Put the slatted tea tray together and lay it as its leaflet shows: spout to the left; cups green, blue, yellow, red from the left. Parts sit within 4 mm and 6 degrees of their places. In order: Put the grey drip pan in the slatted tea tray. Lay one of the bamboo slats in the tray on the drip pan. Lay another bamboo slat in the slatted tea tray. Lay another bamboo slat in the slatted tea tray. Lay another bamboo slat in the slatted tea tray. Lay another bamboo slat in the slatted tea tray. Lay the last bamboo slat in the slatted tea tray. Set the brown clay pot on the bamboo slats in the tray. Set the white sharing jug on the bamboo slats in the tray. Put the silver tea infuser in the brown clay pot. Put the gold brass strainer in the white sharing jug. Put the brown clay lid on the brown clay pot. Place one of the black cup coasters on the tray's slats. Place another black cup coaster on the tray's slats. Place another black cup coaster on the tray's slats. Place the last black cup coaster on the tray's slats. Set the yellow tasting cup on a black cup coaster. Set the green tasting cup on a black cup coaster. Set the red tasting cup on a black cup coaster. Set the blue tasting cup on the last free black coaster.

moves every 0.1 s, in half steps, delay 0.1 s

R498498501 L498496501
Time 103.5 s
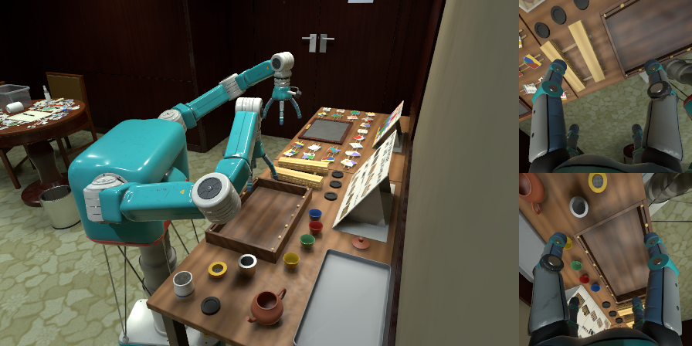C530 R492627461500600500507500600126t500427623i572500623m500572623r428500623e474605399 L522614560500600500493500400126t500573623i573500623m500427623r427500623e469592598

E490499
E464497
E431493
E405491
L497498499 E396490
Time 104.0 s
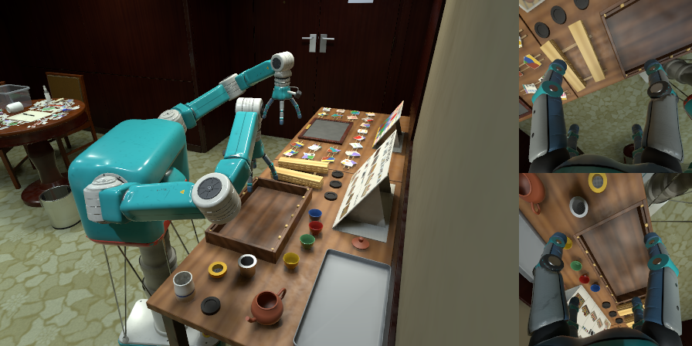C530 R492627461500600500507500600126t500427623i572500623m500572623r428500623e474605399 L522613560500600500493500400126t500573623i573500623m500427623r427500623e469592598

E408491
R497496500 E439494
hold
hold
hold
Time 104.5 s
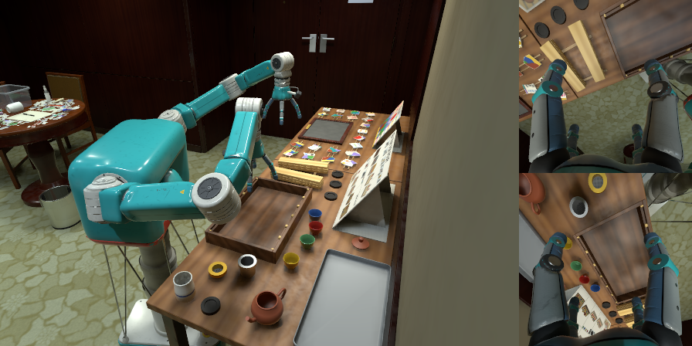C530 R492627461500600500507500600126t500427623i572500623m500572623r428500623e474605399 L522614560500600500493500400126t500573623i573500623m500427623r427500623e469592598

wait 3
E501500
E513500
E537500
E568500
E600500
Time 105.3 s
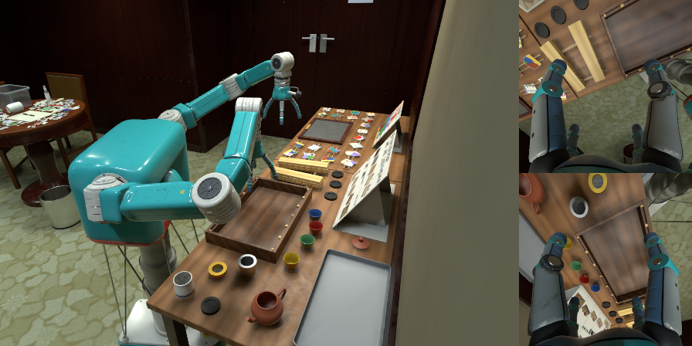C530 R492627461500600500507500600126t500427623i572500623m500572623r428500623e474605399 L522614560500600500493500400126t500573623i573500623m500427623r427500623e469592598

E627500
E646500
E654500
E652500
E640500
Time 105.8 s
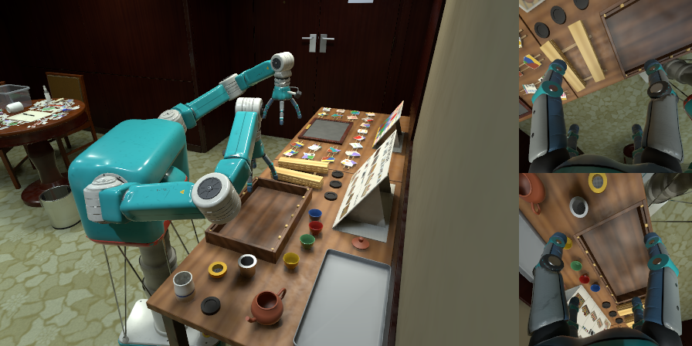C530 R492627461500600500507500600126t500427623i572500623m500572623r428500623e474605399 L522614560500600500493500400126t500573623i573500623m500427623r427500623e469592598

E618500
E589500
E554500
hold
hold
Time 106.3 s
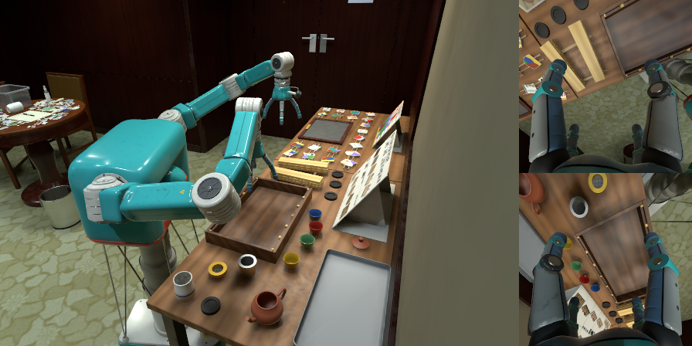C530 R492627461500600500507500600126t500427623i572500623m500572623r428500623e474605399 L522614560500600500493500400126t500573623i573500623m500427623r427500623e469592598

hold
hold
hold
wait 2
B491500500
B477500500
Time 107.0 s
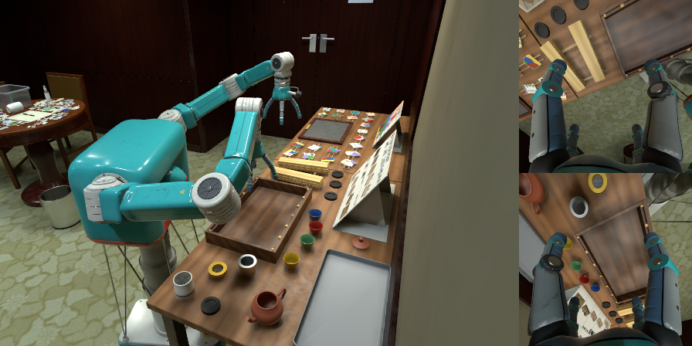C530 R492627461500600500507500600126t500427623i572500623m500572623r428500623e474605399 L522614560500600500493500400126t500573623i573500623m500427623r427500623e469592598

B465500499
B462500499
B469500499
B482500499
B494500503
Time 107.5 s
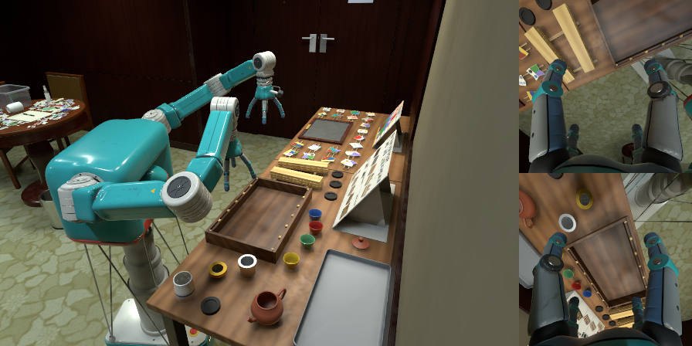C530 R475627462500600500508500600126t500427623i572500623m500572623r428500623e458605400 L504613561500600500493500400126t500573623i573500623m500427623r427500623e453592600

B499500511
B499500523
R494494503 L493494505 B499501535
B500502544
L499498502 B501503552
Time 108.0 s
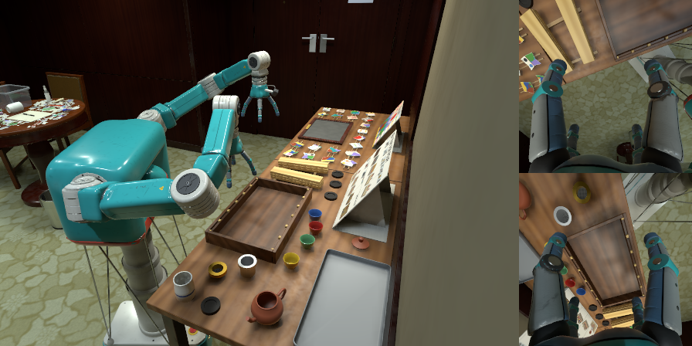C530 R476627469500600500500500600126t500427623i572500623m500572623r428500623e461605404 L498613570500600500500500400126t500573623i573500623m500427623r427500623e445592603

B501505560
R499498502 B501506566
L497496500 B501509569
L499498501 B500512572
R501496501 B501514575
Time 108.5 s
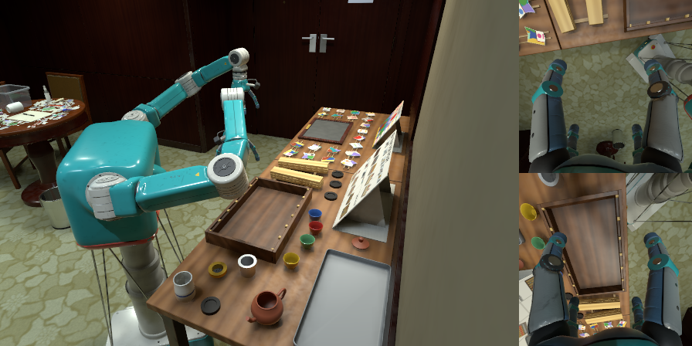C530 R479627491500600500477500597126t500427623i572500623m500572623r428500623e478605424 L476613594500600500524500403126t500573623i573500623m500427623r427500623e418592614

R498496501 B502517579
B502520575
B501523569
B502525568
B501528564
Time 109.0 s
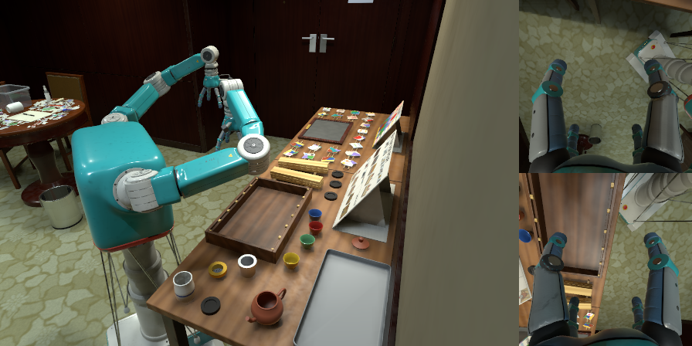C530 R475627519500600500449500586126t500427623i572500623m500572623r428500623e494605455 L441613617500600500551500414126t500573623i573500623m500427623r427500623e380592618

B501531555
B501533550
B500536540
B499538526
L503496497 B499540525
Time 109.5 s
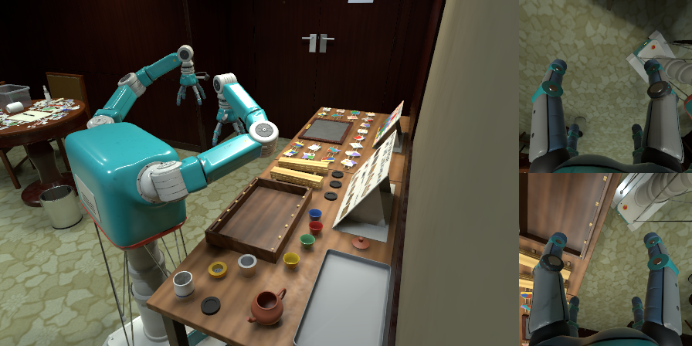C530 R468627539500600500432500573126t500427623i572500623m500572623r428500623e501605482 L415614628500600500568500427126t500573623i573500623m500427623r427500623e352592615

B498541518
B498543503
R503496495 L503496495 B501543500
B510543498
B522544485
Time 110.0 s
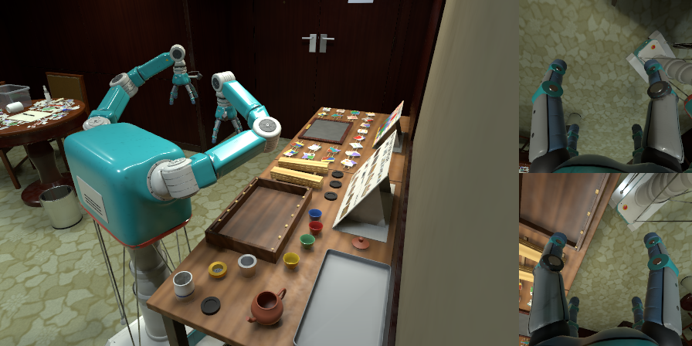C530 R466627546500600500426500567126t500427623i572500623m500572623r428500623e503605493 L406613630500600500574500433126t500573623i573500623m500427623r427500623e344592612

R507502505 L509502505 B534543480
B545542479
B552541479
R498496498 B557540478
B558539477
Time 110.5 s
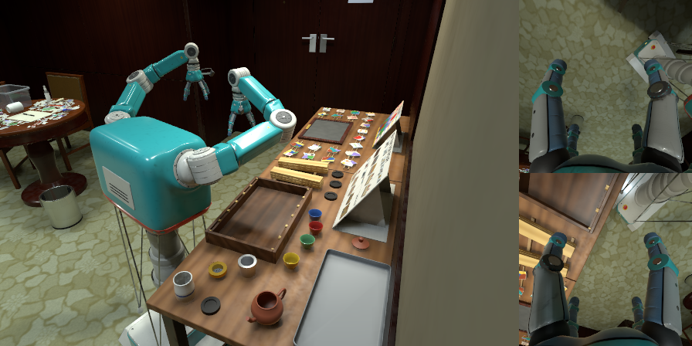C530 R482627566500600500425500567126t500427623i572500623m500572623r428500623e518605510 L421614649500600500575500433126t500573623i573500623m500427623r427500623e357592628

B556538477
B551537477
B542536477
B531536476
B518536476
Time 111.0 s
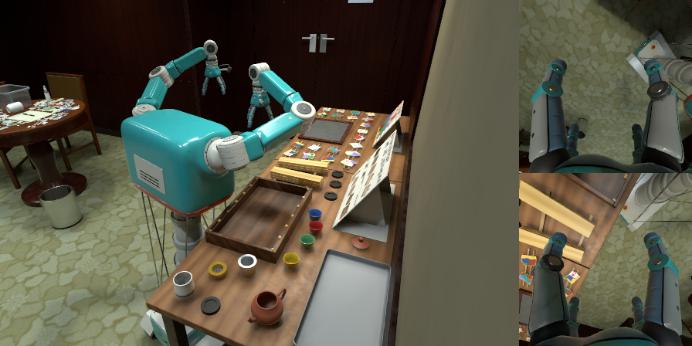C530 R501627587500600500425500566126t500427623i572500623m500572623r428500623e537605532 L440614670500600500575500434126t500573623i573500623m500427623r427500623e376592650

B506536474
B500536466
B497535465
L502498500 B496533463
B495531457
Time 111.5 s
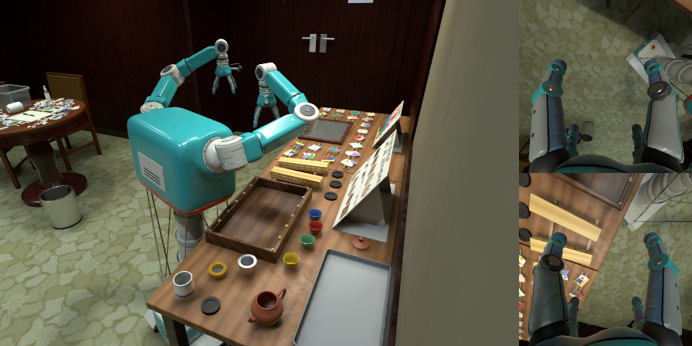C530 R507627581500600500432500573126t500427623i572500623m500572623r428500623e541605527 L455613670500600500568500427126t500573623i573500623m500427623r427500623e389592657

B495529450
R501496496 B495527445
B496525437
L502498499 B497522430
B497520426
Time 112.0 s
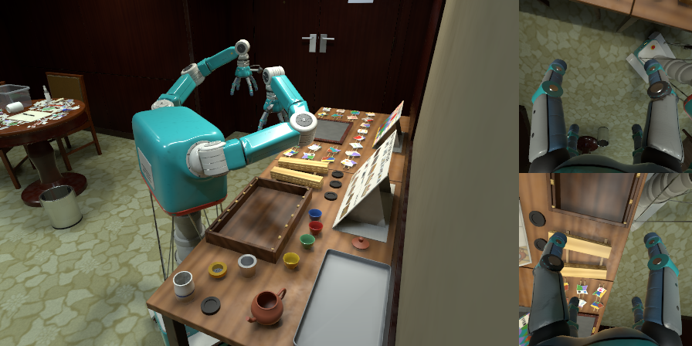C530 R514627562500600500449500586126t500427623i572500623m500572623r428500623e536605503 L482613660500600500551500414126t500573623i573500623m500427623r427500623e414592662

B496517426
B497514433
B498511442
L498498501 B499509446
B500507455
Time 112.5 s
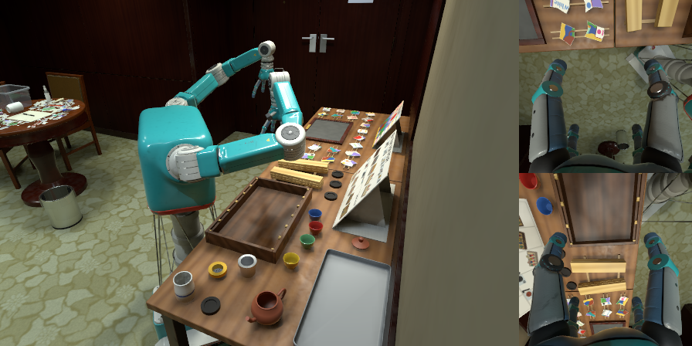C530 R518627539500600500472500596126t500427623i572500623m500572623r428500623e523605476 L511614642500600500528500404126t500573623i573500623m500427623r427500623e446592660

L497496500 B500505467
B500503479
hold
R497496500 L494496500
hold
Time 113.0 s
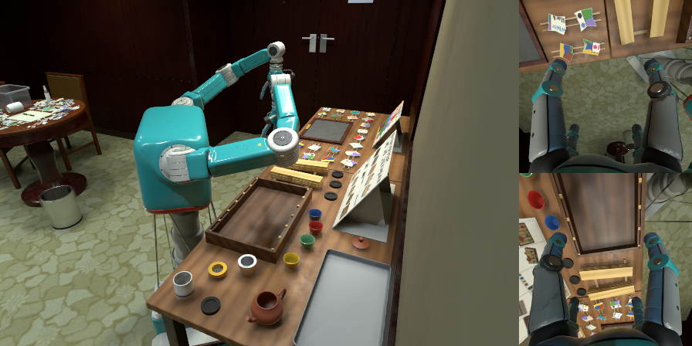C530 R518627532500600500480500598126t500427623i572500623m500572623r428500623e517605466 L519613635500600500520500402126t500573623i573500623m500427623r427500623e458592657

hold
hold
hold
hold
B500500500 E499500
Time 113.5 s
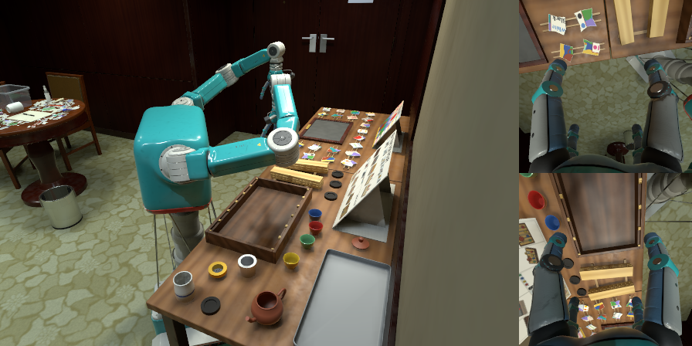C530 R518627531500600500480500598126t500427623i572500623m500572623r428500623e517605466 L519614635500600500520500402126t500573623i573500623m500427623r427500623e458592657

E487500
E463500
E431500
E399500
E372500
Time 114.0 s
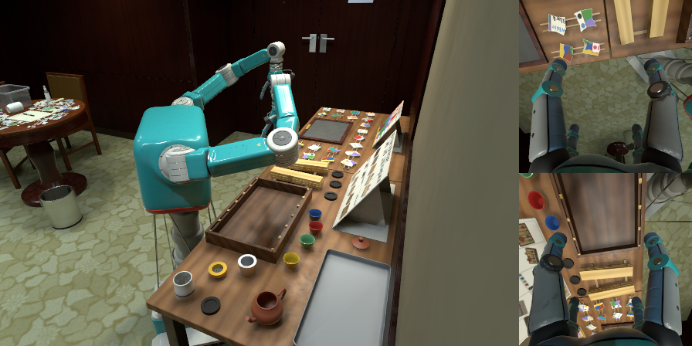C530 R518627531500600500480500598126t500427623i572500623m500572623r428500623e517605466 L519614634500600500520500402126t500573623i573500623m500427623r427500623e458592657

E355500
E347500
E350500
E363500
E386500
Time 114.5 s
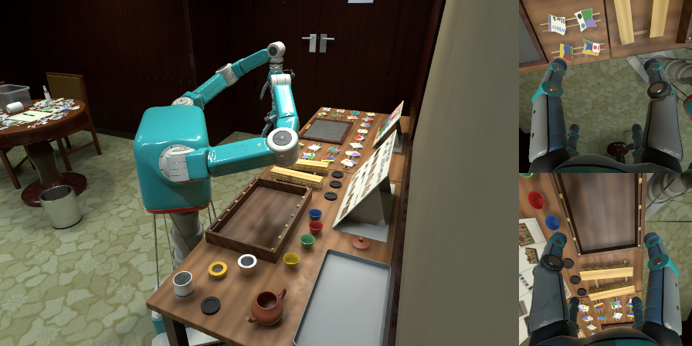C530 R518627531500600500480500598126t500427623i572500623m500572623r428500623e517605466 L519614634500600500520500402126t500573623i573500623m500427623r427500623e458592657

E417500
E452500
hold
hold
hold
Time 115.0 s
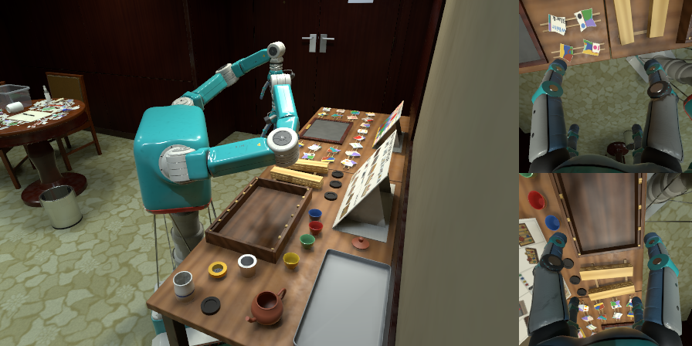C530 R518627531500600500480500598126t500427623i572500623m500572623r428500623e517605466 L519614634500600500520500402126t500573623i573500623m500427623r427500623e458592657

hold
hold
hold
Rt500499500i501500500m500501500r499500500
Rt500493497i507500497m500507497r493500497
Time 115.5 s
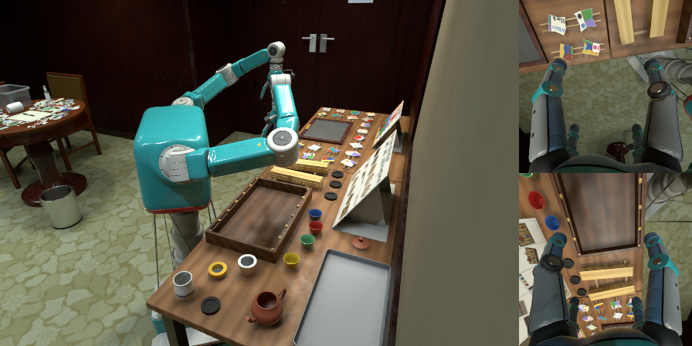C530 R518627531500600500480500598126t500427623i572500623m500572623r428500623e517605466 L519614634500600500520500402126t500573623i573500623m500427623r427500623e458592657

Rt500482490i518500490m500518490r482500490
Rt500474481i526500481m500526481r474500481
Rt500476480i525500479m500525479r475500479
Ri517500484m500517484r483500484
hold
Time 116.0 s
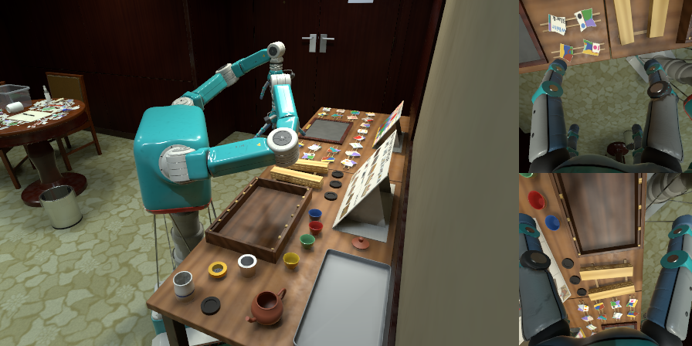C530 R518627531500600500480500598126t500399604i600500605m500600605r400500605e517605466 L519614634500600500520500402126t500573623i573500623m500427623r427500623e458592657

Rt500498497
hold
R498498497t500503503i495500505m500495505r505500505
R503502482500502500500t500510509i487500511m500487511r513500511e499492478
R508504465500504500500t500509507i489500509m500489509r511500509e496482454
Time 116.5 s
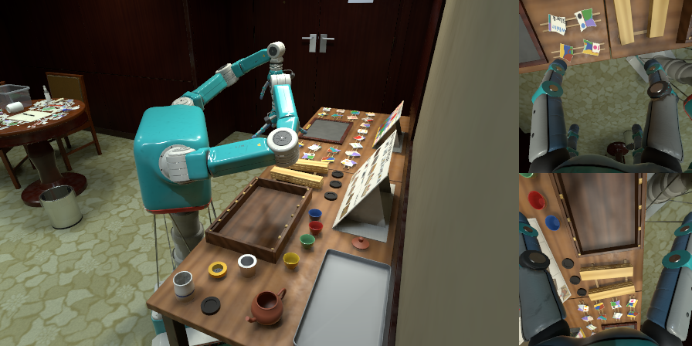C530 R518627531500600500480500598126t500399603i601500604m500601604r399500604e517605466 L519614635500600500520500402126t500573623i573500623m500427623r427500623e458592657

R512508449500506500500i496500503m500496503r504500503e493476440
R513510439500508500500i501500498m500501498r499500498e486472425
R520516426500510500500t500499497i503500496m500503496r497500496e478468414
R525516416500512500500t500506503i515500486m500515486r485500486e469462407
R523514408500512500500t500507505e466474409
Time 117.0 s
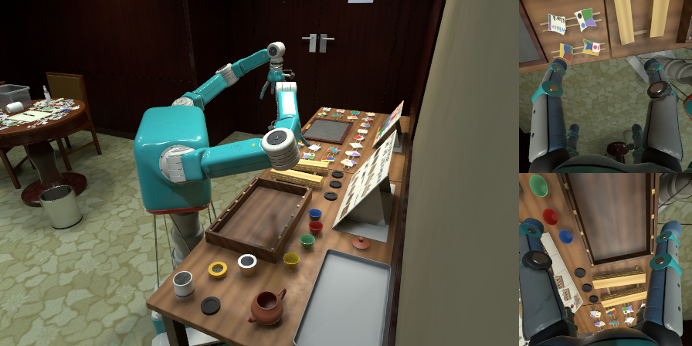C530 R523631515500600500488500599126t500408610i591500613m500591613r410500613e514599449 L519614635500600500520500402126t500573623i573500623m500427623r427500623e458592657

R520512407500512500500t500506505e467494415
R521516409500512500500t500505503
R524518410500512500500t500502501i499500501m500499501r501500501
R523520408500512500500t500509505i491500509m500491509r509500509
R522520406500512500500t500502501i494500505m500494505r506500505
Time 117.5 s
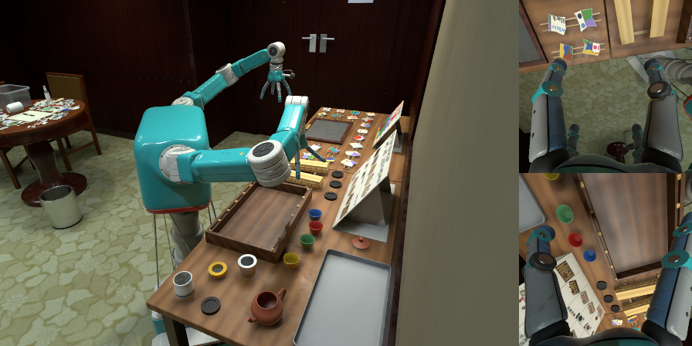C530 R530636490500600500499500600126t500416616i601500604m500601604r399500604e505597426 L519614635500600500520500402126t500573623i573500623m500427623r427500623e458592657

R523518408497512499500i492500505m500492505r508500505
R526516409497512499500t500498499i496500502m500496502r504500502
R527518408500512500500i495500502m500495502r505500502
R527520408500512500500i491500505m500491505r509500505e456502456
R527520411499512498500t500505503i494500504m500494504r506500504
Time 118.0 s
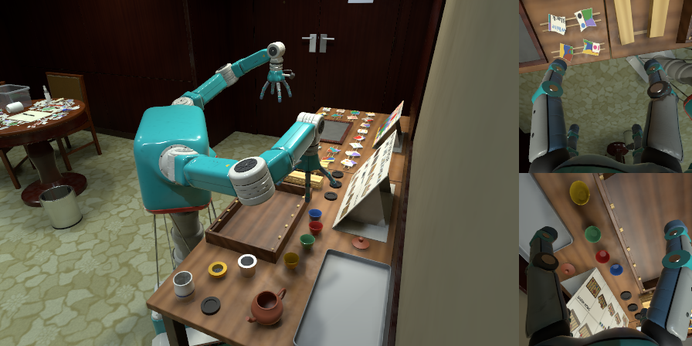C530 R537643465500600500510500599126t500418618i590500612m500590612r410500612e494601410 L519614635500600500520500402126t500573623i573500623m500427623r427500623e458592657

R527516415499512498500t500516506i481500509m500481509r519500509
R527518415500512500500t500498499i498500502m500498502r502500502
R528518412500512500500t500503501i489500505m500489505r511500505
R528518410500512500500t500491496i504500498m500504498r496500498
R527518408500512500500i503500499m500503499r497500499
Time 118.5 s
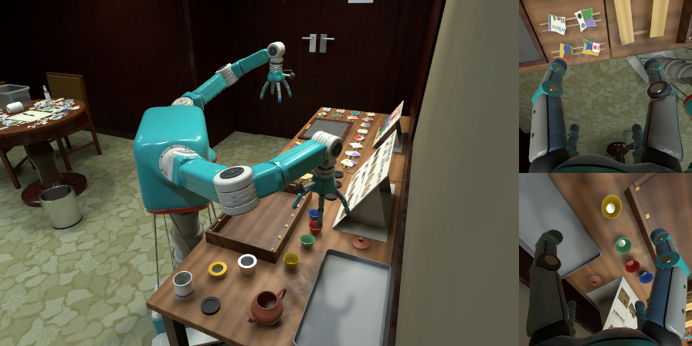C530 R545648442500600500521500598126t500424620i577500620m500577620r423500620e485602403 L519614634500600500520500402126t500573623i573500623m500427623r427500623e458592657

R523520408499512498500
R521520409499512498500
R520518412499512498500
R521516416500512500500
R518514423498510501500
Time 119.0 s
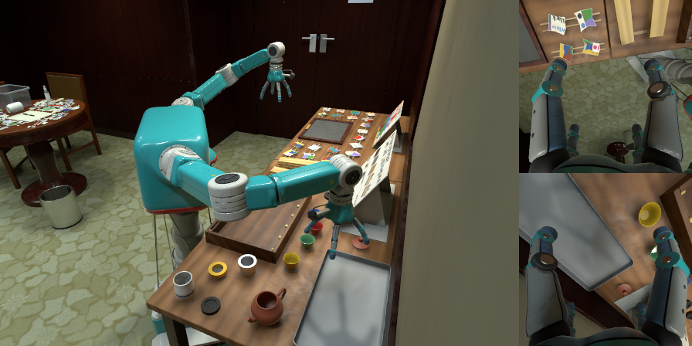C530 R552655417500600500532500595126t500418617i582500618m500582618r418500618e481604399 L519614635500600500520500402126t500573623i573500623m500427623r427500623e458592657

R515514431497508499500
R514512441499508498500
R515508450500508500500
R514504457500506500500
R511504463499506498500
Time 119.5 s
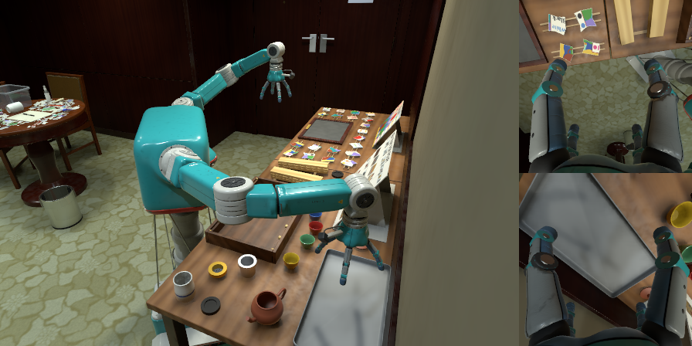C530 R557659401499600500540500592126t500418617i582500618m500582618r418500618e484608400 L519614635500600500520500402126t500573623i573500623m500427623r427500623e458592657

R506502471
R504500479500502500500
R501498490500502500500
R499498498
hold
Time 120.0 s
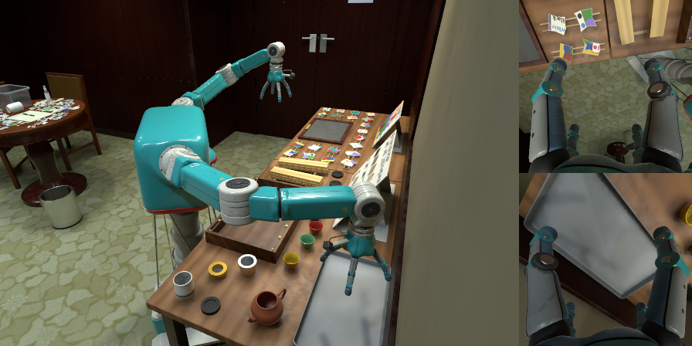C530 R558660395500600500542500591126t500418617i582500618m500582618r418500618e486609402 L519614635500600500520500402126t500573623i573500623m500427623r427500623e458592657

hold
hold
hold
R497494499
R497492499
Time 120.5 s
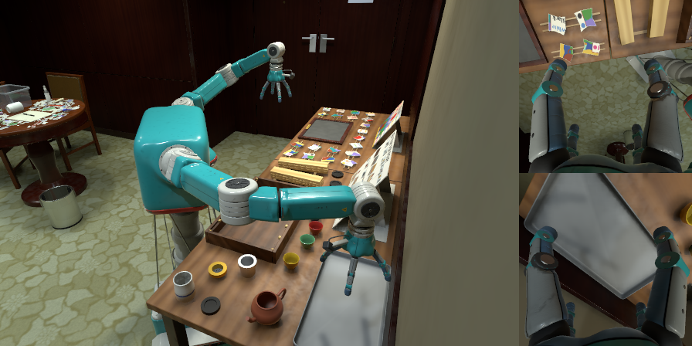C530 R558660395500600500542500591126t500418617i582500618m500582618r418500618e486609402 L519614635500600500520500402126t500573623i573500623m500427623r427500623e458592657

hold
hold
R500498500
R500512500t500494495i506500495m500506495r494500495
R500530500
R499546498
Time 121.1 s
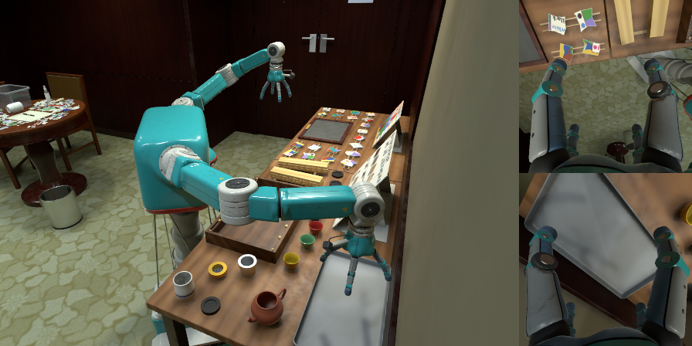C530 R558661395500600500542500591126t500417616i583500617m500583617r417500617e486609402 L519614635500600500520500402126t500573623i573500623m500427623r427500623e458592657

R499554498t500498499i503500498m500503498r497500498
R498562501e503518501
R498566504
R498562504500498500500
R498556504
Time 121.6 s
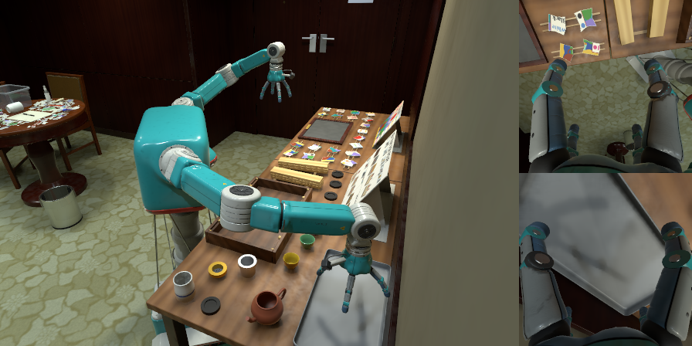C530 R558677395500600500542500591126t500412613i588500613m500588613r412500613e487615401 L519614635500600500520500402126t500573623i573500623m500427623r427500623e458592657

R497548502
R497542502
R497534502
R498528501
R498520501
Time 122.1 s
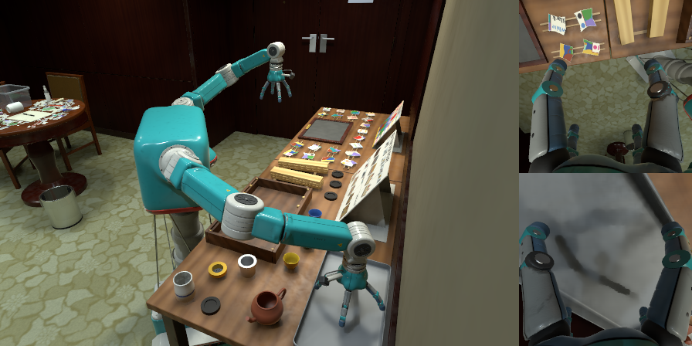C530 R558690396500600500541500591126t500412613i589500613m500589613r411500613e488621402 L519614635500600500520500402126t500573623i573500623m500427623r427500623e458592657

R498514501
R500506500
hold
hold
hold
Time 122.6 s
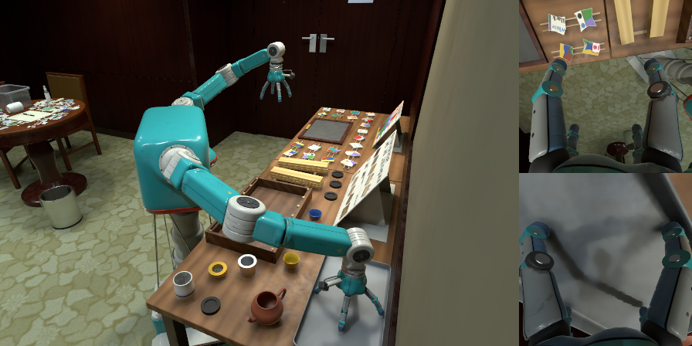C530 R558695396500600500541500591126t500412613i589500613m500589613r411500613e488623402 L519614635500600500520500402126t500573623i573500623m500427623r427500623e458592657

R497498499
R496500498
R496500498
hold
hold
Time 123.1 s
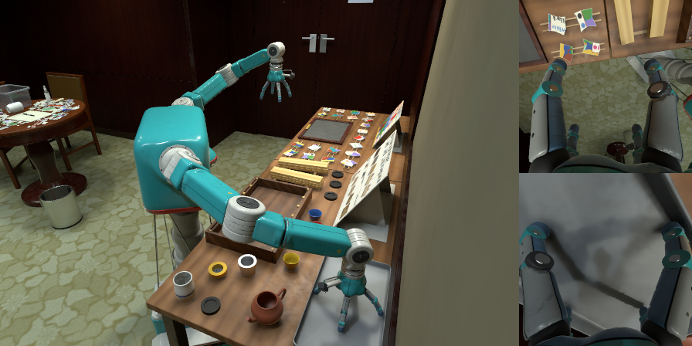C530 R558695396500600500541500591126t500412613i589500613m500589613r411500613e488623402 L519614635500600500520500402126t500573623i573500623m500427623r427500623e458592657

R498496501i503500499r497500499
Ri504500497r496500497
Ri505500497r495500497
Ri505500496r495500496
hold
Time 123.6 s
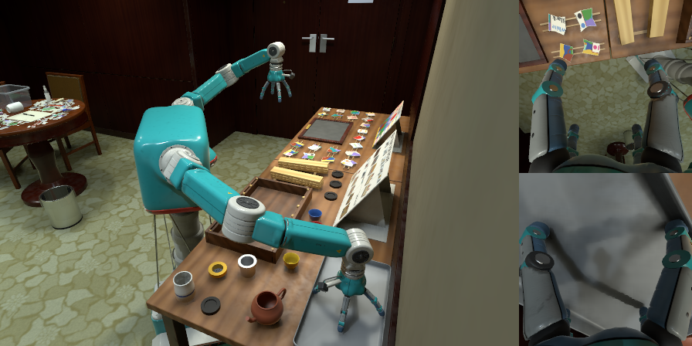C530 R558695396500600500541500591126t500412613i592500611m500589613r408500611e488623402 L519614635500600500520500402126t500573623i573500623m500427623r427500623e458592657

Ri506500495r495500496
Rr494500495
hold
hold
R499490498
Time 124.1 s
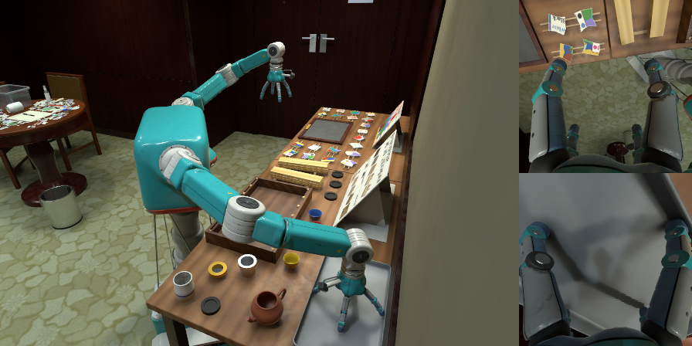C530 R558695396500600500541500591126t500412613i592500611m500589613r408500611e488623402 L519614635500600500520500402126t500573623i573500623m500427623r427500623e458592657

R499482498
R500476500
R498478501
R498480501
R498482501
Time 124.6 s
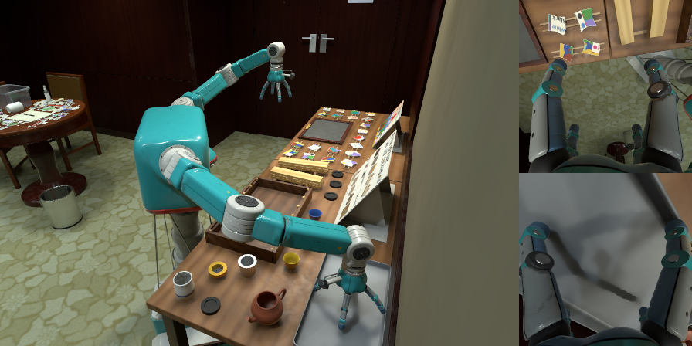C530 R558692396500600500541500591126t500412613i592500611m500589613r408500611e488622402 L519614635500600500520500402126t500573623i573500623m500427623r427500623e458592657

R498490501i501500499r499500500
hold
hold
Rr501500500
Ri495500503r499500498
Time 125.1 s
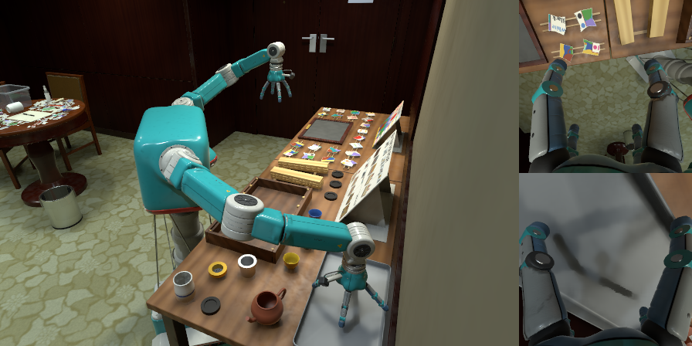C530 R558690396500600500541500591126t500412613i595500608m500589613r403500608e487621402 L519614635500600500520500402126t500573623i573500623m500427623r427500623e458592657

R499500498r505500503
R498502497i495500504r502500501
R496502498i496500502r500500499
R497504499i497500502r498500497
R498508501r497500496
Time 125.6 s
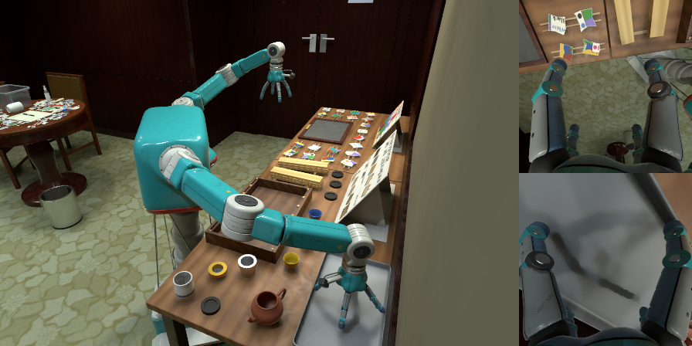C530 R558691396500600500541500591126t500412613i589500612m500589613r410500613e487621402 L519614635500600500520500402126t500573623i573500623m500427623r427500623e458592657

R498510501t500502501i497500502m500497502r488500488
R498510501t500507504i490500505m500489506r493500494
R498510501t500500501i501500500m500499500r493500494
R499506498t500498499i503500498m500503498r502500500
R499500498r505500502
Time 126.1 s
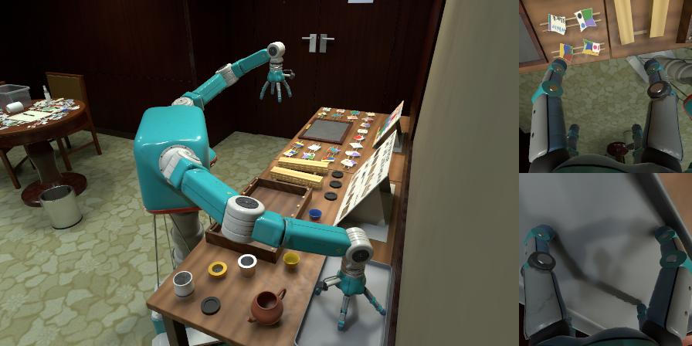C530 R558695396500600500541500591126t500415615i583500616m500583616r404500609e488623402 L519614635500600500520500402126t500573623i573500623m500427623r427500623e458592657

Rr507500504
Rr505500503
Rt500495496i506500496m500505496r498500498
Rt500487490i514500489m500514489r488500490
Rt500485487i516500487m500517486r484500486
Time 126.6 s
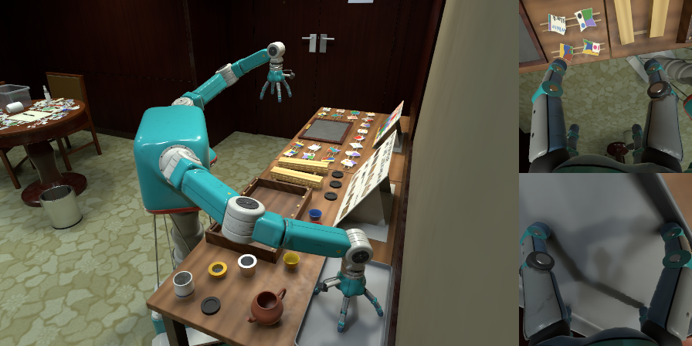C530 R558695396500600500541500591126t500411613i588500613m500589613r411500613e488623402 L519614635500600500520500402126t500573623i573500623m500427623r427500623e458592657

Ri515500485
Rt500495495i517500482r485500484
Ri519500478r483500481
Ri521500474r481500477
Ri522500470r479500473
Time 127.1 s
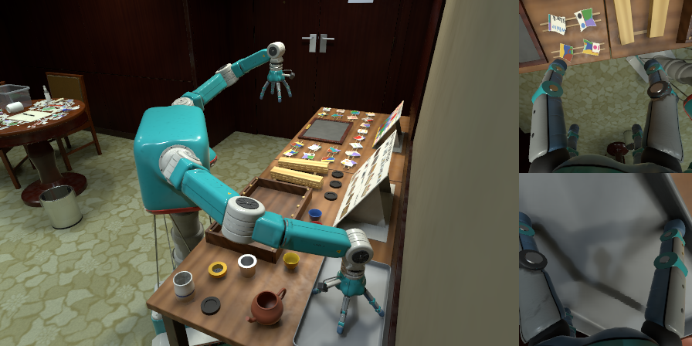C530 R558695396500600500541500591126t500399603i592500612m500604600r408500613e488623402 L519614634500600500520500402126t500573623i573500623m500427623r427500623e458592657

Ri524500467r477500470
Ri525500463r476500466
Rt500497496i526500460r474500462
Ri527500458r473500459
Rt500499499i527500456r472500455
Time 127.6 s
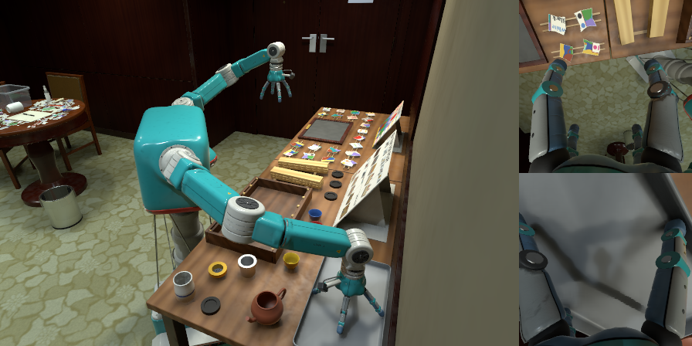C530 R558695396500600500541500591126t500396600i592500612m500604600r408500612e488623402 L519614635500600500520500402126t500573623i573500623m500427623r427500623e458592657

Ri528500454r472500453
Ri529500452r471500451
Rt500499499i529500451r471500450
Ri529500449r471500449
Ri530500447r471500447
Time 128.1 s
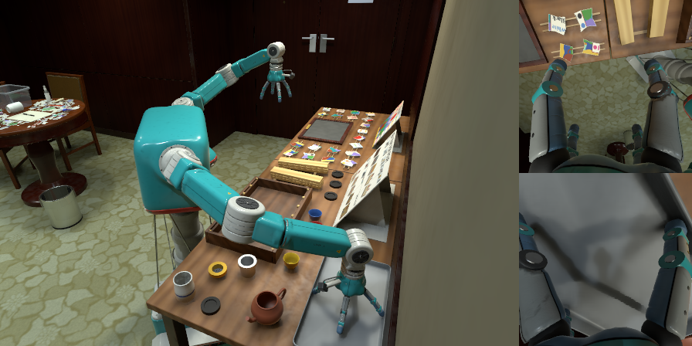C530 R558695396500600500541500591126t500396600i592500612m500604600r408500611e488623402 L519614635500600500520500402126t500573623i573500623m500427623r427500623e458592657

Ri530500446r471500446
Ri530500446r471500446
Ri530500446r470500446
Ri530500446r470500446
Ri530500446r470500446
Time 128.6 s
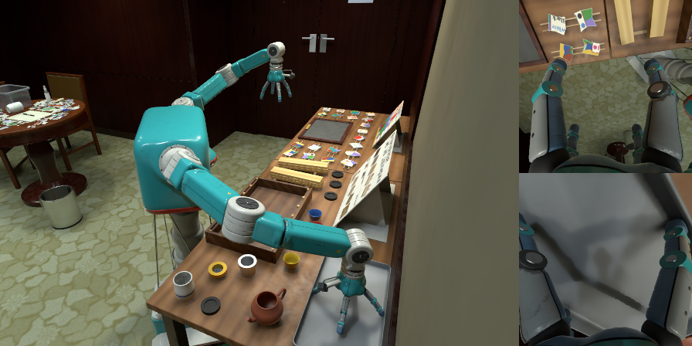C530 R558695396500600500541500591126t500396600i592500612m500604600r408500611e488623402 L519614635500600500520500402126t500573623i573500623m500427623r427500623e458592657

Ri530500446r470500446
Ri530500446r470500446
Ri530500446r470500446
Ri530500446r470500446
Ri530500446r470500446
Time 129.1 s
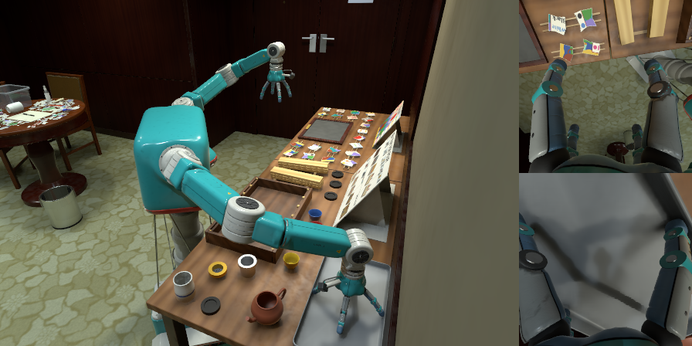C530 R558695396500600500541500591126t500396600i592500612m500604600r408500611e488623402 L519614635500600500520500402126t500573623i573500623m500427623r427500623e458592657

Ri530500445r470500446
Ri530500445r470500446
Ri530500446r470500446
Ri530500446r470500446
Ri530500446r470500446
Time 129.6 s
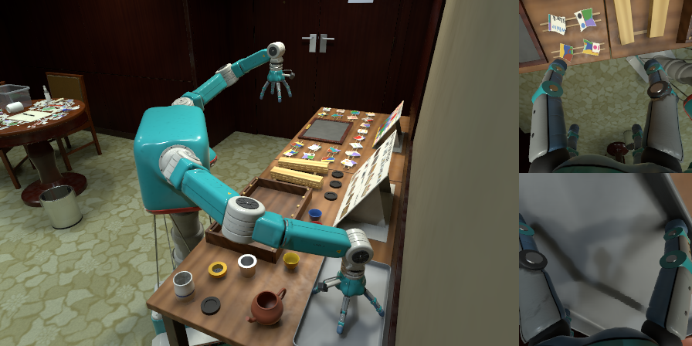C530 R558695396500600500541500591126t500396600i592500612m500604600r408500611e488623402 L519614635500600500520500402126t500573623i573500623m500427623r427500623e458592657

Ri530500446r470500446
Ri530500446r470500446
Ri530500446r470500446
Ri530500446r470500446
Ri530500446r470500446
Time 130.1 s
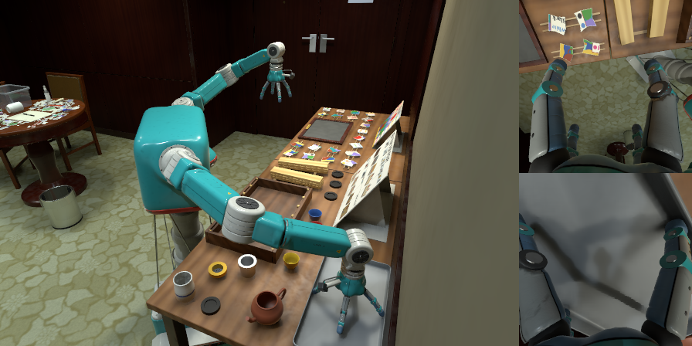C530 R558695396500600500541500591126t500395600i592500612m500604600r408500611e488623402 L519614635500600500520500402126t500573623i573500623m500427623r427500623e458592657

Ri530500446r470500446
Ri530500446r470500446
Ri530500446r470500446
Ri530500446r470500446
Ri530500446r470500446
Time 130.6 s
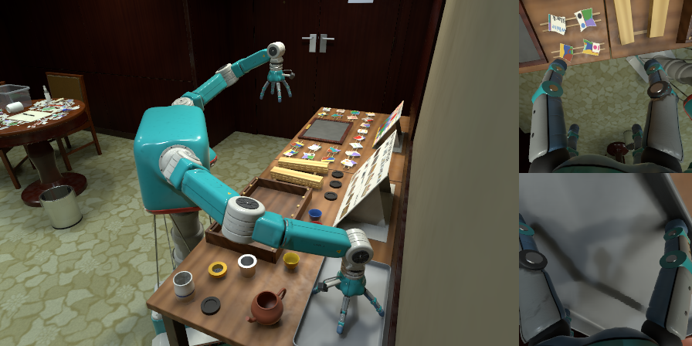C530 R558695396500600500541500591126t500395599i592500612m500604600r408500611e488623402 L519614635500600500520500402126t500573623i573500623m500427623r427500623e458592657

Ri530500446r470500446
Ri530500446r470500446
Ri530500446r470500446
Ri530500446r470500446
Ri530500446r470500446
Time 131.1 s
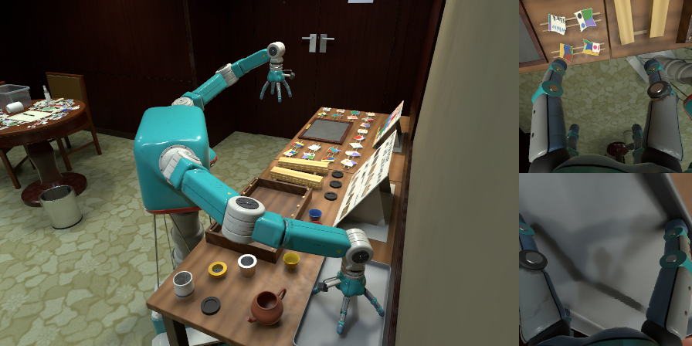C530 R558695396500600500541500591126t500395599i592500612m500604600r408500611e488623402 L519614635500600500520500402126t500573623i573500623m500427623r427500623e458592657

Ri530500446r470500446
Ri530500446r470500446
Ri530500446r470500446
Ri530500446r470500446
Ri530500446r470500446
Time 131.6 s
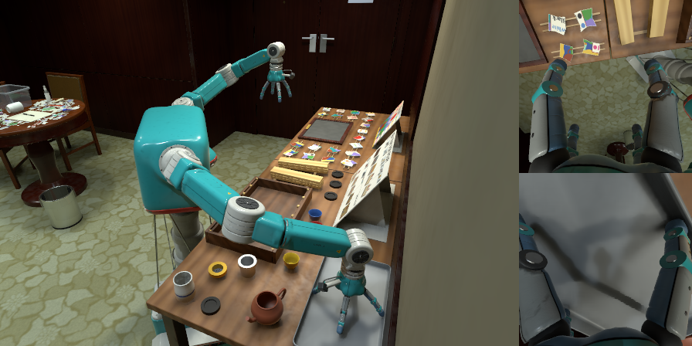C530 R558695396500600500541500591126t500395599i592500612m500604600r408500611e488623402 L519614635500600500520500402126t500573623i573500623m500427623r427500623e458592657

Ri530500446r470500446
Ri530500446r470500446
Ri530500446r470500446
Ri530500446r470500446
Ri530500446r470500446
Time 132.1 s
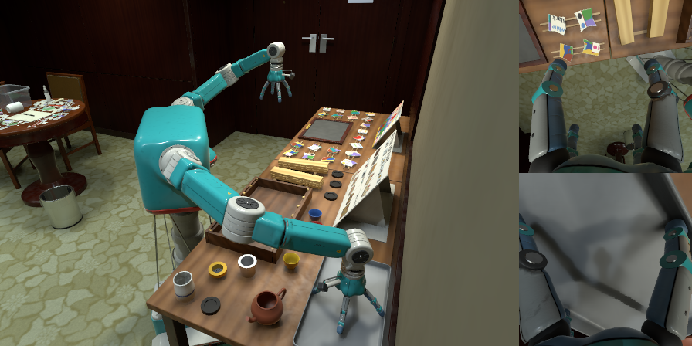C530 R558695396500600500541500591126t500395599i592500612m500604600r408500611e488623402 L519614635500600500520500402126t500573623i573500623m500427623r427500623e458592657

Ri530500446r470500446
R499490498i530500446r470500446
R498484497i530500446r470500446
R499480498i530500446r470500446
R498482501i530500446r470500446
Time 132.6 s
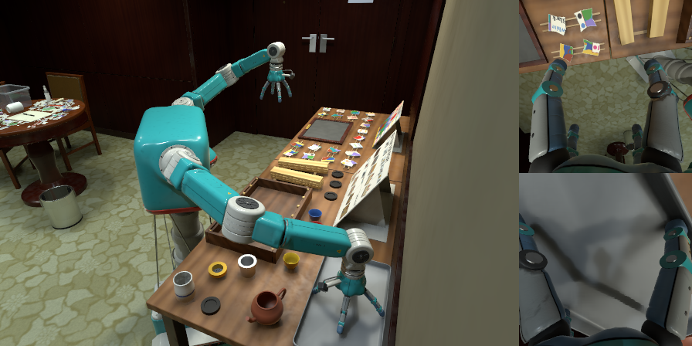C530 R558694395500600500541500591126t500395599i592500612m500604600r408500611e488623402 L519614634500600500520500402126t500573623i573500623m500427623r427500623e458592657

Ri530500446r470500446
Ri530500446r470500446
Ri530500446r470500446
Ri530500446r470500446
Ri530500446r470500446
Ri530500446r470500446
Ri530500446r470500446
Ri530500446r470500446
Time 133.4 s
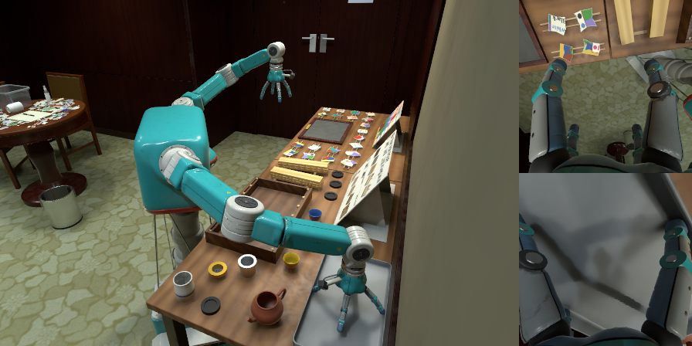C530 R558693396500600500541500591126t500395599i592500612m500604600r408500611e487622402 L519614634500600500520500402126t500573623i573500623m500427623r427500623e458592657

Ri530500446r470500446
Ri530500446r470500446
Ri530500446r470500446
Ri530500446r470500446
Ri530500446r470500446
Ri530500446r470500446
Ri530500446r470500446
Ri530500446r470500446
Ri530500446r470500446
Ri530500446r470500446
Ri530500446r470500446
Ri530500446r470500446
Ri530500446r470500446
Ri530500446r470500446
Ri530500446r470500446
Ri530500446r470500446
Ri530500446r470500446
Ri530500446r470500446
Ri530500446r470500446
Ri530500446r470500446
R498492501i530500446r470500446
R498484501i530500446r470500446
R498474501i530500446r470500446
R498466501i530500446r470500446e499478498
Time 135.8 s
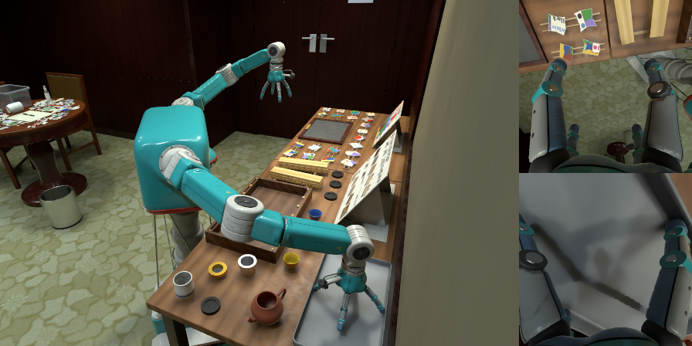C530 R558691396500600500541500591126t500395599i592500612m500604600r408500611e487622402 L519614634500600500520500402126t500573623i573500623m500427623r427500623e458592657

R497460502i530500446r470500446
R495454503i530500446r470500446
R495448503i530500446r470500446
R495440503i530500446r470500446
R488438507i530500446r470500446
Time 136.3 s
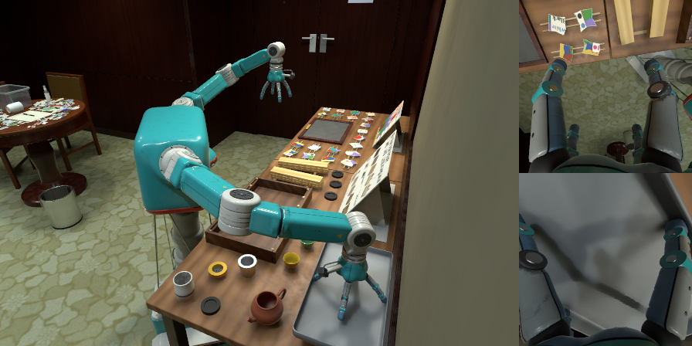C530 R557681396500600500541500591126t500395599i592500612m500604600r408500611e486616401 L519614634500600500520500402126t500573623i573500623m500427623r427500623e458592657

R474442520i530500446r470500446
R459452533i530500446r470500446
R446472543i530500446r470500446
R440490549i530500446r470500446
R440494551i530500446r470500446
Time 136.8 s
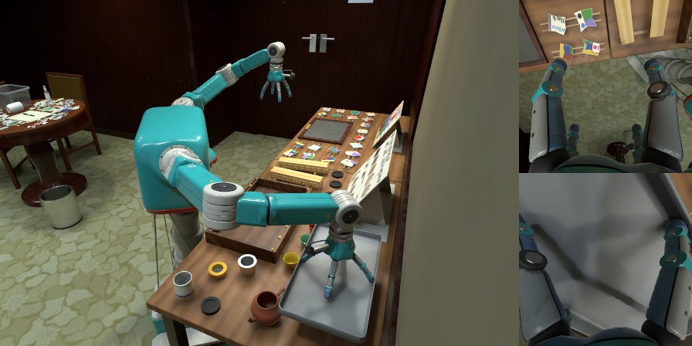C530 R548670404500600500541500591126t500395599i592500612m500604600r408500611e477608396 L519614634500600500520500402126t500573623i573500623m500427623r427500623e458592657

R441492553i530500446r470500446
R441494553i530500446r470500446
R442496552i530500446r470500446
R445494553i530500446r470500446
R446494554i530500446r470500446
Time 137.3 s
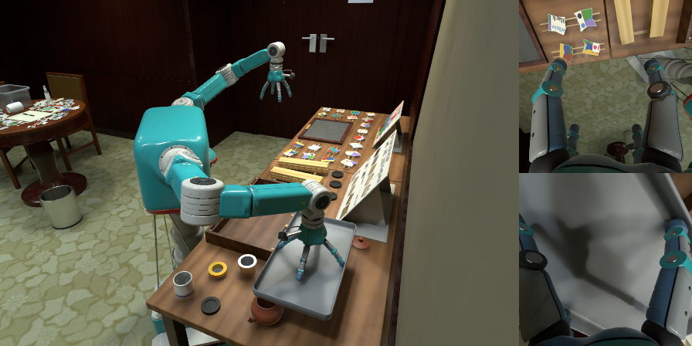C530 R532670418500600500541500591126t500395599i592500612m500604600r408500611e467602392 L519614634500600500520500402126t500573623i573500623m500427623r427500623e458592657

R446494559i530500446r470500446
R450494561i530500446r470500446
R454494564i530500446r470500446
R457496565i530500446r470500446
R460496567i530500446r470500446
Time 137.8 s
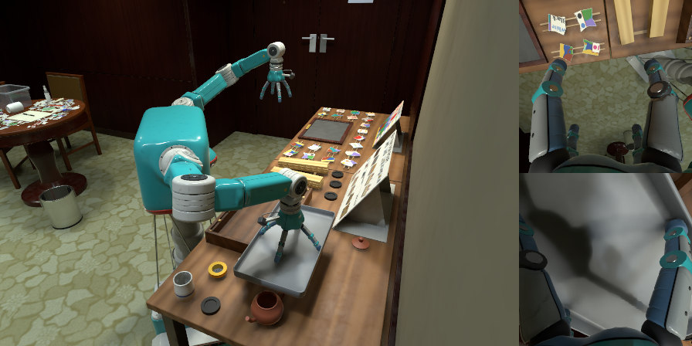C530 R519670435500600500542500591126t500395599i592500612m500604600r408500611e463599392 L519614634500600500520500402126t500573623i573500623m500427623r427500623e458592657

R466496568i530500446r470500446
R469496571i530500446r470500446
R470498573i530500446r470500446e542514513
R473498573i530500446r470500446e549516518
R478498573i530500446r470500446
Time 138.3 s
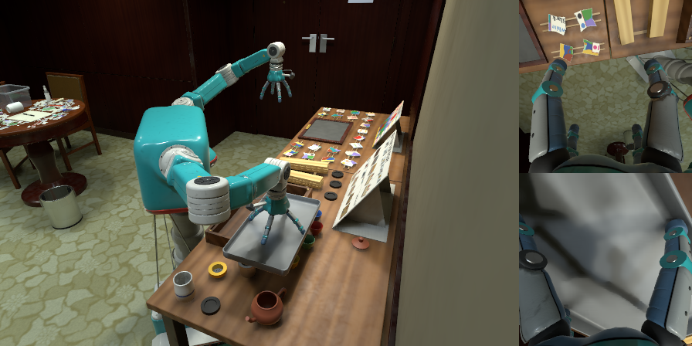C530 R510671454500600500542500591126t500395599i592500612m500604600r408500611e470602394 L519614634500600500520500402126t500573623i573500623m500427623r427500623e458592657

R479498572i530500446r470500446
R482496573i530500446r470500446
R484496572i530500446r470500446
R486496568500500500500i530500446r470500446
R486498564i530500446r470500446
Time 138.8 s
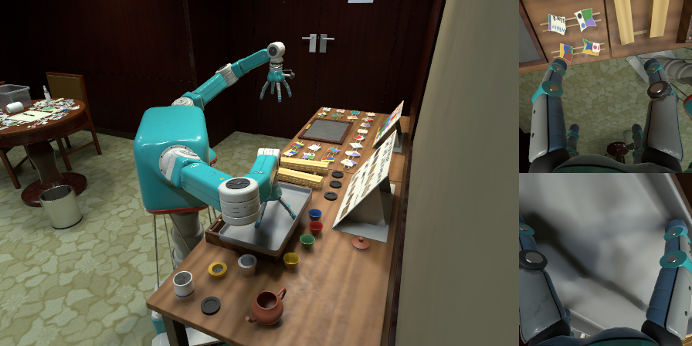C530 R505671473500600500542500591126t500395599i592500612m500604600r408500611e487609402 L519614635500600500520500402126t500573623i573500623m500427623r427500623e458592657

R487498561i530500446r470500446
R488498555i530500446r470500446
R490500550i530500446r470500446
R490500547i530500446r470500446
R491502544i530500446r470500446
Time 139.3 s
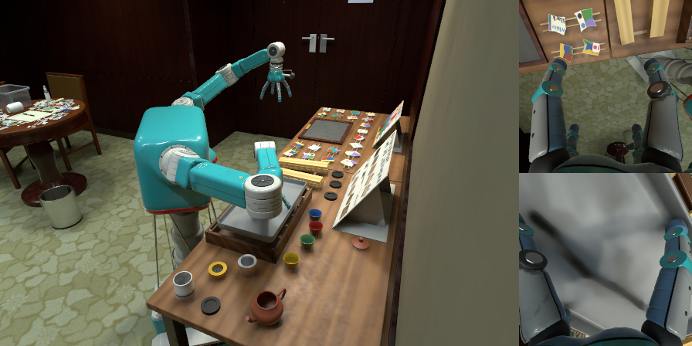C530 R503672488500600500542500591126t500395599i592500612m500604600r408500611e501615415 L519614635500600500520500402126t500573623i573500623m500427623r427500623e458592657

R492504537i530500446r470500446
R492510530i530500446r470500446
R493514520i530500446r470500446
R494516513i530500446r470500446
R497516506i530500446r470500446
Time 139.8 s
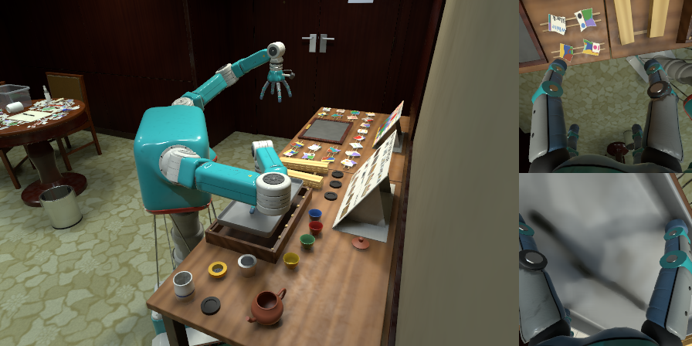C530 R501676497500600500542500591126t500395599i592500612m500604600r408500611e507619425 L519614635500600500520500402126t500573623i573500623m500427623r427500623e458592657

R498514501i530500446r470500446
R497506499i530500446r470500446
Ri530500446r470500446
Ri530500446r470500446
Ri530500446r470500446
Ri530500446r470500446
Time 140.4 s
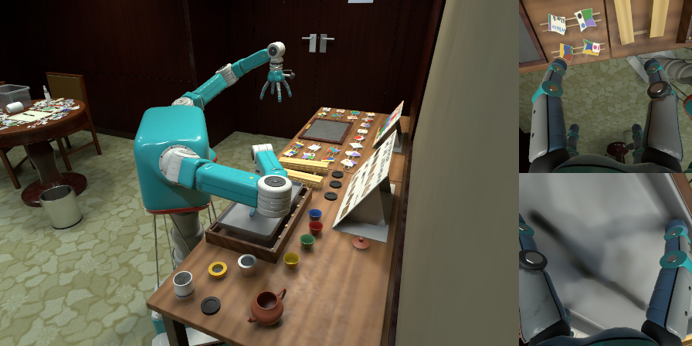C530 R501679497500600500542500591126t500395599i592500612m500604600r408500611e508622425 L519614635500600500520500402126t500573623i573500623m500427623r427500623e458592657

Ri530500446r470500446
Ri530500446r470500446
R500496500i530500446r470500446
Ri530500446r470500446
Ri530500446r470500446
Ri530500446r470500446
Ri530500446r470500446
Ri530500446r470500446
Ri530500446r470500446
Ri530500446r470500446
Ri530500446r470500446
Ri530500446r470500446
Ri530500446r470500446
Ri530500446r470500446
Ri530500446r470500446
Ri530500446r470500446
Ri530500446r470500446
Ri530500446r470500446
Ri530500446r470500446
Ri530500446r470500446
Ri530500446r470500446
Ri530500446r470500446
Ri530500446r470500446
Ri530500446r470500446
Ri530500446r470500446
Ri530500446r470500446
Ri530500446r470500446
Ri530500446r470500446
Ri530500446r470500446
Ri530500446r470500446
Ri530500446r470500446
Ri530500446r470500446
Ri530500446r470500446
Ri530500446r470500446
Ri530500446r470500446
Ri530500446r470500446
Ri530500446r470500446
Ri530500446r470500446
Ri530500446r470500446
Ri530500446r470500446
Ri530500446r470500446
Ri530500446r470500446
Ri530500446r470500446
Ri530500446r470500446
Ri530500446r470500446
Ri530500446r470500446
Ri530500446r470500446
Ri530500446r470500446
Ri530500446r470500446
Ri530500446r470500446
Ri530500446r470500446
Ri530500446r470500446
Ri530500446r470500446
Ri530500446r470500446
Ri530500446r470500446
Ri530500446r470500446
Ri530500446r470500446
Ri530500446r470500446
Ri530500446r470500446
Ri530500446r470500446
Ri530500446r470500446
Ri530500446r470500446
Ri530500446r470500446
R497498499i530500446r470500446
R496504500i530500446r470500446
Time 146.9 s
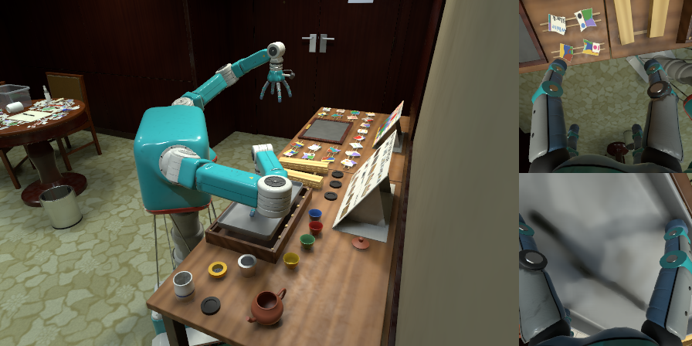C530 R501679497500600500542500591126t500395599i592500612m500604600r408500611e508622425 L519614635500600500520500402126t500573623i573500623m500427623r427500623e458592657

R496512500i530500446r470500446
R498516501i530500446r470500446
R498520501i530500446r470500446e500506500
R497524499i530500446r470500446
R497524499i530500446r470500446
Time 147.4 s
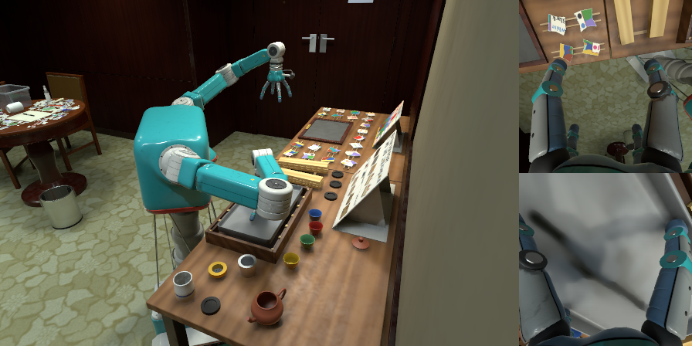C530 R501685497500600500542500591126t500395599i592500612m500604600r408500611e508624426 L519614634500600500520500402126t500573623i573500623m500427623r427500623e458592657

R500522500i530500446r470500446
R501516502i530500446r470500446
R498514501i530500446r470500446
R497512499i530500446r470500446
R497508499i530500446r470500446
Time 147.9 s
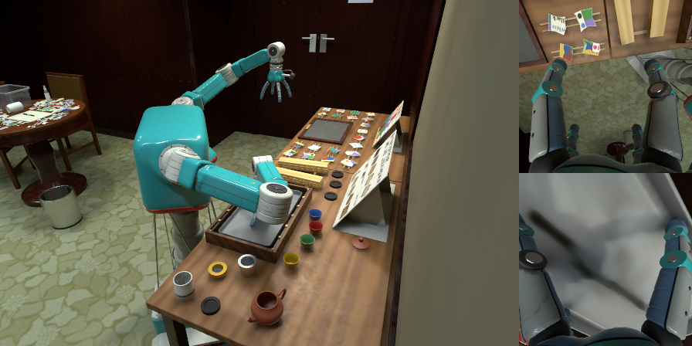C530 R501691498500600500542500591126t500395599i592500612m500604600r408500611e507628426 L519614635500600500520500402126t500573623i573500623m500427623r427500623e458592657

R498504501i530500446r470500446
R498502501i530500446r470500446
Ri530500446r470500446
Ri530500446r470500446
Ri530500446r470500446
Ri530500446r470500446
Ri530500446r470500446
Ri530500446r470500446
Ri530500446r470500446
Ri530500446r470500446
Ri530500446r470500446
Ri530500446r470500446
Ri530500446r470500446
Ri530500446r470500446
Ri530500446r470500446
Ri530500446r470500446
Ri530500446r470500446
Ri530500446r470500446
Ri530500446r470500446
Ri530500446r470500446
Ri530500446r470500446
Ri530500446r470500446
Ri530500446r470500446
Ri530500446r470500446
Ri530500446r470500446
Ri530500446r470500446
Ri530500446r470500446
Ri530500446r470500446
Ri530500446r470500446
Ri530500446r470500446
Ri530500446r470500446
Ri530500446r470500446
Ri530500446r470500446
Ri530500446r470500446
Ri530500446r470500446
Ri530500446r470500446
Ri530500446r470500446
Ri530500446r470500446
Ri530500446r470500446
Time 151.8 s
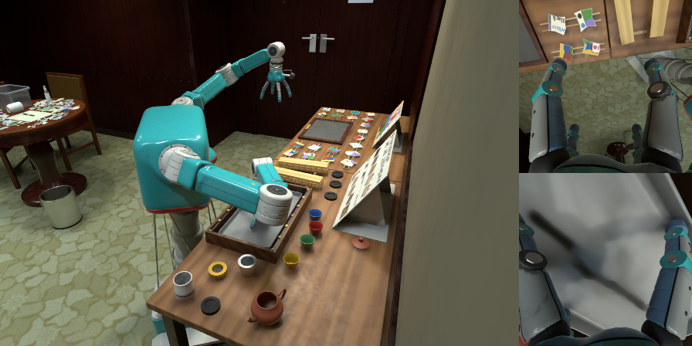C530 R501693498500600500542500591126t500395599i592500612m500604600r408500611e507630426 L519614635500600500520500402126t500573623i573500623m500427623r427500623e458592657

Ri530500446r470500446
Ri530500446r470500446
Ri530500446r470500446
Ri530500446r470500446
Ri530500446r470500446
Ri530500446r470500446
Rt500502503i519500479m500496504r481500479
R498496501t500511510i504500496m500488511r496500496
R498494501t500512510i500500499m500489509r500500499
R500492500t500511508i495500502m500495503r505500502
R500490500t500509506i501500498r500500498
Rt500507505i500500498r501500498
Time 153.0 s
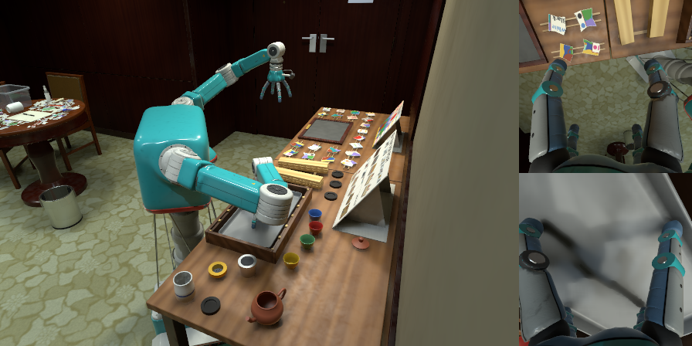C530 R501692498500600500542500591126t500408610i589500615m500590614r411500615e507629426 L519614635500600500520500402126t500573623i573500623m500427623r427500623e458592657

Rm500514486r499500498
Rt500502502i499500500r503500502
Ri497500502
Ri499500501r501500501
Rt500506503i491500505m500498502r509500505
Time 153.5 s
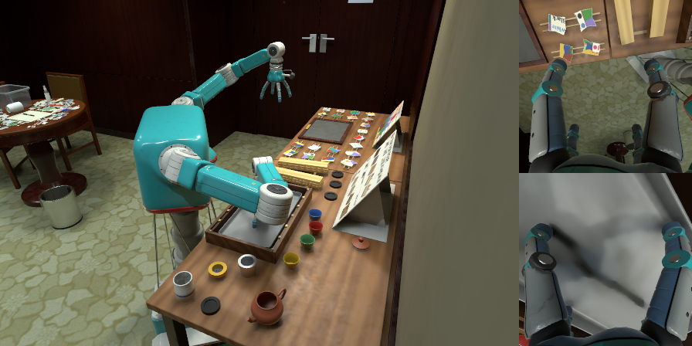C530 R501692498500600500542500591126t500414615i588500613m500601604r413500614e507629426 L519614635500600500520500402126t500573623i573500623m500427623r427500623e458592657

Rt500501500i498500502m500501500r501500501
R497494499t500503502i495500504m500493506r504500503
R497478499t500509506i489500507m500492505r510500506
R500462500500502500500i486500507m500489508r512500507
R502444499t500510505i486500505m500489508r512500505
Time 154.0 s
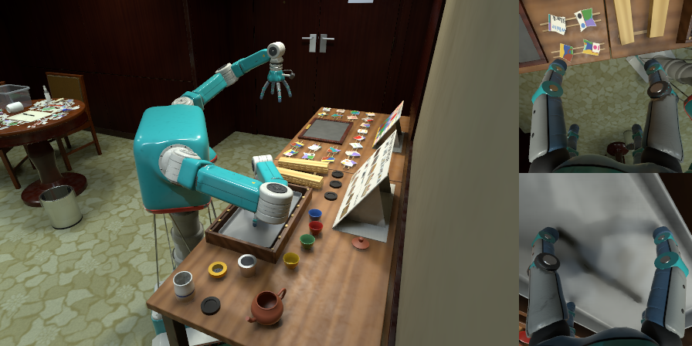C530 R501689498500600500542500591126t500422620i579500620m500593610r421500620e508628426 L519614634500600500520500402126t500573623i573500623m500427623r427500623e458592657

R502432496t500508502i488500502m500489507r511500502
R507422489500498500500t500506501i493500501m500491506r507500501
R515420482500494500500t500504500i496500500m500486507r505500500
R521434481500482500500m500488506
R522452482500472500500t500503500m500488504
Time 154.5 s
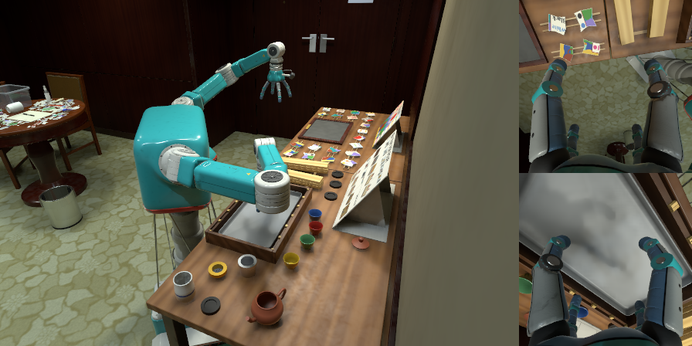C530 R504671495500600500539500592126t500433623i565500623m500576621r435500623e506617423 L519614635500600500520500402126t500573623i573500623m500427623r427500623e458592657

R524462481500466500500t500502500m500492502
R525466476500464500500t500502500m500494500
R529468474500464500500i498500500m500498500r502500500
R531468473500466500500t500504501i491500502m500493502r509500502
R533468474500466500500t500500499i501500500m500499500r499500500
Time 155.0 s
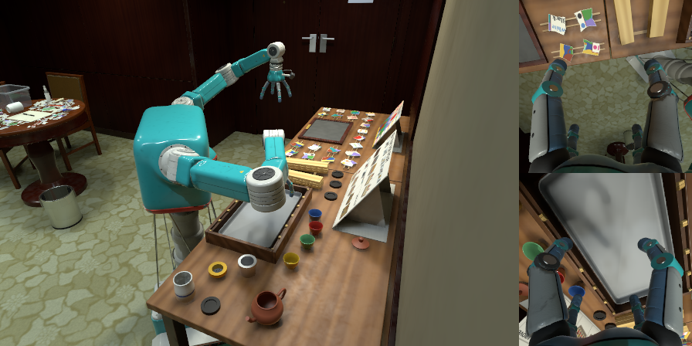C530 R511662489500600500508500600116t500436623i563500623m500566623r437500623e502611418 L519614634500600500520500402126t500573623i573500623m500427623r427500623e458592657

R533468474500466500500t500499500r498500500
R533468474500464500500i504500499m500501499r496500499
R532468472499464498500
R532470475499466498500
R531472477500468500500
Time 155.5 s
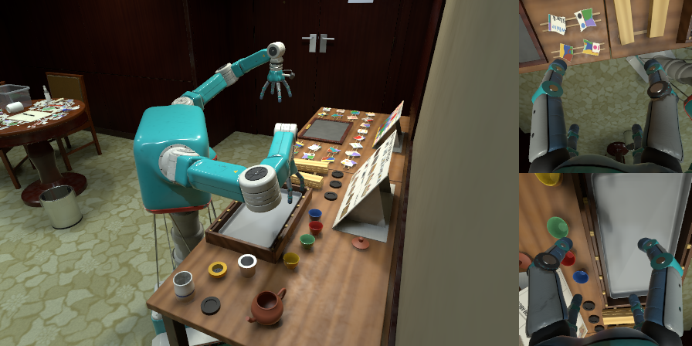C530 R520654482500600500476500597115t500435623i564500623m500564623r436500623e499608414 L519614635500600500520500402126t500573623i573500623m500427623r427500623e458592657

R529472478500470500500
R525472479500472500500
R521474481500476500500
R519480484500478500500
R517484485499482498500
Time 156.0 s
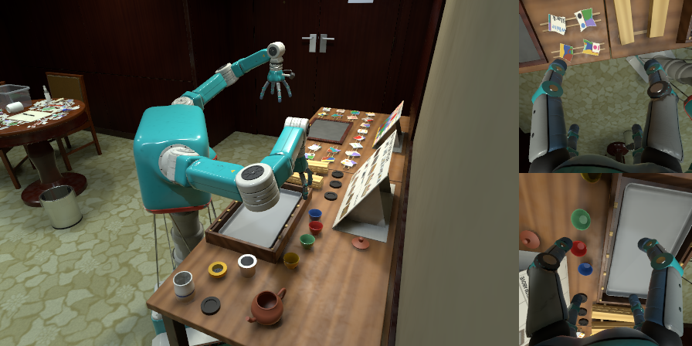C530 R528648477499600500452499587115t500435624i564500623m500564623r436500623e497607412 L519614635500600500520500402126t500573623i573500623m500427623r427500623e458592657

R515486489499486498500
R511488491500488500500
R508490493500490500500
hold
hold
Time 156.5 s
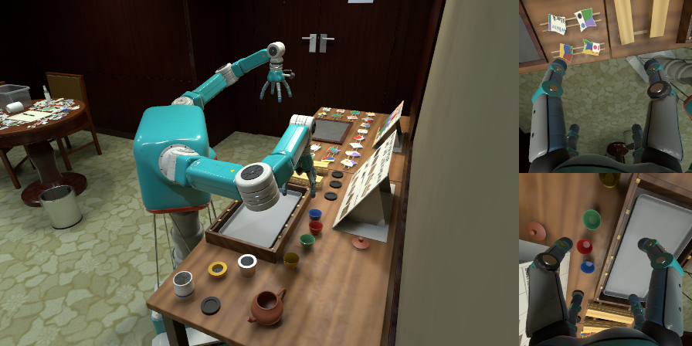C530 R531646474499600500441500581115t500435624i564500623m500564623r436500623e497606412 L519614635500600500520500402126t500573623i573500623m500427623r427500623e458592657

R498496501
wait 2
B500500493
B500500482
B500500468
R495496496 L498496497 B500499455
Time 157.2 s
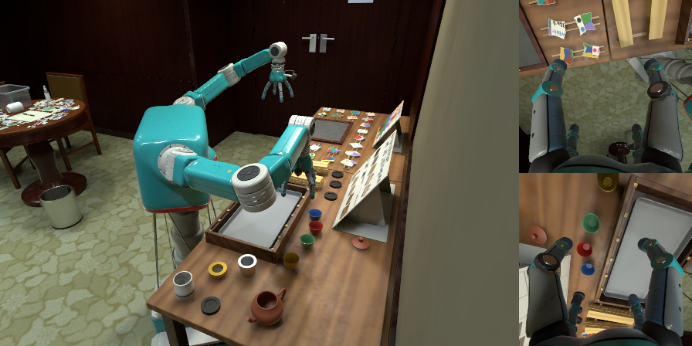C530 R530645471500600500444500583115t500435624i564500623m500564623r436500623e495606411 L522614632500600500517500401126t500573623i573500623m500427623r427500623e461592657

R498498497 B500497445
L502498499 B500496437
R499498498 L500498497 B500494431
L499496498 B500492427
B500489427
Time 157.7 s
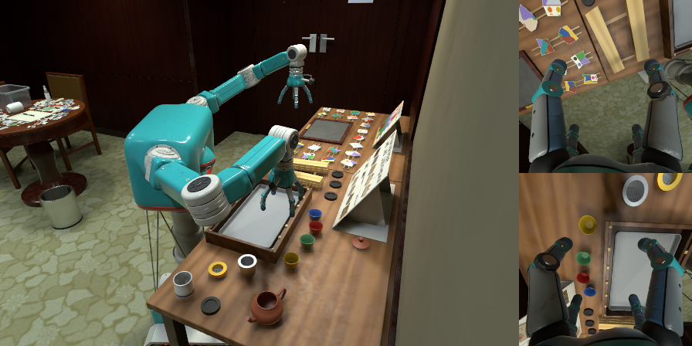C530 R513645449500600500464500593115t500435624i564500623m500564623r436500623e468606399 L543614606500600500494500400126t500573623i573500623m500427623r427500623e486592646

B500486429
B499484435
R500496500 B498481444
B497478448
B497476454
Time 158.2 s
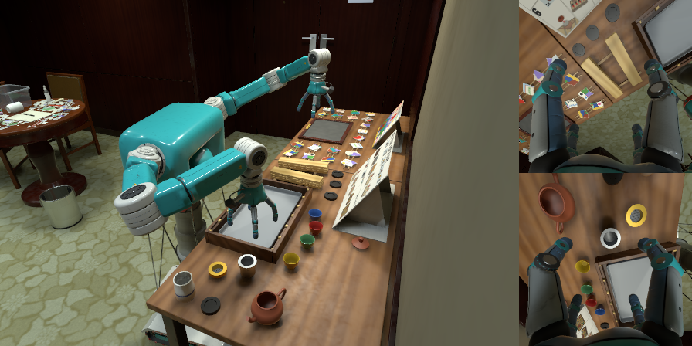C530 R491645428500600500489500599115t500435624i564500623m500564623r436500623e433606392 L560613573500600500469500405126t500573623i573500623m500427623r427500623e517592625

B496474464
R500498500 B496472476
L497496505 B496471483
hold
R499496502
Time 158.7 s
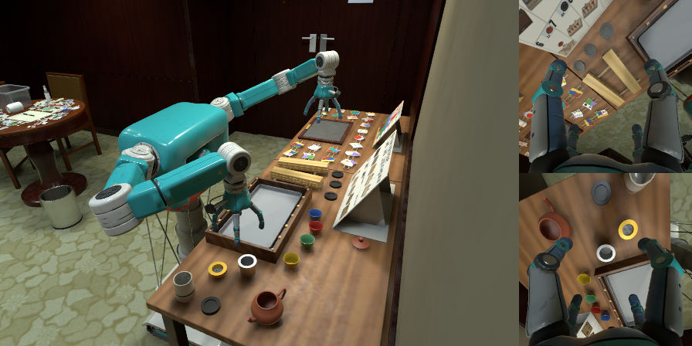C530 R482645423500600500498500600115t500435624i564500623m500564623r436500623e419606392 L564614562500600500461500408126t500573623i573500623m500427623r427500623e527592615

L499498502
hold
hold
hold
hold
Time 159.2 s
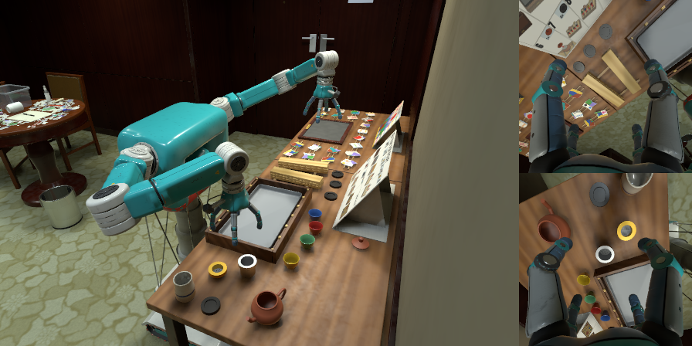C530 R481645423500600500499500600115t500435624i564500623m500564623r436500623e417606392 L563613561500600500460500408126t500573623i573500623m500427623r427500623e527592615

hold
hold
B500500500
E514501
E541501
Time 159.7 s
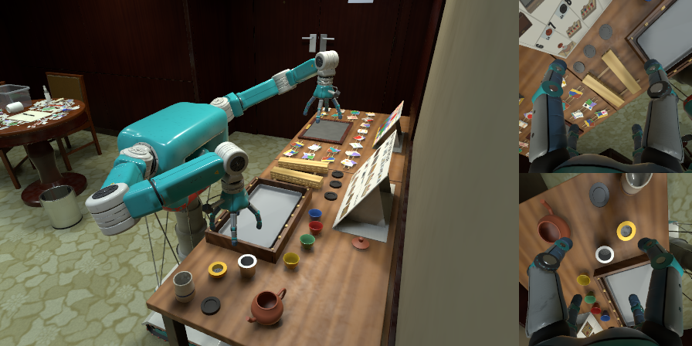C530 R481645423500600500499500600115t500435624i564500623m500564623r436500623e417606392 L564613560500600500459500409126t500573623i573500623m500427623r427500623e527592614

E576502
E605503
E622503
L499498502 E621503
E602502
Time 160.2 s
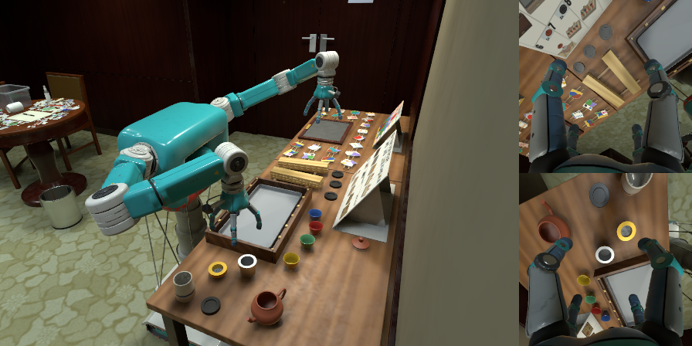C530 R481645423500600500499500600115t500435624i564500623m500564623r436500623e417606392 L564614560500600500459500409126t500573623i573500623m500427623r427500623e527592614

R498496501 E569502
hold
hold
hold
hold
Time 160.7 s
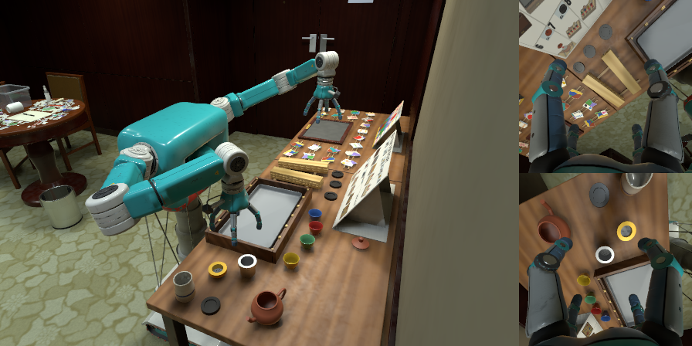C530 R481645423500600500499500600115t500435624i564500623m500564623r436500623e417606392 L564614560500600500459500409126t500573623i573500623m500427623r427500623e527592614

hold
hold
R504498494 L492508501500506500500t500498500i498500500m500502500r502500500e495498510
R509500486 L486524501500512500500t500490500i490500500m500510500r510500500e493496520
R513502478 L482536503500516500500t500488500i488500500m500512500r512500500e489496528
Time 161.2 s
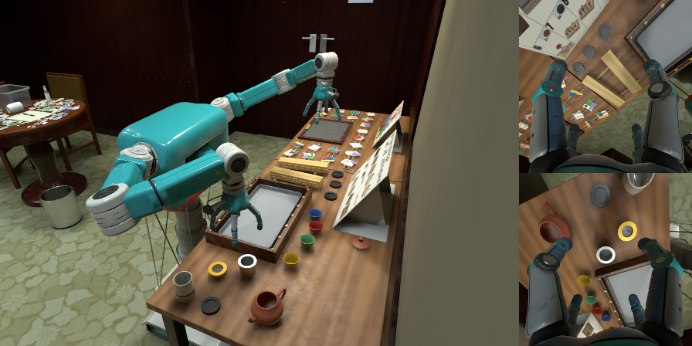C530 R482646422500600500499500600115t500435624i564500623m500564623r436500623e417606392 L563616560500600500457500410126t500571623i571500623m500429623r429500623e527592615

R515504473 L477546502500520500500t500490500i489500500m500511500r511500500e487494533
R519508467 L472558506500526500500t500493500i490500500m500510500r510500500e486500536
R522510463 L471566507500530500500t500494500i496500500m500504500r504500500e490514536
R524514458 L469576508498530501500t500495500i496500500m500504500r504500500e494526534
R527512453 L466580507498532501500t500503500i495500500m500505500r505500500
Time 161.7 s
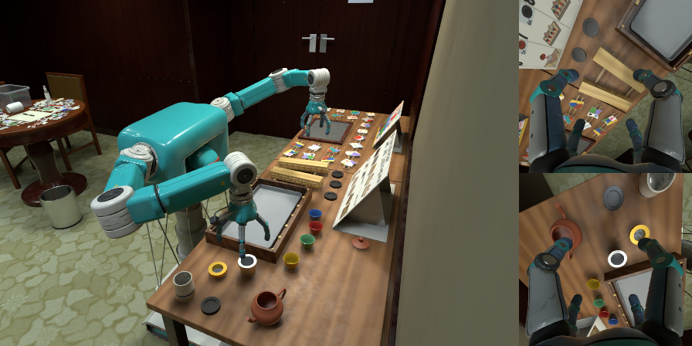C530 R487648413499600500499500600115t500435624i564500623m500564623r436500623e419608392 L556631561500600500437500422098t500556624i556500624m500444624r444500624e524592624

R525512454 L465584509500532500500t500494501i481500500m500519500r519500500
R524508456 L465580509500532500500t500498500i499500500m500501500r501500500
R523506461 L467574509500532500500t500490499i491500499m500509499r509500499
R520506462 L471566507500530500500t500501499i508500499m500492499r492500499
R519504467 L474558506500526500500
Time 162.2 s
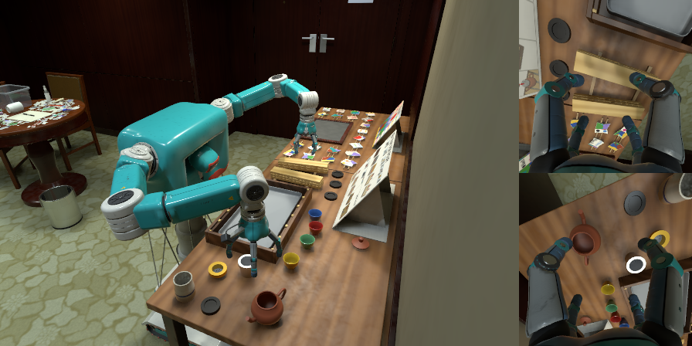C530 R494652401499600500499500600115t500435624i564500623m500564623r436500623e423611393 L548654564500600500417500444082t500549623i546500623m500454623r454500623e523600631

R518504469 L475552503498524501500
R517502472 L475546503498522501500
R514500475499500498500 L475542503500520500500
R512500480 L480536504500516500500
R509502484 L484532504500514500500
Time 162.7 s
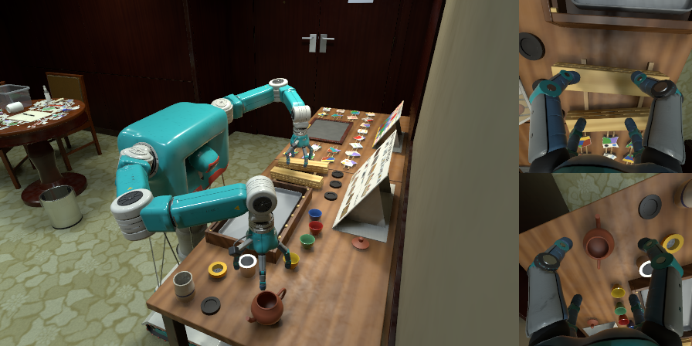C530 R499654393500600500499500600115t500435624i564500623m500564623r436500623e428612395 L541668564500600500407500462093t500553623i553500623m500447623r447500623e523606634

R508502486 L487524505500510500500
R506500487 L489516504500508500500
L493506503
R499496496
hold
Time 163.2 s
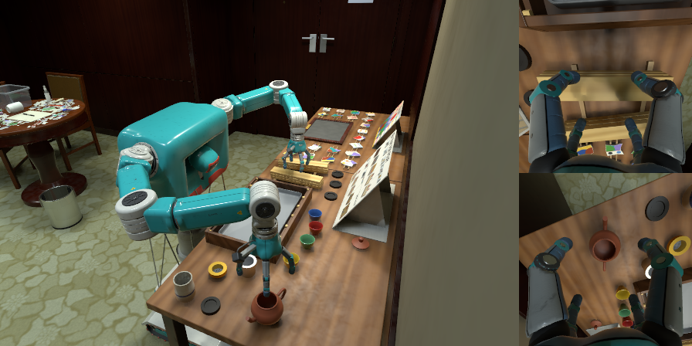C530 R501655390500600500499500600115t500435624i564500623m500564623r436500623e430613395 L539673565500600500405500469093t500553623i553500623m500447623r447500623e522609635

hold
hold
hold
hold
L499494503
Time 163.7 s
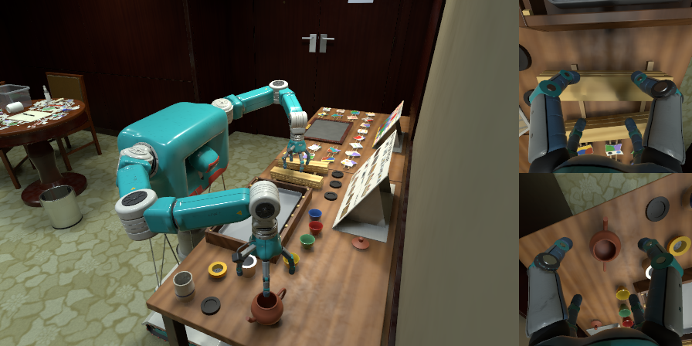C530 R501655390500600500499500600115t500435624i564500623m500564623r436500623e430613395 L539673565500600500405500469093t500553623i553500623m500447623r447500623e522609635

hold
L498494501
hold
hold
L498506501
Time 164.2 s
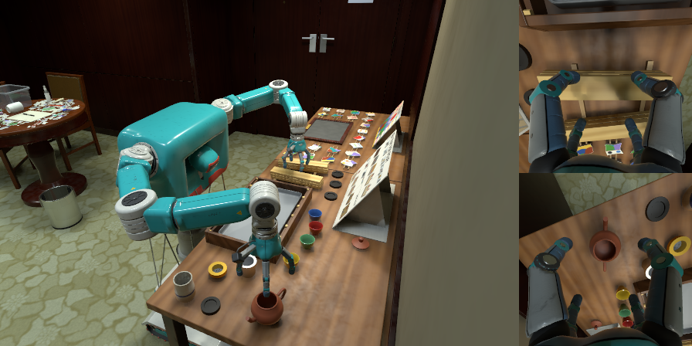C530 R501655390500600500499500600115t500435624i564500623m500564623r436500623e430613395 L539673565500600500405500469093t500553623i553500623m500447623r447500623e522608635

L499518503
L501530502
L501536502
L499532503499502498500
L497526503
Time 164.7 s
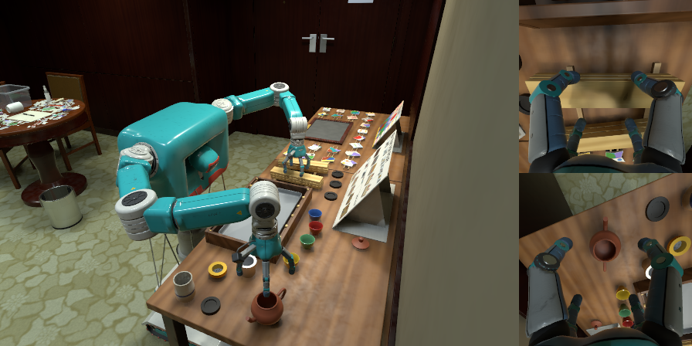C530 R501655390500600500499500600115t500435624i564500623m500564623r436500623e430613395 L539680566500600500405500469093t500553623i553500623m500447623r447500623e523611635

L498518501
L500512500
L500506500
hold
L498496501
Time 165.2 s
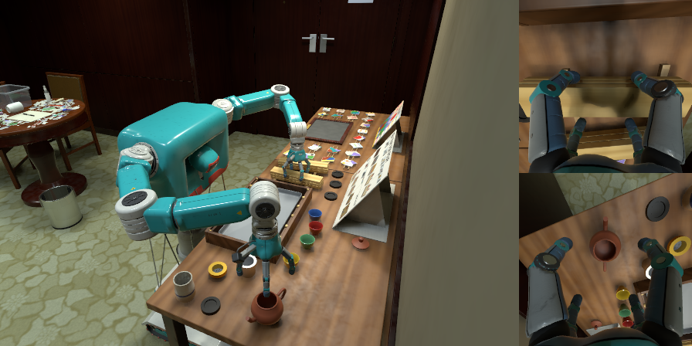C530 R501655390500600500499500600115t500435624i564500623m500564623r436500623e430613395 L539685566500600500405500470093t500553623i553500623m500447623r447500623e523614634

hold
Lt500494500i495500500m500505500r505500500
Lt500493500i494500500m500506500r506500500
hold
Lt500498500i494500500m500506500r506500500
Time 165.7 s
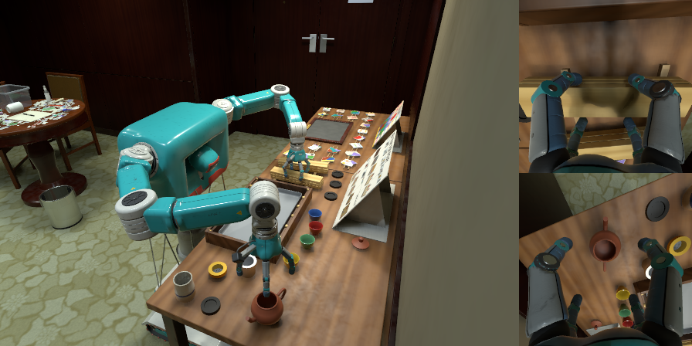C530 R501655390500600500499500600115t500435624i564500623m500564623r436500623e430613395 L539685566500600500405500470083t500548623i549500623m500451623r451500623e523614634

Li495500500m500505500r505500500
Li495500500m500505500r505500500
Lt500497500i495500500m500505500r505500500
Lt500496500i500500501m500500501r500500501
Lt500495500m500499500r499500500
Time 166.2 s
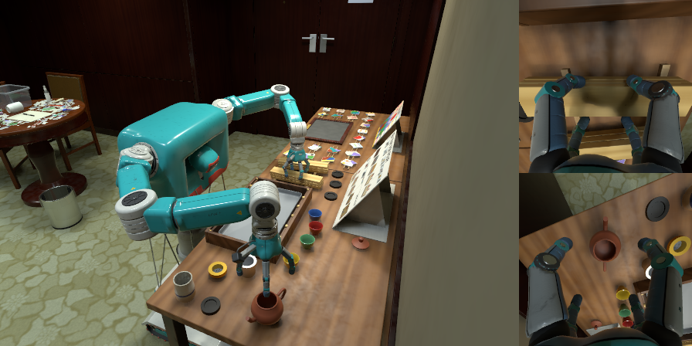C530 R501655390500600500499500600115t500435624i564500623m500564623r436500623e430613395 L539685566501600500405500470077t500546623i545500623m500456623r456500623e523614634

Lt500497500i494500500m500507500r506500500
Lt500492499i485500498m500516498r516500498
Lt500487498i478500495m500524495r524500495
Lt500486498i478500495
hold
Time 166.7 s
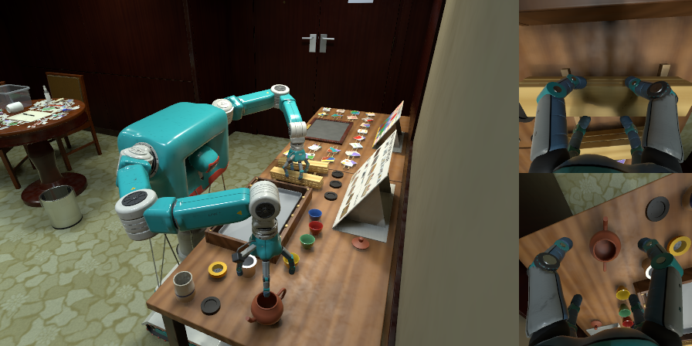C530 R501655390500600500499500600115t500435624i564500623m500564623r436500623e430613395 L539685566501600500405500470072t500544623i543500623m500458623r459500623e523614635

hold
L498488501
L498478501
L500470500
L498468501
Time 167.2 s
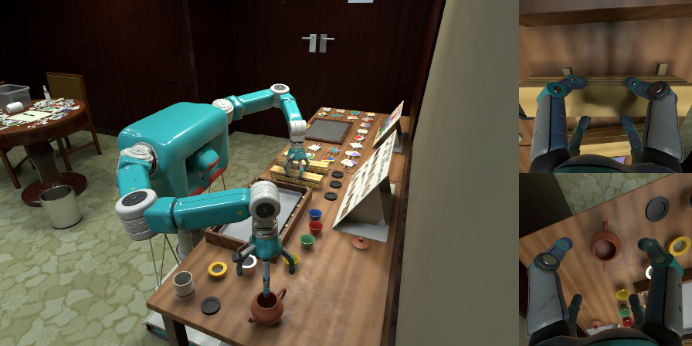C530 R501655390500600500499500600115t500435624i564500623m500564623r436500623e430613395 L539683566500600500405500470072t500543623i543500623m500458623r459500623e523613635

L499470503
L499476503
L498486501
L498492501
hold
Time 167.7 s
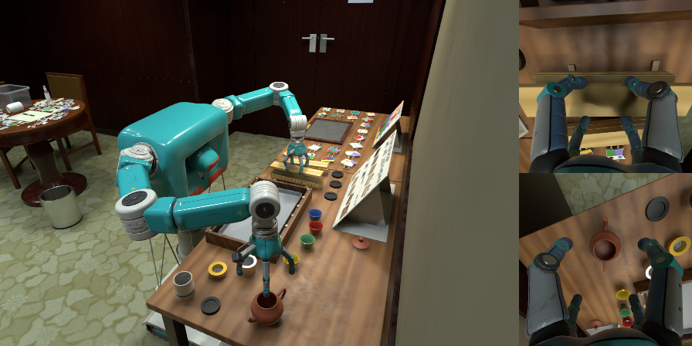C530 R501655390500600500499500600115t500435624i564500623m500564623r436500623e430613395 L539678566501600500405501470072t500543623i543500623m500458623r459500623e522611635

hold
L491492488
L484488474
L478484459
L473482448500498500500
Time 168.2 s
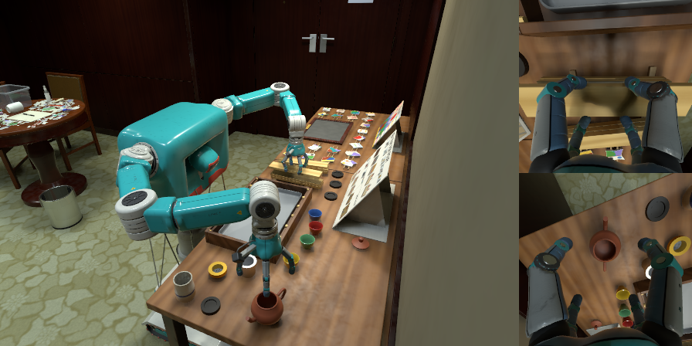C530 R501655390500600500499500600115t500435624i564500623m500564623r436500623e430613395 L537676562500600500405500470072t500543623i543500623m500458623r459500623e524611633

L466484436
L460488425
L455490419e529504420
L454494415e525502411
L453498413498498501500
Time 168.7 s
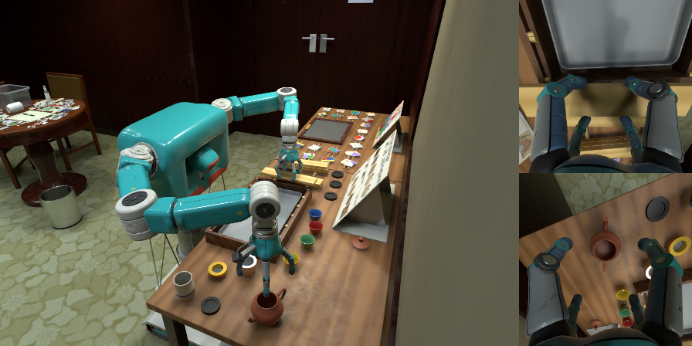C530 R501655390500600500499500600115t500435624i564500623m500564623r436500623e430613395 L528674543500600500405501469072t500543623i543500623m500458623r459500623e531612617

L451500414
L451496418
L452494420
L455494417
L456494414500498500500
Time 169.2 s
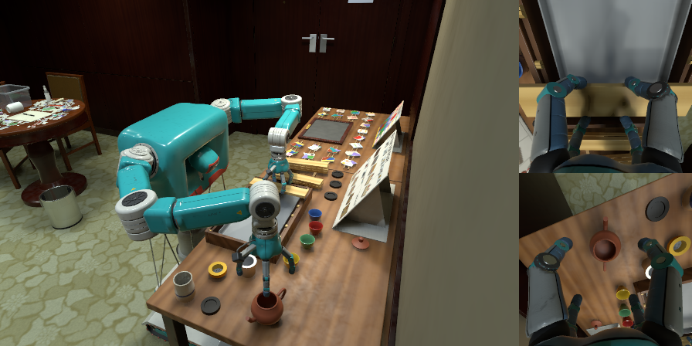C530 R501655390500600500499500600115t500435624i564500623m500564623r436500623e430613395 L515674520500600500405500468072t500543623i543500623m500458623r459500623e534614592

L457494416
L457494418
L454494419
L448496417t500487497i479499496m499521495r521499495
L447498418i479499496m499521495r521499495
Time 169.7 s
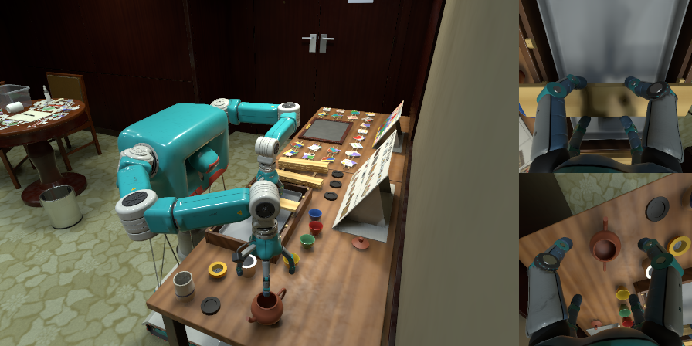C530 R501655390500600500499500600115t500435624i564500623m500564623r436500623e430613395 L504673497500600500405500467072t500543623i543500623m500458623r459500623e529615567

L450500421500498500500i479499496m499521495r521499495
L455500423i479499496m499521495r521499495
L460500425t500487498i479499496m499521495r521499495
L465500432497500499500i479499496m499521495r521499495
L470500439i479499496m499521495r521499495
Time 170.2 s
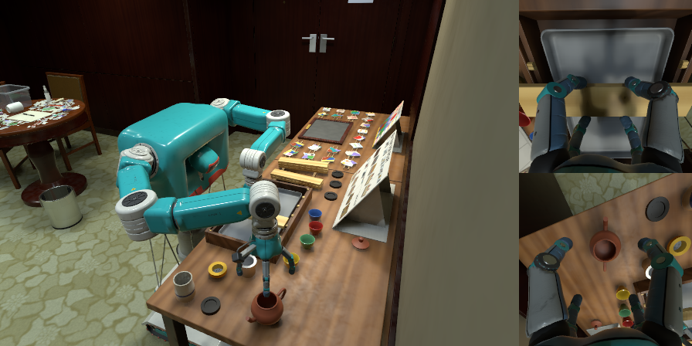C530 R501655390500600500499500600115t500435624i564500623m500564623r436500623e430613395 L492674475500600501406500467072t500543623i543500623m500458623r459500623e517616545

L474502450i479499496m499521495r521499495
L483502468i479499496m499521495r521498495
L492500486i479499496m499521495r521498495
Li479499496m499521495r521498495
Li479499496m499521495r521498495
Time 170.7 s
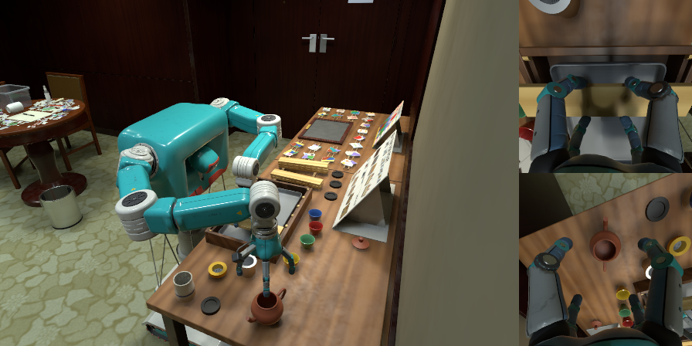C530 R501655390500600500499500600115t500435624i564500623m500564623r436500623e430613395 L487675466500600500406500466072t500543623i543500623m500458623r459500623e508617535

Li479499496m499521495r521498495
Li479499496m499521495r521498495 B500500499
Li479499496m499521495r521498495 B500500489
Li479498496m499521495r521498495 B500500472
Li479498496m499521495r521498495 B500499457
R493496499 Li479498496m499521495r521498495 B500498452
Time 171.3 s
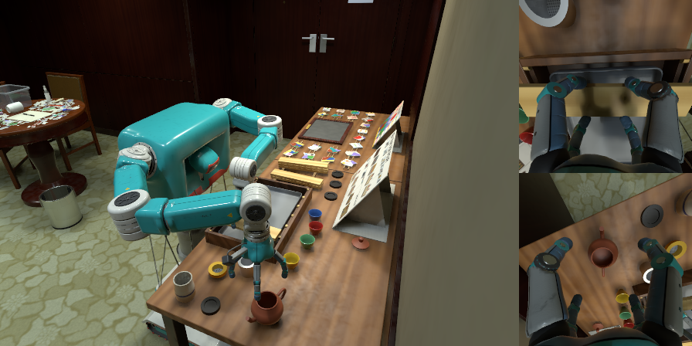C530 R494655386500600500504500600115t500435624i564500623m500564623r436500623e425613396 L484675463500600500404500471072t500543623i543500623m500458623r459500623e508617533

R498498501500502500500 L497498499i479498496m499521495r521498495 B500496458
L500498500i479498496m499521495r521498495 B500494472
R501496502 Li479498496m499521495r521498495
R502494503 Li479498496m499521495r521498495
L499496503i479498496m499521495r521498495
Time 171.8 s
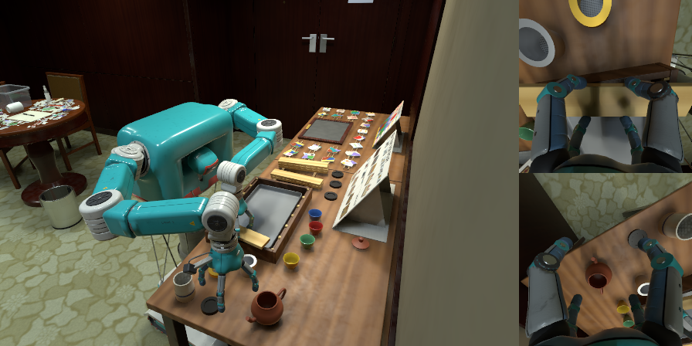C530 R479655380500600500516500599115t500435624i564500623m500564623r436500623e409613397 L477676458500600500402500481072t500543623i543500623m500458623r459500623e508617523

Li479498496m498521495r521498495
Li479498496m498521495r521498495
L498496501i479498496m498521495r521498495
Li479498496m498521495r521498495
Li479498496m498521495r521498495
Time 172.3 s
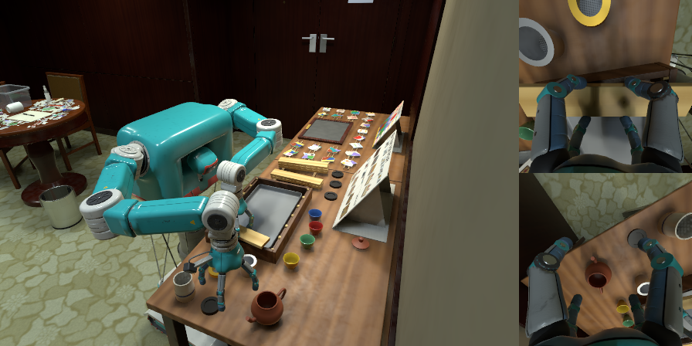C530 R479655380500600500516500599115t500435624i564500623m500564623r436500623e409613397 L477675458500600500402500481072t500543623i543500623m500458623r459500623e508617523

Li479498496m498521495r521498495
Li479498496m498521495r521498495
L502498503500498500500i479498496m498521495r521498495 B500500500
L510502506500494500500i479498496m498521495r521498495
L517506506500488500500i479498496m498521495r521498495
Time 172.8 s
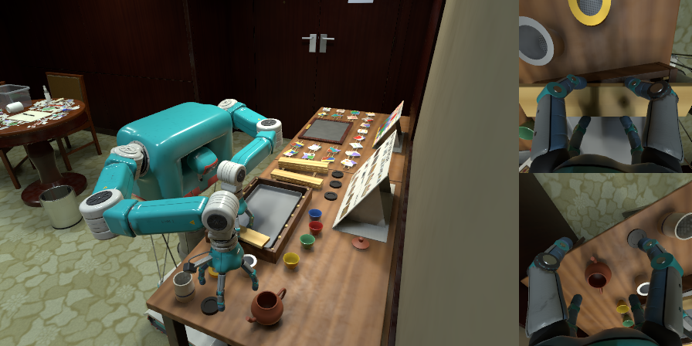C530 R478655381500600500516500599115t500435624i564500623m500564623r436500623e409613397 L477676458500600500402500480072t500543623i543500623m500458623r459500623e508617523

L526508506500486500500i479498496m498521495r521498495
L526508506500486500500i479498496m498521495r521498495
L519504505500488500500i479498496m498521495r521498495
L512504505500492500500i479498496m498521495r521498495
L511502503500492500500i479498496m498521495r521498495
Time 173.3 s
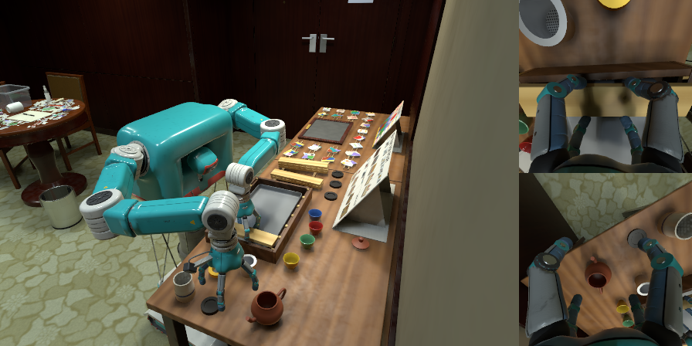C530 R478655381500600500516500599115t500435624i564500623m500564623r436500623e409613397 L483678459500600500405500469072t500543623i543500623m500458623r459500623e511619526

L506500503i479498496m498521495r521498495
L504498502i479498496m498521495r521498495
Li479498496m498521495r521498495
Li479498496m498521495r521498495
Li479498496m498521495r521497495
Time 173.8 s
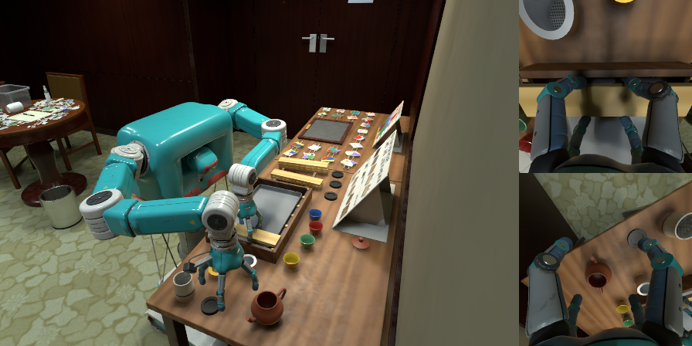C530 R479655380500600500516500599115t500435624i564500623m500564623r436500623e409613397 L485679460500600500406500467072t500543623i543500623m500458623r459500623e512619526

L497496502i479498496m498521495r521497495
L493498504499500498500i479498496m498521495r521497495
L491498505i479498496m498521495r521497495
L493498504i479498496m498521495r521497495
L496498505i479498496m498521495r521497495
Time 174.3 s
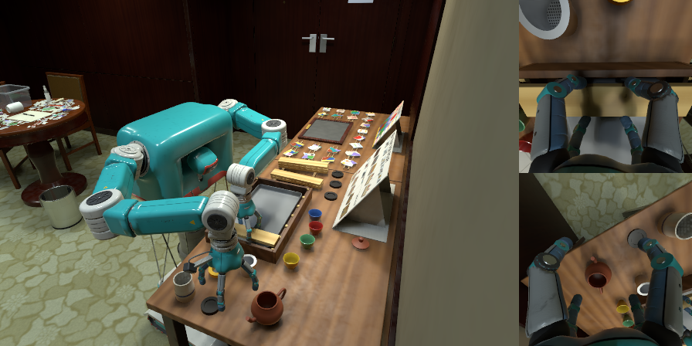C530 R479655380500600500516500599115t500435624i564500623m500564623r436500623e409613397 L484679460500600500406500467072t500543623i543500623m500458623r459500623e512619526

Li479498496m498521495r521497495
L498498501i479497496m498521495r521497494
Li479497496m498521495r521497494
Li479497496m498521495r521497495
Li479497496m498521495r520497495
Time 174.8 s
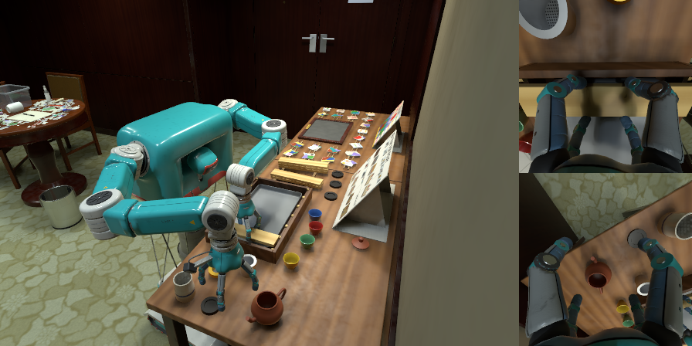C530 R478655380500600500516500599115t500435624i564500623m500564623r436500623e409613397 L483680460500600500406500467071t500543623i543500623m500458623r459500623e512619527

Li479497496m498521495r520497495
L499498503499498498500i479497496m498521495r521497495
L501500502i479497496m498521495r521497495
L501502502i479497496m498521495r521497495
L498502501i480497496m498521495r521497495
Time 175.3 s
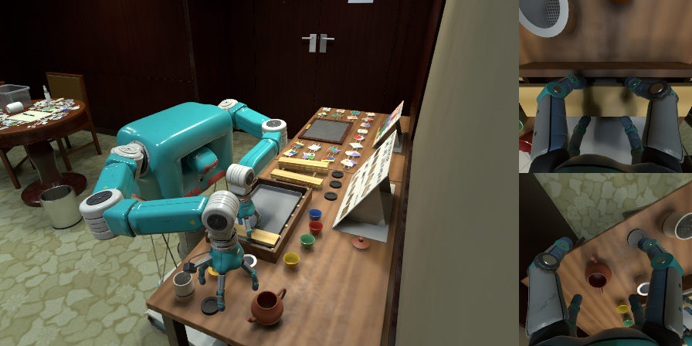C530 R479655380500600500516500599115t500435624i564500623m500564623r436500623e409613397 L484680461501600499406501466071t500543623i543500623m500458623r459500623e513619527

L498502501i480497496m498521495r521497495
L498500501i479497496m498521495r521497495
Li479497496m498521495r521497495
Li480497496m498521495r521497495
Li480497496m498521495r521497495
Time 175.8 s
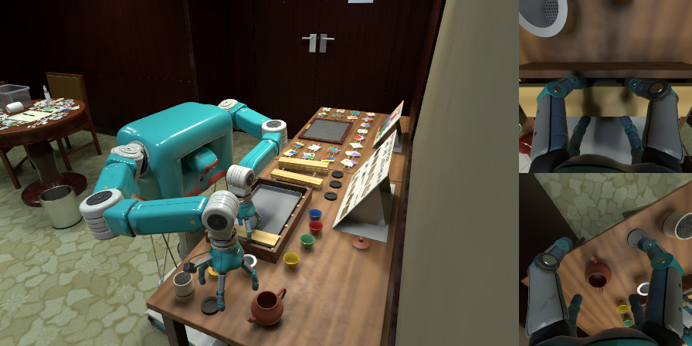C530 R479655380500600500516500599115t500435624i564500623m500564623r436500623e409613397 L484681461501600499406501466071t500543623i543500623m500458623r459500623e513620527

Li480497496m498521495r521497495
Li480497496m498521495r521497495
Li480497496m498521495r521497495
Lt500493499i488498499m499512498r512498498
Lt500499500i499500500m500501500r501500500
Lt500501500i501500500m500499500r499500500
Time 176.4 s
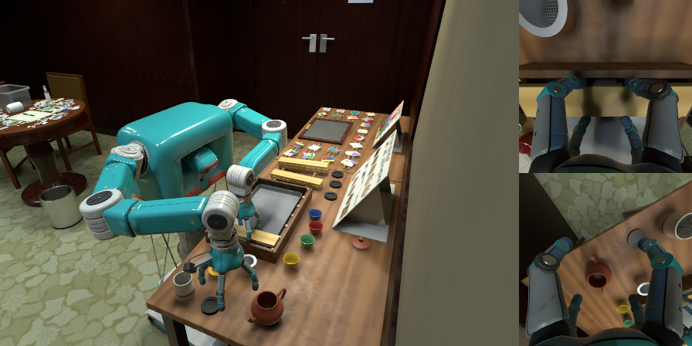C530 R478655380500600500516500599115t500435624i564500623m500564623r436500623e409613397 L484681461501600499406501466073t500544623i543500623m500457623r458500623e513620527

Lt500502500i503500500m500498500r498500500
Lt500504500i504500500m500497500r497500500
Lt500505500i506500500m500495500r494500500
Li507500500m500495500r494500500
Lt500501500i508500500r496500500
Li509500500m500499500r499500500
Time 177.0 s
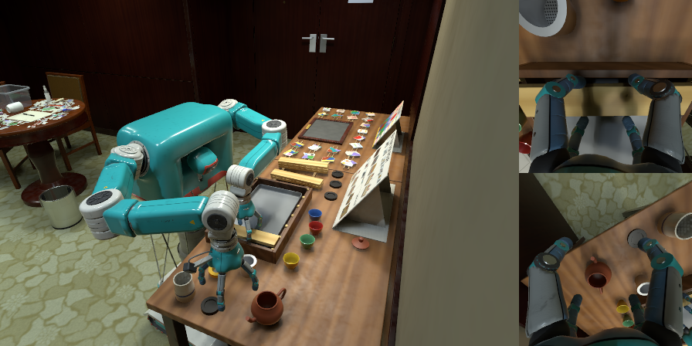C530 R478655381500600500516500599115t500435624i564500623m500564623r436500623e409613397 L484681461501600499406501466084t500549623i544500623m500452623r452500623e513620527

Li510500500
Li510500500
Li511500500
Li512500500
Li513500500
Li514500499
L499492498t500504500i516500498m500496500r496500500
L498484501i509500499
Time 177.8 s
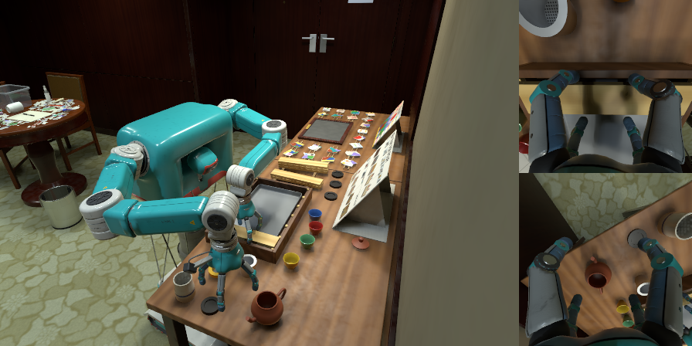C530 R479655380500600500516500599115t500435624i564500623m500564623r436500623e409613397 L484681461501600499406501466085t500549623i556500623m500451623r451500623e513620527

L498476501t500504500i498500500
L500474500i493500501m500498500
L500478500i493500501
Li496500501
hold
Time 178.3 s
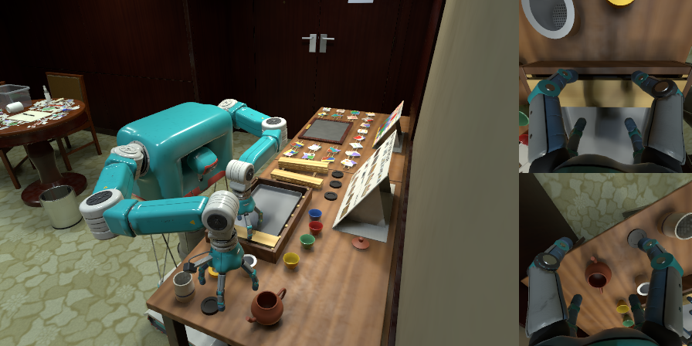C530 R479655380500600500516500599115t500435624i564500623m500564623r436500623e409613397 L484676460501600499406501466093t500554623i555500623m500447623r447500623e513617527

hold
L498496501i499500500
L499496503
L504498511
L509498523
L517498537
L521498548
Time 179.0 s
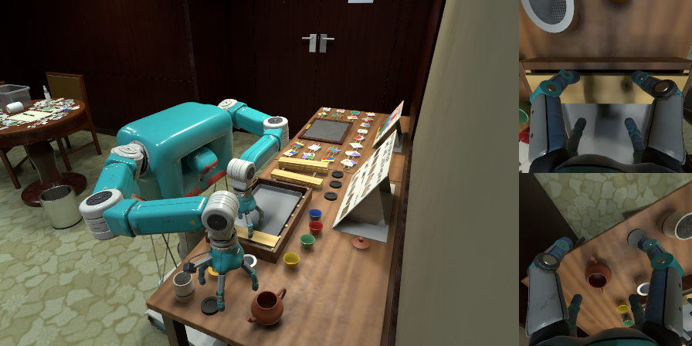C530 R478655380500600500516500599115t500435624i564500623m500564623r436500623e409613397 L485676463501600499406501466094t500554623i554500623m500447623r447500623e515617529

L531496561500502500500
L538494570
L543496579
L543496586
L544494588
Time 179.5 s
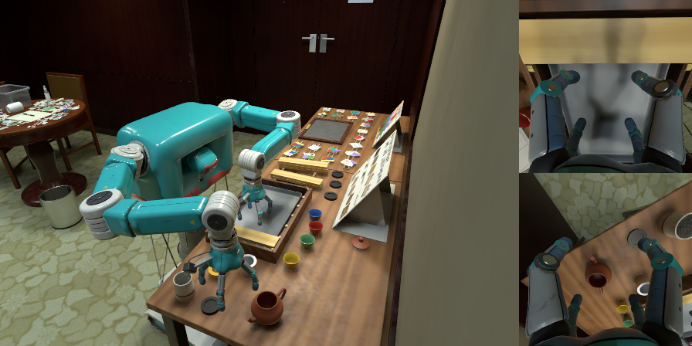C530 R479655380500600500516500599115t500435624i564500623m500564623r436500623e409613397 L494676479501600499406501467094t500554623i554500623m500447623r447500623e528616543

L548494586503502501500
L549496585
L548498586
L545496585
L543494586
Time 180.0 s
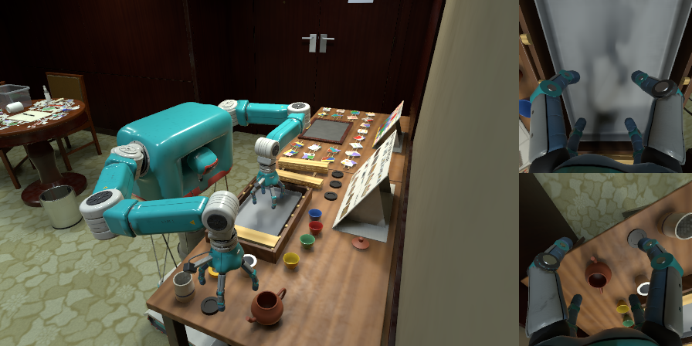C530 R479655380500600500516500599115t500435624i564500623m500564623r436500623e409613397 L507675503501600499405501467094t500554623i554500623m500447623r447500623e540615567

L543494586501502502500
L545494585
L545496585
L541498587
L542496589
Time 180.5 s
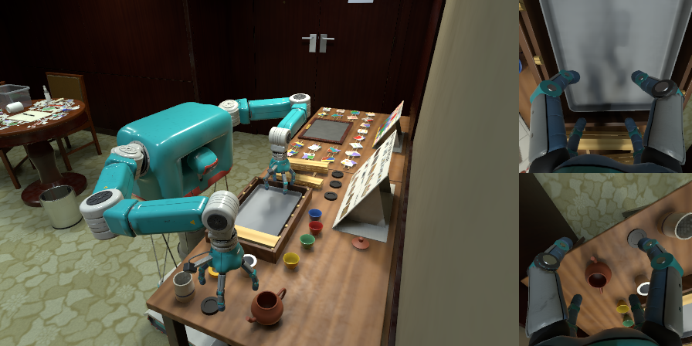C530 R479655380500600500516500599115t500435624i564500623m500564623r436500623e409613397 L519675526500600500405500468094t500554623i554500623m500447623r447500623e543613594

L543494590500502500500
L544492588
L545492585
L542494580e460474579
L539498575502502499500
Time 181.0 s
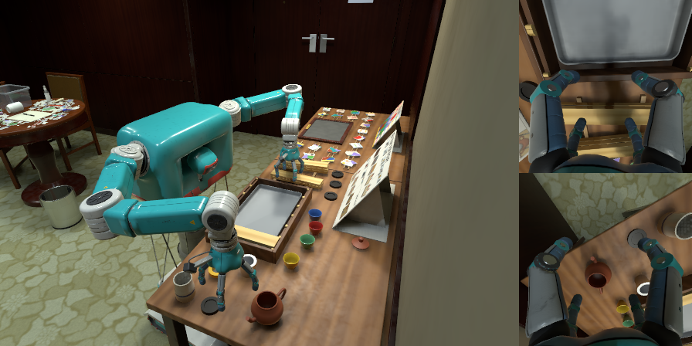C530 R478655381500600500516500599115t500435624i564500623m500564623r436500623e409613397 L531674550500600499405500469094t500554623i554500623m500447623r447500623e536609621

L533508564
L528522553
L517536534
L508542518
L503540505
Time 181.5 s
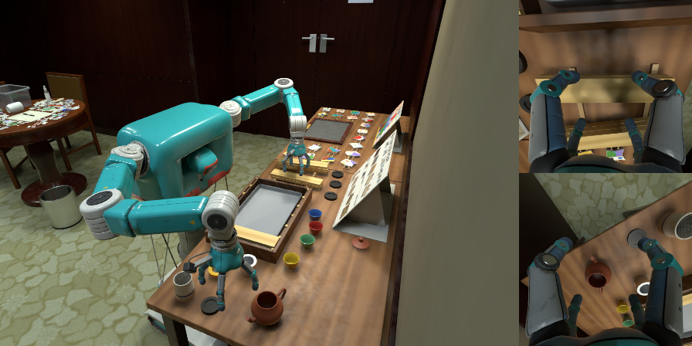C530 R478655381500600500516500599115t500435624i564500623m500564623r436500623e409613397 L539679565500600500405500470094t500554623i554500623m500447623r447500623e528607634

L501534502
L498526501
L498516501
L498506501
hold
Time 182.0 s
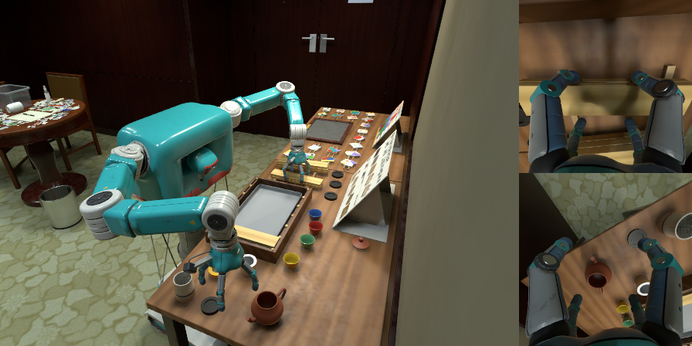C530 R478655381500600500516500599115t500435624i564500623m500564623r436500623e409613397 L540688566500600500405500470094t500554623i554500623m500447623r447500623e530611634

hold
L499496498t500496500i497500500m500503500r504500500
Lt500495500i495500500m500505500r505500500
Lt500495500i495500500r505500500
Li495500500m500505500r505500500
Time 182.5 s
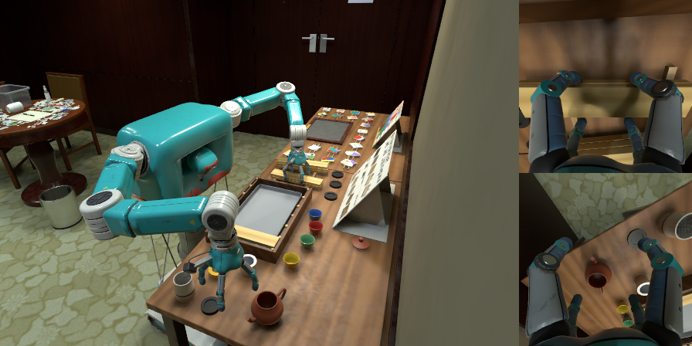C530 R478655380500600500516500599115t500435624i564500623m500564623r436500623e409613397 L540688566500600500405500470088t500551623i551500623m500449623r450500623e530611633

Lt500498500i495500500m500505500r505500500
Li495500500m500505500r505500500
Lt500498500i495500500m500505500r505500500
Lt500496500i495500500m500505500r505500500
Lt500495500i501500500m500500499r499500500
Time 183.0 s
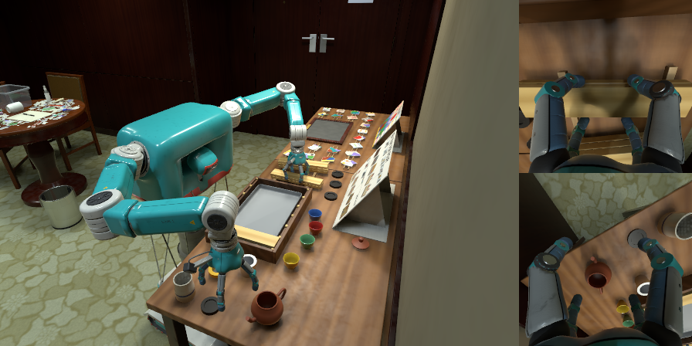C530 R478655380500600500516500599115t500435624i564500623m500564623r436500623e409613397 L540688566500600500405500470079t500547623i545500623m500455623r456500623e530611633

Lt500499500m500499500r499500500
Lt500496500i491500499m500509499r509500499
Lt500490499i483500498m500518498r518500497
Lt500485498i477500496m500524495r524500495
Lm500521495r521500495
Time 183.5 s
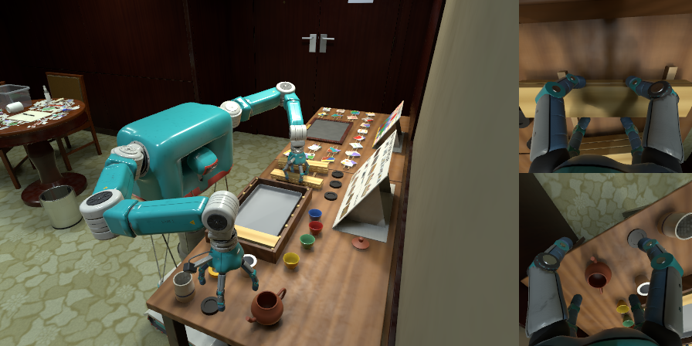C530 R479655381500600500516500599115t500435624i564500623m500564623r436500623e409613397 L540688566500600500405500470074t500545623i544500623m500458623r458500623e530611633

hold
hold
L498486501
L498472501
L497456499
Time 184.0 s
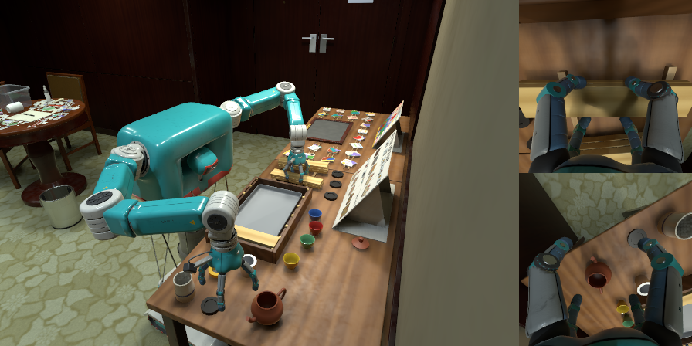C530 R479655381500600500516500599115t500435624i564500623m500564623r436500623e409613397 L540688566500600500405500470072t500544623i543500623m500458623r459500623e530611634

L494448494
L487444478500498500500
L477446460
L467464438e532498447
L458484423e542508425
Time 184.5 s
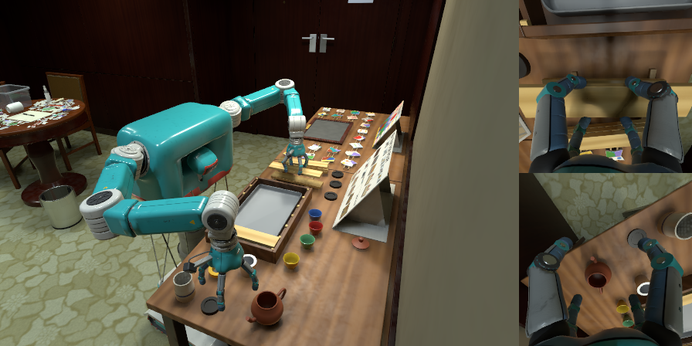C530 R478655381500600500516500599115t500435624i564500623m500564623r436500623e409613397 L537675561500600500405500469072t500544623i543500623m500458623r459500623e530607632

L452496414e544516417
L452498414498498501500e538520406
L453496416e531516406
L455494419
L455496422
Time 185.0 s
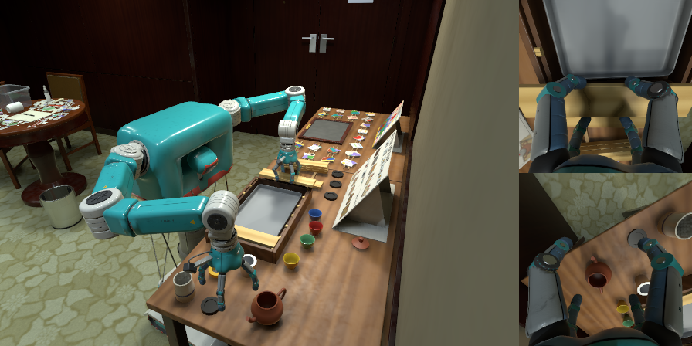C530 R479655381500600500516500599115t500435624i564500623m500564623r436500623e409613397 L525674538500600500405500468072t500544623i543500623m500459623r459500623e541610609

L454494420
L451496420
L452496414500498500500
L452500414
L450498418
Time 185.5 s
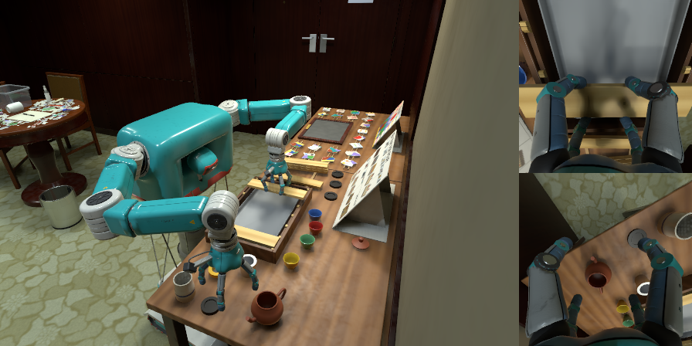C530 R479655381500600500516500599115t500435624i564500623m500564623r436500623e409613397 L513674516500600500405500468072t500544623i543500623m500459623r459500623e543614582

L448496419
L449494421
L452496426498498501500
L457498430
L460498435
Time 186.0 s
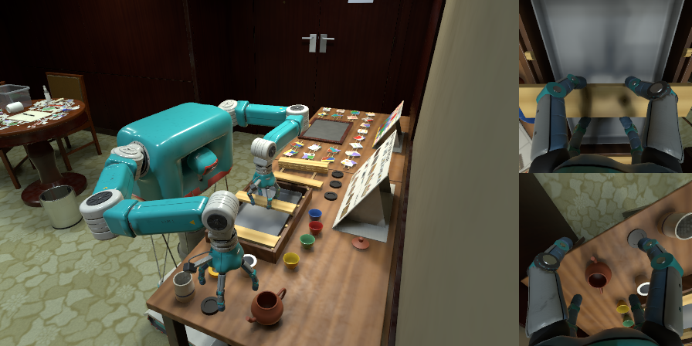C530 R478655380500600500516500599115t500435624i564500623m500564623r436500623e409613397 L500674494499600500406499467072t500544623i543500623m500459623r459500623e537616557

L466496441
L471498450
L477504456
L484512468
L489518481
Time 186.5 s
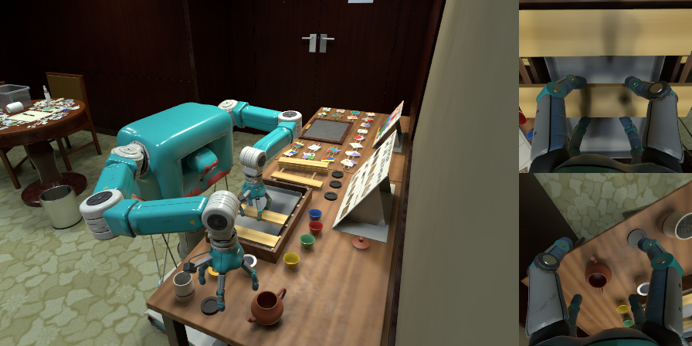C530 R479655380500600500516500599115t500435624i564500623m500564623r436500623e409613397 L492675479499600500406499466072t500544623i543500623m500459623r459500623e528617542

L495518491
L498516497
hold
hold
hold
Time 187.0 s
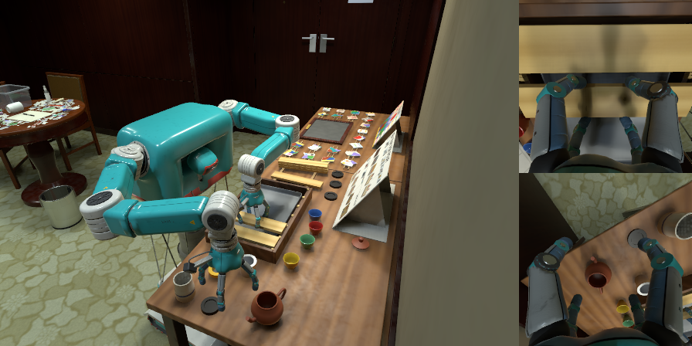C530 R479655380500600500516500599115t500435624i564500623m500564623r436500623e409613397 L491679475499600500406499467072t500544623i543500623m500459623r459500623e526619539

L497498502499498498500
L496500500
L496502500
L497504502
L499504503
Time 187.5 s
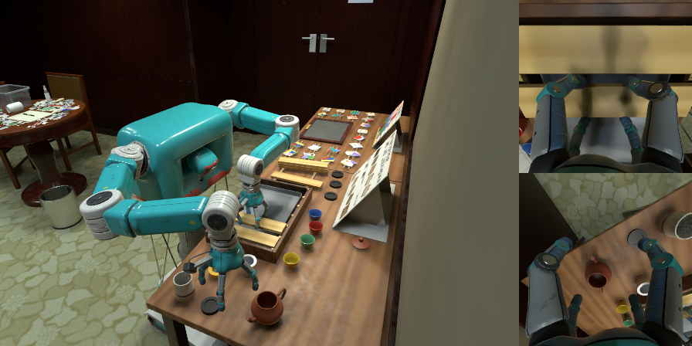C530 R479655380500600500516500599115t500435624i564500623m500564623r436500623e409613397 L490680475500600499406499466072t500544623i543500623m500459623r459500623e525620539

L498504501
L498504501
L497504499
hold
hold
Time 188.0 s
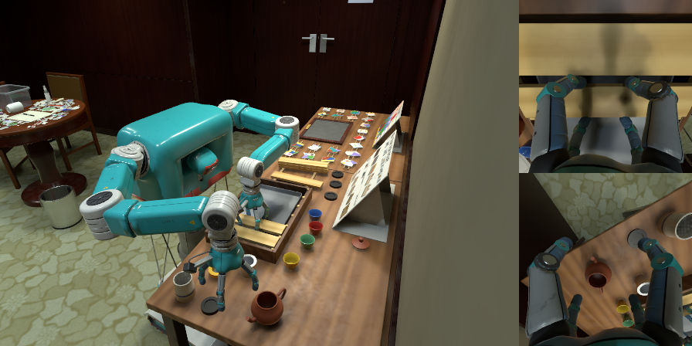C530 R479655380500600500516500599115t500435624i564500623m500564623r436500623e409613397 L490682475500600499406500466072t500544623i543500623m500459623r459500623e525621539

hold
L498498501t500493499i489500499m500510499r510500499
L500498500t500499500i499500500m500501500r501500500
L501496502502500499500t500502500i501500500m500499500r499500500
Lt500503500i503500500m500498500r498500500
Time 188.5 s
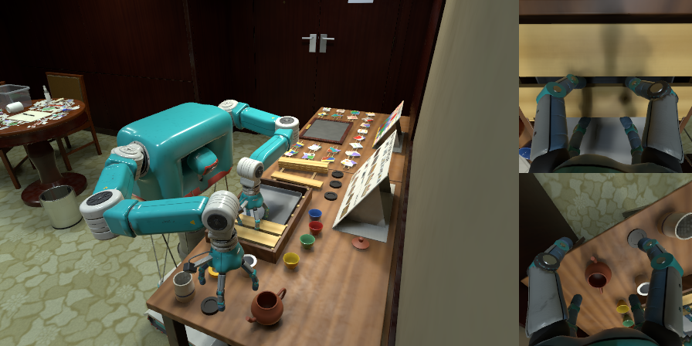C530 R479655380500600500516500599115t500435624i564500623m500564623r436500623e409613397 L490682475500600499406499466073t500544623i544500623m500458623r458500623e525621539

Lm500498500r498500500
hold
Lt500501500i501500500m500499500r499500500
L500498500
hold
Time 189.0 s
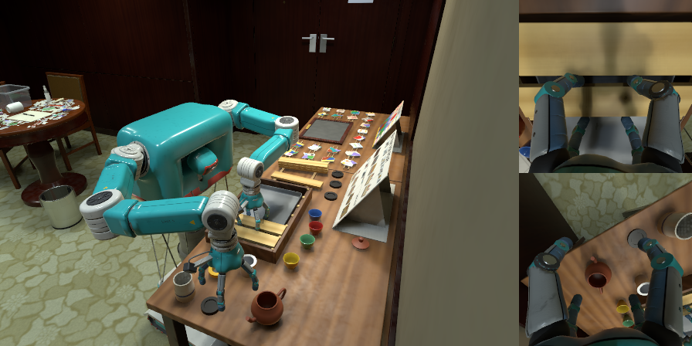C530 R479655380500600500516500599115t500435624i564500623m500564623r436500623e409613397 L491682476500600500406500466079t500547623i546500623m500455623r456500623e525621539

hold
L498494501
L497492502
L497488502
L498482501
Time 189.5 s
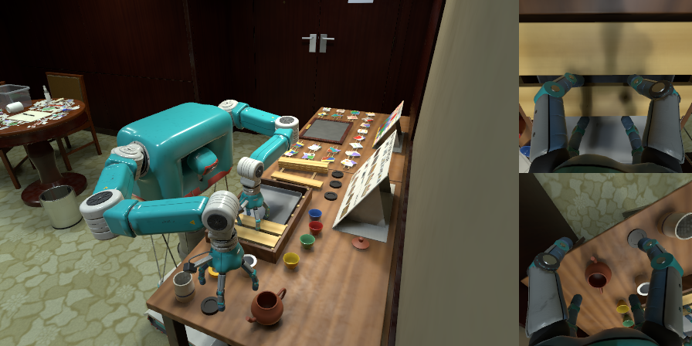C530 R479655380500600500516500599115t500435624i564500623m500564623r436500623e409613397 L491682476500600500406500466079t500548623i547500623m500455623r456500623e525620539

L498478501t500499500m500499500r498500500
L497474502
L497476502
Lm500499500
hold
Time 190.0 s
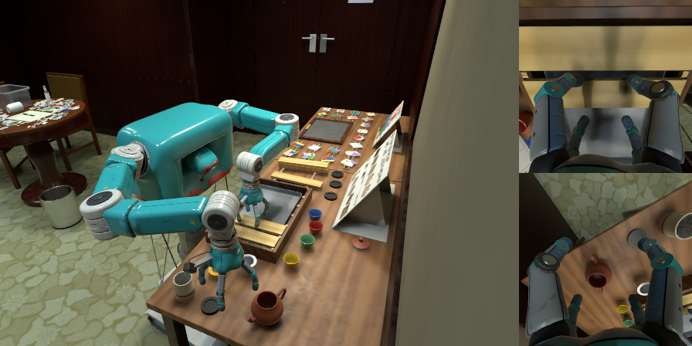C530 R479655380500600500516500599115t500435624i564500623m500564623r436500623e409613397 L490677476500600500406500466079t500547623i547500623m500454623r454500623e525618539

hold
hold
hold
L497498502
hold
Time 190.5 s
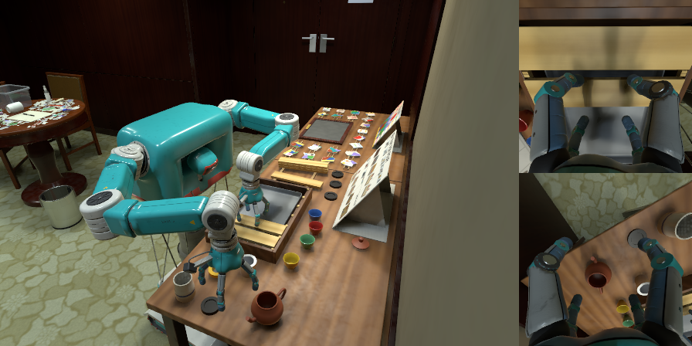C530 R479655380500600500516500599115t500435624i564500623m500564623r436500623e409613397 L490676476500600500406500466080t500547623i547500623m500454623r454500623e525617539

L498498501
hold
hold
L504498511t500504500i504500500m500495500r495500500
L512496525t500506500i507500500m500493500r493500500
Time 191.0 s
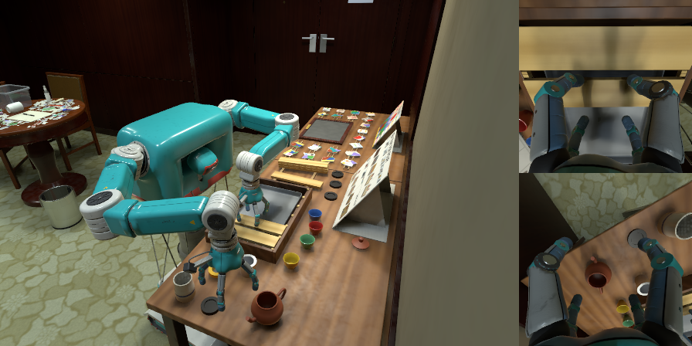C530 R479655380500600500516500599115t500435624i564500623m500564623r436500623e409613397 L490676476500600500406500466080t500547623i547500623m500454623r454500623e525618539

L522494538
L525494548t500503500m500496500r496500500
L530496559
L535498568500502500500e538490566
L540498576
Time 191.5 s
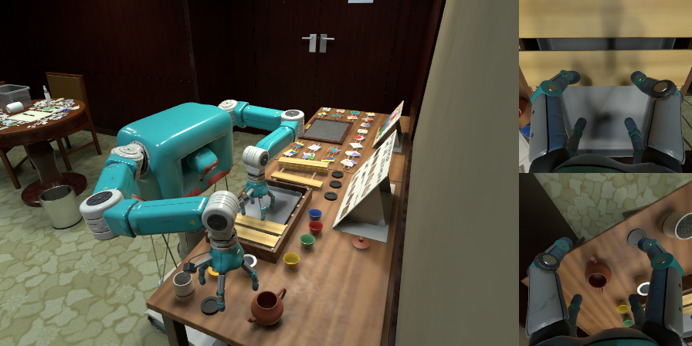C530 R479655380500600500516500599115t500435624i564500623m500564623r436500623e409613397 L496676486500600500406500466093t500553623i553500623m500447623r447500623e532617549

L542496580
L544494583
L545492585500502500500
L548494586
L548494586
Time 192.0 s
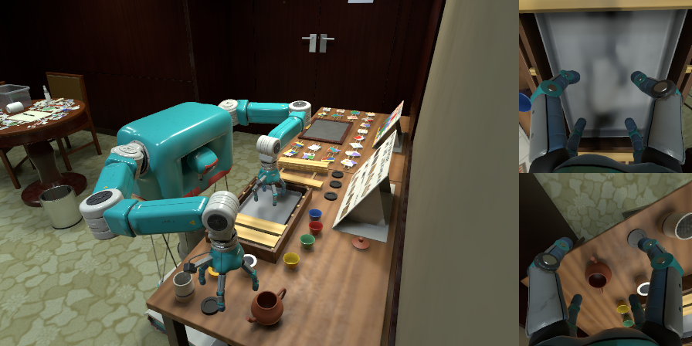C530 R479655380500600500515500599115t500435624i564500623m500564623r436500623e409613397 L508675508500600499405500467093t500553623i554500623m500447623r447500623e542615572

L546494584
L545494582
L542496584502502499500
L541494587
L541494587
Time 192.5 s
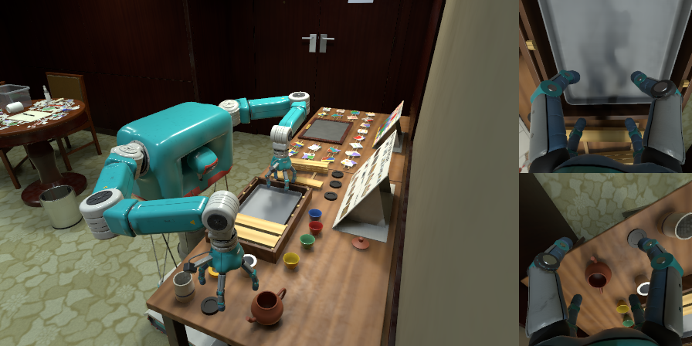C530 R479655381500600500516500599115t500435624i564500623m500564623r436500623e409613397 L520675531500600499405500468093t500553623i554500623m500447623r447500623e543612599

L542494584
L543494579e466476589
L542498577500502500500
L539502572
L535508568
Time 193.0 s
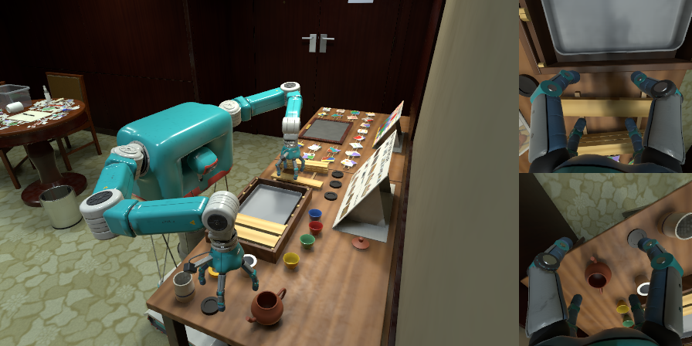C530 R479655381500600500515500599115t500435624i564500623m500564623r436500623e409613397 L532674553500600499405500469093t500553623i554500623m500447623r447500623e535608625

L528524553
L520540539
L510546522
L504544507
L502538499
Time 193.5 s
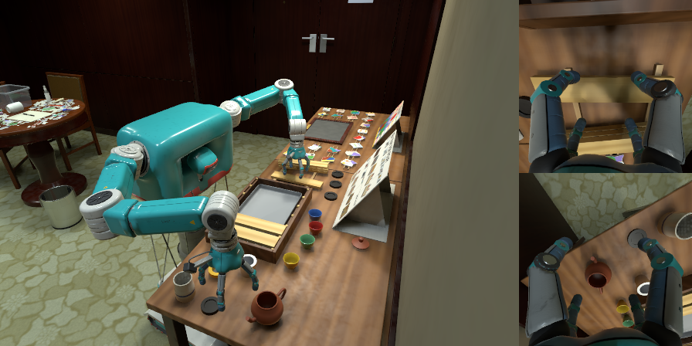C530 R479655381500600500516500599115t500435624i564500623m500564623r436500623e409613397 L539683566500600500405500469093t500553623i554500623m500447623r447500623e529608635

L500530500
L501520502
L501512502
L498506501
L498500501
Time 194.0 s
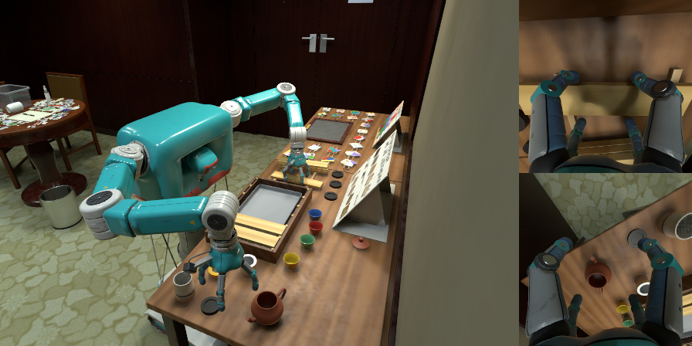C530 R478655381500600500516500599115t500435624i564500623m500564623r436500623e409613397 L540691566500600500405500470093t500553623i554500623m500447623r447500623e530612633

hold
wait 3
L500494500
hold
hold
hold
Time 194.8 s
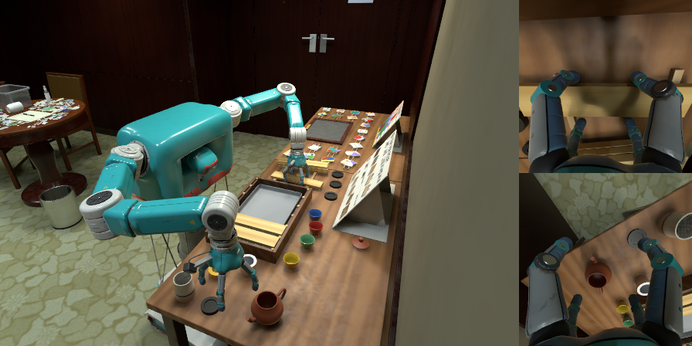C530 R479655381500600500516500599115t500435624i564500623m500564623r436500623e409613397 L540691566500600500405500469093t500553623i554500623m500447623r447500623e530612633

Lt500493500i496500500m500505500r505500500
hold
Li496500500m500505500r505500500
Lt500499500i495500500m500505500r505500500
Li495500500m500505500r505500500
Li495500500m500505500r505500500
Lt500497500i495500500m500505500r505500500
Lt500496500i499500500m500505500r505500500
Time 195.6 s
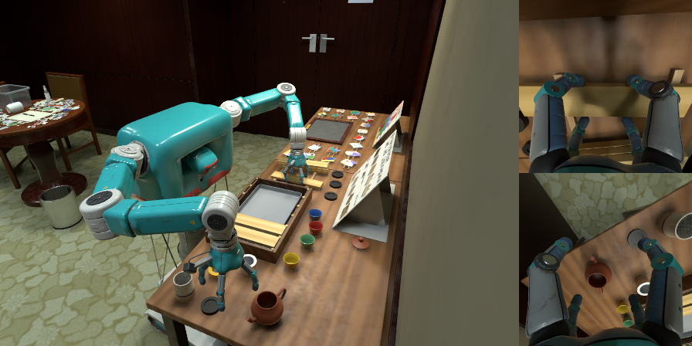C530 R479655381500600500516500599115t500435624i564500623m500564623r436500623e409613397 L540691566500600500405500469078t500547623i546500623m500455623r455500623e530612633

Lt500496500i501500500m500501500r500500499
Li494500499m500505499r505500499
Lt500492499i485500498m500513498r513500498
Lt500486498i477500496m500521496r521500496
Lt500485498i478500496m500522496r522500496
hold
Lr520500496
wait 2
L498484501
L499470498
L499456498
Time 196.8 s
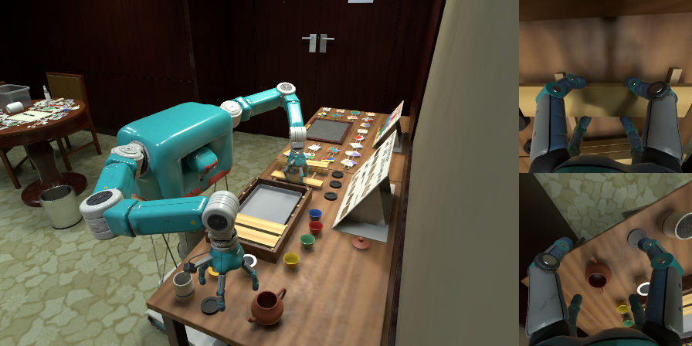C530 R479655381500600500516500599115t500435624i564500623m500564623r436500623e409613397 L540689566500600500405500469071t500544623i544500623m500459623r459500623e530612633

L497446495
L486438480
L473436462e512478477
L463454440500498500500
L455478422
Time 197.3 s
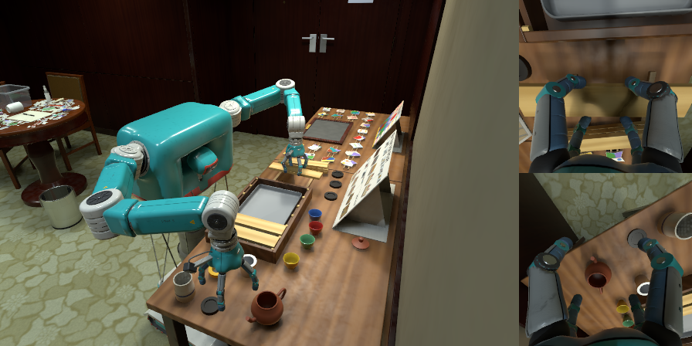C530 R478655381500600500516500599115t500435624i564500623m500564623r436500623e409613397 L536675559501600499405500469071t500544623i544500623m500459623r459500623e530607632

L451494415
L452496414
L451496415498498501500e532514403
L448494415e525508400
L445494414
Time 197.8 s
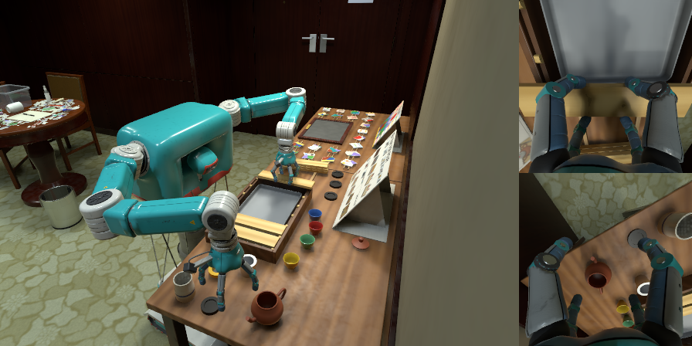C530 R479655381500600500516500599115t500435624i564500623m500564623r436500623e409613397 L523674536500600499405500468071t500544623i544500623m500459623r459500623e541611609

L444494415
L445494414500498500500
L446494411
L446498416
L449500421
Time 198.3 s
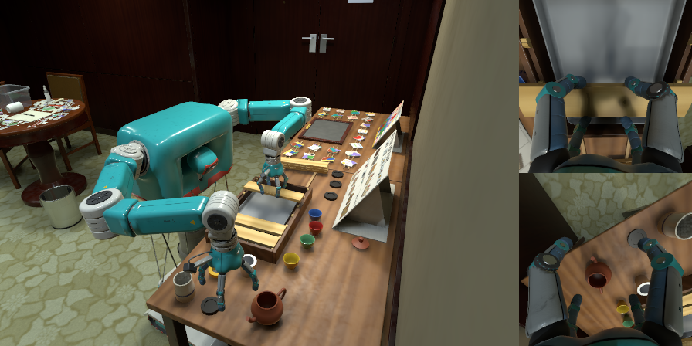C530 R479655380500600500516500599115t500435624i564500623m500564623r436500623e409613397 L509674512500600500406500467071t500544623i544500623m500459623r459500623e543614579

L454498429
L461496437497498499500
L466496446
L471498454
L479510468
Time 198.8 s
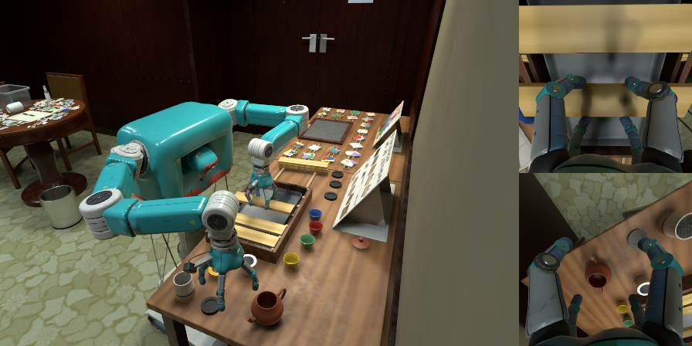C530 R479655380500600500516500599115t500435624i564500623m500564623r436500623e409613397 L499674495500600499406500466071t500544623i544500623m500459623r459500623e537615558

L486520480t500487497m501520495
L492520491
L496516498
L498508501
hold
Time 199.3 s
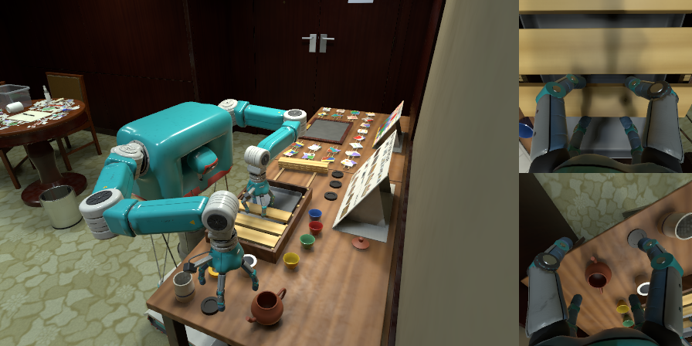C530 R479655380500600500516500599115t500435624i564500623m500564623r436500623e409613397 L496679491500600499406500466071t500544623i544500623m500459623r459500623e534618552

hold
L502496503
L505498504
L502500503m501520495
L498502501m501520495
L498504501m501520495
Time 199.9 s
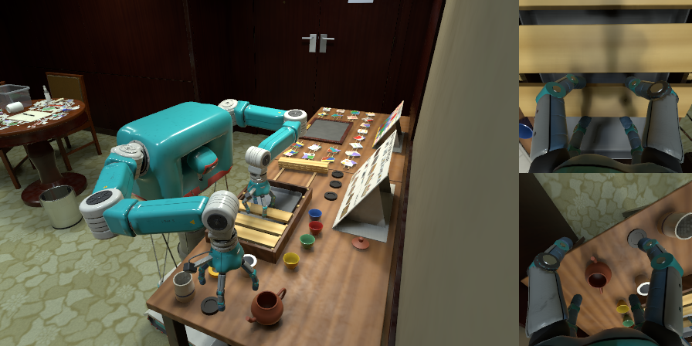C530 R479655381500600500516500599115t500435624i564500623m500564623r436500623e409613397 L497680491500600499406500466071t500544623i544500623m500459623r459500623e535619553

L498506501m501520495
L500506500m501520495
L498504501m501520495
L498502501m502520495
Lm502520495
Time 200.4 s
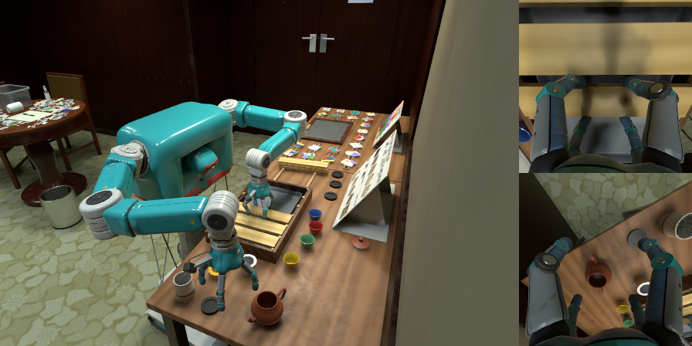C530 R479655380500600500516500599115t500435624i564500623m500564623r436500623e409613397 L497682491500600499406500466071t500544623i543500623m500459623r459500623e535620553

Lm502520495
L498496501502500499500m502520495
Lm502520495
Lm502520495
Lt500490499i484500498m501515497r515500498
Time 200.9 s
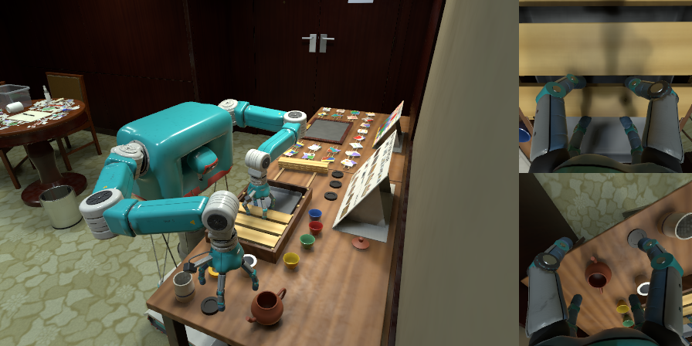C530 R479655380500600500516500599115t500435624i564500623m500564623r436500623e409613397 L497682491501600500406500466071t500544623i544500623m500459623r459500623e534620552

Lt500497500i495500500m500505500r505500500
L499498503t500501500i501500500m500499500r499500500
Lt500502500i502500500m500498500r498500500
Lt500503500i503500500m500497500r497500500
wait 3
L499496503
hold
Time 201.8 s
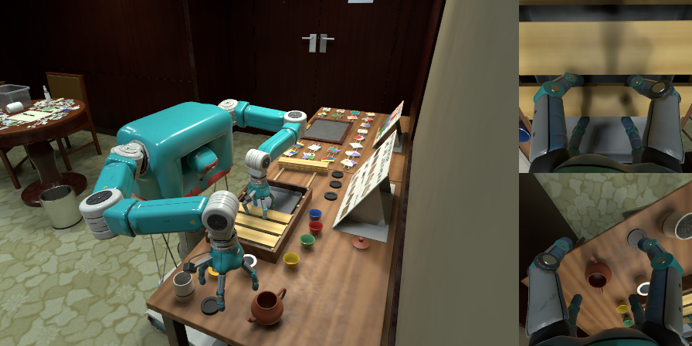C530 R479655380500600500516500599115t500435624i564500623m500564623r436500623e409613397 L497682491501600500406500466079t500548623i548500623m500455623r455500623e534620553

hold
L499492503
L501488502
L501484502
L501480502i499500500
L499474503
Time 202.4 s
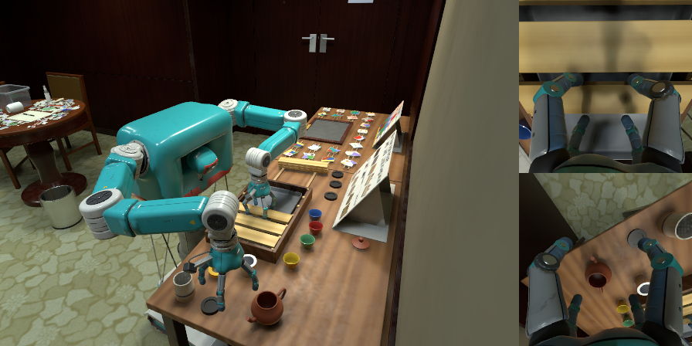C530 R479655380500600500516500599115t500435624i564500623m500564623r436500623e409613397 L497680491500600500406500466080t500548623i548500623m500455623r455500623e535619553

L498474501t500498500m500498500r498500500e500478500
L498482501i499500500
Lt500499500
hold
hold
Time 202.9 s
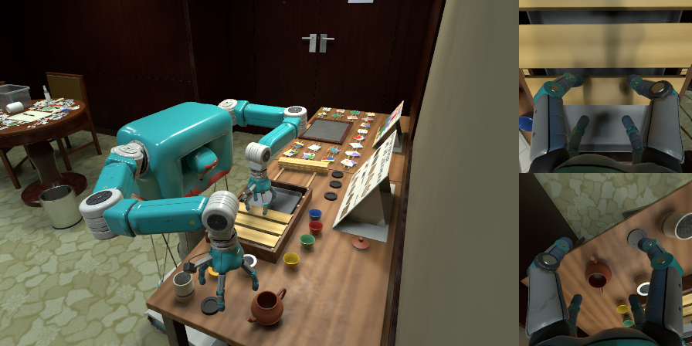C530 R479655381500600500516500599115t500435624i564500623m500564623r436500623e409613397 L497676491501600500406500466079t500547623i547500623m500454623r454500623e535615553

hold
hold
L497500499
hold
L498498501
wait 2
L503496512t500504500i504500500m500496500r496500500
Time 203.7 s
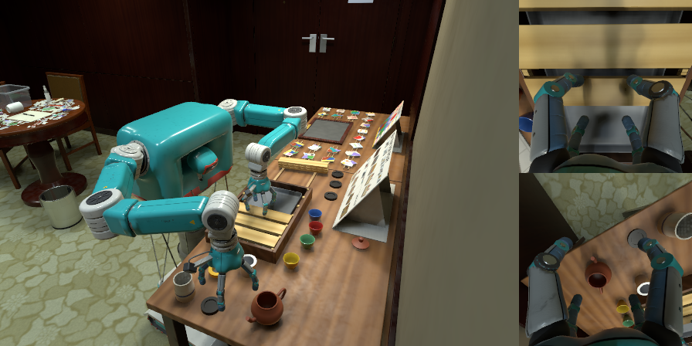C530 R479655380500600500516500599115t500435624i564500623m500564623r436500623e409613397 L497676491501600500406500466080t500547623i547500623m500454623r454500623e535616553

L511498526t500507500i507500500m500493500r493500500
L519498540500498500500i506500500
L525498550
L533496564500498500500
L537496576500498500500
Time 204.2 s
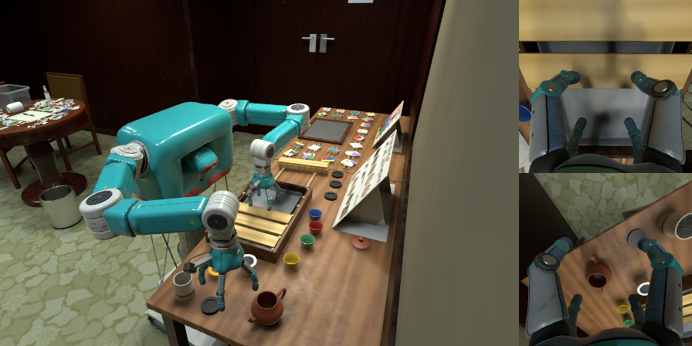C530 R479655380500600500516500599115t500435624i564500623m500564623r436500623e409613397 L502676501501600499406500465093t500553623i553500623m500447623r447500623e538615561

L541494587500496500500
L541494594
L544496595500498500500
L544498592500498500500
L546496591500496500500
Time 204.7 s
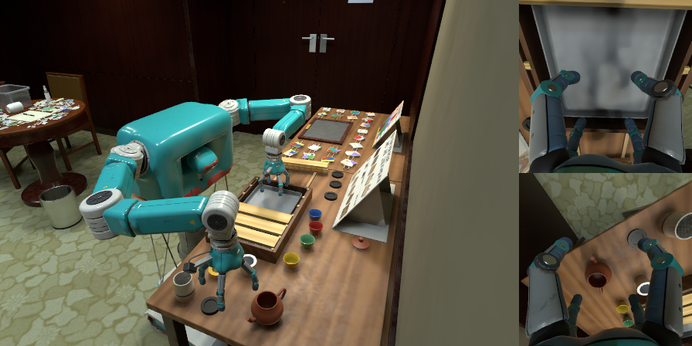C530 R479655381500600500516500599115t500435624i564500623m500564623r436500623e409613397 L514676525500600499407500463093t500553623i553500623m500447623r447500623e544614588

L548492590
L546490591503498501500
L542490591503496501500
L542490589
L544490588500498500500
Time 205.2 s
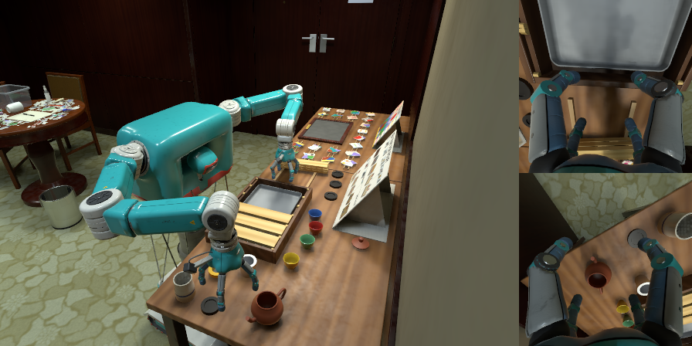C530 R479655380500600500516500599115t500435624i564500623m500564623r436500623e409613397 L526674549500600499409500460093t500553623i553500623m500447623r447500623e538610618

L544494588500498500500
L545496589500496500500
L545496589
L547496588500498500500
L545494585502496499500
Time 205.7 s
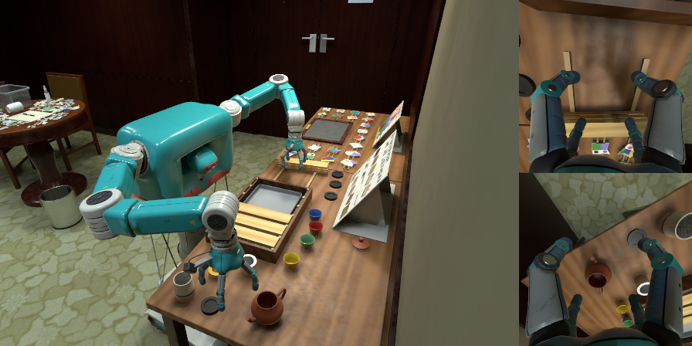C530 R478655381500600500516500599115t500435624i564500623m500564623r436500623e409613397 L538674573500600499409499458093t500553623i553500623m500447623r447500623e523603640

L542494580
L537500571500498500500
L531510561500498500500
L522524545
L514536529
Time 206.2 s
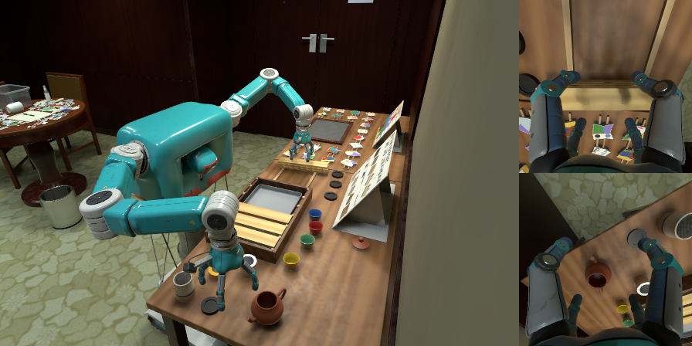C530 R478655381500600500516500599115t500435624i564500623m500564623r436500623e409613397 L548676592500600499410500455093t500553623i553500623m500447623r447500623e511598649

L508538514
L501536506
L499526503
L498518501
L498508501
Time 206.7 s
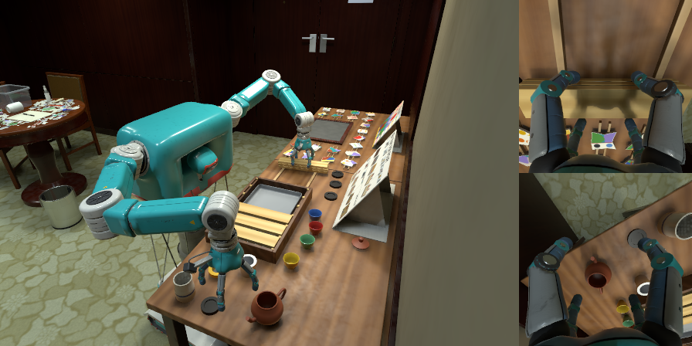C530 R478655381500600500516500599115t500435624i564500623m500564623r436500623e409613397 L550685595500600499410500456093t500553623i553500623m500447623r447500623e512600649

hold
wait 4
L500494500
hold
hold
hold
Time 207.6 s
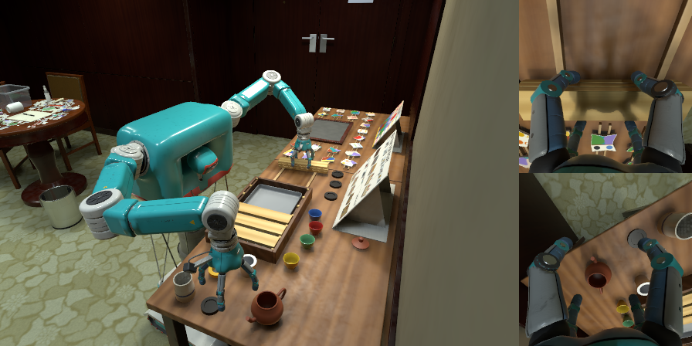C530 R478655381500600500516500599115t500435624i564500623m500564623r436500623e409613397 L550686595500600500410500455093t500553623i553500623m500447623r447500623e513600649

Lt500493500i496500500m500504500r505500500
hold
Li496500500m500504500r505500500
Li495500500m500504500r505500500
Li495500500m500505500r505500500
Li495500500r505500500
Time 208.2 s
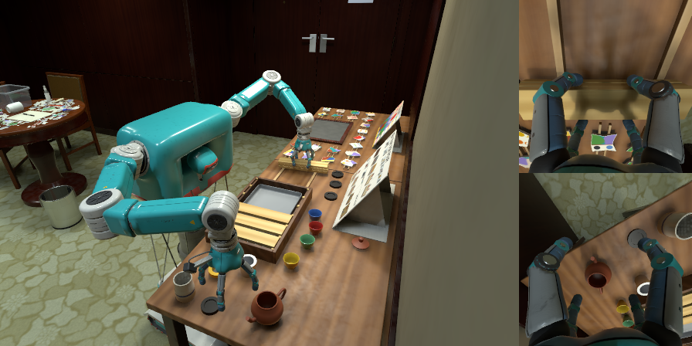C530 R478655381500600500516500599115t500435624i564500623m500564623r436500623e409613397 L550686595500600500410500455082t500547623i548500623m500451623r453500623e513600649

Lt500497500i495500500m500505500r505500500
Lt500496500i495500500m500505500r505500500
Lt500495500i500500499m500500499r499500500
Lt500497500i495500500m500505500r505500500
Lt500492499i486500498m500514498r514500498
Lt500487498i479500496m500522496r523500496
Lt500486498i479500496m500522496r523500495
Lr521500495
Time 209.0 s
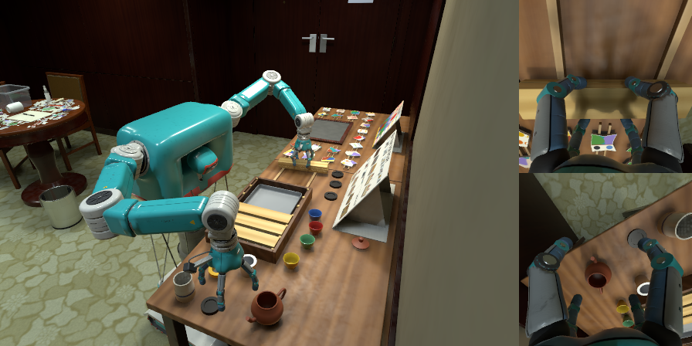C530 R478655381500600500516500599115t500435624i564500623m500564623r436500623e409613397 L550686595500600500410500455073t500543623i542500623m500457623r458500623e513600649

hold
Lt500487497
L498496501
L498490501
L500478500
L499462498
L497448495498502501500
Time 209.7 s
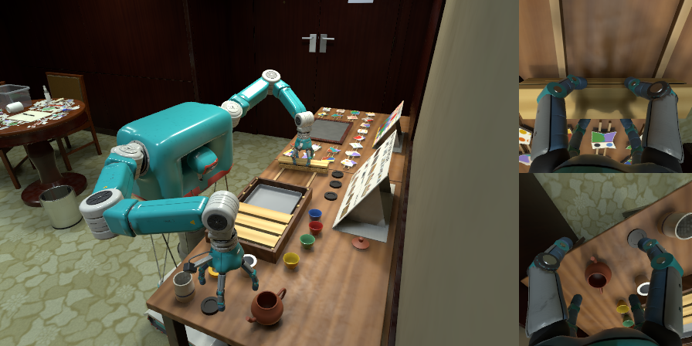C530 R479655381500600500516500599115t500435624i564500623m500564623r436500623e409613397 L550683595500600500410500455072t500543623i542500623m500457623r458500623e512600649

L488446479
L474458455498502501500
L461472433497504499500
L453486419
L450494414498502501500e549516460
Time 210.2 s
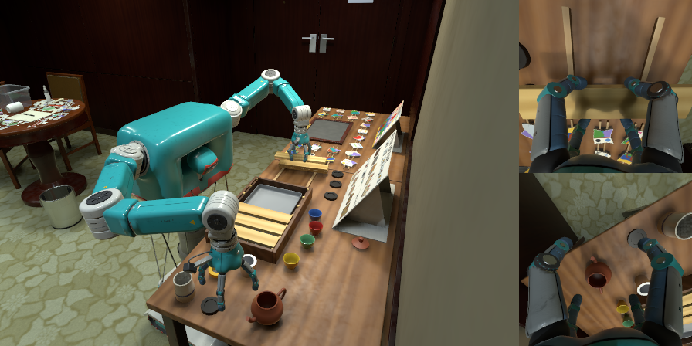C530 R478655381500600500516500599115t500435624i564500623m500564623r436500623e409613397 L544674584500600498409499458072t500543623i542500623m500457623r458500623e513599648

L450496414497502502500
L451496413496504500500
L451498413
L452496410498504501500
L456492408497504502500
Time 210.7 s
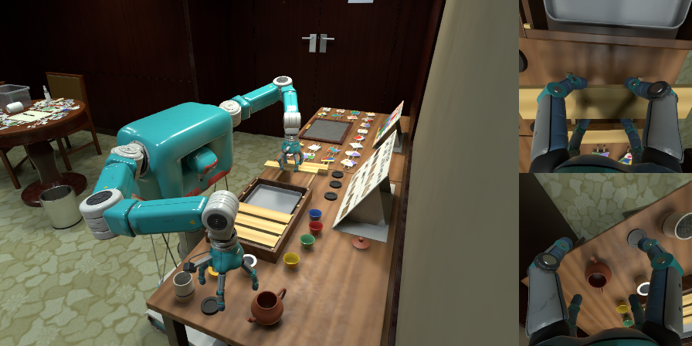C530 R478655381500600500516500599115t500435624i564500623m500564623r436500623e409613397 L531674560499600496408498460072t500543623i542500623m500457623r458500623e527604635

L454492409
L450492414497502499500e542514406
L449494416497504499500e534510399
L451498415497504502500e527512399
L452500417497504502500
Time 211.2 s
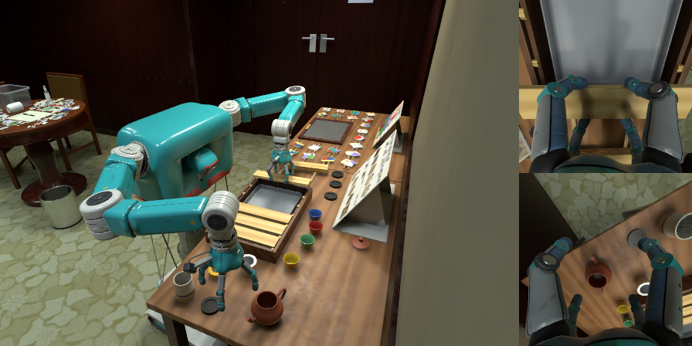C530 R478655380500600500516500599115t500435624i564500623m500564623r436500623e409613397 L518673535498600494407496463072t500543623i542500623m500457623r458500623e540610610

L453498419
L457496421497502499500
L461494428497502499500
L467496438496502500500
L473500449
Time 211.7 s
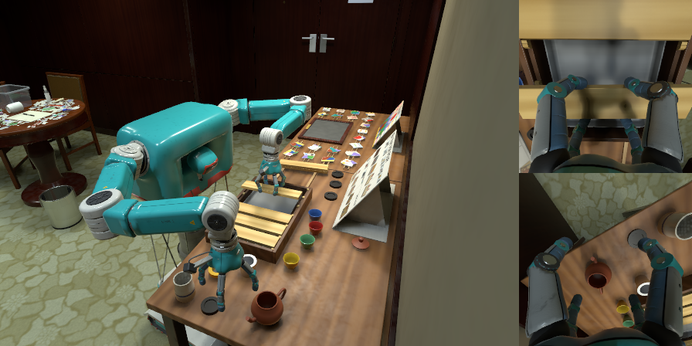C530 R479655380500600500516500599115t500435624i564500623m500564623r436500623e409613397 L507673514498600492406495465072t500543623i542500623m500457623r458500623e543613584

L480510461498502501500
L484520472
L489522485
L495520496
L498512501
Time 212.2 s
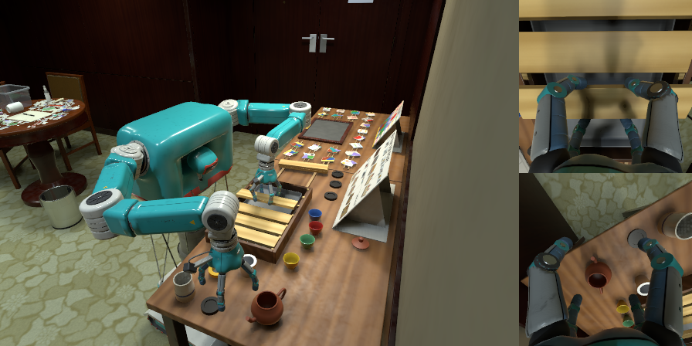C530 R479655380500600500516500599115t500435624i564500623m500564623r436500623e409613397 L503678506497600491406494466072t500543623i542500623m500457623r458500623e542617572

hold
L498498501
hold
hold
L500498500505500497500
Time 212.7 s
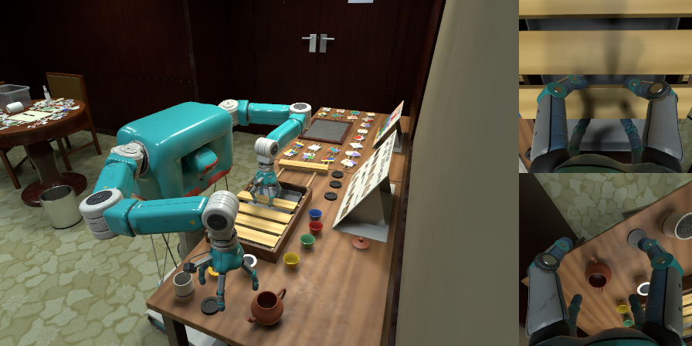C530 R479655380500600500516500599115t500435624i564500623m500564623r436500623e409613397 L503679506497600491406494466072t500543623i542500623m500457623r458500623e542618572

L500500500511502496500
L499502498511502496500
L500502500510500497500
hold
hold
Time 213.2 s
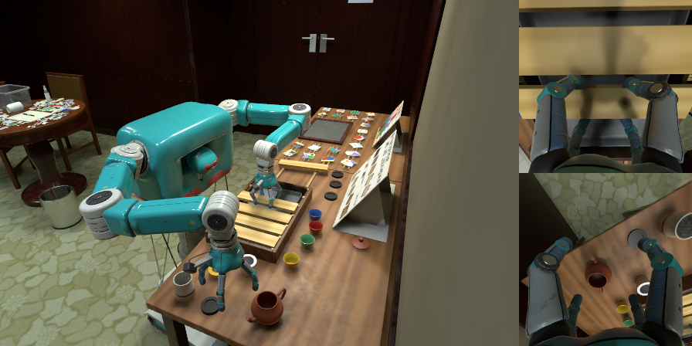C530 R479655380500600500516500599115t500435624i564500623m500564623r436500623e409613397 L504680506500600499406500466072t500543623i542500623m500457623r458500623e541617568

hold
L498496501499502498500
hold
L498500501501500497500
L498502501
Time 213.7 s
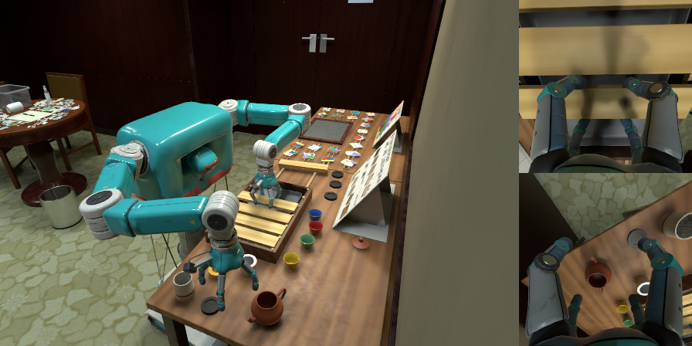C530 R479655380500600500516500599115t500435624i564500623m500564623r436500623e409613397 L504680506501600499406500467072t500543623i542500623m500457623r458500623e541617568

L497504499500500500500
L498504501
L498504501
L498504501
hold
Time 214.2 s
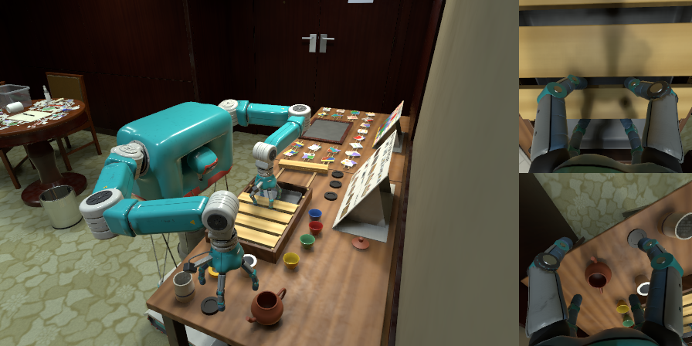C530 R479655380500600500516500599115t500435624i564500623m500564623r436500623e409613397 L503682506501600499406501467072t500543623i542500623m500457623r458500623e540618567

hold
hold
L498498501t500493499i490500498m500510498r510500498
L499498503t500499500i499500500m500501500r501500500
Lt500501500i501500500m500499500r499500500
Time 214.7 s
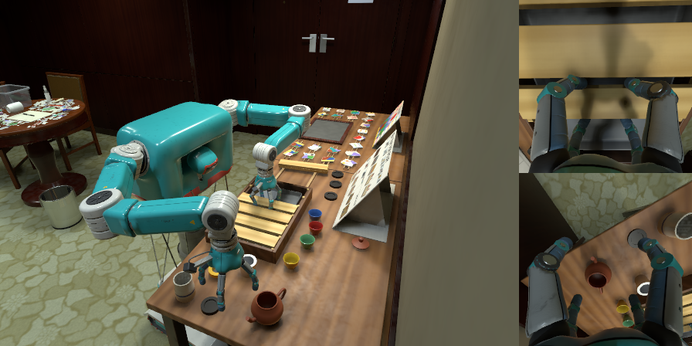C530 R479655380500600500516500599115t500435624i564500623m500564623r436500623e409613397 L503683506501600499406501467073t500543623i542500623m500457623r458500623e540619567

Lt500503500i502500500m500498500r498500500
Li502500500m500498500r498500500
hold
Li501500500
Li501500500
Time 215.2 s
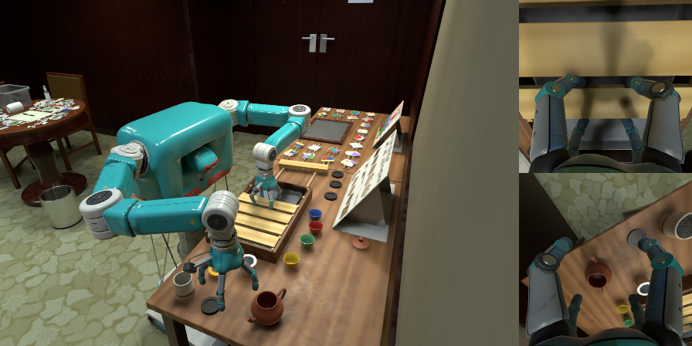C530 R479655380500600500516500599115t500435624i564500623m500564623r436500623e409613397 L503683506501600499406501467079t500546623i545500623m500454623r455500623e541619567

hold
L499498503
L499496503
L499492503i501500500
L498486501
L498482501
L500476500t500499500
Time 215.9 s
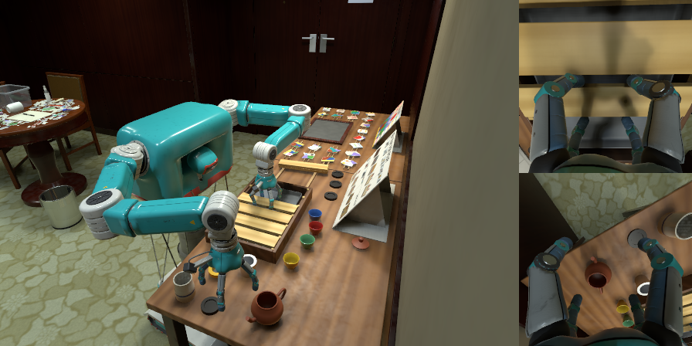C530 R479655380500600500516500599115t500435624i564500623m500564623r436500623e409613397 L504682506501600499406501467079t500547623i546500623m500454623r455500623e541618568

L501472502r499500500
L501476502
hold
hold
hold
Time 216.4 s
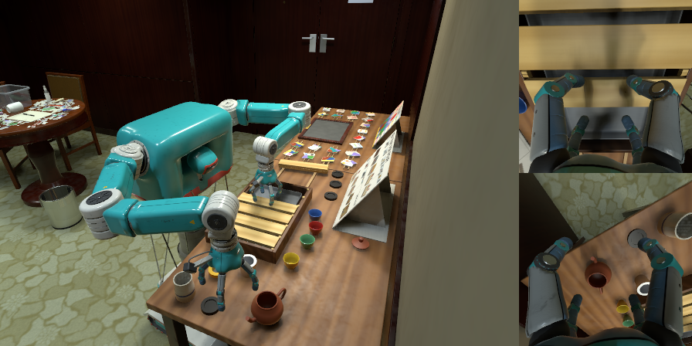C530 R479655381500600500516500599115t500435624i564500623m500564623r436500623e409613397 L504677506501600499406501467079t500546623i546500623m500454623r454500623e541615568

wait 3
L497498499
hold
L498498501
hold
L500498504t500504500i504500500m500496500r495500500
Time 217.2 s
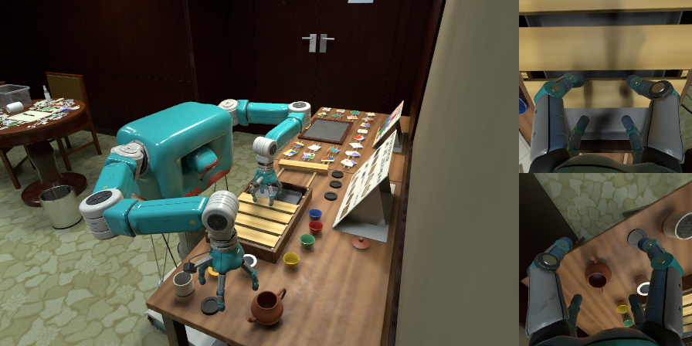C530 R479655380500600500516500599115t500435624i564500623m500564623r436500623e409613397 L504677506501600499406501467079t500546623i546500623m500454623r454500623e541615568

L505498513t500507500i508500500m500493500r492500500
L512498525i507500500
L519496540500498500500e510488545
L525492550m500498500
L531492561500496500500
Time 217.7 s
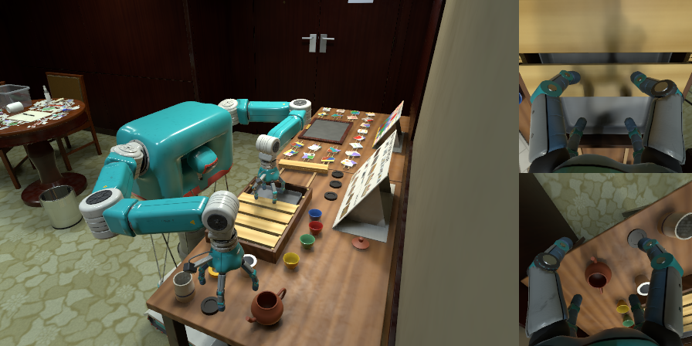C530 R479654380500600500516500599115t500435624i564500623m500564623r436500623e409612397 L507677512501600499406501466092t500553623i553500623m500447623r447500623e542614574

L534496570
L539494579500496500500
L540494585
L541494587500496500500
L544496588
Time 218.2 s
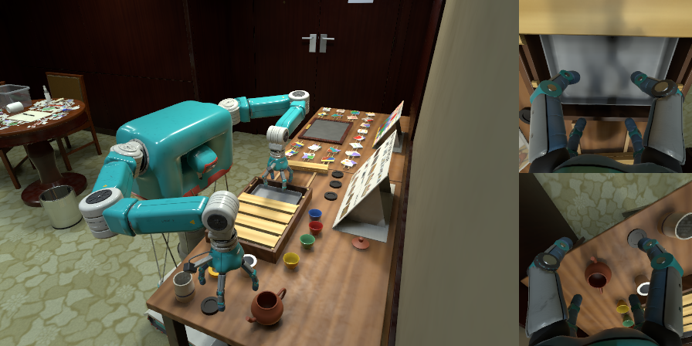C530 R479655381500600500515500599115t500435624i564500623m500564623r436500623e409612397 L517676533501600499407500463092t500553623i553500623m500447623r447500623e543612597

L546498587503496501500
L548498586
L548496586500496500500
L549496587500496500500
L547494588500496500500
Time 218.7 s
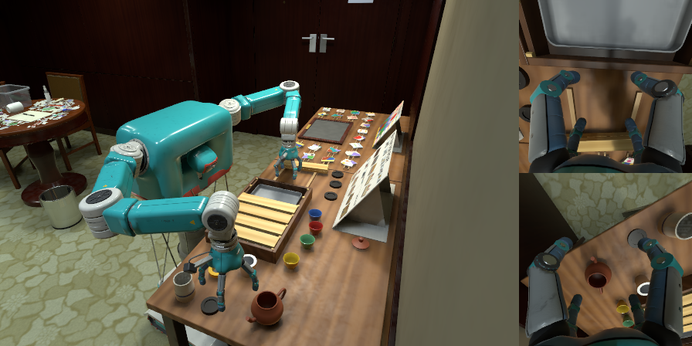C530 R479655381500600500516500599115t500435624i564500623m500564623r436500623e409612397 L530676556500600499408500460092t500553623i553500623m500447623r447500623e535607625

L546492591500496500500
L546492591502496499500
L544494592502496499500
L541494587
L537496580500498500500
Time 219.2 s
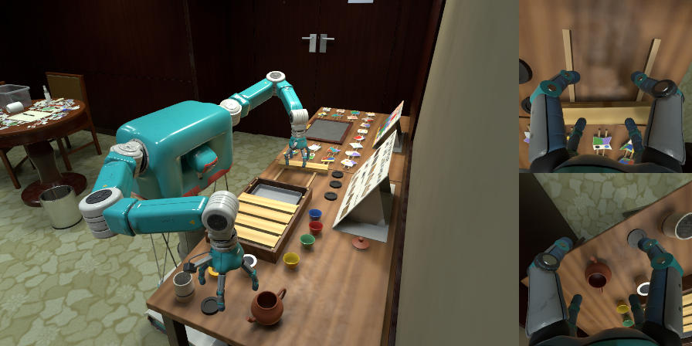C530 R479655381500600500516500599115t500435624i564500623m500564623r436500623e409612397 L543675581500600500410500457093t500553623i553500623m500447623r447500623e519600644

L534504570500496500500
L528516560e474500515
L519530537
L509538516
L505538504
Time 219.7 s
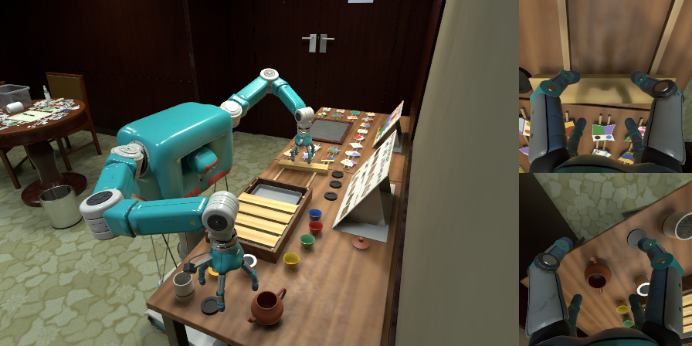C530 R479655381500600500515500599115t500435624i564500623m500564623r436500623e409613397 L550680595500600500411500455093t500553623i553500623m500447623r447500623e511598650

L501534502
L498524501
L497516499
L497506499
hold
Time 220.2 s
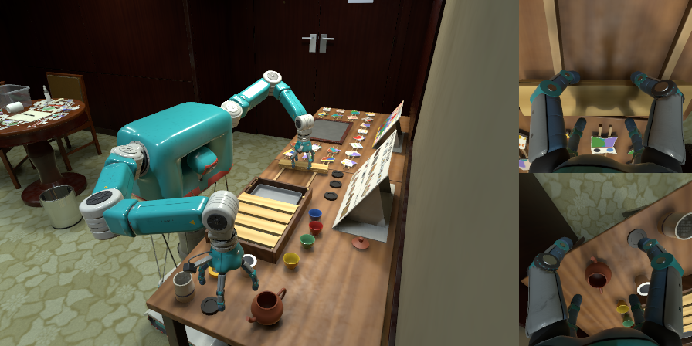C530 R478655381500600500516500599115t500435624i564500623m500564623r436500623e409613397 L551688596500600500411500455093t500553623i553500623m500447623r447500623e514601649

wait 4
L500496500
hold
hold
hold
Lt500494500i495500500m500505500r505500500
hold
Li495500500m500505500r505500500
Li495500500m500505500r505500500
Li495500500m500505500r505500500
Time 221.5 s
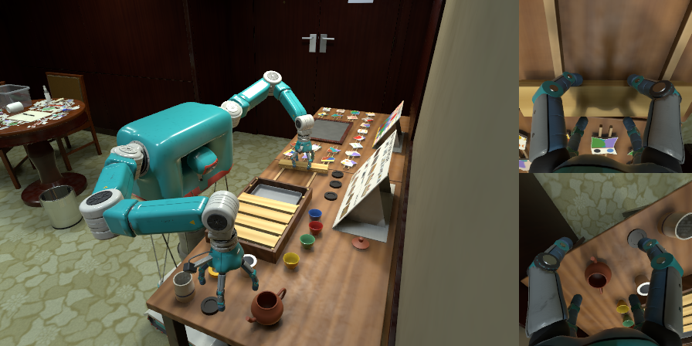C530 R478655381500600500516500599115t500435624i564500623m500564623r436500623e409613397 L551688595500600500411500455082t500547623i549500623m500452623r451500623e514601649

Lt500499500i495500500m500505500r505500500
Lt500497500i495500500m500505500r505500500
Lt500495500i501500500m500505500r505500500
L498496501t500495500i501500500m500499500r500500501
Li491500499m500507499r507500499
Lt500490499i482500497m500516497r516500497
Lt500485498i477500496m500524495r523500495
Li479500496m500522495
L498490501
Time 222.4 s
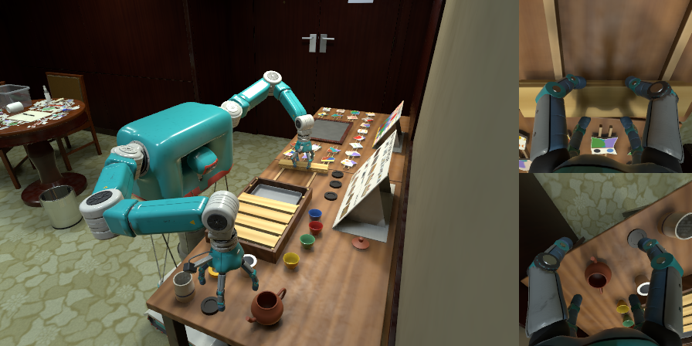C530 R479655381500600500516500599115t500435624i564500623m500564623r436500623e409613397 L551688596500600500411500455072t500544623i543500623m500458623r458500623e514601649

L498478501
L499462498
L498450497500502500500
L493446483
L480448465500502500500
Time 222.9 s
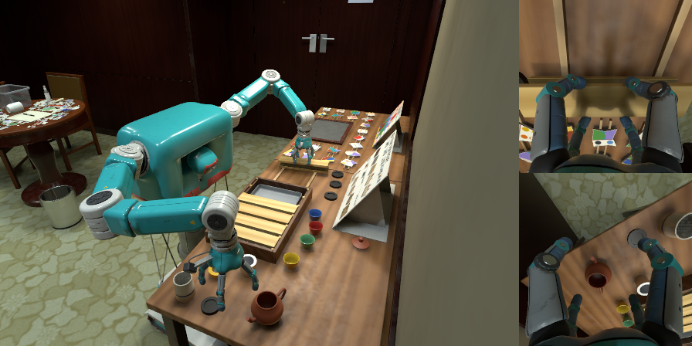C530 R478655381500600500516500599115t500435624i564500623m500564623r436500623e409613397 L551682595500600500410500456072t500544623i543500623m500458623r459500623e512599649

L468460445500504500500
L459482429
L456496419500504500500e546514464
L456500417
L455498415498504501500
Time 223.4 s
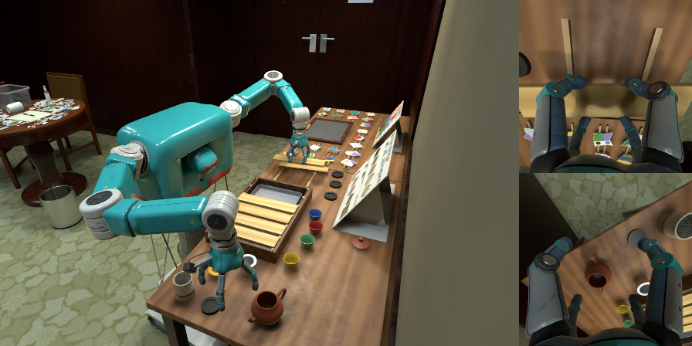C530 R479655381500600500516500599115t500435624i564500623m500564623r436500623e409613397 L542675580500600500409500458072t500544623i543500623m500458623r459500623e518600645

L451498415
L449496416500504500500
L447492417
L448492415498504501500e548514412
L451494413
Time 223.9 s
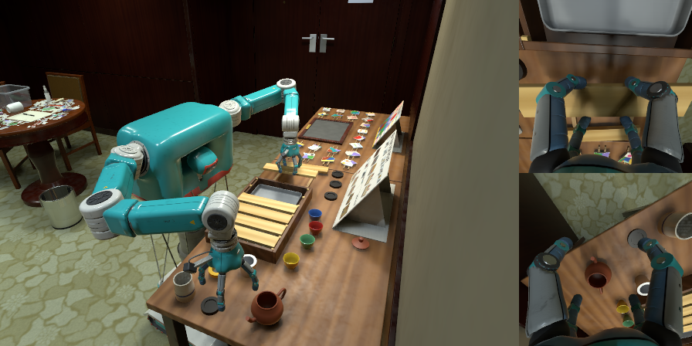C530 R479655380500600500516500599115t500435624i564500623m500564623r436500623e409613397 L529675556500600500408500461072t500543623i543500623m500458623r459500623e533606627

L455496415500502500500
L459498422499504498500t500486497m499521495
L461498428m499520495
L461496437498502501500m499520495
L463496445498502501500m499521495
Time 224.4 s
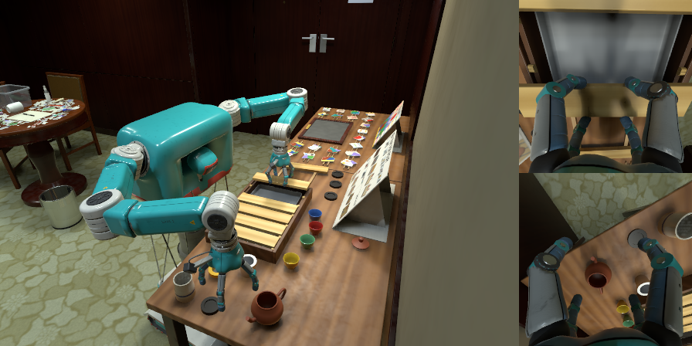C530 R479655380500600500516500599115t500435624i564500623m500564623r436500623e409613397 L518675534500600499407500464071t500543623i543500623m500458623r459500623e542611602

L469496451m499520495r520499495
L477502460500502500500m498520496r520499495
L483512471m498520496r520499495
L490518483i480499496m498520496r520499496
L496520493i480499496m498520496r520499496e499508487
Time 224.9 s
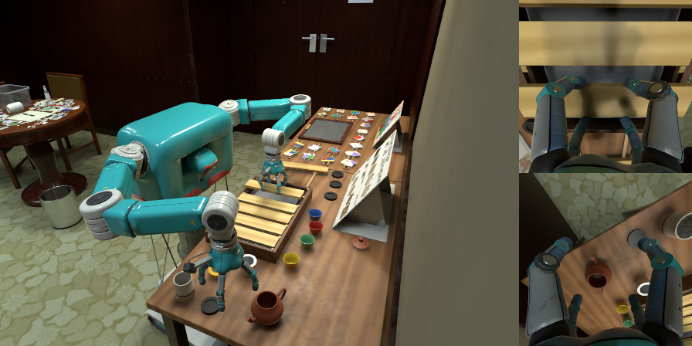C530 R478655380500600500516500599115t500435624i564500623m500564623r436500623e409613397 L511676522500600499406500465071t500543623i543500623m500458623r459500623e544614586

L499514498m498520496r520499496
Li480499496m498520495r520499495
Li480499496m498521495r520499495
Lm498520496r520499496
Li480499496m498520496r520499496
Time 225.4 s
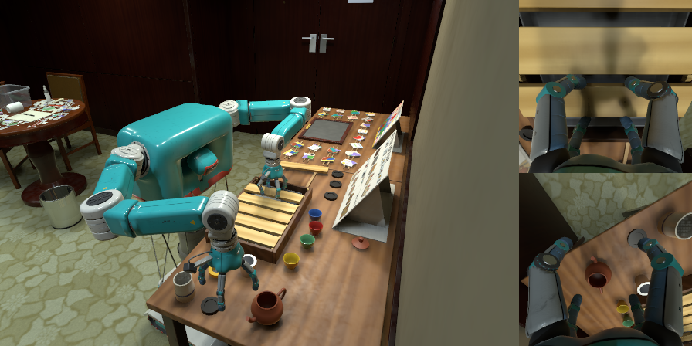C530 R479655380500600500516500599115t500435624i564500623m500564623r436500623e409613397 L511680521500600499406499465071t500543623i543500623m500458623r459500623e544615585

Lm498520496r520499496
L498496504499502498500i480499496m498520495r520499495
Li480499496m498520495r520499495
L499500503m498520496r520499496
L498502501i480499496m498520496r520499495
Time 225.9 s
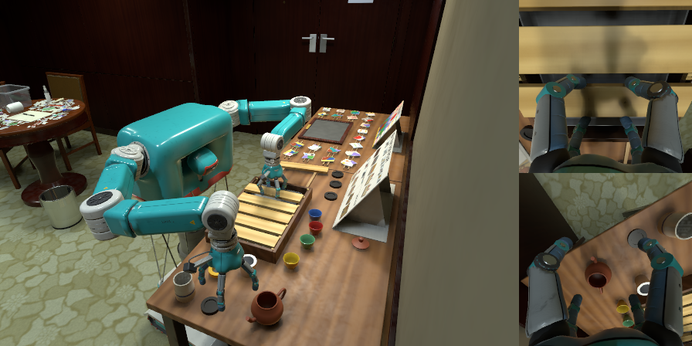C530 R479655380500600500516500599115t500435624i564500623m500564623r436500623e409613397 L510680521500600499406500466071t500543623i543500623m500458623r459500623e544615585

L498504501i480499496m498520496r520499495
L498502501i480499497m498520496r520499496
L500504500i480499496m498520496r520499496
Li480499496m497520496r520499496
Li480499496m497520496r520499496
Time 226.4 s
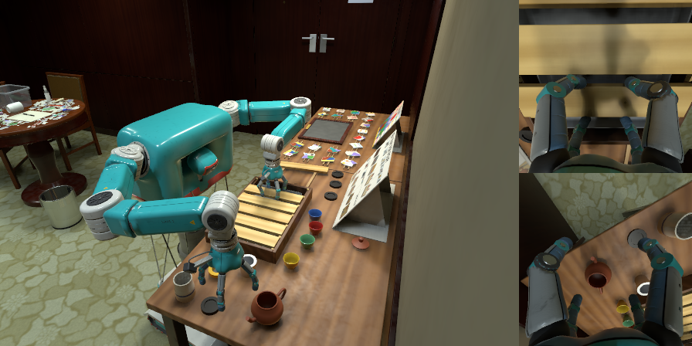C530 R478655381500600500516500599115t500435624i564500623m500564623r436500623e409613397 L511681521500600499406500466071t500543623i543500623m500458623r459500623e544616585

Li480499496m497520496r520499496
L498496501500500500500i480499496m497520496r520499496
Li480499496m497520496r520499496
L498498501t500493499i490499499m499511499r510499499
Lt500501500i499500500m500501500r501500500
Lt500501500i501500500m500499500r499500500
Lt500502500i502500500m500498500r498500500
Lt500502500i502500500m500498500r498500500
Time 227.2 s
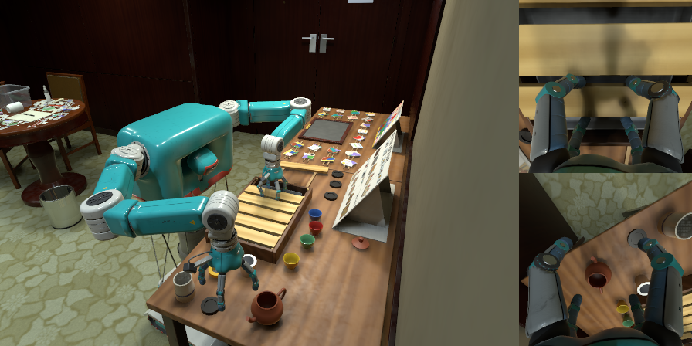C530 R479655380500600500516500599115t500435624i564500623m500564623r436500623e409613397 L511682521500600499406500466075t500545623i544500623m500457623r457500623e544616585

hold
L501496502i501500500r499500500
Lm500499500
L499498503
hold
L498494501
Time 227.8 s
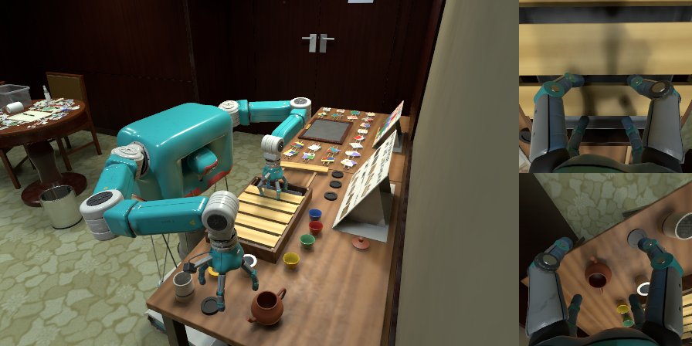C530 R479655380500600500516500599115t500435624i564500623m500564623r436500623e409613397 L511682521500600499406500466079t500547623i547500623m500454623r455500623e544616585

L497490502
L497484502
L498480501i499500500
L499478503t500499500r498500500
L501474502
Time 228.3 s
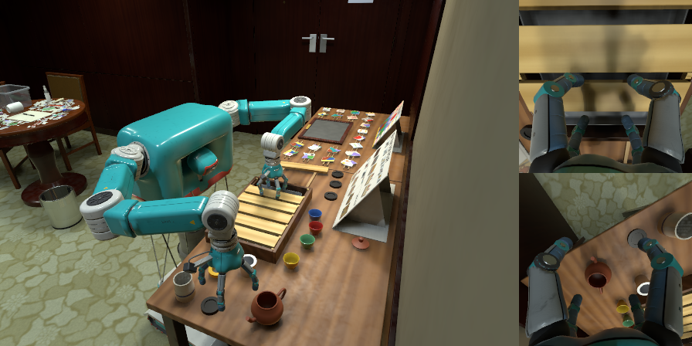C530 R479655380500600500516500599115t500435624i564500623m500564623r436500623e409613397 L511679521500600499406500466079t500547623i547500623m500454623r455500623e544615585

L503474501r499500500
L500484500
hold
hold
L504498511t500507500i507500500m500492500r492500500
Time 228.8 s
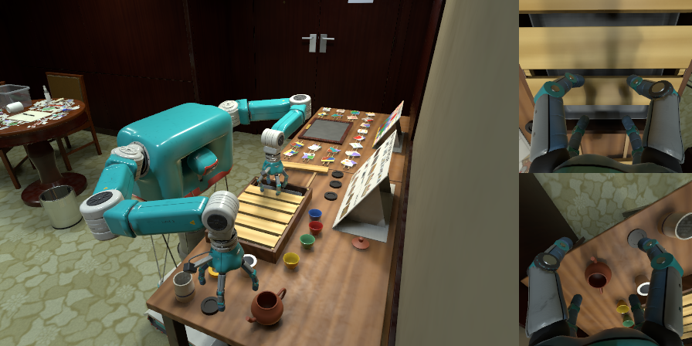C530 R479655380500600500516500599115t500435624i564500623m500564623r436500623e409613397 L511675521500600499406500466079t500547623i546500623m500454623r454500623e543613586

L509498523
L515498538500498500500r494500500
L521496548
L531494558500496500500
L539494567
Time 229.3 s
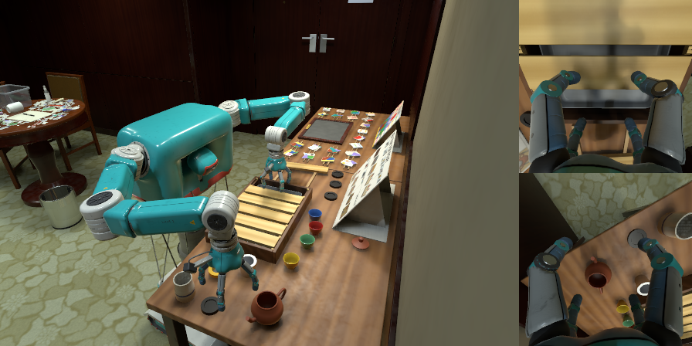C530 R479655380500600500516500599115t500435624i564500623m500564623r436500623e409613397 L515675530500600499406500465093t500553623i553500623m500447623r447500623e543612595

L541496578500496500500e479482591
L540496585502496499500
L543496586502496499500
L548498586501496502500
L549496585501496502500
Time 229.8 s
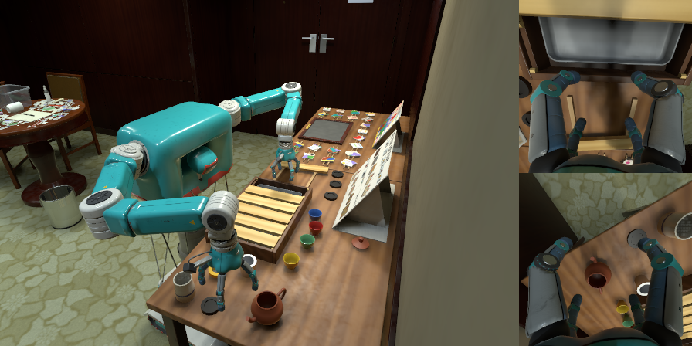C530 R478655381500600500516500599115t500435624i564500623m500564623r436500623e409613397 L527675551500600499408500462093t500553623i553500623m500447623r447500623e537608620

L548496586500496500500
L544494588502496499500
L544490588502496499500
L545490585500496500500
L546492580500496500500
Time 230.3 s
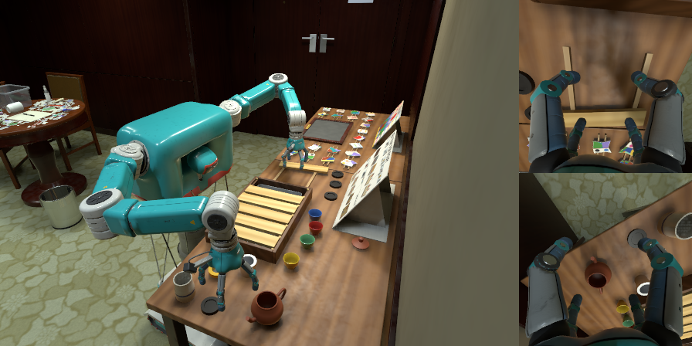C530 R479655381500600500515500599115t500435624i564500623m500564623r436500623e409613397 L540674575500600500409500458093t500553623i553500623m500447623r447500623e522602641

L544498576502496499500
L540506569502496499500
L530522556
L520538539500498500500
L509546523
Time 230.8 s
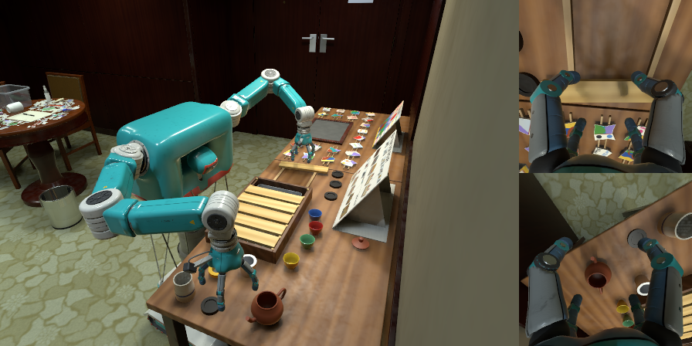C530 R478655381500600500516500599115t500435624i564500623m500564623r436500623e409613397 L550678593500600500411500455093t500553623i553500623m500447623r447500623e512598649

L501544509
L498538504
L498532501
L500524500
L500516500
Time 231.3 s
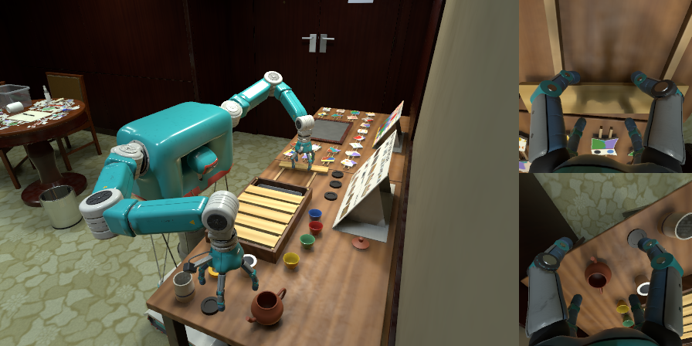C530 R478655381500600500516500599115t500435624i564500623m500564623r436500623e409613397 L551689595500600500411500455093t500553623i553500623m500447623r447500623e515601648

L499506498
hold
hold
Lt500493500i496500500m500504500r504500500
Lt500492500i495500500m500505500
Lt500494500i495500500m500505500r504500500
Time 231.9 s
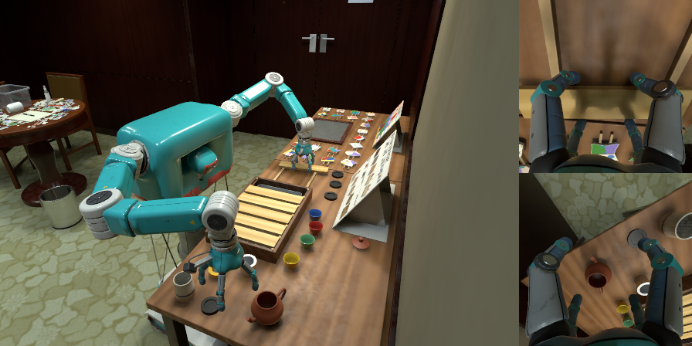C530 R478655381500600500516500599115t500435624i564500623m500564623r436500623e409613397 L551691594500600500411500455088t500550623i551500623m500448623r448500623e516603648

Lt500499500i495500500m500505500r505500500
Li495500500m500505500r505500500
Lt500500501i495500500m500505500r505500500
Lt500498500i495500500m500505500r505500500
Lt500496500i495500500m500505500r505500500
Lt500496500i501500500m500499500r500500499
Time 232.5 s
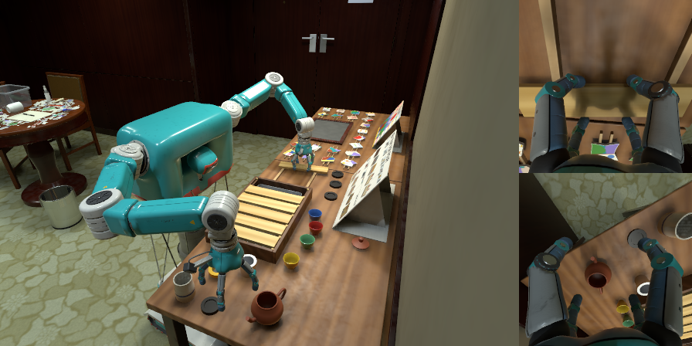C530 R478655381500600500516500599115t500435624i564500623m500564623r436500623e409613397 L551691594500600500411500455077t500546623i544500623m500455623r455500623e516603648

Lt500499500i499500500m500501500r501500500
Lt500495499i490500499m500510499r510500499
Lt500489498i481500497m500519497r518500497
Lt500485497i477500495m500523495r523500495
Lr521500496
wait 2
L498488501
L498476501
L498460501500502500500
L496448498
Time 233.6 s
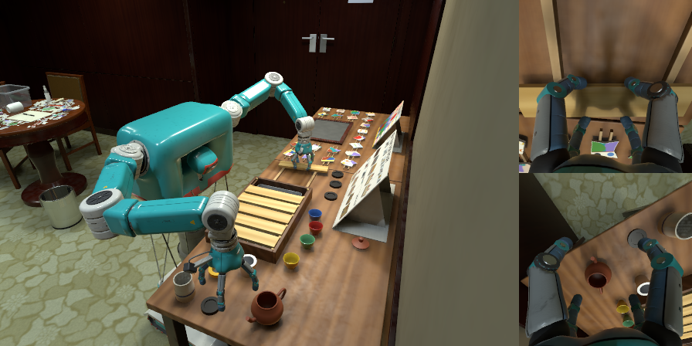C530 R479655381500600500516500599115t500435624i564500623m500564623r436500623e409613397 L551689595500600500411500455072t500543623i542500623m500458623r458500623e515602648

L490440487500504500500
L481440472500504500500
L468452449500504500500
L457468430500504500500
L452484421500504500500e539512468
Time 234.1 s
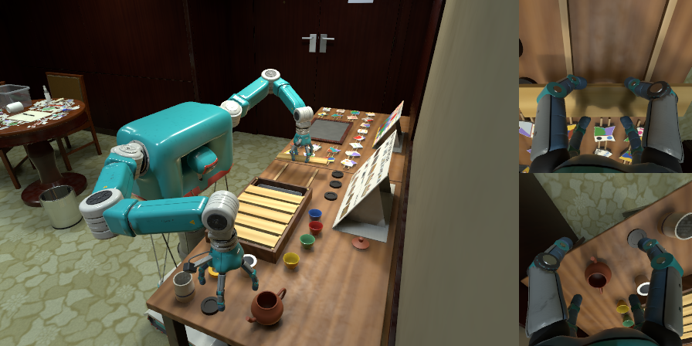C530 R478655381500600500516500599115t500435624i564500623m500564623r436500623e409613397 L547676588500600500409500458072t500543623i542500623m500458623r458500623e513599648

L452492421500504500500e546512459
L454496420500504500500
L454498420498504501500
L454498420498504501500
L455496419500504500500
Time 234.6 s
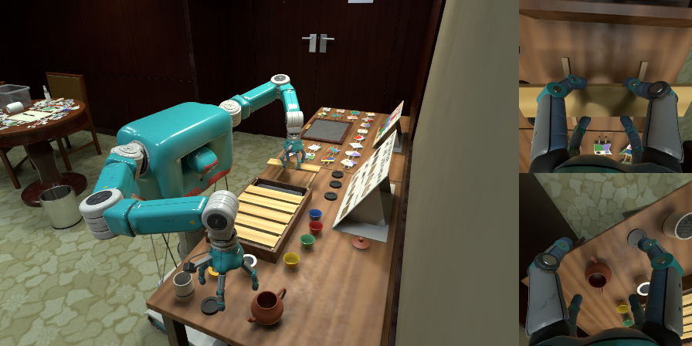C530 R478655381500600500516500599115t500435624i564500623m500564623r436500623e409613397 L534674567500600500408500461071t500543623i542500623m500458623r458500623e526603636

L459496425500504500500
L461496433497504499500e537512428
L462496439e530508432
L465496444500502500500e526508434
L469500451500502500500
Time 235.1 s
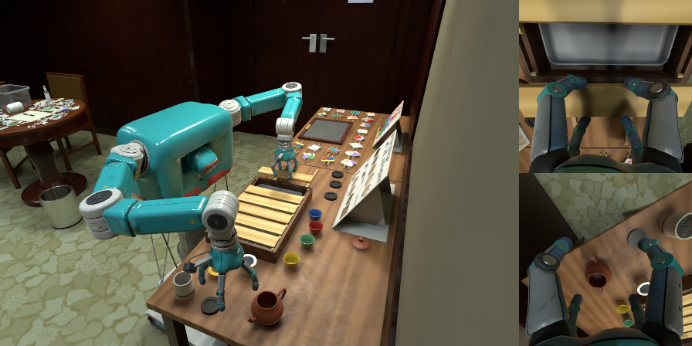C530 R479655381500600500516500599115t500435624i564500623m500564623r436500623e409613397 L524674547500600499407500464071t500543623i542500623m500458623r458500623e538608617

L473502458498504501500
L478510471
L484518481
L492520491
L495514496
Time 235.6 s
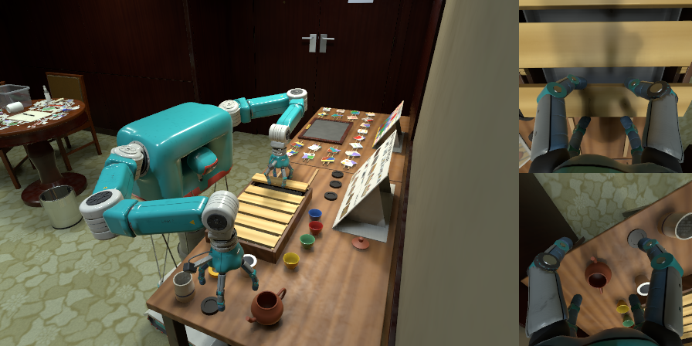C530 R478655380500600500516500599115t500435624i564500623m500564623r436500623e409613397 L518677537500600499406499466071t500543623i542500623m500458623r458500623e542612604

L497506499
Li479499495m501521495r520499496
Li479499495m501521495r520499496
Li479499495m501521495r520499496
L498494501502500499500i479499495m501521496r520499496
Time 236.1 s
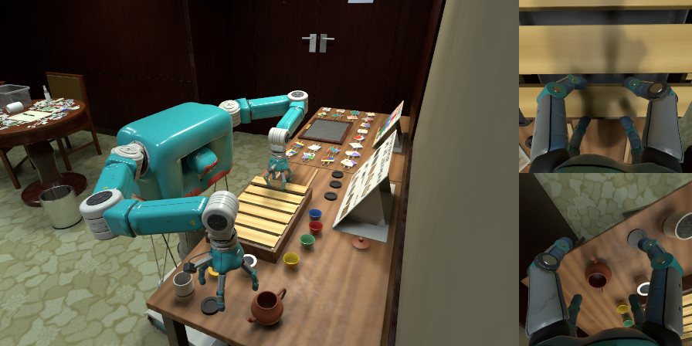C530 R479655380500600500516500599115t500435624i564500623m500564623r436500623e409613397 L517680536500600499406499466071t500543623i542500623m500458623r458500623e542614603

L499494498505500497500i479499495m501521496r520499496
L500494496507500496500i479499495m502521496r520499496
L501494497505500497500i479499495m502521495r520499496
L500496500i479499495m502521495r520499496
L498500501i479499495m502521495r520499496
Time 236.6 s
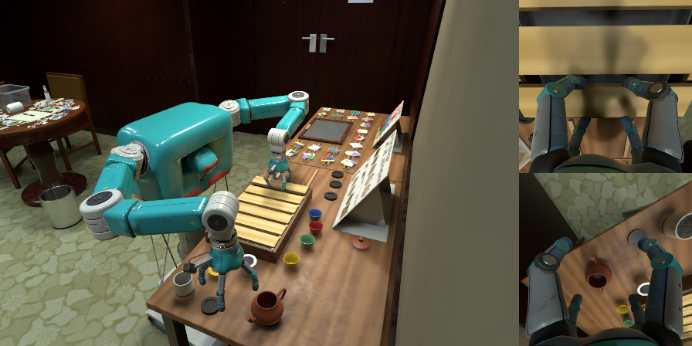C530 R479655380500600500516500599115t500435624i564500623m500564623r436500623e409613397 L518680535502600503406503466071t500543623i542500623m500458623r458500623e543613600

L498500501i479499495m502521495r520499496
L501500502i479499495m502521495r520499496
L499500503i479499495m502521495r520499496
L499500503i479499495m502521496r520499496
L498498501i479499495m502521496r520499496
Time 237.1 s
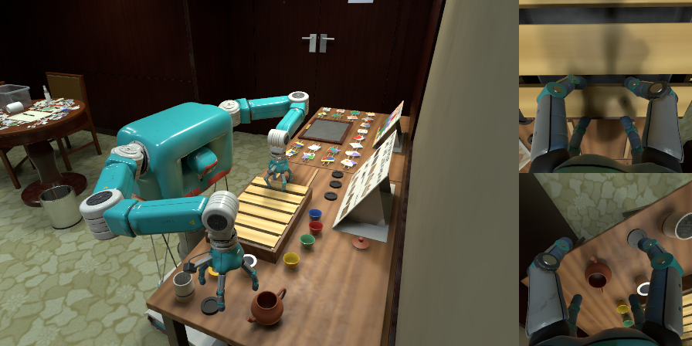C530 R479655381500600500516500599115t500435624i564500623m500564623r436500623e409613397 L518681536502600503406503466071t500543623i542500623m500458623r458500623e543614600

Li479499495m502521495r520499496
Li479499495m502521495r520499496
Lt500490498i484499497m501516497r515499497
Lt500497500i494500500m501505500r505500500
L496498500t500501500i501500500m500499500r499500500
Lt500502500i502500500m500498500r498500500
Lt500503500i503500500m500497500r497500500
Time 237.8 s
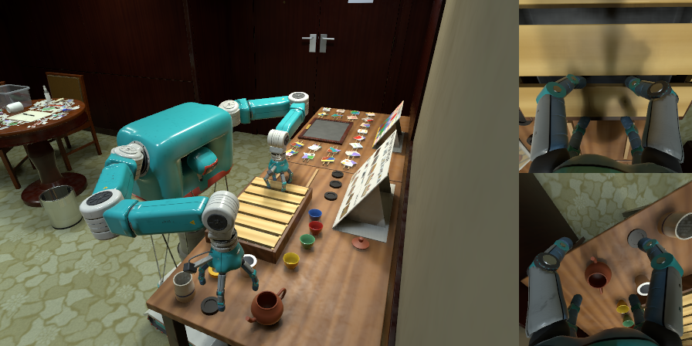C530 R479655380500600500516500599115t500435624i564500623m500564623r436500623e409613397 L517681536502600503406503466075t500544623i544500623m500456623r456500623e543614600

L498494501t500503500i503500500m500497500r497500500
L499492503
L498490501
L497488499r499500500
L497484499i501500500r499500500
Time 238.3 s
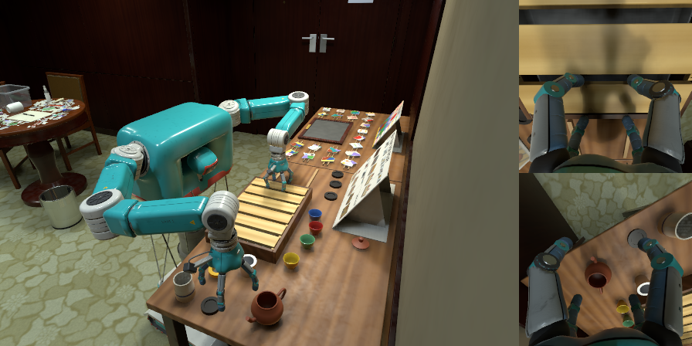C530 R479655381500600500516500599115t500435624i564500623m500564623r436500623e409613397 L517680536502600503406503466081t500548623i547500623m500453623r454500623e543614600

L498480501
L499474503
L501472502
L500480500
L498490501
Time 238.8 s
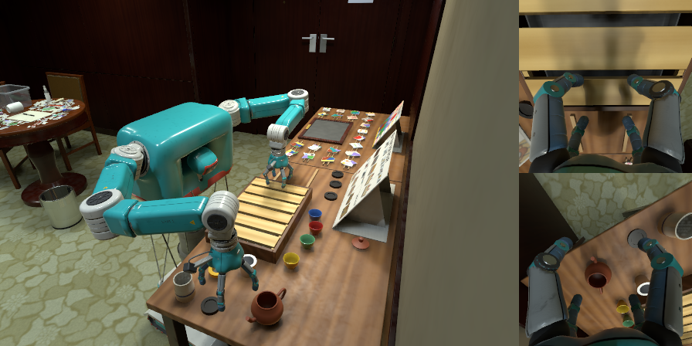C530 R478655380500600500516500599115t500435624i564500623m500564623r436500623e409613397 L517675536502600503406503466081t500548623i547500623m500453623r453500623e543611601

hold
hold
R506500503 L502480503t500499500i499500500m500501500r501500500
R514504508500498500500 L506460506t500495500i494500500m500506500r507500500
R520506511500496500500 L513444511t500498500i498500500m500502500r502500500
R525506511500496500500 L522436517t500495500i494500500m500506500r506500500
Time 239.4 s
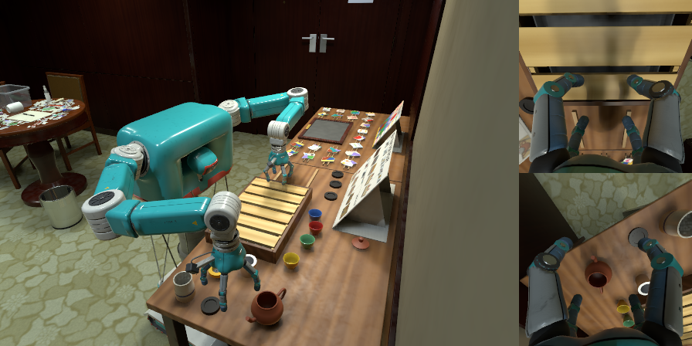C530 R480656381500600500515500599115t500435624i564500623m500564623r436500623e410614397 L518671536502600503406503466078t500546623i546500623m500454623r455500623e542608602

R530506512500496500500 L542438529498498501500t500501500i501500500m500499500r498500500e482464552
R531508514499494498500 L560448544t500501500r498500500e476470567
R532510516499494498500 L571460554498500501500e472482572
R531510514500496500500 L574470556e472490567
R531512514500496500500 L573476555498500501500e473492557
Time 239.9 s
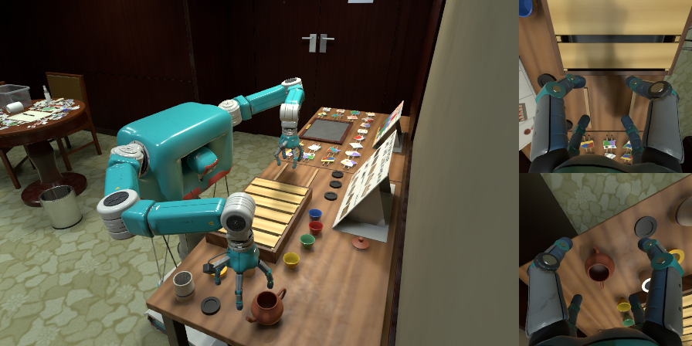C530 R488659384500600500510500599115t500435624i564500623m500564623r436500623e418615400 L531657545501600502406502466075t500545623i545500623m500456623r456500623e537601616

R531510514500494500500 L571474554
R526510513 L565476552
R520508511499496498500 L560480548
R519506510499496498500 L555482542
R519506510 L549484536
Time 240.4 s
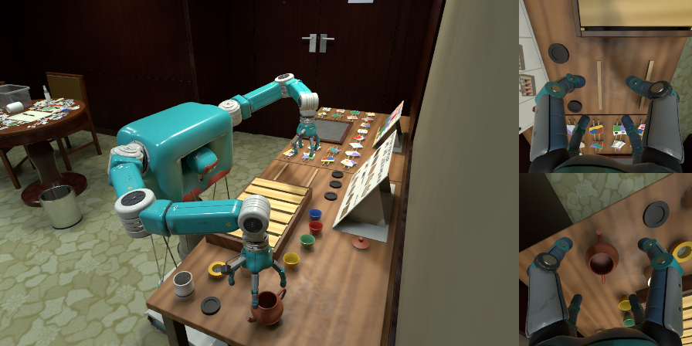C530 R496663388500600500506500600115t500435624i564500623m500564623r436500623e426617403 L550652559500600501406500466076t500545623i545500623m500455623r455500623e530599629

R519504510500498500500 L540486530497498499500
R514502508500496500500 L534486527
R510500506 L526486522500500500500
R507500505 L517488518
R505500504 L509492511
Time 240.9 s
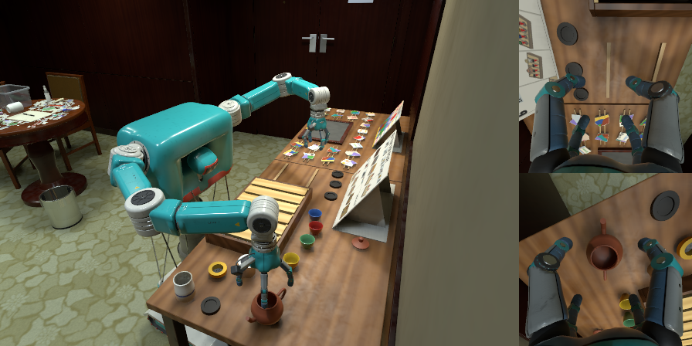C530 R501665390500600500504500600115t500435624i564500623m500564623r436500623e430618406 L560648567500600500406500465076t500545623i545500623m500455623r455500623e528599632

hold
hold
hold
R500510500
R500524500
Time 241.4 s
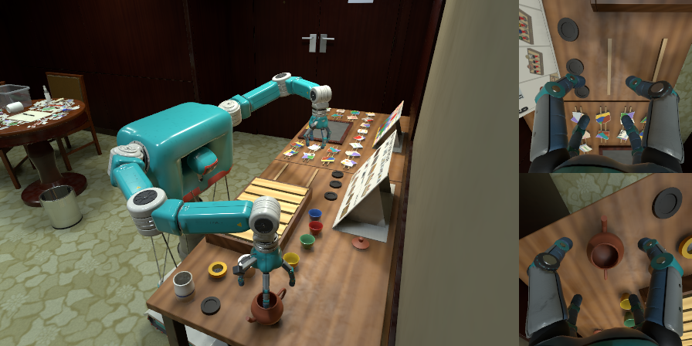C530 R502665390500600500504500600115t500435624i564500623m500564623r436500623e431618406 L562648568500600500406500465076t500545623i545500623m500455623r455500623e528599632

R497538499500498500500
R495546499
R496550500
R496548500500498500500
R497542499
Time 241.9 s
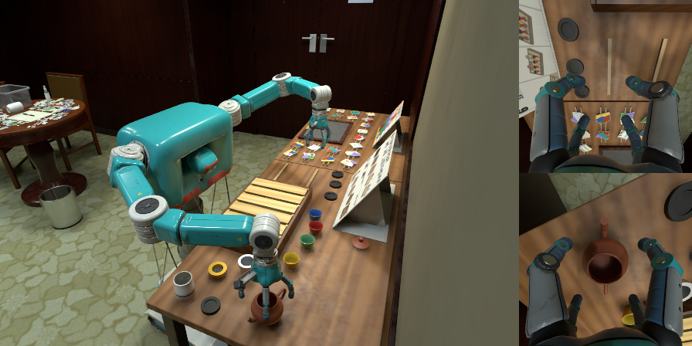C530 R501678390500600500502500600115t500435624i564500623m500564623r436500623e430624406 L562648568500600500406500465076t500545623i545500623m500455623r455500623e528599632

R496538498
R497530499
R497524499
R500516500
R500512500
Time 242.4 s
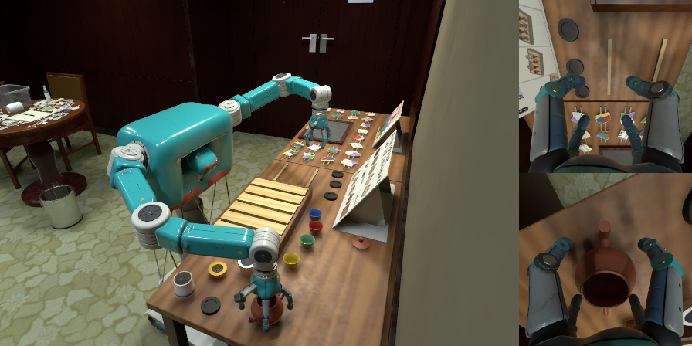C530 R501687389500600500502500600115t500435624i564500623m500564623r436500623e430630406 L562648568500600500406500465076t500545623i545500623m500455623r455500623e528599632

hold
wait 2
R498496501t500505500i495500500m500496500r505500500
hold
Rt500504500i495500500m500496500r505500500
Rt500502500i495500500m500496500r505500500
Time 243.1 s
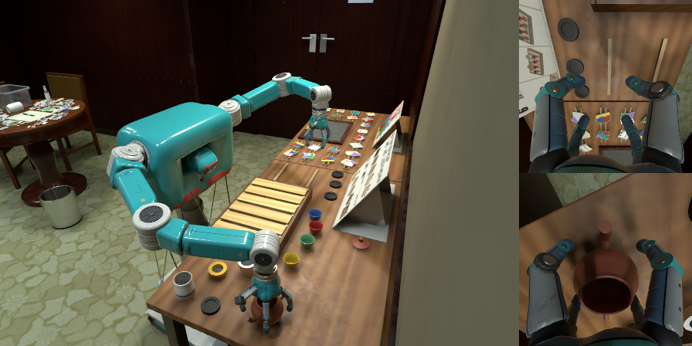C530 R501689389500600500502500600109t500439624i560500623m500561623r440500623e431631407 L562648568500600500406500465076t500545623i545500623m500455623r455500623e528599632

Rt500502500i495500500m500496500r505500500
Rt500502500i495500500m500496500r505500500
Rt500503500i495500500m500496500r505500500
Rt500503500i495500500m500495500r505500500
Rt500504500i495500500m500495500r505500500
Rt500504500i495500500m500495500r501500500
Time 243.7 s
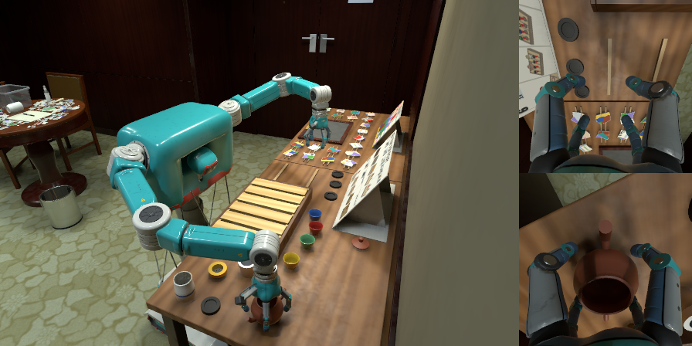C530 R501689389500600500502500600097t500444624i552500623m500554623r447500623e431631407 L562648568500600500406500465076t500545623i545500623m500455623r455500623e528599632

Rt500504500i495500500m500500499r499500500
Rt500504500i495500500m500501500r499500500
Rt500504500i500500501
Ri501500500
Rt500503500
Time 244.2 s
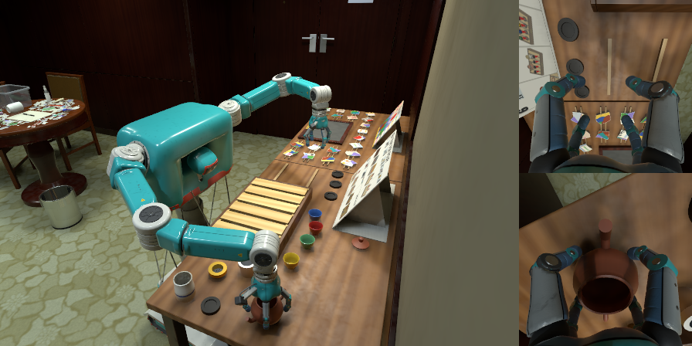C530 R501689389500600500502500600090t500450624i548500623m500553623r448500623e431631407 L562648568500600500406500465076t500545623i545500623m500455623r455500623e528599632

hold
Rt500502500
hold
Rt500502500
Ri494500499m500493500r507500500
Rt500509499i482500498m500482499r518500499
Rt500517497i473500495m500472496r528500496
Rt500519496i472500494m500472495r529500495
R498488501m500472496
R500478500t500517497
R500462500499502498500e500476496
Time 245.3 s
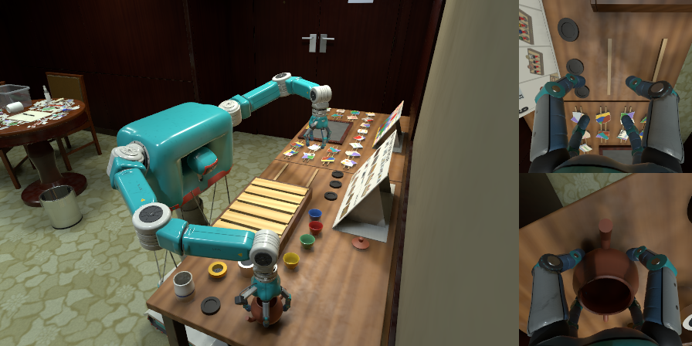C530 R501688389500600500502500600082t500455623i546500623m500550623r451500623e431631407 L562648568500600500406500465076t500545623i545500623m500455623r455500623e528599632

R499448503500504500500
R500432504500504500500
R500424504500506500500
R502424511499512498500
R503438526500520500500
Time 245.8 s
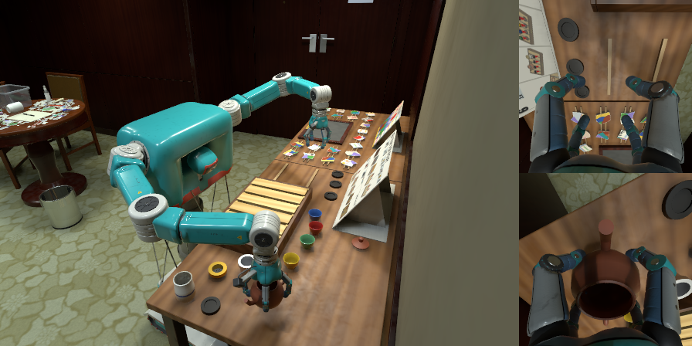C530 R501673390500600500507500600079t500456623i544500623m500548623r452500623e431623406 L562648568500600500406500465076t500545623i545500623m500455623r455500623e528599632

R504458539500528500500
R506478550500534500500
R503492554500536500500
R504496555500536500500i474499495r526499496
R505496557500536500500i474499495r526499496
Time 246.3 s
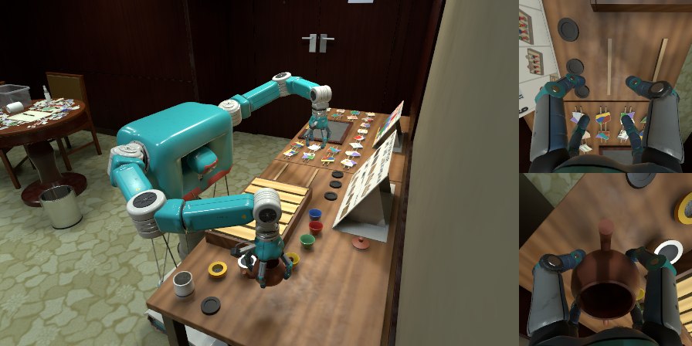C530 R503666401500600499534500594079t500456623i544500623m500548623r452500623e431620406 L562648568500600500406500465076t500545623i545500623m500455623r455500623e528599632

R505496557500536500500i474499495r526499496e507498505
R507496556500536500500i475498494r526498495e510496506
R507494556500536500500i475498494r526498495
R508496558503536501500i475498495r526498496
R508492558502536499500i475498495r526498496
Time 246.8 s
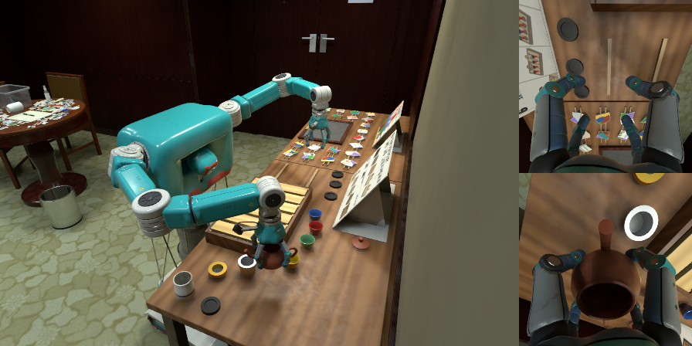C530 R505666416500600499564501577079t500456623i544500623m500548623r452500623e433620407 L562648568500600500406500465076t500545623i545500623m500455623r455500623e528600632

R505496557500536500500i475498495r526498496
R505498553500536500500i474498495r526498496
R505498553500536500500i474498495r526498496
R505496557500536500500i474498495r526498496
R506494559500536500500i475498494r526498495
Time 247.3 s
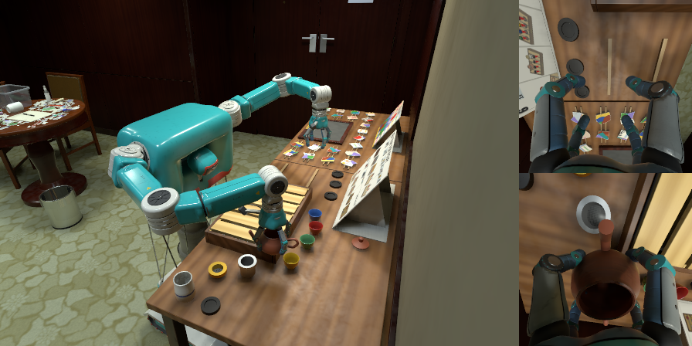C530 R507667431500600499586501552079t500456623i544500623m500548623r452500623e438621410 L562648568500600500406500465076t500545623i545500623m500455623r455500623e528599632

R505494560502536499500i475498494r526498495
R505494560500536500500i475497494r526497495
R505494560500536500500i475497494r526497495
R506494559499536498500i475497494r526497495
R508492553499536498500i475497494r526497495
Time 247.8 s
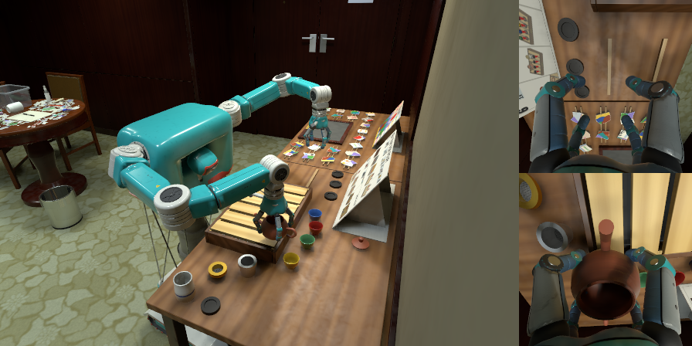C530 R509666447500600500598500520079t500456623i544500623m500548623r452500623e444622415 L562648568500600500406500465076t500545623i545500623m500455623r455500623e528600632

R508492553500536500500i475497494r526497495
R509494555502536499500i475497494r526497495
R509494555502536499500i475497494r526497495
R509496555500536500500i475497494r526497495e524494530
R510496557500536500500i475497494r526497495
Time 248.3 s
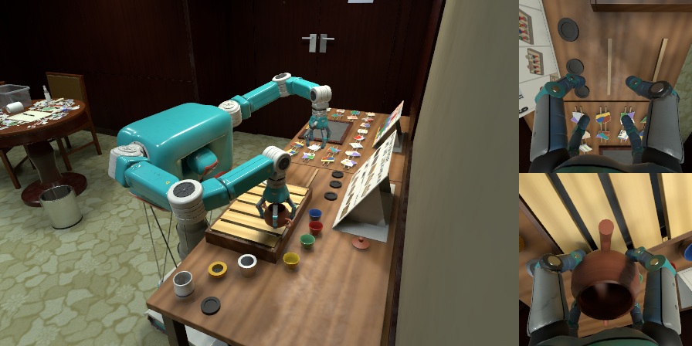C530 R511666461500600500599500486079t500456623i544500623m500548623r452500623e450623422 L562648568500600500406500465076t500545623i545500623m500455623r455500623e528600632

R508496558499536498500i475497494r526497495
R507496556500536500500i475496494r526496495
R507494556500536500500i475496494r526496495
R508494558500536500500i475496494r526496495
R510496557500536500500i475496494r526496495
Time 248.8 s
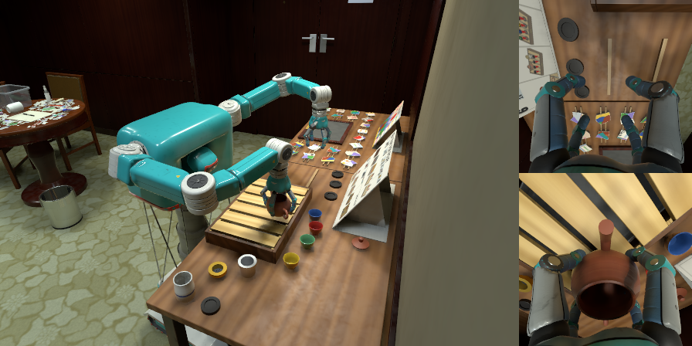C530 R514666477500600499589500454079t500456623i544500623m500548623r452500623e457622432 L562648568500600500406500465076t500545623i545500623m500455623r455500623e528599632

R511498554500536500500i475496494r526496495
R511498554501536497500i475496494r526496495
R509496555501536497500i475496494r526496495
R507496556500536500500i475496494r526496495
R508496553500536500500i475496494r526496495
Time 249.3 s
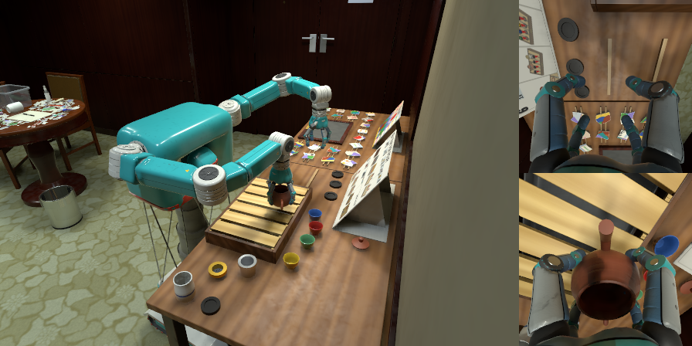C530 R517666491500600500568500427079t500456623i544500623m500548623r452500623e463623443 L562648568500600500406500465076t500545623i545500623m500455623r455500623e528599632

R509496551499534498500i475496494m500475496r526496495
R508496546499530498500i475496494r526496495
R506498543500528500500i475496494r526495495
R507498535502524499500i475496494r526495495
R506500527502522499500i475495494r526495495
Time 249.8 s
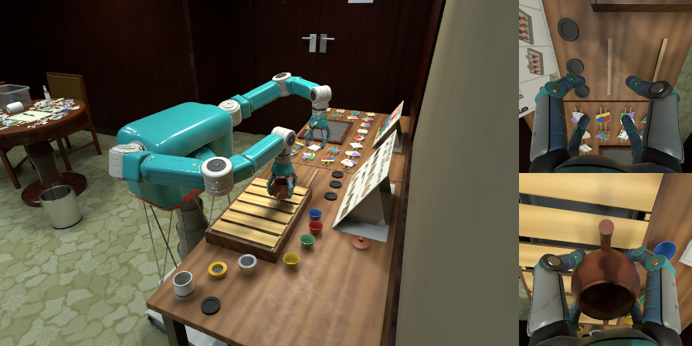C530 R519667504500600499544500410079t500456623i544500623m500548623r452500623e467623454 L562648568500600500406500465076t500545623i545500623m500455623r455500623e528599632

R504508519500516500500i475495494r526495495
R502518515500508500500i475495494r526495495e504504514
R501522509i474495494r526495495
R500518504i474495494r526495495
R499510503i475495494r526495495
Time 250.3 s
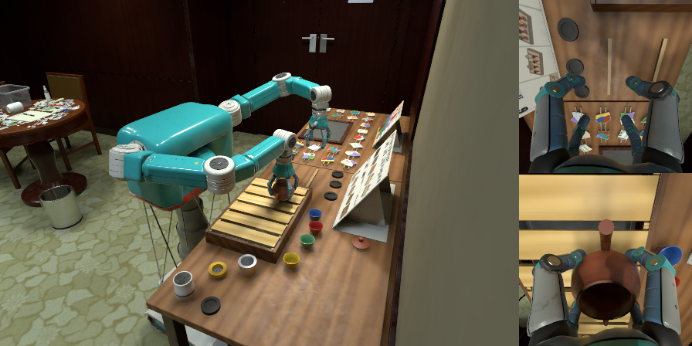C530 R520672508500600500535500406079t500456623i544500623m500548623r452500623e467624459 L562648568500600500406500465076t500545623i545500623m500455623r455500623e528599632

R499502503t500516497i475495494r526495495
Ri474495494r526495495
Ri474495494r526495495
Ri474495494r526495495
R498498501i474495494r526495495
R498502501497500499500i474495494r526495495
R498504501i474495494r526495495
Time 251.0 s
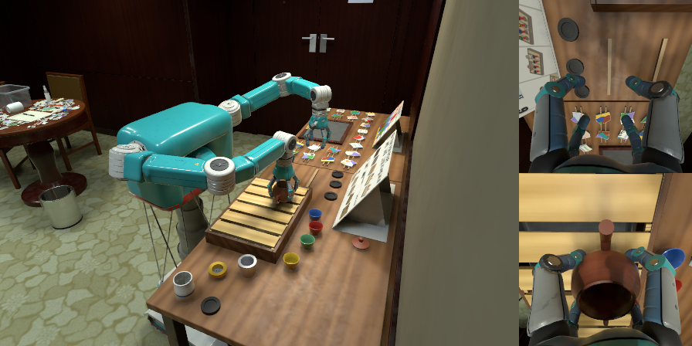C530 R521673508500600500535500406079t500456623i544500623m500548623r452500623e467625459 L562648568500600500406500465076t500545623i545500623m500455623r455500623e528599632

R498504501i474495494m500476496r526495495
R498502501499502498500i474495494r526495495
R498502501i474495494r526495495
R498502501i474495494r526495495
R498502501498500501500i474495494r526495495
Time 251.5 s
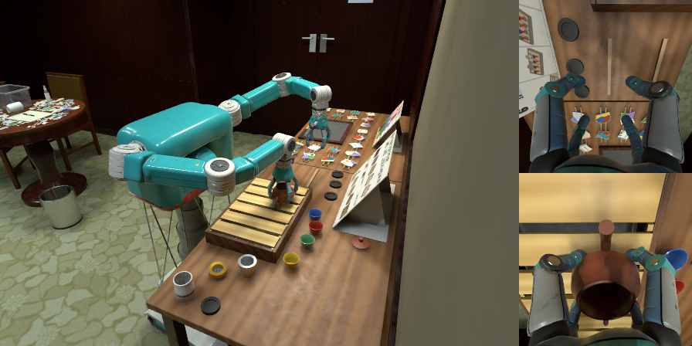C530 R521675508501600498534498406079t500456623i544500623m500548623r452500623e467626460 L562648568500600500406500465076t500545623i545500623m500455623r455500623e528599632

R498500501t500517497i474495494r526495495
Ri474495494r526495495
Ri474495494r526495495
Ri474495494r526494495
Ri474495494r526494495
R500498500t500508499i487497498m500488499r514497499
Rt500499500i499500500m500500501r500500501
Rt500499500i501500500m500501500r499500500
Rt500498500i502500500m500502500r498500500
Rt500497500i503500500m500503500r497500500
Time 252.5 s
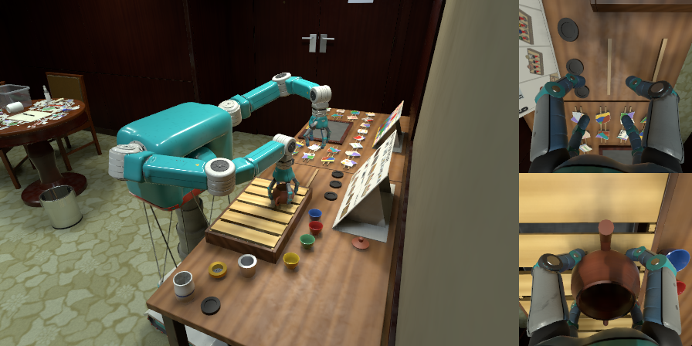C530 R521676508500600498534498406083t500454623i546500623m500550623r450500623e467626460 L562648568500600500406500465076t500545623i545500623m500455623r455500623e528599632

Rt500491500i509500500m500507500r493500500
R498496501t500485500i516500500m500514500r486500500
Rt500487500m500510500r490500500
Rm500505500r495500500
hold
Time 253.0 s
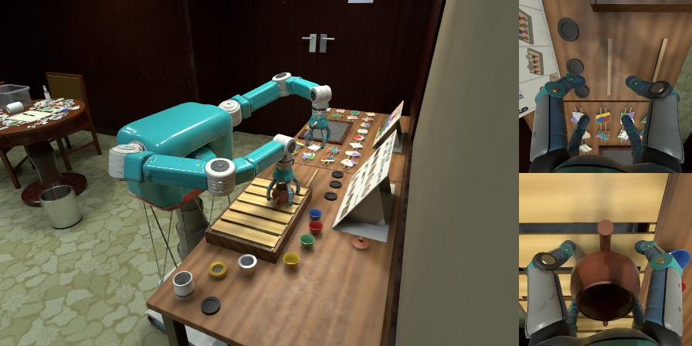C530 R521676508500600498534498406110t500439623i561500623m500562624r438500623e467627460 L562648568500600500406500465076t500545623i545500623m500455623r455500623e528599632

Ri501500500
hold
hold
hold
R498484501
R498468501
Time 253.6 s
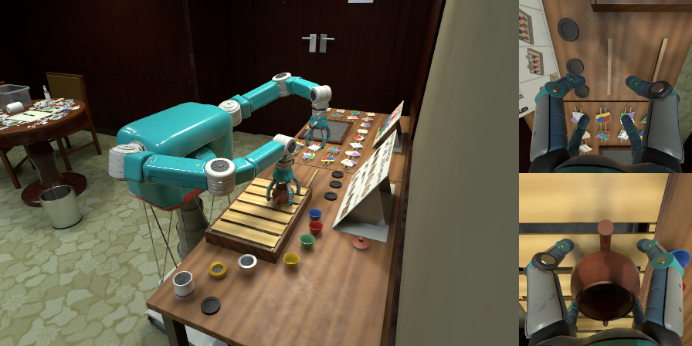C530 R521676508500600498534498406112t500438623i562500623m500562624r438500623e467627460 L562648568500600500406500465076t500545623i545500623m500455623r455500623e528599632

R497452499502500499500
R497442499
R496426498503498501500
R493420495
R483432471
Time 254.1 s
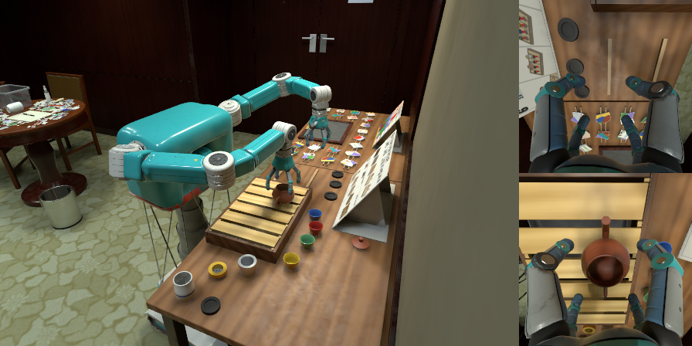C530 R520661508500600500535499406112t500438623i562500623m500562624r438500623e468620459 L562648568500600500406500465076t500545623i545500623m500455623r455500623e528599632

R471454443e483468436
R462478423e472474412
R456492417501500502500e466492409
R454500418e459496410
R456500417e456488417
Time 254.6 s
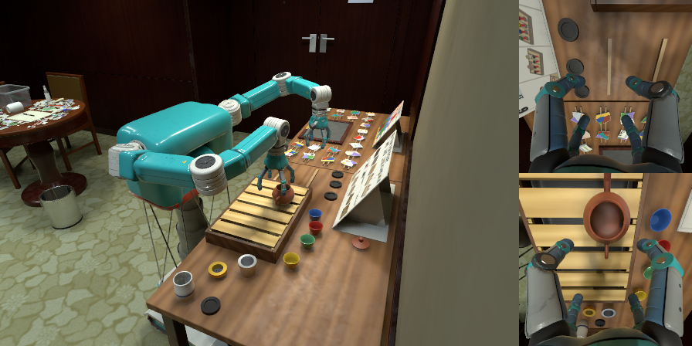C530 R512654490500600500535500406112t500438623i562500623m500562624r438500623e462614442 L562648568500600500406500465076t500545623i545500623m500455623r455500623e528599632

R455500415e448492419 Le500496500
R454498413
R454498413
R455502415
R457496418
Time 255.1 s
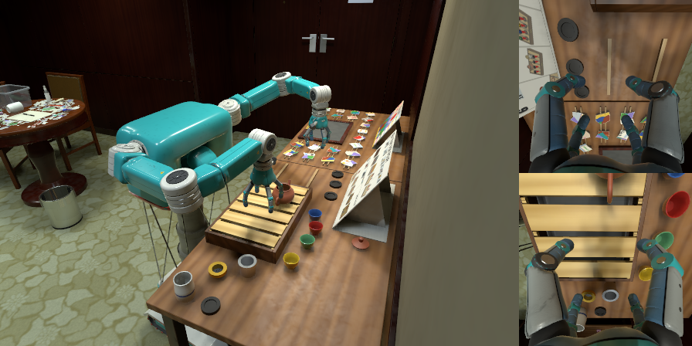C530 R500655467500600500535500406112t500438623i562500623m500562624r438500623e448613421 L562648568500600500406500465076t500545623i545500623m500455623r455500623e528598632

R452496421
R448496426
R446498427
R443502426
R438508425
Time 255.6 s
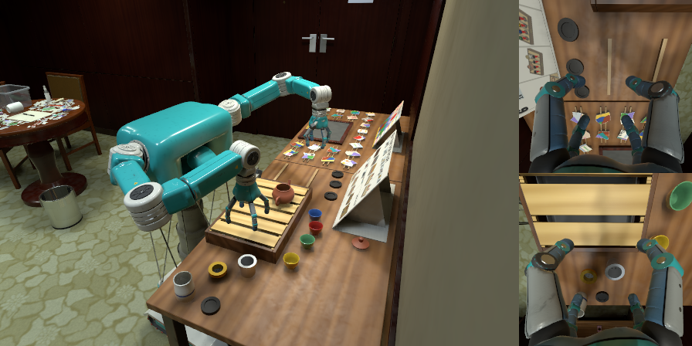C530 R487655446500600500535500406112t500438623i562500623m500562624r438500623e431614406 L562648568500600500406500465076t500545623i545500623m500455623r455500623e528599632

R433510425
R434508427
R433508433
R432508438
R428510444
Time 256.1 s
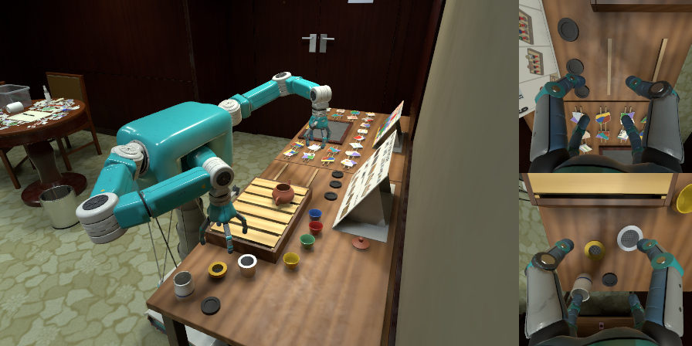C530 R469659426500600500535500406112t500438623i562500623m500562624r438500623e407615396 L562648568500600500406500465076t500545623i545500623m500455623r455500623e528599632

R431510450e409482495 Le498500501
R435510452
R442510455
R450508462
R455506466
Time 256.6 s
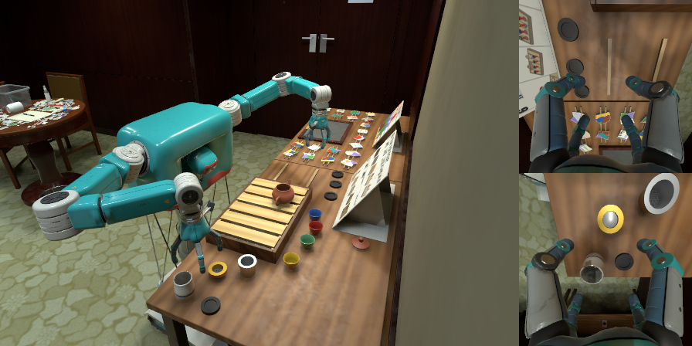C530 R452662413500600500535500406112t500438623i562500623m500562624r438500623e384612395 L562648568500600500406500465076t500545623i545500623m500455623r455500623e528599632

R461502472
R466500478
R471500482
R479500487
R489498493
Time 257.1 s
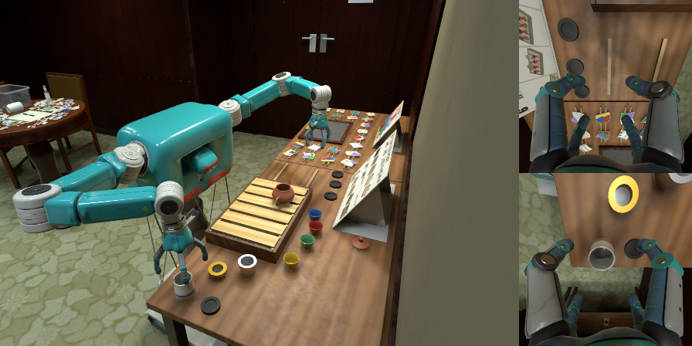C530 R443664406500600500535500406112t500438623i562500623m500562624r438500623e372608398 L562648568500600500406500465076t500545623i545500623m500455623r455500623e528599632

R496496498
hold
R498496501
R498498501t500505500i496500500m500497500r503500500
R498512501t500513500i488500500m500489500r511500500
R498526504i488500500r511500500
R497536506t500508500i495500500m500490500r510500500
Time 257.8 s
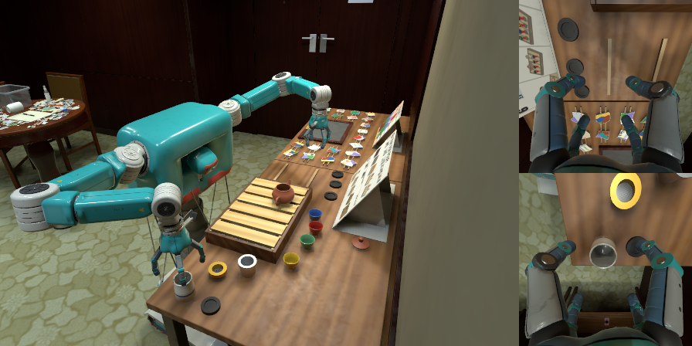C530 R442665405500600500535500406102t500443623i558500623m500559624r441500623e370608398 L562648568500600500406500465076t500545623i545500623m500455623r455500623e528599632

R497540506t500504500i495500500m500496500r504500500
R497542506t500502500m500496500r503500500
R497538506499502498500t500497501i491500500m500493500r508500500
R496532505t500498500i499500500m500498500r502500500
R498524504t500502500i494500500m500495500r506500500
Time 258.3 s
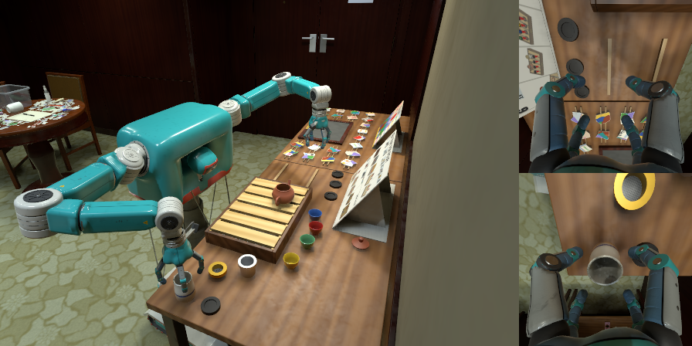C530 R442676407500600500534500406084t500451623i548500623m500548624r452500623e371612397 L562648568500600500406500465076t500545623i545500623m500455623r455500623e528599632

R498516501t500502500i502500500m500502500r498500500
R498510501
R498504501
hold
hold
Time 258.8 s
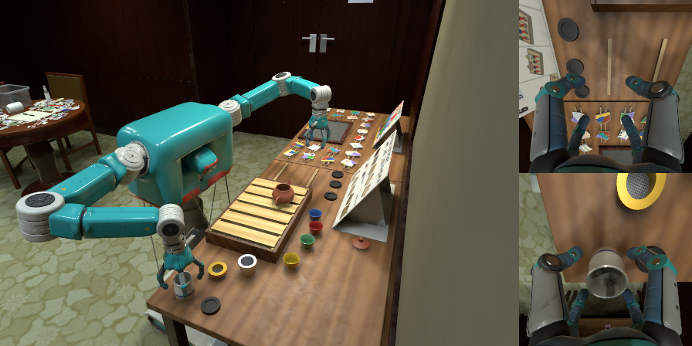C530 R441681407500600500534500406083t500451624i547500623m500548624r453500623e371614397 L562648568500600500406500465076t500545623i545500623m500455623r455500623e528599632

Rt500504500i496500500m500496500r504500500
Rt500505500i495500500
Ri495500500m500496500r505500500
Rt500505500i495500500m500495500r505500500
Rt500505500i495500500r505500500
Rt500505500i495500500m500495500r505500500
Rt500505500i495500500m500495500r505500500
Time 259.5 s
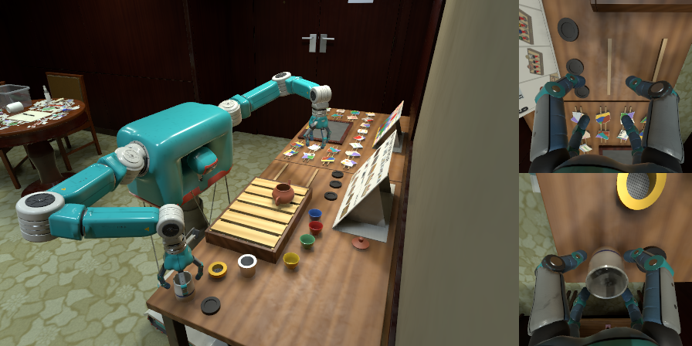C530 R441681407500600500534500406070t500459624i541500623m500542624r459500624e371614397 L562648568500600500406500465076t500545623i545500623m500455623r455500623e528599632

Rt500506500i495500500m500494500r505500500
Rt500506500i495500500m500494500r506500500
Rt500506500i495500500m500494500r506500500
Rt500506500i495500500m500494500r506500500
Rt500506500i498500500m500494500r506500500
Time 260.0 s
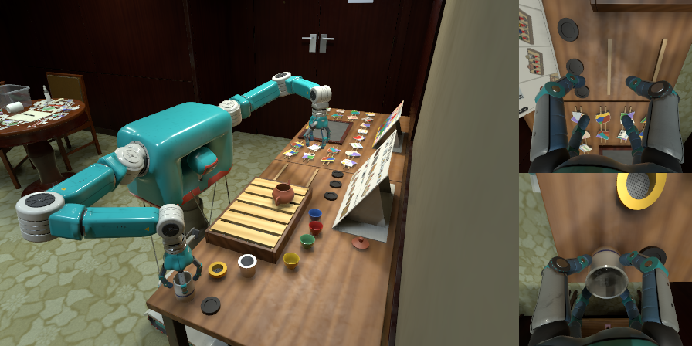C530 R441681407500600500534500406054t500467624i534500623m500535624r466500624e371614397 L562648568500600500406500465076t500545623i545500623m500455623r455500623e528599632

Rt500502499m500497499r502500499
Rt500507497i489500497m500488496r511500496
Rt500514495i480500493m500479492r519500493
Rt500518493i474500490m500474489r524500490
Rm500475490
Ri476500491
hold
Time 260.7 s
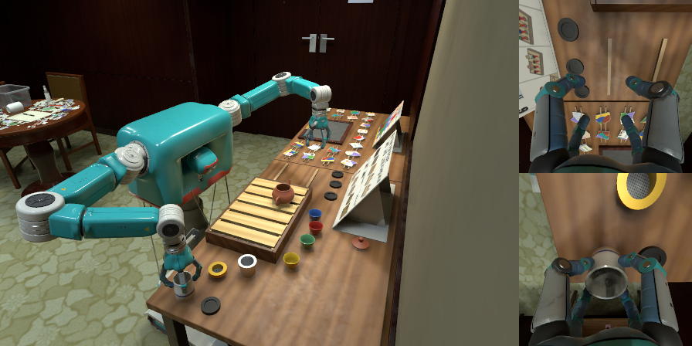C530 R441681407500600500534500406048t500471623i532500623m500532623r470500623e371614397 L562648568500600500406500465076t500545623i545500623m500455623r455500623e528599632

hold
R500484500
R500470500
R499456498
R499444498
R500428500
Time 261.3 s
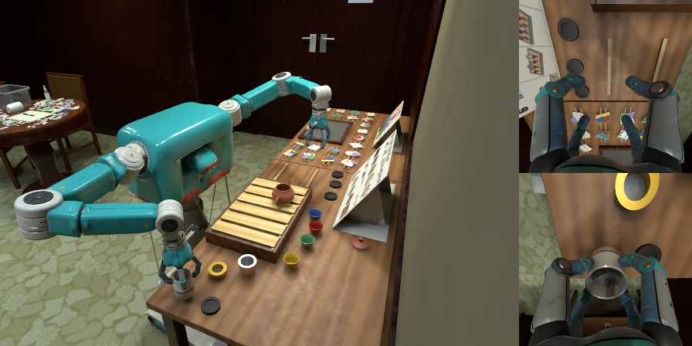C530 R442676407500600500534500406048t500471623i532500623m500532623r470500623e370612397 L562648568500600500406500465076t500545623i545500623m500455623r455500623e528599632

R507420505500498500500
R527434526
R549458548
R562480563
R566492570
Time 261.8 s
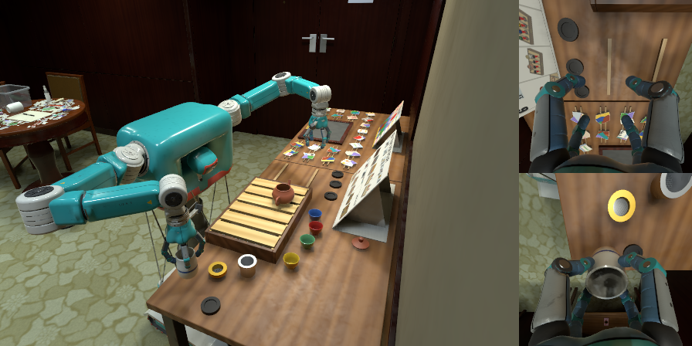C530 R447660412500600500535500406048t500471623i532500623m500532623r470500623e376609396 L561648568500600500406500465076t500545623i545500623m500455623r455500623e528598632

R566494573
R565492571
R566494570
R566496570
R566498570
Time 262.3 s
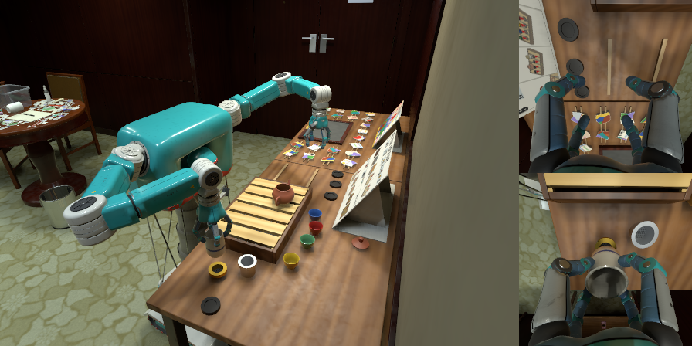C530 R465659431500600500535500406048t500471623i532500623m500532623r470500623e403616396 L562648568500600500406500465076t500545623i545500623m500455623r455500623e528599632

R566498570
R565496569
R564494570
R562494568
R560492564
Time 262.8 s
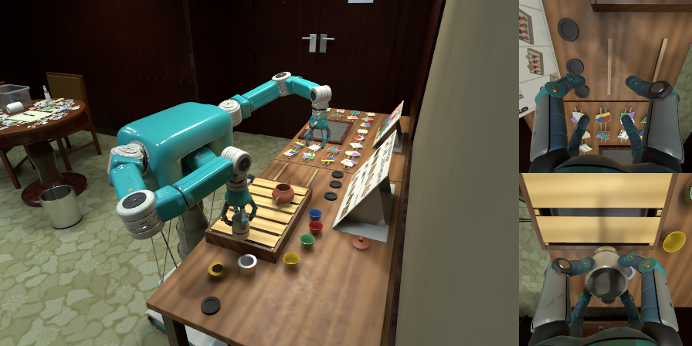C530 R483660450500600500535500406048t500471623i532500623m500532623r470500623e428618404 L562648568500600500406500465076t500545623i545500623m500455623r455500623e528599632

R554494557
R548496551
R541498543
R537498536
R528508528
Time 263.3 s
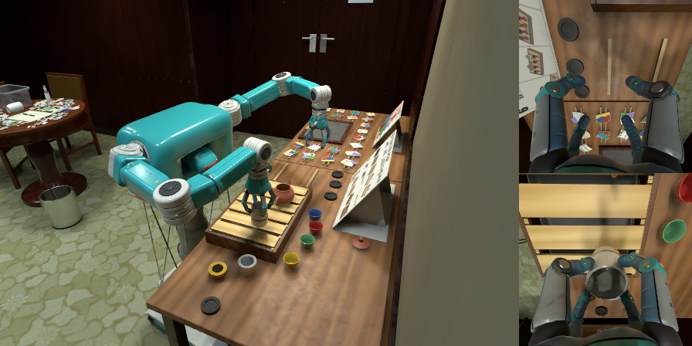C530 R498659464500600500535500406048t500471623i532500623m500532623r470500623e445618417 L562648568500600500406500465076t500545623i545500623m500455623r455500623e528599632

R518516519
R509518511e507504508
R502514503
R500506500
Rt500516494i476501490m501475490r523501491
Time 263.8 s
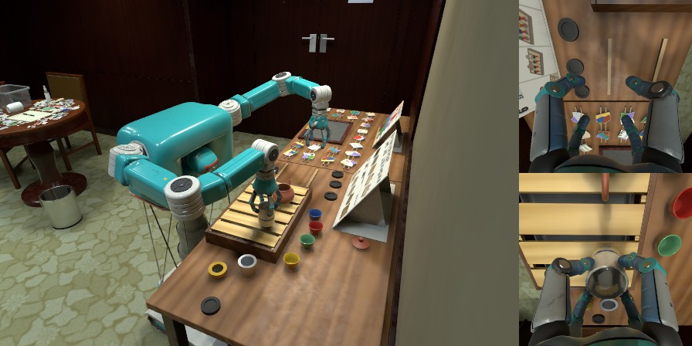C530 R503664469500600500535500406048t500471623i532500623m500532623r470500623e449619421 L562648568500600500406500465076t500545623i545500623m500455623r455500623e528598632

hold
Ri476501490m501475490r523501491
Ri476501491m501475490r523501491
R496498505i476501491m501475490r523501491
R495502507i476501491m501475490r523501491
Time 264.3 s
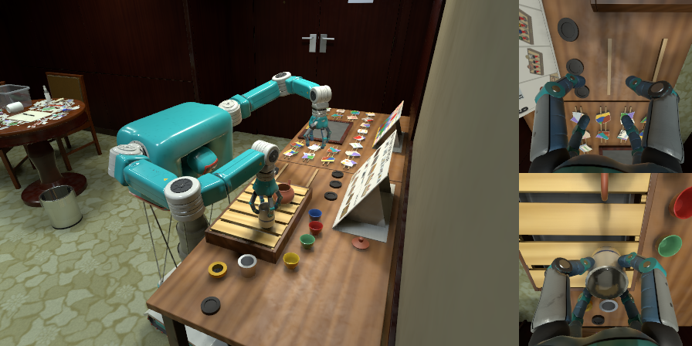C530 R503664469500600500535500406048t500471623i532500623m500532623r470500623e449620421 L562648568500600500406500465076t500545623i545500623m500455623r455500623e528598632

R498504508i476501490m501475490r523501491
R499504505i476501490m501475490r523501491
R499504503i476501490m501475490r523501491
R498504501i476501491m501475490r523501491
R498502501i476501491m501475490r523502491
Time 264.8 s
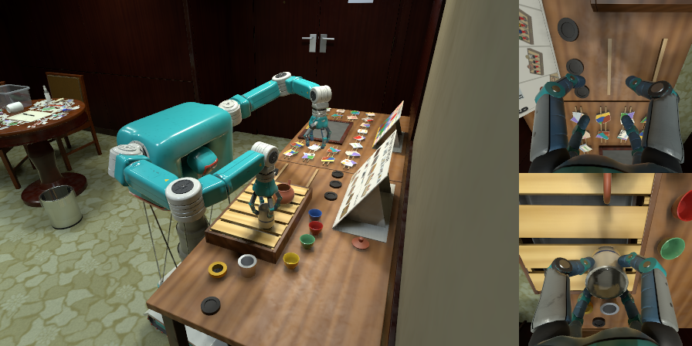C530 R503666470500600500535500406048t500471623i532500623m500532623r470500623e449621421 L562648568500600500406500465076t500545623i545500623m500455623r455500623e528598632

R499500503i476502490m502475490r523502491
R499500503i476502490m502475490r523502491
Ri476502491m502475491r523502491
Ri476502491m502475491r523502491
Ri476502491m502475491r523502491
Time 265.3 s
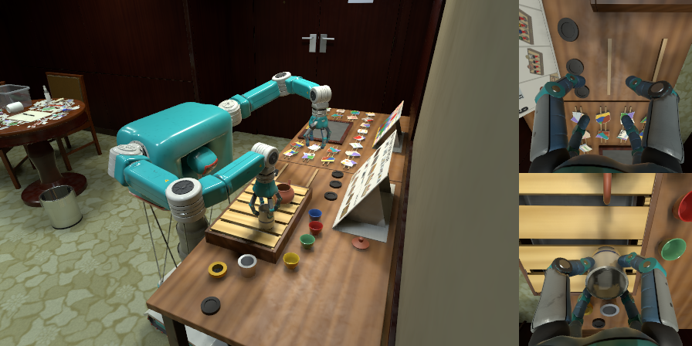C530 R503667470500600500535500406048t500471623i532500623m500532623r470500623e449621422 L562648568500600500406500465076t500545623i545500623m500455623r455500623e528598632

Ri476502491m502475491r523502492
R497500499i476502491m502475491r523502492
R497502499i476502491m502475491r523502491
Ri476502491m502475490r523502491
R497502499i476502491m502475491r523502491
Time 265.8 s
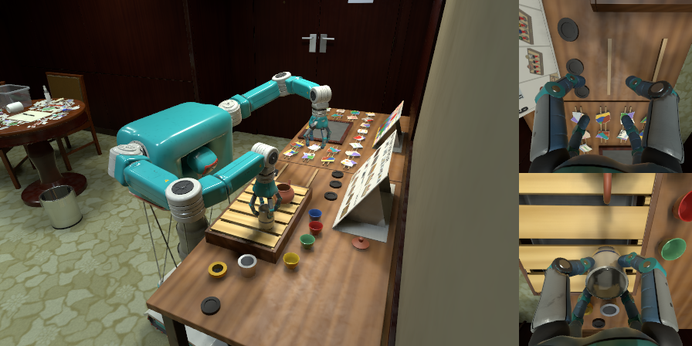C530 R503667470500600500535500406048t500471623i532500623m500532623r470500623e449621421 L562648568500600500406500465076t500545623i545500623m500455623r455500623e528598632

Ri476502491m502475491r523502491
Ri476502491m502475491r523502491
Rt500512496i482502494m501481494r518502494
Rt500504499i494501499m500493499r506501499
Rt500499500i501500500m500501500r499500500
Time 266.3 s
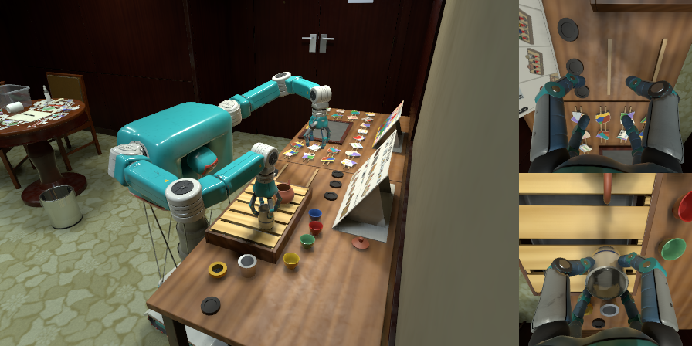C530 R503667470501600500535500406048t500471623i532500623m500532623r470500623e449621421 L562648568500600500406500465076t500545623i545500623m500455623r455500623e528598632

Rt500498500i502500500m500502500r498500500
Rt500497500i503500500m500503500r497500500
Rt500496500i503500500m500503500r496500500
Rt500487500i511500500m500511500r488500500
Rt500487500i511500500m500511500r487500500
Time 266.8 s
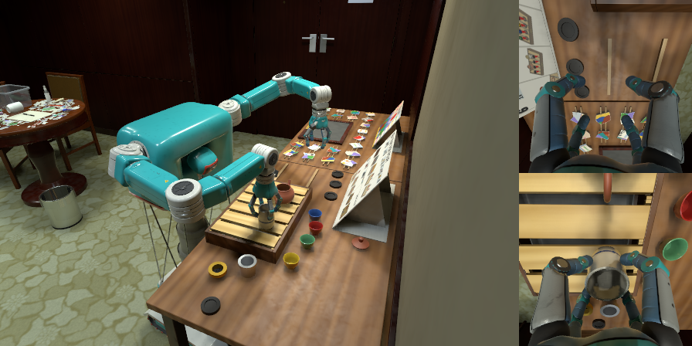C530 R502668470500600500535500406056t500467623i536500623m500536623r466500623e449622421 L562648568500600500406500465076t500545623i545500623m500455623r455500623e528598632

R500496500i508500500r490500500
hold
hold
hold
hold
hold
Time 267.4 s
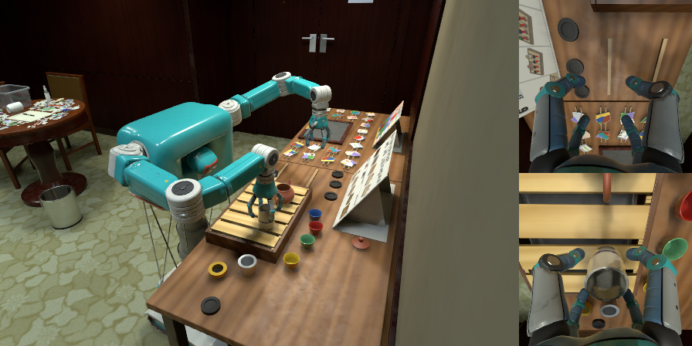C530 R503668470500600500535500406079t500454623i546500623m500546623r454500623e449622421 L562648568500600500406500465076t500545623i545500623m500455623r455500623e528598632

R498484501
R498470501
R497458499
R493450495
R490450478
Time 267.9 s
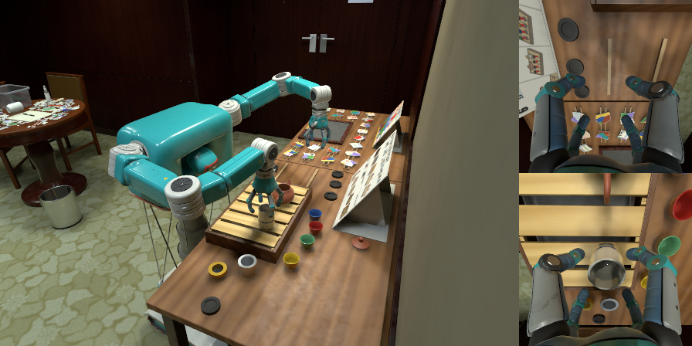C530 R502662470500600500535500406079t500454623i546500623m500546623r454500623e449619421 L562648568500600500406500465076t500545623i545500623m500455623r455500623e528598632

R483460459501502502500
R476476435
R469490419
R467506415
R465516421
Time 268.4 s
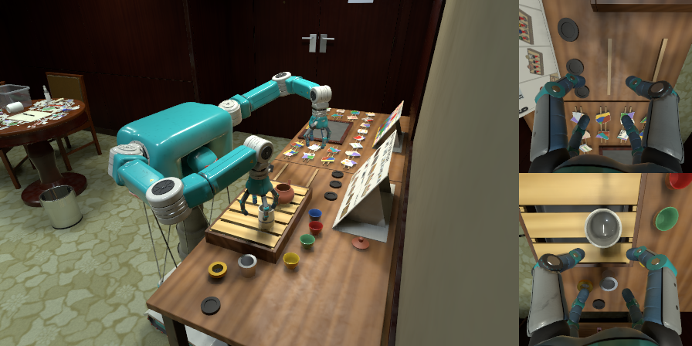C530 R497655454500600500534500406079t500454623i546500623m500546623r454500623e441616413 L562648568500600500406500465076t500545623i545500623m500455623r455500623e528598632

R468526426
R470530432
R475532441
R480532449
R484534461
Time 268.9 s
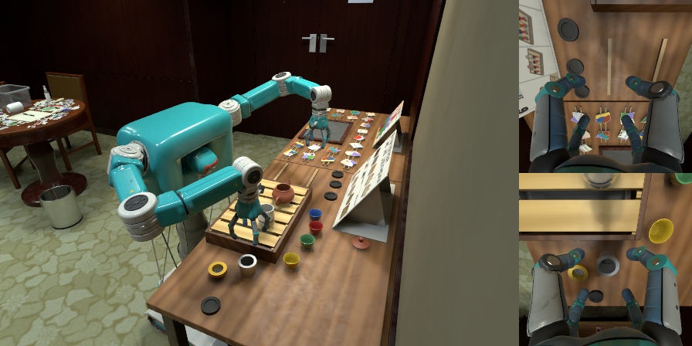C530 R489664435500600500534500406079t500454623i546500623m500546623r454500623e426620403 L562648568500600500406500465076t500545623i545500623m500455623r455500623e528598632

R487538470
R490536483e484512493
R493532492e488510495
R496524498
R497520499
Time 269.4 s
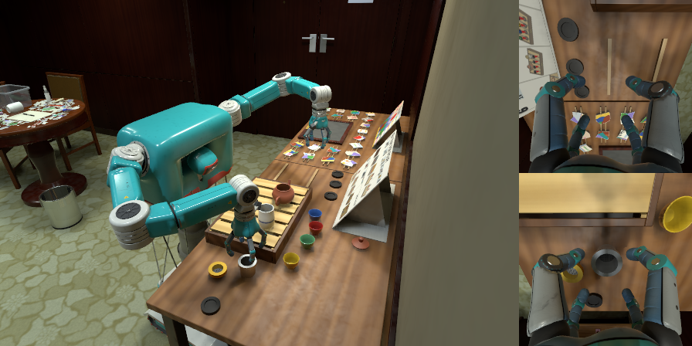C530 R487674429499600500534500406079t500454623i546500623m500546623r454500623e421624401 L562648568500600500406500465076t500545623i545500623m500455623r455500623e528599632

R498510501
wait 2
R498496501
hold
R500504500
R499516498
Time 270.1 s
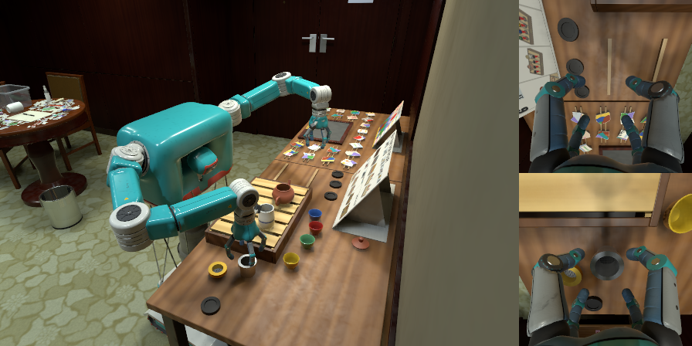C530 R487676429500600500534500406079t500454623i546500623m500546623r454500623e420626401 L562648568500600500406500465076t500545623i545500623m500455623r455500623e528598632

R498526497499498498500
R500526496
R499522498
R499516498
R499510498
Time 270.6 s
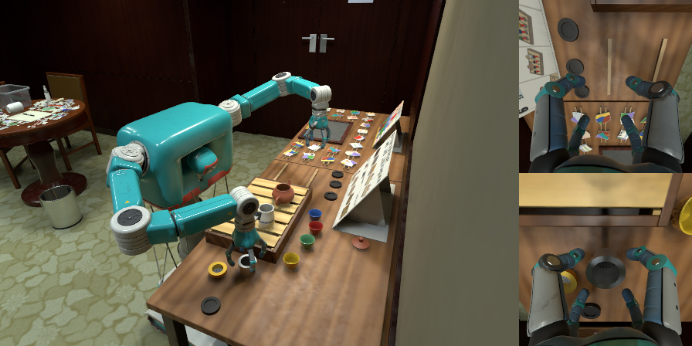C530 R487683428500600500535500406079t500454623i546500623m500546623r454500623e420629401 L562648568500600500406500465076t500545623i545500623m500455623r455500623e528598632

hold
hold
hold
Rt500505500i495500500m500495500r505500500
hold
Rt500505500i495500500m500495500r505500500
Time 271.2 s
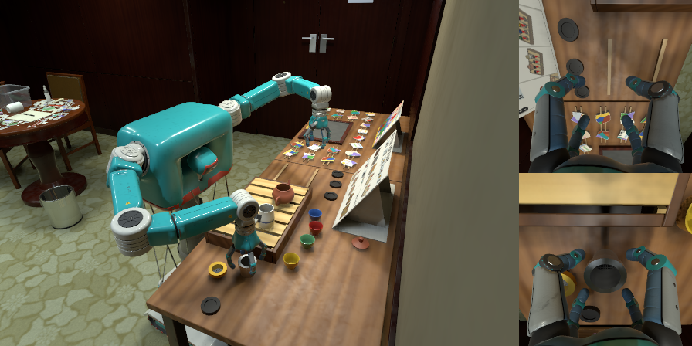C530 R487684428500600500535500406075t500457623i544500623m500544623r456500623e420630401 L562648568500600500406500465076t500545623i545500623m500455623r455500623e528598632

Rt500505500i495500500m500495500r505500500
Rt500505500i495500500m500495500r505500500
Rt500505500i495500500m500495500r505500500
Rt500505500i495500500m500495500r505500500
Rt500505500i495500500m500494500r505500500
Rt500505500i495500500m500494500r505500500
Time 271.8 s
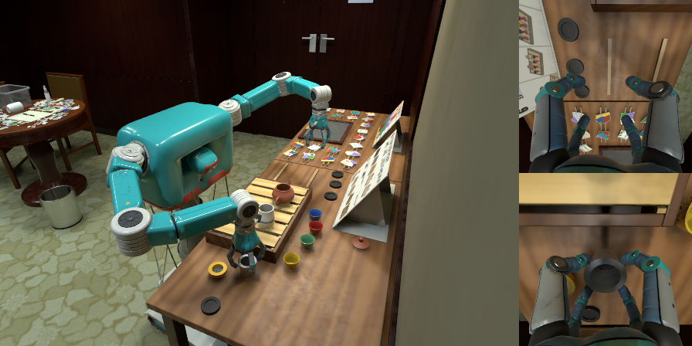C530 R487684428500600500535500406059t500465623i536500623m500537624r464500623e420630401 L562648568500600500406500465076t500545623i545500623m500455623r455500623e528598632

Rt500503500i495500500m500497500r505500500
Rt500503499i497500499m500496499r504500499
Rt500508498i489500497m500487497r511500497
Rt500513496i481500494m500480493r519500494
Rt500515495i479500493m500478492r521500493
hold
R498490501
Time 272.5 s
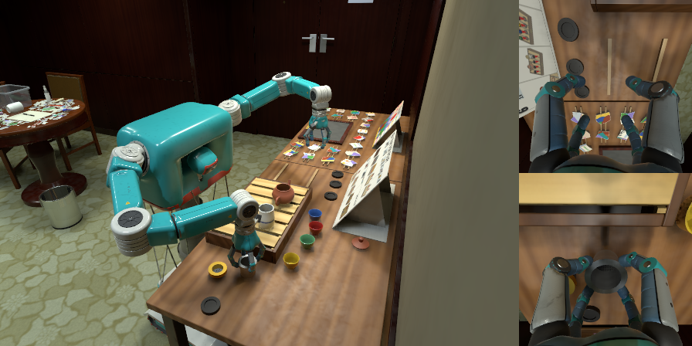C530 R487684428500600500535500406052t500468623i533500623m500533623r468500623e420630401 L562648568500600500406500465076t500545623i545500623m500455623r455500623e528598632

R500478500
R500462500
R497450499
R497434499
R497420499
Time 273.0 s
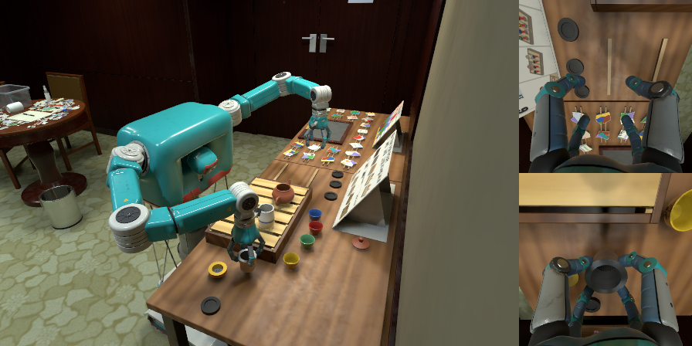C530 R487676428500600500535500406052t500468623i533500623m500533623r468500623e420627401 L562648568500600500406500465076t500545623i545500623m500455623r455500623e528598632

R498408501
R499402503
R505404516e516450507
R516414535e530442515
R525438559501502502500e544446528 Le500494500
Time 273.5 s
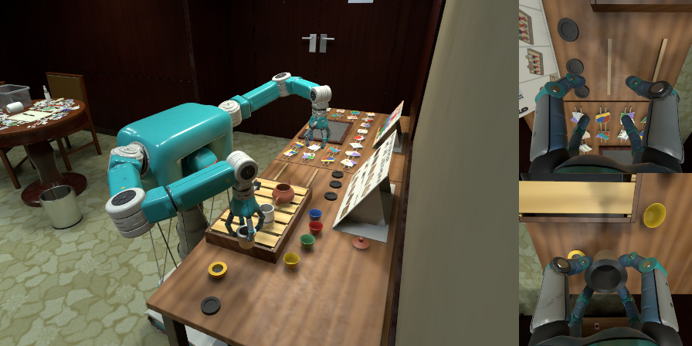C530 R488653430501600500535500406052t500468623i533500623m500533623r468500623e422615401 L562648568500600500406500465076t500545623i545500623m500455623r455500623e528599632

R534466582e557466534
R535492593e564492539
R537496592e565496543
R536498590e562496547
R539498591
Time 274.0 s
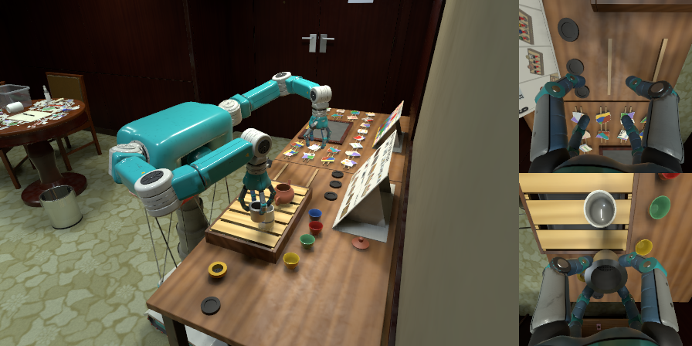C530 R497647452500600500534500406052t500468623i533500623m500533623r468500623e437608411 L562648568500600500406500465076t500545623i545500623m500455623r455500623e528598632

R539498591
R539496591
R538496593
R538496598
R537496599
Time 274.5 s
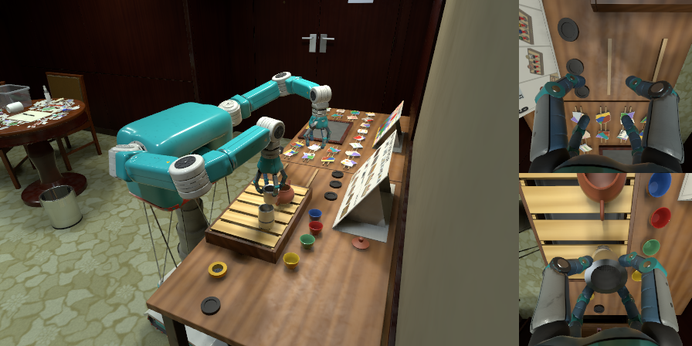C530 R508647477500600500534500406052t500468623i533500623m500533623r468500623e453607428 L562648568500600500406500465076t500545623i545500623m500455623r455500623e528599632

R531494593
R528494583
R527496574
R524498565
R519502553
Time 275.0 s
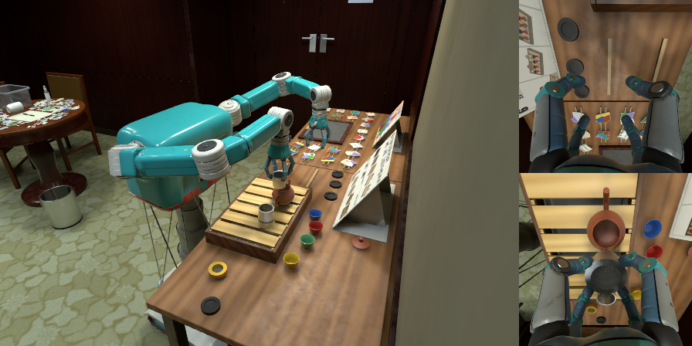C530 R516647500499600500534500406051t500468623i533500623m500533623r468500623e464605449 L562648568500600500406500465076t500545623i545500623m500455623r455500623e528599632

R514510540e510498541
R510520524
R507522512
R505520504
R501512502
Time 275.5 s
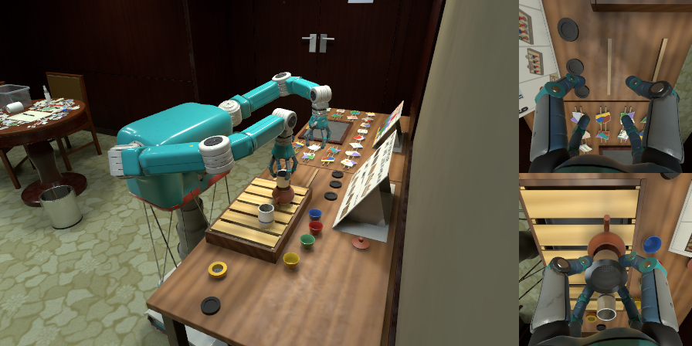C530 R520652508500600500534500406051t500468623i533500623m500533623r468500623e467606459 L562648568500600500406500465076t500545623i545500623m500455623r455500623e528599632

hold
R498498501
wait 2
R498498501
R499500503
R497504502
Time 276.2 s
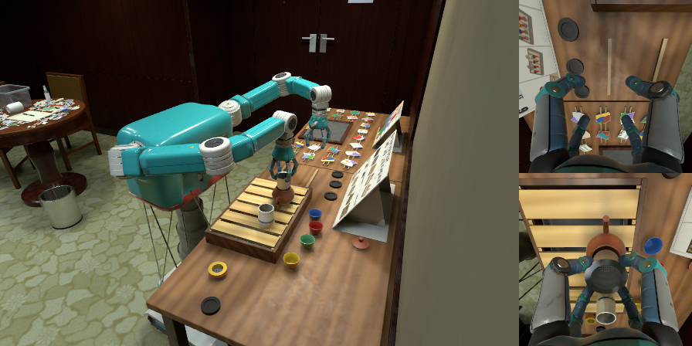C530 R520654508500600500534500406051t500468623i533500623m500533623r468500623e467608459 L562648568500600500406500465076t500545623i545500623m500455623r455500623e528599632

R497508502
R497512499
R498514501
R500518500
R498522501
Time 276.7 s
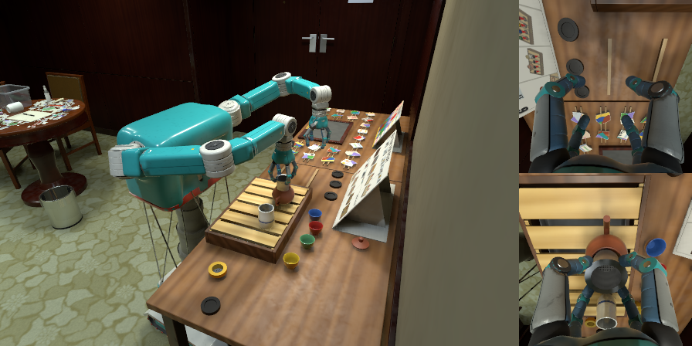C530 R520657508500600500534500406051t500468623i533500623m500533623r468500623e467610458 L562648568500600500406500465076t500545623i545500623m500455623r455500623e528599632

R497520502
R498516504
R499512503
R497508499
R499504498
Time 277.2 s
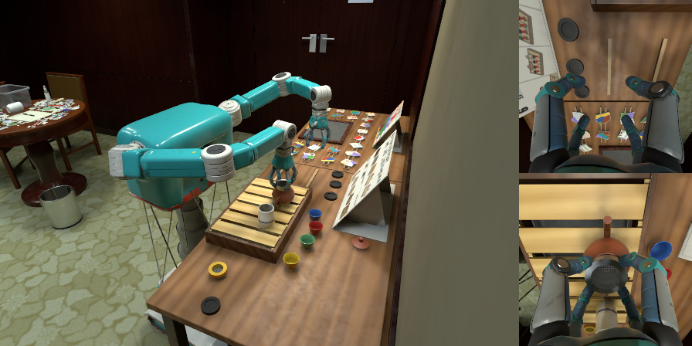C530 R520663508500600500534500406051t500468623i533500623m500533623r468500623e467613458 L562648568500600500406500465076t500545623i545500623m500455623r455500623e528599632

R500502500
Rm501479493
hold
hold
R498498501
R499500503m501479493
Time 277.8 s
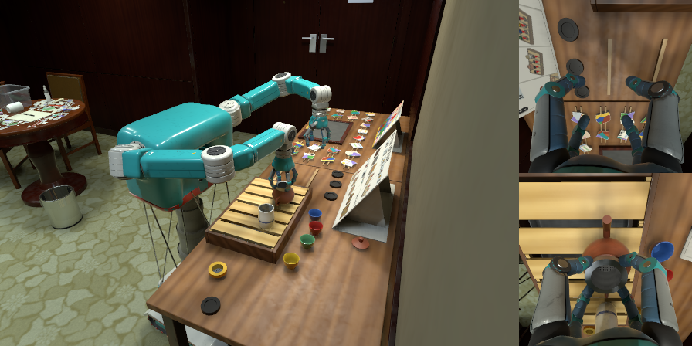C530 R520664508500600500534500406051t500468623i533500623m500533623r468500623e467614458 L562648568500600500406500465076t500545623i545500623m500455623r455500623e528599632

Rm501479493
Rm501479493
Rm501479493
Ri480499493m501479493r520499493
Rt500511496i485500495m501484495r515500495
Rt500504499i495500499m500494499r505500499
Rt500499500i501500500m500501500r499500500
Rt500498500i502500500m500502500r498500500
Rt500497500i503500500m500503500r497500500
Rt500496500i504500500m500504500r496500500
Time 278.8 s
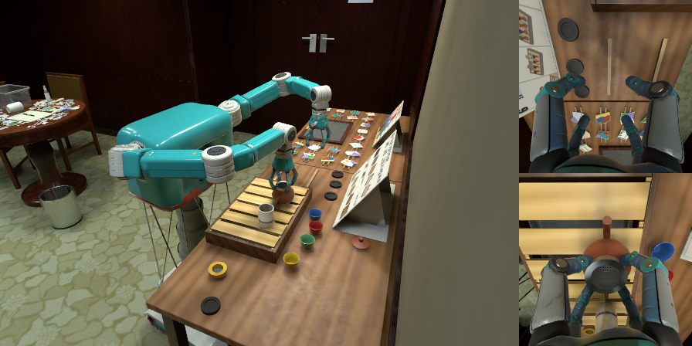C530 R520665508500600500534500406056t500466623i535500623m500536623r466500623e467614458 L562648568500600500406500465076t500545623i545500623m500455623r455500623e528599632

Rt500488500i511500500m500511500r489500500
Rr489500500
Rm500507500r492500500
hold
hold
hold
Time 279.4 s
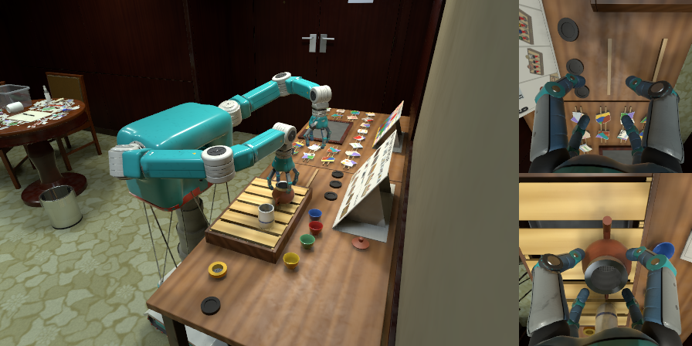C530 R520665508500600500534500406079t500454623i546500623m500546624r454500623e467614458 L562648568500600500406500465076t500545623i545500623m500455623r455500623e528599632

R498484501
R497470502
R496456498
R493452488
R478464466
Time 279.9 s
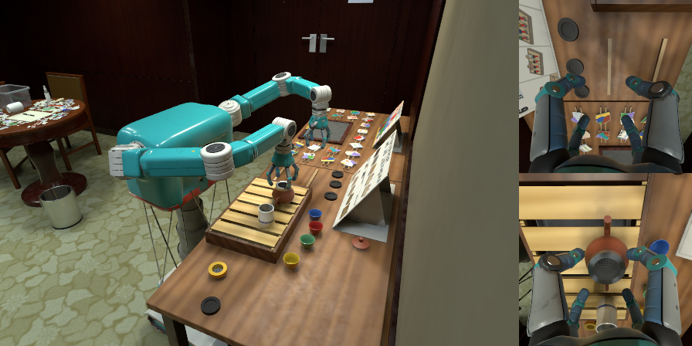C530 R520658508500600500534500406079t500454623i546500623m500546624r454500623e467612458 L562648568500600500406500465076t500545623i545500623m500455623r455500623e528599632

R461482444e479488429
R450494430
R446496427
R447498424
R449494423
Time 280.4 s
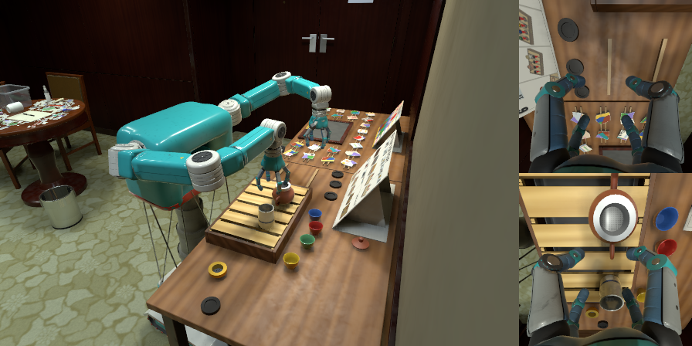C530 R509655491500600500534500406079t500454623i546500623m500546624r454500623e461609440 L562648568500600500406500465076t500545623i545500623m500455623r455500623e528598632

R447498420
R444502419
R445500421
R446498423
R445498425498498501500
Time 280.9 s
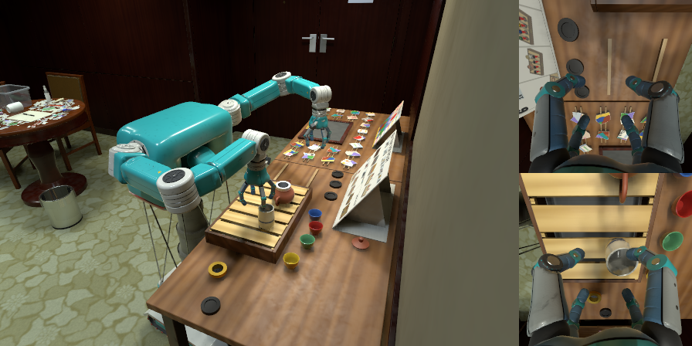C530 R494656469500600501534500406079t500454623i546500623m500546624r454500623e447612419 L562648568500600500406500465076t500545623i545500623m500455623r455500623e528598632

R445500425e428496444
R445508425500500500500
R443516426
R444526428
R445536433
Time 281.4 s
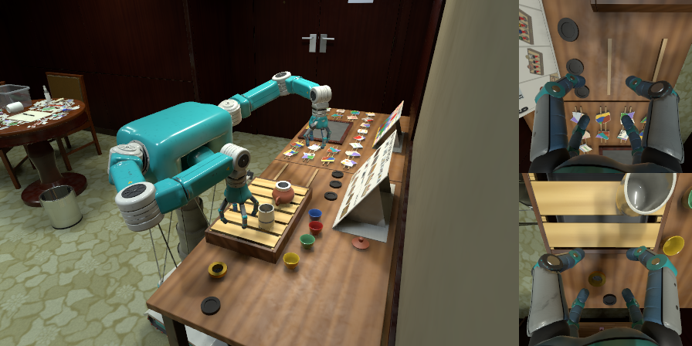C530 R480659449501600500535500406079t500454623i546500623m500546624r454500623e426613404 L562648568500600500406500465076t500545623i545500623m500455623r455500623e528598632

R442542436
R443544441
R449548449
R460552459
R474554471
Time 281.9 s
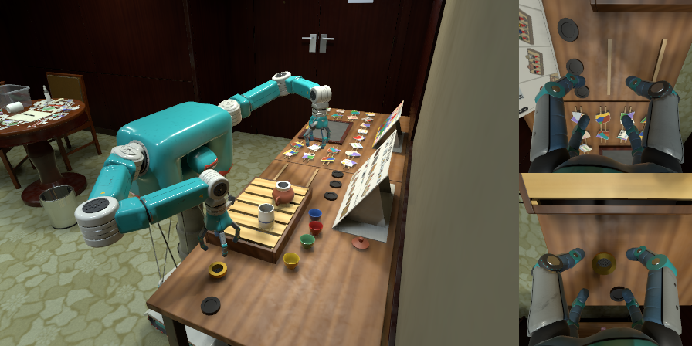C530 R466672433500600500535500406079t500454623i546500623m500546624r454500623e405617396 L562648568500600500406500465076t500545623i545500623m500455623r455500623e528598632

R483552480
R492548486
R498542492
R501536497
R500528500
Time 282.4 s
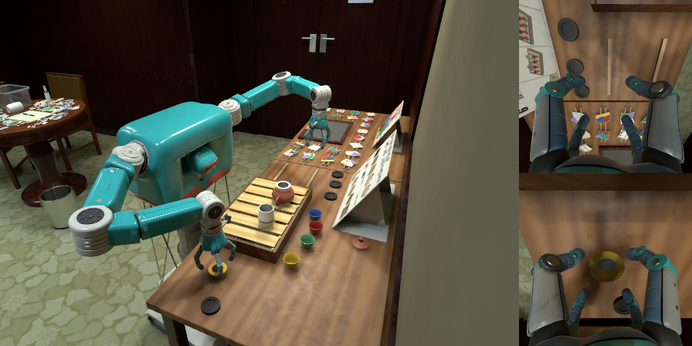C530 R463686428500600500535500406079t500454623i546500623m500546624r454500623e399624395 L562648568500600500406500465076t500545623i545500623m500455623r455500623e528598632

R498522501
R499516503
R501508502
hold
hold
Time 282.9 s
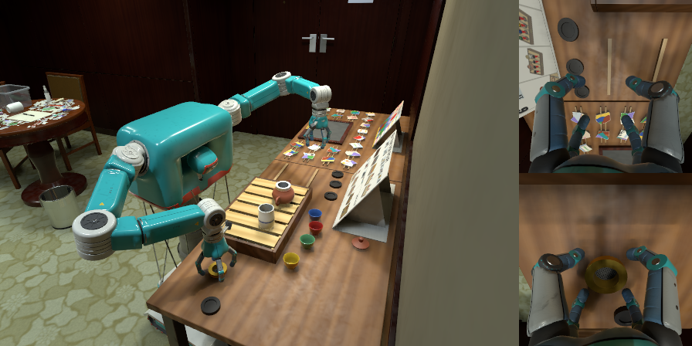C530 R463691428500600500535500406079t500454623i546500623m500546624r454500623e399627395 L562648568500600500406500465076t500545623i545500623m500455623r455500623e528598632

hold
Rt500505500i495500500m500495500r505500500
hold
Rt500505500i495500500r505500500
Rt500505500i495500500m500495500r505500500
Rt500505500i495500500m500495500r505500500
R498496501t500505500i495500500m500495500r505500500
Rt500505500i495500500m500495500r505500500
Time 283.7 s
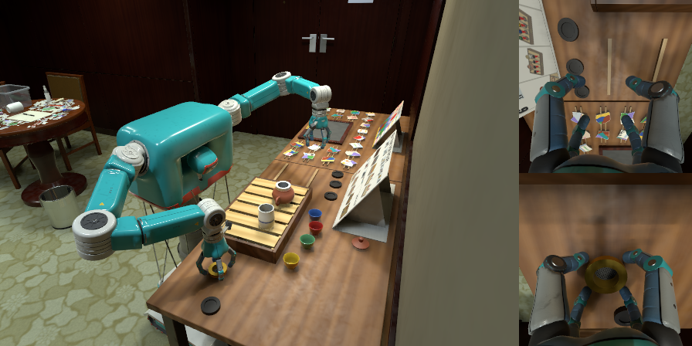C530 R463691428500600500535500406065t500462623i539500623m500540624r461500623e399627395 L562648568500600500406500465076t500545623i545500623m500455623r455500623e528598632

Rt500505500i495500500m500494500r505500500
Rt500505500i495500500m500494500r506500500
Rt500501500i495500500m500499500r502500500
Rt500505499i493500499m500492498r508500498
Rt500511497i485500496m500483495r516500495
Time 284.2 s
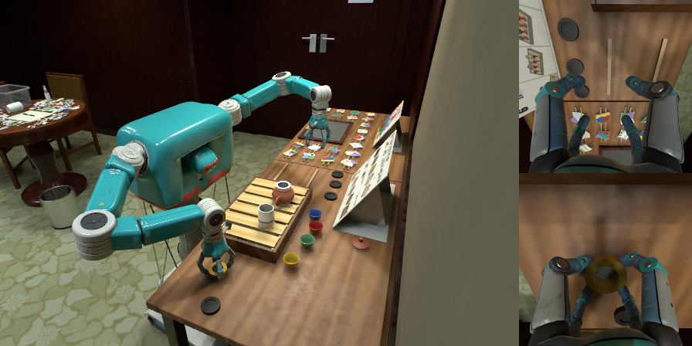C530 R463691428500600500535500406056t500466624i534500624m500535624r465500624e399627395 L562648568500600500406500465076t500545623i545500623m500455623r455500623e528598632

Rt500515495i479500493m500477492r522500492
hold
Ri480500493r520500493
R498490501m500479493
R498480501
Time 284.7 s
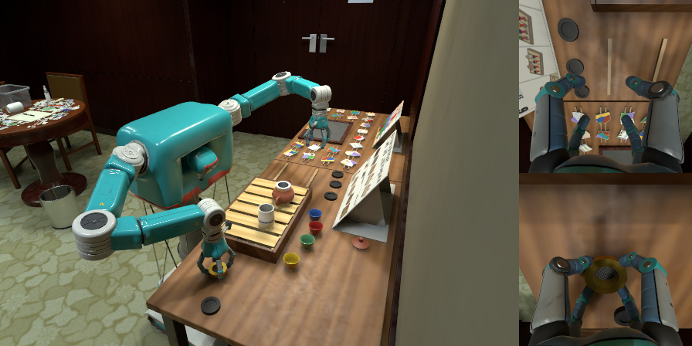C530 R463691428500600500535500406052t500468623i533500623m500534623r467500623e399627395 L562648568500600500406500465076t500545623i545500623m500455623r455500623e528598632

R499464498e499476498
R499448498
R500432500
R502418499
R504406500
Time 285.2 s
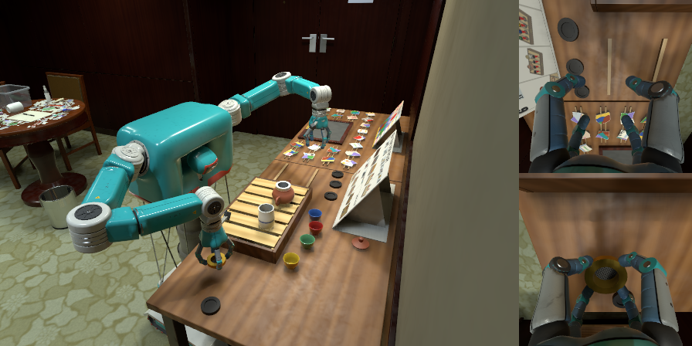C530 R463679428500600500535500406052t500468623i533500623m500534623r467500623e399621395 L562648568500600500406500465076t500545623i545500623m500455623r455500623e528598632

R505398501
R515402514
R531414533
R546436552
R559462563
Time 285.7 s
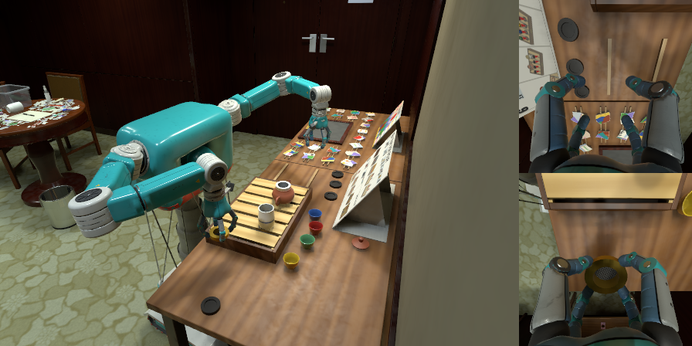C530 R468655433501600500535500406052t500468623i533500623m500534623r467500623e404611396 L562648568500600500406500465076t500545623i545500623m500455623r455500623e528598632

R566484570e598492533
R570496573
R570498573500500500500
R569498571
R561498566
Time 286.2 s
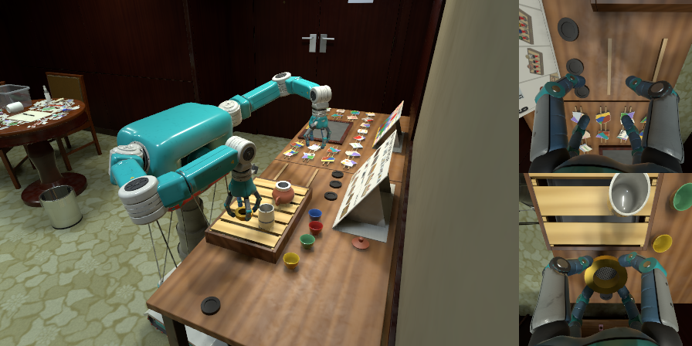C530 R487652451499600500535500406052t500468623i533500623m500534623r467500623e429609405 L562648568500600500406500465076t500545623i545500623m500455623r455500623e528599632

R551494563
R542492557
R540496549
R535504540
R526512529
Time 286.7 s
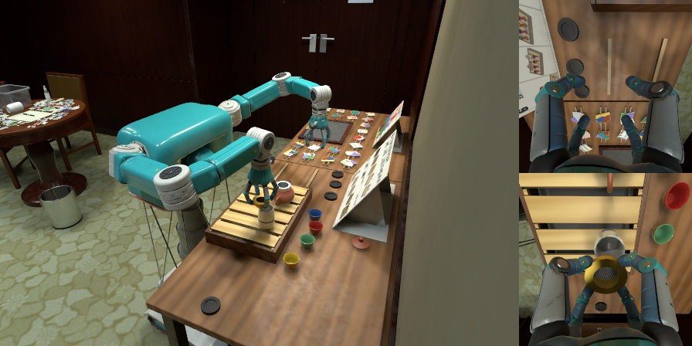C530 R500652467500600500535500406052t500468623i533500623m500534623r467500623e446609418 L562648568500600500406500465076t500545623i545500623m500455623r455500623e528599632

R515516517
R504518507
R499512503
R498504501
hold
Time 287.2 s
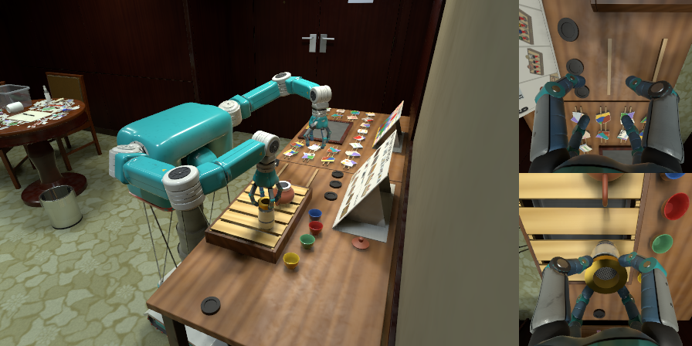C530 R503657470500600500535500406052t500468623i533500623m500534623r467500623e449611422 L562648568500600500406500465076t500545623i545500623m500455623r455500623e528599632

hold
hold
R497498502
R495502503
R495506503
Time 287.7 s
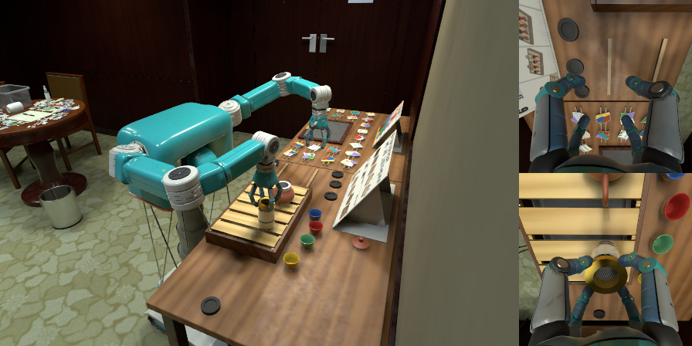C530 R503657470500600500535500406052t500468623i533500623m500534623r467500623e449612422 L562648568500600500406500465076t500545623i545500623m500455623r455500623e528599632

R497508502
R498508501
R500508500
R500506500
R498502501
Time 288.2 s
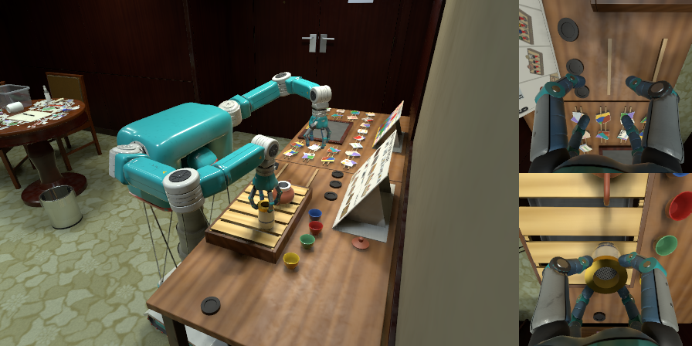C530 R503660470500600500535500406052t500468623i533500623m500534623r467500623e449613421 L562648568500600500406500465076t500545623i545500623m500455623r455500623e528599632

hold
R498498501
hold
hold
Rt500510497i485500495m500484496r515500496
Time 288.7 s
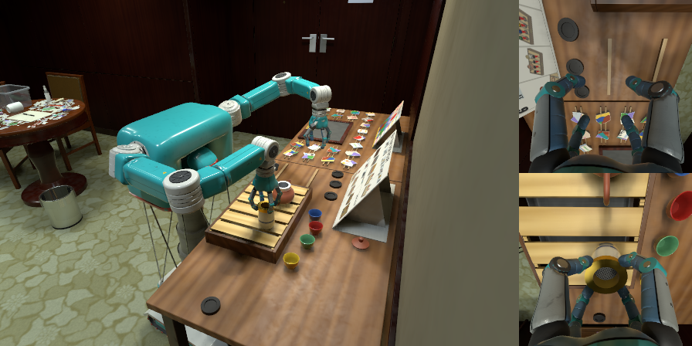C530 R503661470500600500535500406052t500468623i533500623m500534623r467500623e449614421 L562648568500600500406500465076t500545623i545500623m500455623r455500623e528599632

Rt500504499i495500499m500494499r505500499
Rt500499500i501500500m500501500r499500500
Rt500498500i502500500m500502500r498500500
Rt500497500i503500500m500503500r497500500
Rt500496500i504500500m500504500r496500500
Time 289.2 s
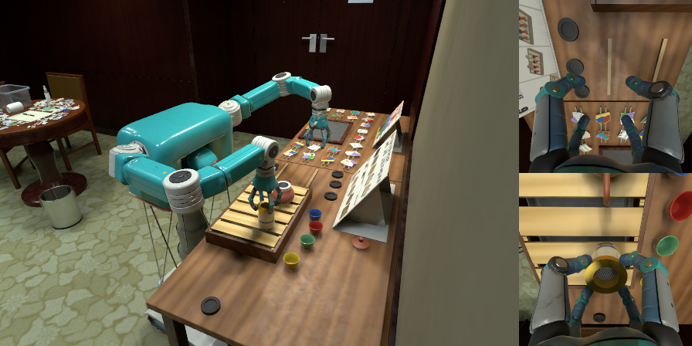C530 R503661470500600500535500406057t500466623i535500623m500536624r465500623e449614421 L562648568500600500406500465076t500545623i545500623m500455623r455500623e528599632

Rt500488500i511500500m500511500r489500500
Rm500509500
Rr493500500
hold
hold
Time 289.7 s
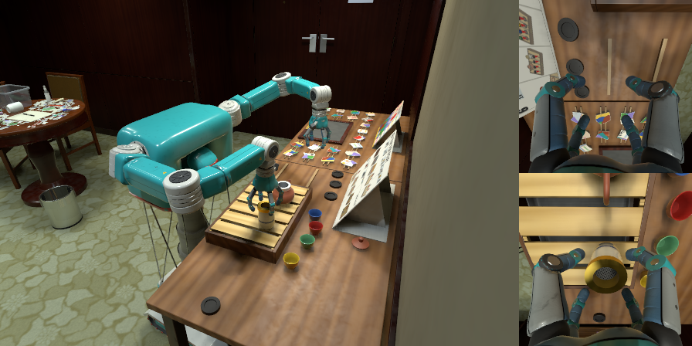C530 R503661470500600500535500406078t500454623i545500623m500546624r454500623e449614421 L562648568500600500406500465076t500545623i545500623m500455623r455500623e528599632

hold
R498484501
R498468501
R500454500
R498448497500498500500
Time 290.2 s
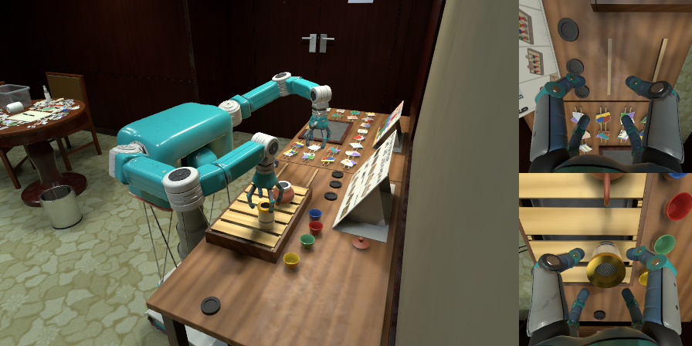C530 R503657470500600500535500406079t500454623i546500623m500546623r454500623e449612421 L562648568500600500406500465076t500545623i545500623m500455623r455500623e528599632

R486452476500490500500e482472485
R474462448500480500500e464478466
R464478426500474500500 Le500502500
R461492414500470500500
R464498410500466500500e436504449
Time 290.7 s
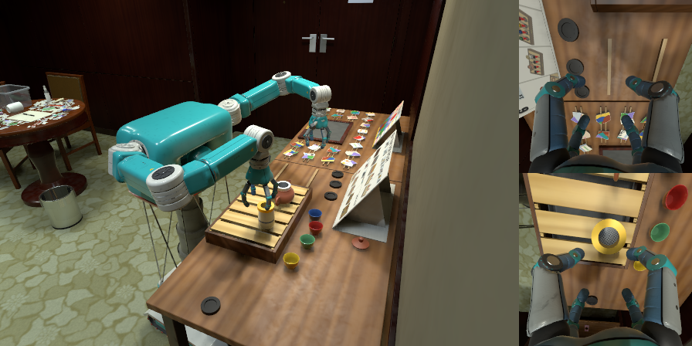C530 R497649458500600500549500413079t500454623i546500623m500546623r454500623e442607415 L561648568500600500406500465076t500545623i545500623m500455623r455500623e528598632

R467494411500466500500
R464496410498466501500
R463498408498466501500
R466498409500468500500
R468496412500470500500
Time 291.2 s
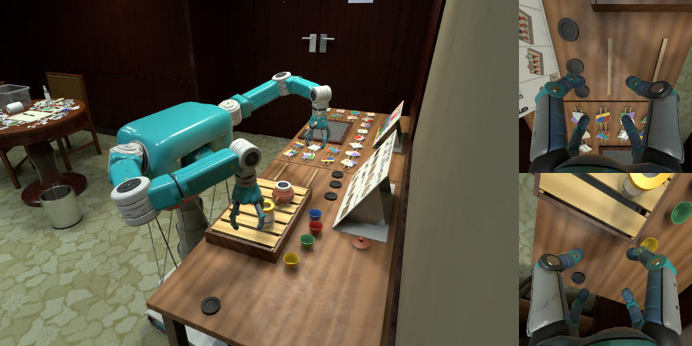C530 R488649433500600500574500432079t500454623i546500623m500546623r454500623e425609403 L562648568500600500406500465076t500545623i545500623m500455623r455500623e528598632

R468494421500470500500
R471492431500472500500
R476492440500478500500
R479492448497480499500
R483494454497482499500
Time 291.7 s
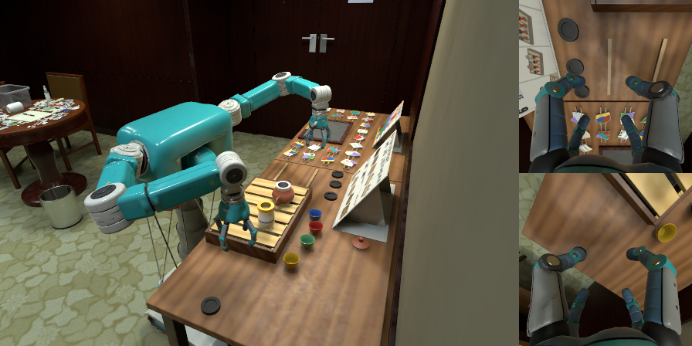C530 R481648413500600501588500452079t500454623i546500623m500546623r454500623e412610398 L562648568500600500406500465076t500545623i545500623m500455623r455500623e528598632

R484494461500486500500
R488494468500488500500
R491494477500492500500
R494496490500496500500
hold
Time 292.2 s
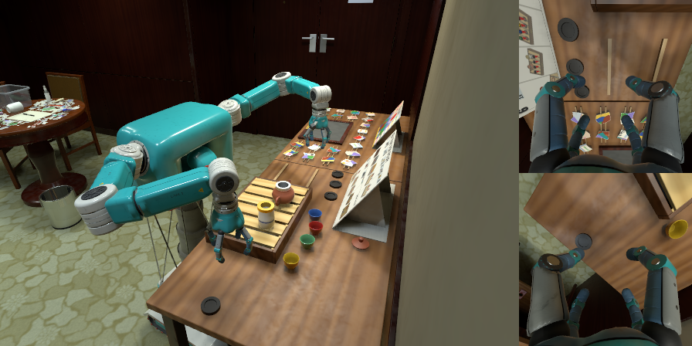C530 R478647404500600500593500463079t500454623i546500623m500546623r454500623e407609397 L562648568500600500406500465076t500545623i545500623m500455623r455500623e528598632

hold
R500496500
hold
hold
B500500506
B500500516
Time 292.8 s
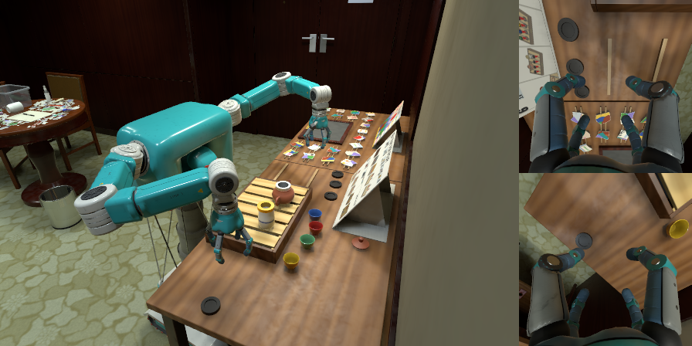C530 R478647404500600500593500463079t500454623i546500623m500546623r454500623e407610397 L562648568500600500406500465076t500545623i545500623m500455623r455500623e528598632

B500500529
L497496504 B500501541
R499498503 B500502551
R503498501 L501498502 B500504559
L499498503 B500505566
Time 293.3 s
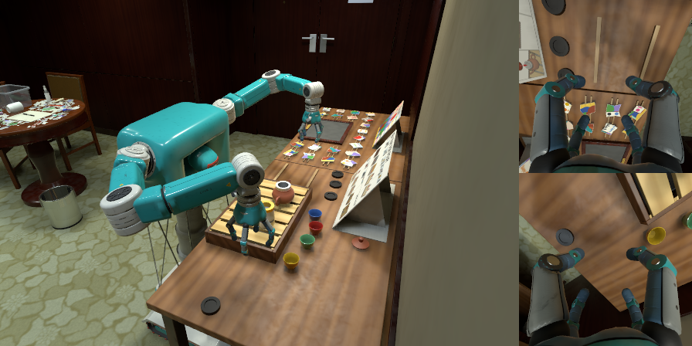C530 R495647412500600500597500476079t500454623i546500623m500546623r454500623e423610396 L555648586500600500412500453076t500545623i545500623m500455623r455500623e516598643

R501496502 B500507571
R499498503500498500500 B500510574
R501498502 B500512575
B500515576
B501517574
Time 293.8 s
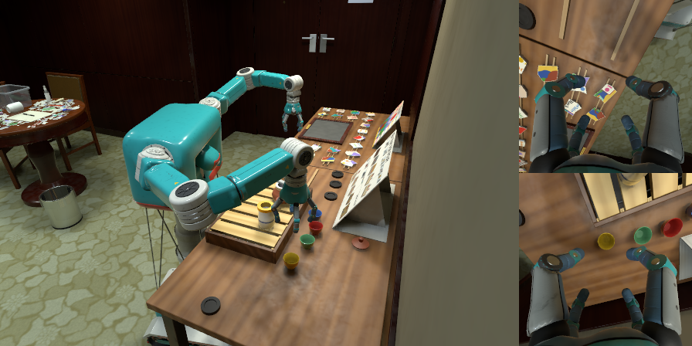C530 R526647435500600500600500504079t500454623i546500623m500546623r454500623e460610400 L536648620500600500428500431076t500545623i545500623m500455623r455500623e483598663

B502520570
B502522564
L500498500 B503524557
B504526550
B504528537
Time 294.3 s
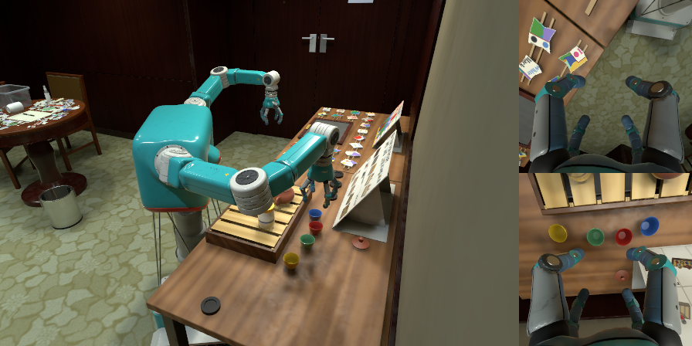C530 R547647463500600500596500529079t500454623i546500623m500546623r454500623e494610413 L511648644500600500448500415076t500545623i545500623m500455623r455500623e448598673

R498498498 B503530524
L499494496 B503531514
R494494497 B503531509
hold
R498496498500502500500 L500498500
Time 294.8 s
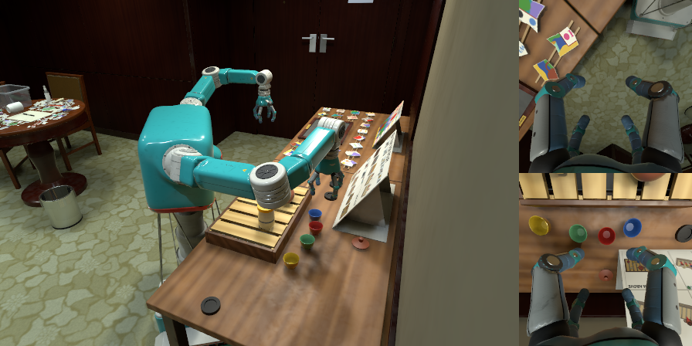C530 R553647471500600500594500535079t500454623i546500623m500546623r454500623e505610419 L505648650500600500454500411076t500545623i545500623m500455623r455500623e437598674

hold
hold
hold
hold
B500500500 E497500
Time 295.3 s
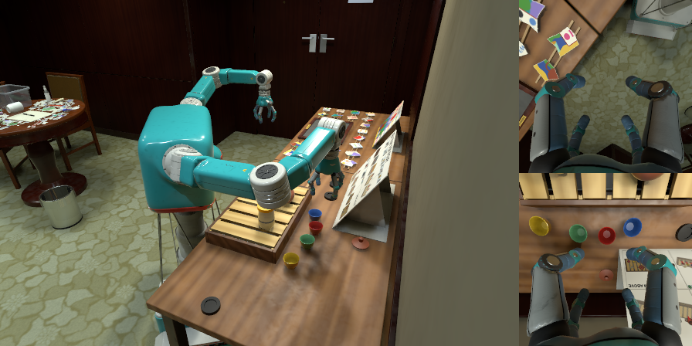C530 R553647471500600500594500534079t500454623i546500623m500546623r454500623e505610419 L505648650500600500454500411076t500545623i545500623m500455623r455500623e437598674

E479499
R496496501 E448498
E415497
E392497
E387497
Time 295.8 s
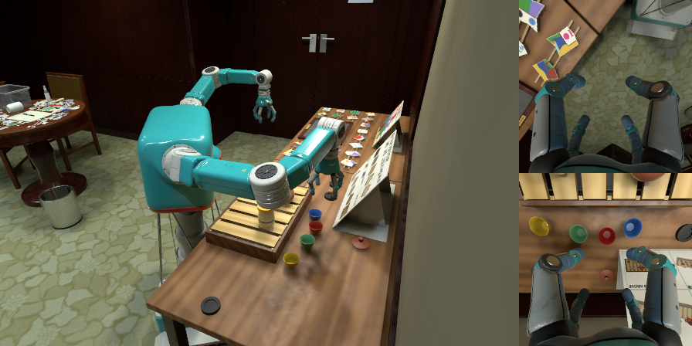C530 R553647471500600500594500534079t500454623i546500623m500546623r454500623e505610419 L505648650500600500454500411076t500545623i545500623m500455623r455500623e437598674

E402497
E435498
hold
hold
hold
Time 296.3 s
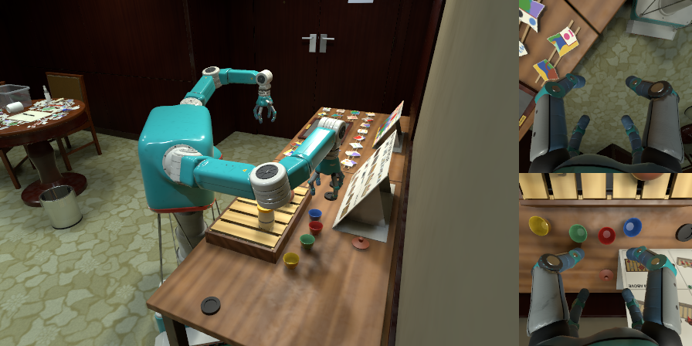C530 R553647471500600500594500534079t500454623i546500623m500546623r454500623e505610419 L505648650500600500454500411076t500545623i545500623m500455623r455500623e437598674

hold
hold
hold
R511504490501500497500t500503500i498500500m500498500r502500500
R524512480503500496500t500511500i489500500m500489500r511500500
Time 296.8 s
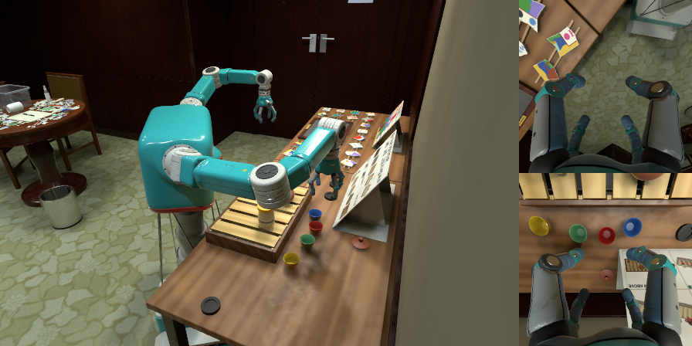C530 R553647471500600500594500535079t500454623i546500623m500546623r454500623e505610419 L505648650500600500454500411076t500545623i545500623m500455623r455500623e437598674

R536520469505500496500t500512500i488500500m500488500r512500500
R546524462506500493500t500512500i488500500m500488500r512500500
R556532455506500493500t500512500i488500500m500487500r512500500
R564540452507500492500t500502499i497500499m500497499r503500499
R563548455506500490500t500506498i490500497m500490497r510500497
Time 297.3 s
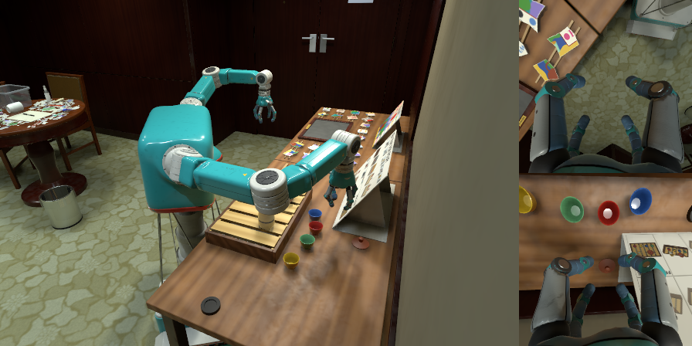C530 R566655462505600505594494534046t500471623i531500623m500530624r469500623e505613418 L505648650500600500454500411076t500545623i545500623m500455623r455500623e437598674

R558550464506500490500t500504500i495500500m500495500r505500500
R549554477t500503501i497500501r503500501
R539556493t500499501i501500501m500501501r499500501
R527554501t500505498i492500497m500491497r508500497
R518550505t500501500i499500500m500499500r501500500
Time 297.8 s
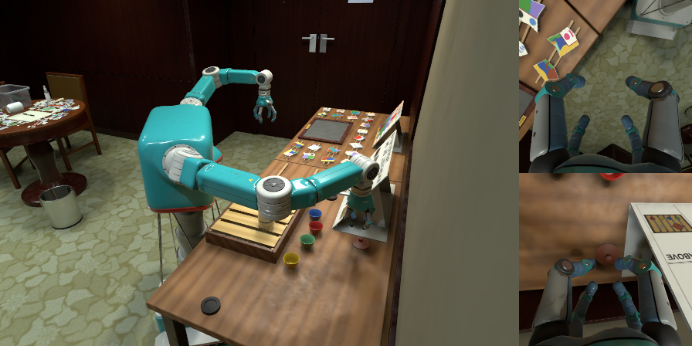C530 R580671455509599509593488534038t500474623i526500623m500525623r474500623e508621422 L505648650500600500454500411076t500545623i545500623m500455623r455500623e437598674

R513544505t500504499i495500499m500494498r505500499
R512536506t500506498i491500497m500491497r509500497
R510526506t500499501i502500501m500503501r498500501
R504518505
R501506502
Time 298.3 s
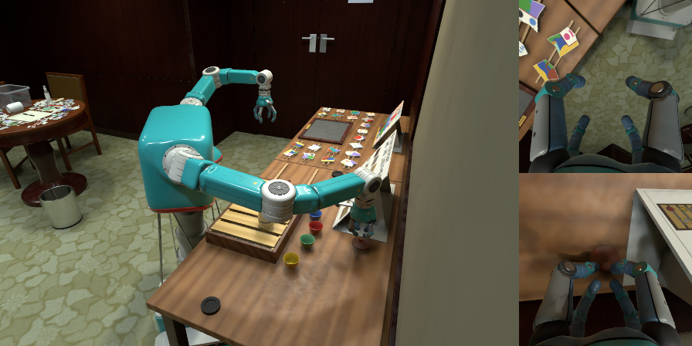C530 R584682457509599509593488534028t500478622i520500621m500519622r480500622e510627427 L505648650500600500454500411076t500545623i545500623m500455623r455500623e437598674

hold
hold
R500506500
R500518500
R498524501
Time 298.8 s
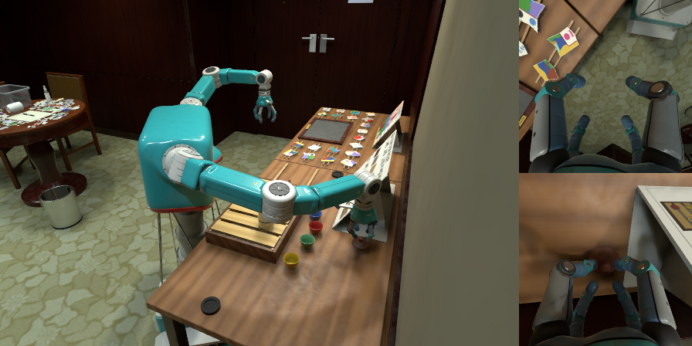C530 R584684457510599509593488534035t500476623i524500623m500524623r476500623e511628427 L505648650500600500454500411076t500545623i545500623m500455623r455500623e437598674

R498520501
R498516501
R498512501e500500500
hold
hold
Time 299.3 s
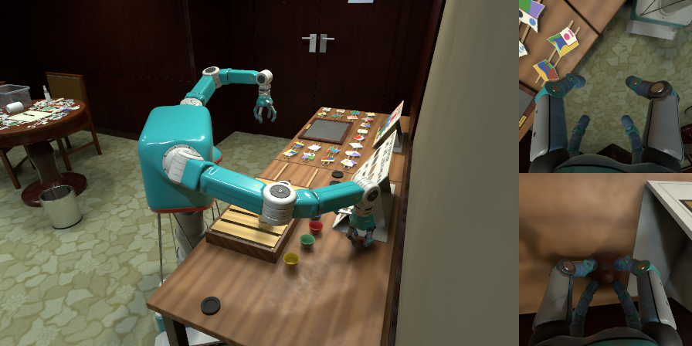C530 R584690457510599509593488534035t500476623i524500623m500524623r476500623e511631428 L505648650500600500453500411076t500545623i545500623m500455623r455500623e437598674

hold
R498496501
Rt500505500i496500500m500496500r504500500
Rm500495500r505500500
Rt500506500i495500500m500495500
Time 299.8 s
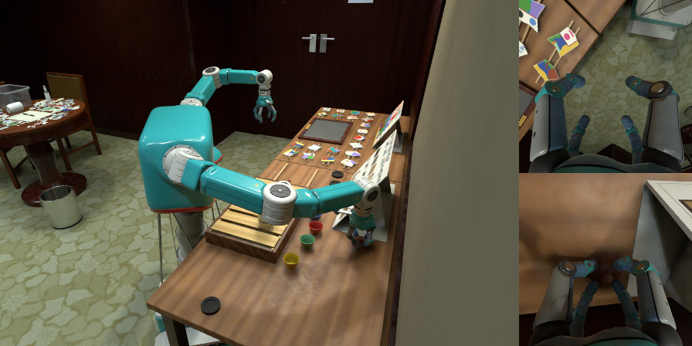C530 R584690457510599509593488534031t500478623i523500623m500523623r477500623e511630428 L505648650500600500454500411076t500545623i545500623m500455623r455500623e437599674

Rt500505500i495500500m500495500r505500500
Rt500505500i495500500m500495500r505500500
Rt500505500i495500500m500495500r505500500
Rt500505500i495500500m500495500r505500500
Rt500505500i495500500m500494500r505500500
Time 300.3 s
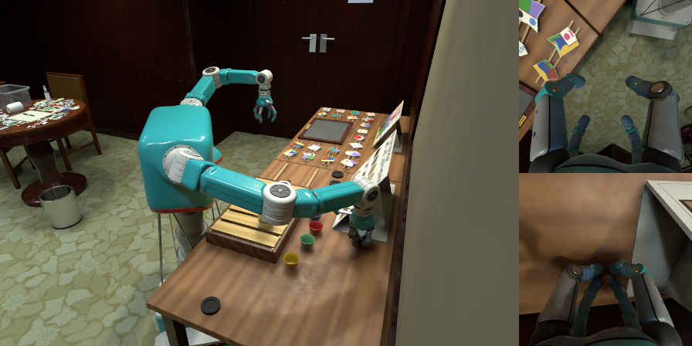C530 R584690457510599509593488534016t500486623i516500623m500516623r484500623e511630428 L505648650500600500454500411076t500545623i545500623m500455623r455500623e437599674

Rt500506500i495500500m500494500r505500500
Rt500500499i495500500m500499499r501500500
Rt500504498i496500498m500494497r505500498
Rt500508495i491500494m500488493r510500494
Rt500511494i487500492m500484492r515500492
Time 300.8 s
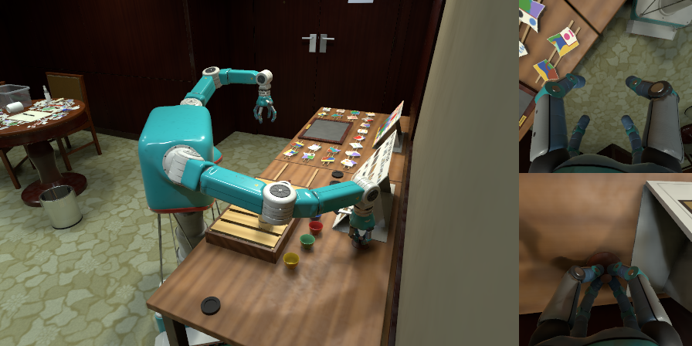C530 R584689457510599509593488534013t500488624i513500624m500514624r487500624e511630428 L505648650500600500454500411076t500545623i545500623m500455623r455500623e437599674

Rt500509496i490500495m500487494r511500494
Ri490500495
hold
Rt500509495r511500494
hold
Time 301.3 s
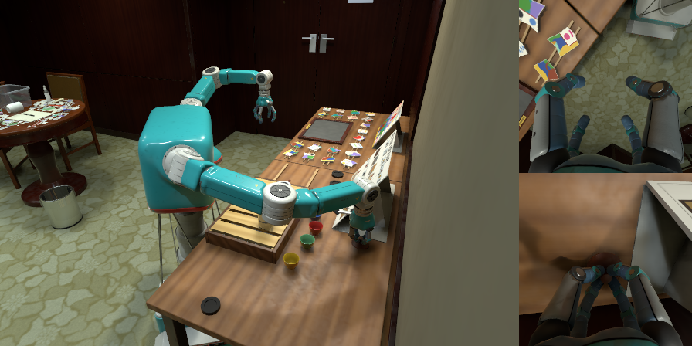C530 R584690457510599509593488534011t500489624i512500623m500513624r487500623e511630428 L505648650500600500454500411076t500545623i545500623m500455623r455500623e437599674

Ri489500494m500486493r512500494
R499494498i488500494
R496486497m500485492
R496474495t500510495r513500493
R491458495i488500493
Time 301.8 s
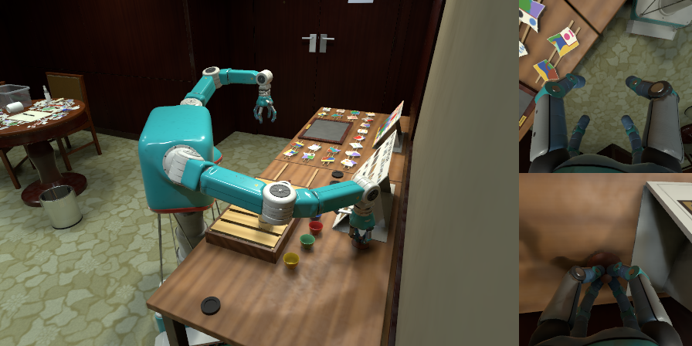C530 R584688457510599509593488534011t500489623i512500623m500513624r487500623e511630428 L505648650500600500454500411076t500545623i545500623m500455623r455500623e437599674

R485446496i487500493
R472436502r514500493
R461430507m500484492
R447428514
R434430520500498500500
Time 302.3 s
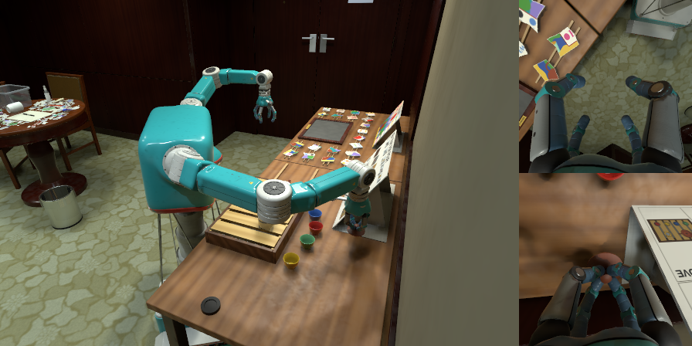C530 R577673457510599509593488534011t500489623i512500623m500513624r488500623e508624421 L505648650500600500454500411076t500545623i545500623m500455623r455500623e437599674

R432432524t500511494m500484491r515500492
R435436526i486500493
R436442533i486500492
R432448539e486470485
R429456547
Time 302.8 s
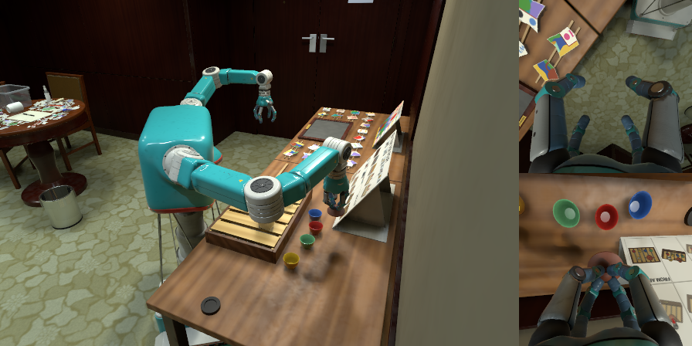C530 R559657465510599509593487535011t500489623i512500623m500513623r488500623e501616413 L505648650500600500454500411076t500545623i545500623m500455623r455500623e437599674

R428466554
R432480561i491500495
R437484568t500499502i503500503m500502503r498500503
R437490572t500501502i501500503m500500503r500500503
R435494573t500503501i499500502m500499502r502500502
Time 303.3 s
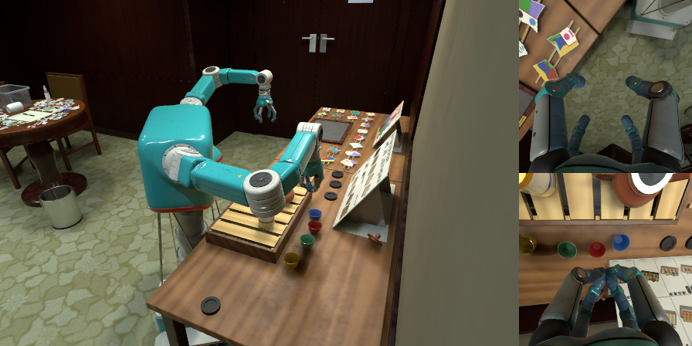C530 R541651481510599509593487535003t500492623i509500622m500508622r492500622e501612413 L505648650500600500454500411076t500545623i545500623m500455623r455500623e437598674

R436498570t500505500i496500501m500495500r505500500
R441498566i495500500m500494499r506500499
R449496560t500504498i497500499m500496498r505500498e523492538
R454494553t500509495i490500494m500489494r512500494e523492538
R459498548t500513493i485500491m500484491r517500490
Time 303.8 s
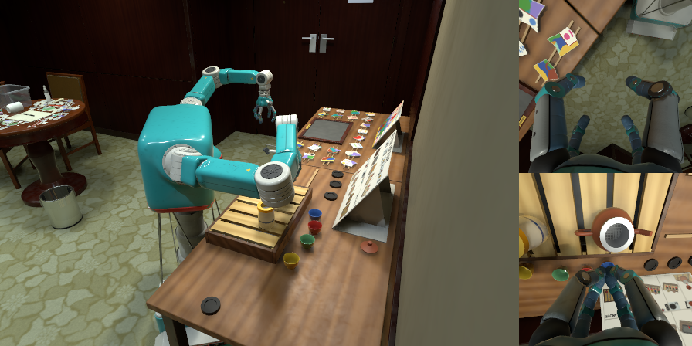C530 R526651499510599509593487534001t500493625i508500624m500507624r493500625e508611423 L505648650500600500454500411076t500545623i545500623m500455623r455500623e437598674

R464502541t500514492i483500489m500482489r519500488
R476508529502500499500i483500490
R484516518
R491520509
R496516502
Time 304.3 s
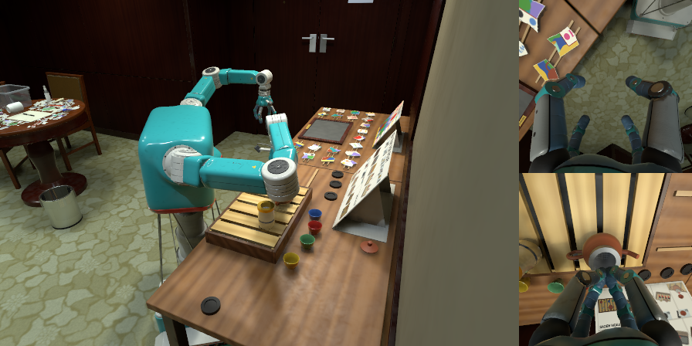C530 R519654507510599509593487534000t500494624i507500623m500506624r494500624e513612431 L505648650500600500454500411076t500545623i545500623m500455623r455500623e437599674

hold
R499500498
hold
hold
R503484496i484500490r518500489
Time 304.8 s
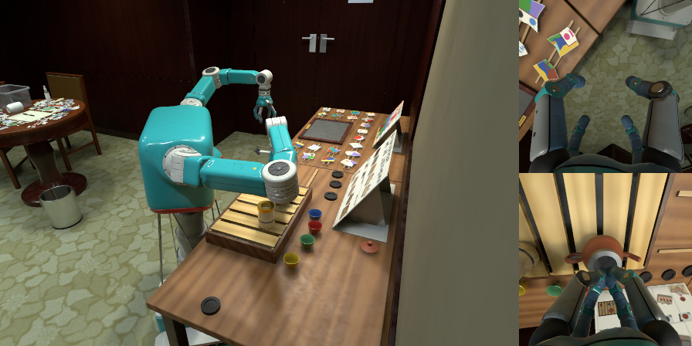C530 R519656507510599509593487534000t500494624i507500623m500506624r494500624e513614431 L505648650500600500454500411076t500545623i545500623m500455623r455500623e437599674

R509474491498500501500t500506495i491500494m500491493r510500493
R519470480t500493498i505500498m500505498r495500497
R529472468499500503500t500485499i515500500m500515500r485500499
R539482452499500503500t500486500i515500500m500515500r485500500
R549494439496500502500t500489501m500512501
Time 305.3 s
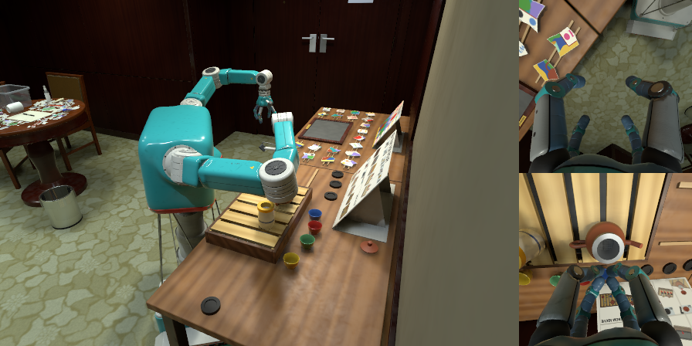C530 R524650502509599509593489535016t500485623i514500622m500514623r486500622e511611428 L505648650500600500454500411076t500545623i545500623m500455623r455500623e437599674

R558498430496500502500t500495500
R563496428499500503500t500498500
R562498426499502503500
R560502427496502502500
R561502429496500502500
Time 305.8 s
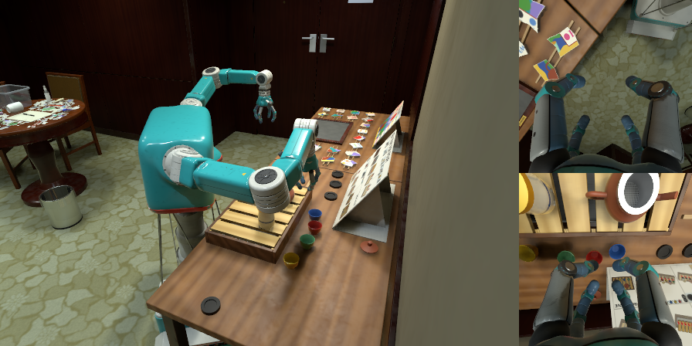C530 R540651483506600507594492534032t500477623i522500623m500522623r478500623e505612417 L505648650500600500454500411076t500545623i545500623m500455623r455500623e437599674

R564502430496500502500
R566506433496500502500e496498495
R567512437497500504500
R573518443
R575530449
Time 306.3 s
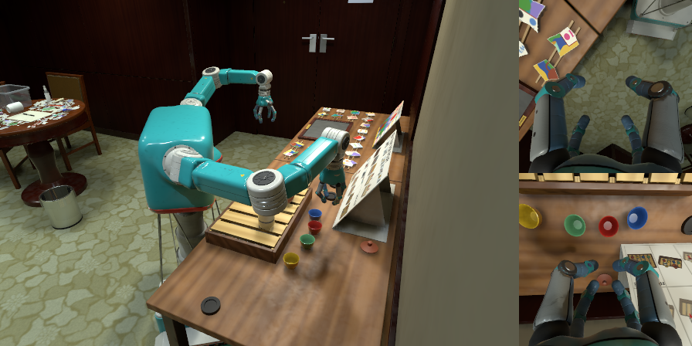C530 R559654465503600504594496535032t500477623i523500623m500522623r478500623e503612415 L505648650500600500454500411076t500545623i545500623m500455623r455500623e437599674

R574538456
R571540459
R570540465
R567540468
R556542478
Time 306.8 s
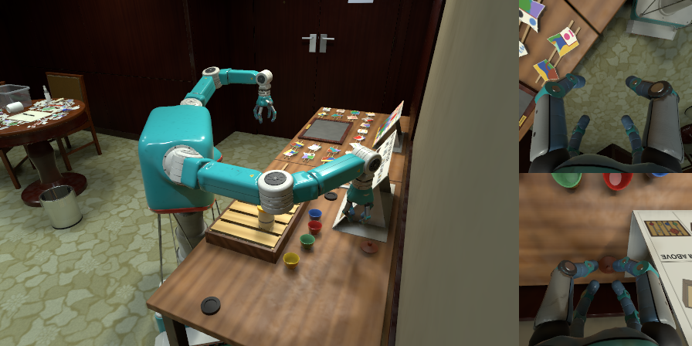C530 R579665454503600504594496535032t500477623i523500623m500522623r478500623e509618424 L505648650500600500454500411076t500545623i545500623m500455623r455500623e437599674

R545544487
R534544493
R526540499
R518536500
R512530503499500498500
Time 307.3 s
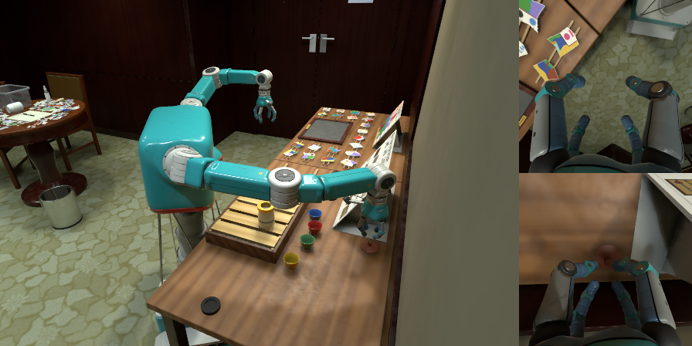C530 R589678451503600504594496535032t500477623i523500623m500522623r478500623e516623438 L505648650500600500454500411076t500545623i545500623m500455623r455500623e437599674

R508522503
R506516504
hold
hold
hold
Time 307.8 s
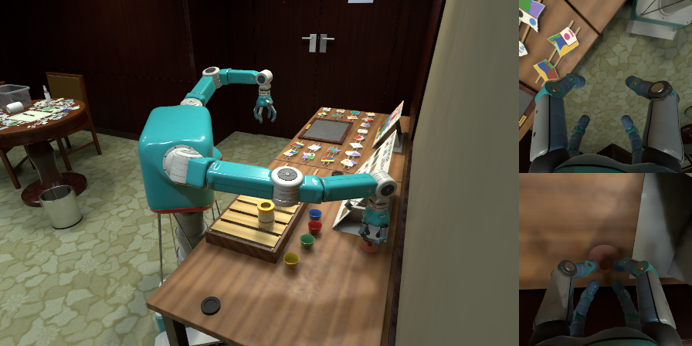C530 R591683452503600504594495535032t500477623i523500623m500522623r478500623e517626444 L505648650500600500454500411076t500545623i545500623m500455623r455500623e437599674

R497496499
hold
R498498501
R496504502
R495510503
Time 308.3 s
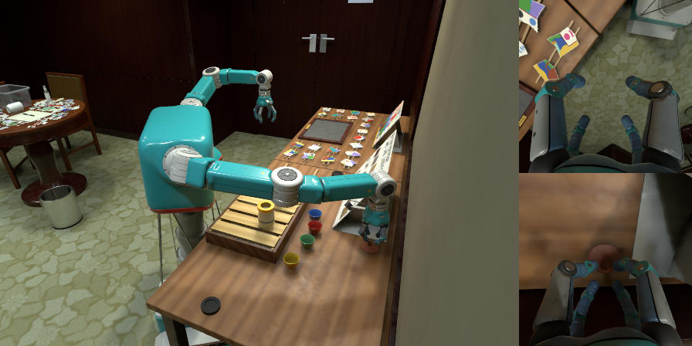C530 R591683452504600504594495535032t500477623i523500623m500522623r478500623e517626444 L505648650500600500454500411076t500545623i545500623m500455623r455500623e437599674

R494514501
R496514500
R496514500
R498514501
R499510498
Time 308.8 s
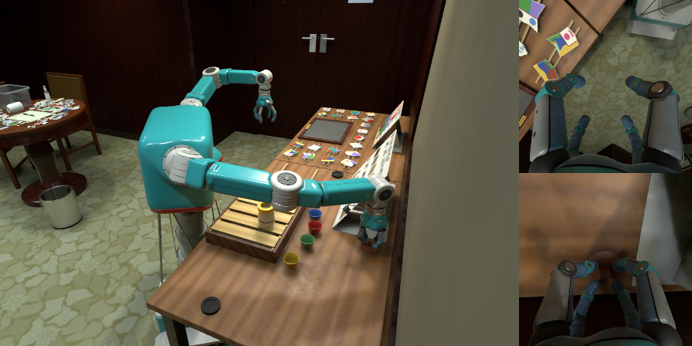C530 R590688452504600504594495535032t500477623i523500623m500522623r478500623e517629442 L505648650500600500454500411076t500545623i545500623m500455623r455500623e437599674

R499506498
hold
R498498501
hold
hold
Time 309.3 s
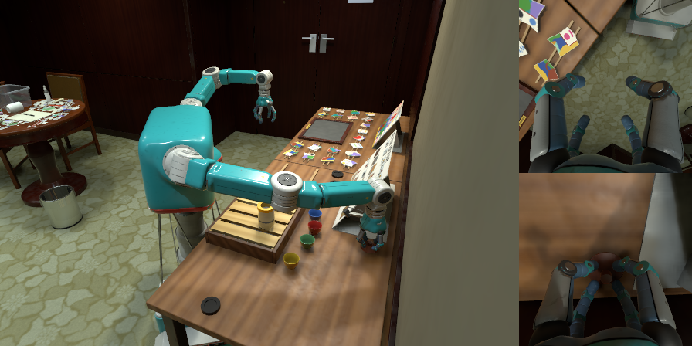C530 R591690452504600504594495535032t500477623i523500623m500522623r478500623e517630443 L505648650500600500454500411076t500545623i545500623m500455623r455500623e437599674

Rt500504500i497500500m500496500r504500500
Rt500511500i489500500m500489500r511500500
Rt500503499i496500499m500495498r505500498
Rt500502500i498500500m500497500r503500500
Rt500504500i496500500m500496500r504500500
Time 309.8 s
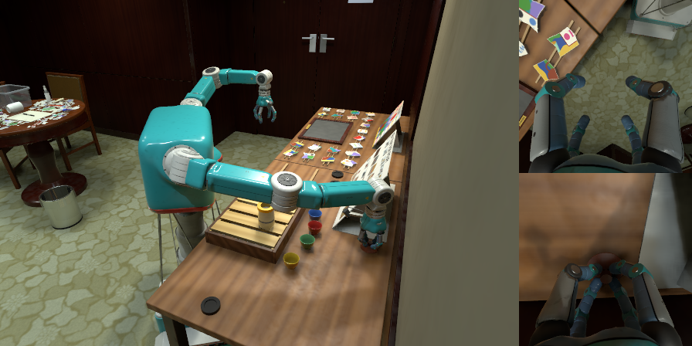C530 R591690452504600504594495535019t500484623i516500622m500516622r484500622e517630443 L505648650500600500454500411076t500545623i545500623m500455623r455500623e437599674

Rt500504501i497500501m500497501r503500501
Rt500504500i496500500m500496500r504500500
Rt500503498i496500498m500495498r504500498
Rt500506496i492500495m500490495r509500495
Rt500507495i490500494m500488493r511500493
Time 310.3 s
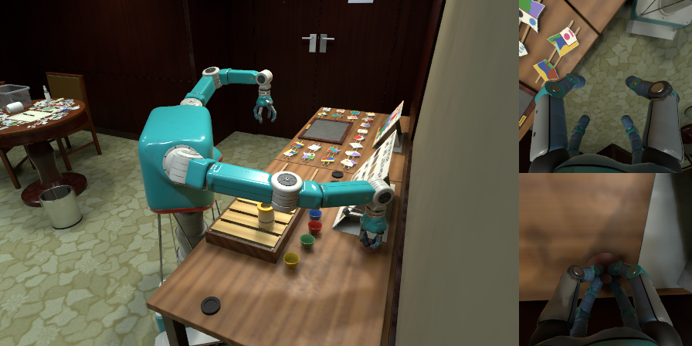C530 R591690452504600504594495535013t500487623i514500623m500513623r487500623e517630443 L505648650500600500454500411076t500545623i545500623m500455623r455500623e437599674

Rt500507496i491500495m500489494r510500494
Rt500506497i492500496m500490495r509500495
hold
R498494501
hold
R498494501
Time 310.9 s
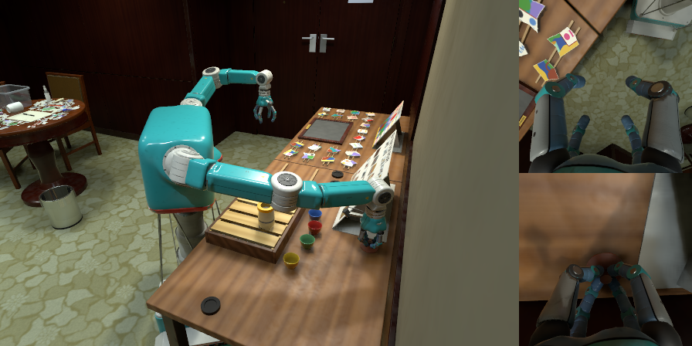C530 R590690452504600504594495535012t500488622i513500622m500512623r488500622e517630443 L505648650500600500454500411076t500545623i545500623m500455623r455500623e437599674

hold
hold
R500490500
R498484501
R498482501
R497482499
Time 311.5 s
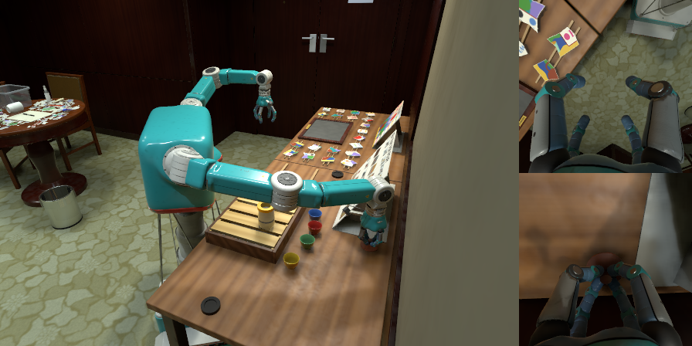C530 R591688453504600504594495535012t500488622i513500622m500512623r488500622e517629443 L505648650500600500454500411076t500545623i545500623m500455623r455500623e437599674

R497484499
R496484502
R496486502
R498488501
hold
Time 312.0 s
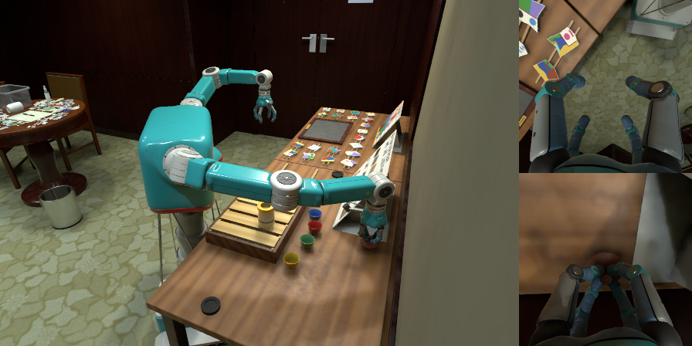C530 R590685453504600504594495535012t500488622i513500622m500512623r488500622e516628441 L505648650500600500454500411076t500545623i545500623m500455623r455500623e437599674

R497494499
Ri492499496m500489494
hold
R498494501e500492500
R492488502
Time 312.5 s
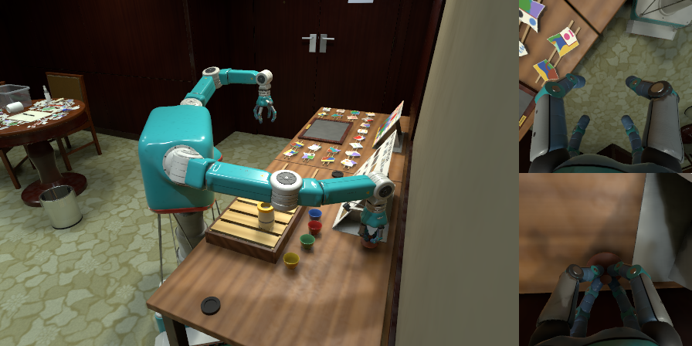C530 R590685453504600504594495535011t500488622i513500622m500512623r488500622e516628441 L505648650500600500454500411076t500545623i545500623m500455623r455500623e437599674

R482478504
R476472505 L497498499
R471466505
R464462508
R460456513
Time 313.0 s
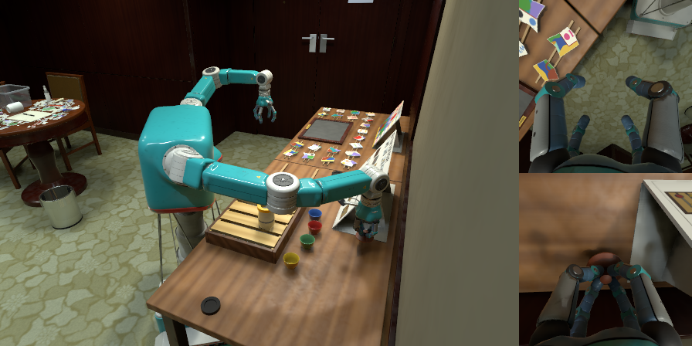C530 R585679454504600504594495535011t500488622i513500622m500512622r488500622e514625433 L505648650500600500454500411076t500545623i545500623m500455623r455500623e437599674

R456452514
R453450518
R450452520
R449454522t500507497i492499497r509499496
R446456526i492499497r509499496
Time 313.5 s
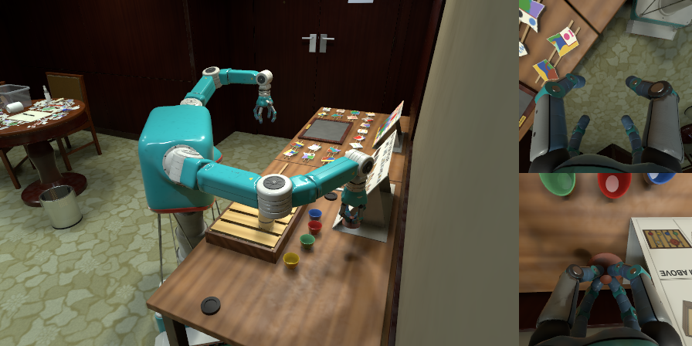C530 R573667459504600504594495535011t500488622i513500622m500512622r488500622e508620422 L505648650500600500454500411076t500545623i545500623m500455623r455500623e437599674

R443458529i492499497r509499496
R442460528i492499496r509499495
R441460526i492499496r509499495e484476481
R442462532i492499496r509499495
R444464540i492499496r509499496
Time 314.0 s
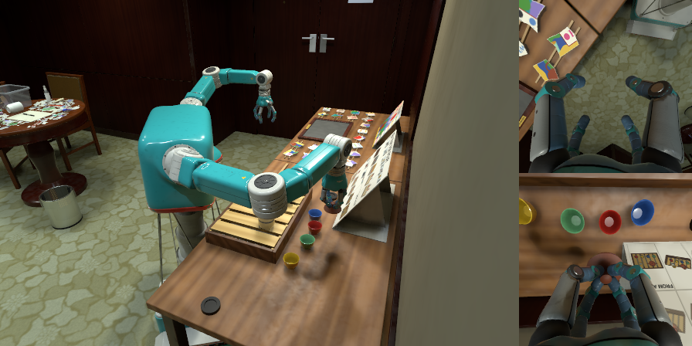C530 R557657466504600504594495534011t500488623i513500622m500512623r488500622e503615415 L505648650500600500454500411076t500545623i545500623m500455623r455500623e437598674

R445472546i492499496r509499496
R445476548i492499496r509499496
R448484549i492499496r509499495
R451490555i492499496r509499495
R452494558i492498496r509499495
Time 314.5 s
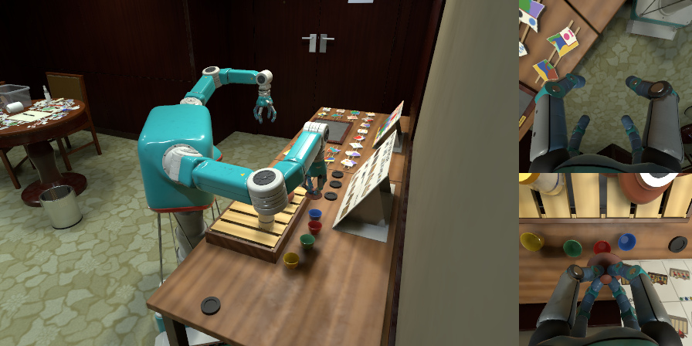C530 R543652479504600504594495534011t500488623i513500622m500512623r488500622e503612416 L505648650500600500454500411076t500545623i545500623m500455623r455500623e437598674

R454496557i492498496r509498496
R454494553i492498496r509498496
R457492549i492498496r509498496
R461494548i492498496r509498495
R465498543i492498496r509498495
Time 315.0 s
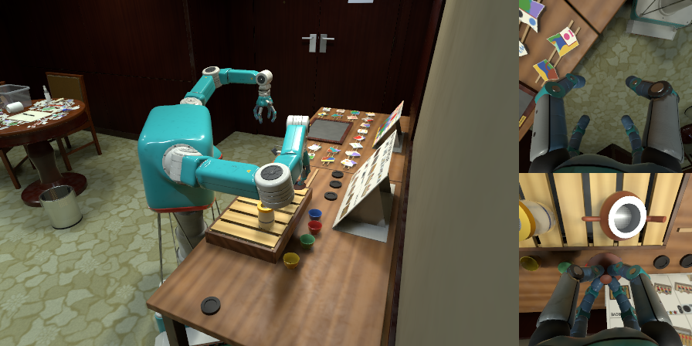C530 R531651493504600504594495534011t500488623i513500622m500512623r488500622e508612423 L505648650500600500454500411076t500545623i545500623m500455623r455500623e437598674

R470500539i492498496r509498495e515494526
R472500533i492498496r509498496
R474502530i492498496r509498496
R478504528i492498496r509498496
R479508526i492498496r509498495
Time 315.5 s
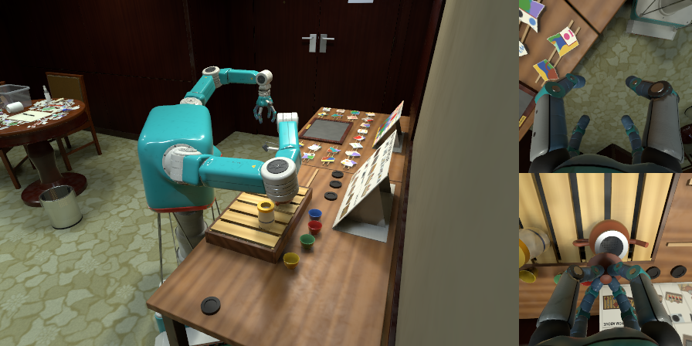C530 R524652503504600504594495535011t500488623i513500622m500512622r488500623e512612430 L505648650500600500454500411076t500545623i545500623m500455623r455500623e437598674

R481512520i492498496r509498495
R485512516i492498496r509498495
R489510510i492498496r509498495
R492504506i492498496r509498495
Ri492498496r509498496
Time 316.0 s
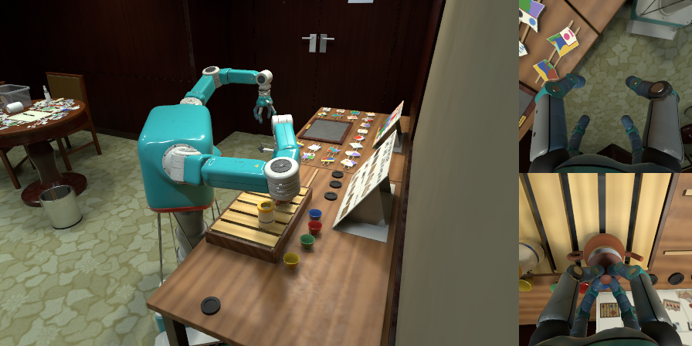C530 R520656508504600504594495534011t500488623i513500622m500512622r488500622e514614434 L505648650500600500454500411076t500545623i545500623m500455623r455500623e437598674

Ri492498496r509498496
Ri492498496r509498496
R499496498i492498496r509498495
R499498498i492498496r509498495
R499500498i492498496r509498495
R499504498i492498496r509498495
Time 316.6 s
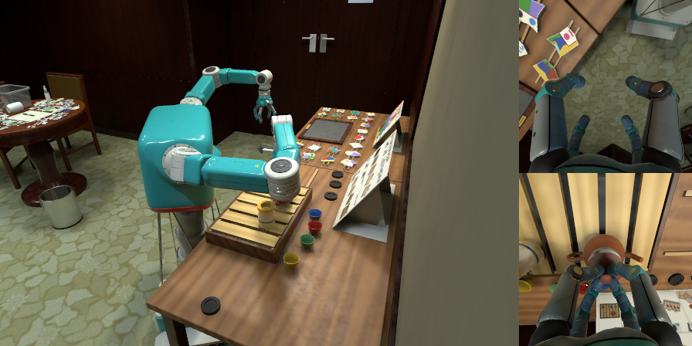C530 R520656508504600504594495535011t500488623i513500622m500512622r488500622e514614434 L505648650500600500454500411076t500545623i545500623m500455623r455500623e437598674

R499506498i492498496r509498496
R499506498i492498496r509498496
R497504499i492498496r509498496
R498502501i492498496r509498495
R498500501i492498496r509498495
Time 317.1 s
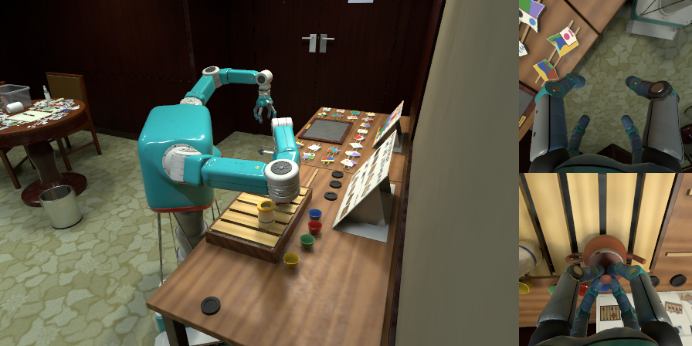C530 R520658507504600504594495535011t500488623i513500622m500512622r488500622e514615434 L505648650500600500454500411076t500545623i545500623m500455623r455500623e437598674

Ri492498496r509498495
Rt500507496i492498496r509498496
Ri492498496r509498496
Ri492498496r509498496
Rt500505498i494498497m500492496r507498497
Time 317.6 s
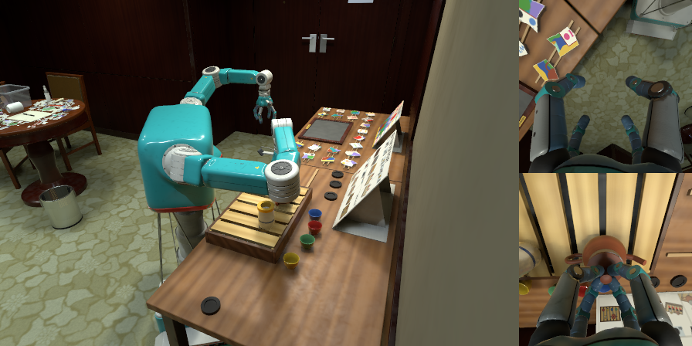C530 R520659507504600504594495535011t500488622i513500622m500512623r488500622e514615434 L505648650500600500454500411076t500545623i545500623m500455623r455500623e437598674

R499498498t500502499i498499499m500497499r502499499
Rt500499500i501500500m500501500r499500500
R498498501t500498500i502500500m500502500r498500500
Rt500497500i503500500m500503500r497500500
Rt500496500i504500500m500504500r496500500
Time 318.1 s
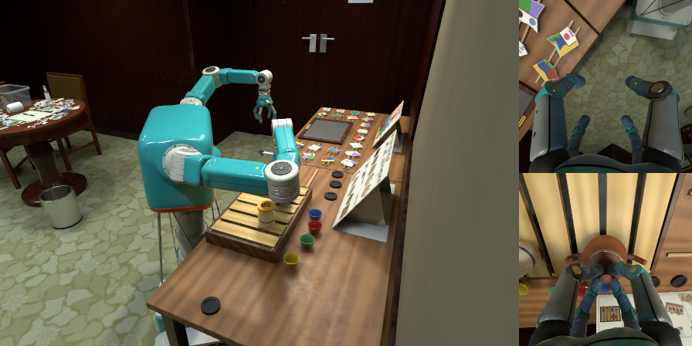C530 R520659507504600504594495535015t500486623i514500623m500514623r486500623e514616434 L505648650500600500454500411076t500545623i545500623m500455623r455500623e437598674

Rt500488500i512500500m500512500r488500500
Rt500481500i520500500m500520500r480500500
Rt500476500i526500500m500525500r474500500
Rt500482500i519500500m500520500
Ri511500500r488500500
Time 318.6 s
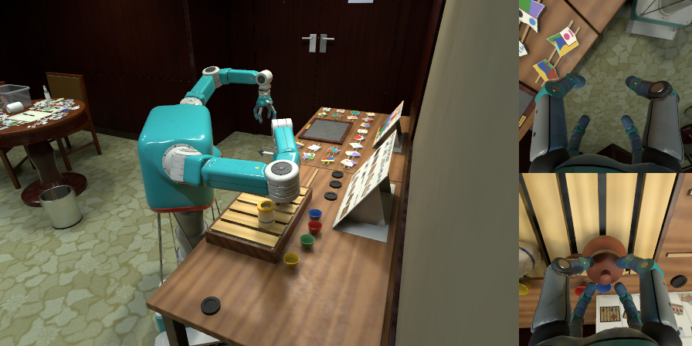C530 R520659507504600504594495535053t500466623i533500623m500532623r468500623e514616434 L505648650500600500454500411076t500545623i545500623m500455623r455500623e437598674

Rt500496500
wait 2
Ri501500500
hold
R497494499
R499484498
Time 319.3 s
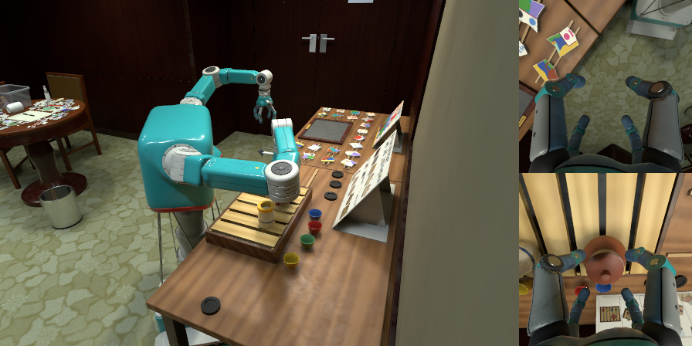C530 R520659507504600504594495535075t500456623i544500623m500544623r456500623e514616434 L505648650500600500454500411076t500545623i545500623m500455623r455500623e437598674

R499472498
R497456499
R496442497
R498440477500496500500
R499448452498490501500
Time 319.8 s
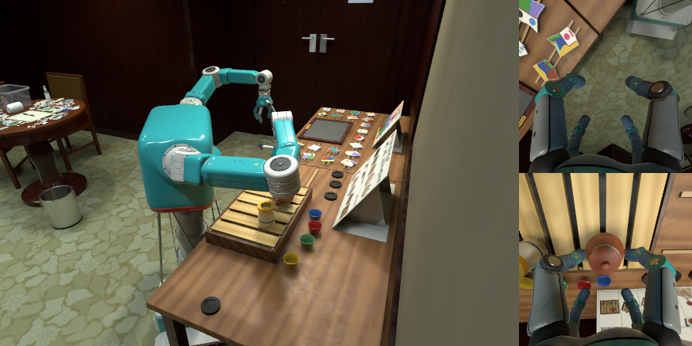C530 R520651507504600504594495534075t500456623i544500623m500544623r456500623e514611434 L505648650500600500454500411076t500545623i545500623m500455623r455500623e437598674

R498468426498484501500
R495488411498480501500
R496500404498480501500
R496500404496480502500
R496498404496480502500
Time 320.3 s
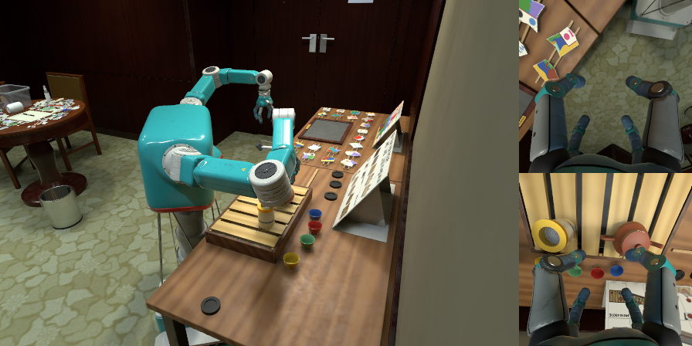C530 R520644488503600503588496548075t500456623i544500623m500544623r456500623e504608417 L505648650500600500454500411076t500545623i545500623m500455623r455500623e437598674

R496498404498480501500
R496498407498480501500
R496498413498480501500
R497498424498482501500
R499498432496484502500
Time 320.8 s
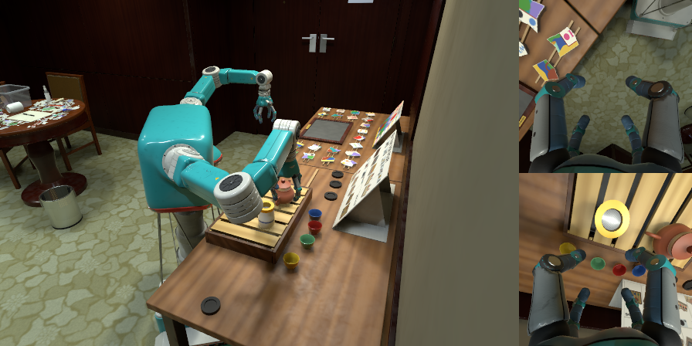C530 R519645462501600502577498563075t500456623i544500623m500544623r456500623e484605399 L505648650500600500454500411076t500545623i545500623m500455623r455500623e437598674

R499498436498486501500
R498498441498488501500
R497496448498490501500
R499494456498490501500
R500494467
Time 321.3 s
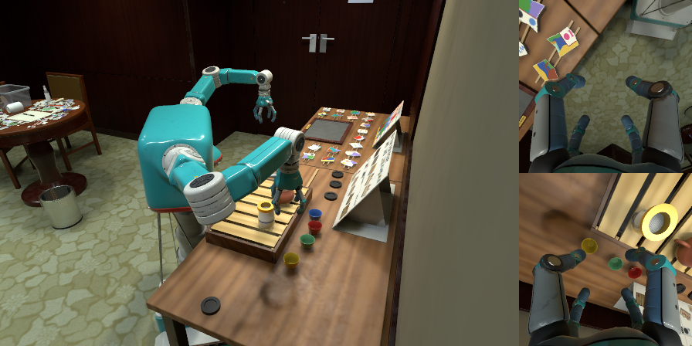C530 R519645446500600501569500573075t500456623i544500623m500544623r456500623e470600393 L505648650500600500454500411076t500545623i545500623m500455623r455500623e437598674

R500496476500496500500
R500498487
R500498496499498498500
hold
R498496501500500500500
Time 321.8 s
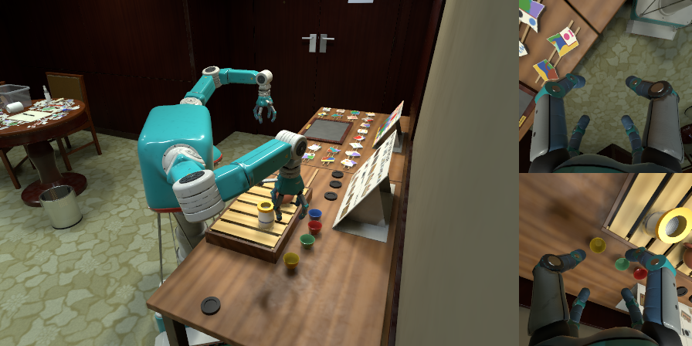C530 R519645440500600500566500576075t500456623i544500623m500544623r456500623e466598392 L505648650500600500454500411076t500545623i545500623m500455623r455500623e437598674

B500500499
B500500493
B500500480
L499496498 B500500464
R496498497 B500499450
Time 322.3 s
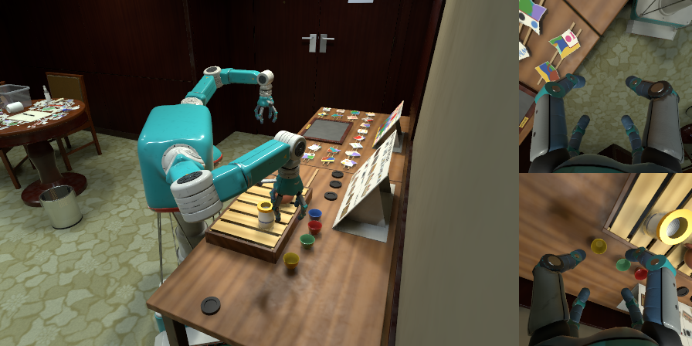C530 R518645438500600500567500574075t500456623i544500623m500544623r456500623e463598391 L508648648500600500452500412076t500545623i545500623m500455623r455500623e440598674

R499498498 L502496499 B500498440
R499498498 L502498499 B500496432
B500494428
L499498498 B501492428
B501490430
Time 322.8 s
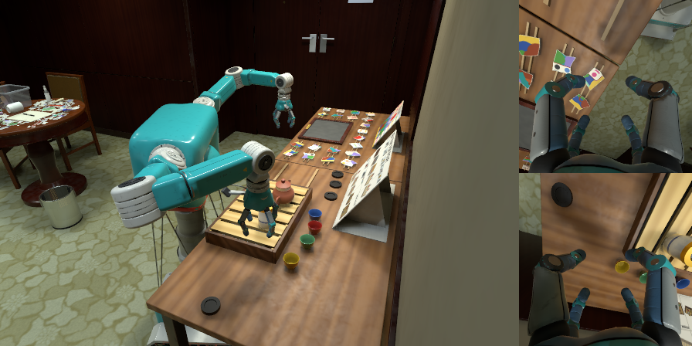C530 R494645421500600500582500557075t500456623i544500623m500544623r456500623e430598387 L532648627500600500434500425076t500545623i545500623m500455623r455500623e472598668

B500489436
L499496501 B499487445
B498484459
B497483470
L499498502 B496481482
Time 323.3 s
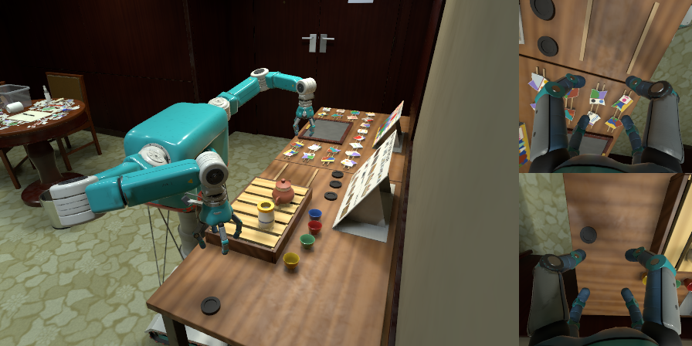C530 R470645408500600500593500538075t500456623i544500623m500544623r456500623e400598390 L552648601500600500418500442076t500545623i545500623m500455623r455500623e503598654

hold
R499494502 L495496504
hold
R500498500
hold
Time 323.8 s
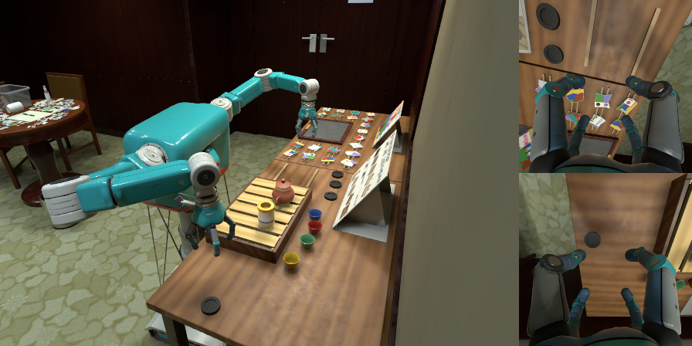C530 R466645407500600500594500535075t500456623i544500623m500544623r456500623e396598391 L554648598500600500417500444076t500545623i545500623m500455623r455500623e506598652

hold
hold
hold
L499496502
hold
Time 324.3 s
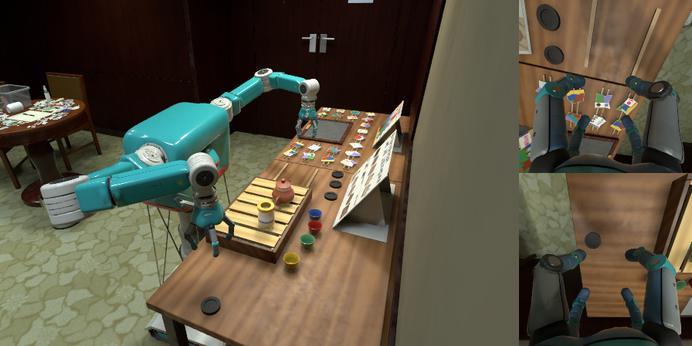C530 R466645407500600500594500535075t500456623i544500623m500544623r456500623e395598391 L554648597500600500417500445076t500545623i545500623m500455623r455500623e506598652

L497498500 B500500500 E507500
L498498499 E529500
R500498500 E561500
E588500
E598500
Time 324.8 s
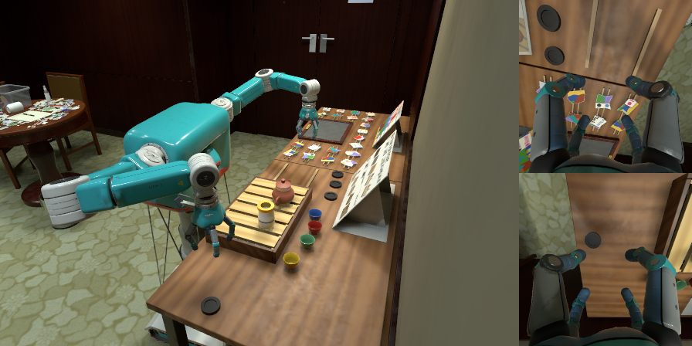C530 R466645407500600500594500535075t500456623i544500623m500544623r456500623e395598391 L554648597500600500417500445076t500545623i545500623m500455623r455500623e507598652

E585500
E556500
hold
hold
hold
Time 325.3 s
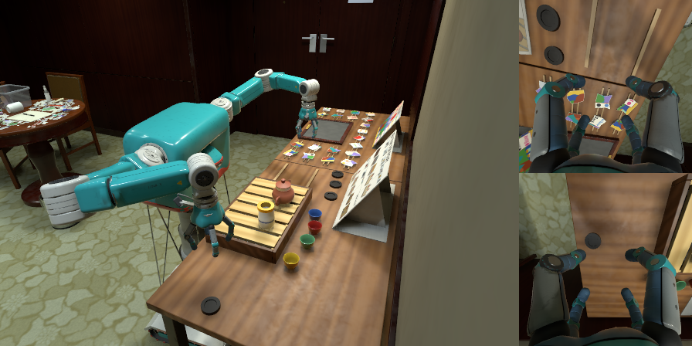C530 R466645407500600500594500535075t500456623i544500623m500544623r456500623e395598391 L554648597500600500417500445076t500545623i545500623m500455623r455500623e506598652

hold
hold
R500496500 L499496503
R500498500 L501498502
R496508495 L511504495500502500500
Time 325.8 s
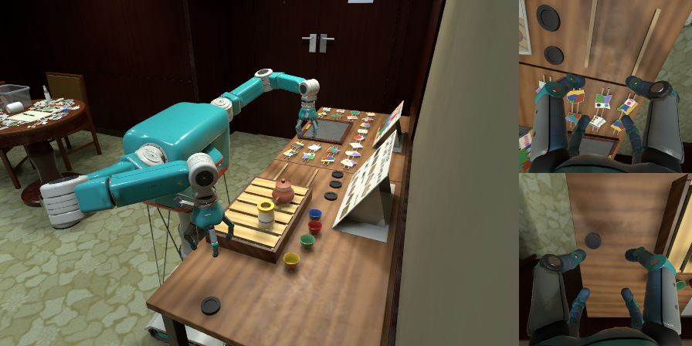C530 R466645407500600500594500535075t500456623i544500623m500544623r456500623e395598391 L554648597500600500417500445076t500545623i545500623m500455623r455500623e506598652

R494522492 L523512487500506500500
R494532487 L537520480500508500500
R495540485 L546526476500508500500
R492550484 L557532471500510500500
R490556483 L564538468500514500500
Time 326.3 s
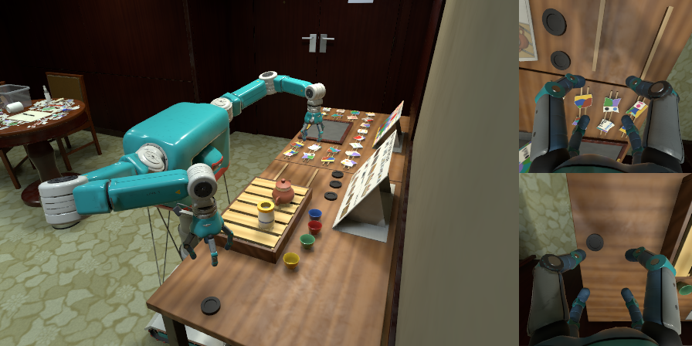C530 R465652404500600500594500535075t500456623i544500623m500544623r456500623e393598391 L562653594500600500414500449076t500545623i545500623m500455623r455500623e513601647

R489558481 L568542466499514498500
R488558479 L569542468499514498500
R488556484 L565544469499514498500
R490554487 L559548470500514500500
R494550492 L549552477502510499500
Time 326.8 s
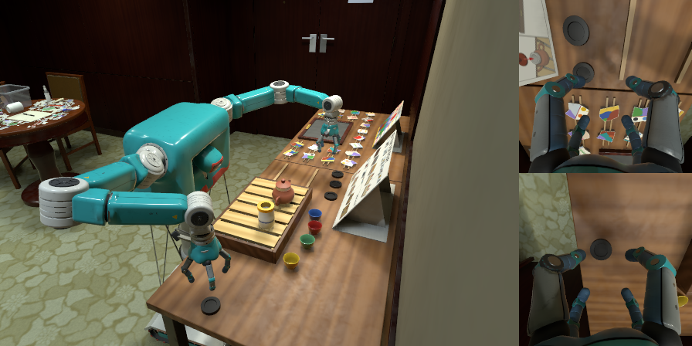C530 R462669399500600500594500535075t500456623i544500623m500544623r456500623e391600391 L580665585500600500408499460076t500545623i545500623m500455623r455500623e525610632

R497546493 L538552482501506497500
R496542495 L525550488
R496536497 L514548493
R498530496 L507544497
R501526497 L505536496
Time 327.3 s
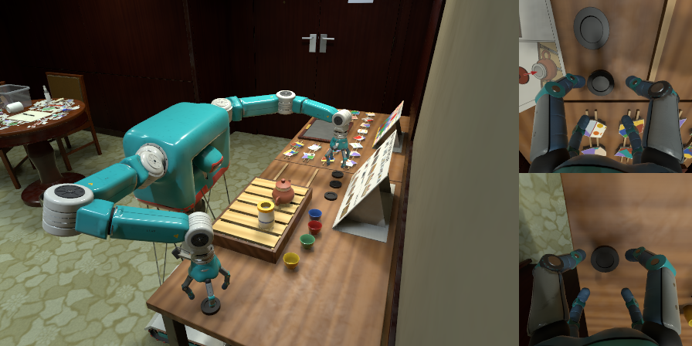C530 R461682397500600500594500535075t500456623i544500623m500544623r456500623e393605390 L589680580500600500406500465076t500545623i545500623m500455623r455500623e530618621

R499520498 L504528498
R498514501 L502518499
R498506501 L500508500
hold
hold
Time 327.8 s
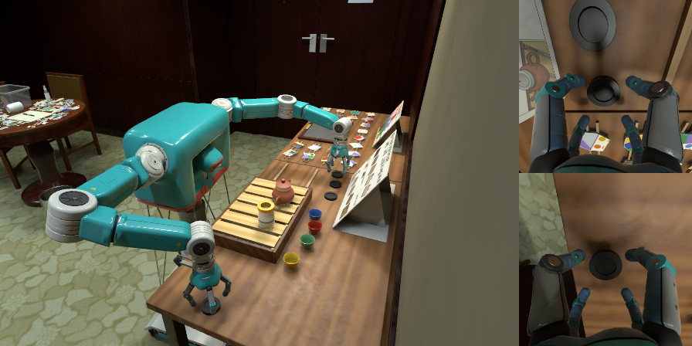C530 R461687397500600500594500535075t500456623i544500623m500544623r456500623e394608389 L591688580500600500406500465076t500545623i545500623m500455623r455500623e530622618

hold
hold
hold
hold
hold
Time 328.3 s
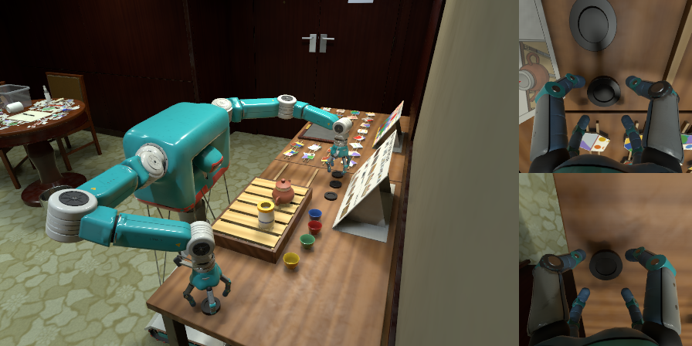C530 R461687397500600500594500535075t500456623i544500623m500544623r456500623e394607389 L591688580500600500406500465076t500545623i545500623m500455623r455500623e530622618

R496502502 L500500500
R495506503 L502506499
R497512504 L501512497
R499514503 L498514496
R498514501 L499514498
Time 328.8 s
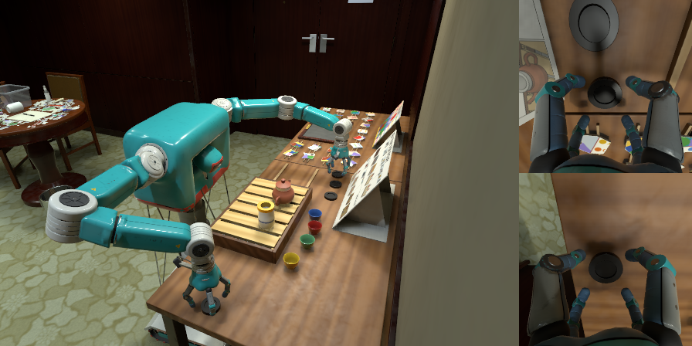C530 R461689397500600500594500535075t500456623i544500623m500544623r456500623e394608389 L591689579500600500406500465076t500545623i545500623m500455623r455500623e531623617

R498512501 L500512500
R500508500 L498508501
R500506500 L498504501
L498500501
L498498501
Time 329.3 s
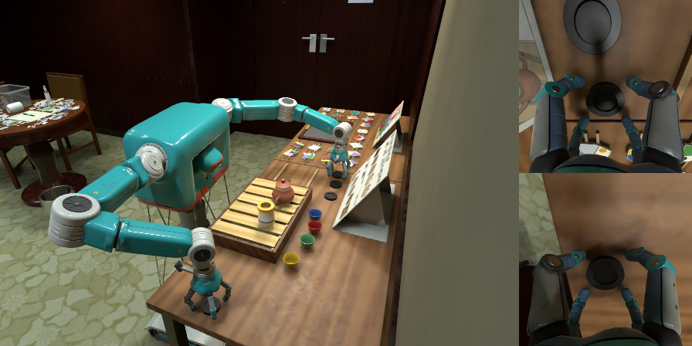C530 R461693397500600500594500535075t500456623i544500623m500544623r456500623e395610388 L591693579500600500406500465076t500545623i545500623m500455623r455500623e531625617

hold
hold
R497500499 L498500501
R499502498 L499502503
hold
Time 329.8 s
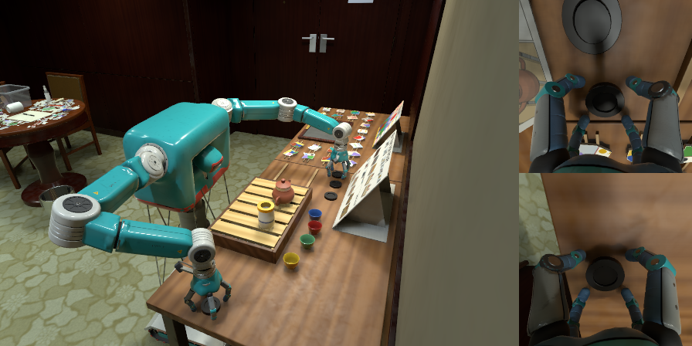C530 R461694397500600500594500535075t500456623i544500623m500544623r456500623e395611388 L591694579500600500406500465076t500545623i545500623m500455623r455500623e531625617

L498498501
hold
hold
Rt500504500i496500500m500496500r504500500 Lt500496500i496500500m500504500r504500500
Rt500512500i488500500m500488500r512500500 Lt500488500i488500500m500512500r512500500
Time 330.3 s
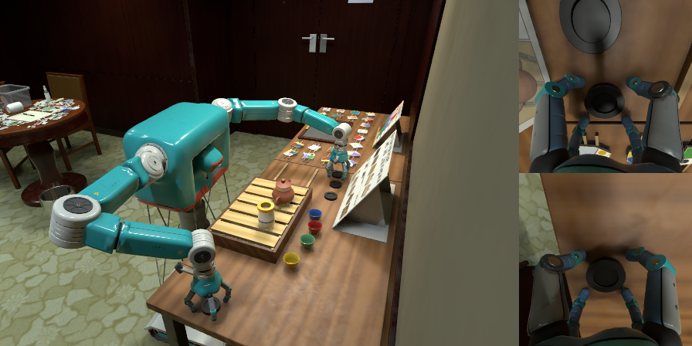C530 R461694397500600500594500535075t500456623i544500623m500544623r456500623e395611388 L591694580500600500406500465076t500545623i545500623m500455623r455500623e530626617

Rt500512500i488500500m500488500r512500500 Lt500488500m500512500r512500500
Rt500502500i497500500m500497500r503500500 Lt500490500i488500500m500510500r511500500
Rt500506499i490500498m500490498r510500498 Lt500496499i493500499m500506499r506500499
Rt500511497i484500495m500483495r517500495 Lt500492497i487500496m500513496r513500496
Rt500516495i479500493m500479493r521500493 Lt500487496i481500494m500520493r518500494
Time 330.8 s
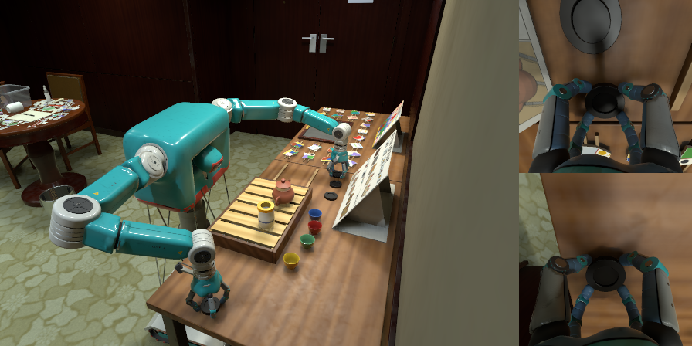C530 R461694397500600500594500535055t500466623i534500623m500534623r466500623e395611388 L591694579500600500406500465053t500533623i534500623m500466623r468500623e530626617

Rt500513496i481500494 Lt500487496i481500494m500520493r518500494
Rt500512496i483500494m500483494r517500494
R498498501t500510497i485500495m500485495r516500495
Ri486500496m500486496r515500496 Li483500495m500518495r516500495
Rt500509497r514500496 Lt500489497m500517495r515500495
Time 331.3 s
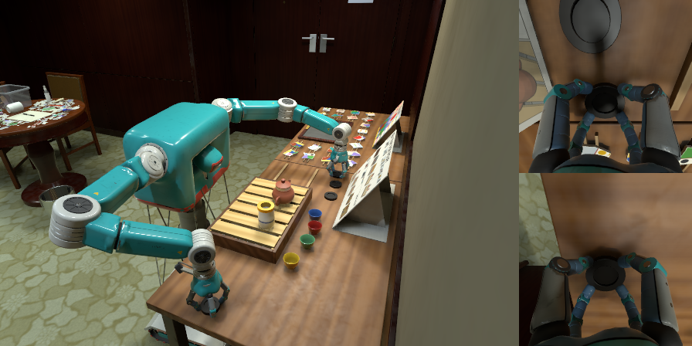C530 R461694397500600500594500535050t500469623i531500622m500531622r469500623e395611388 L591694580500600500406500465049t500531622i533500623m500468622r470500622e530626617

Ri487500496m500487496
Rr513500496 L498496501t500490497i484500495m500516495r514500495
R498492501t500508498 L498490501i485500496r514500496
R498484501 L500484500m500515495r513500496
R500478500 L500478500
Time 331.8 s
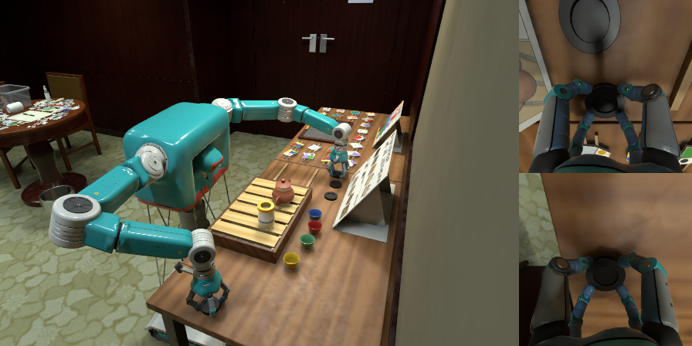C530 R461694397500600500594500535050t500469623i531500622m500532622r469500623e395611388 L591694580500600500406500465049t500531623i533500623m500468623r469500622e530625617

R500478500 L500478500
R498480501i488500497m500488497 L500480500
R497482499 L500480500i486500495
R497486499 Lt500491497
Li486500496
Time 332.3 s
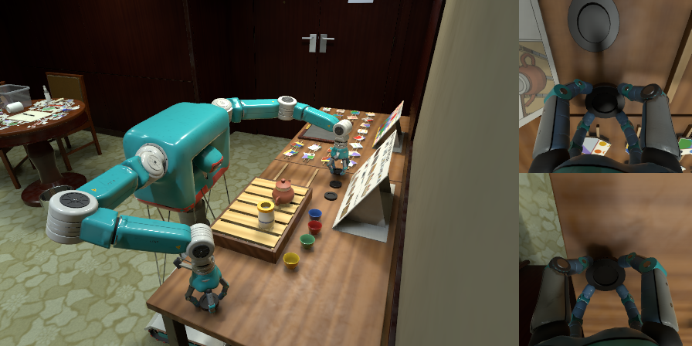C530 R461689397500600500594500535050t500468623i532500622m500532623r469500623e394608389 L591689580500600500406500465049t500531623i533500623m500468623r469500622e530623618

hold
hold
Rr512500497
L497494499
R500486504 L490484498
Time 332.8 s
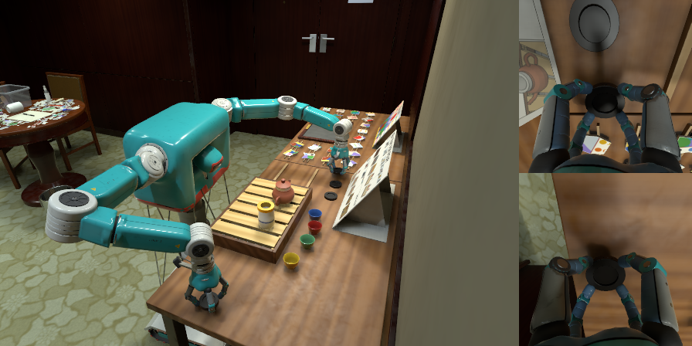C530 R461689397500600500594500535050t500468623i532500623m500532623r469500623e394608389 L591689579500600500406500465049t500531623i533500623m500468623r469500622e530623618

R500474509 L481474498
R500466513t500507498i489500497m500489497 L472466497e492474526
R500462515r511500497 L465462496e491470528
R501458517 L456458492498500501500
R503458525 L447458490
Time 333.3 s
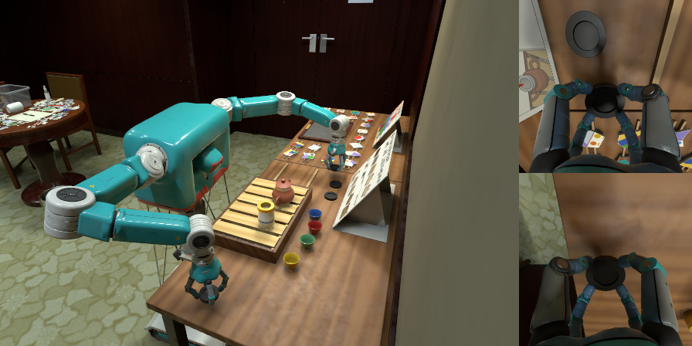C530 R461683399500600500594500535050t500468623i532500623m500532623r469500623e393605390 L586683578500600500406501465049t500531623i533500623m500468623r469500622e529618623

R506460537 L435458488
R509464549 L427464486
R512474558 L422474479
R513484567e533516491 L421482473
R516490568 L423488472
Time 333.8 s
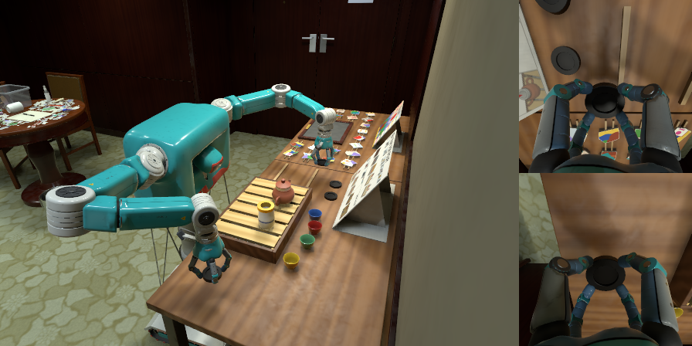C530 R463674410500600500594500535050t500468623i532500623m500532623r469500623e395605389 L568674574500600500406500465049t500531622i533500623m500468623r469500622e525612632

R517494569 L422492475
R515496570 L419494478
R515494570 L419496478
R512494569 L420496475
R512496567 L419496474
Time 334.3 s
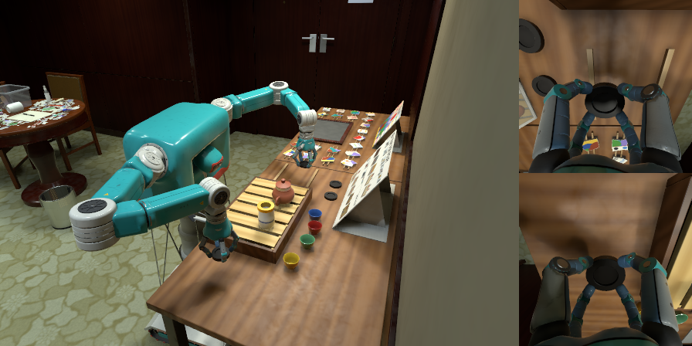C530 R468673429500600500594500535050t500468623i532500623m500532623r469500623e409613387 L547673567500600500406500465049t500531622i533500623m500468623r469500622e523610635

R508498569 L416494475
R506498570 L417494477
R504498566 L419494474
R506500561 L423496467e517498466
R503500558 L429496460e522498452
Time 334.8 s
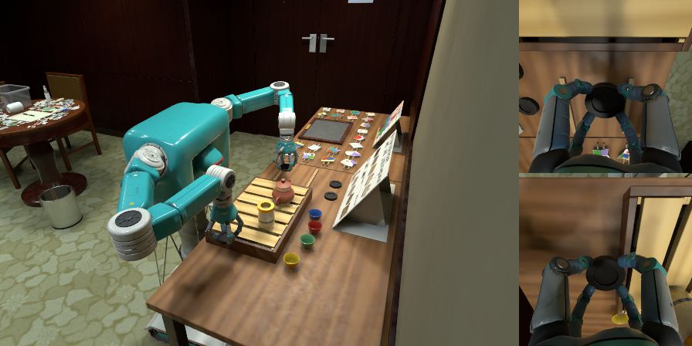C530 R470673447500600500594500535050t500468623i532500623m500532623r469500623e427622389 L525673560500600500406500465049t500531622i533500623m500469623r469500622e524610632

R502500556 L435494455
R502500552 L443494454
R500498548 L449496453
R499496545 L457500454t500490497i486501496r513501496
R497496541 L464502457i486501496r513501496
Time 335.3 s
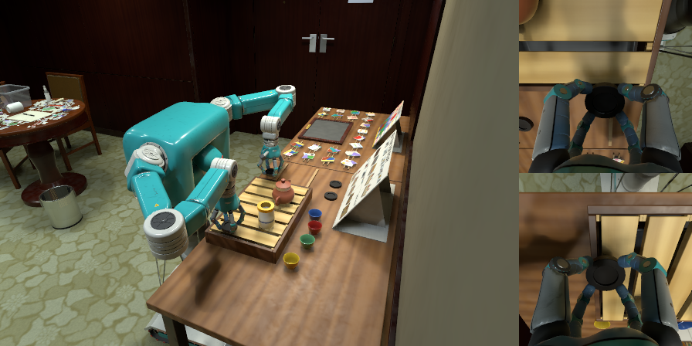C530 R471674462500600500594500535050t500468623i532500623m500532623r469500623e443628395 L509672548500600500406500465049t500531622i532500623m500469623r470500622e530610617

R499500536 L471502461i486501496r513501496
R499506531 L473504466i486501496r512501496
R500510524 L478506471i486501496r512501496
R500510520 L483510477i486501496r512501497
R499510516 L488512484i486501496r512501497
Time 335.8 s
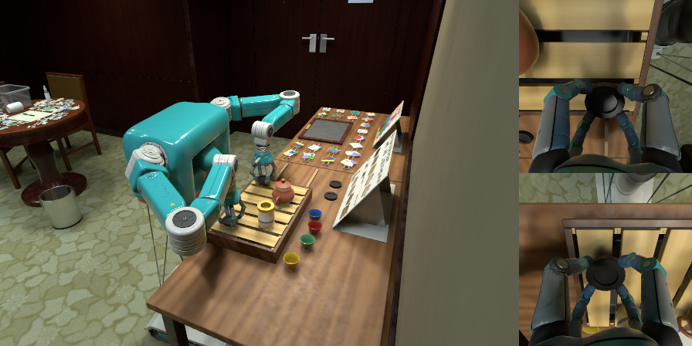C530 R471675471500600500594500535050t500468623i532500623m500532623r469500623e453631402 L501674538500600500406500465049t500531623i532500623m500469623r470500622e533613603

R499508512 L490510489i486501496r512501497e501504484
L494504496i486501496r512501496
R499498503 Li486501496m500514496r512502496
Li487502496r512502496
Li487502496r512502496
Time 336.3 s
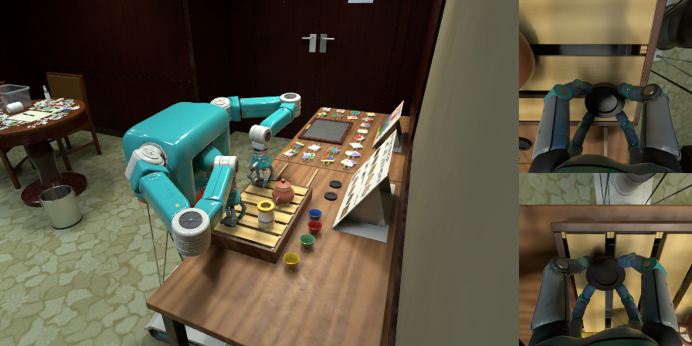C530 R471678473500600500594500535050t500468623i532500623m500532623r469500623e455633403 L499677535500600500406500465049t500531623i532500623m500469623r470500623e534614599

Lt500491497i487502496r512502496
R496500502 L499500503i487502496r512502496
R495502503 L499504507i487502496r512502496
R493502503 L499506507i487502496r512502496
R495502503 L500506504i486502496r512502496
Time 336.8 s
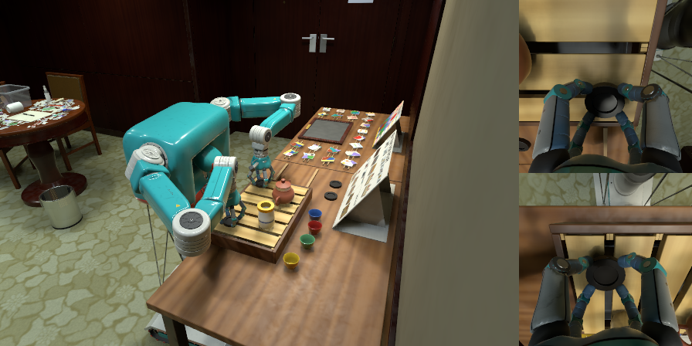C530 R471678474500600500594500535050t500468623i532500623m500532623r469500623e455634404 L499678536500600499406500465049t500531622i532500623m500468623r470500623e534615600

R496504502 L501506502i486502496r512502496
R498502501 L501504502i486502496r512502496
R500500500 L500502500i487502496r512502496
R499502498 L498502501i487502496r512502496
Li486502496r512502496
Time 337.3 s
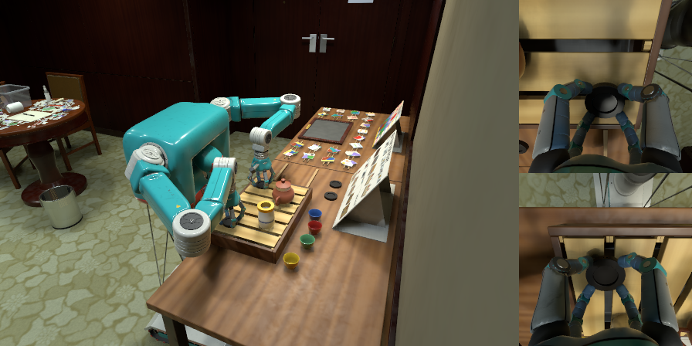C530 R470679474500600500594500535050t500468623i532500623m500532623r469500623e455634404 L500680537500600500406500465049t500531622i532500623m500468623r469500622e534616600

Lt500490497i486502496r512502496
Li486502496m500515495r512502496
Li486502496r512502496
Rt500505499i491500498m500492498r509500498 Lt500492498i489501497m500511497r509501498
R500502500t500502499i497500499m500497499r503500499 L498502501t500497499i496501499m500504499r503500499
R500504500t500499500i501500500m500501500r499500500 Lt500501500i501500500m500499500r499500500
Rt500498500i502500500m500502500r498500500 Lt500502500i502500500m500498500r498500500
R500500500t500497500i503500500m500503500r497500500 L498500501t500503500i503500500m500497500r497500500
R500486500t500496500i503500500m500504500r496500500 L498490501t500504500i504500500m500496500r496500500
R501472497t500493500i508500500m500508500r491500500 L499478503t500509500i510500500m500490500r489500500
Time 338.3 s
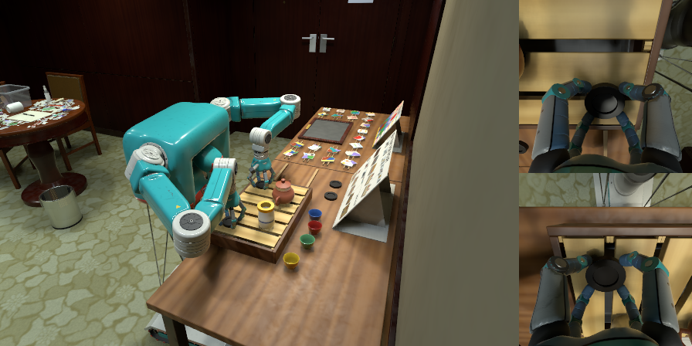C530 R470680474500600500594500535055t500466623i535500623m500534623r466500623e455635404 L499680537500600499406500465054t500534623i535500623m500466622r468500622e534617600

R501464488498494501500i507500500 L503466505i507500501m500491501r490500501
R501466479498488501500r495500500 L507462510m500494501r493500501
R503476463500478500500 L521470521i501500500
R501488451500470500500 L536482534503500501500
R502492442500466500500i500500501 L545490545t500500501
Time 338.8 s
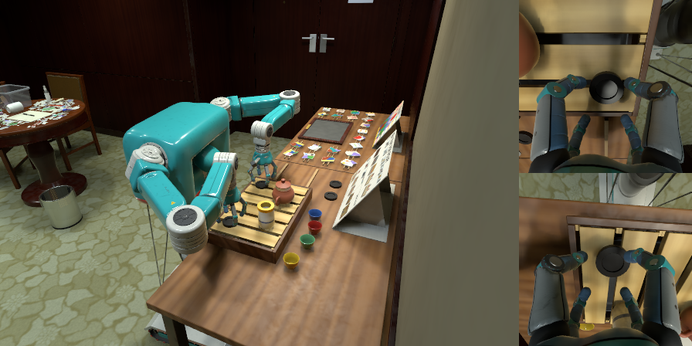C530 R471673469500600500590500543069t500459623i542500623m500542623r459500623e452629400 L502673539500600499406500465072t500543623i543500623m500457623r457500623e533612604

R505492440500466500500 L551494553
R510492440500464500500 L555496556
R513494443500464500500 L558496553
R517494446500464500500 L564496543
R520494449500464500500 L571498533
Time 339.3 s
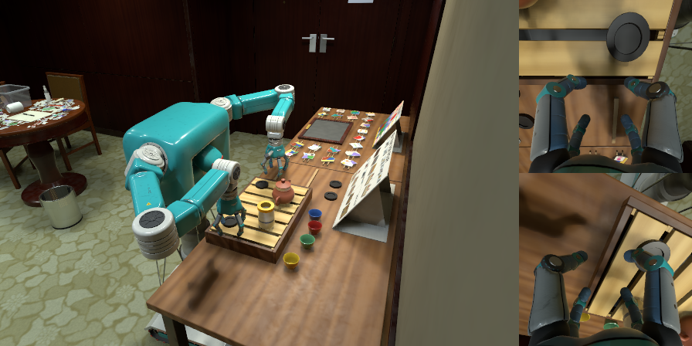C530 R474672453500600500572500570070t500459623i542500623m500542623r458500623e436624392 L516672553499600500406500465072t500543623i543500623m500457623r457500623e528610624

R530494455500464500500 L575500523
R539494460500464500500 L577498513e495496509
R547494465498464501500 L578500506e501498497
R553492467499464498500 L578500501e505502491
R555490472499464498500 L578500501
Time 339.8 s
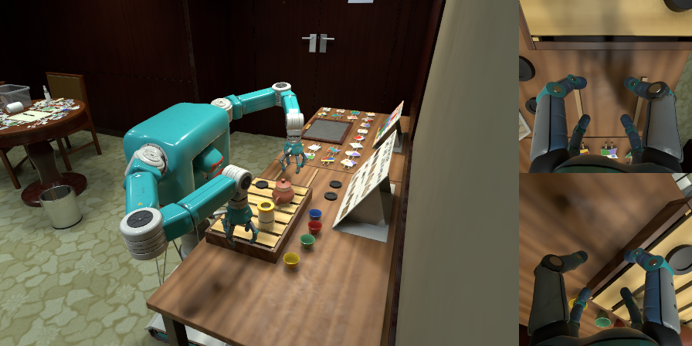C530 R483671441499600500545500589070t500459623i542500623m500542623r458500623e432623390 L536673558499600501406499465072t500543623i543500623m500457623r457500623e526610629

R554490475500464500500 L578502501
R556490474500464500500 L577504499
R561490474499464498500 L576504498
R560490481499464498500 L572506499
R557494489500464500500 L569508501
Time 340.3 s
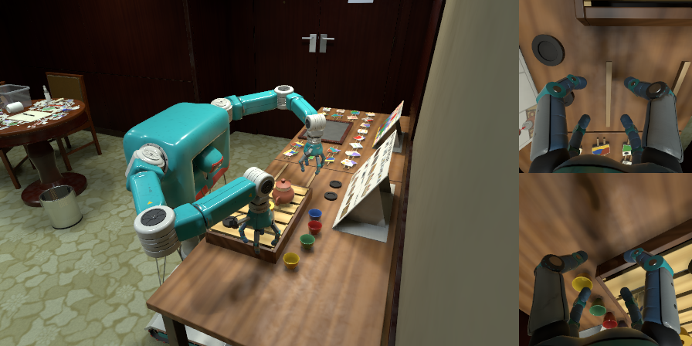C530 R499669434500600500513500599070t500459623i542500623m500542623r458500623e439623393 L558674558499600501406499465072t500543623i543500623m500457623r457500623e528613624

R552498498500464500500 L564512501
R548502504499466498500 L559516499
R545502507499468498500 L550522499
R542506509499472498500 L543526498
R535510508500474500500 L536526497
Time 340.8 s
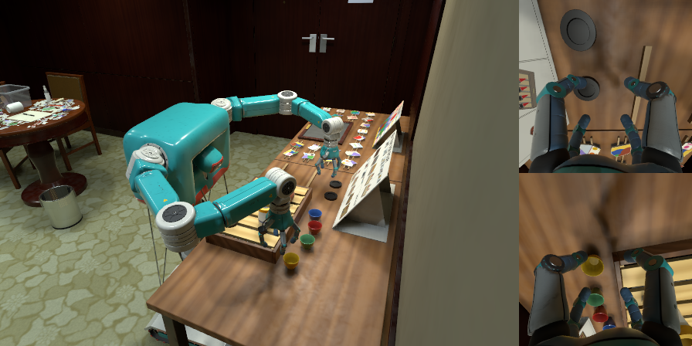C530 R513670433499600500480500598070t500459623i542500623m500542623r458500623e450625399 L575679558499600501406499465072t500543623i543500623m500457623r457500623e531617615

R529514504500478500500 L529524495
R521524503499488498500 L521522497
R515532504 L514520498
R507532501500500500500 L510516498
R503526501 L508512498
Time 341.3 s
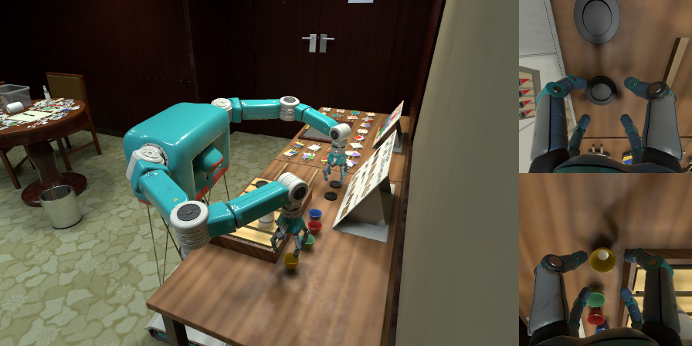C530 R521676434500600500466500594070t500459623i542500623m500542623r458500623e456628403 L583686557499600501406499465072t500543623i543500623m500457623r457500623e533622608

R498512501 L504506498
hold
hold
hold
L499502503497500499500
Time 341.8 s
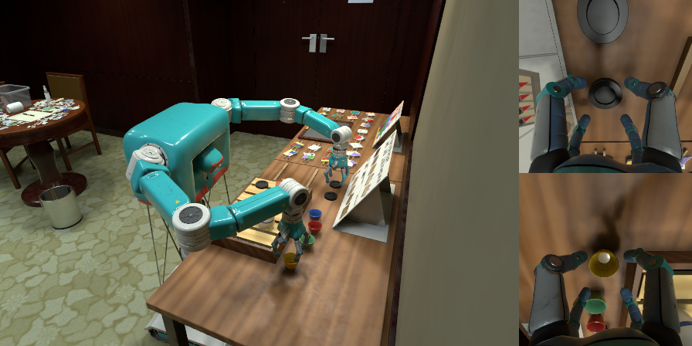C530 R521680434499600500465500594070t500459623i542500623m500542623r458500623e456630404 L584688557500600501406500465072t500543623i543500623m500457623r457500623e533623606

R498498501 L497508504
L497512504
L498514501
L500516500
L498514501
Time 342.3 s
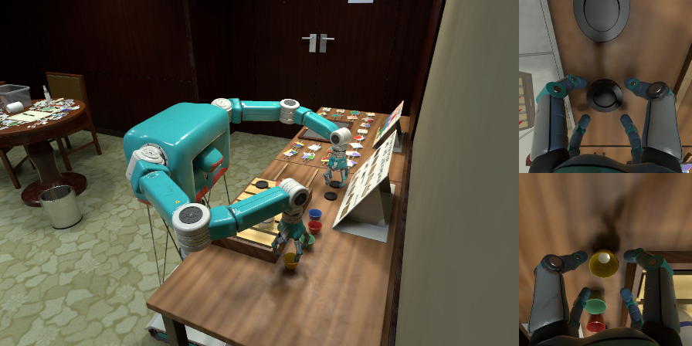C530 R521680434499600500466500594070t500459623i542500623m500542623r458500623e456630404 L584691557500600500406500465072t500543623i543500623m500457623r457500623e533625607

L497510499
L497506499
L498502501
hold
hold
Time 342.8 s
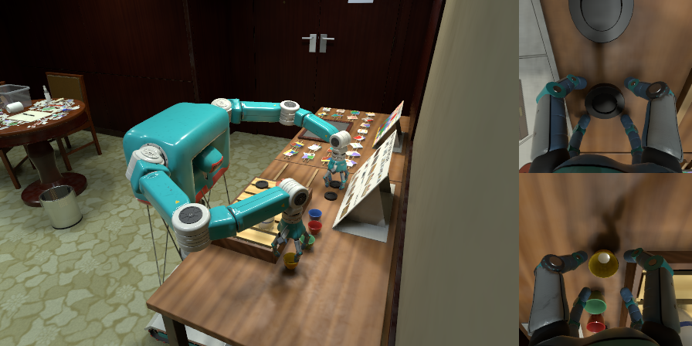C530 R521680434500600500466500594070t500459623i542500623m500542623r458500623e456630404 L584694557500600500406500465072t500543623i543500623m500457623r457500623e533626607

Lt500491500i492500500m500508500r508500500
Lt500488500i488500500m500512500r512500500
Lt500494500m500512500r512500500
Lt500495500i495500500m500506500r505500500
Lt500498500i499500500r502500500
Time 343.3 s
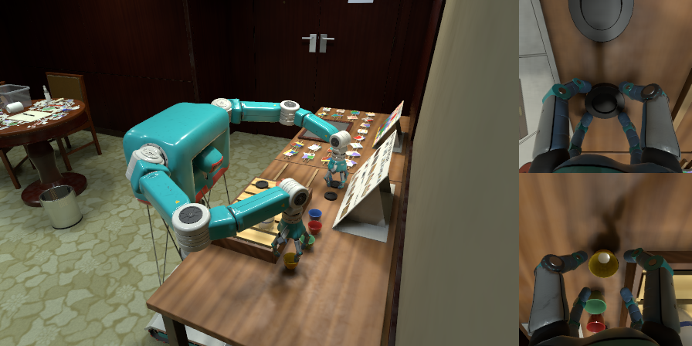C530 R521680435500600500466500594070t500459623i542500623m500542623r458500623e456630404 L584694557500600500406500465055t500533624i534500623m500464623r465500623e533626607

Lt500493498i493500498m500508498r508500498
Lt500489496i485500495m500515495r515500495
Lt500488496i484500495m500517495r517500495
Lt500490497i486500496m500515496r514500496
Lt500491497i487500496m500514496
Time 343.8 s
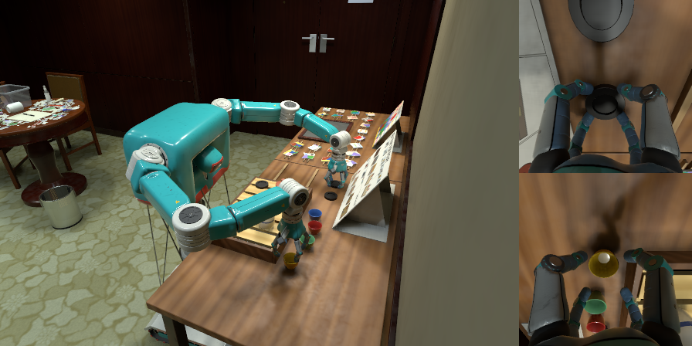C530 R521680434499600500466500594070t500459623i542500623m500542623r458500623e456630404 L584694557500600500406500465050t500530623i531500622m500467623r468500623e533626607

Li488500497m500513497r513500497
Lr512500497
hold
L497494499t500492498
L497484499m500512497
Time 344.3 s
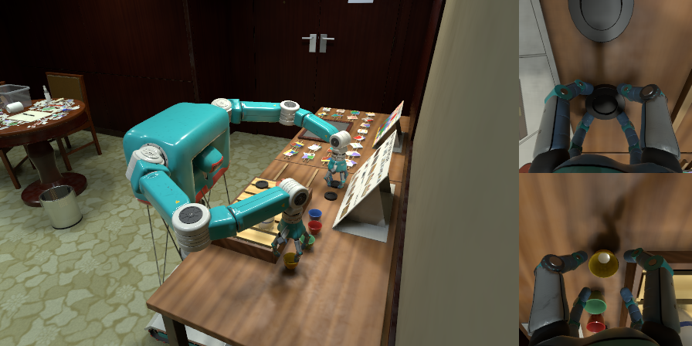C530 R521680434500600500466500594070t500459623i542500623m500542623r458500623e456630404 L584694557500600500406500465050t500530623i531500623m500467623r467500623e533626607

L498472501m500513497
L497460504
L491450504i489499497m500512497r511499497
L484444503t500492498i490499497m500511497r511499497
L469444504i490499497r510499497
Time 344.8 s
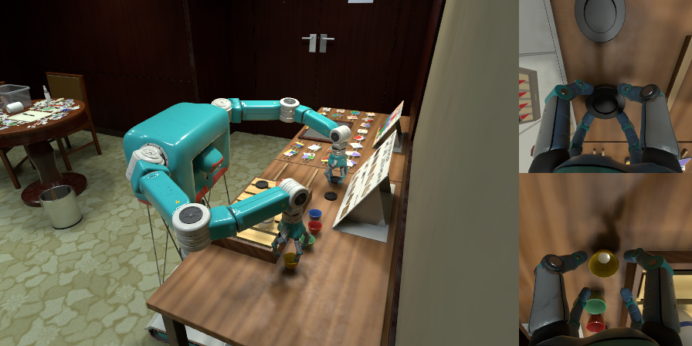C530 R521680435499600500466500594070t500459623i542500623m500542623r458500623e456630404 L583687557500600499406500465050t500531623i531500623m500467623r468500623e533622609

L450448506t500493498r510499498
L435454506i491499498m500510498r509499498
L424460502i491499498r509499498
L418468499t500494498i491499498m500509498r509499498e487470539
L418478499i491499498r509499498
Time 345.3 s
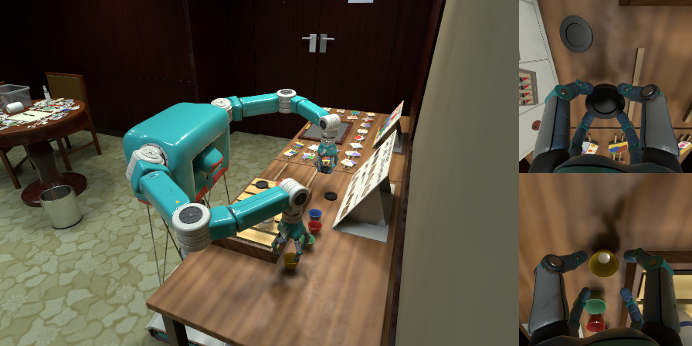C530 R521680435499600500466500594070t500459623i542500623m500542623r458500623e456630404 L569674558500600499406500465050t500531623i531500623m500467623r467500623e530614619

L418484499
L415490498i492499498r508499498
L412494495i491499497r509499498
L411496493i491499497r509499498
L413496494i491499497r509499498
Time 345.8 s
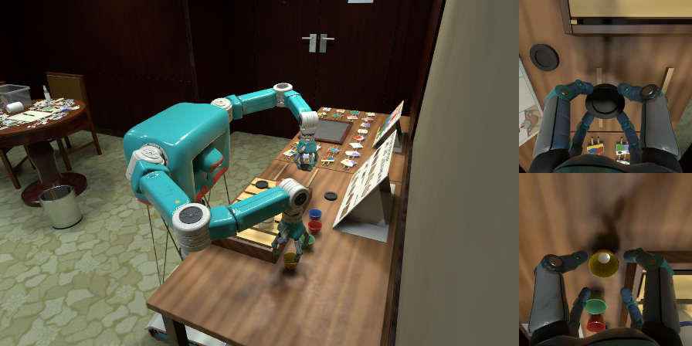C530 R521680434499600500466500594070t500459623i542500623m500542623r458500623e456630404 L547671557500600500406500465050t500531623i531500623m500467623r468500623e527610627

L416498495
L418498494
L416498491t500493498i491499498m500510497r510499498
L417496483i491499498r510499498
L419498474i491499497r510499497
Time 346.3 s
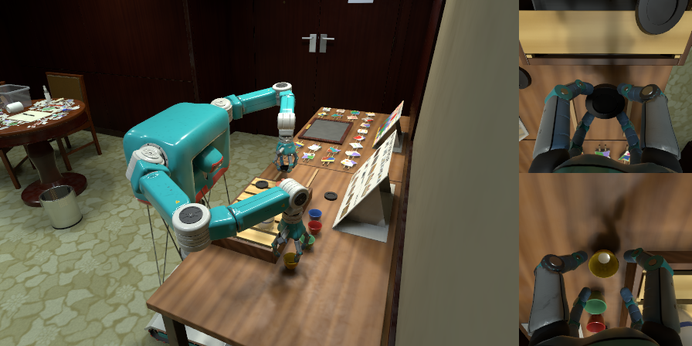C530 R521680435499600500466500594070t500459623i542500623m500542623r458500623e456630404 L524671555500600500406500465050t500531623i531500623m500467623r468500623e527609627

L427498461i491499497r509499497e520498438
L436494448i491499497r509499497
L442494441500502500500i491499498r509499498
L444498438i491499498r509499498
L449500433i490499498r510499498
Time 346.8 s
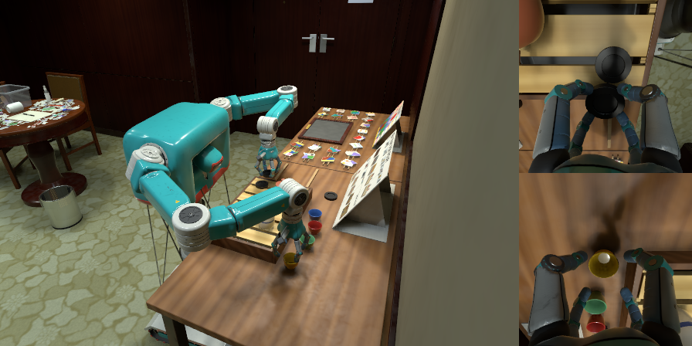C530 R521680434499600500466500594070t500459623i542500623m500542623r458500623e456630404 L505671544500600500406500466050t500531623i531500622m500467623r468500623e532610611

L453500432i490499497r510499497
L454498431i491499497r509499497
L455498428i491499497r509499497
L457498427i491499498r509499498
L462498432i491499498r509499498
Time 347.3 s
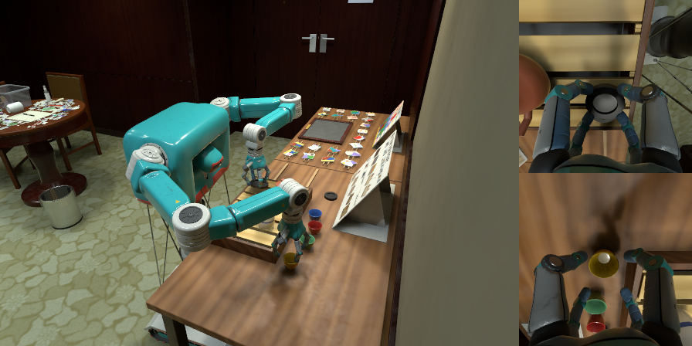C530 R521680434499600500466500594070t500459623i542500623m500542623r458500623e456630404 L493672525500600500406500466050t500531623i531500623m500467623r468500623e533612585

L466500436i491499498r509499498
L469500437i491499497r509499497
L472500440i491499497r509499497
L475500446i491499498r509499498
L476502454i491499498r509499498
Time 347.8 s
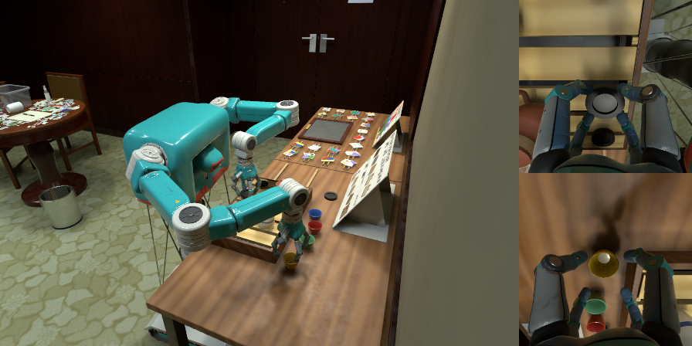C530 R521680434499600500466500594070t500459623i542500623m500542623r458500623e456629404 L484672507500600500406500466050t500531623i531500623m500467623r468500623e527613565

L480506461i490499497r509499498
L485508467i490498497r509498498
L488512475i491498497r509498498
L492514484i491498498r509498498
L493514490i491498498r509498498
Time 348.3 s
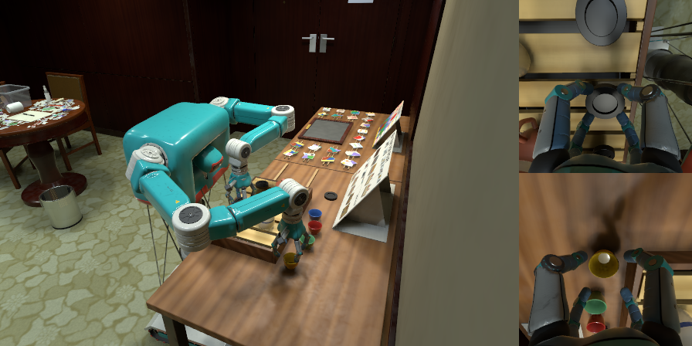C530 R521680434499600500466500594070t500459623i542500623m500542623r458500623e456630404 L480675497500600500406500466050t500531623i531500623m500467623r468500623e522615555

L496508495i491498498r509498498
L497502499i491498498r509498498
Li491498497r509498497
Li491498497r509498497
Lt500494498i491498497m500509498r509498498
L499498498i491498497r509498498
L501498497t500493498i491498497m500510497r509498498
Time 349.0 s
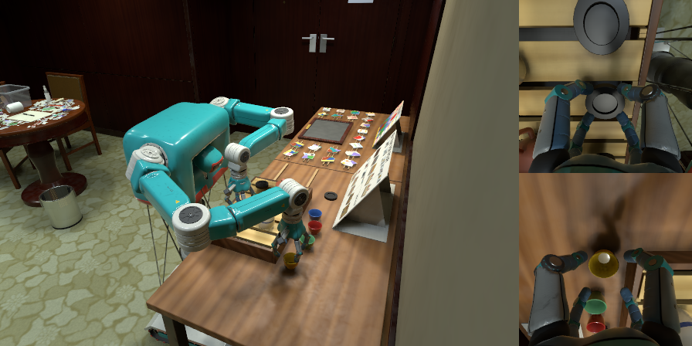C530 R521680434499600500466500594070t500459623i542500623m500542623r458500623e456630404 L479678495500600500406500466050t500531623i531500623m500467623r468500623e521616553

L502500499i490498497r510498497
L502502499i490498497r510498497
L502504499i490498497r510498497
L500504500i490498497m500511497r510498497
L498502501i490498497r510498497
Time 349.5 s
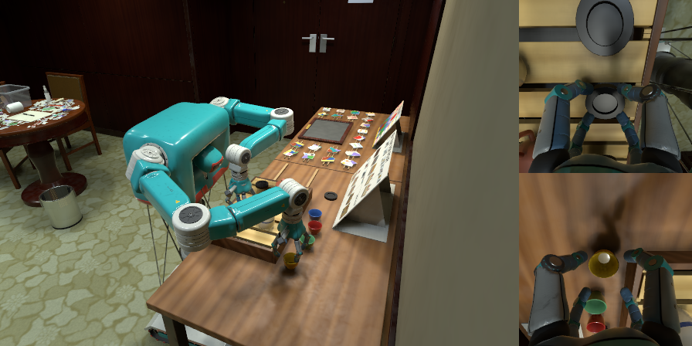C530 R521680434499600500466500594070t500459623i542500623m500542623r458500623e456630404 L480679495500600500406500466050t500531623i531500622m500467623r468500623e521617553

L498500501i490498497r510498497
Li490498497r510498498
Li490498497r510498498
Li490498497r510498498
Li490498497r510498497
Li490498497r510498497
L498500501t500496499i495499499m500506499r505499499
L498502501t500499500i499500500m500501500r500500501
Lt500502500i501500500m500499500r498500500
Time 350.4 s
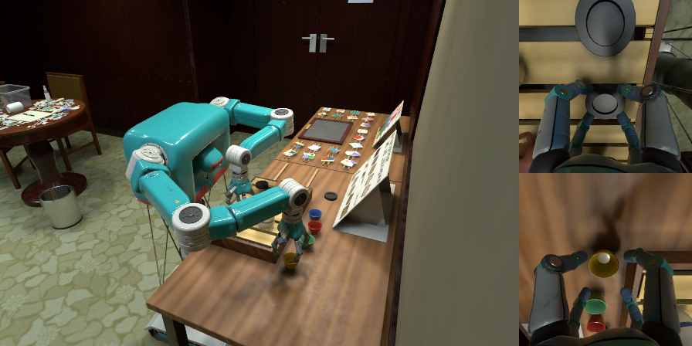C530 R521680434499600500466500594070t500459623i542500623m500542623r458500623e456630404 L480680494500600500406500466051t500531623i532500623m500466623r467500623e521617553

Lt500503500i503500500m500498500r497500500
L497494504t500504500i504500500m500497500r496500500
L498482505t500508500i508500500m500492500r492500500
L502466510500498500500t500509500i508500500m500491500r491500500
L509458520m500494500r494500500
L519464540
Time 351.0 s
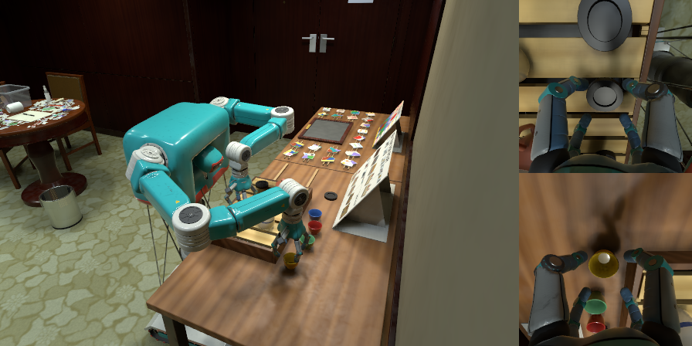C530 R521680434499600500466500594070t500459623i542500623m500542623r458500623e456630404 L480676496500600500406500465069t500541623i540500623m500459623r459500623e522616554

L529480562i502500500
L536490576
L536492582
L538494586e530488592
Re500494500 L542496591
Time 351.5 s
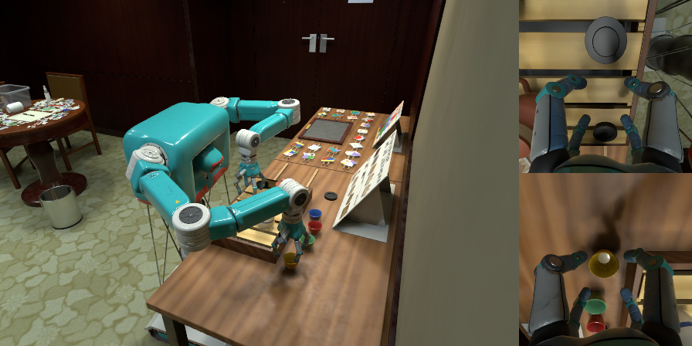C530 R521680434499600500466500594070t500459623i542500623m500542623r458500623e456630404 L489672514500600499406500465072t500543623i542500623m500457623r457500623e530613571

L548496593
L552494588
L554500583503500501500
L557496575
L558494572
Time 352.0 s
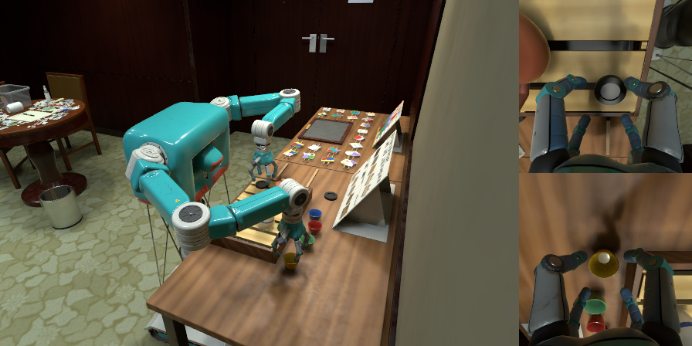C530 R521680434499600500466500594070t500459623i542500623m500542623r458500623e456629404 L503672538500600500406500465072t500543623i543500623m500457623r457500623e533610600

L559492570
L566492562
L575494556
L580496535
L587500506
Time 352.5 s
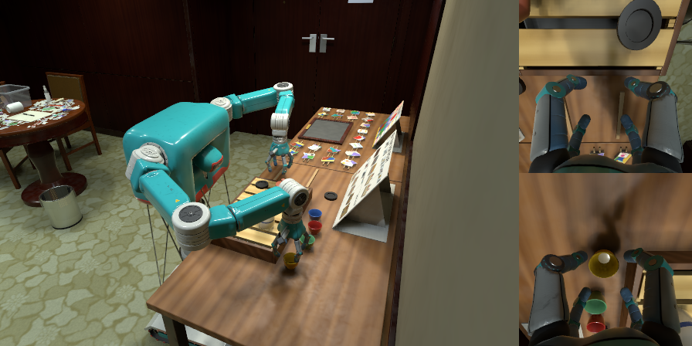C530 R521680434499600500466500594070t500459623i542500623m500542623r458500623e456629404 L522671555500600500406500465072t500543623i543500623m500457623r457500623e527608625

L592502479
L593502468
L591500464
L587498459
L583498457
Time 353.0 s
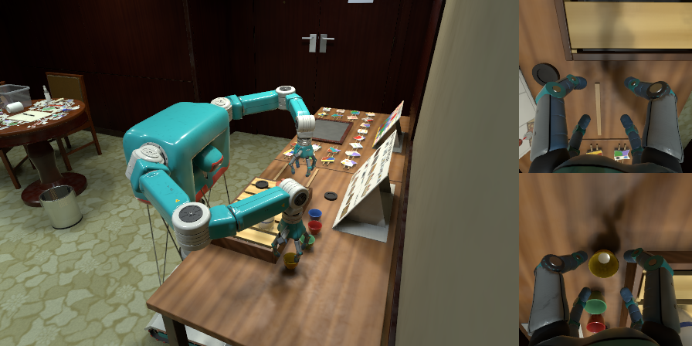C530 R521680435499600500466500594070t500459623i542500623m500542623r458500623e456629404 L547672548499600500406499465072t500543623i543500623m500457623r457500623e530611620

L580500458
L575506463
L567516469
L554528473
L538540478
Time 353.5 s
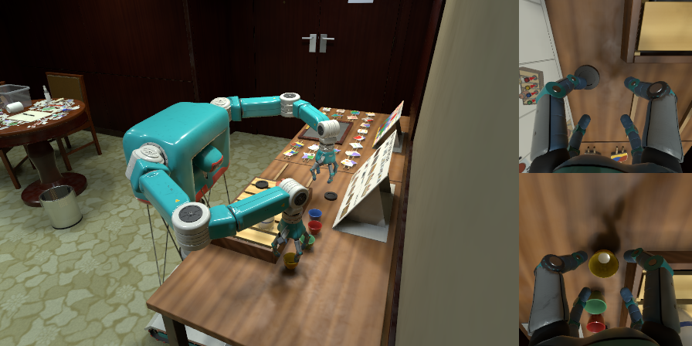C530 R521680434500600500466500594070t500459623i542500623m500542623r458500623e456629404 L567675538499600500406499465072t500543623i543500623m500457623r457500623e533615603

L525544484
L516540488
L509532491
L506526493
L504516494
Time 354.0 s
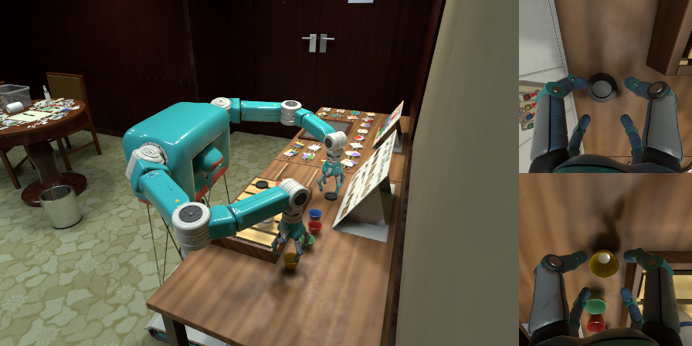C530 R521680434500600500466500594070t500459623i542500623m500542623r458500623e456629404 L573686534499600500406500465072t500543623i543500623m500457623r457500623e534622594

L501506497
hold
hold
hold
L500502500
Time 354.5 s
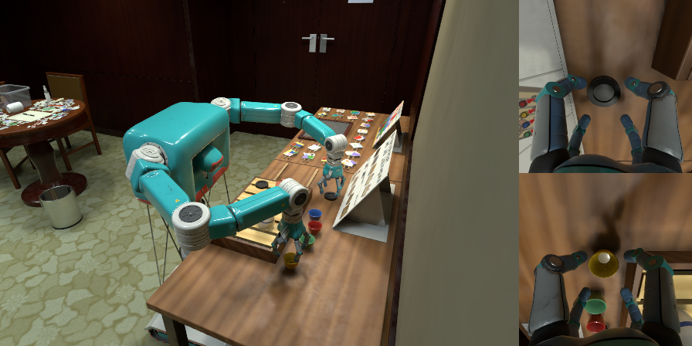C530 R521680434499600500466500594070t500459623i542500623m500542623r458500623e456629404 L573688534500600500406500465072t500543623i543500623m500457623r457500623e533623593

L500506500499500498500
L500512500
L500516500
L500518500
L498516501
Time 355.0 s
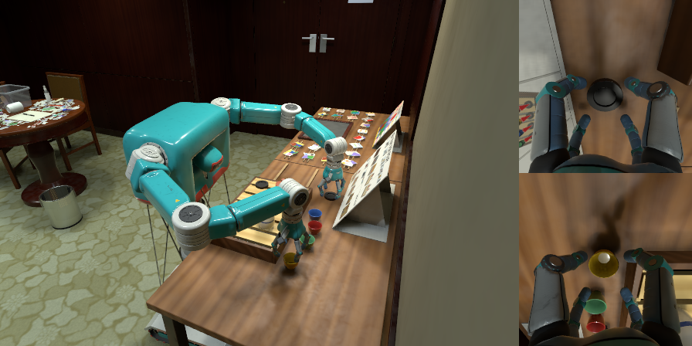C530 R521680434499600500466500594070t500459623i542500623m500542623r458500623e456629404 L574691533500600500406500465072t500543623i543500623m500457623r457500623e533625593

L498512501
L498506501
L500502500
hold
hold
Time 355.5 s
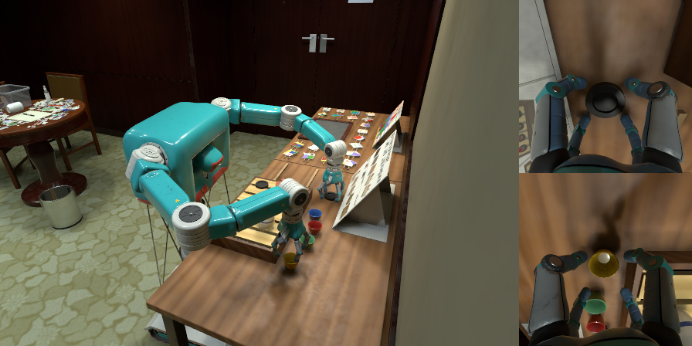C530 R521680434499600500466500594070t500459623i542500623m500542623r458500623e456629404 L574694533500600500406500465072t500543623i543500623m500457623r457500623e533627592

hold
Lt500492500i492500500m500508500r508500500
Lt500488500i488500500m500512500r512500500
Lt500497500i498500500m500503500r502500500
Lt500495499i492500499m500508499r508500499
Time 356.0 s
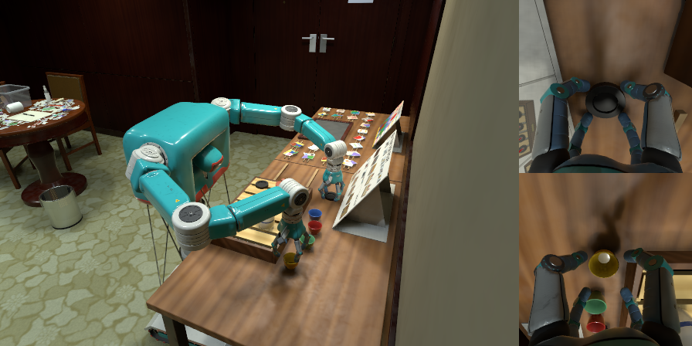C530 R521680434499600500466500594070t500459623i542500623m500542623r458500623e456629404 L574694533500600500406500465056t500534623i535500623m500465623r465500623e533627592

Lt500496500i497500500m500503500r503500500
Li496500500m500505500r505500500
Lt500497499i496500499m500504499r504500499
Lt500492497i488500496m500513496r512500496
Lt500488496i481500494m500519494r519500494
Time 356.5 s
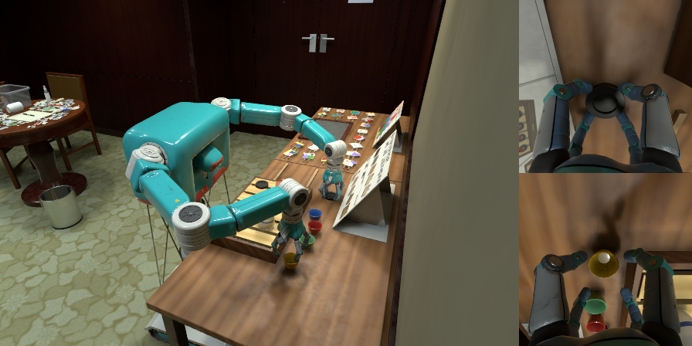C530 R521680434499600500466500594070t500459623i542500623m500542623r458500623e456629404 L574694533500600500406500465052t500533623i533500623m500467623r467500623e533627592

Lt500488496m500518494r518500494
hold
Li484500495r516500495
Lm500516495
Lt500489497
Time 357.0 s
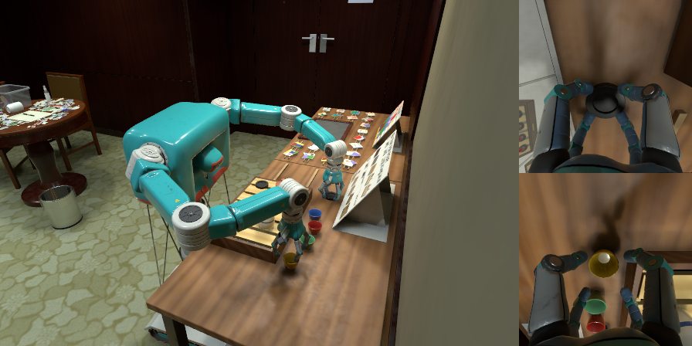C530 R521680434499600500466500594070t500459623i542500623m500542623r458500623e456629404 L574694533500600500406500465049t500532622i531500622m500469622r469500622e533627592

hold
hold
hold
L497500499t500490497i485500496m500515495r515500496
Li486500496r514500496
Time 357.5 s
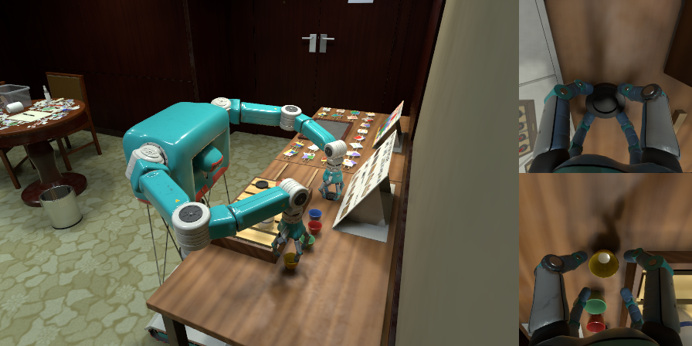C530 R521680434499600500466500594070t500459623i542500623m500542623r458500623e456629404 L574694533500600500406500465049t500532623i531500622m500469622r469500622e533627592

hold
hold
L497490499t500491497
L497478499
L498462501
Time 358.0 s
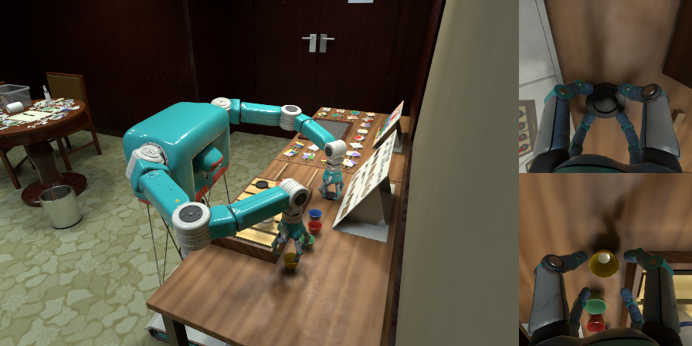C530 R521680434499600500466500594070t500459623i542500623m500542623r458500623e456629404 L574693533500600500406500465049t500532623i531500622m500469622r469500622e533627592

L496452502
L495442503
L491436504
L476438515
L460448528499500503500
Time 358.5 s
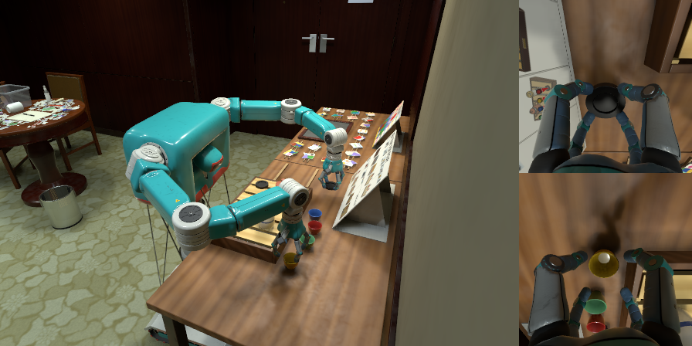C530 R521680434499600500466500594070t500459623i542500623m500542623r458500623e456629404 L572680534501600500406501465049t500532623i531500622m500469622r469500622e534620594

L446460541
L435474546
L426484545e489476567
L422488541e487478561
L419490535
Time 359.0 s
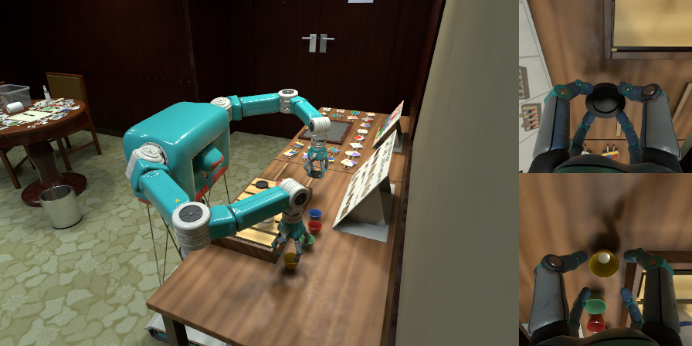C530 R521680435499600500466500594070t500459623i542500623m500542623r458500623e456629404 L556672545500600500406500465049t500532623i531500622m500469622r469500622e532613611

L417496534
L415496531
L413498527
L414498525
L416498524
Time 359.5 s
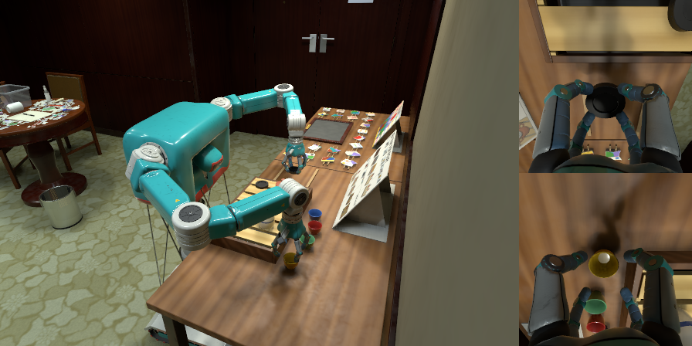C530 R521680434499600500466500594070t500459623i542500623m500542623r458500623e456629404 L534672553500600500406500465049t500532623i531500622m500469622r469500622e528610624

L416498515
L417496501
L422496479e514496463
L430496458
L435496442
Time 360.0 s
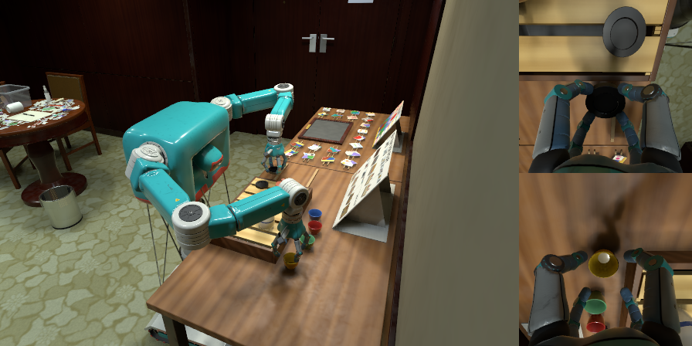C530 R521680435500600500466500594070t500459623i542500623m500542623r458500623e456628404 L512671552500600500406500465049t500532623i531500622m500469622r469500622e528610624

L443498434
L450498431
L454502431
L459502435e504502410
L465500439
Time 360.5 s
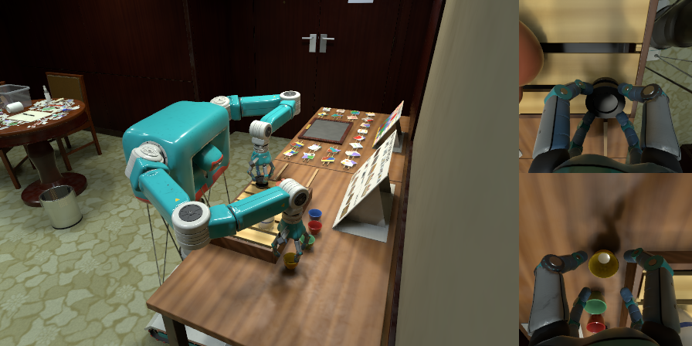C530 R521680434500600500466500594070t500459623i542500623m500542623r458500623e456628404 L498672534499600500406499465049t500532623i531500622m500469622r469500622e533612600

L469496444
L472496449
L473502457
L479506464
L485512472
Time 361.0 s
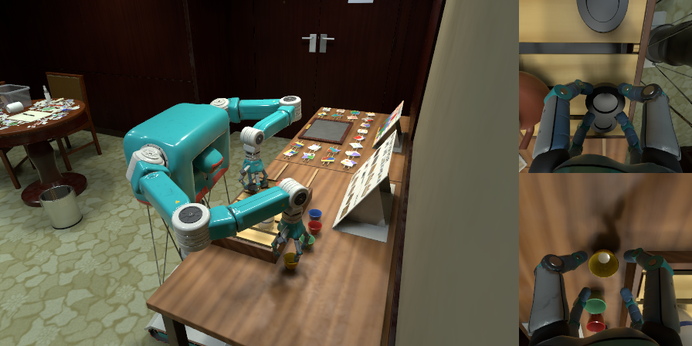C530 R521680434500600500466500594070t500459623i542500623m500542623r458500623e456629403 L491673520499600500406499465049t500532623i531500622m500469622r469500622e532613581

L490516478
L493516486
L496514491
L497508495
L497500499
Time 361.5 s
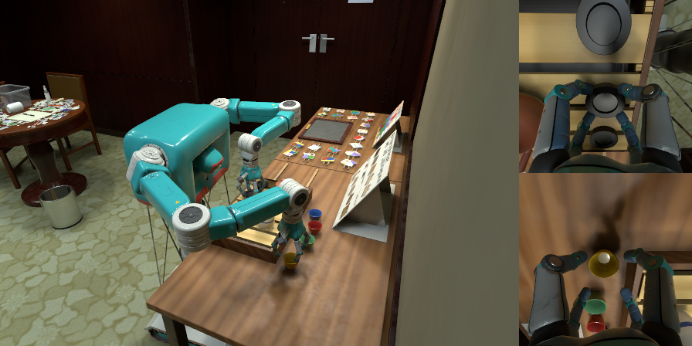C530 R521680434499600500466500594070t500459623i542500623m500542623r458500623e456630403 L489678515499600500406499465049t500532623i531500622m500469622r469500622e531616575

hold
hold
L501500502
hold
L499502503
L499504503
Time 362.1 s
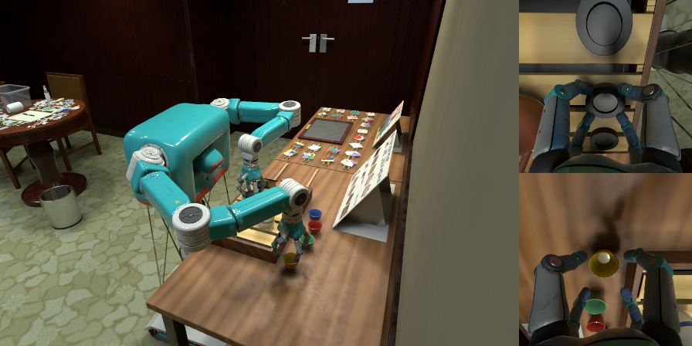C530 R521680434499600500466500594070t500459623i542500623m500542623r458500623e456629403 L489678515499600500406499465049t500532623i531500622m500469622r469500622e531616575

L499506503
L498504501
L497502499
hold
hold
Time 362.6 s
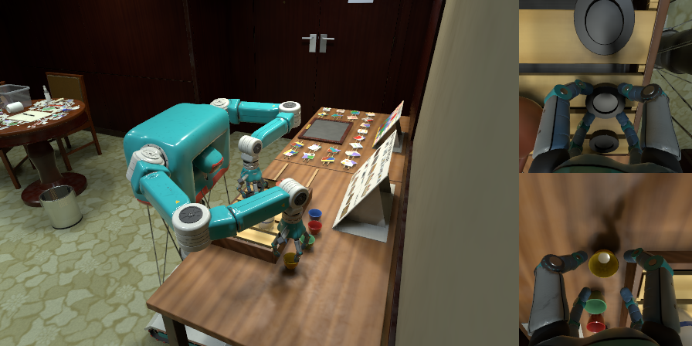C530 R521680435500600500466500594070t500459623i542500623m500542623r458500623e456629403 L489680516499600500406499465049t500532623i531500622m500469622r469500622e531617575

hold
R500498500t500502500i497500499m500497500r503500500 L498502501t500495499i493500498m500508498r507500498
R500498500500502500500t500506499i491500498m500491499r509500499 Lt500499500i499500500m500501500r501500500
R500498500500504500500t500502500i497500499m500498500r502500500 Lt500502500i501500500m500499500r499500500
R501500502500504500500t500506499i492500499m500492499r508500499 L498500501t500503500i502500500m500498500r498500500
R501500502500504500500t500498501i503500501m500503501r497500501 L499488503t500504500i504500500m500497500r497500500
R498498501500506500500m500503501 L500470504501502497500t500507500i508500500m500492500r492500500
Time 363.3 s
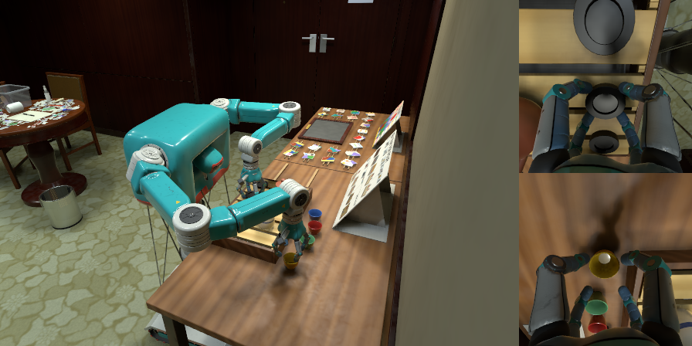C530 R522681435499600500468500595060t500463622i536500622m500537622r464500622e456630404 L489680516499600500406499465054t500534623i533500622m500466623r467500623e531617575

R498498501499506498500 L503456512t500507500i509500500m500492500r491500500
R498498501499504498500 L509454524t500506500
R500500500500506500500 L522462547m500496500
R502500499500506500500 L534474568i501500501
R500500500500506500500 L543480579
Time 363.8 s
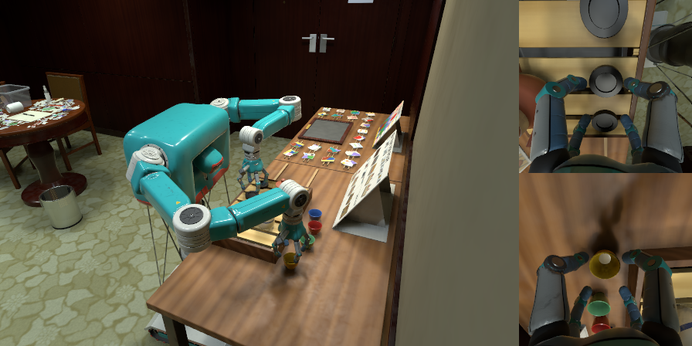C530 R522681434500600500472500596065t500461623i539500623m500539623r461500623e456630404 L492671521501600500406501466070t500542623i542500622m500458623r458500623e532611581

R498500501500506500500 L553482581
R497500499500506500500 L558482577
R500502500500504500500 L562478571e486482603
R500504500500504500500 L566476566e479478598
R498504501 L572474564
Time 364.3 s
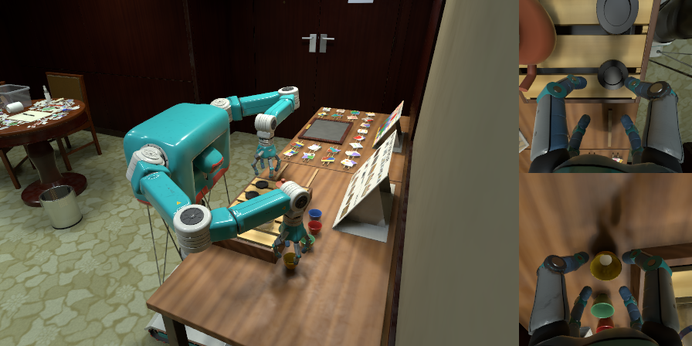C530 R522682434500600500477500597065t500461623i539500623m500539623r461500623e456631404 L507666542500600500406500466072t500543623i543500623m500457623r457500623e532608610

R497508499 L576480559
R498508501 L579480551
R498506501 L583480532
R498506501 L585482511
R500506500 L579484490
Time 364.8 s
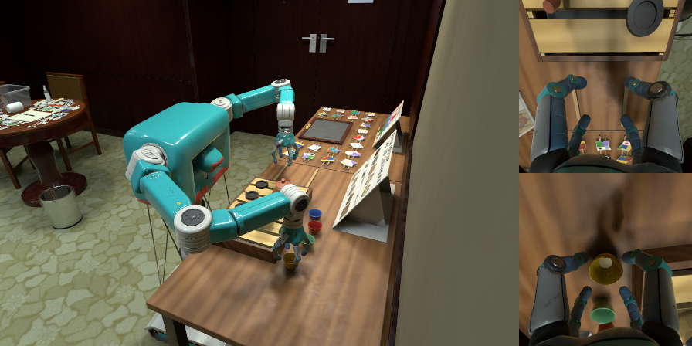C530 R522685434499600500478500598065t500461623i539500623m500539623r461500623e456632404 L528661556500600500406500466072t500543623i543500623m500457623r457500623e525605629

R500508500 L569486477
R498506501 L561486476
R497504499 L556488478
R498502501 L547490482
R498504501 L540492486
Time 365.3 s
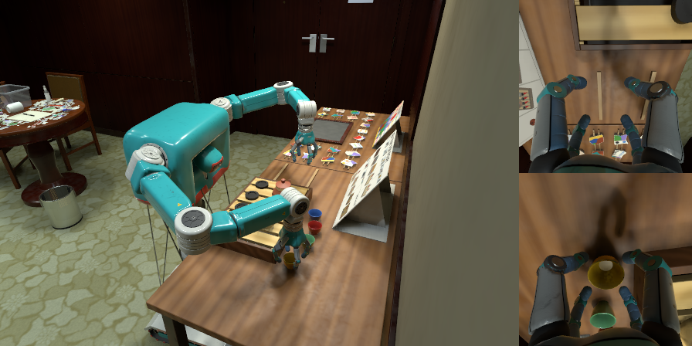C530 R522687434500600500478500598065t500461623i539500623m500539623r461500623e456633404 L547658552500600500406500466072t500543623i543500623m500457623r457500623e528606622

R498504501 L531494490
R498502501 L522496494
R498500501 L513496499
hold
hold
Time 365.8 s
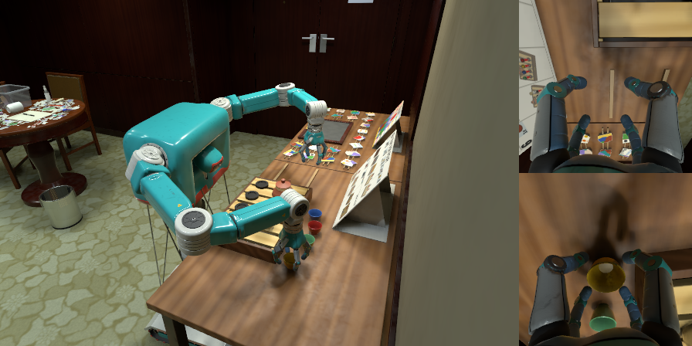C530 R522689434500600500478500598065t500461623i539500623m500539623r461500623e456634405 L555657549500600500406500466072t500543623i543500623m500457623r457500623e530607617

hold
Rt500509500i492500500m500492500r508500500
R497498499t500502500i497500500m500497500r503500500
Rt500506498i491500498m500491498r509500498
Rt500506500i495500500m500495500r505500500
Rt500505500
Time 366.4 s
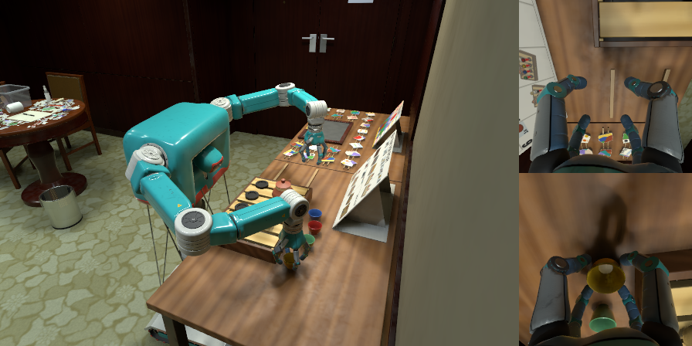C530 R522689434500600500478500598055t500466623i534500623m500534623r466500623e456634404 L555657549500600500406500466072t500543623i543500623m500457623r457500623e530607617

Rt500503501i497500501m500497501r503500501
Rt500502499i496500499m500495499r504500499
Rt500506498i490500497m500489497r510500497
Rt500510496i485500494m500484494r515500494
Ri486500495m500486495r514500495
hold
Rm500486495
Rt500509497i486500495r514500495
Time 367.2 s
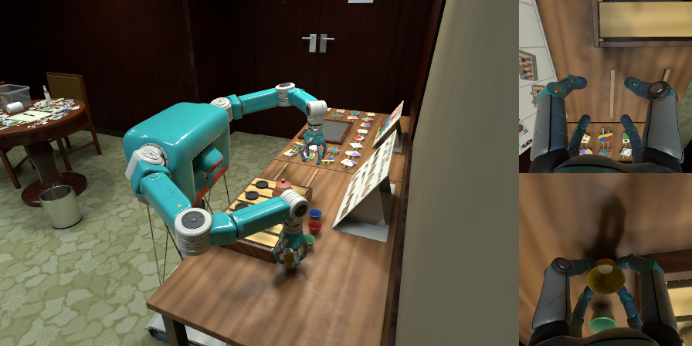C530 R522689434500600500478500598044t500472622i528500622m500529623r472500622e456634404 L555657549500600500406500466072t500543623i543500623m500457623r457500623e530607617

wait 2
R498488501
R498476501
R498464501
R498458501
R497448504
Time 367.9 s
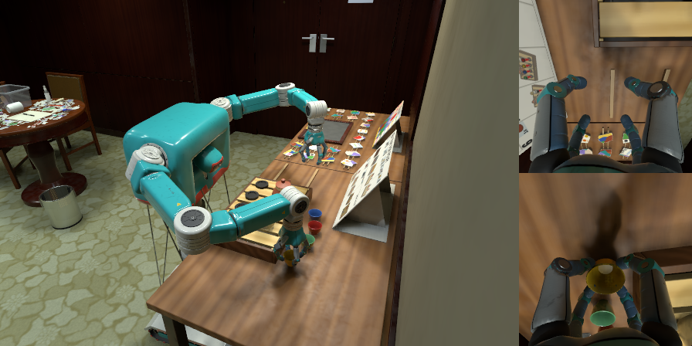C530 R522685434500600500478500598044t500472622i528500622m500529622r472500622e456632404 L555657549500600500406500466072t500543623i543500623m500457623r457500623e530607617

R494440507499500498500
R480438505
R461442501e475468479
R438458500
R422472503
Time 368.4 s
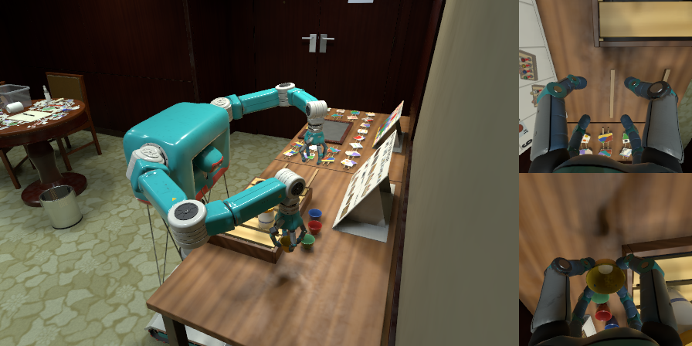C530 R518671435501600499478501598044t500472622i528500622m500529622r472500622e454625401 L555657549500600500406500466072t500543623i543500623m500457623r457500623e530607617

R417484508
R420486513
R423488520
R425490524
R424494531
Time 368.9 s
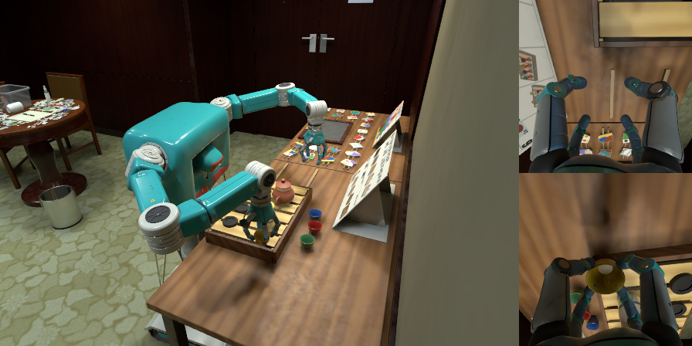C530 R497666437501600499479501598044t500472622i528500622m500529622r472500622e440622393 L555657549500600500406500466072t500543623i543500623m500457623r457500623e530607617

R426496539
R432498547i486499496m500485495r514499496
R441498554i486499496r514499496
R455500565i486499496r514499496
R468500572i487499495r514499495e551506518
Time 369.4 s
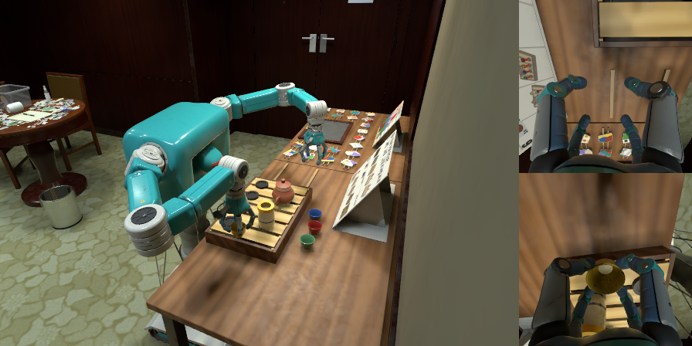C530 R479666448501600499479501598044t500472622i528500622m500529622r472500622e435621391 L555658549500600500406500466072t500543623i543500623m500457623r457500623e530607617

R480500580i487499495m500486495r513499495 L498496501e499494498
R491500584i487499496r513499496
R500498581i487499496r513499496
R506496574i487498496r513498496
R510496568i487498496r513498496
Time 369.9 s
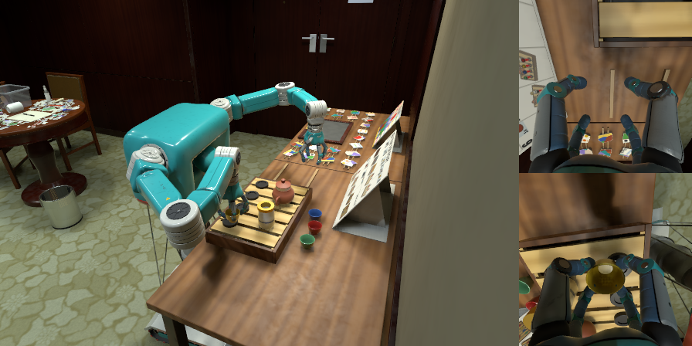C530 R474667469501600499479501598044t500472622i528500622m500529622r472500623e454624401 L555657549501600500406501466072t500543623i543500623m500457623r457500623e530606617

R512496563502500499500i487498496r513498496
R512496558i488498496r513498496
R511496552i488498496r513498495
R510498546i488498496r513498495
R508500540i488498496r513498496e527488534
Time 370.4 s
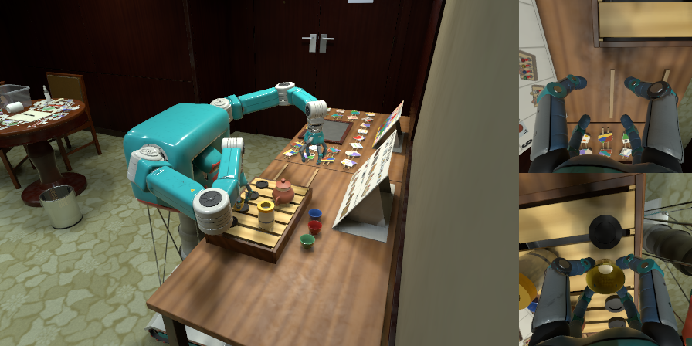C530 R477667486501600500479500598044t500472622i528500622m500529622r472500623e469625415 L555657549500600500406500466072t500543623i543500623m500457623r457500623e530606617

R506504532i487498496r513498496e521476526
R507508525i487498496r513498496e515486522
R505510520i487498496r513498496e510502517
R502510514i487498496r513498496
R499506507i487498496r513498496
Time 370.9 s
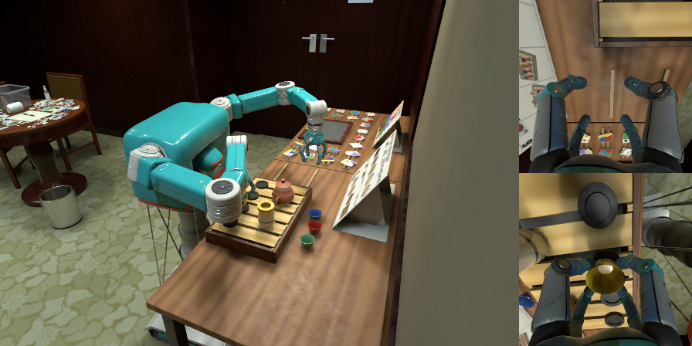C530 R480669494501600500479500598044t500472622i528500622m500529622r472500622e474622422 L555657549501600500406500466072t500543623i543500623m500457623r457500623e530605617

Ri487498496r513498496
Ri488498496r513498496
Ri488498496r513498496
Ri488498496r513498496
R498498501i488498496r513498496
R500500500i488498496r513498496
R499504498i488498496r513498496
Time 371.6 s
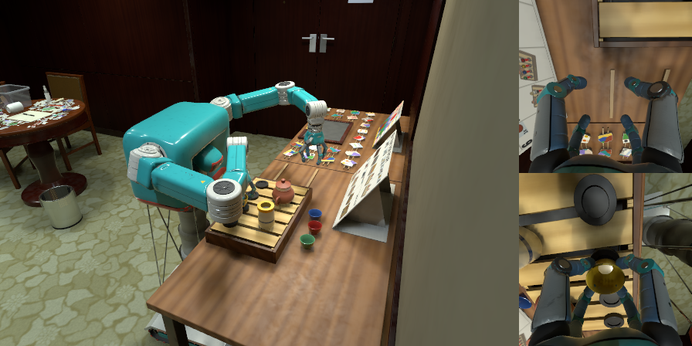C530 R480671495501600500479500598044t500472622i528500622m500529622r472500623e475623423 L555657549500600500406500466072t500543623i543500623m500457623r457500623e530605617

R499506498i488497496r513497496
R500506500i488497496r513497496
R499504503i488497496r513497496
R498502501i488497496r513497496
R498500501i488497496r513497496
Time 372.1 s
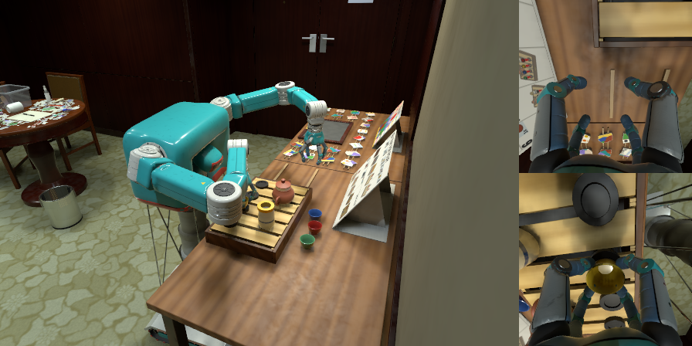C530 R480673495501600500479500598044t500472622i528500622m500529622r472500623e474625423 L555657549500600500406500466072t500543623i543500623m500457623r457500623e530605617

Ri488497496r513497496
R498498501i488497496r513497496
Ri488497496r513497495
Ri488497496r513497495
Rt500507498i491498497m500490496r510498497
Rt500502499i497499499m500496499r503499499
R498500501t500499500i501500500m500501500r499500500
Rt500498500i502500500m500502500r498500500
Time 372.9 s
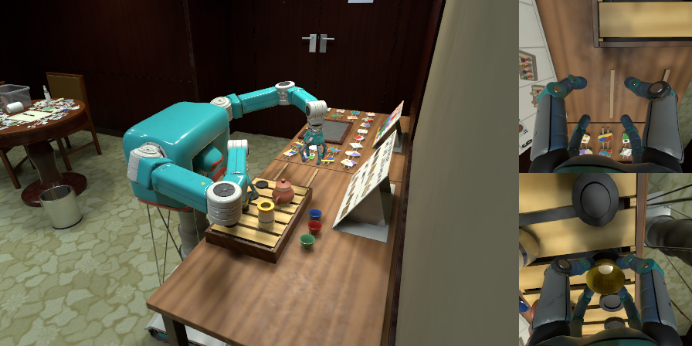C530 R480673495501600500479500598045t500471622i529500622m500529622r471500622e474625423 L555657549500600500406500466072t500543623i543500623m500457623r457500623e530605617

R497496499t500497500i503500500m500503500r497500500
R498484501t500496500i504500500m500504500r496500500
R498468501t500493500i508500500m500508500r492500500
R498454501500502500500t500494501i507500501
R497442499t500495501
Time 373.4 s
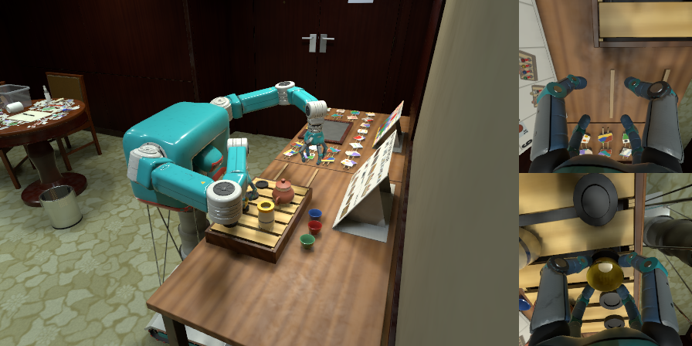C530 R480671495501600500479500598055t500466622i534500622m500534623r466500623e474623423 L555657549500600500406500466072t500543623i543500623m500457623r457500623e530605617

R499428498
R508420494m500501501
R535432479i501500500e489446485 Le500500500
R560452463e480450476 Le500502500
R575476447e476474472
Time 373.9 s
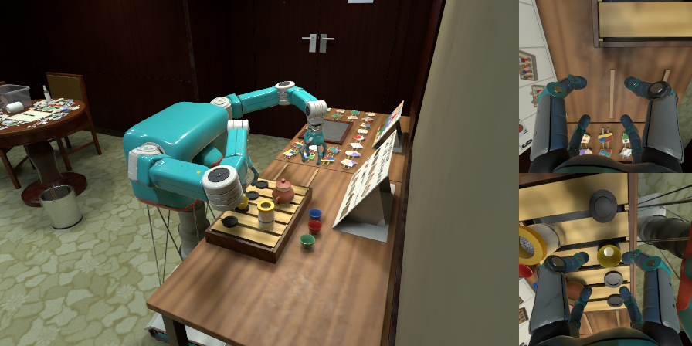C530 R483653493501600500479500598065t500461623i538500623m500539623r461500623e474611422 L555657549500600500406500466072t500543623i543500623m500457623r457500623e530605617

R579492441
R579498441
R582496444
R581496447498500501500
R579498448
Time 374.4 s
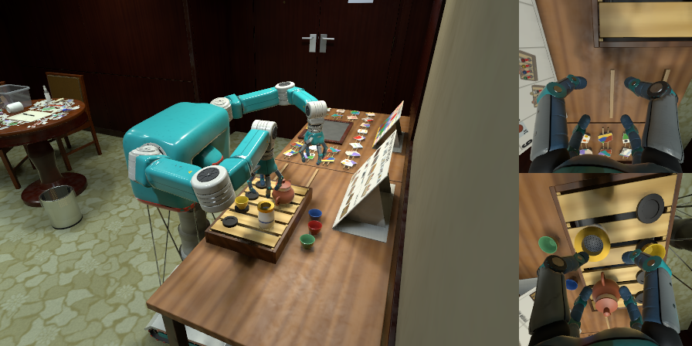C530 R505651478500600500479500598065t500461623i539500623m500539623r461500623e469609416 L555657549500600500406500466072t500543623i543500623m500457623r457500623e530606617

R580498449
R577498448
R575502447
R571512449
R559536457
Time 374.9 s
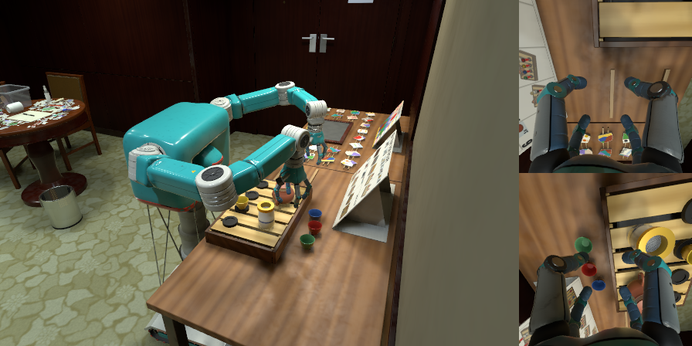C530 R527651464499600500479500598065t500461623i539500623m500539623r461500623e472610419 L555657549501600500406501466072t500543623i543500623m500457623r457500623e530606617

R545558468
R525570482
R509570496e500532500
R498562501
R496552502
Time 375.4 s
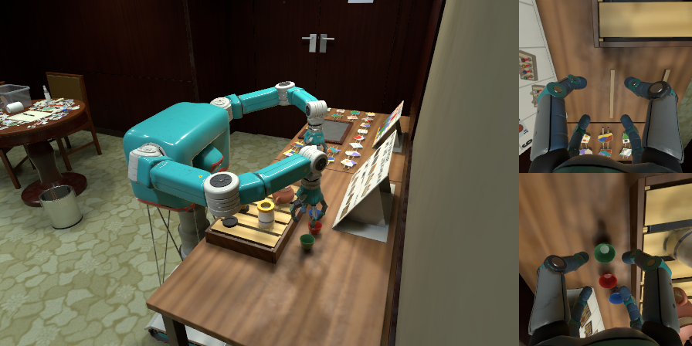C530 R537667456499600500479500598065t500461623i539500623m500539623r461500623e474618422 L555657549500600500406500466072t500543623i543500623m500457623r457500623e530606617

R498544501
R500538500
R500528500
R497520499
R497508499
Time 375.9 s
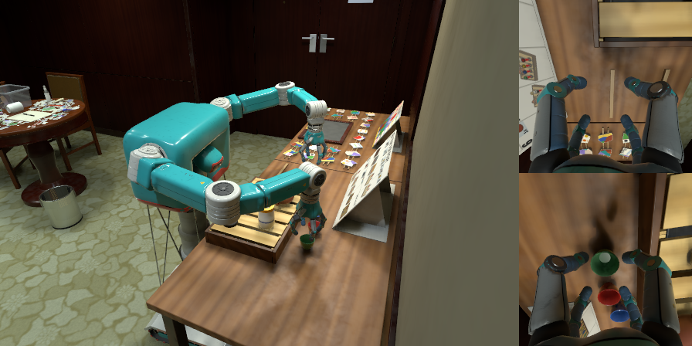C530 R537679456499600500479500598065t500461623i539500623m500539623r461500623e474624422 L555657549500600500406500466072t500543623i543500623m500457623r457500623e530606617

hold
hold
R503504501
R505512502501500497500
R503518501
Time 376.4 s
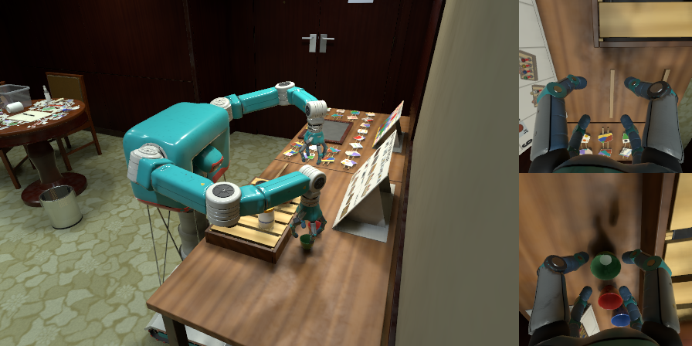C530 R538681456500600500479500598065t500461623i539500623m500539623r461500623e474625422 L555657549500600500406500466072t500543623i543500623m500457623r457500623e530606617

R501522502
R498524501
R496522502
R498518501
R498512501
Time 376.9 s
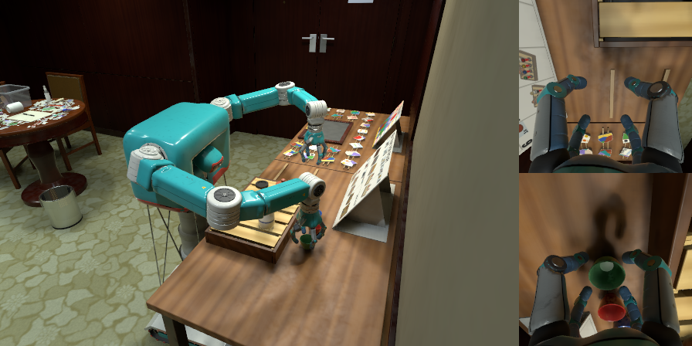C530 R538688456501600500479500598065t500461623i539500623m500539623r461500623e474629422 L555657549500600500406500466072t500543623i543500623m500457623r457500623e530606617

hold
hold
hold
Rt500509500i491500500m500491500r508500501
Rt500502499i497500499m500497499r502500500
R498498501t500506499i491500498m500491498r509500499
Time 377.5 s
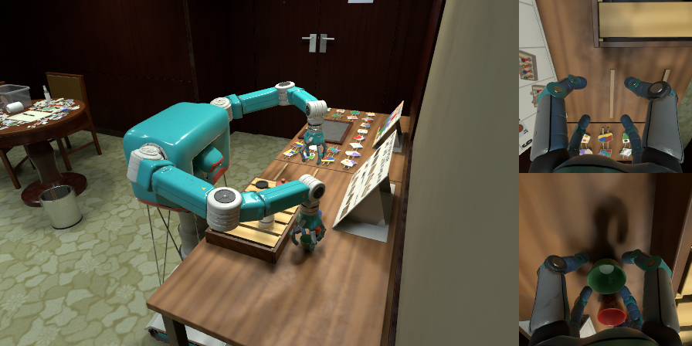C530 R538689456501600500479500598061t500463623i537500623m500537624r463500623e474630423 L555657549500600500406500466072t500543623i543500623m500457623r457500623e530606617

Rt500505500i495500500m500495500r505500500
Rt500504500
Rt500504501i497500501m500497501r503500501
Rt500502499i496500499m500496499r505500499
Rt500506497i490500496m500489496r511500496
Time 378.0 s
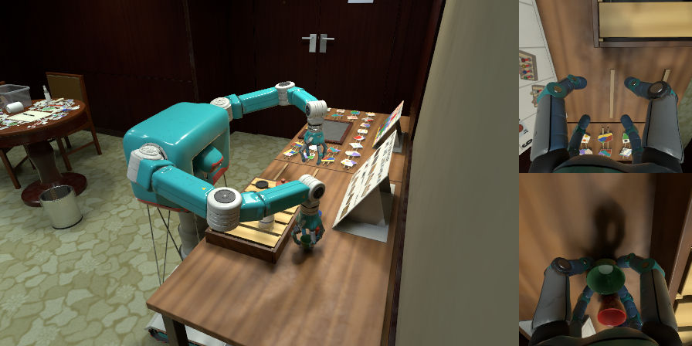C530 R538689456501600500479500598046t500471623i530500623m500530623r470500623e474630423 L555657549500600500406500466072t500543623i543500623m500457623r457500623e530606617

Rt500507497i489500496m500489496r511500496
Ri488500496m500489496r512500496
Rt500508497i486500495m500487495r514500495
Rm500486495
hold
R498490501
R498480501
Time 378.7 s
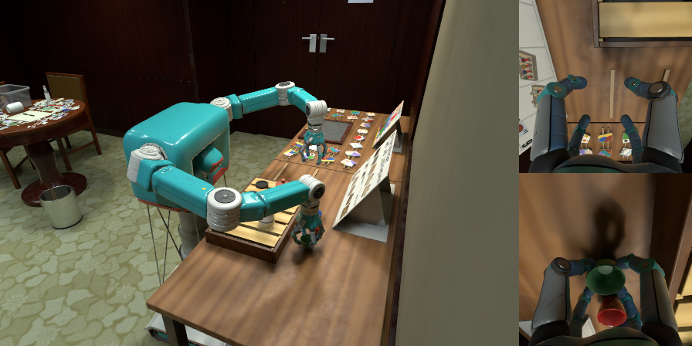C530 R538689456501600500479500598043t500472622i529500622m500528622r471500622e474630423 L555657549500600500406500466072t500543623i543500623m500457623r457500623e530606617

R498470501
R498462501500498500500
R498454501
R499444503
R499436503e504462500
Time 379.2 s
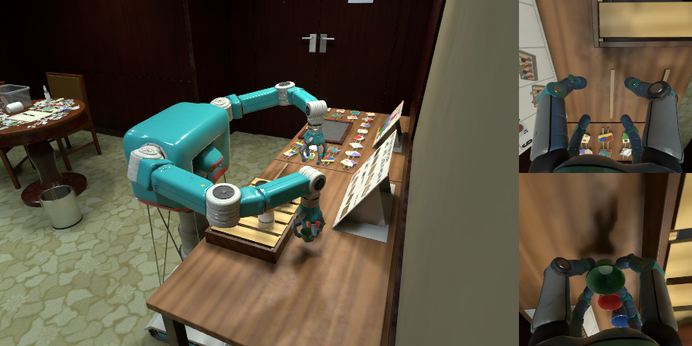C530 R538680456501600500478500598043t500472622i529500622m500528622r471500622e474626422 L555657549500600500406500466072t500543623i543500623m500457623r457500623e530606617

R498430501
R500422500
R500416500499500503500
R497412504
R486414509
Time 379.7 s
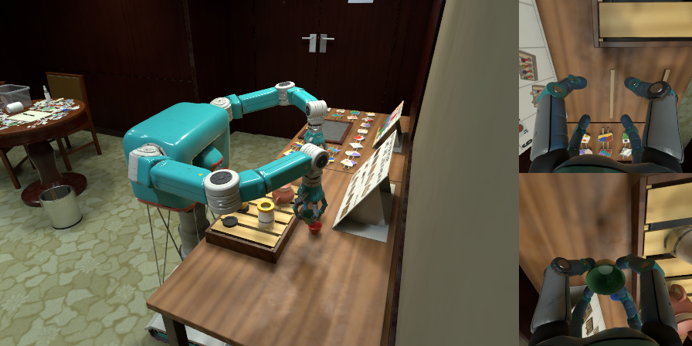C530 R538660456500600500479500598043t500472622i529500622m500528622r471500622e475616422 L555657549500600500406500466072t500543623i543500623m500457623r457500623e530606617

R472430520
R454454535
R442476547e486486484
R437492549
R435498550
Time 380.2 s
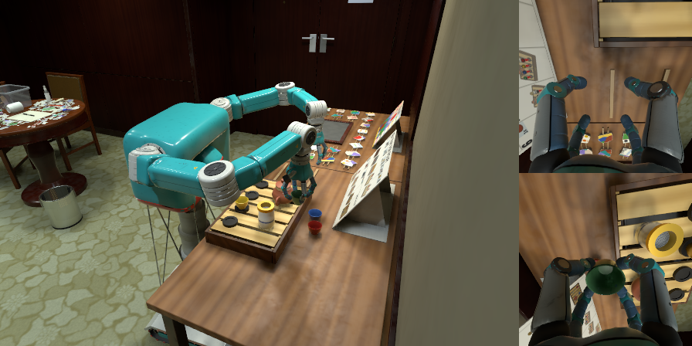C530 R528648465500600499479501598043t500472622i529500622m500528622r471500622e473608421 L555658549500600500406500466072t500543623i543500623m500457623r457500623e530606617

R435498555
R433498555
R434496553
R435496550
R436498552
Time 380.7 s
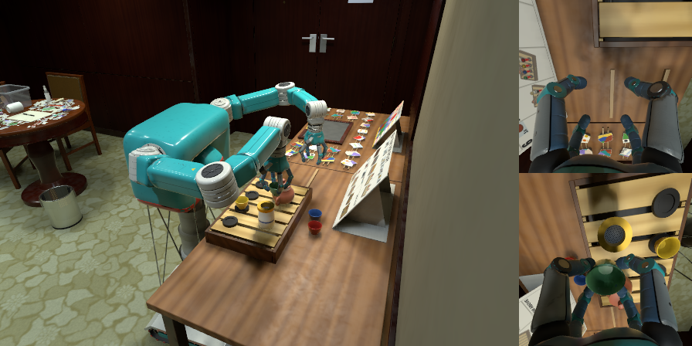C530 R510648479500600499479501598043t500472622i529500622m500528622r471500622e472608419 L555657549500600500406500466072t500543623i543500623m500457623r457500623e530606617

R437498554
R438496556
R441498558
R446502563e521490536
R461510567
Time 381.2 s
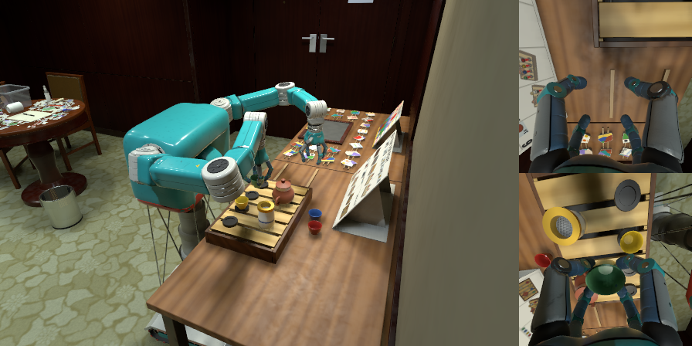C530 R494648493500600499479500598043t500472622i529500622m500528622r471500622e475607424 L555657549500600500406500466072t500543623i543500623m500457623r457500623e530606617

R480518571
R500524575
R514522577
R519522573
R517520569
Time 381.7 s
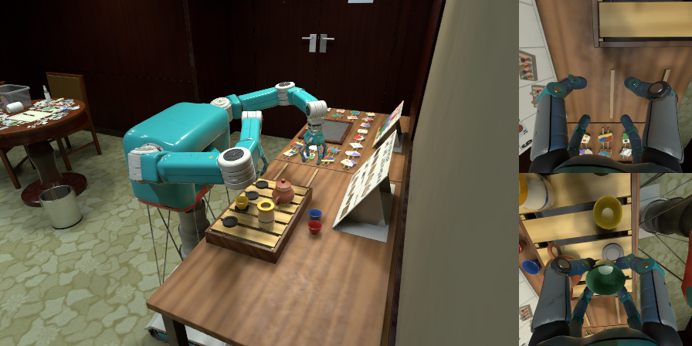C530 R492654513499600499479501598043t500472622i528500622m500528622r471500622e483608440 L555658549500600500406500466072t500543623i543500623m500457623r457500623e530606617

R515518566
R514516562
R513518556
R511522548
R507526539
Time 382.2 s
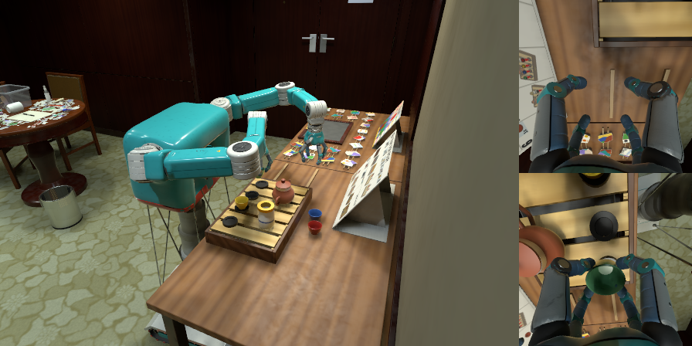C530 R497660530499600499479501598043t500472622i528500622m500528622r471500622e487611457 L555657549500600500406500466072t500543623i543500623m500457623r457500623e530606617

R505530529
R503530521
R504524514
R502520510
R502516508t500507498i486499495
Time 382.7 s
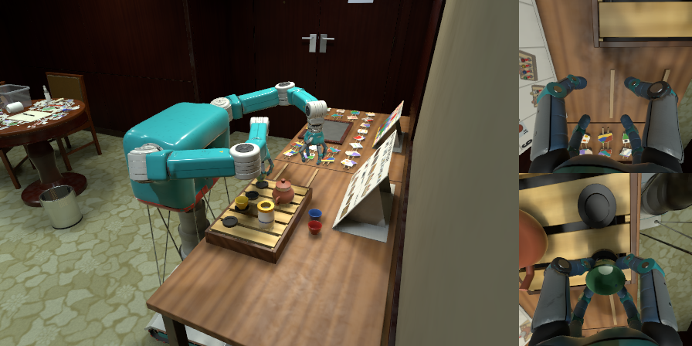C530 R498668536499600499479500598043t500472622i528500622m500528622r471500622e487615464 L555657549500600500406500466072t500543623i543500623m500457623r457500623e530606617

R501510506i486499495r515499494
hold
R498498501
Ri486499495r514499495
hold
R499496498
R501498497
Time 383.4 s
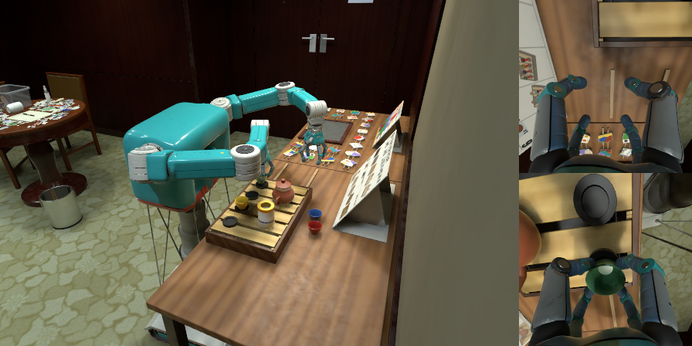C530 R499671537499600500479500598043t500472622i528500622m500528622r472500622e487617466 L555657549500600500406500466072t500543623i543500623m500457623r457500623e530606617

R502500499
R502504499
R500506500
R498504501
R498502501
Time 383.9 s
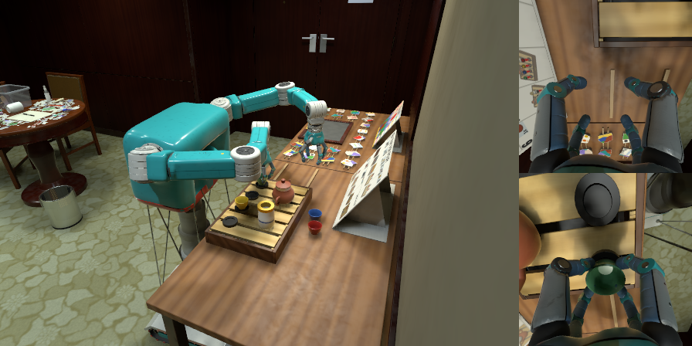C530 R499673536499600500478500598043t500472622i528500622m500528622r472500622e487618465 L555657549500600500406500466072t500543623i543500623m500457623r457500623e530606617

R500500500
hold
R500498500i486499495r514499495
Ri486499495r514499495
Ri486499495r514499495
Ri486499495r514499495
Ri486499495r514499495
R496498502i486499495r514499495
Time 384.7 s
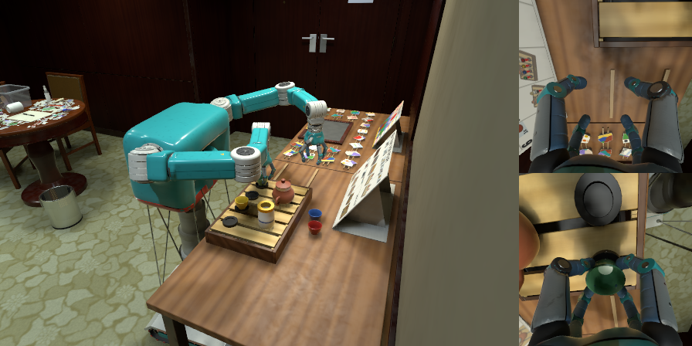C530 R500673536499600500479500598043t500472622i528500622m500528622r472500622e487618465 L555657549500600500406500466072t500543623i543500623m500457623r457500623e530606617

Ri486499495r514499495
Ri486499495r514499495
Ri486499495r514499495
Ri486498495r514498495
Ri486498495r514498495
Rt500504499i493499498m500493498r507499498
R498498501t500501500i499500500m500499500r501500500
Rt500499500i501500500m500501500r499500500
Rt500497500i503500500m500503500r498500500
Rt500496500i504500500m500504500r497500500
Rt500492500i507500500m500508500r492500500
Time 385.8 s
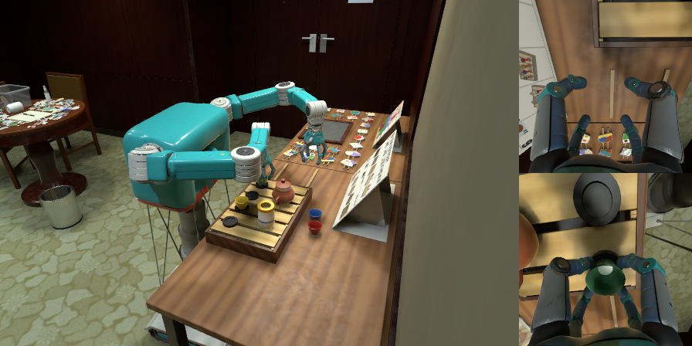C530 R500674536499600500479500598047t500470622i530500622m500530622r470500622e487619465 L555657549500600500406500466072t500543623i543500623m500457623r457500623e530606617

Ri507500501
Rt500495501m500506501
Rr497500501
Ri502500500
Rt500499500
hold
R498488501
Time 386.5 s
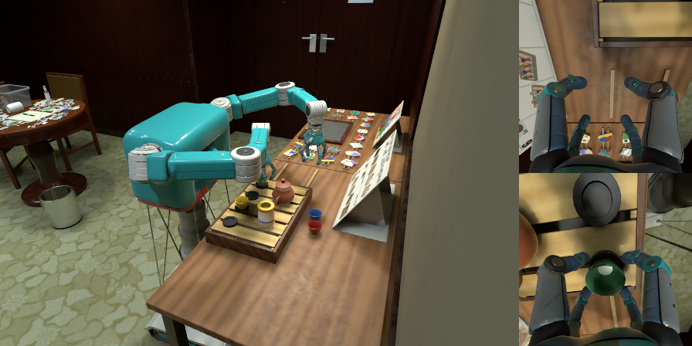C530 R500674536499600500479500598064t500461623i539500623m500539623r461500623e487619465 L555657549500600500406500466072t500543623i543500623m500457623r457500623e530606617

R498476501
R497458499
R497442495e499464494
R493438481501498497500e498462477
R484440457501496497500e496470453
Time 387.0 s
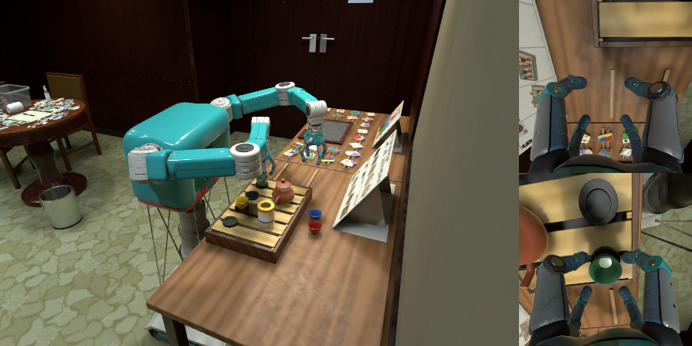C530 R500666536500600500479500598065t500461623i539500623m500539623r461500623e487614465 L555658549500600500406500466072t500543623i543500623m500457623r457500623e530606617

R478448433500494500500e492476431
R474458415498492501500
R477464409498492501500
R492468407501492502500
R512474408501492502500
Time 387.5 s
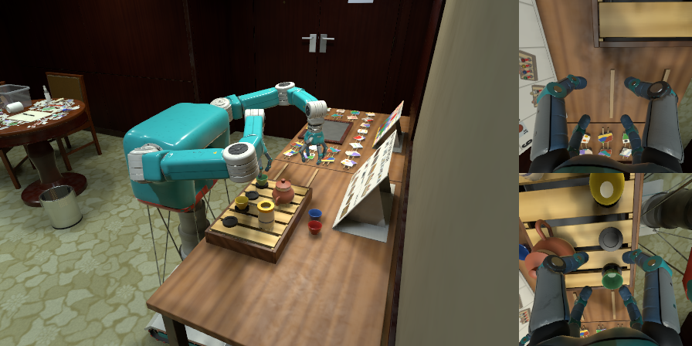C530 R495654518501600500473500596065t500461623i539500623m500539623r461500623e484608447 L555657549500600500406500466072t500543623i543500623m500457623r457500623e530606617

R536484412498492501500
R555490419498492501500
R568492424500492500500
R573492429500492500500
R577494438499492498500
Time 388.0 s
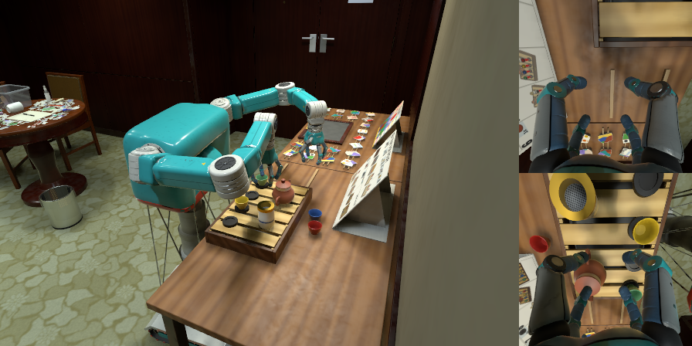C530 R506650495500600500466500594065t500460623i539500623m500539623r461500623e478609429 L555657549500600500406500466072t500543623i543500623m500457623r457500623e530606617

R582496449499492498500
R588498457499492498500e509494515
R590500462499492498500
R592506466499492498500
R586522471499492498500
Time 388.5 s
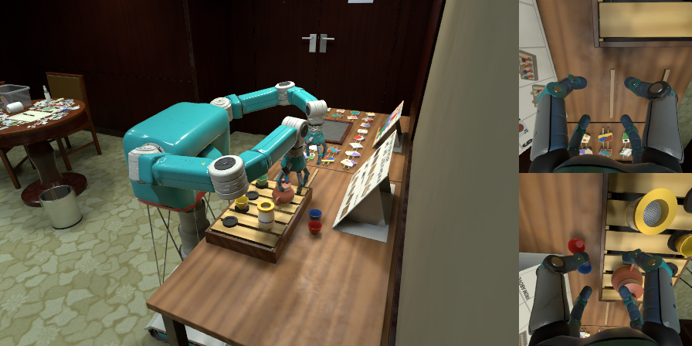C530 R529650480500600500459500591065t500460623i539500623m500539623r461500623e478609430 L555657549501600500406501466072t500543623i543500623m500457623r457500623e530605617

R577540475499492498500
R554556484
R528566494
R509570500
R502564504
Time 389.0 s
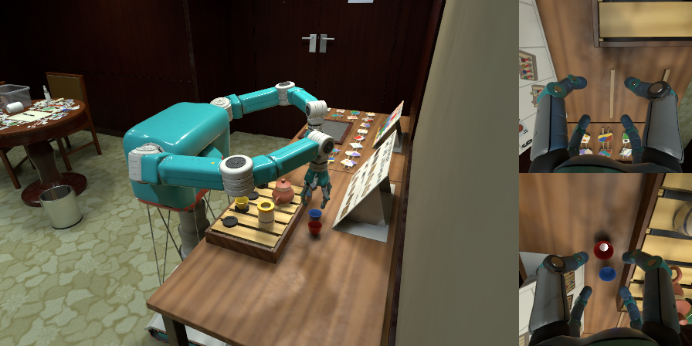C530 R546662475500600500454500589065t500460623i539500623m500539623r461500623e483615440 L555657549500600500406500466072t500543623i543500623m500457623r457500623e530606617

R499554503
R499546503
R499536503e501514502
R498528501
R497516499
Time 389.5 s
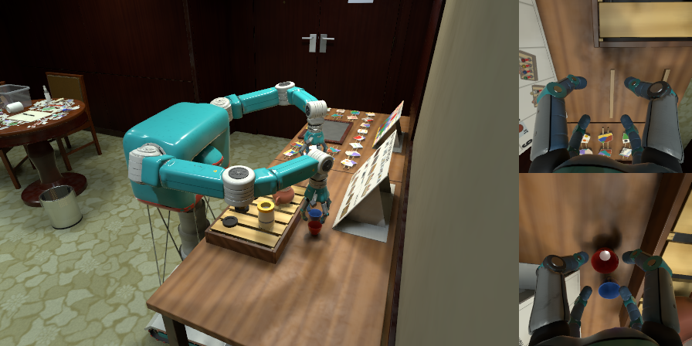C530 R547677475500600500454500589065t500460623i539500623m500539623r461500623e483623440 L555657549500600500406500466072t500543623i543500623m500457623r457500623e530606617

hold
R498498501
hold
hold
R501504502
R504512503
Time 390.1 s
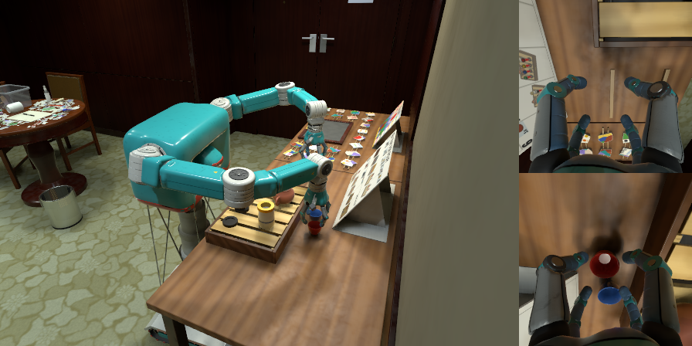C530 R547680475500600500454500589065t500460623i539500623m500539623r461500623e483624440 L555657549500600500406500466072t500543623i543500623m500457623r457500623e530606617

R504520503
R501526502
R497528499
R497524499
R498518501
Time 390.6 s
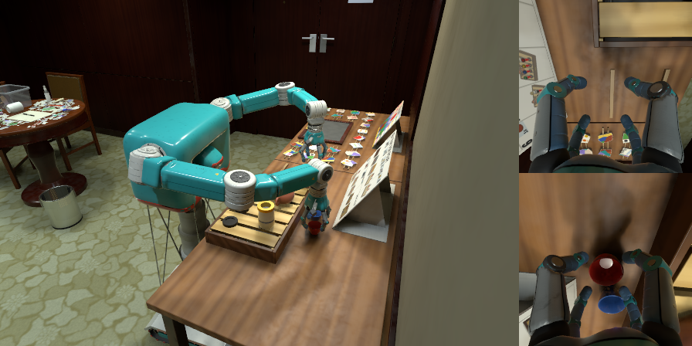C530 R548686475500600500454500589065t500460623i539500623m500539623r461500623e483627442 L555657549500600500406500466072t500543623i543500623m500457623r457500623e530606617

R498512501
hold
hold
R498498501
hold
hold
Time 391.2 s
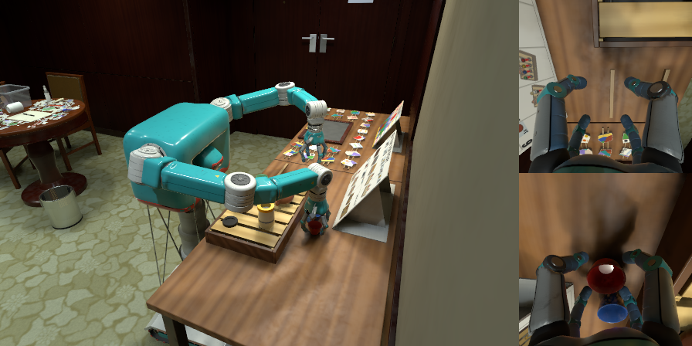C530 R547689475500600500454500589065t500460623i539500623m500539623r461500623e483629442 L555657549500600500406500466072t500543623i543500623m500457623r457500623e530606617

hold
Rt500508500i492500500m500491500r509500500
R497496499t500502500i497500500m500497500r503500500
Rt500506499i491500498m500491498r509500498
Rt500505500i495500500m500494500r506500500
R498496501r505500500
Rt500504501i497500501r503500501
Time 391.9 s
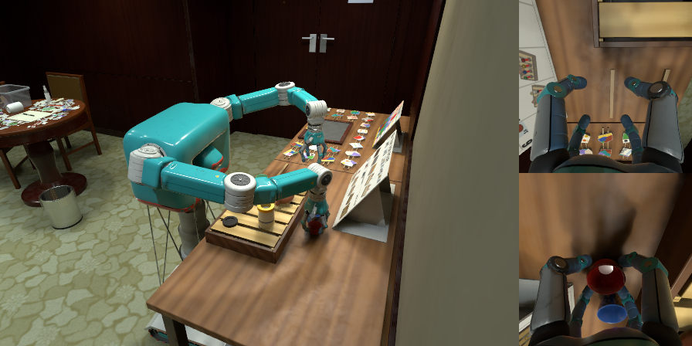C530 R547689475500600500454500589050t500467623i532500622m500531623r469500623e483629442 L555657549500600500406500466072t500543623i543500623m500457623r457500623e530606617

Rt500501499i497500499m500497499r503500499
Rt500506498i491500497m500490497r510500497
Rt500510496i486500495m500485494r515500494
hold
Ri486500496m500486495r514500495
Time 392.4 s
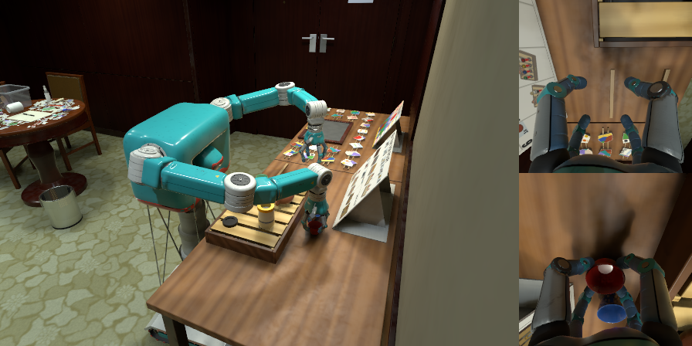C530 R547689475500600500454500589044t500471622i529500622m500528622r472500622e483629442 L555657549500600500406500466072t500543623i543500623m500457623r457500623e530606617

Rt500509497r514500495
Ri486500495m500486495
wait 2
R500486500 Lt500499500i498500499m500502500r502500500
R500476500 Lt500495500i492500499m500508500r508500500
R500466500 Lt500497500i497500500m500503500r503500500
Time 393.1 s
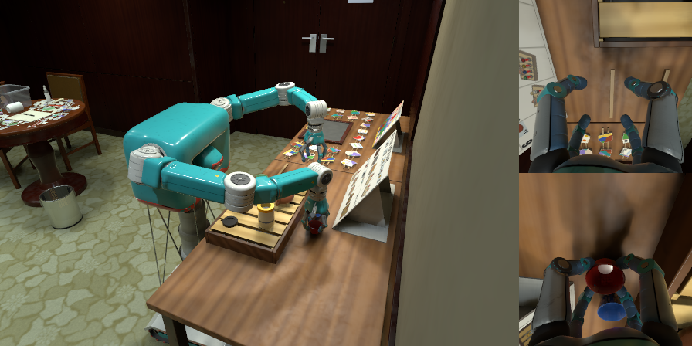C530 R548688475501600500454500589043t500471622i529500622m500528622r472500622e483629442 L555657549500600500406500466071t500542623i541500623m500458623r458500623e530606617

R498460501499500503500 Lt500496500i495500500m500505500r505500500
R500448500 Lt500491499i488500498m500512498r512500498
R500440500 Lt500498500i497500500m500504500r503500500
R500430500 Lt500502501i504500501m500497501r497500501
R502422504
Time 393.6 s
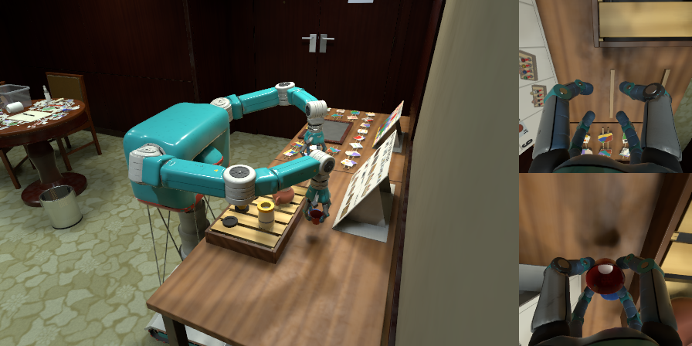C530 R548675475499600500454500589043t500471622i529500622m500528622r472500622e484623442 L555657549500600500406500466054t500535623i532500622m500468622r467500622e530606617

R502418504e502452508 Lt500502500
R499418503 L499498498
R491420500 L499500489
R479426497 L501502479
R458440495 L505500469
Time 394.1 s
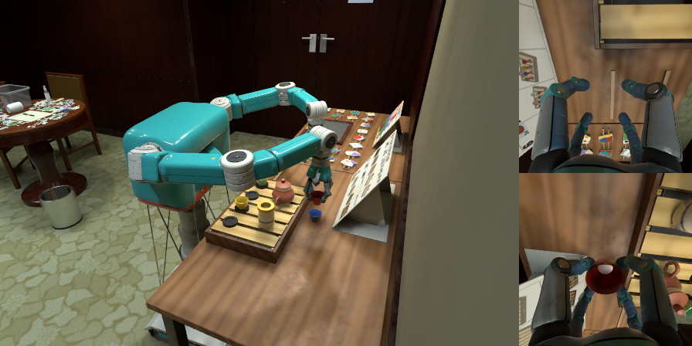C530 R547654475499600500454500589043t500471622i529500622m500528622r472500622e484611443 L555658548500600500406500466062t500538623i538500623m500462623r462500623e530606616

R438460494500502500500 L505498464
R426478493500504500500 L505498458
R423490492e469498437 L504500452500498500500
R420496489501504502500e464498437 L503500446
R415498489501504502500 L503498441
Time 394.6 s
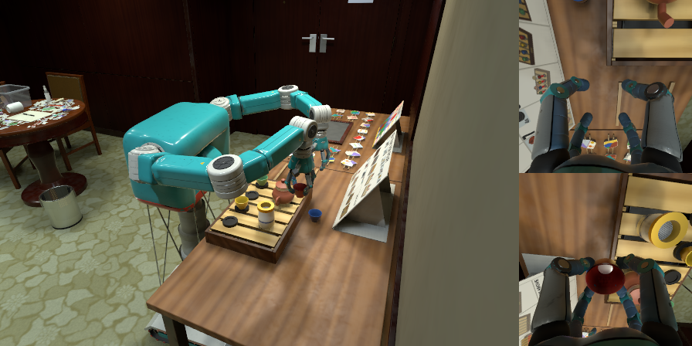C530 R530647473500600500456500590043t500471622i528500622m500528622r472500622e477608428 L557659536500600500406500465062t500538623i538500623m500462623r462500623e532607606

R415498489501504502500 L503498437
R415498489500504500500 L503500435
R416496491 L500502434
R417494492501504502500 L496502435
R420496495 L493506437
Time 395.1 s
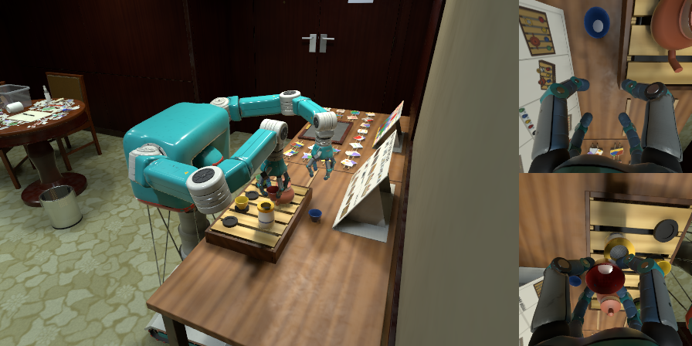C530 R508647470500600500459500591043t500471622i528500622m500528622r472500622e467608414 L558659519500600500406500465062t500538623i538500623m500462623r462500623e533608588

R421500497499504503500 L487510440
R419508502 L484510441
R417516508500504500500e471498476 L480512443
R422520512 L478516448
R430520515500504500500 L478520453
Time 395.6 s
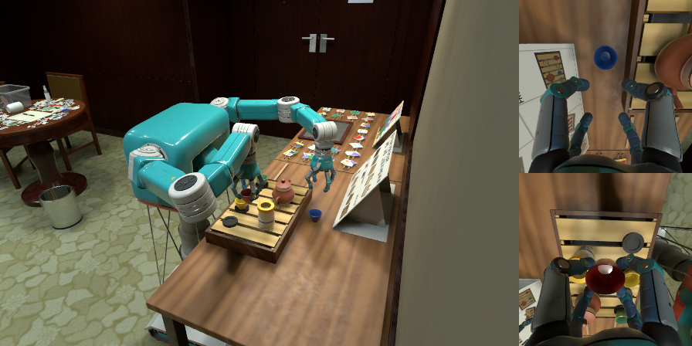C530 R486650470500600500463500593043t500471622i528500622m500528622r472500622e458608405 L554663503500600500406500465062t500538623i538500623m500462623r462500623e530610572

R440522517 L484524461
R449526517501502502500 L487532468
R460532514 L492536482
R470538512i487499496r514499495 L493536490
R483540506 L496530497
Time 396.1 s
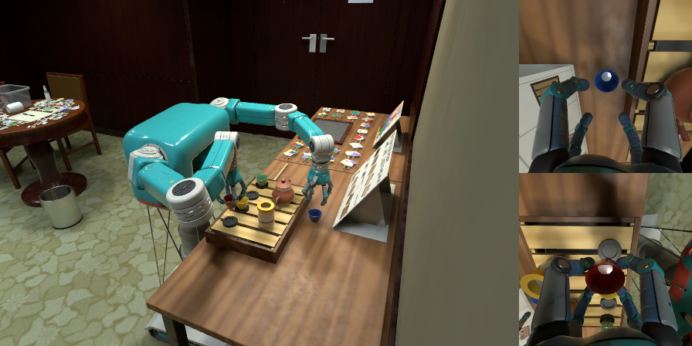C530 R472658474500600500465500594043t500471622i528500622m500528622r472500622e457611404 L551672494500600500406500465062t500538623i538500623m500462623r462500623e526615562

R493538499500502500500 L497526499
R496532497 L498522501
R497526499 L498518501
R498522501 L498512501
R496518502 L498510501
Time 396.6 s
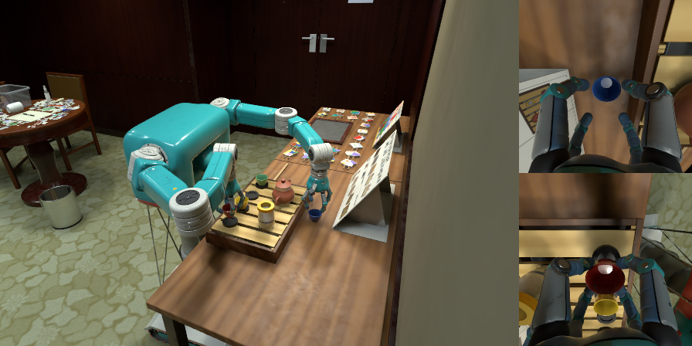C530 R471668474499600500466500594043t500471622i528500622m500528622r472500622e457617403 L551679494500600500406500465062t500538623i538500623m500462623r462500623e526619562

hold
R498500501
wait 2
R498500501 L496504500
R497504504 L496512500
R497510504 L496520502
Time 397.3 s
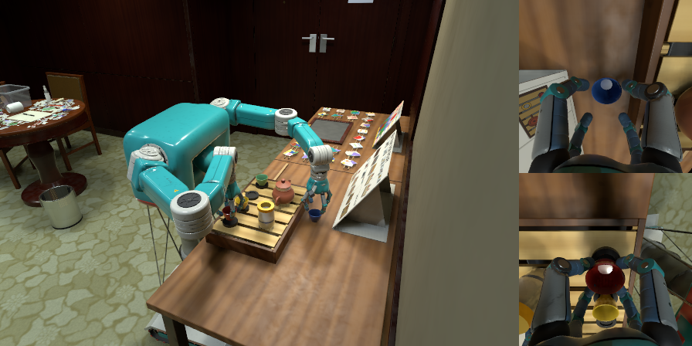C530 R471670474499600500465500594043t500471622i528500622m500528622r472500622e457620403 L551680494500600500406500465062t500538623i538500623m500462623r462500623e526620562

R498512501 L498524501
R497510499 L497526499
R498508501 L497524499
R498504501 L496518502
L498510501
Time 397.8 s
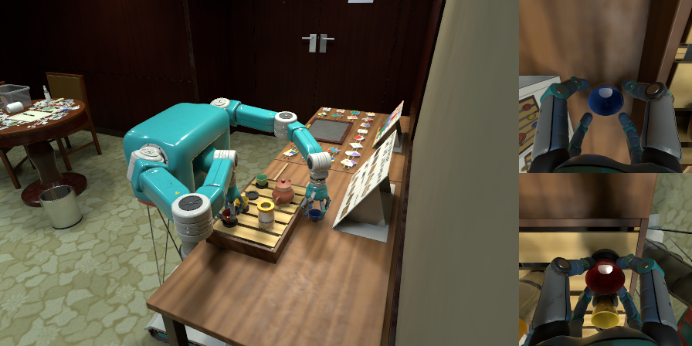C530 R470673474499600500465500594043t500471622i528500622m500527622r472500622e457622403 L550687493500600500406500465062t500538623i538500623m500462623r462500623e525624561

R500500500 L498504501
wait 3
R498498501i487499495m499486495r514499495
Ri487499495m499486495r514499495
Ri487499495m499486495r514499495
Ri487499495m499486495r514499495 L500494500
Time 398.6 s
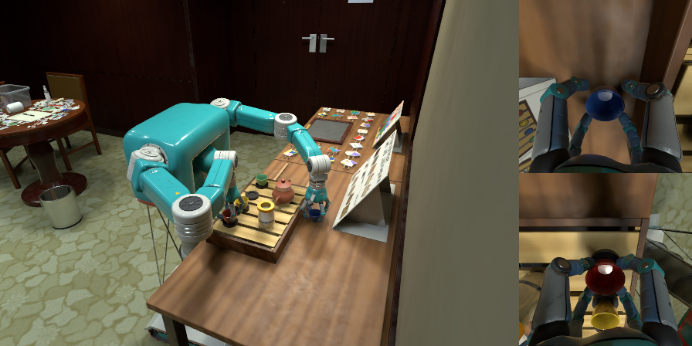C530 R471674474499600500465500594043t500471622i528500622m500527622r473500622e457622403 L550689494500600500406500465062t500538623i538500623m500462623r462500623e525625561

Ri486499495m499486495r514499495
Ri486499496m499486495r514499495
Ri487499496m499486495r514499495
Ri487499495m499486495r514499495
Rt500505499i493499498m500493498r507499498 Lt500492500i491500500m500505500r505500500
Rt500501500i499500500m500499500r501500500 L496496500t500489500i489500500
Rt500498500i501500500m500501500r499500500 Lt500495500i494500500m500505500r505500500
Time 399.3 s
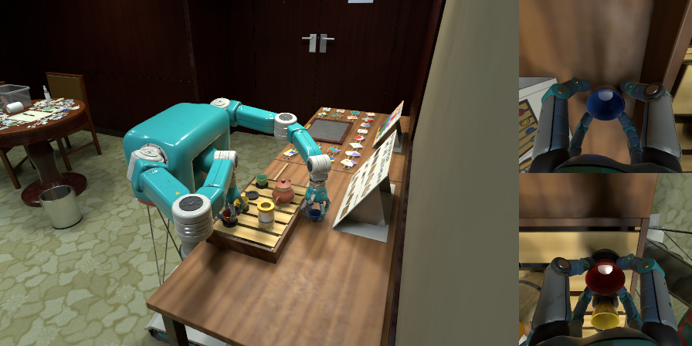C530 R471674474499600500465500594044t500471622i529500622m500528622r472500622e457622403 L550689494500600500406500465056t500534623i534500624m500464623r464500623e525625561

R500500500t500497500i503500500m500503500r497500500 Lt500496500i495500500m500505500r505500500
Rt500496500i504500500m500504500r496500500 Lm500505500r505500500
Rt500492500i508500500m500509500r491500500 Li496500499m500503499r503500499
Rt500491500i509500500m500511500r489500500 Lt500495498i491500497m500508497r508500497
R498496501i508500500 Lt500491497i486500495m500513496r513500496
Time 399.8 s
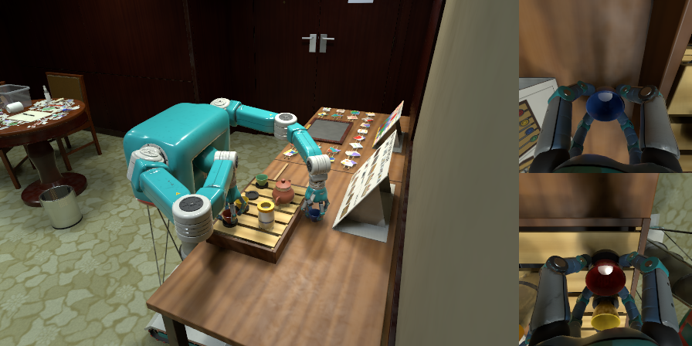C530 R471674474499600500465500594058t500463623i535500622m500535623r465500623e457622403 L550689494500600500406500465046t500529623i529500623m500469623r469500623e525625561

Lt500492497m500511496r511500496
Ri503500501r498500501 Li488500496m500511497r511500497
Rt500499501m500501501
hold
R498492501
R498480501
R498466501
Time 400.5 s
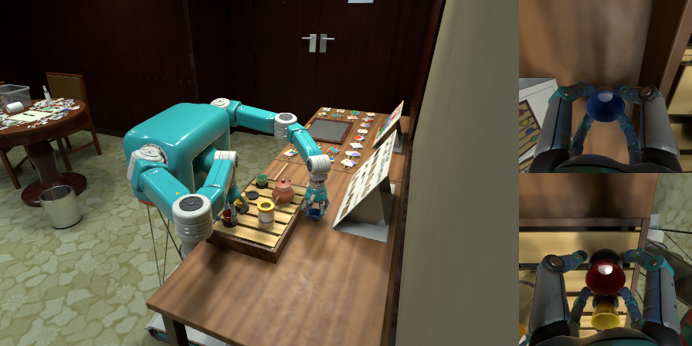C530 R471673474499600500465500594070t500458623i542500623m500542623r459500623e457622403 L550689494500600500406500465043t500527622i528500623m500470623r470500623e525625561

R496454502
R498444492499500498500
R505438473
R510440451
R515450433
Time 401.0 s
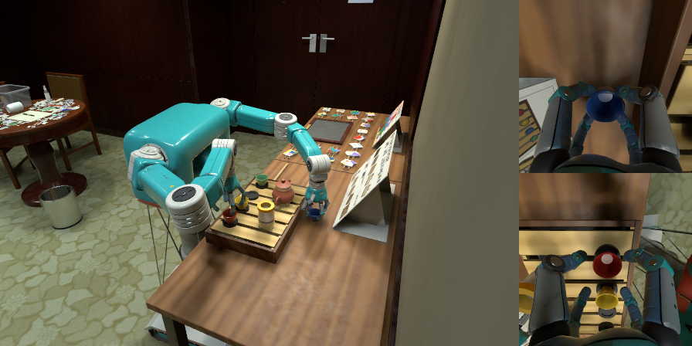C530 R471661472500600499465501594070t500458623i542500623m500542623r459500623e455613402 L550689494500600500406500465043t500527622i528500623m500470623r470500623e525625561

R517462419
R517470413
R513476414
R505480416
R499486421
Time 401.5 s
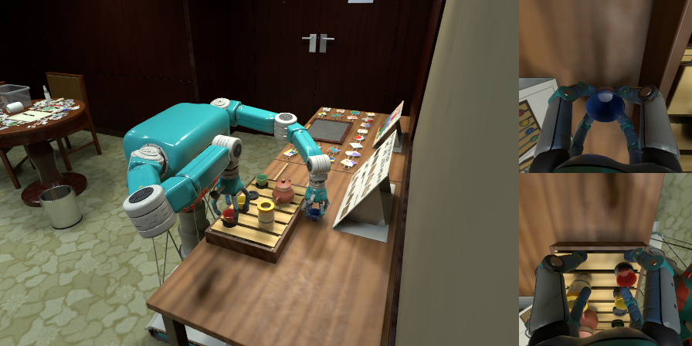C530 R476652451500600500465500594070t500458623i542500623m500542623r459500623e435608392 L550689494500600500406500465043t500527622i528500623m500470623r470500623e525625561

R496488429
R498488439
R497486446e456484496
R496486453
R497488460
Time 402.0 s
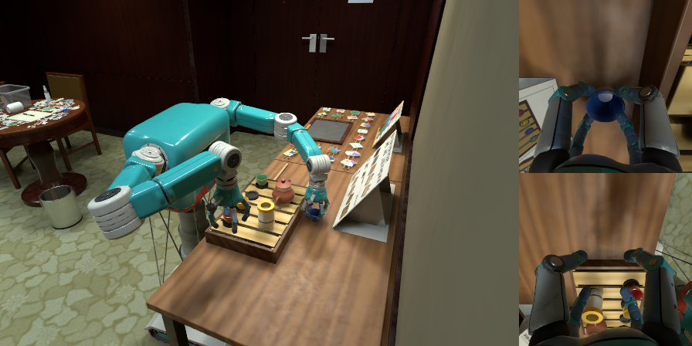C530 R476649432500600500465500594070t500458623i542500623m500542623r459500623e419605389 L550689494500600500406500465043t500527622i528500623m500470623r470500623e525625561

R496492469
R497492475
R497494484
R497496493
R497496499
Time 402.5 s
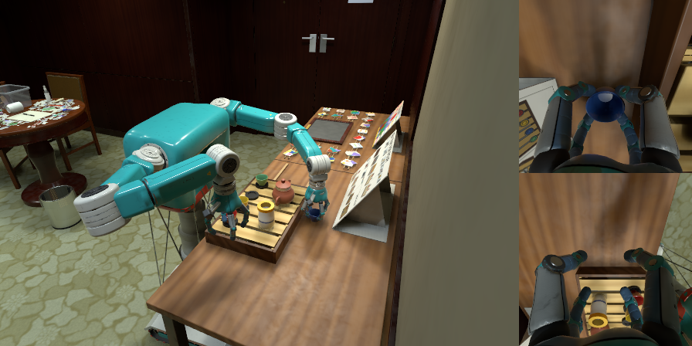C530 R475647424500600500465500594070t500458623i542500623m500542623r459500623e413604388 L550689494500600500406500465043t500527622i528500623m500470623r470500623e525625561

hold
hold
L497486499
L496476500
L498466501
L500458504
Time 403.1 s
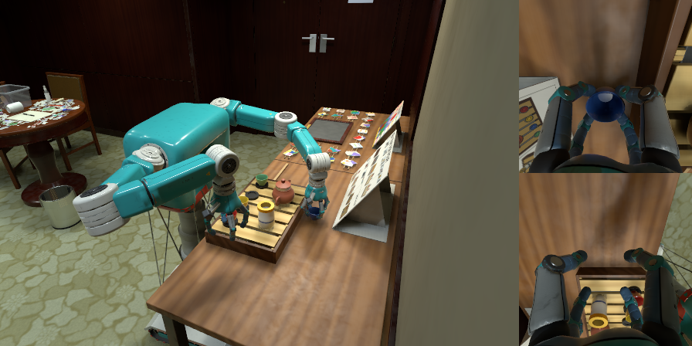C530 R475647424500600500465500594070t500458623i542500623m500542623r459500623e413603388 L550686493500600500406500465043t500527622i528500623m500470623r470500623e525624561

L502448504
L500440500
L499432498
L496426497
L496420497
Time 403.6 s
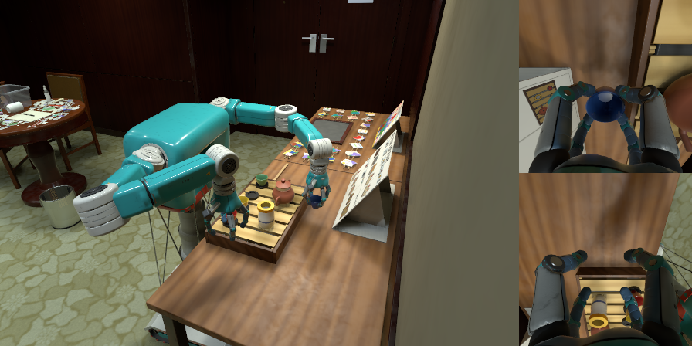C530 R475647424500600500465500594070t500458623i542500623m500542623r459500623e413603388 L550672493500600500406500465043t500527622i528500623m500470623r470500623e526616562

L499416498
L501418502
L497424504
L478432504
L452442507
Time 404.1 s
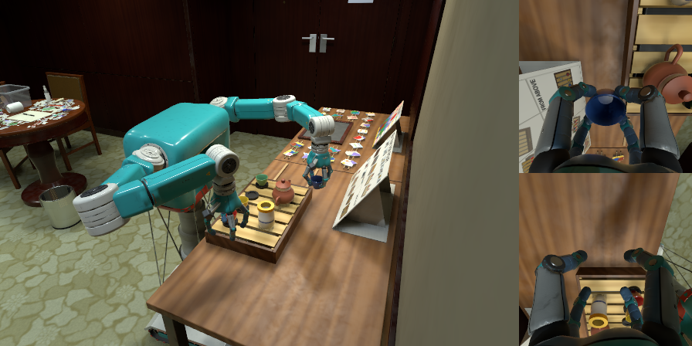C530 R475647424500600500465500594070t500458623i542500623m500542623r459500623e413603388 L550651493500600500406500465041t500527622i526500622m500472622r471500622e525605561

L432462510t500495498i491500497m500508497r508500497
L422482512m499507498r508500498
L419492511i492500498
L419494511i492500497
L421496515
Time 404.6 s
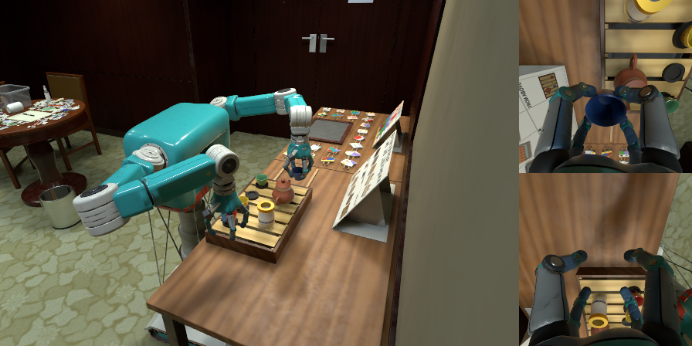C530 R475647424500600500465500594070t500458623i542500623m500542623r459500623e413603388 L531645496501600500406501465042t500527622i526500623m500471622r471500623e526600567

L423498518
L423498525
L425498528
L430502535i491500497m499508497r509500497
L436504539
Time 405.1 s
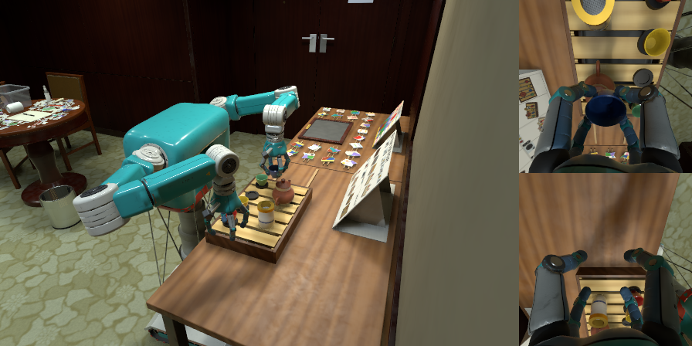C530 R475647424500600500465500594070t500458623i542500623m500542623r459500623e413603388 L510646502501600500406501465041t500527622i526500622m500471622r471500623e527599571

L435502541
L434502542
L438510542t500494498m499509498r509500497
L447522538
L463534524
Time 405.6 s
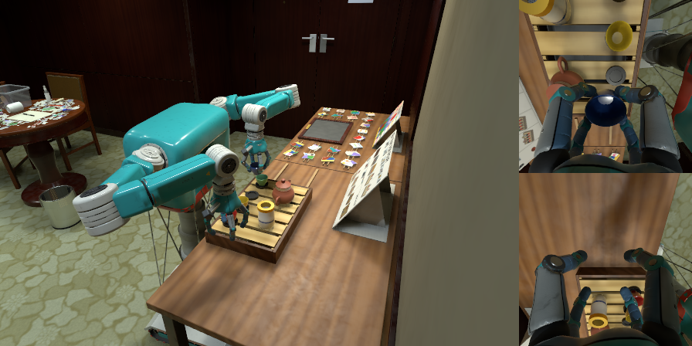C530 R475647424500600500465500594070t500458623i542500623m500542623r459500623e413603388 L494649513501600500406501465041t500527622i526500622m500472622r471500622e529598576

L476542511
L486546504
L492544502m499508497
L496538502
L498534501
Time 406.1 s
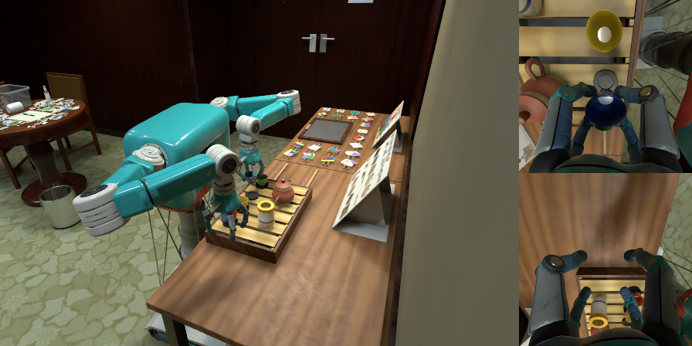C530 R475647424500600500465500594070t500458623i542500623m500542623r459500623e413603388 L489661515500600500406500465041t500527622i526500622m500472622r471500622e530604575

L499532503m499508498
L499528503m499508497
L501522502m499508497
L501516502m499508497
Lm499508498
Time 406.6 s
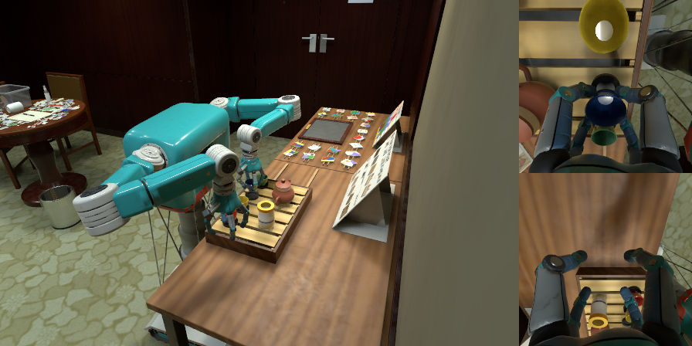C530 R475647424500600500465500594070t500458623i542500623m500542623r459500623e413603388 L489669515500600500406500465041t500527622i526500622m500472622r471500622e530609574

Lm499509498
L498496501i490501497m499509498
Lm499509497
Li491501497m499509497r509501497
L498502501i491501497m499508497r509501497
L499508498i491501497m499508497r509501497
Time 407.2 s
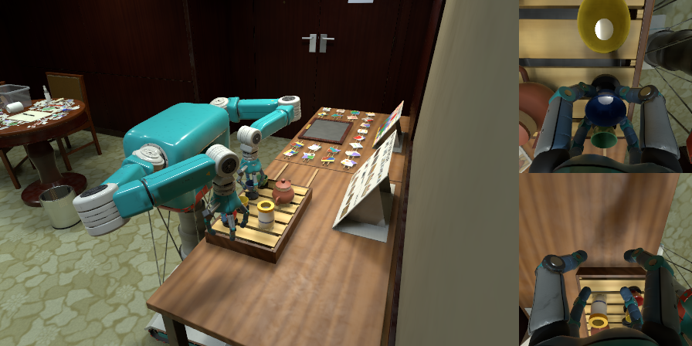C530 R475647424500600500465500594070t500458623i542500623m500542623r459500623e413603388 L489670516500600500406500465041t500527622i526500622m500472622r471500622e531610575

L499512498i491501497m499508498r509501497
L500514500i491501497m499508498r509501497
L500514500i491501497m498508498r509501497
L500512500i491501497m498509497r509501497
L499508503i491501497m498509497r509501497
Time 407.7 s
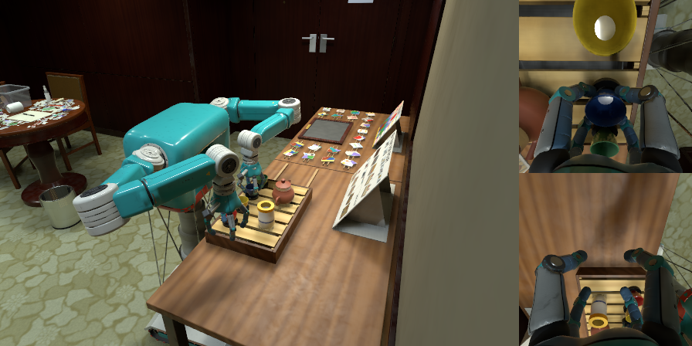C530 R475647424500600500465500594070t500458623i542500623m500542623r459500623e413603388 L489674515500600500406500465041t500527622i526500622m500472622r471500622e531613574

L499504503i491501497m498508497r509501497
Li491501497m498508498r509501497
L498500501i491501497m498508498r509501497
Li490501497m498509498r509501497
Lt500494498i490501497m498509498r509501497
Lt500495499i493501498m499507498r507501498
Lt500498499i497500499m500502499r503500499
L498502501t500501500i501500500m500499500r499500500
Lt500502500i502500500m500498500r498500500
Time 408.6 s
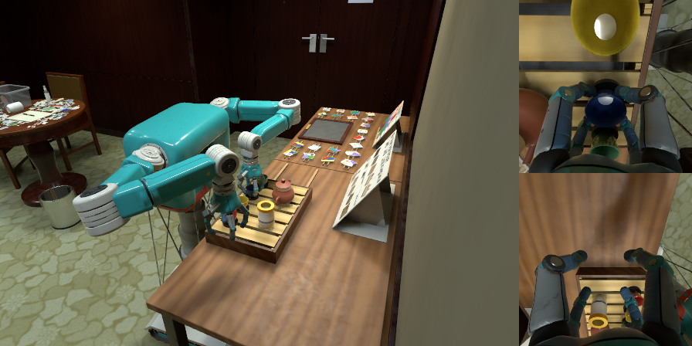C530 R475647424500600500465500594070t500458623i542500623m500542623r459500623e413603388 L490675515500600500406500465042t500527622i526500622m500471622r471500622e531614574

Lt500503500i503500500m500497500r497500500
Lt500505500i504500500m500496500r496500500
Lt500511501i513500501m500489501r489500501
Lt500511501r491500501
Lr493500501
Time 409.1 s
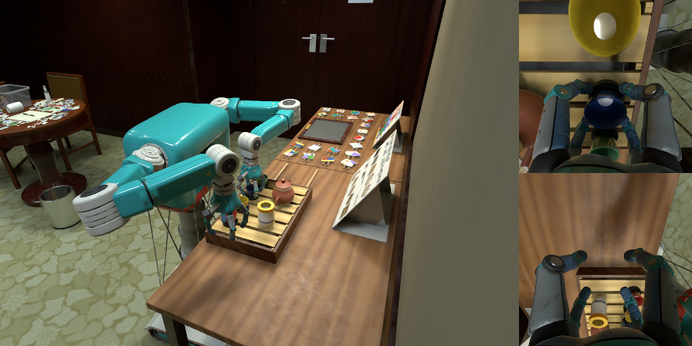C530 R475647424500600500465500594070t500458623i542500623m500542623r459500623e413603388 L489676515500600500406500465059t500536623i535500623m500464623r463500623e531614574

hold
Li502500500
Lt500501500r499500500
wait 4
L498494501
L498484501e498484501
Re498498501 L500470500
L497458499e501474502
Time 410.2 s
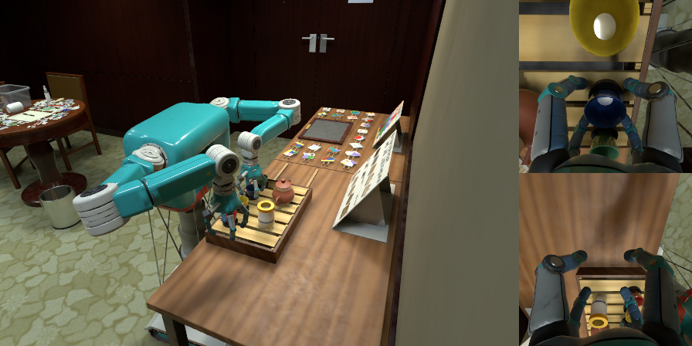C530 R475647424500600500466500594070t500458623i542500623m500542623r459500623e413603388 L489675516500600500406500465069t500541623i541500623m500459623r459500623e531613574

L498450501e500470504
L500430500e497454508
L503426507
L523436527
L548446546
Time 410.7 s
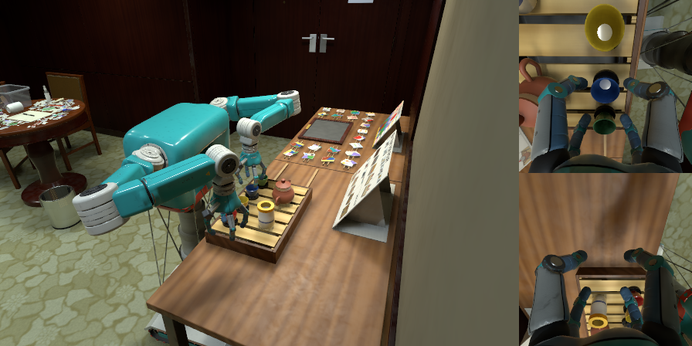C530 R475647424500600500465500594070t500458623i542500623m500542623r459500623e413603389 L490660516500600500406500465069t500541623i541500623m500459623r459500623e530604576

L558462563
L561472569
L562478571
L562478572
L560478571
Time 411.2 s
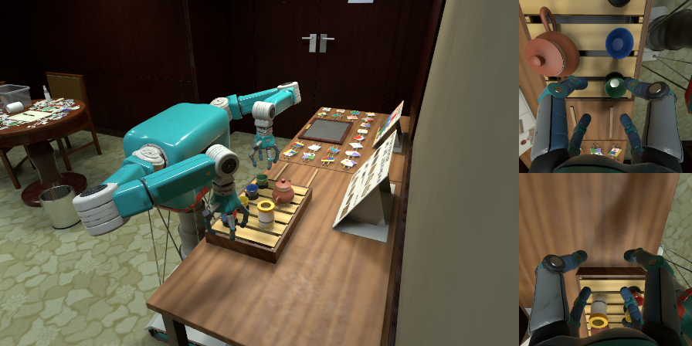C530 R475647424500600500465500594070t500458623i542500623m500542623r459500623e413603389 L505651532500600500406500465069t500541623i541500623m500459623r459500623e532601599

L557480570500502500500
L555484565e480496580
L554488563
L551490558
L548492555
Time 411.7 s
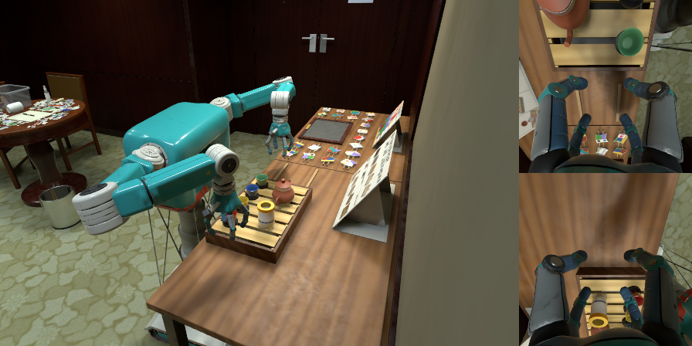C530 R475647424500600500466500594070t500458623i542500623m500542623r459500623e412603389 L521647550500600499406500466069t500541623i541500623m500459623r459500623e527600622

L544492548
L537494542
L529494535
L525494530
L518496525
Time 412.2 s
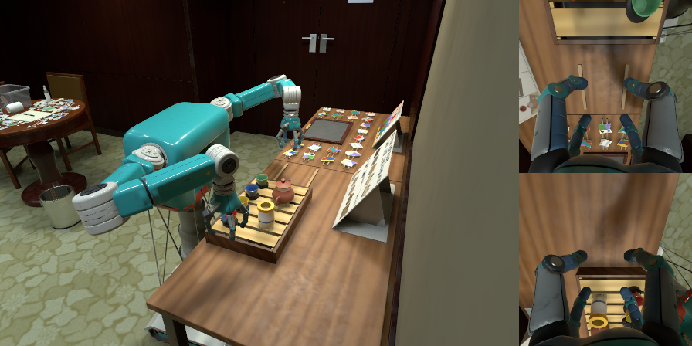C530 R475647424500600500465500594070t500458623i542500623m500542623r459500623e412603389 L532646563500600500406500466069t500541623i541500623m500459623r459500623e522601634

L513496518
L507496510
hold
hold
L498496501
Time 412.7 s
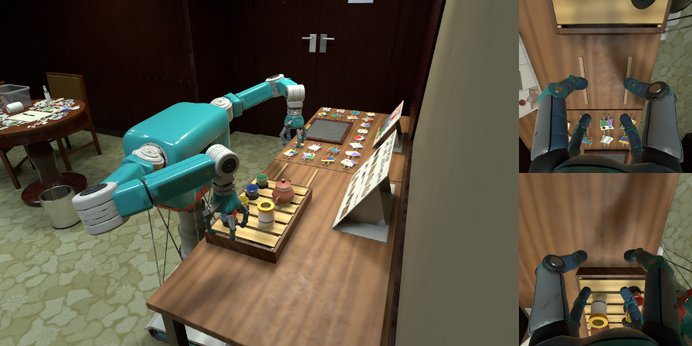C530 R475647424500600500465500594070t500458623i542500623m500542623r459500623e412603389 L535646567500600500406500466069t500541623i541500623m500459623r459500623e520601637

hold
hold
hold
hold
hold
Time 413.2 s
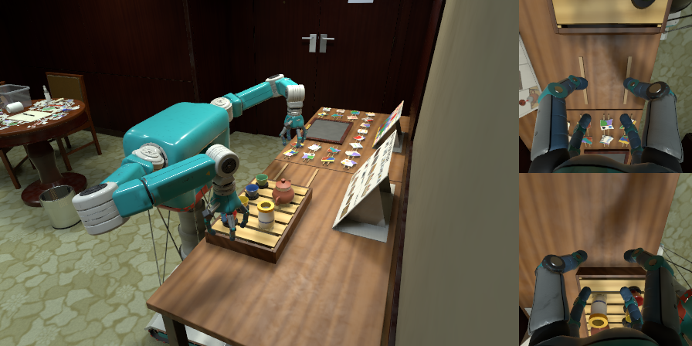C530 R475647424500600500465500594070t500458623i542500623m500542623r459500623e413603389 L535646567500600500406500466069t500541623i541500623m500459623r459500623e520601637

hold
hold
hold
hold
hold
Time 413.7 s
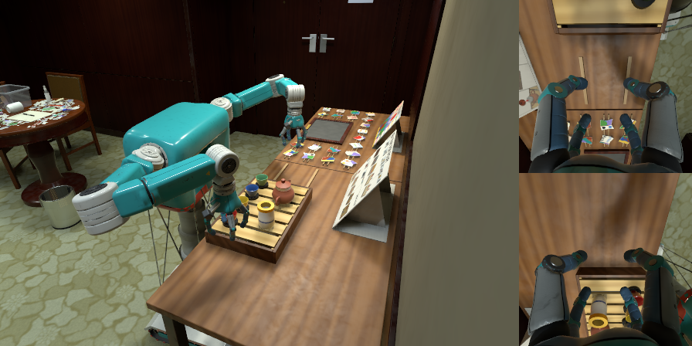C530 R475647424500600500465500594070t500458623i542500623m500542623r459500623e413603389 L535646567500600500406500466069t500541623i541500623m500459623r459500623e520601637

done
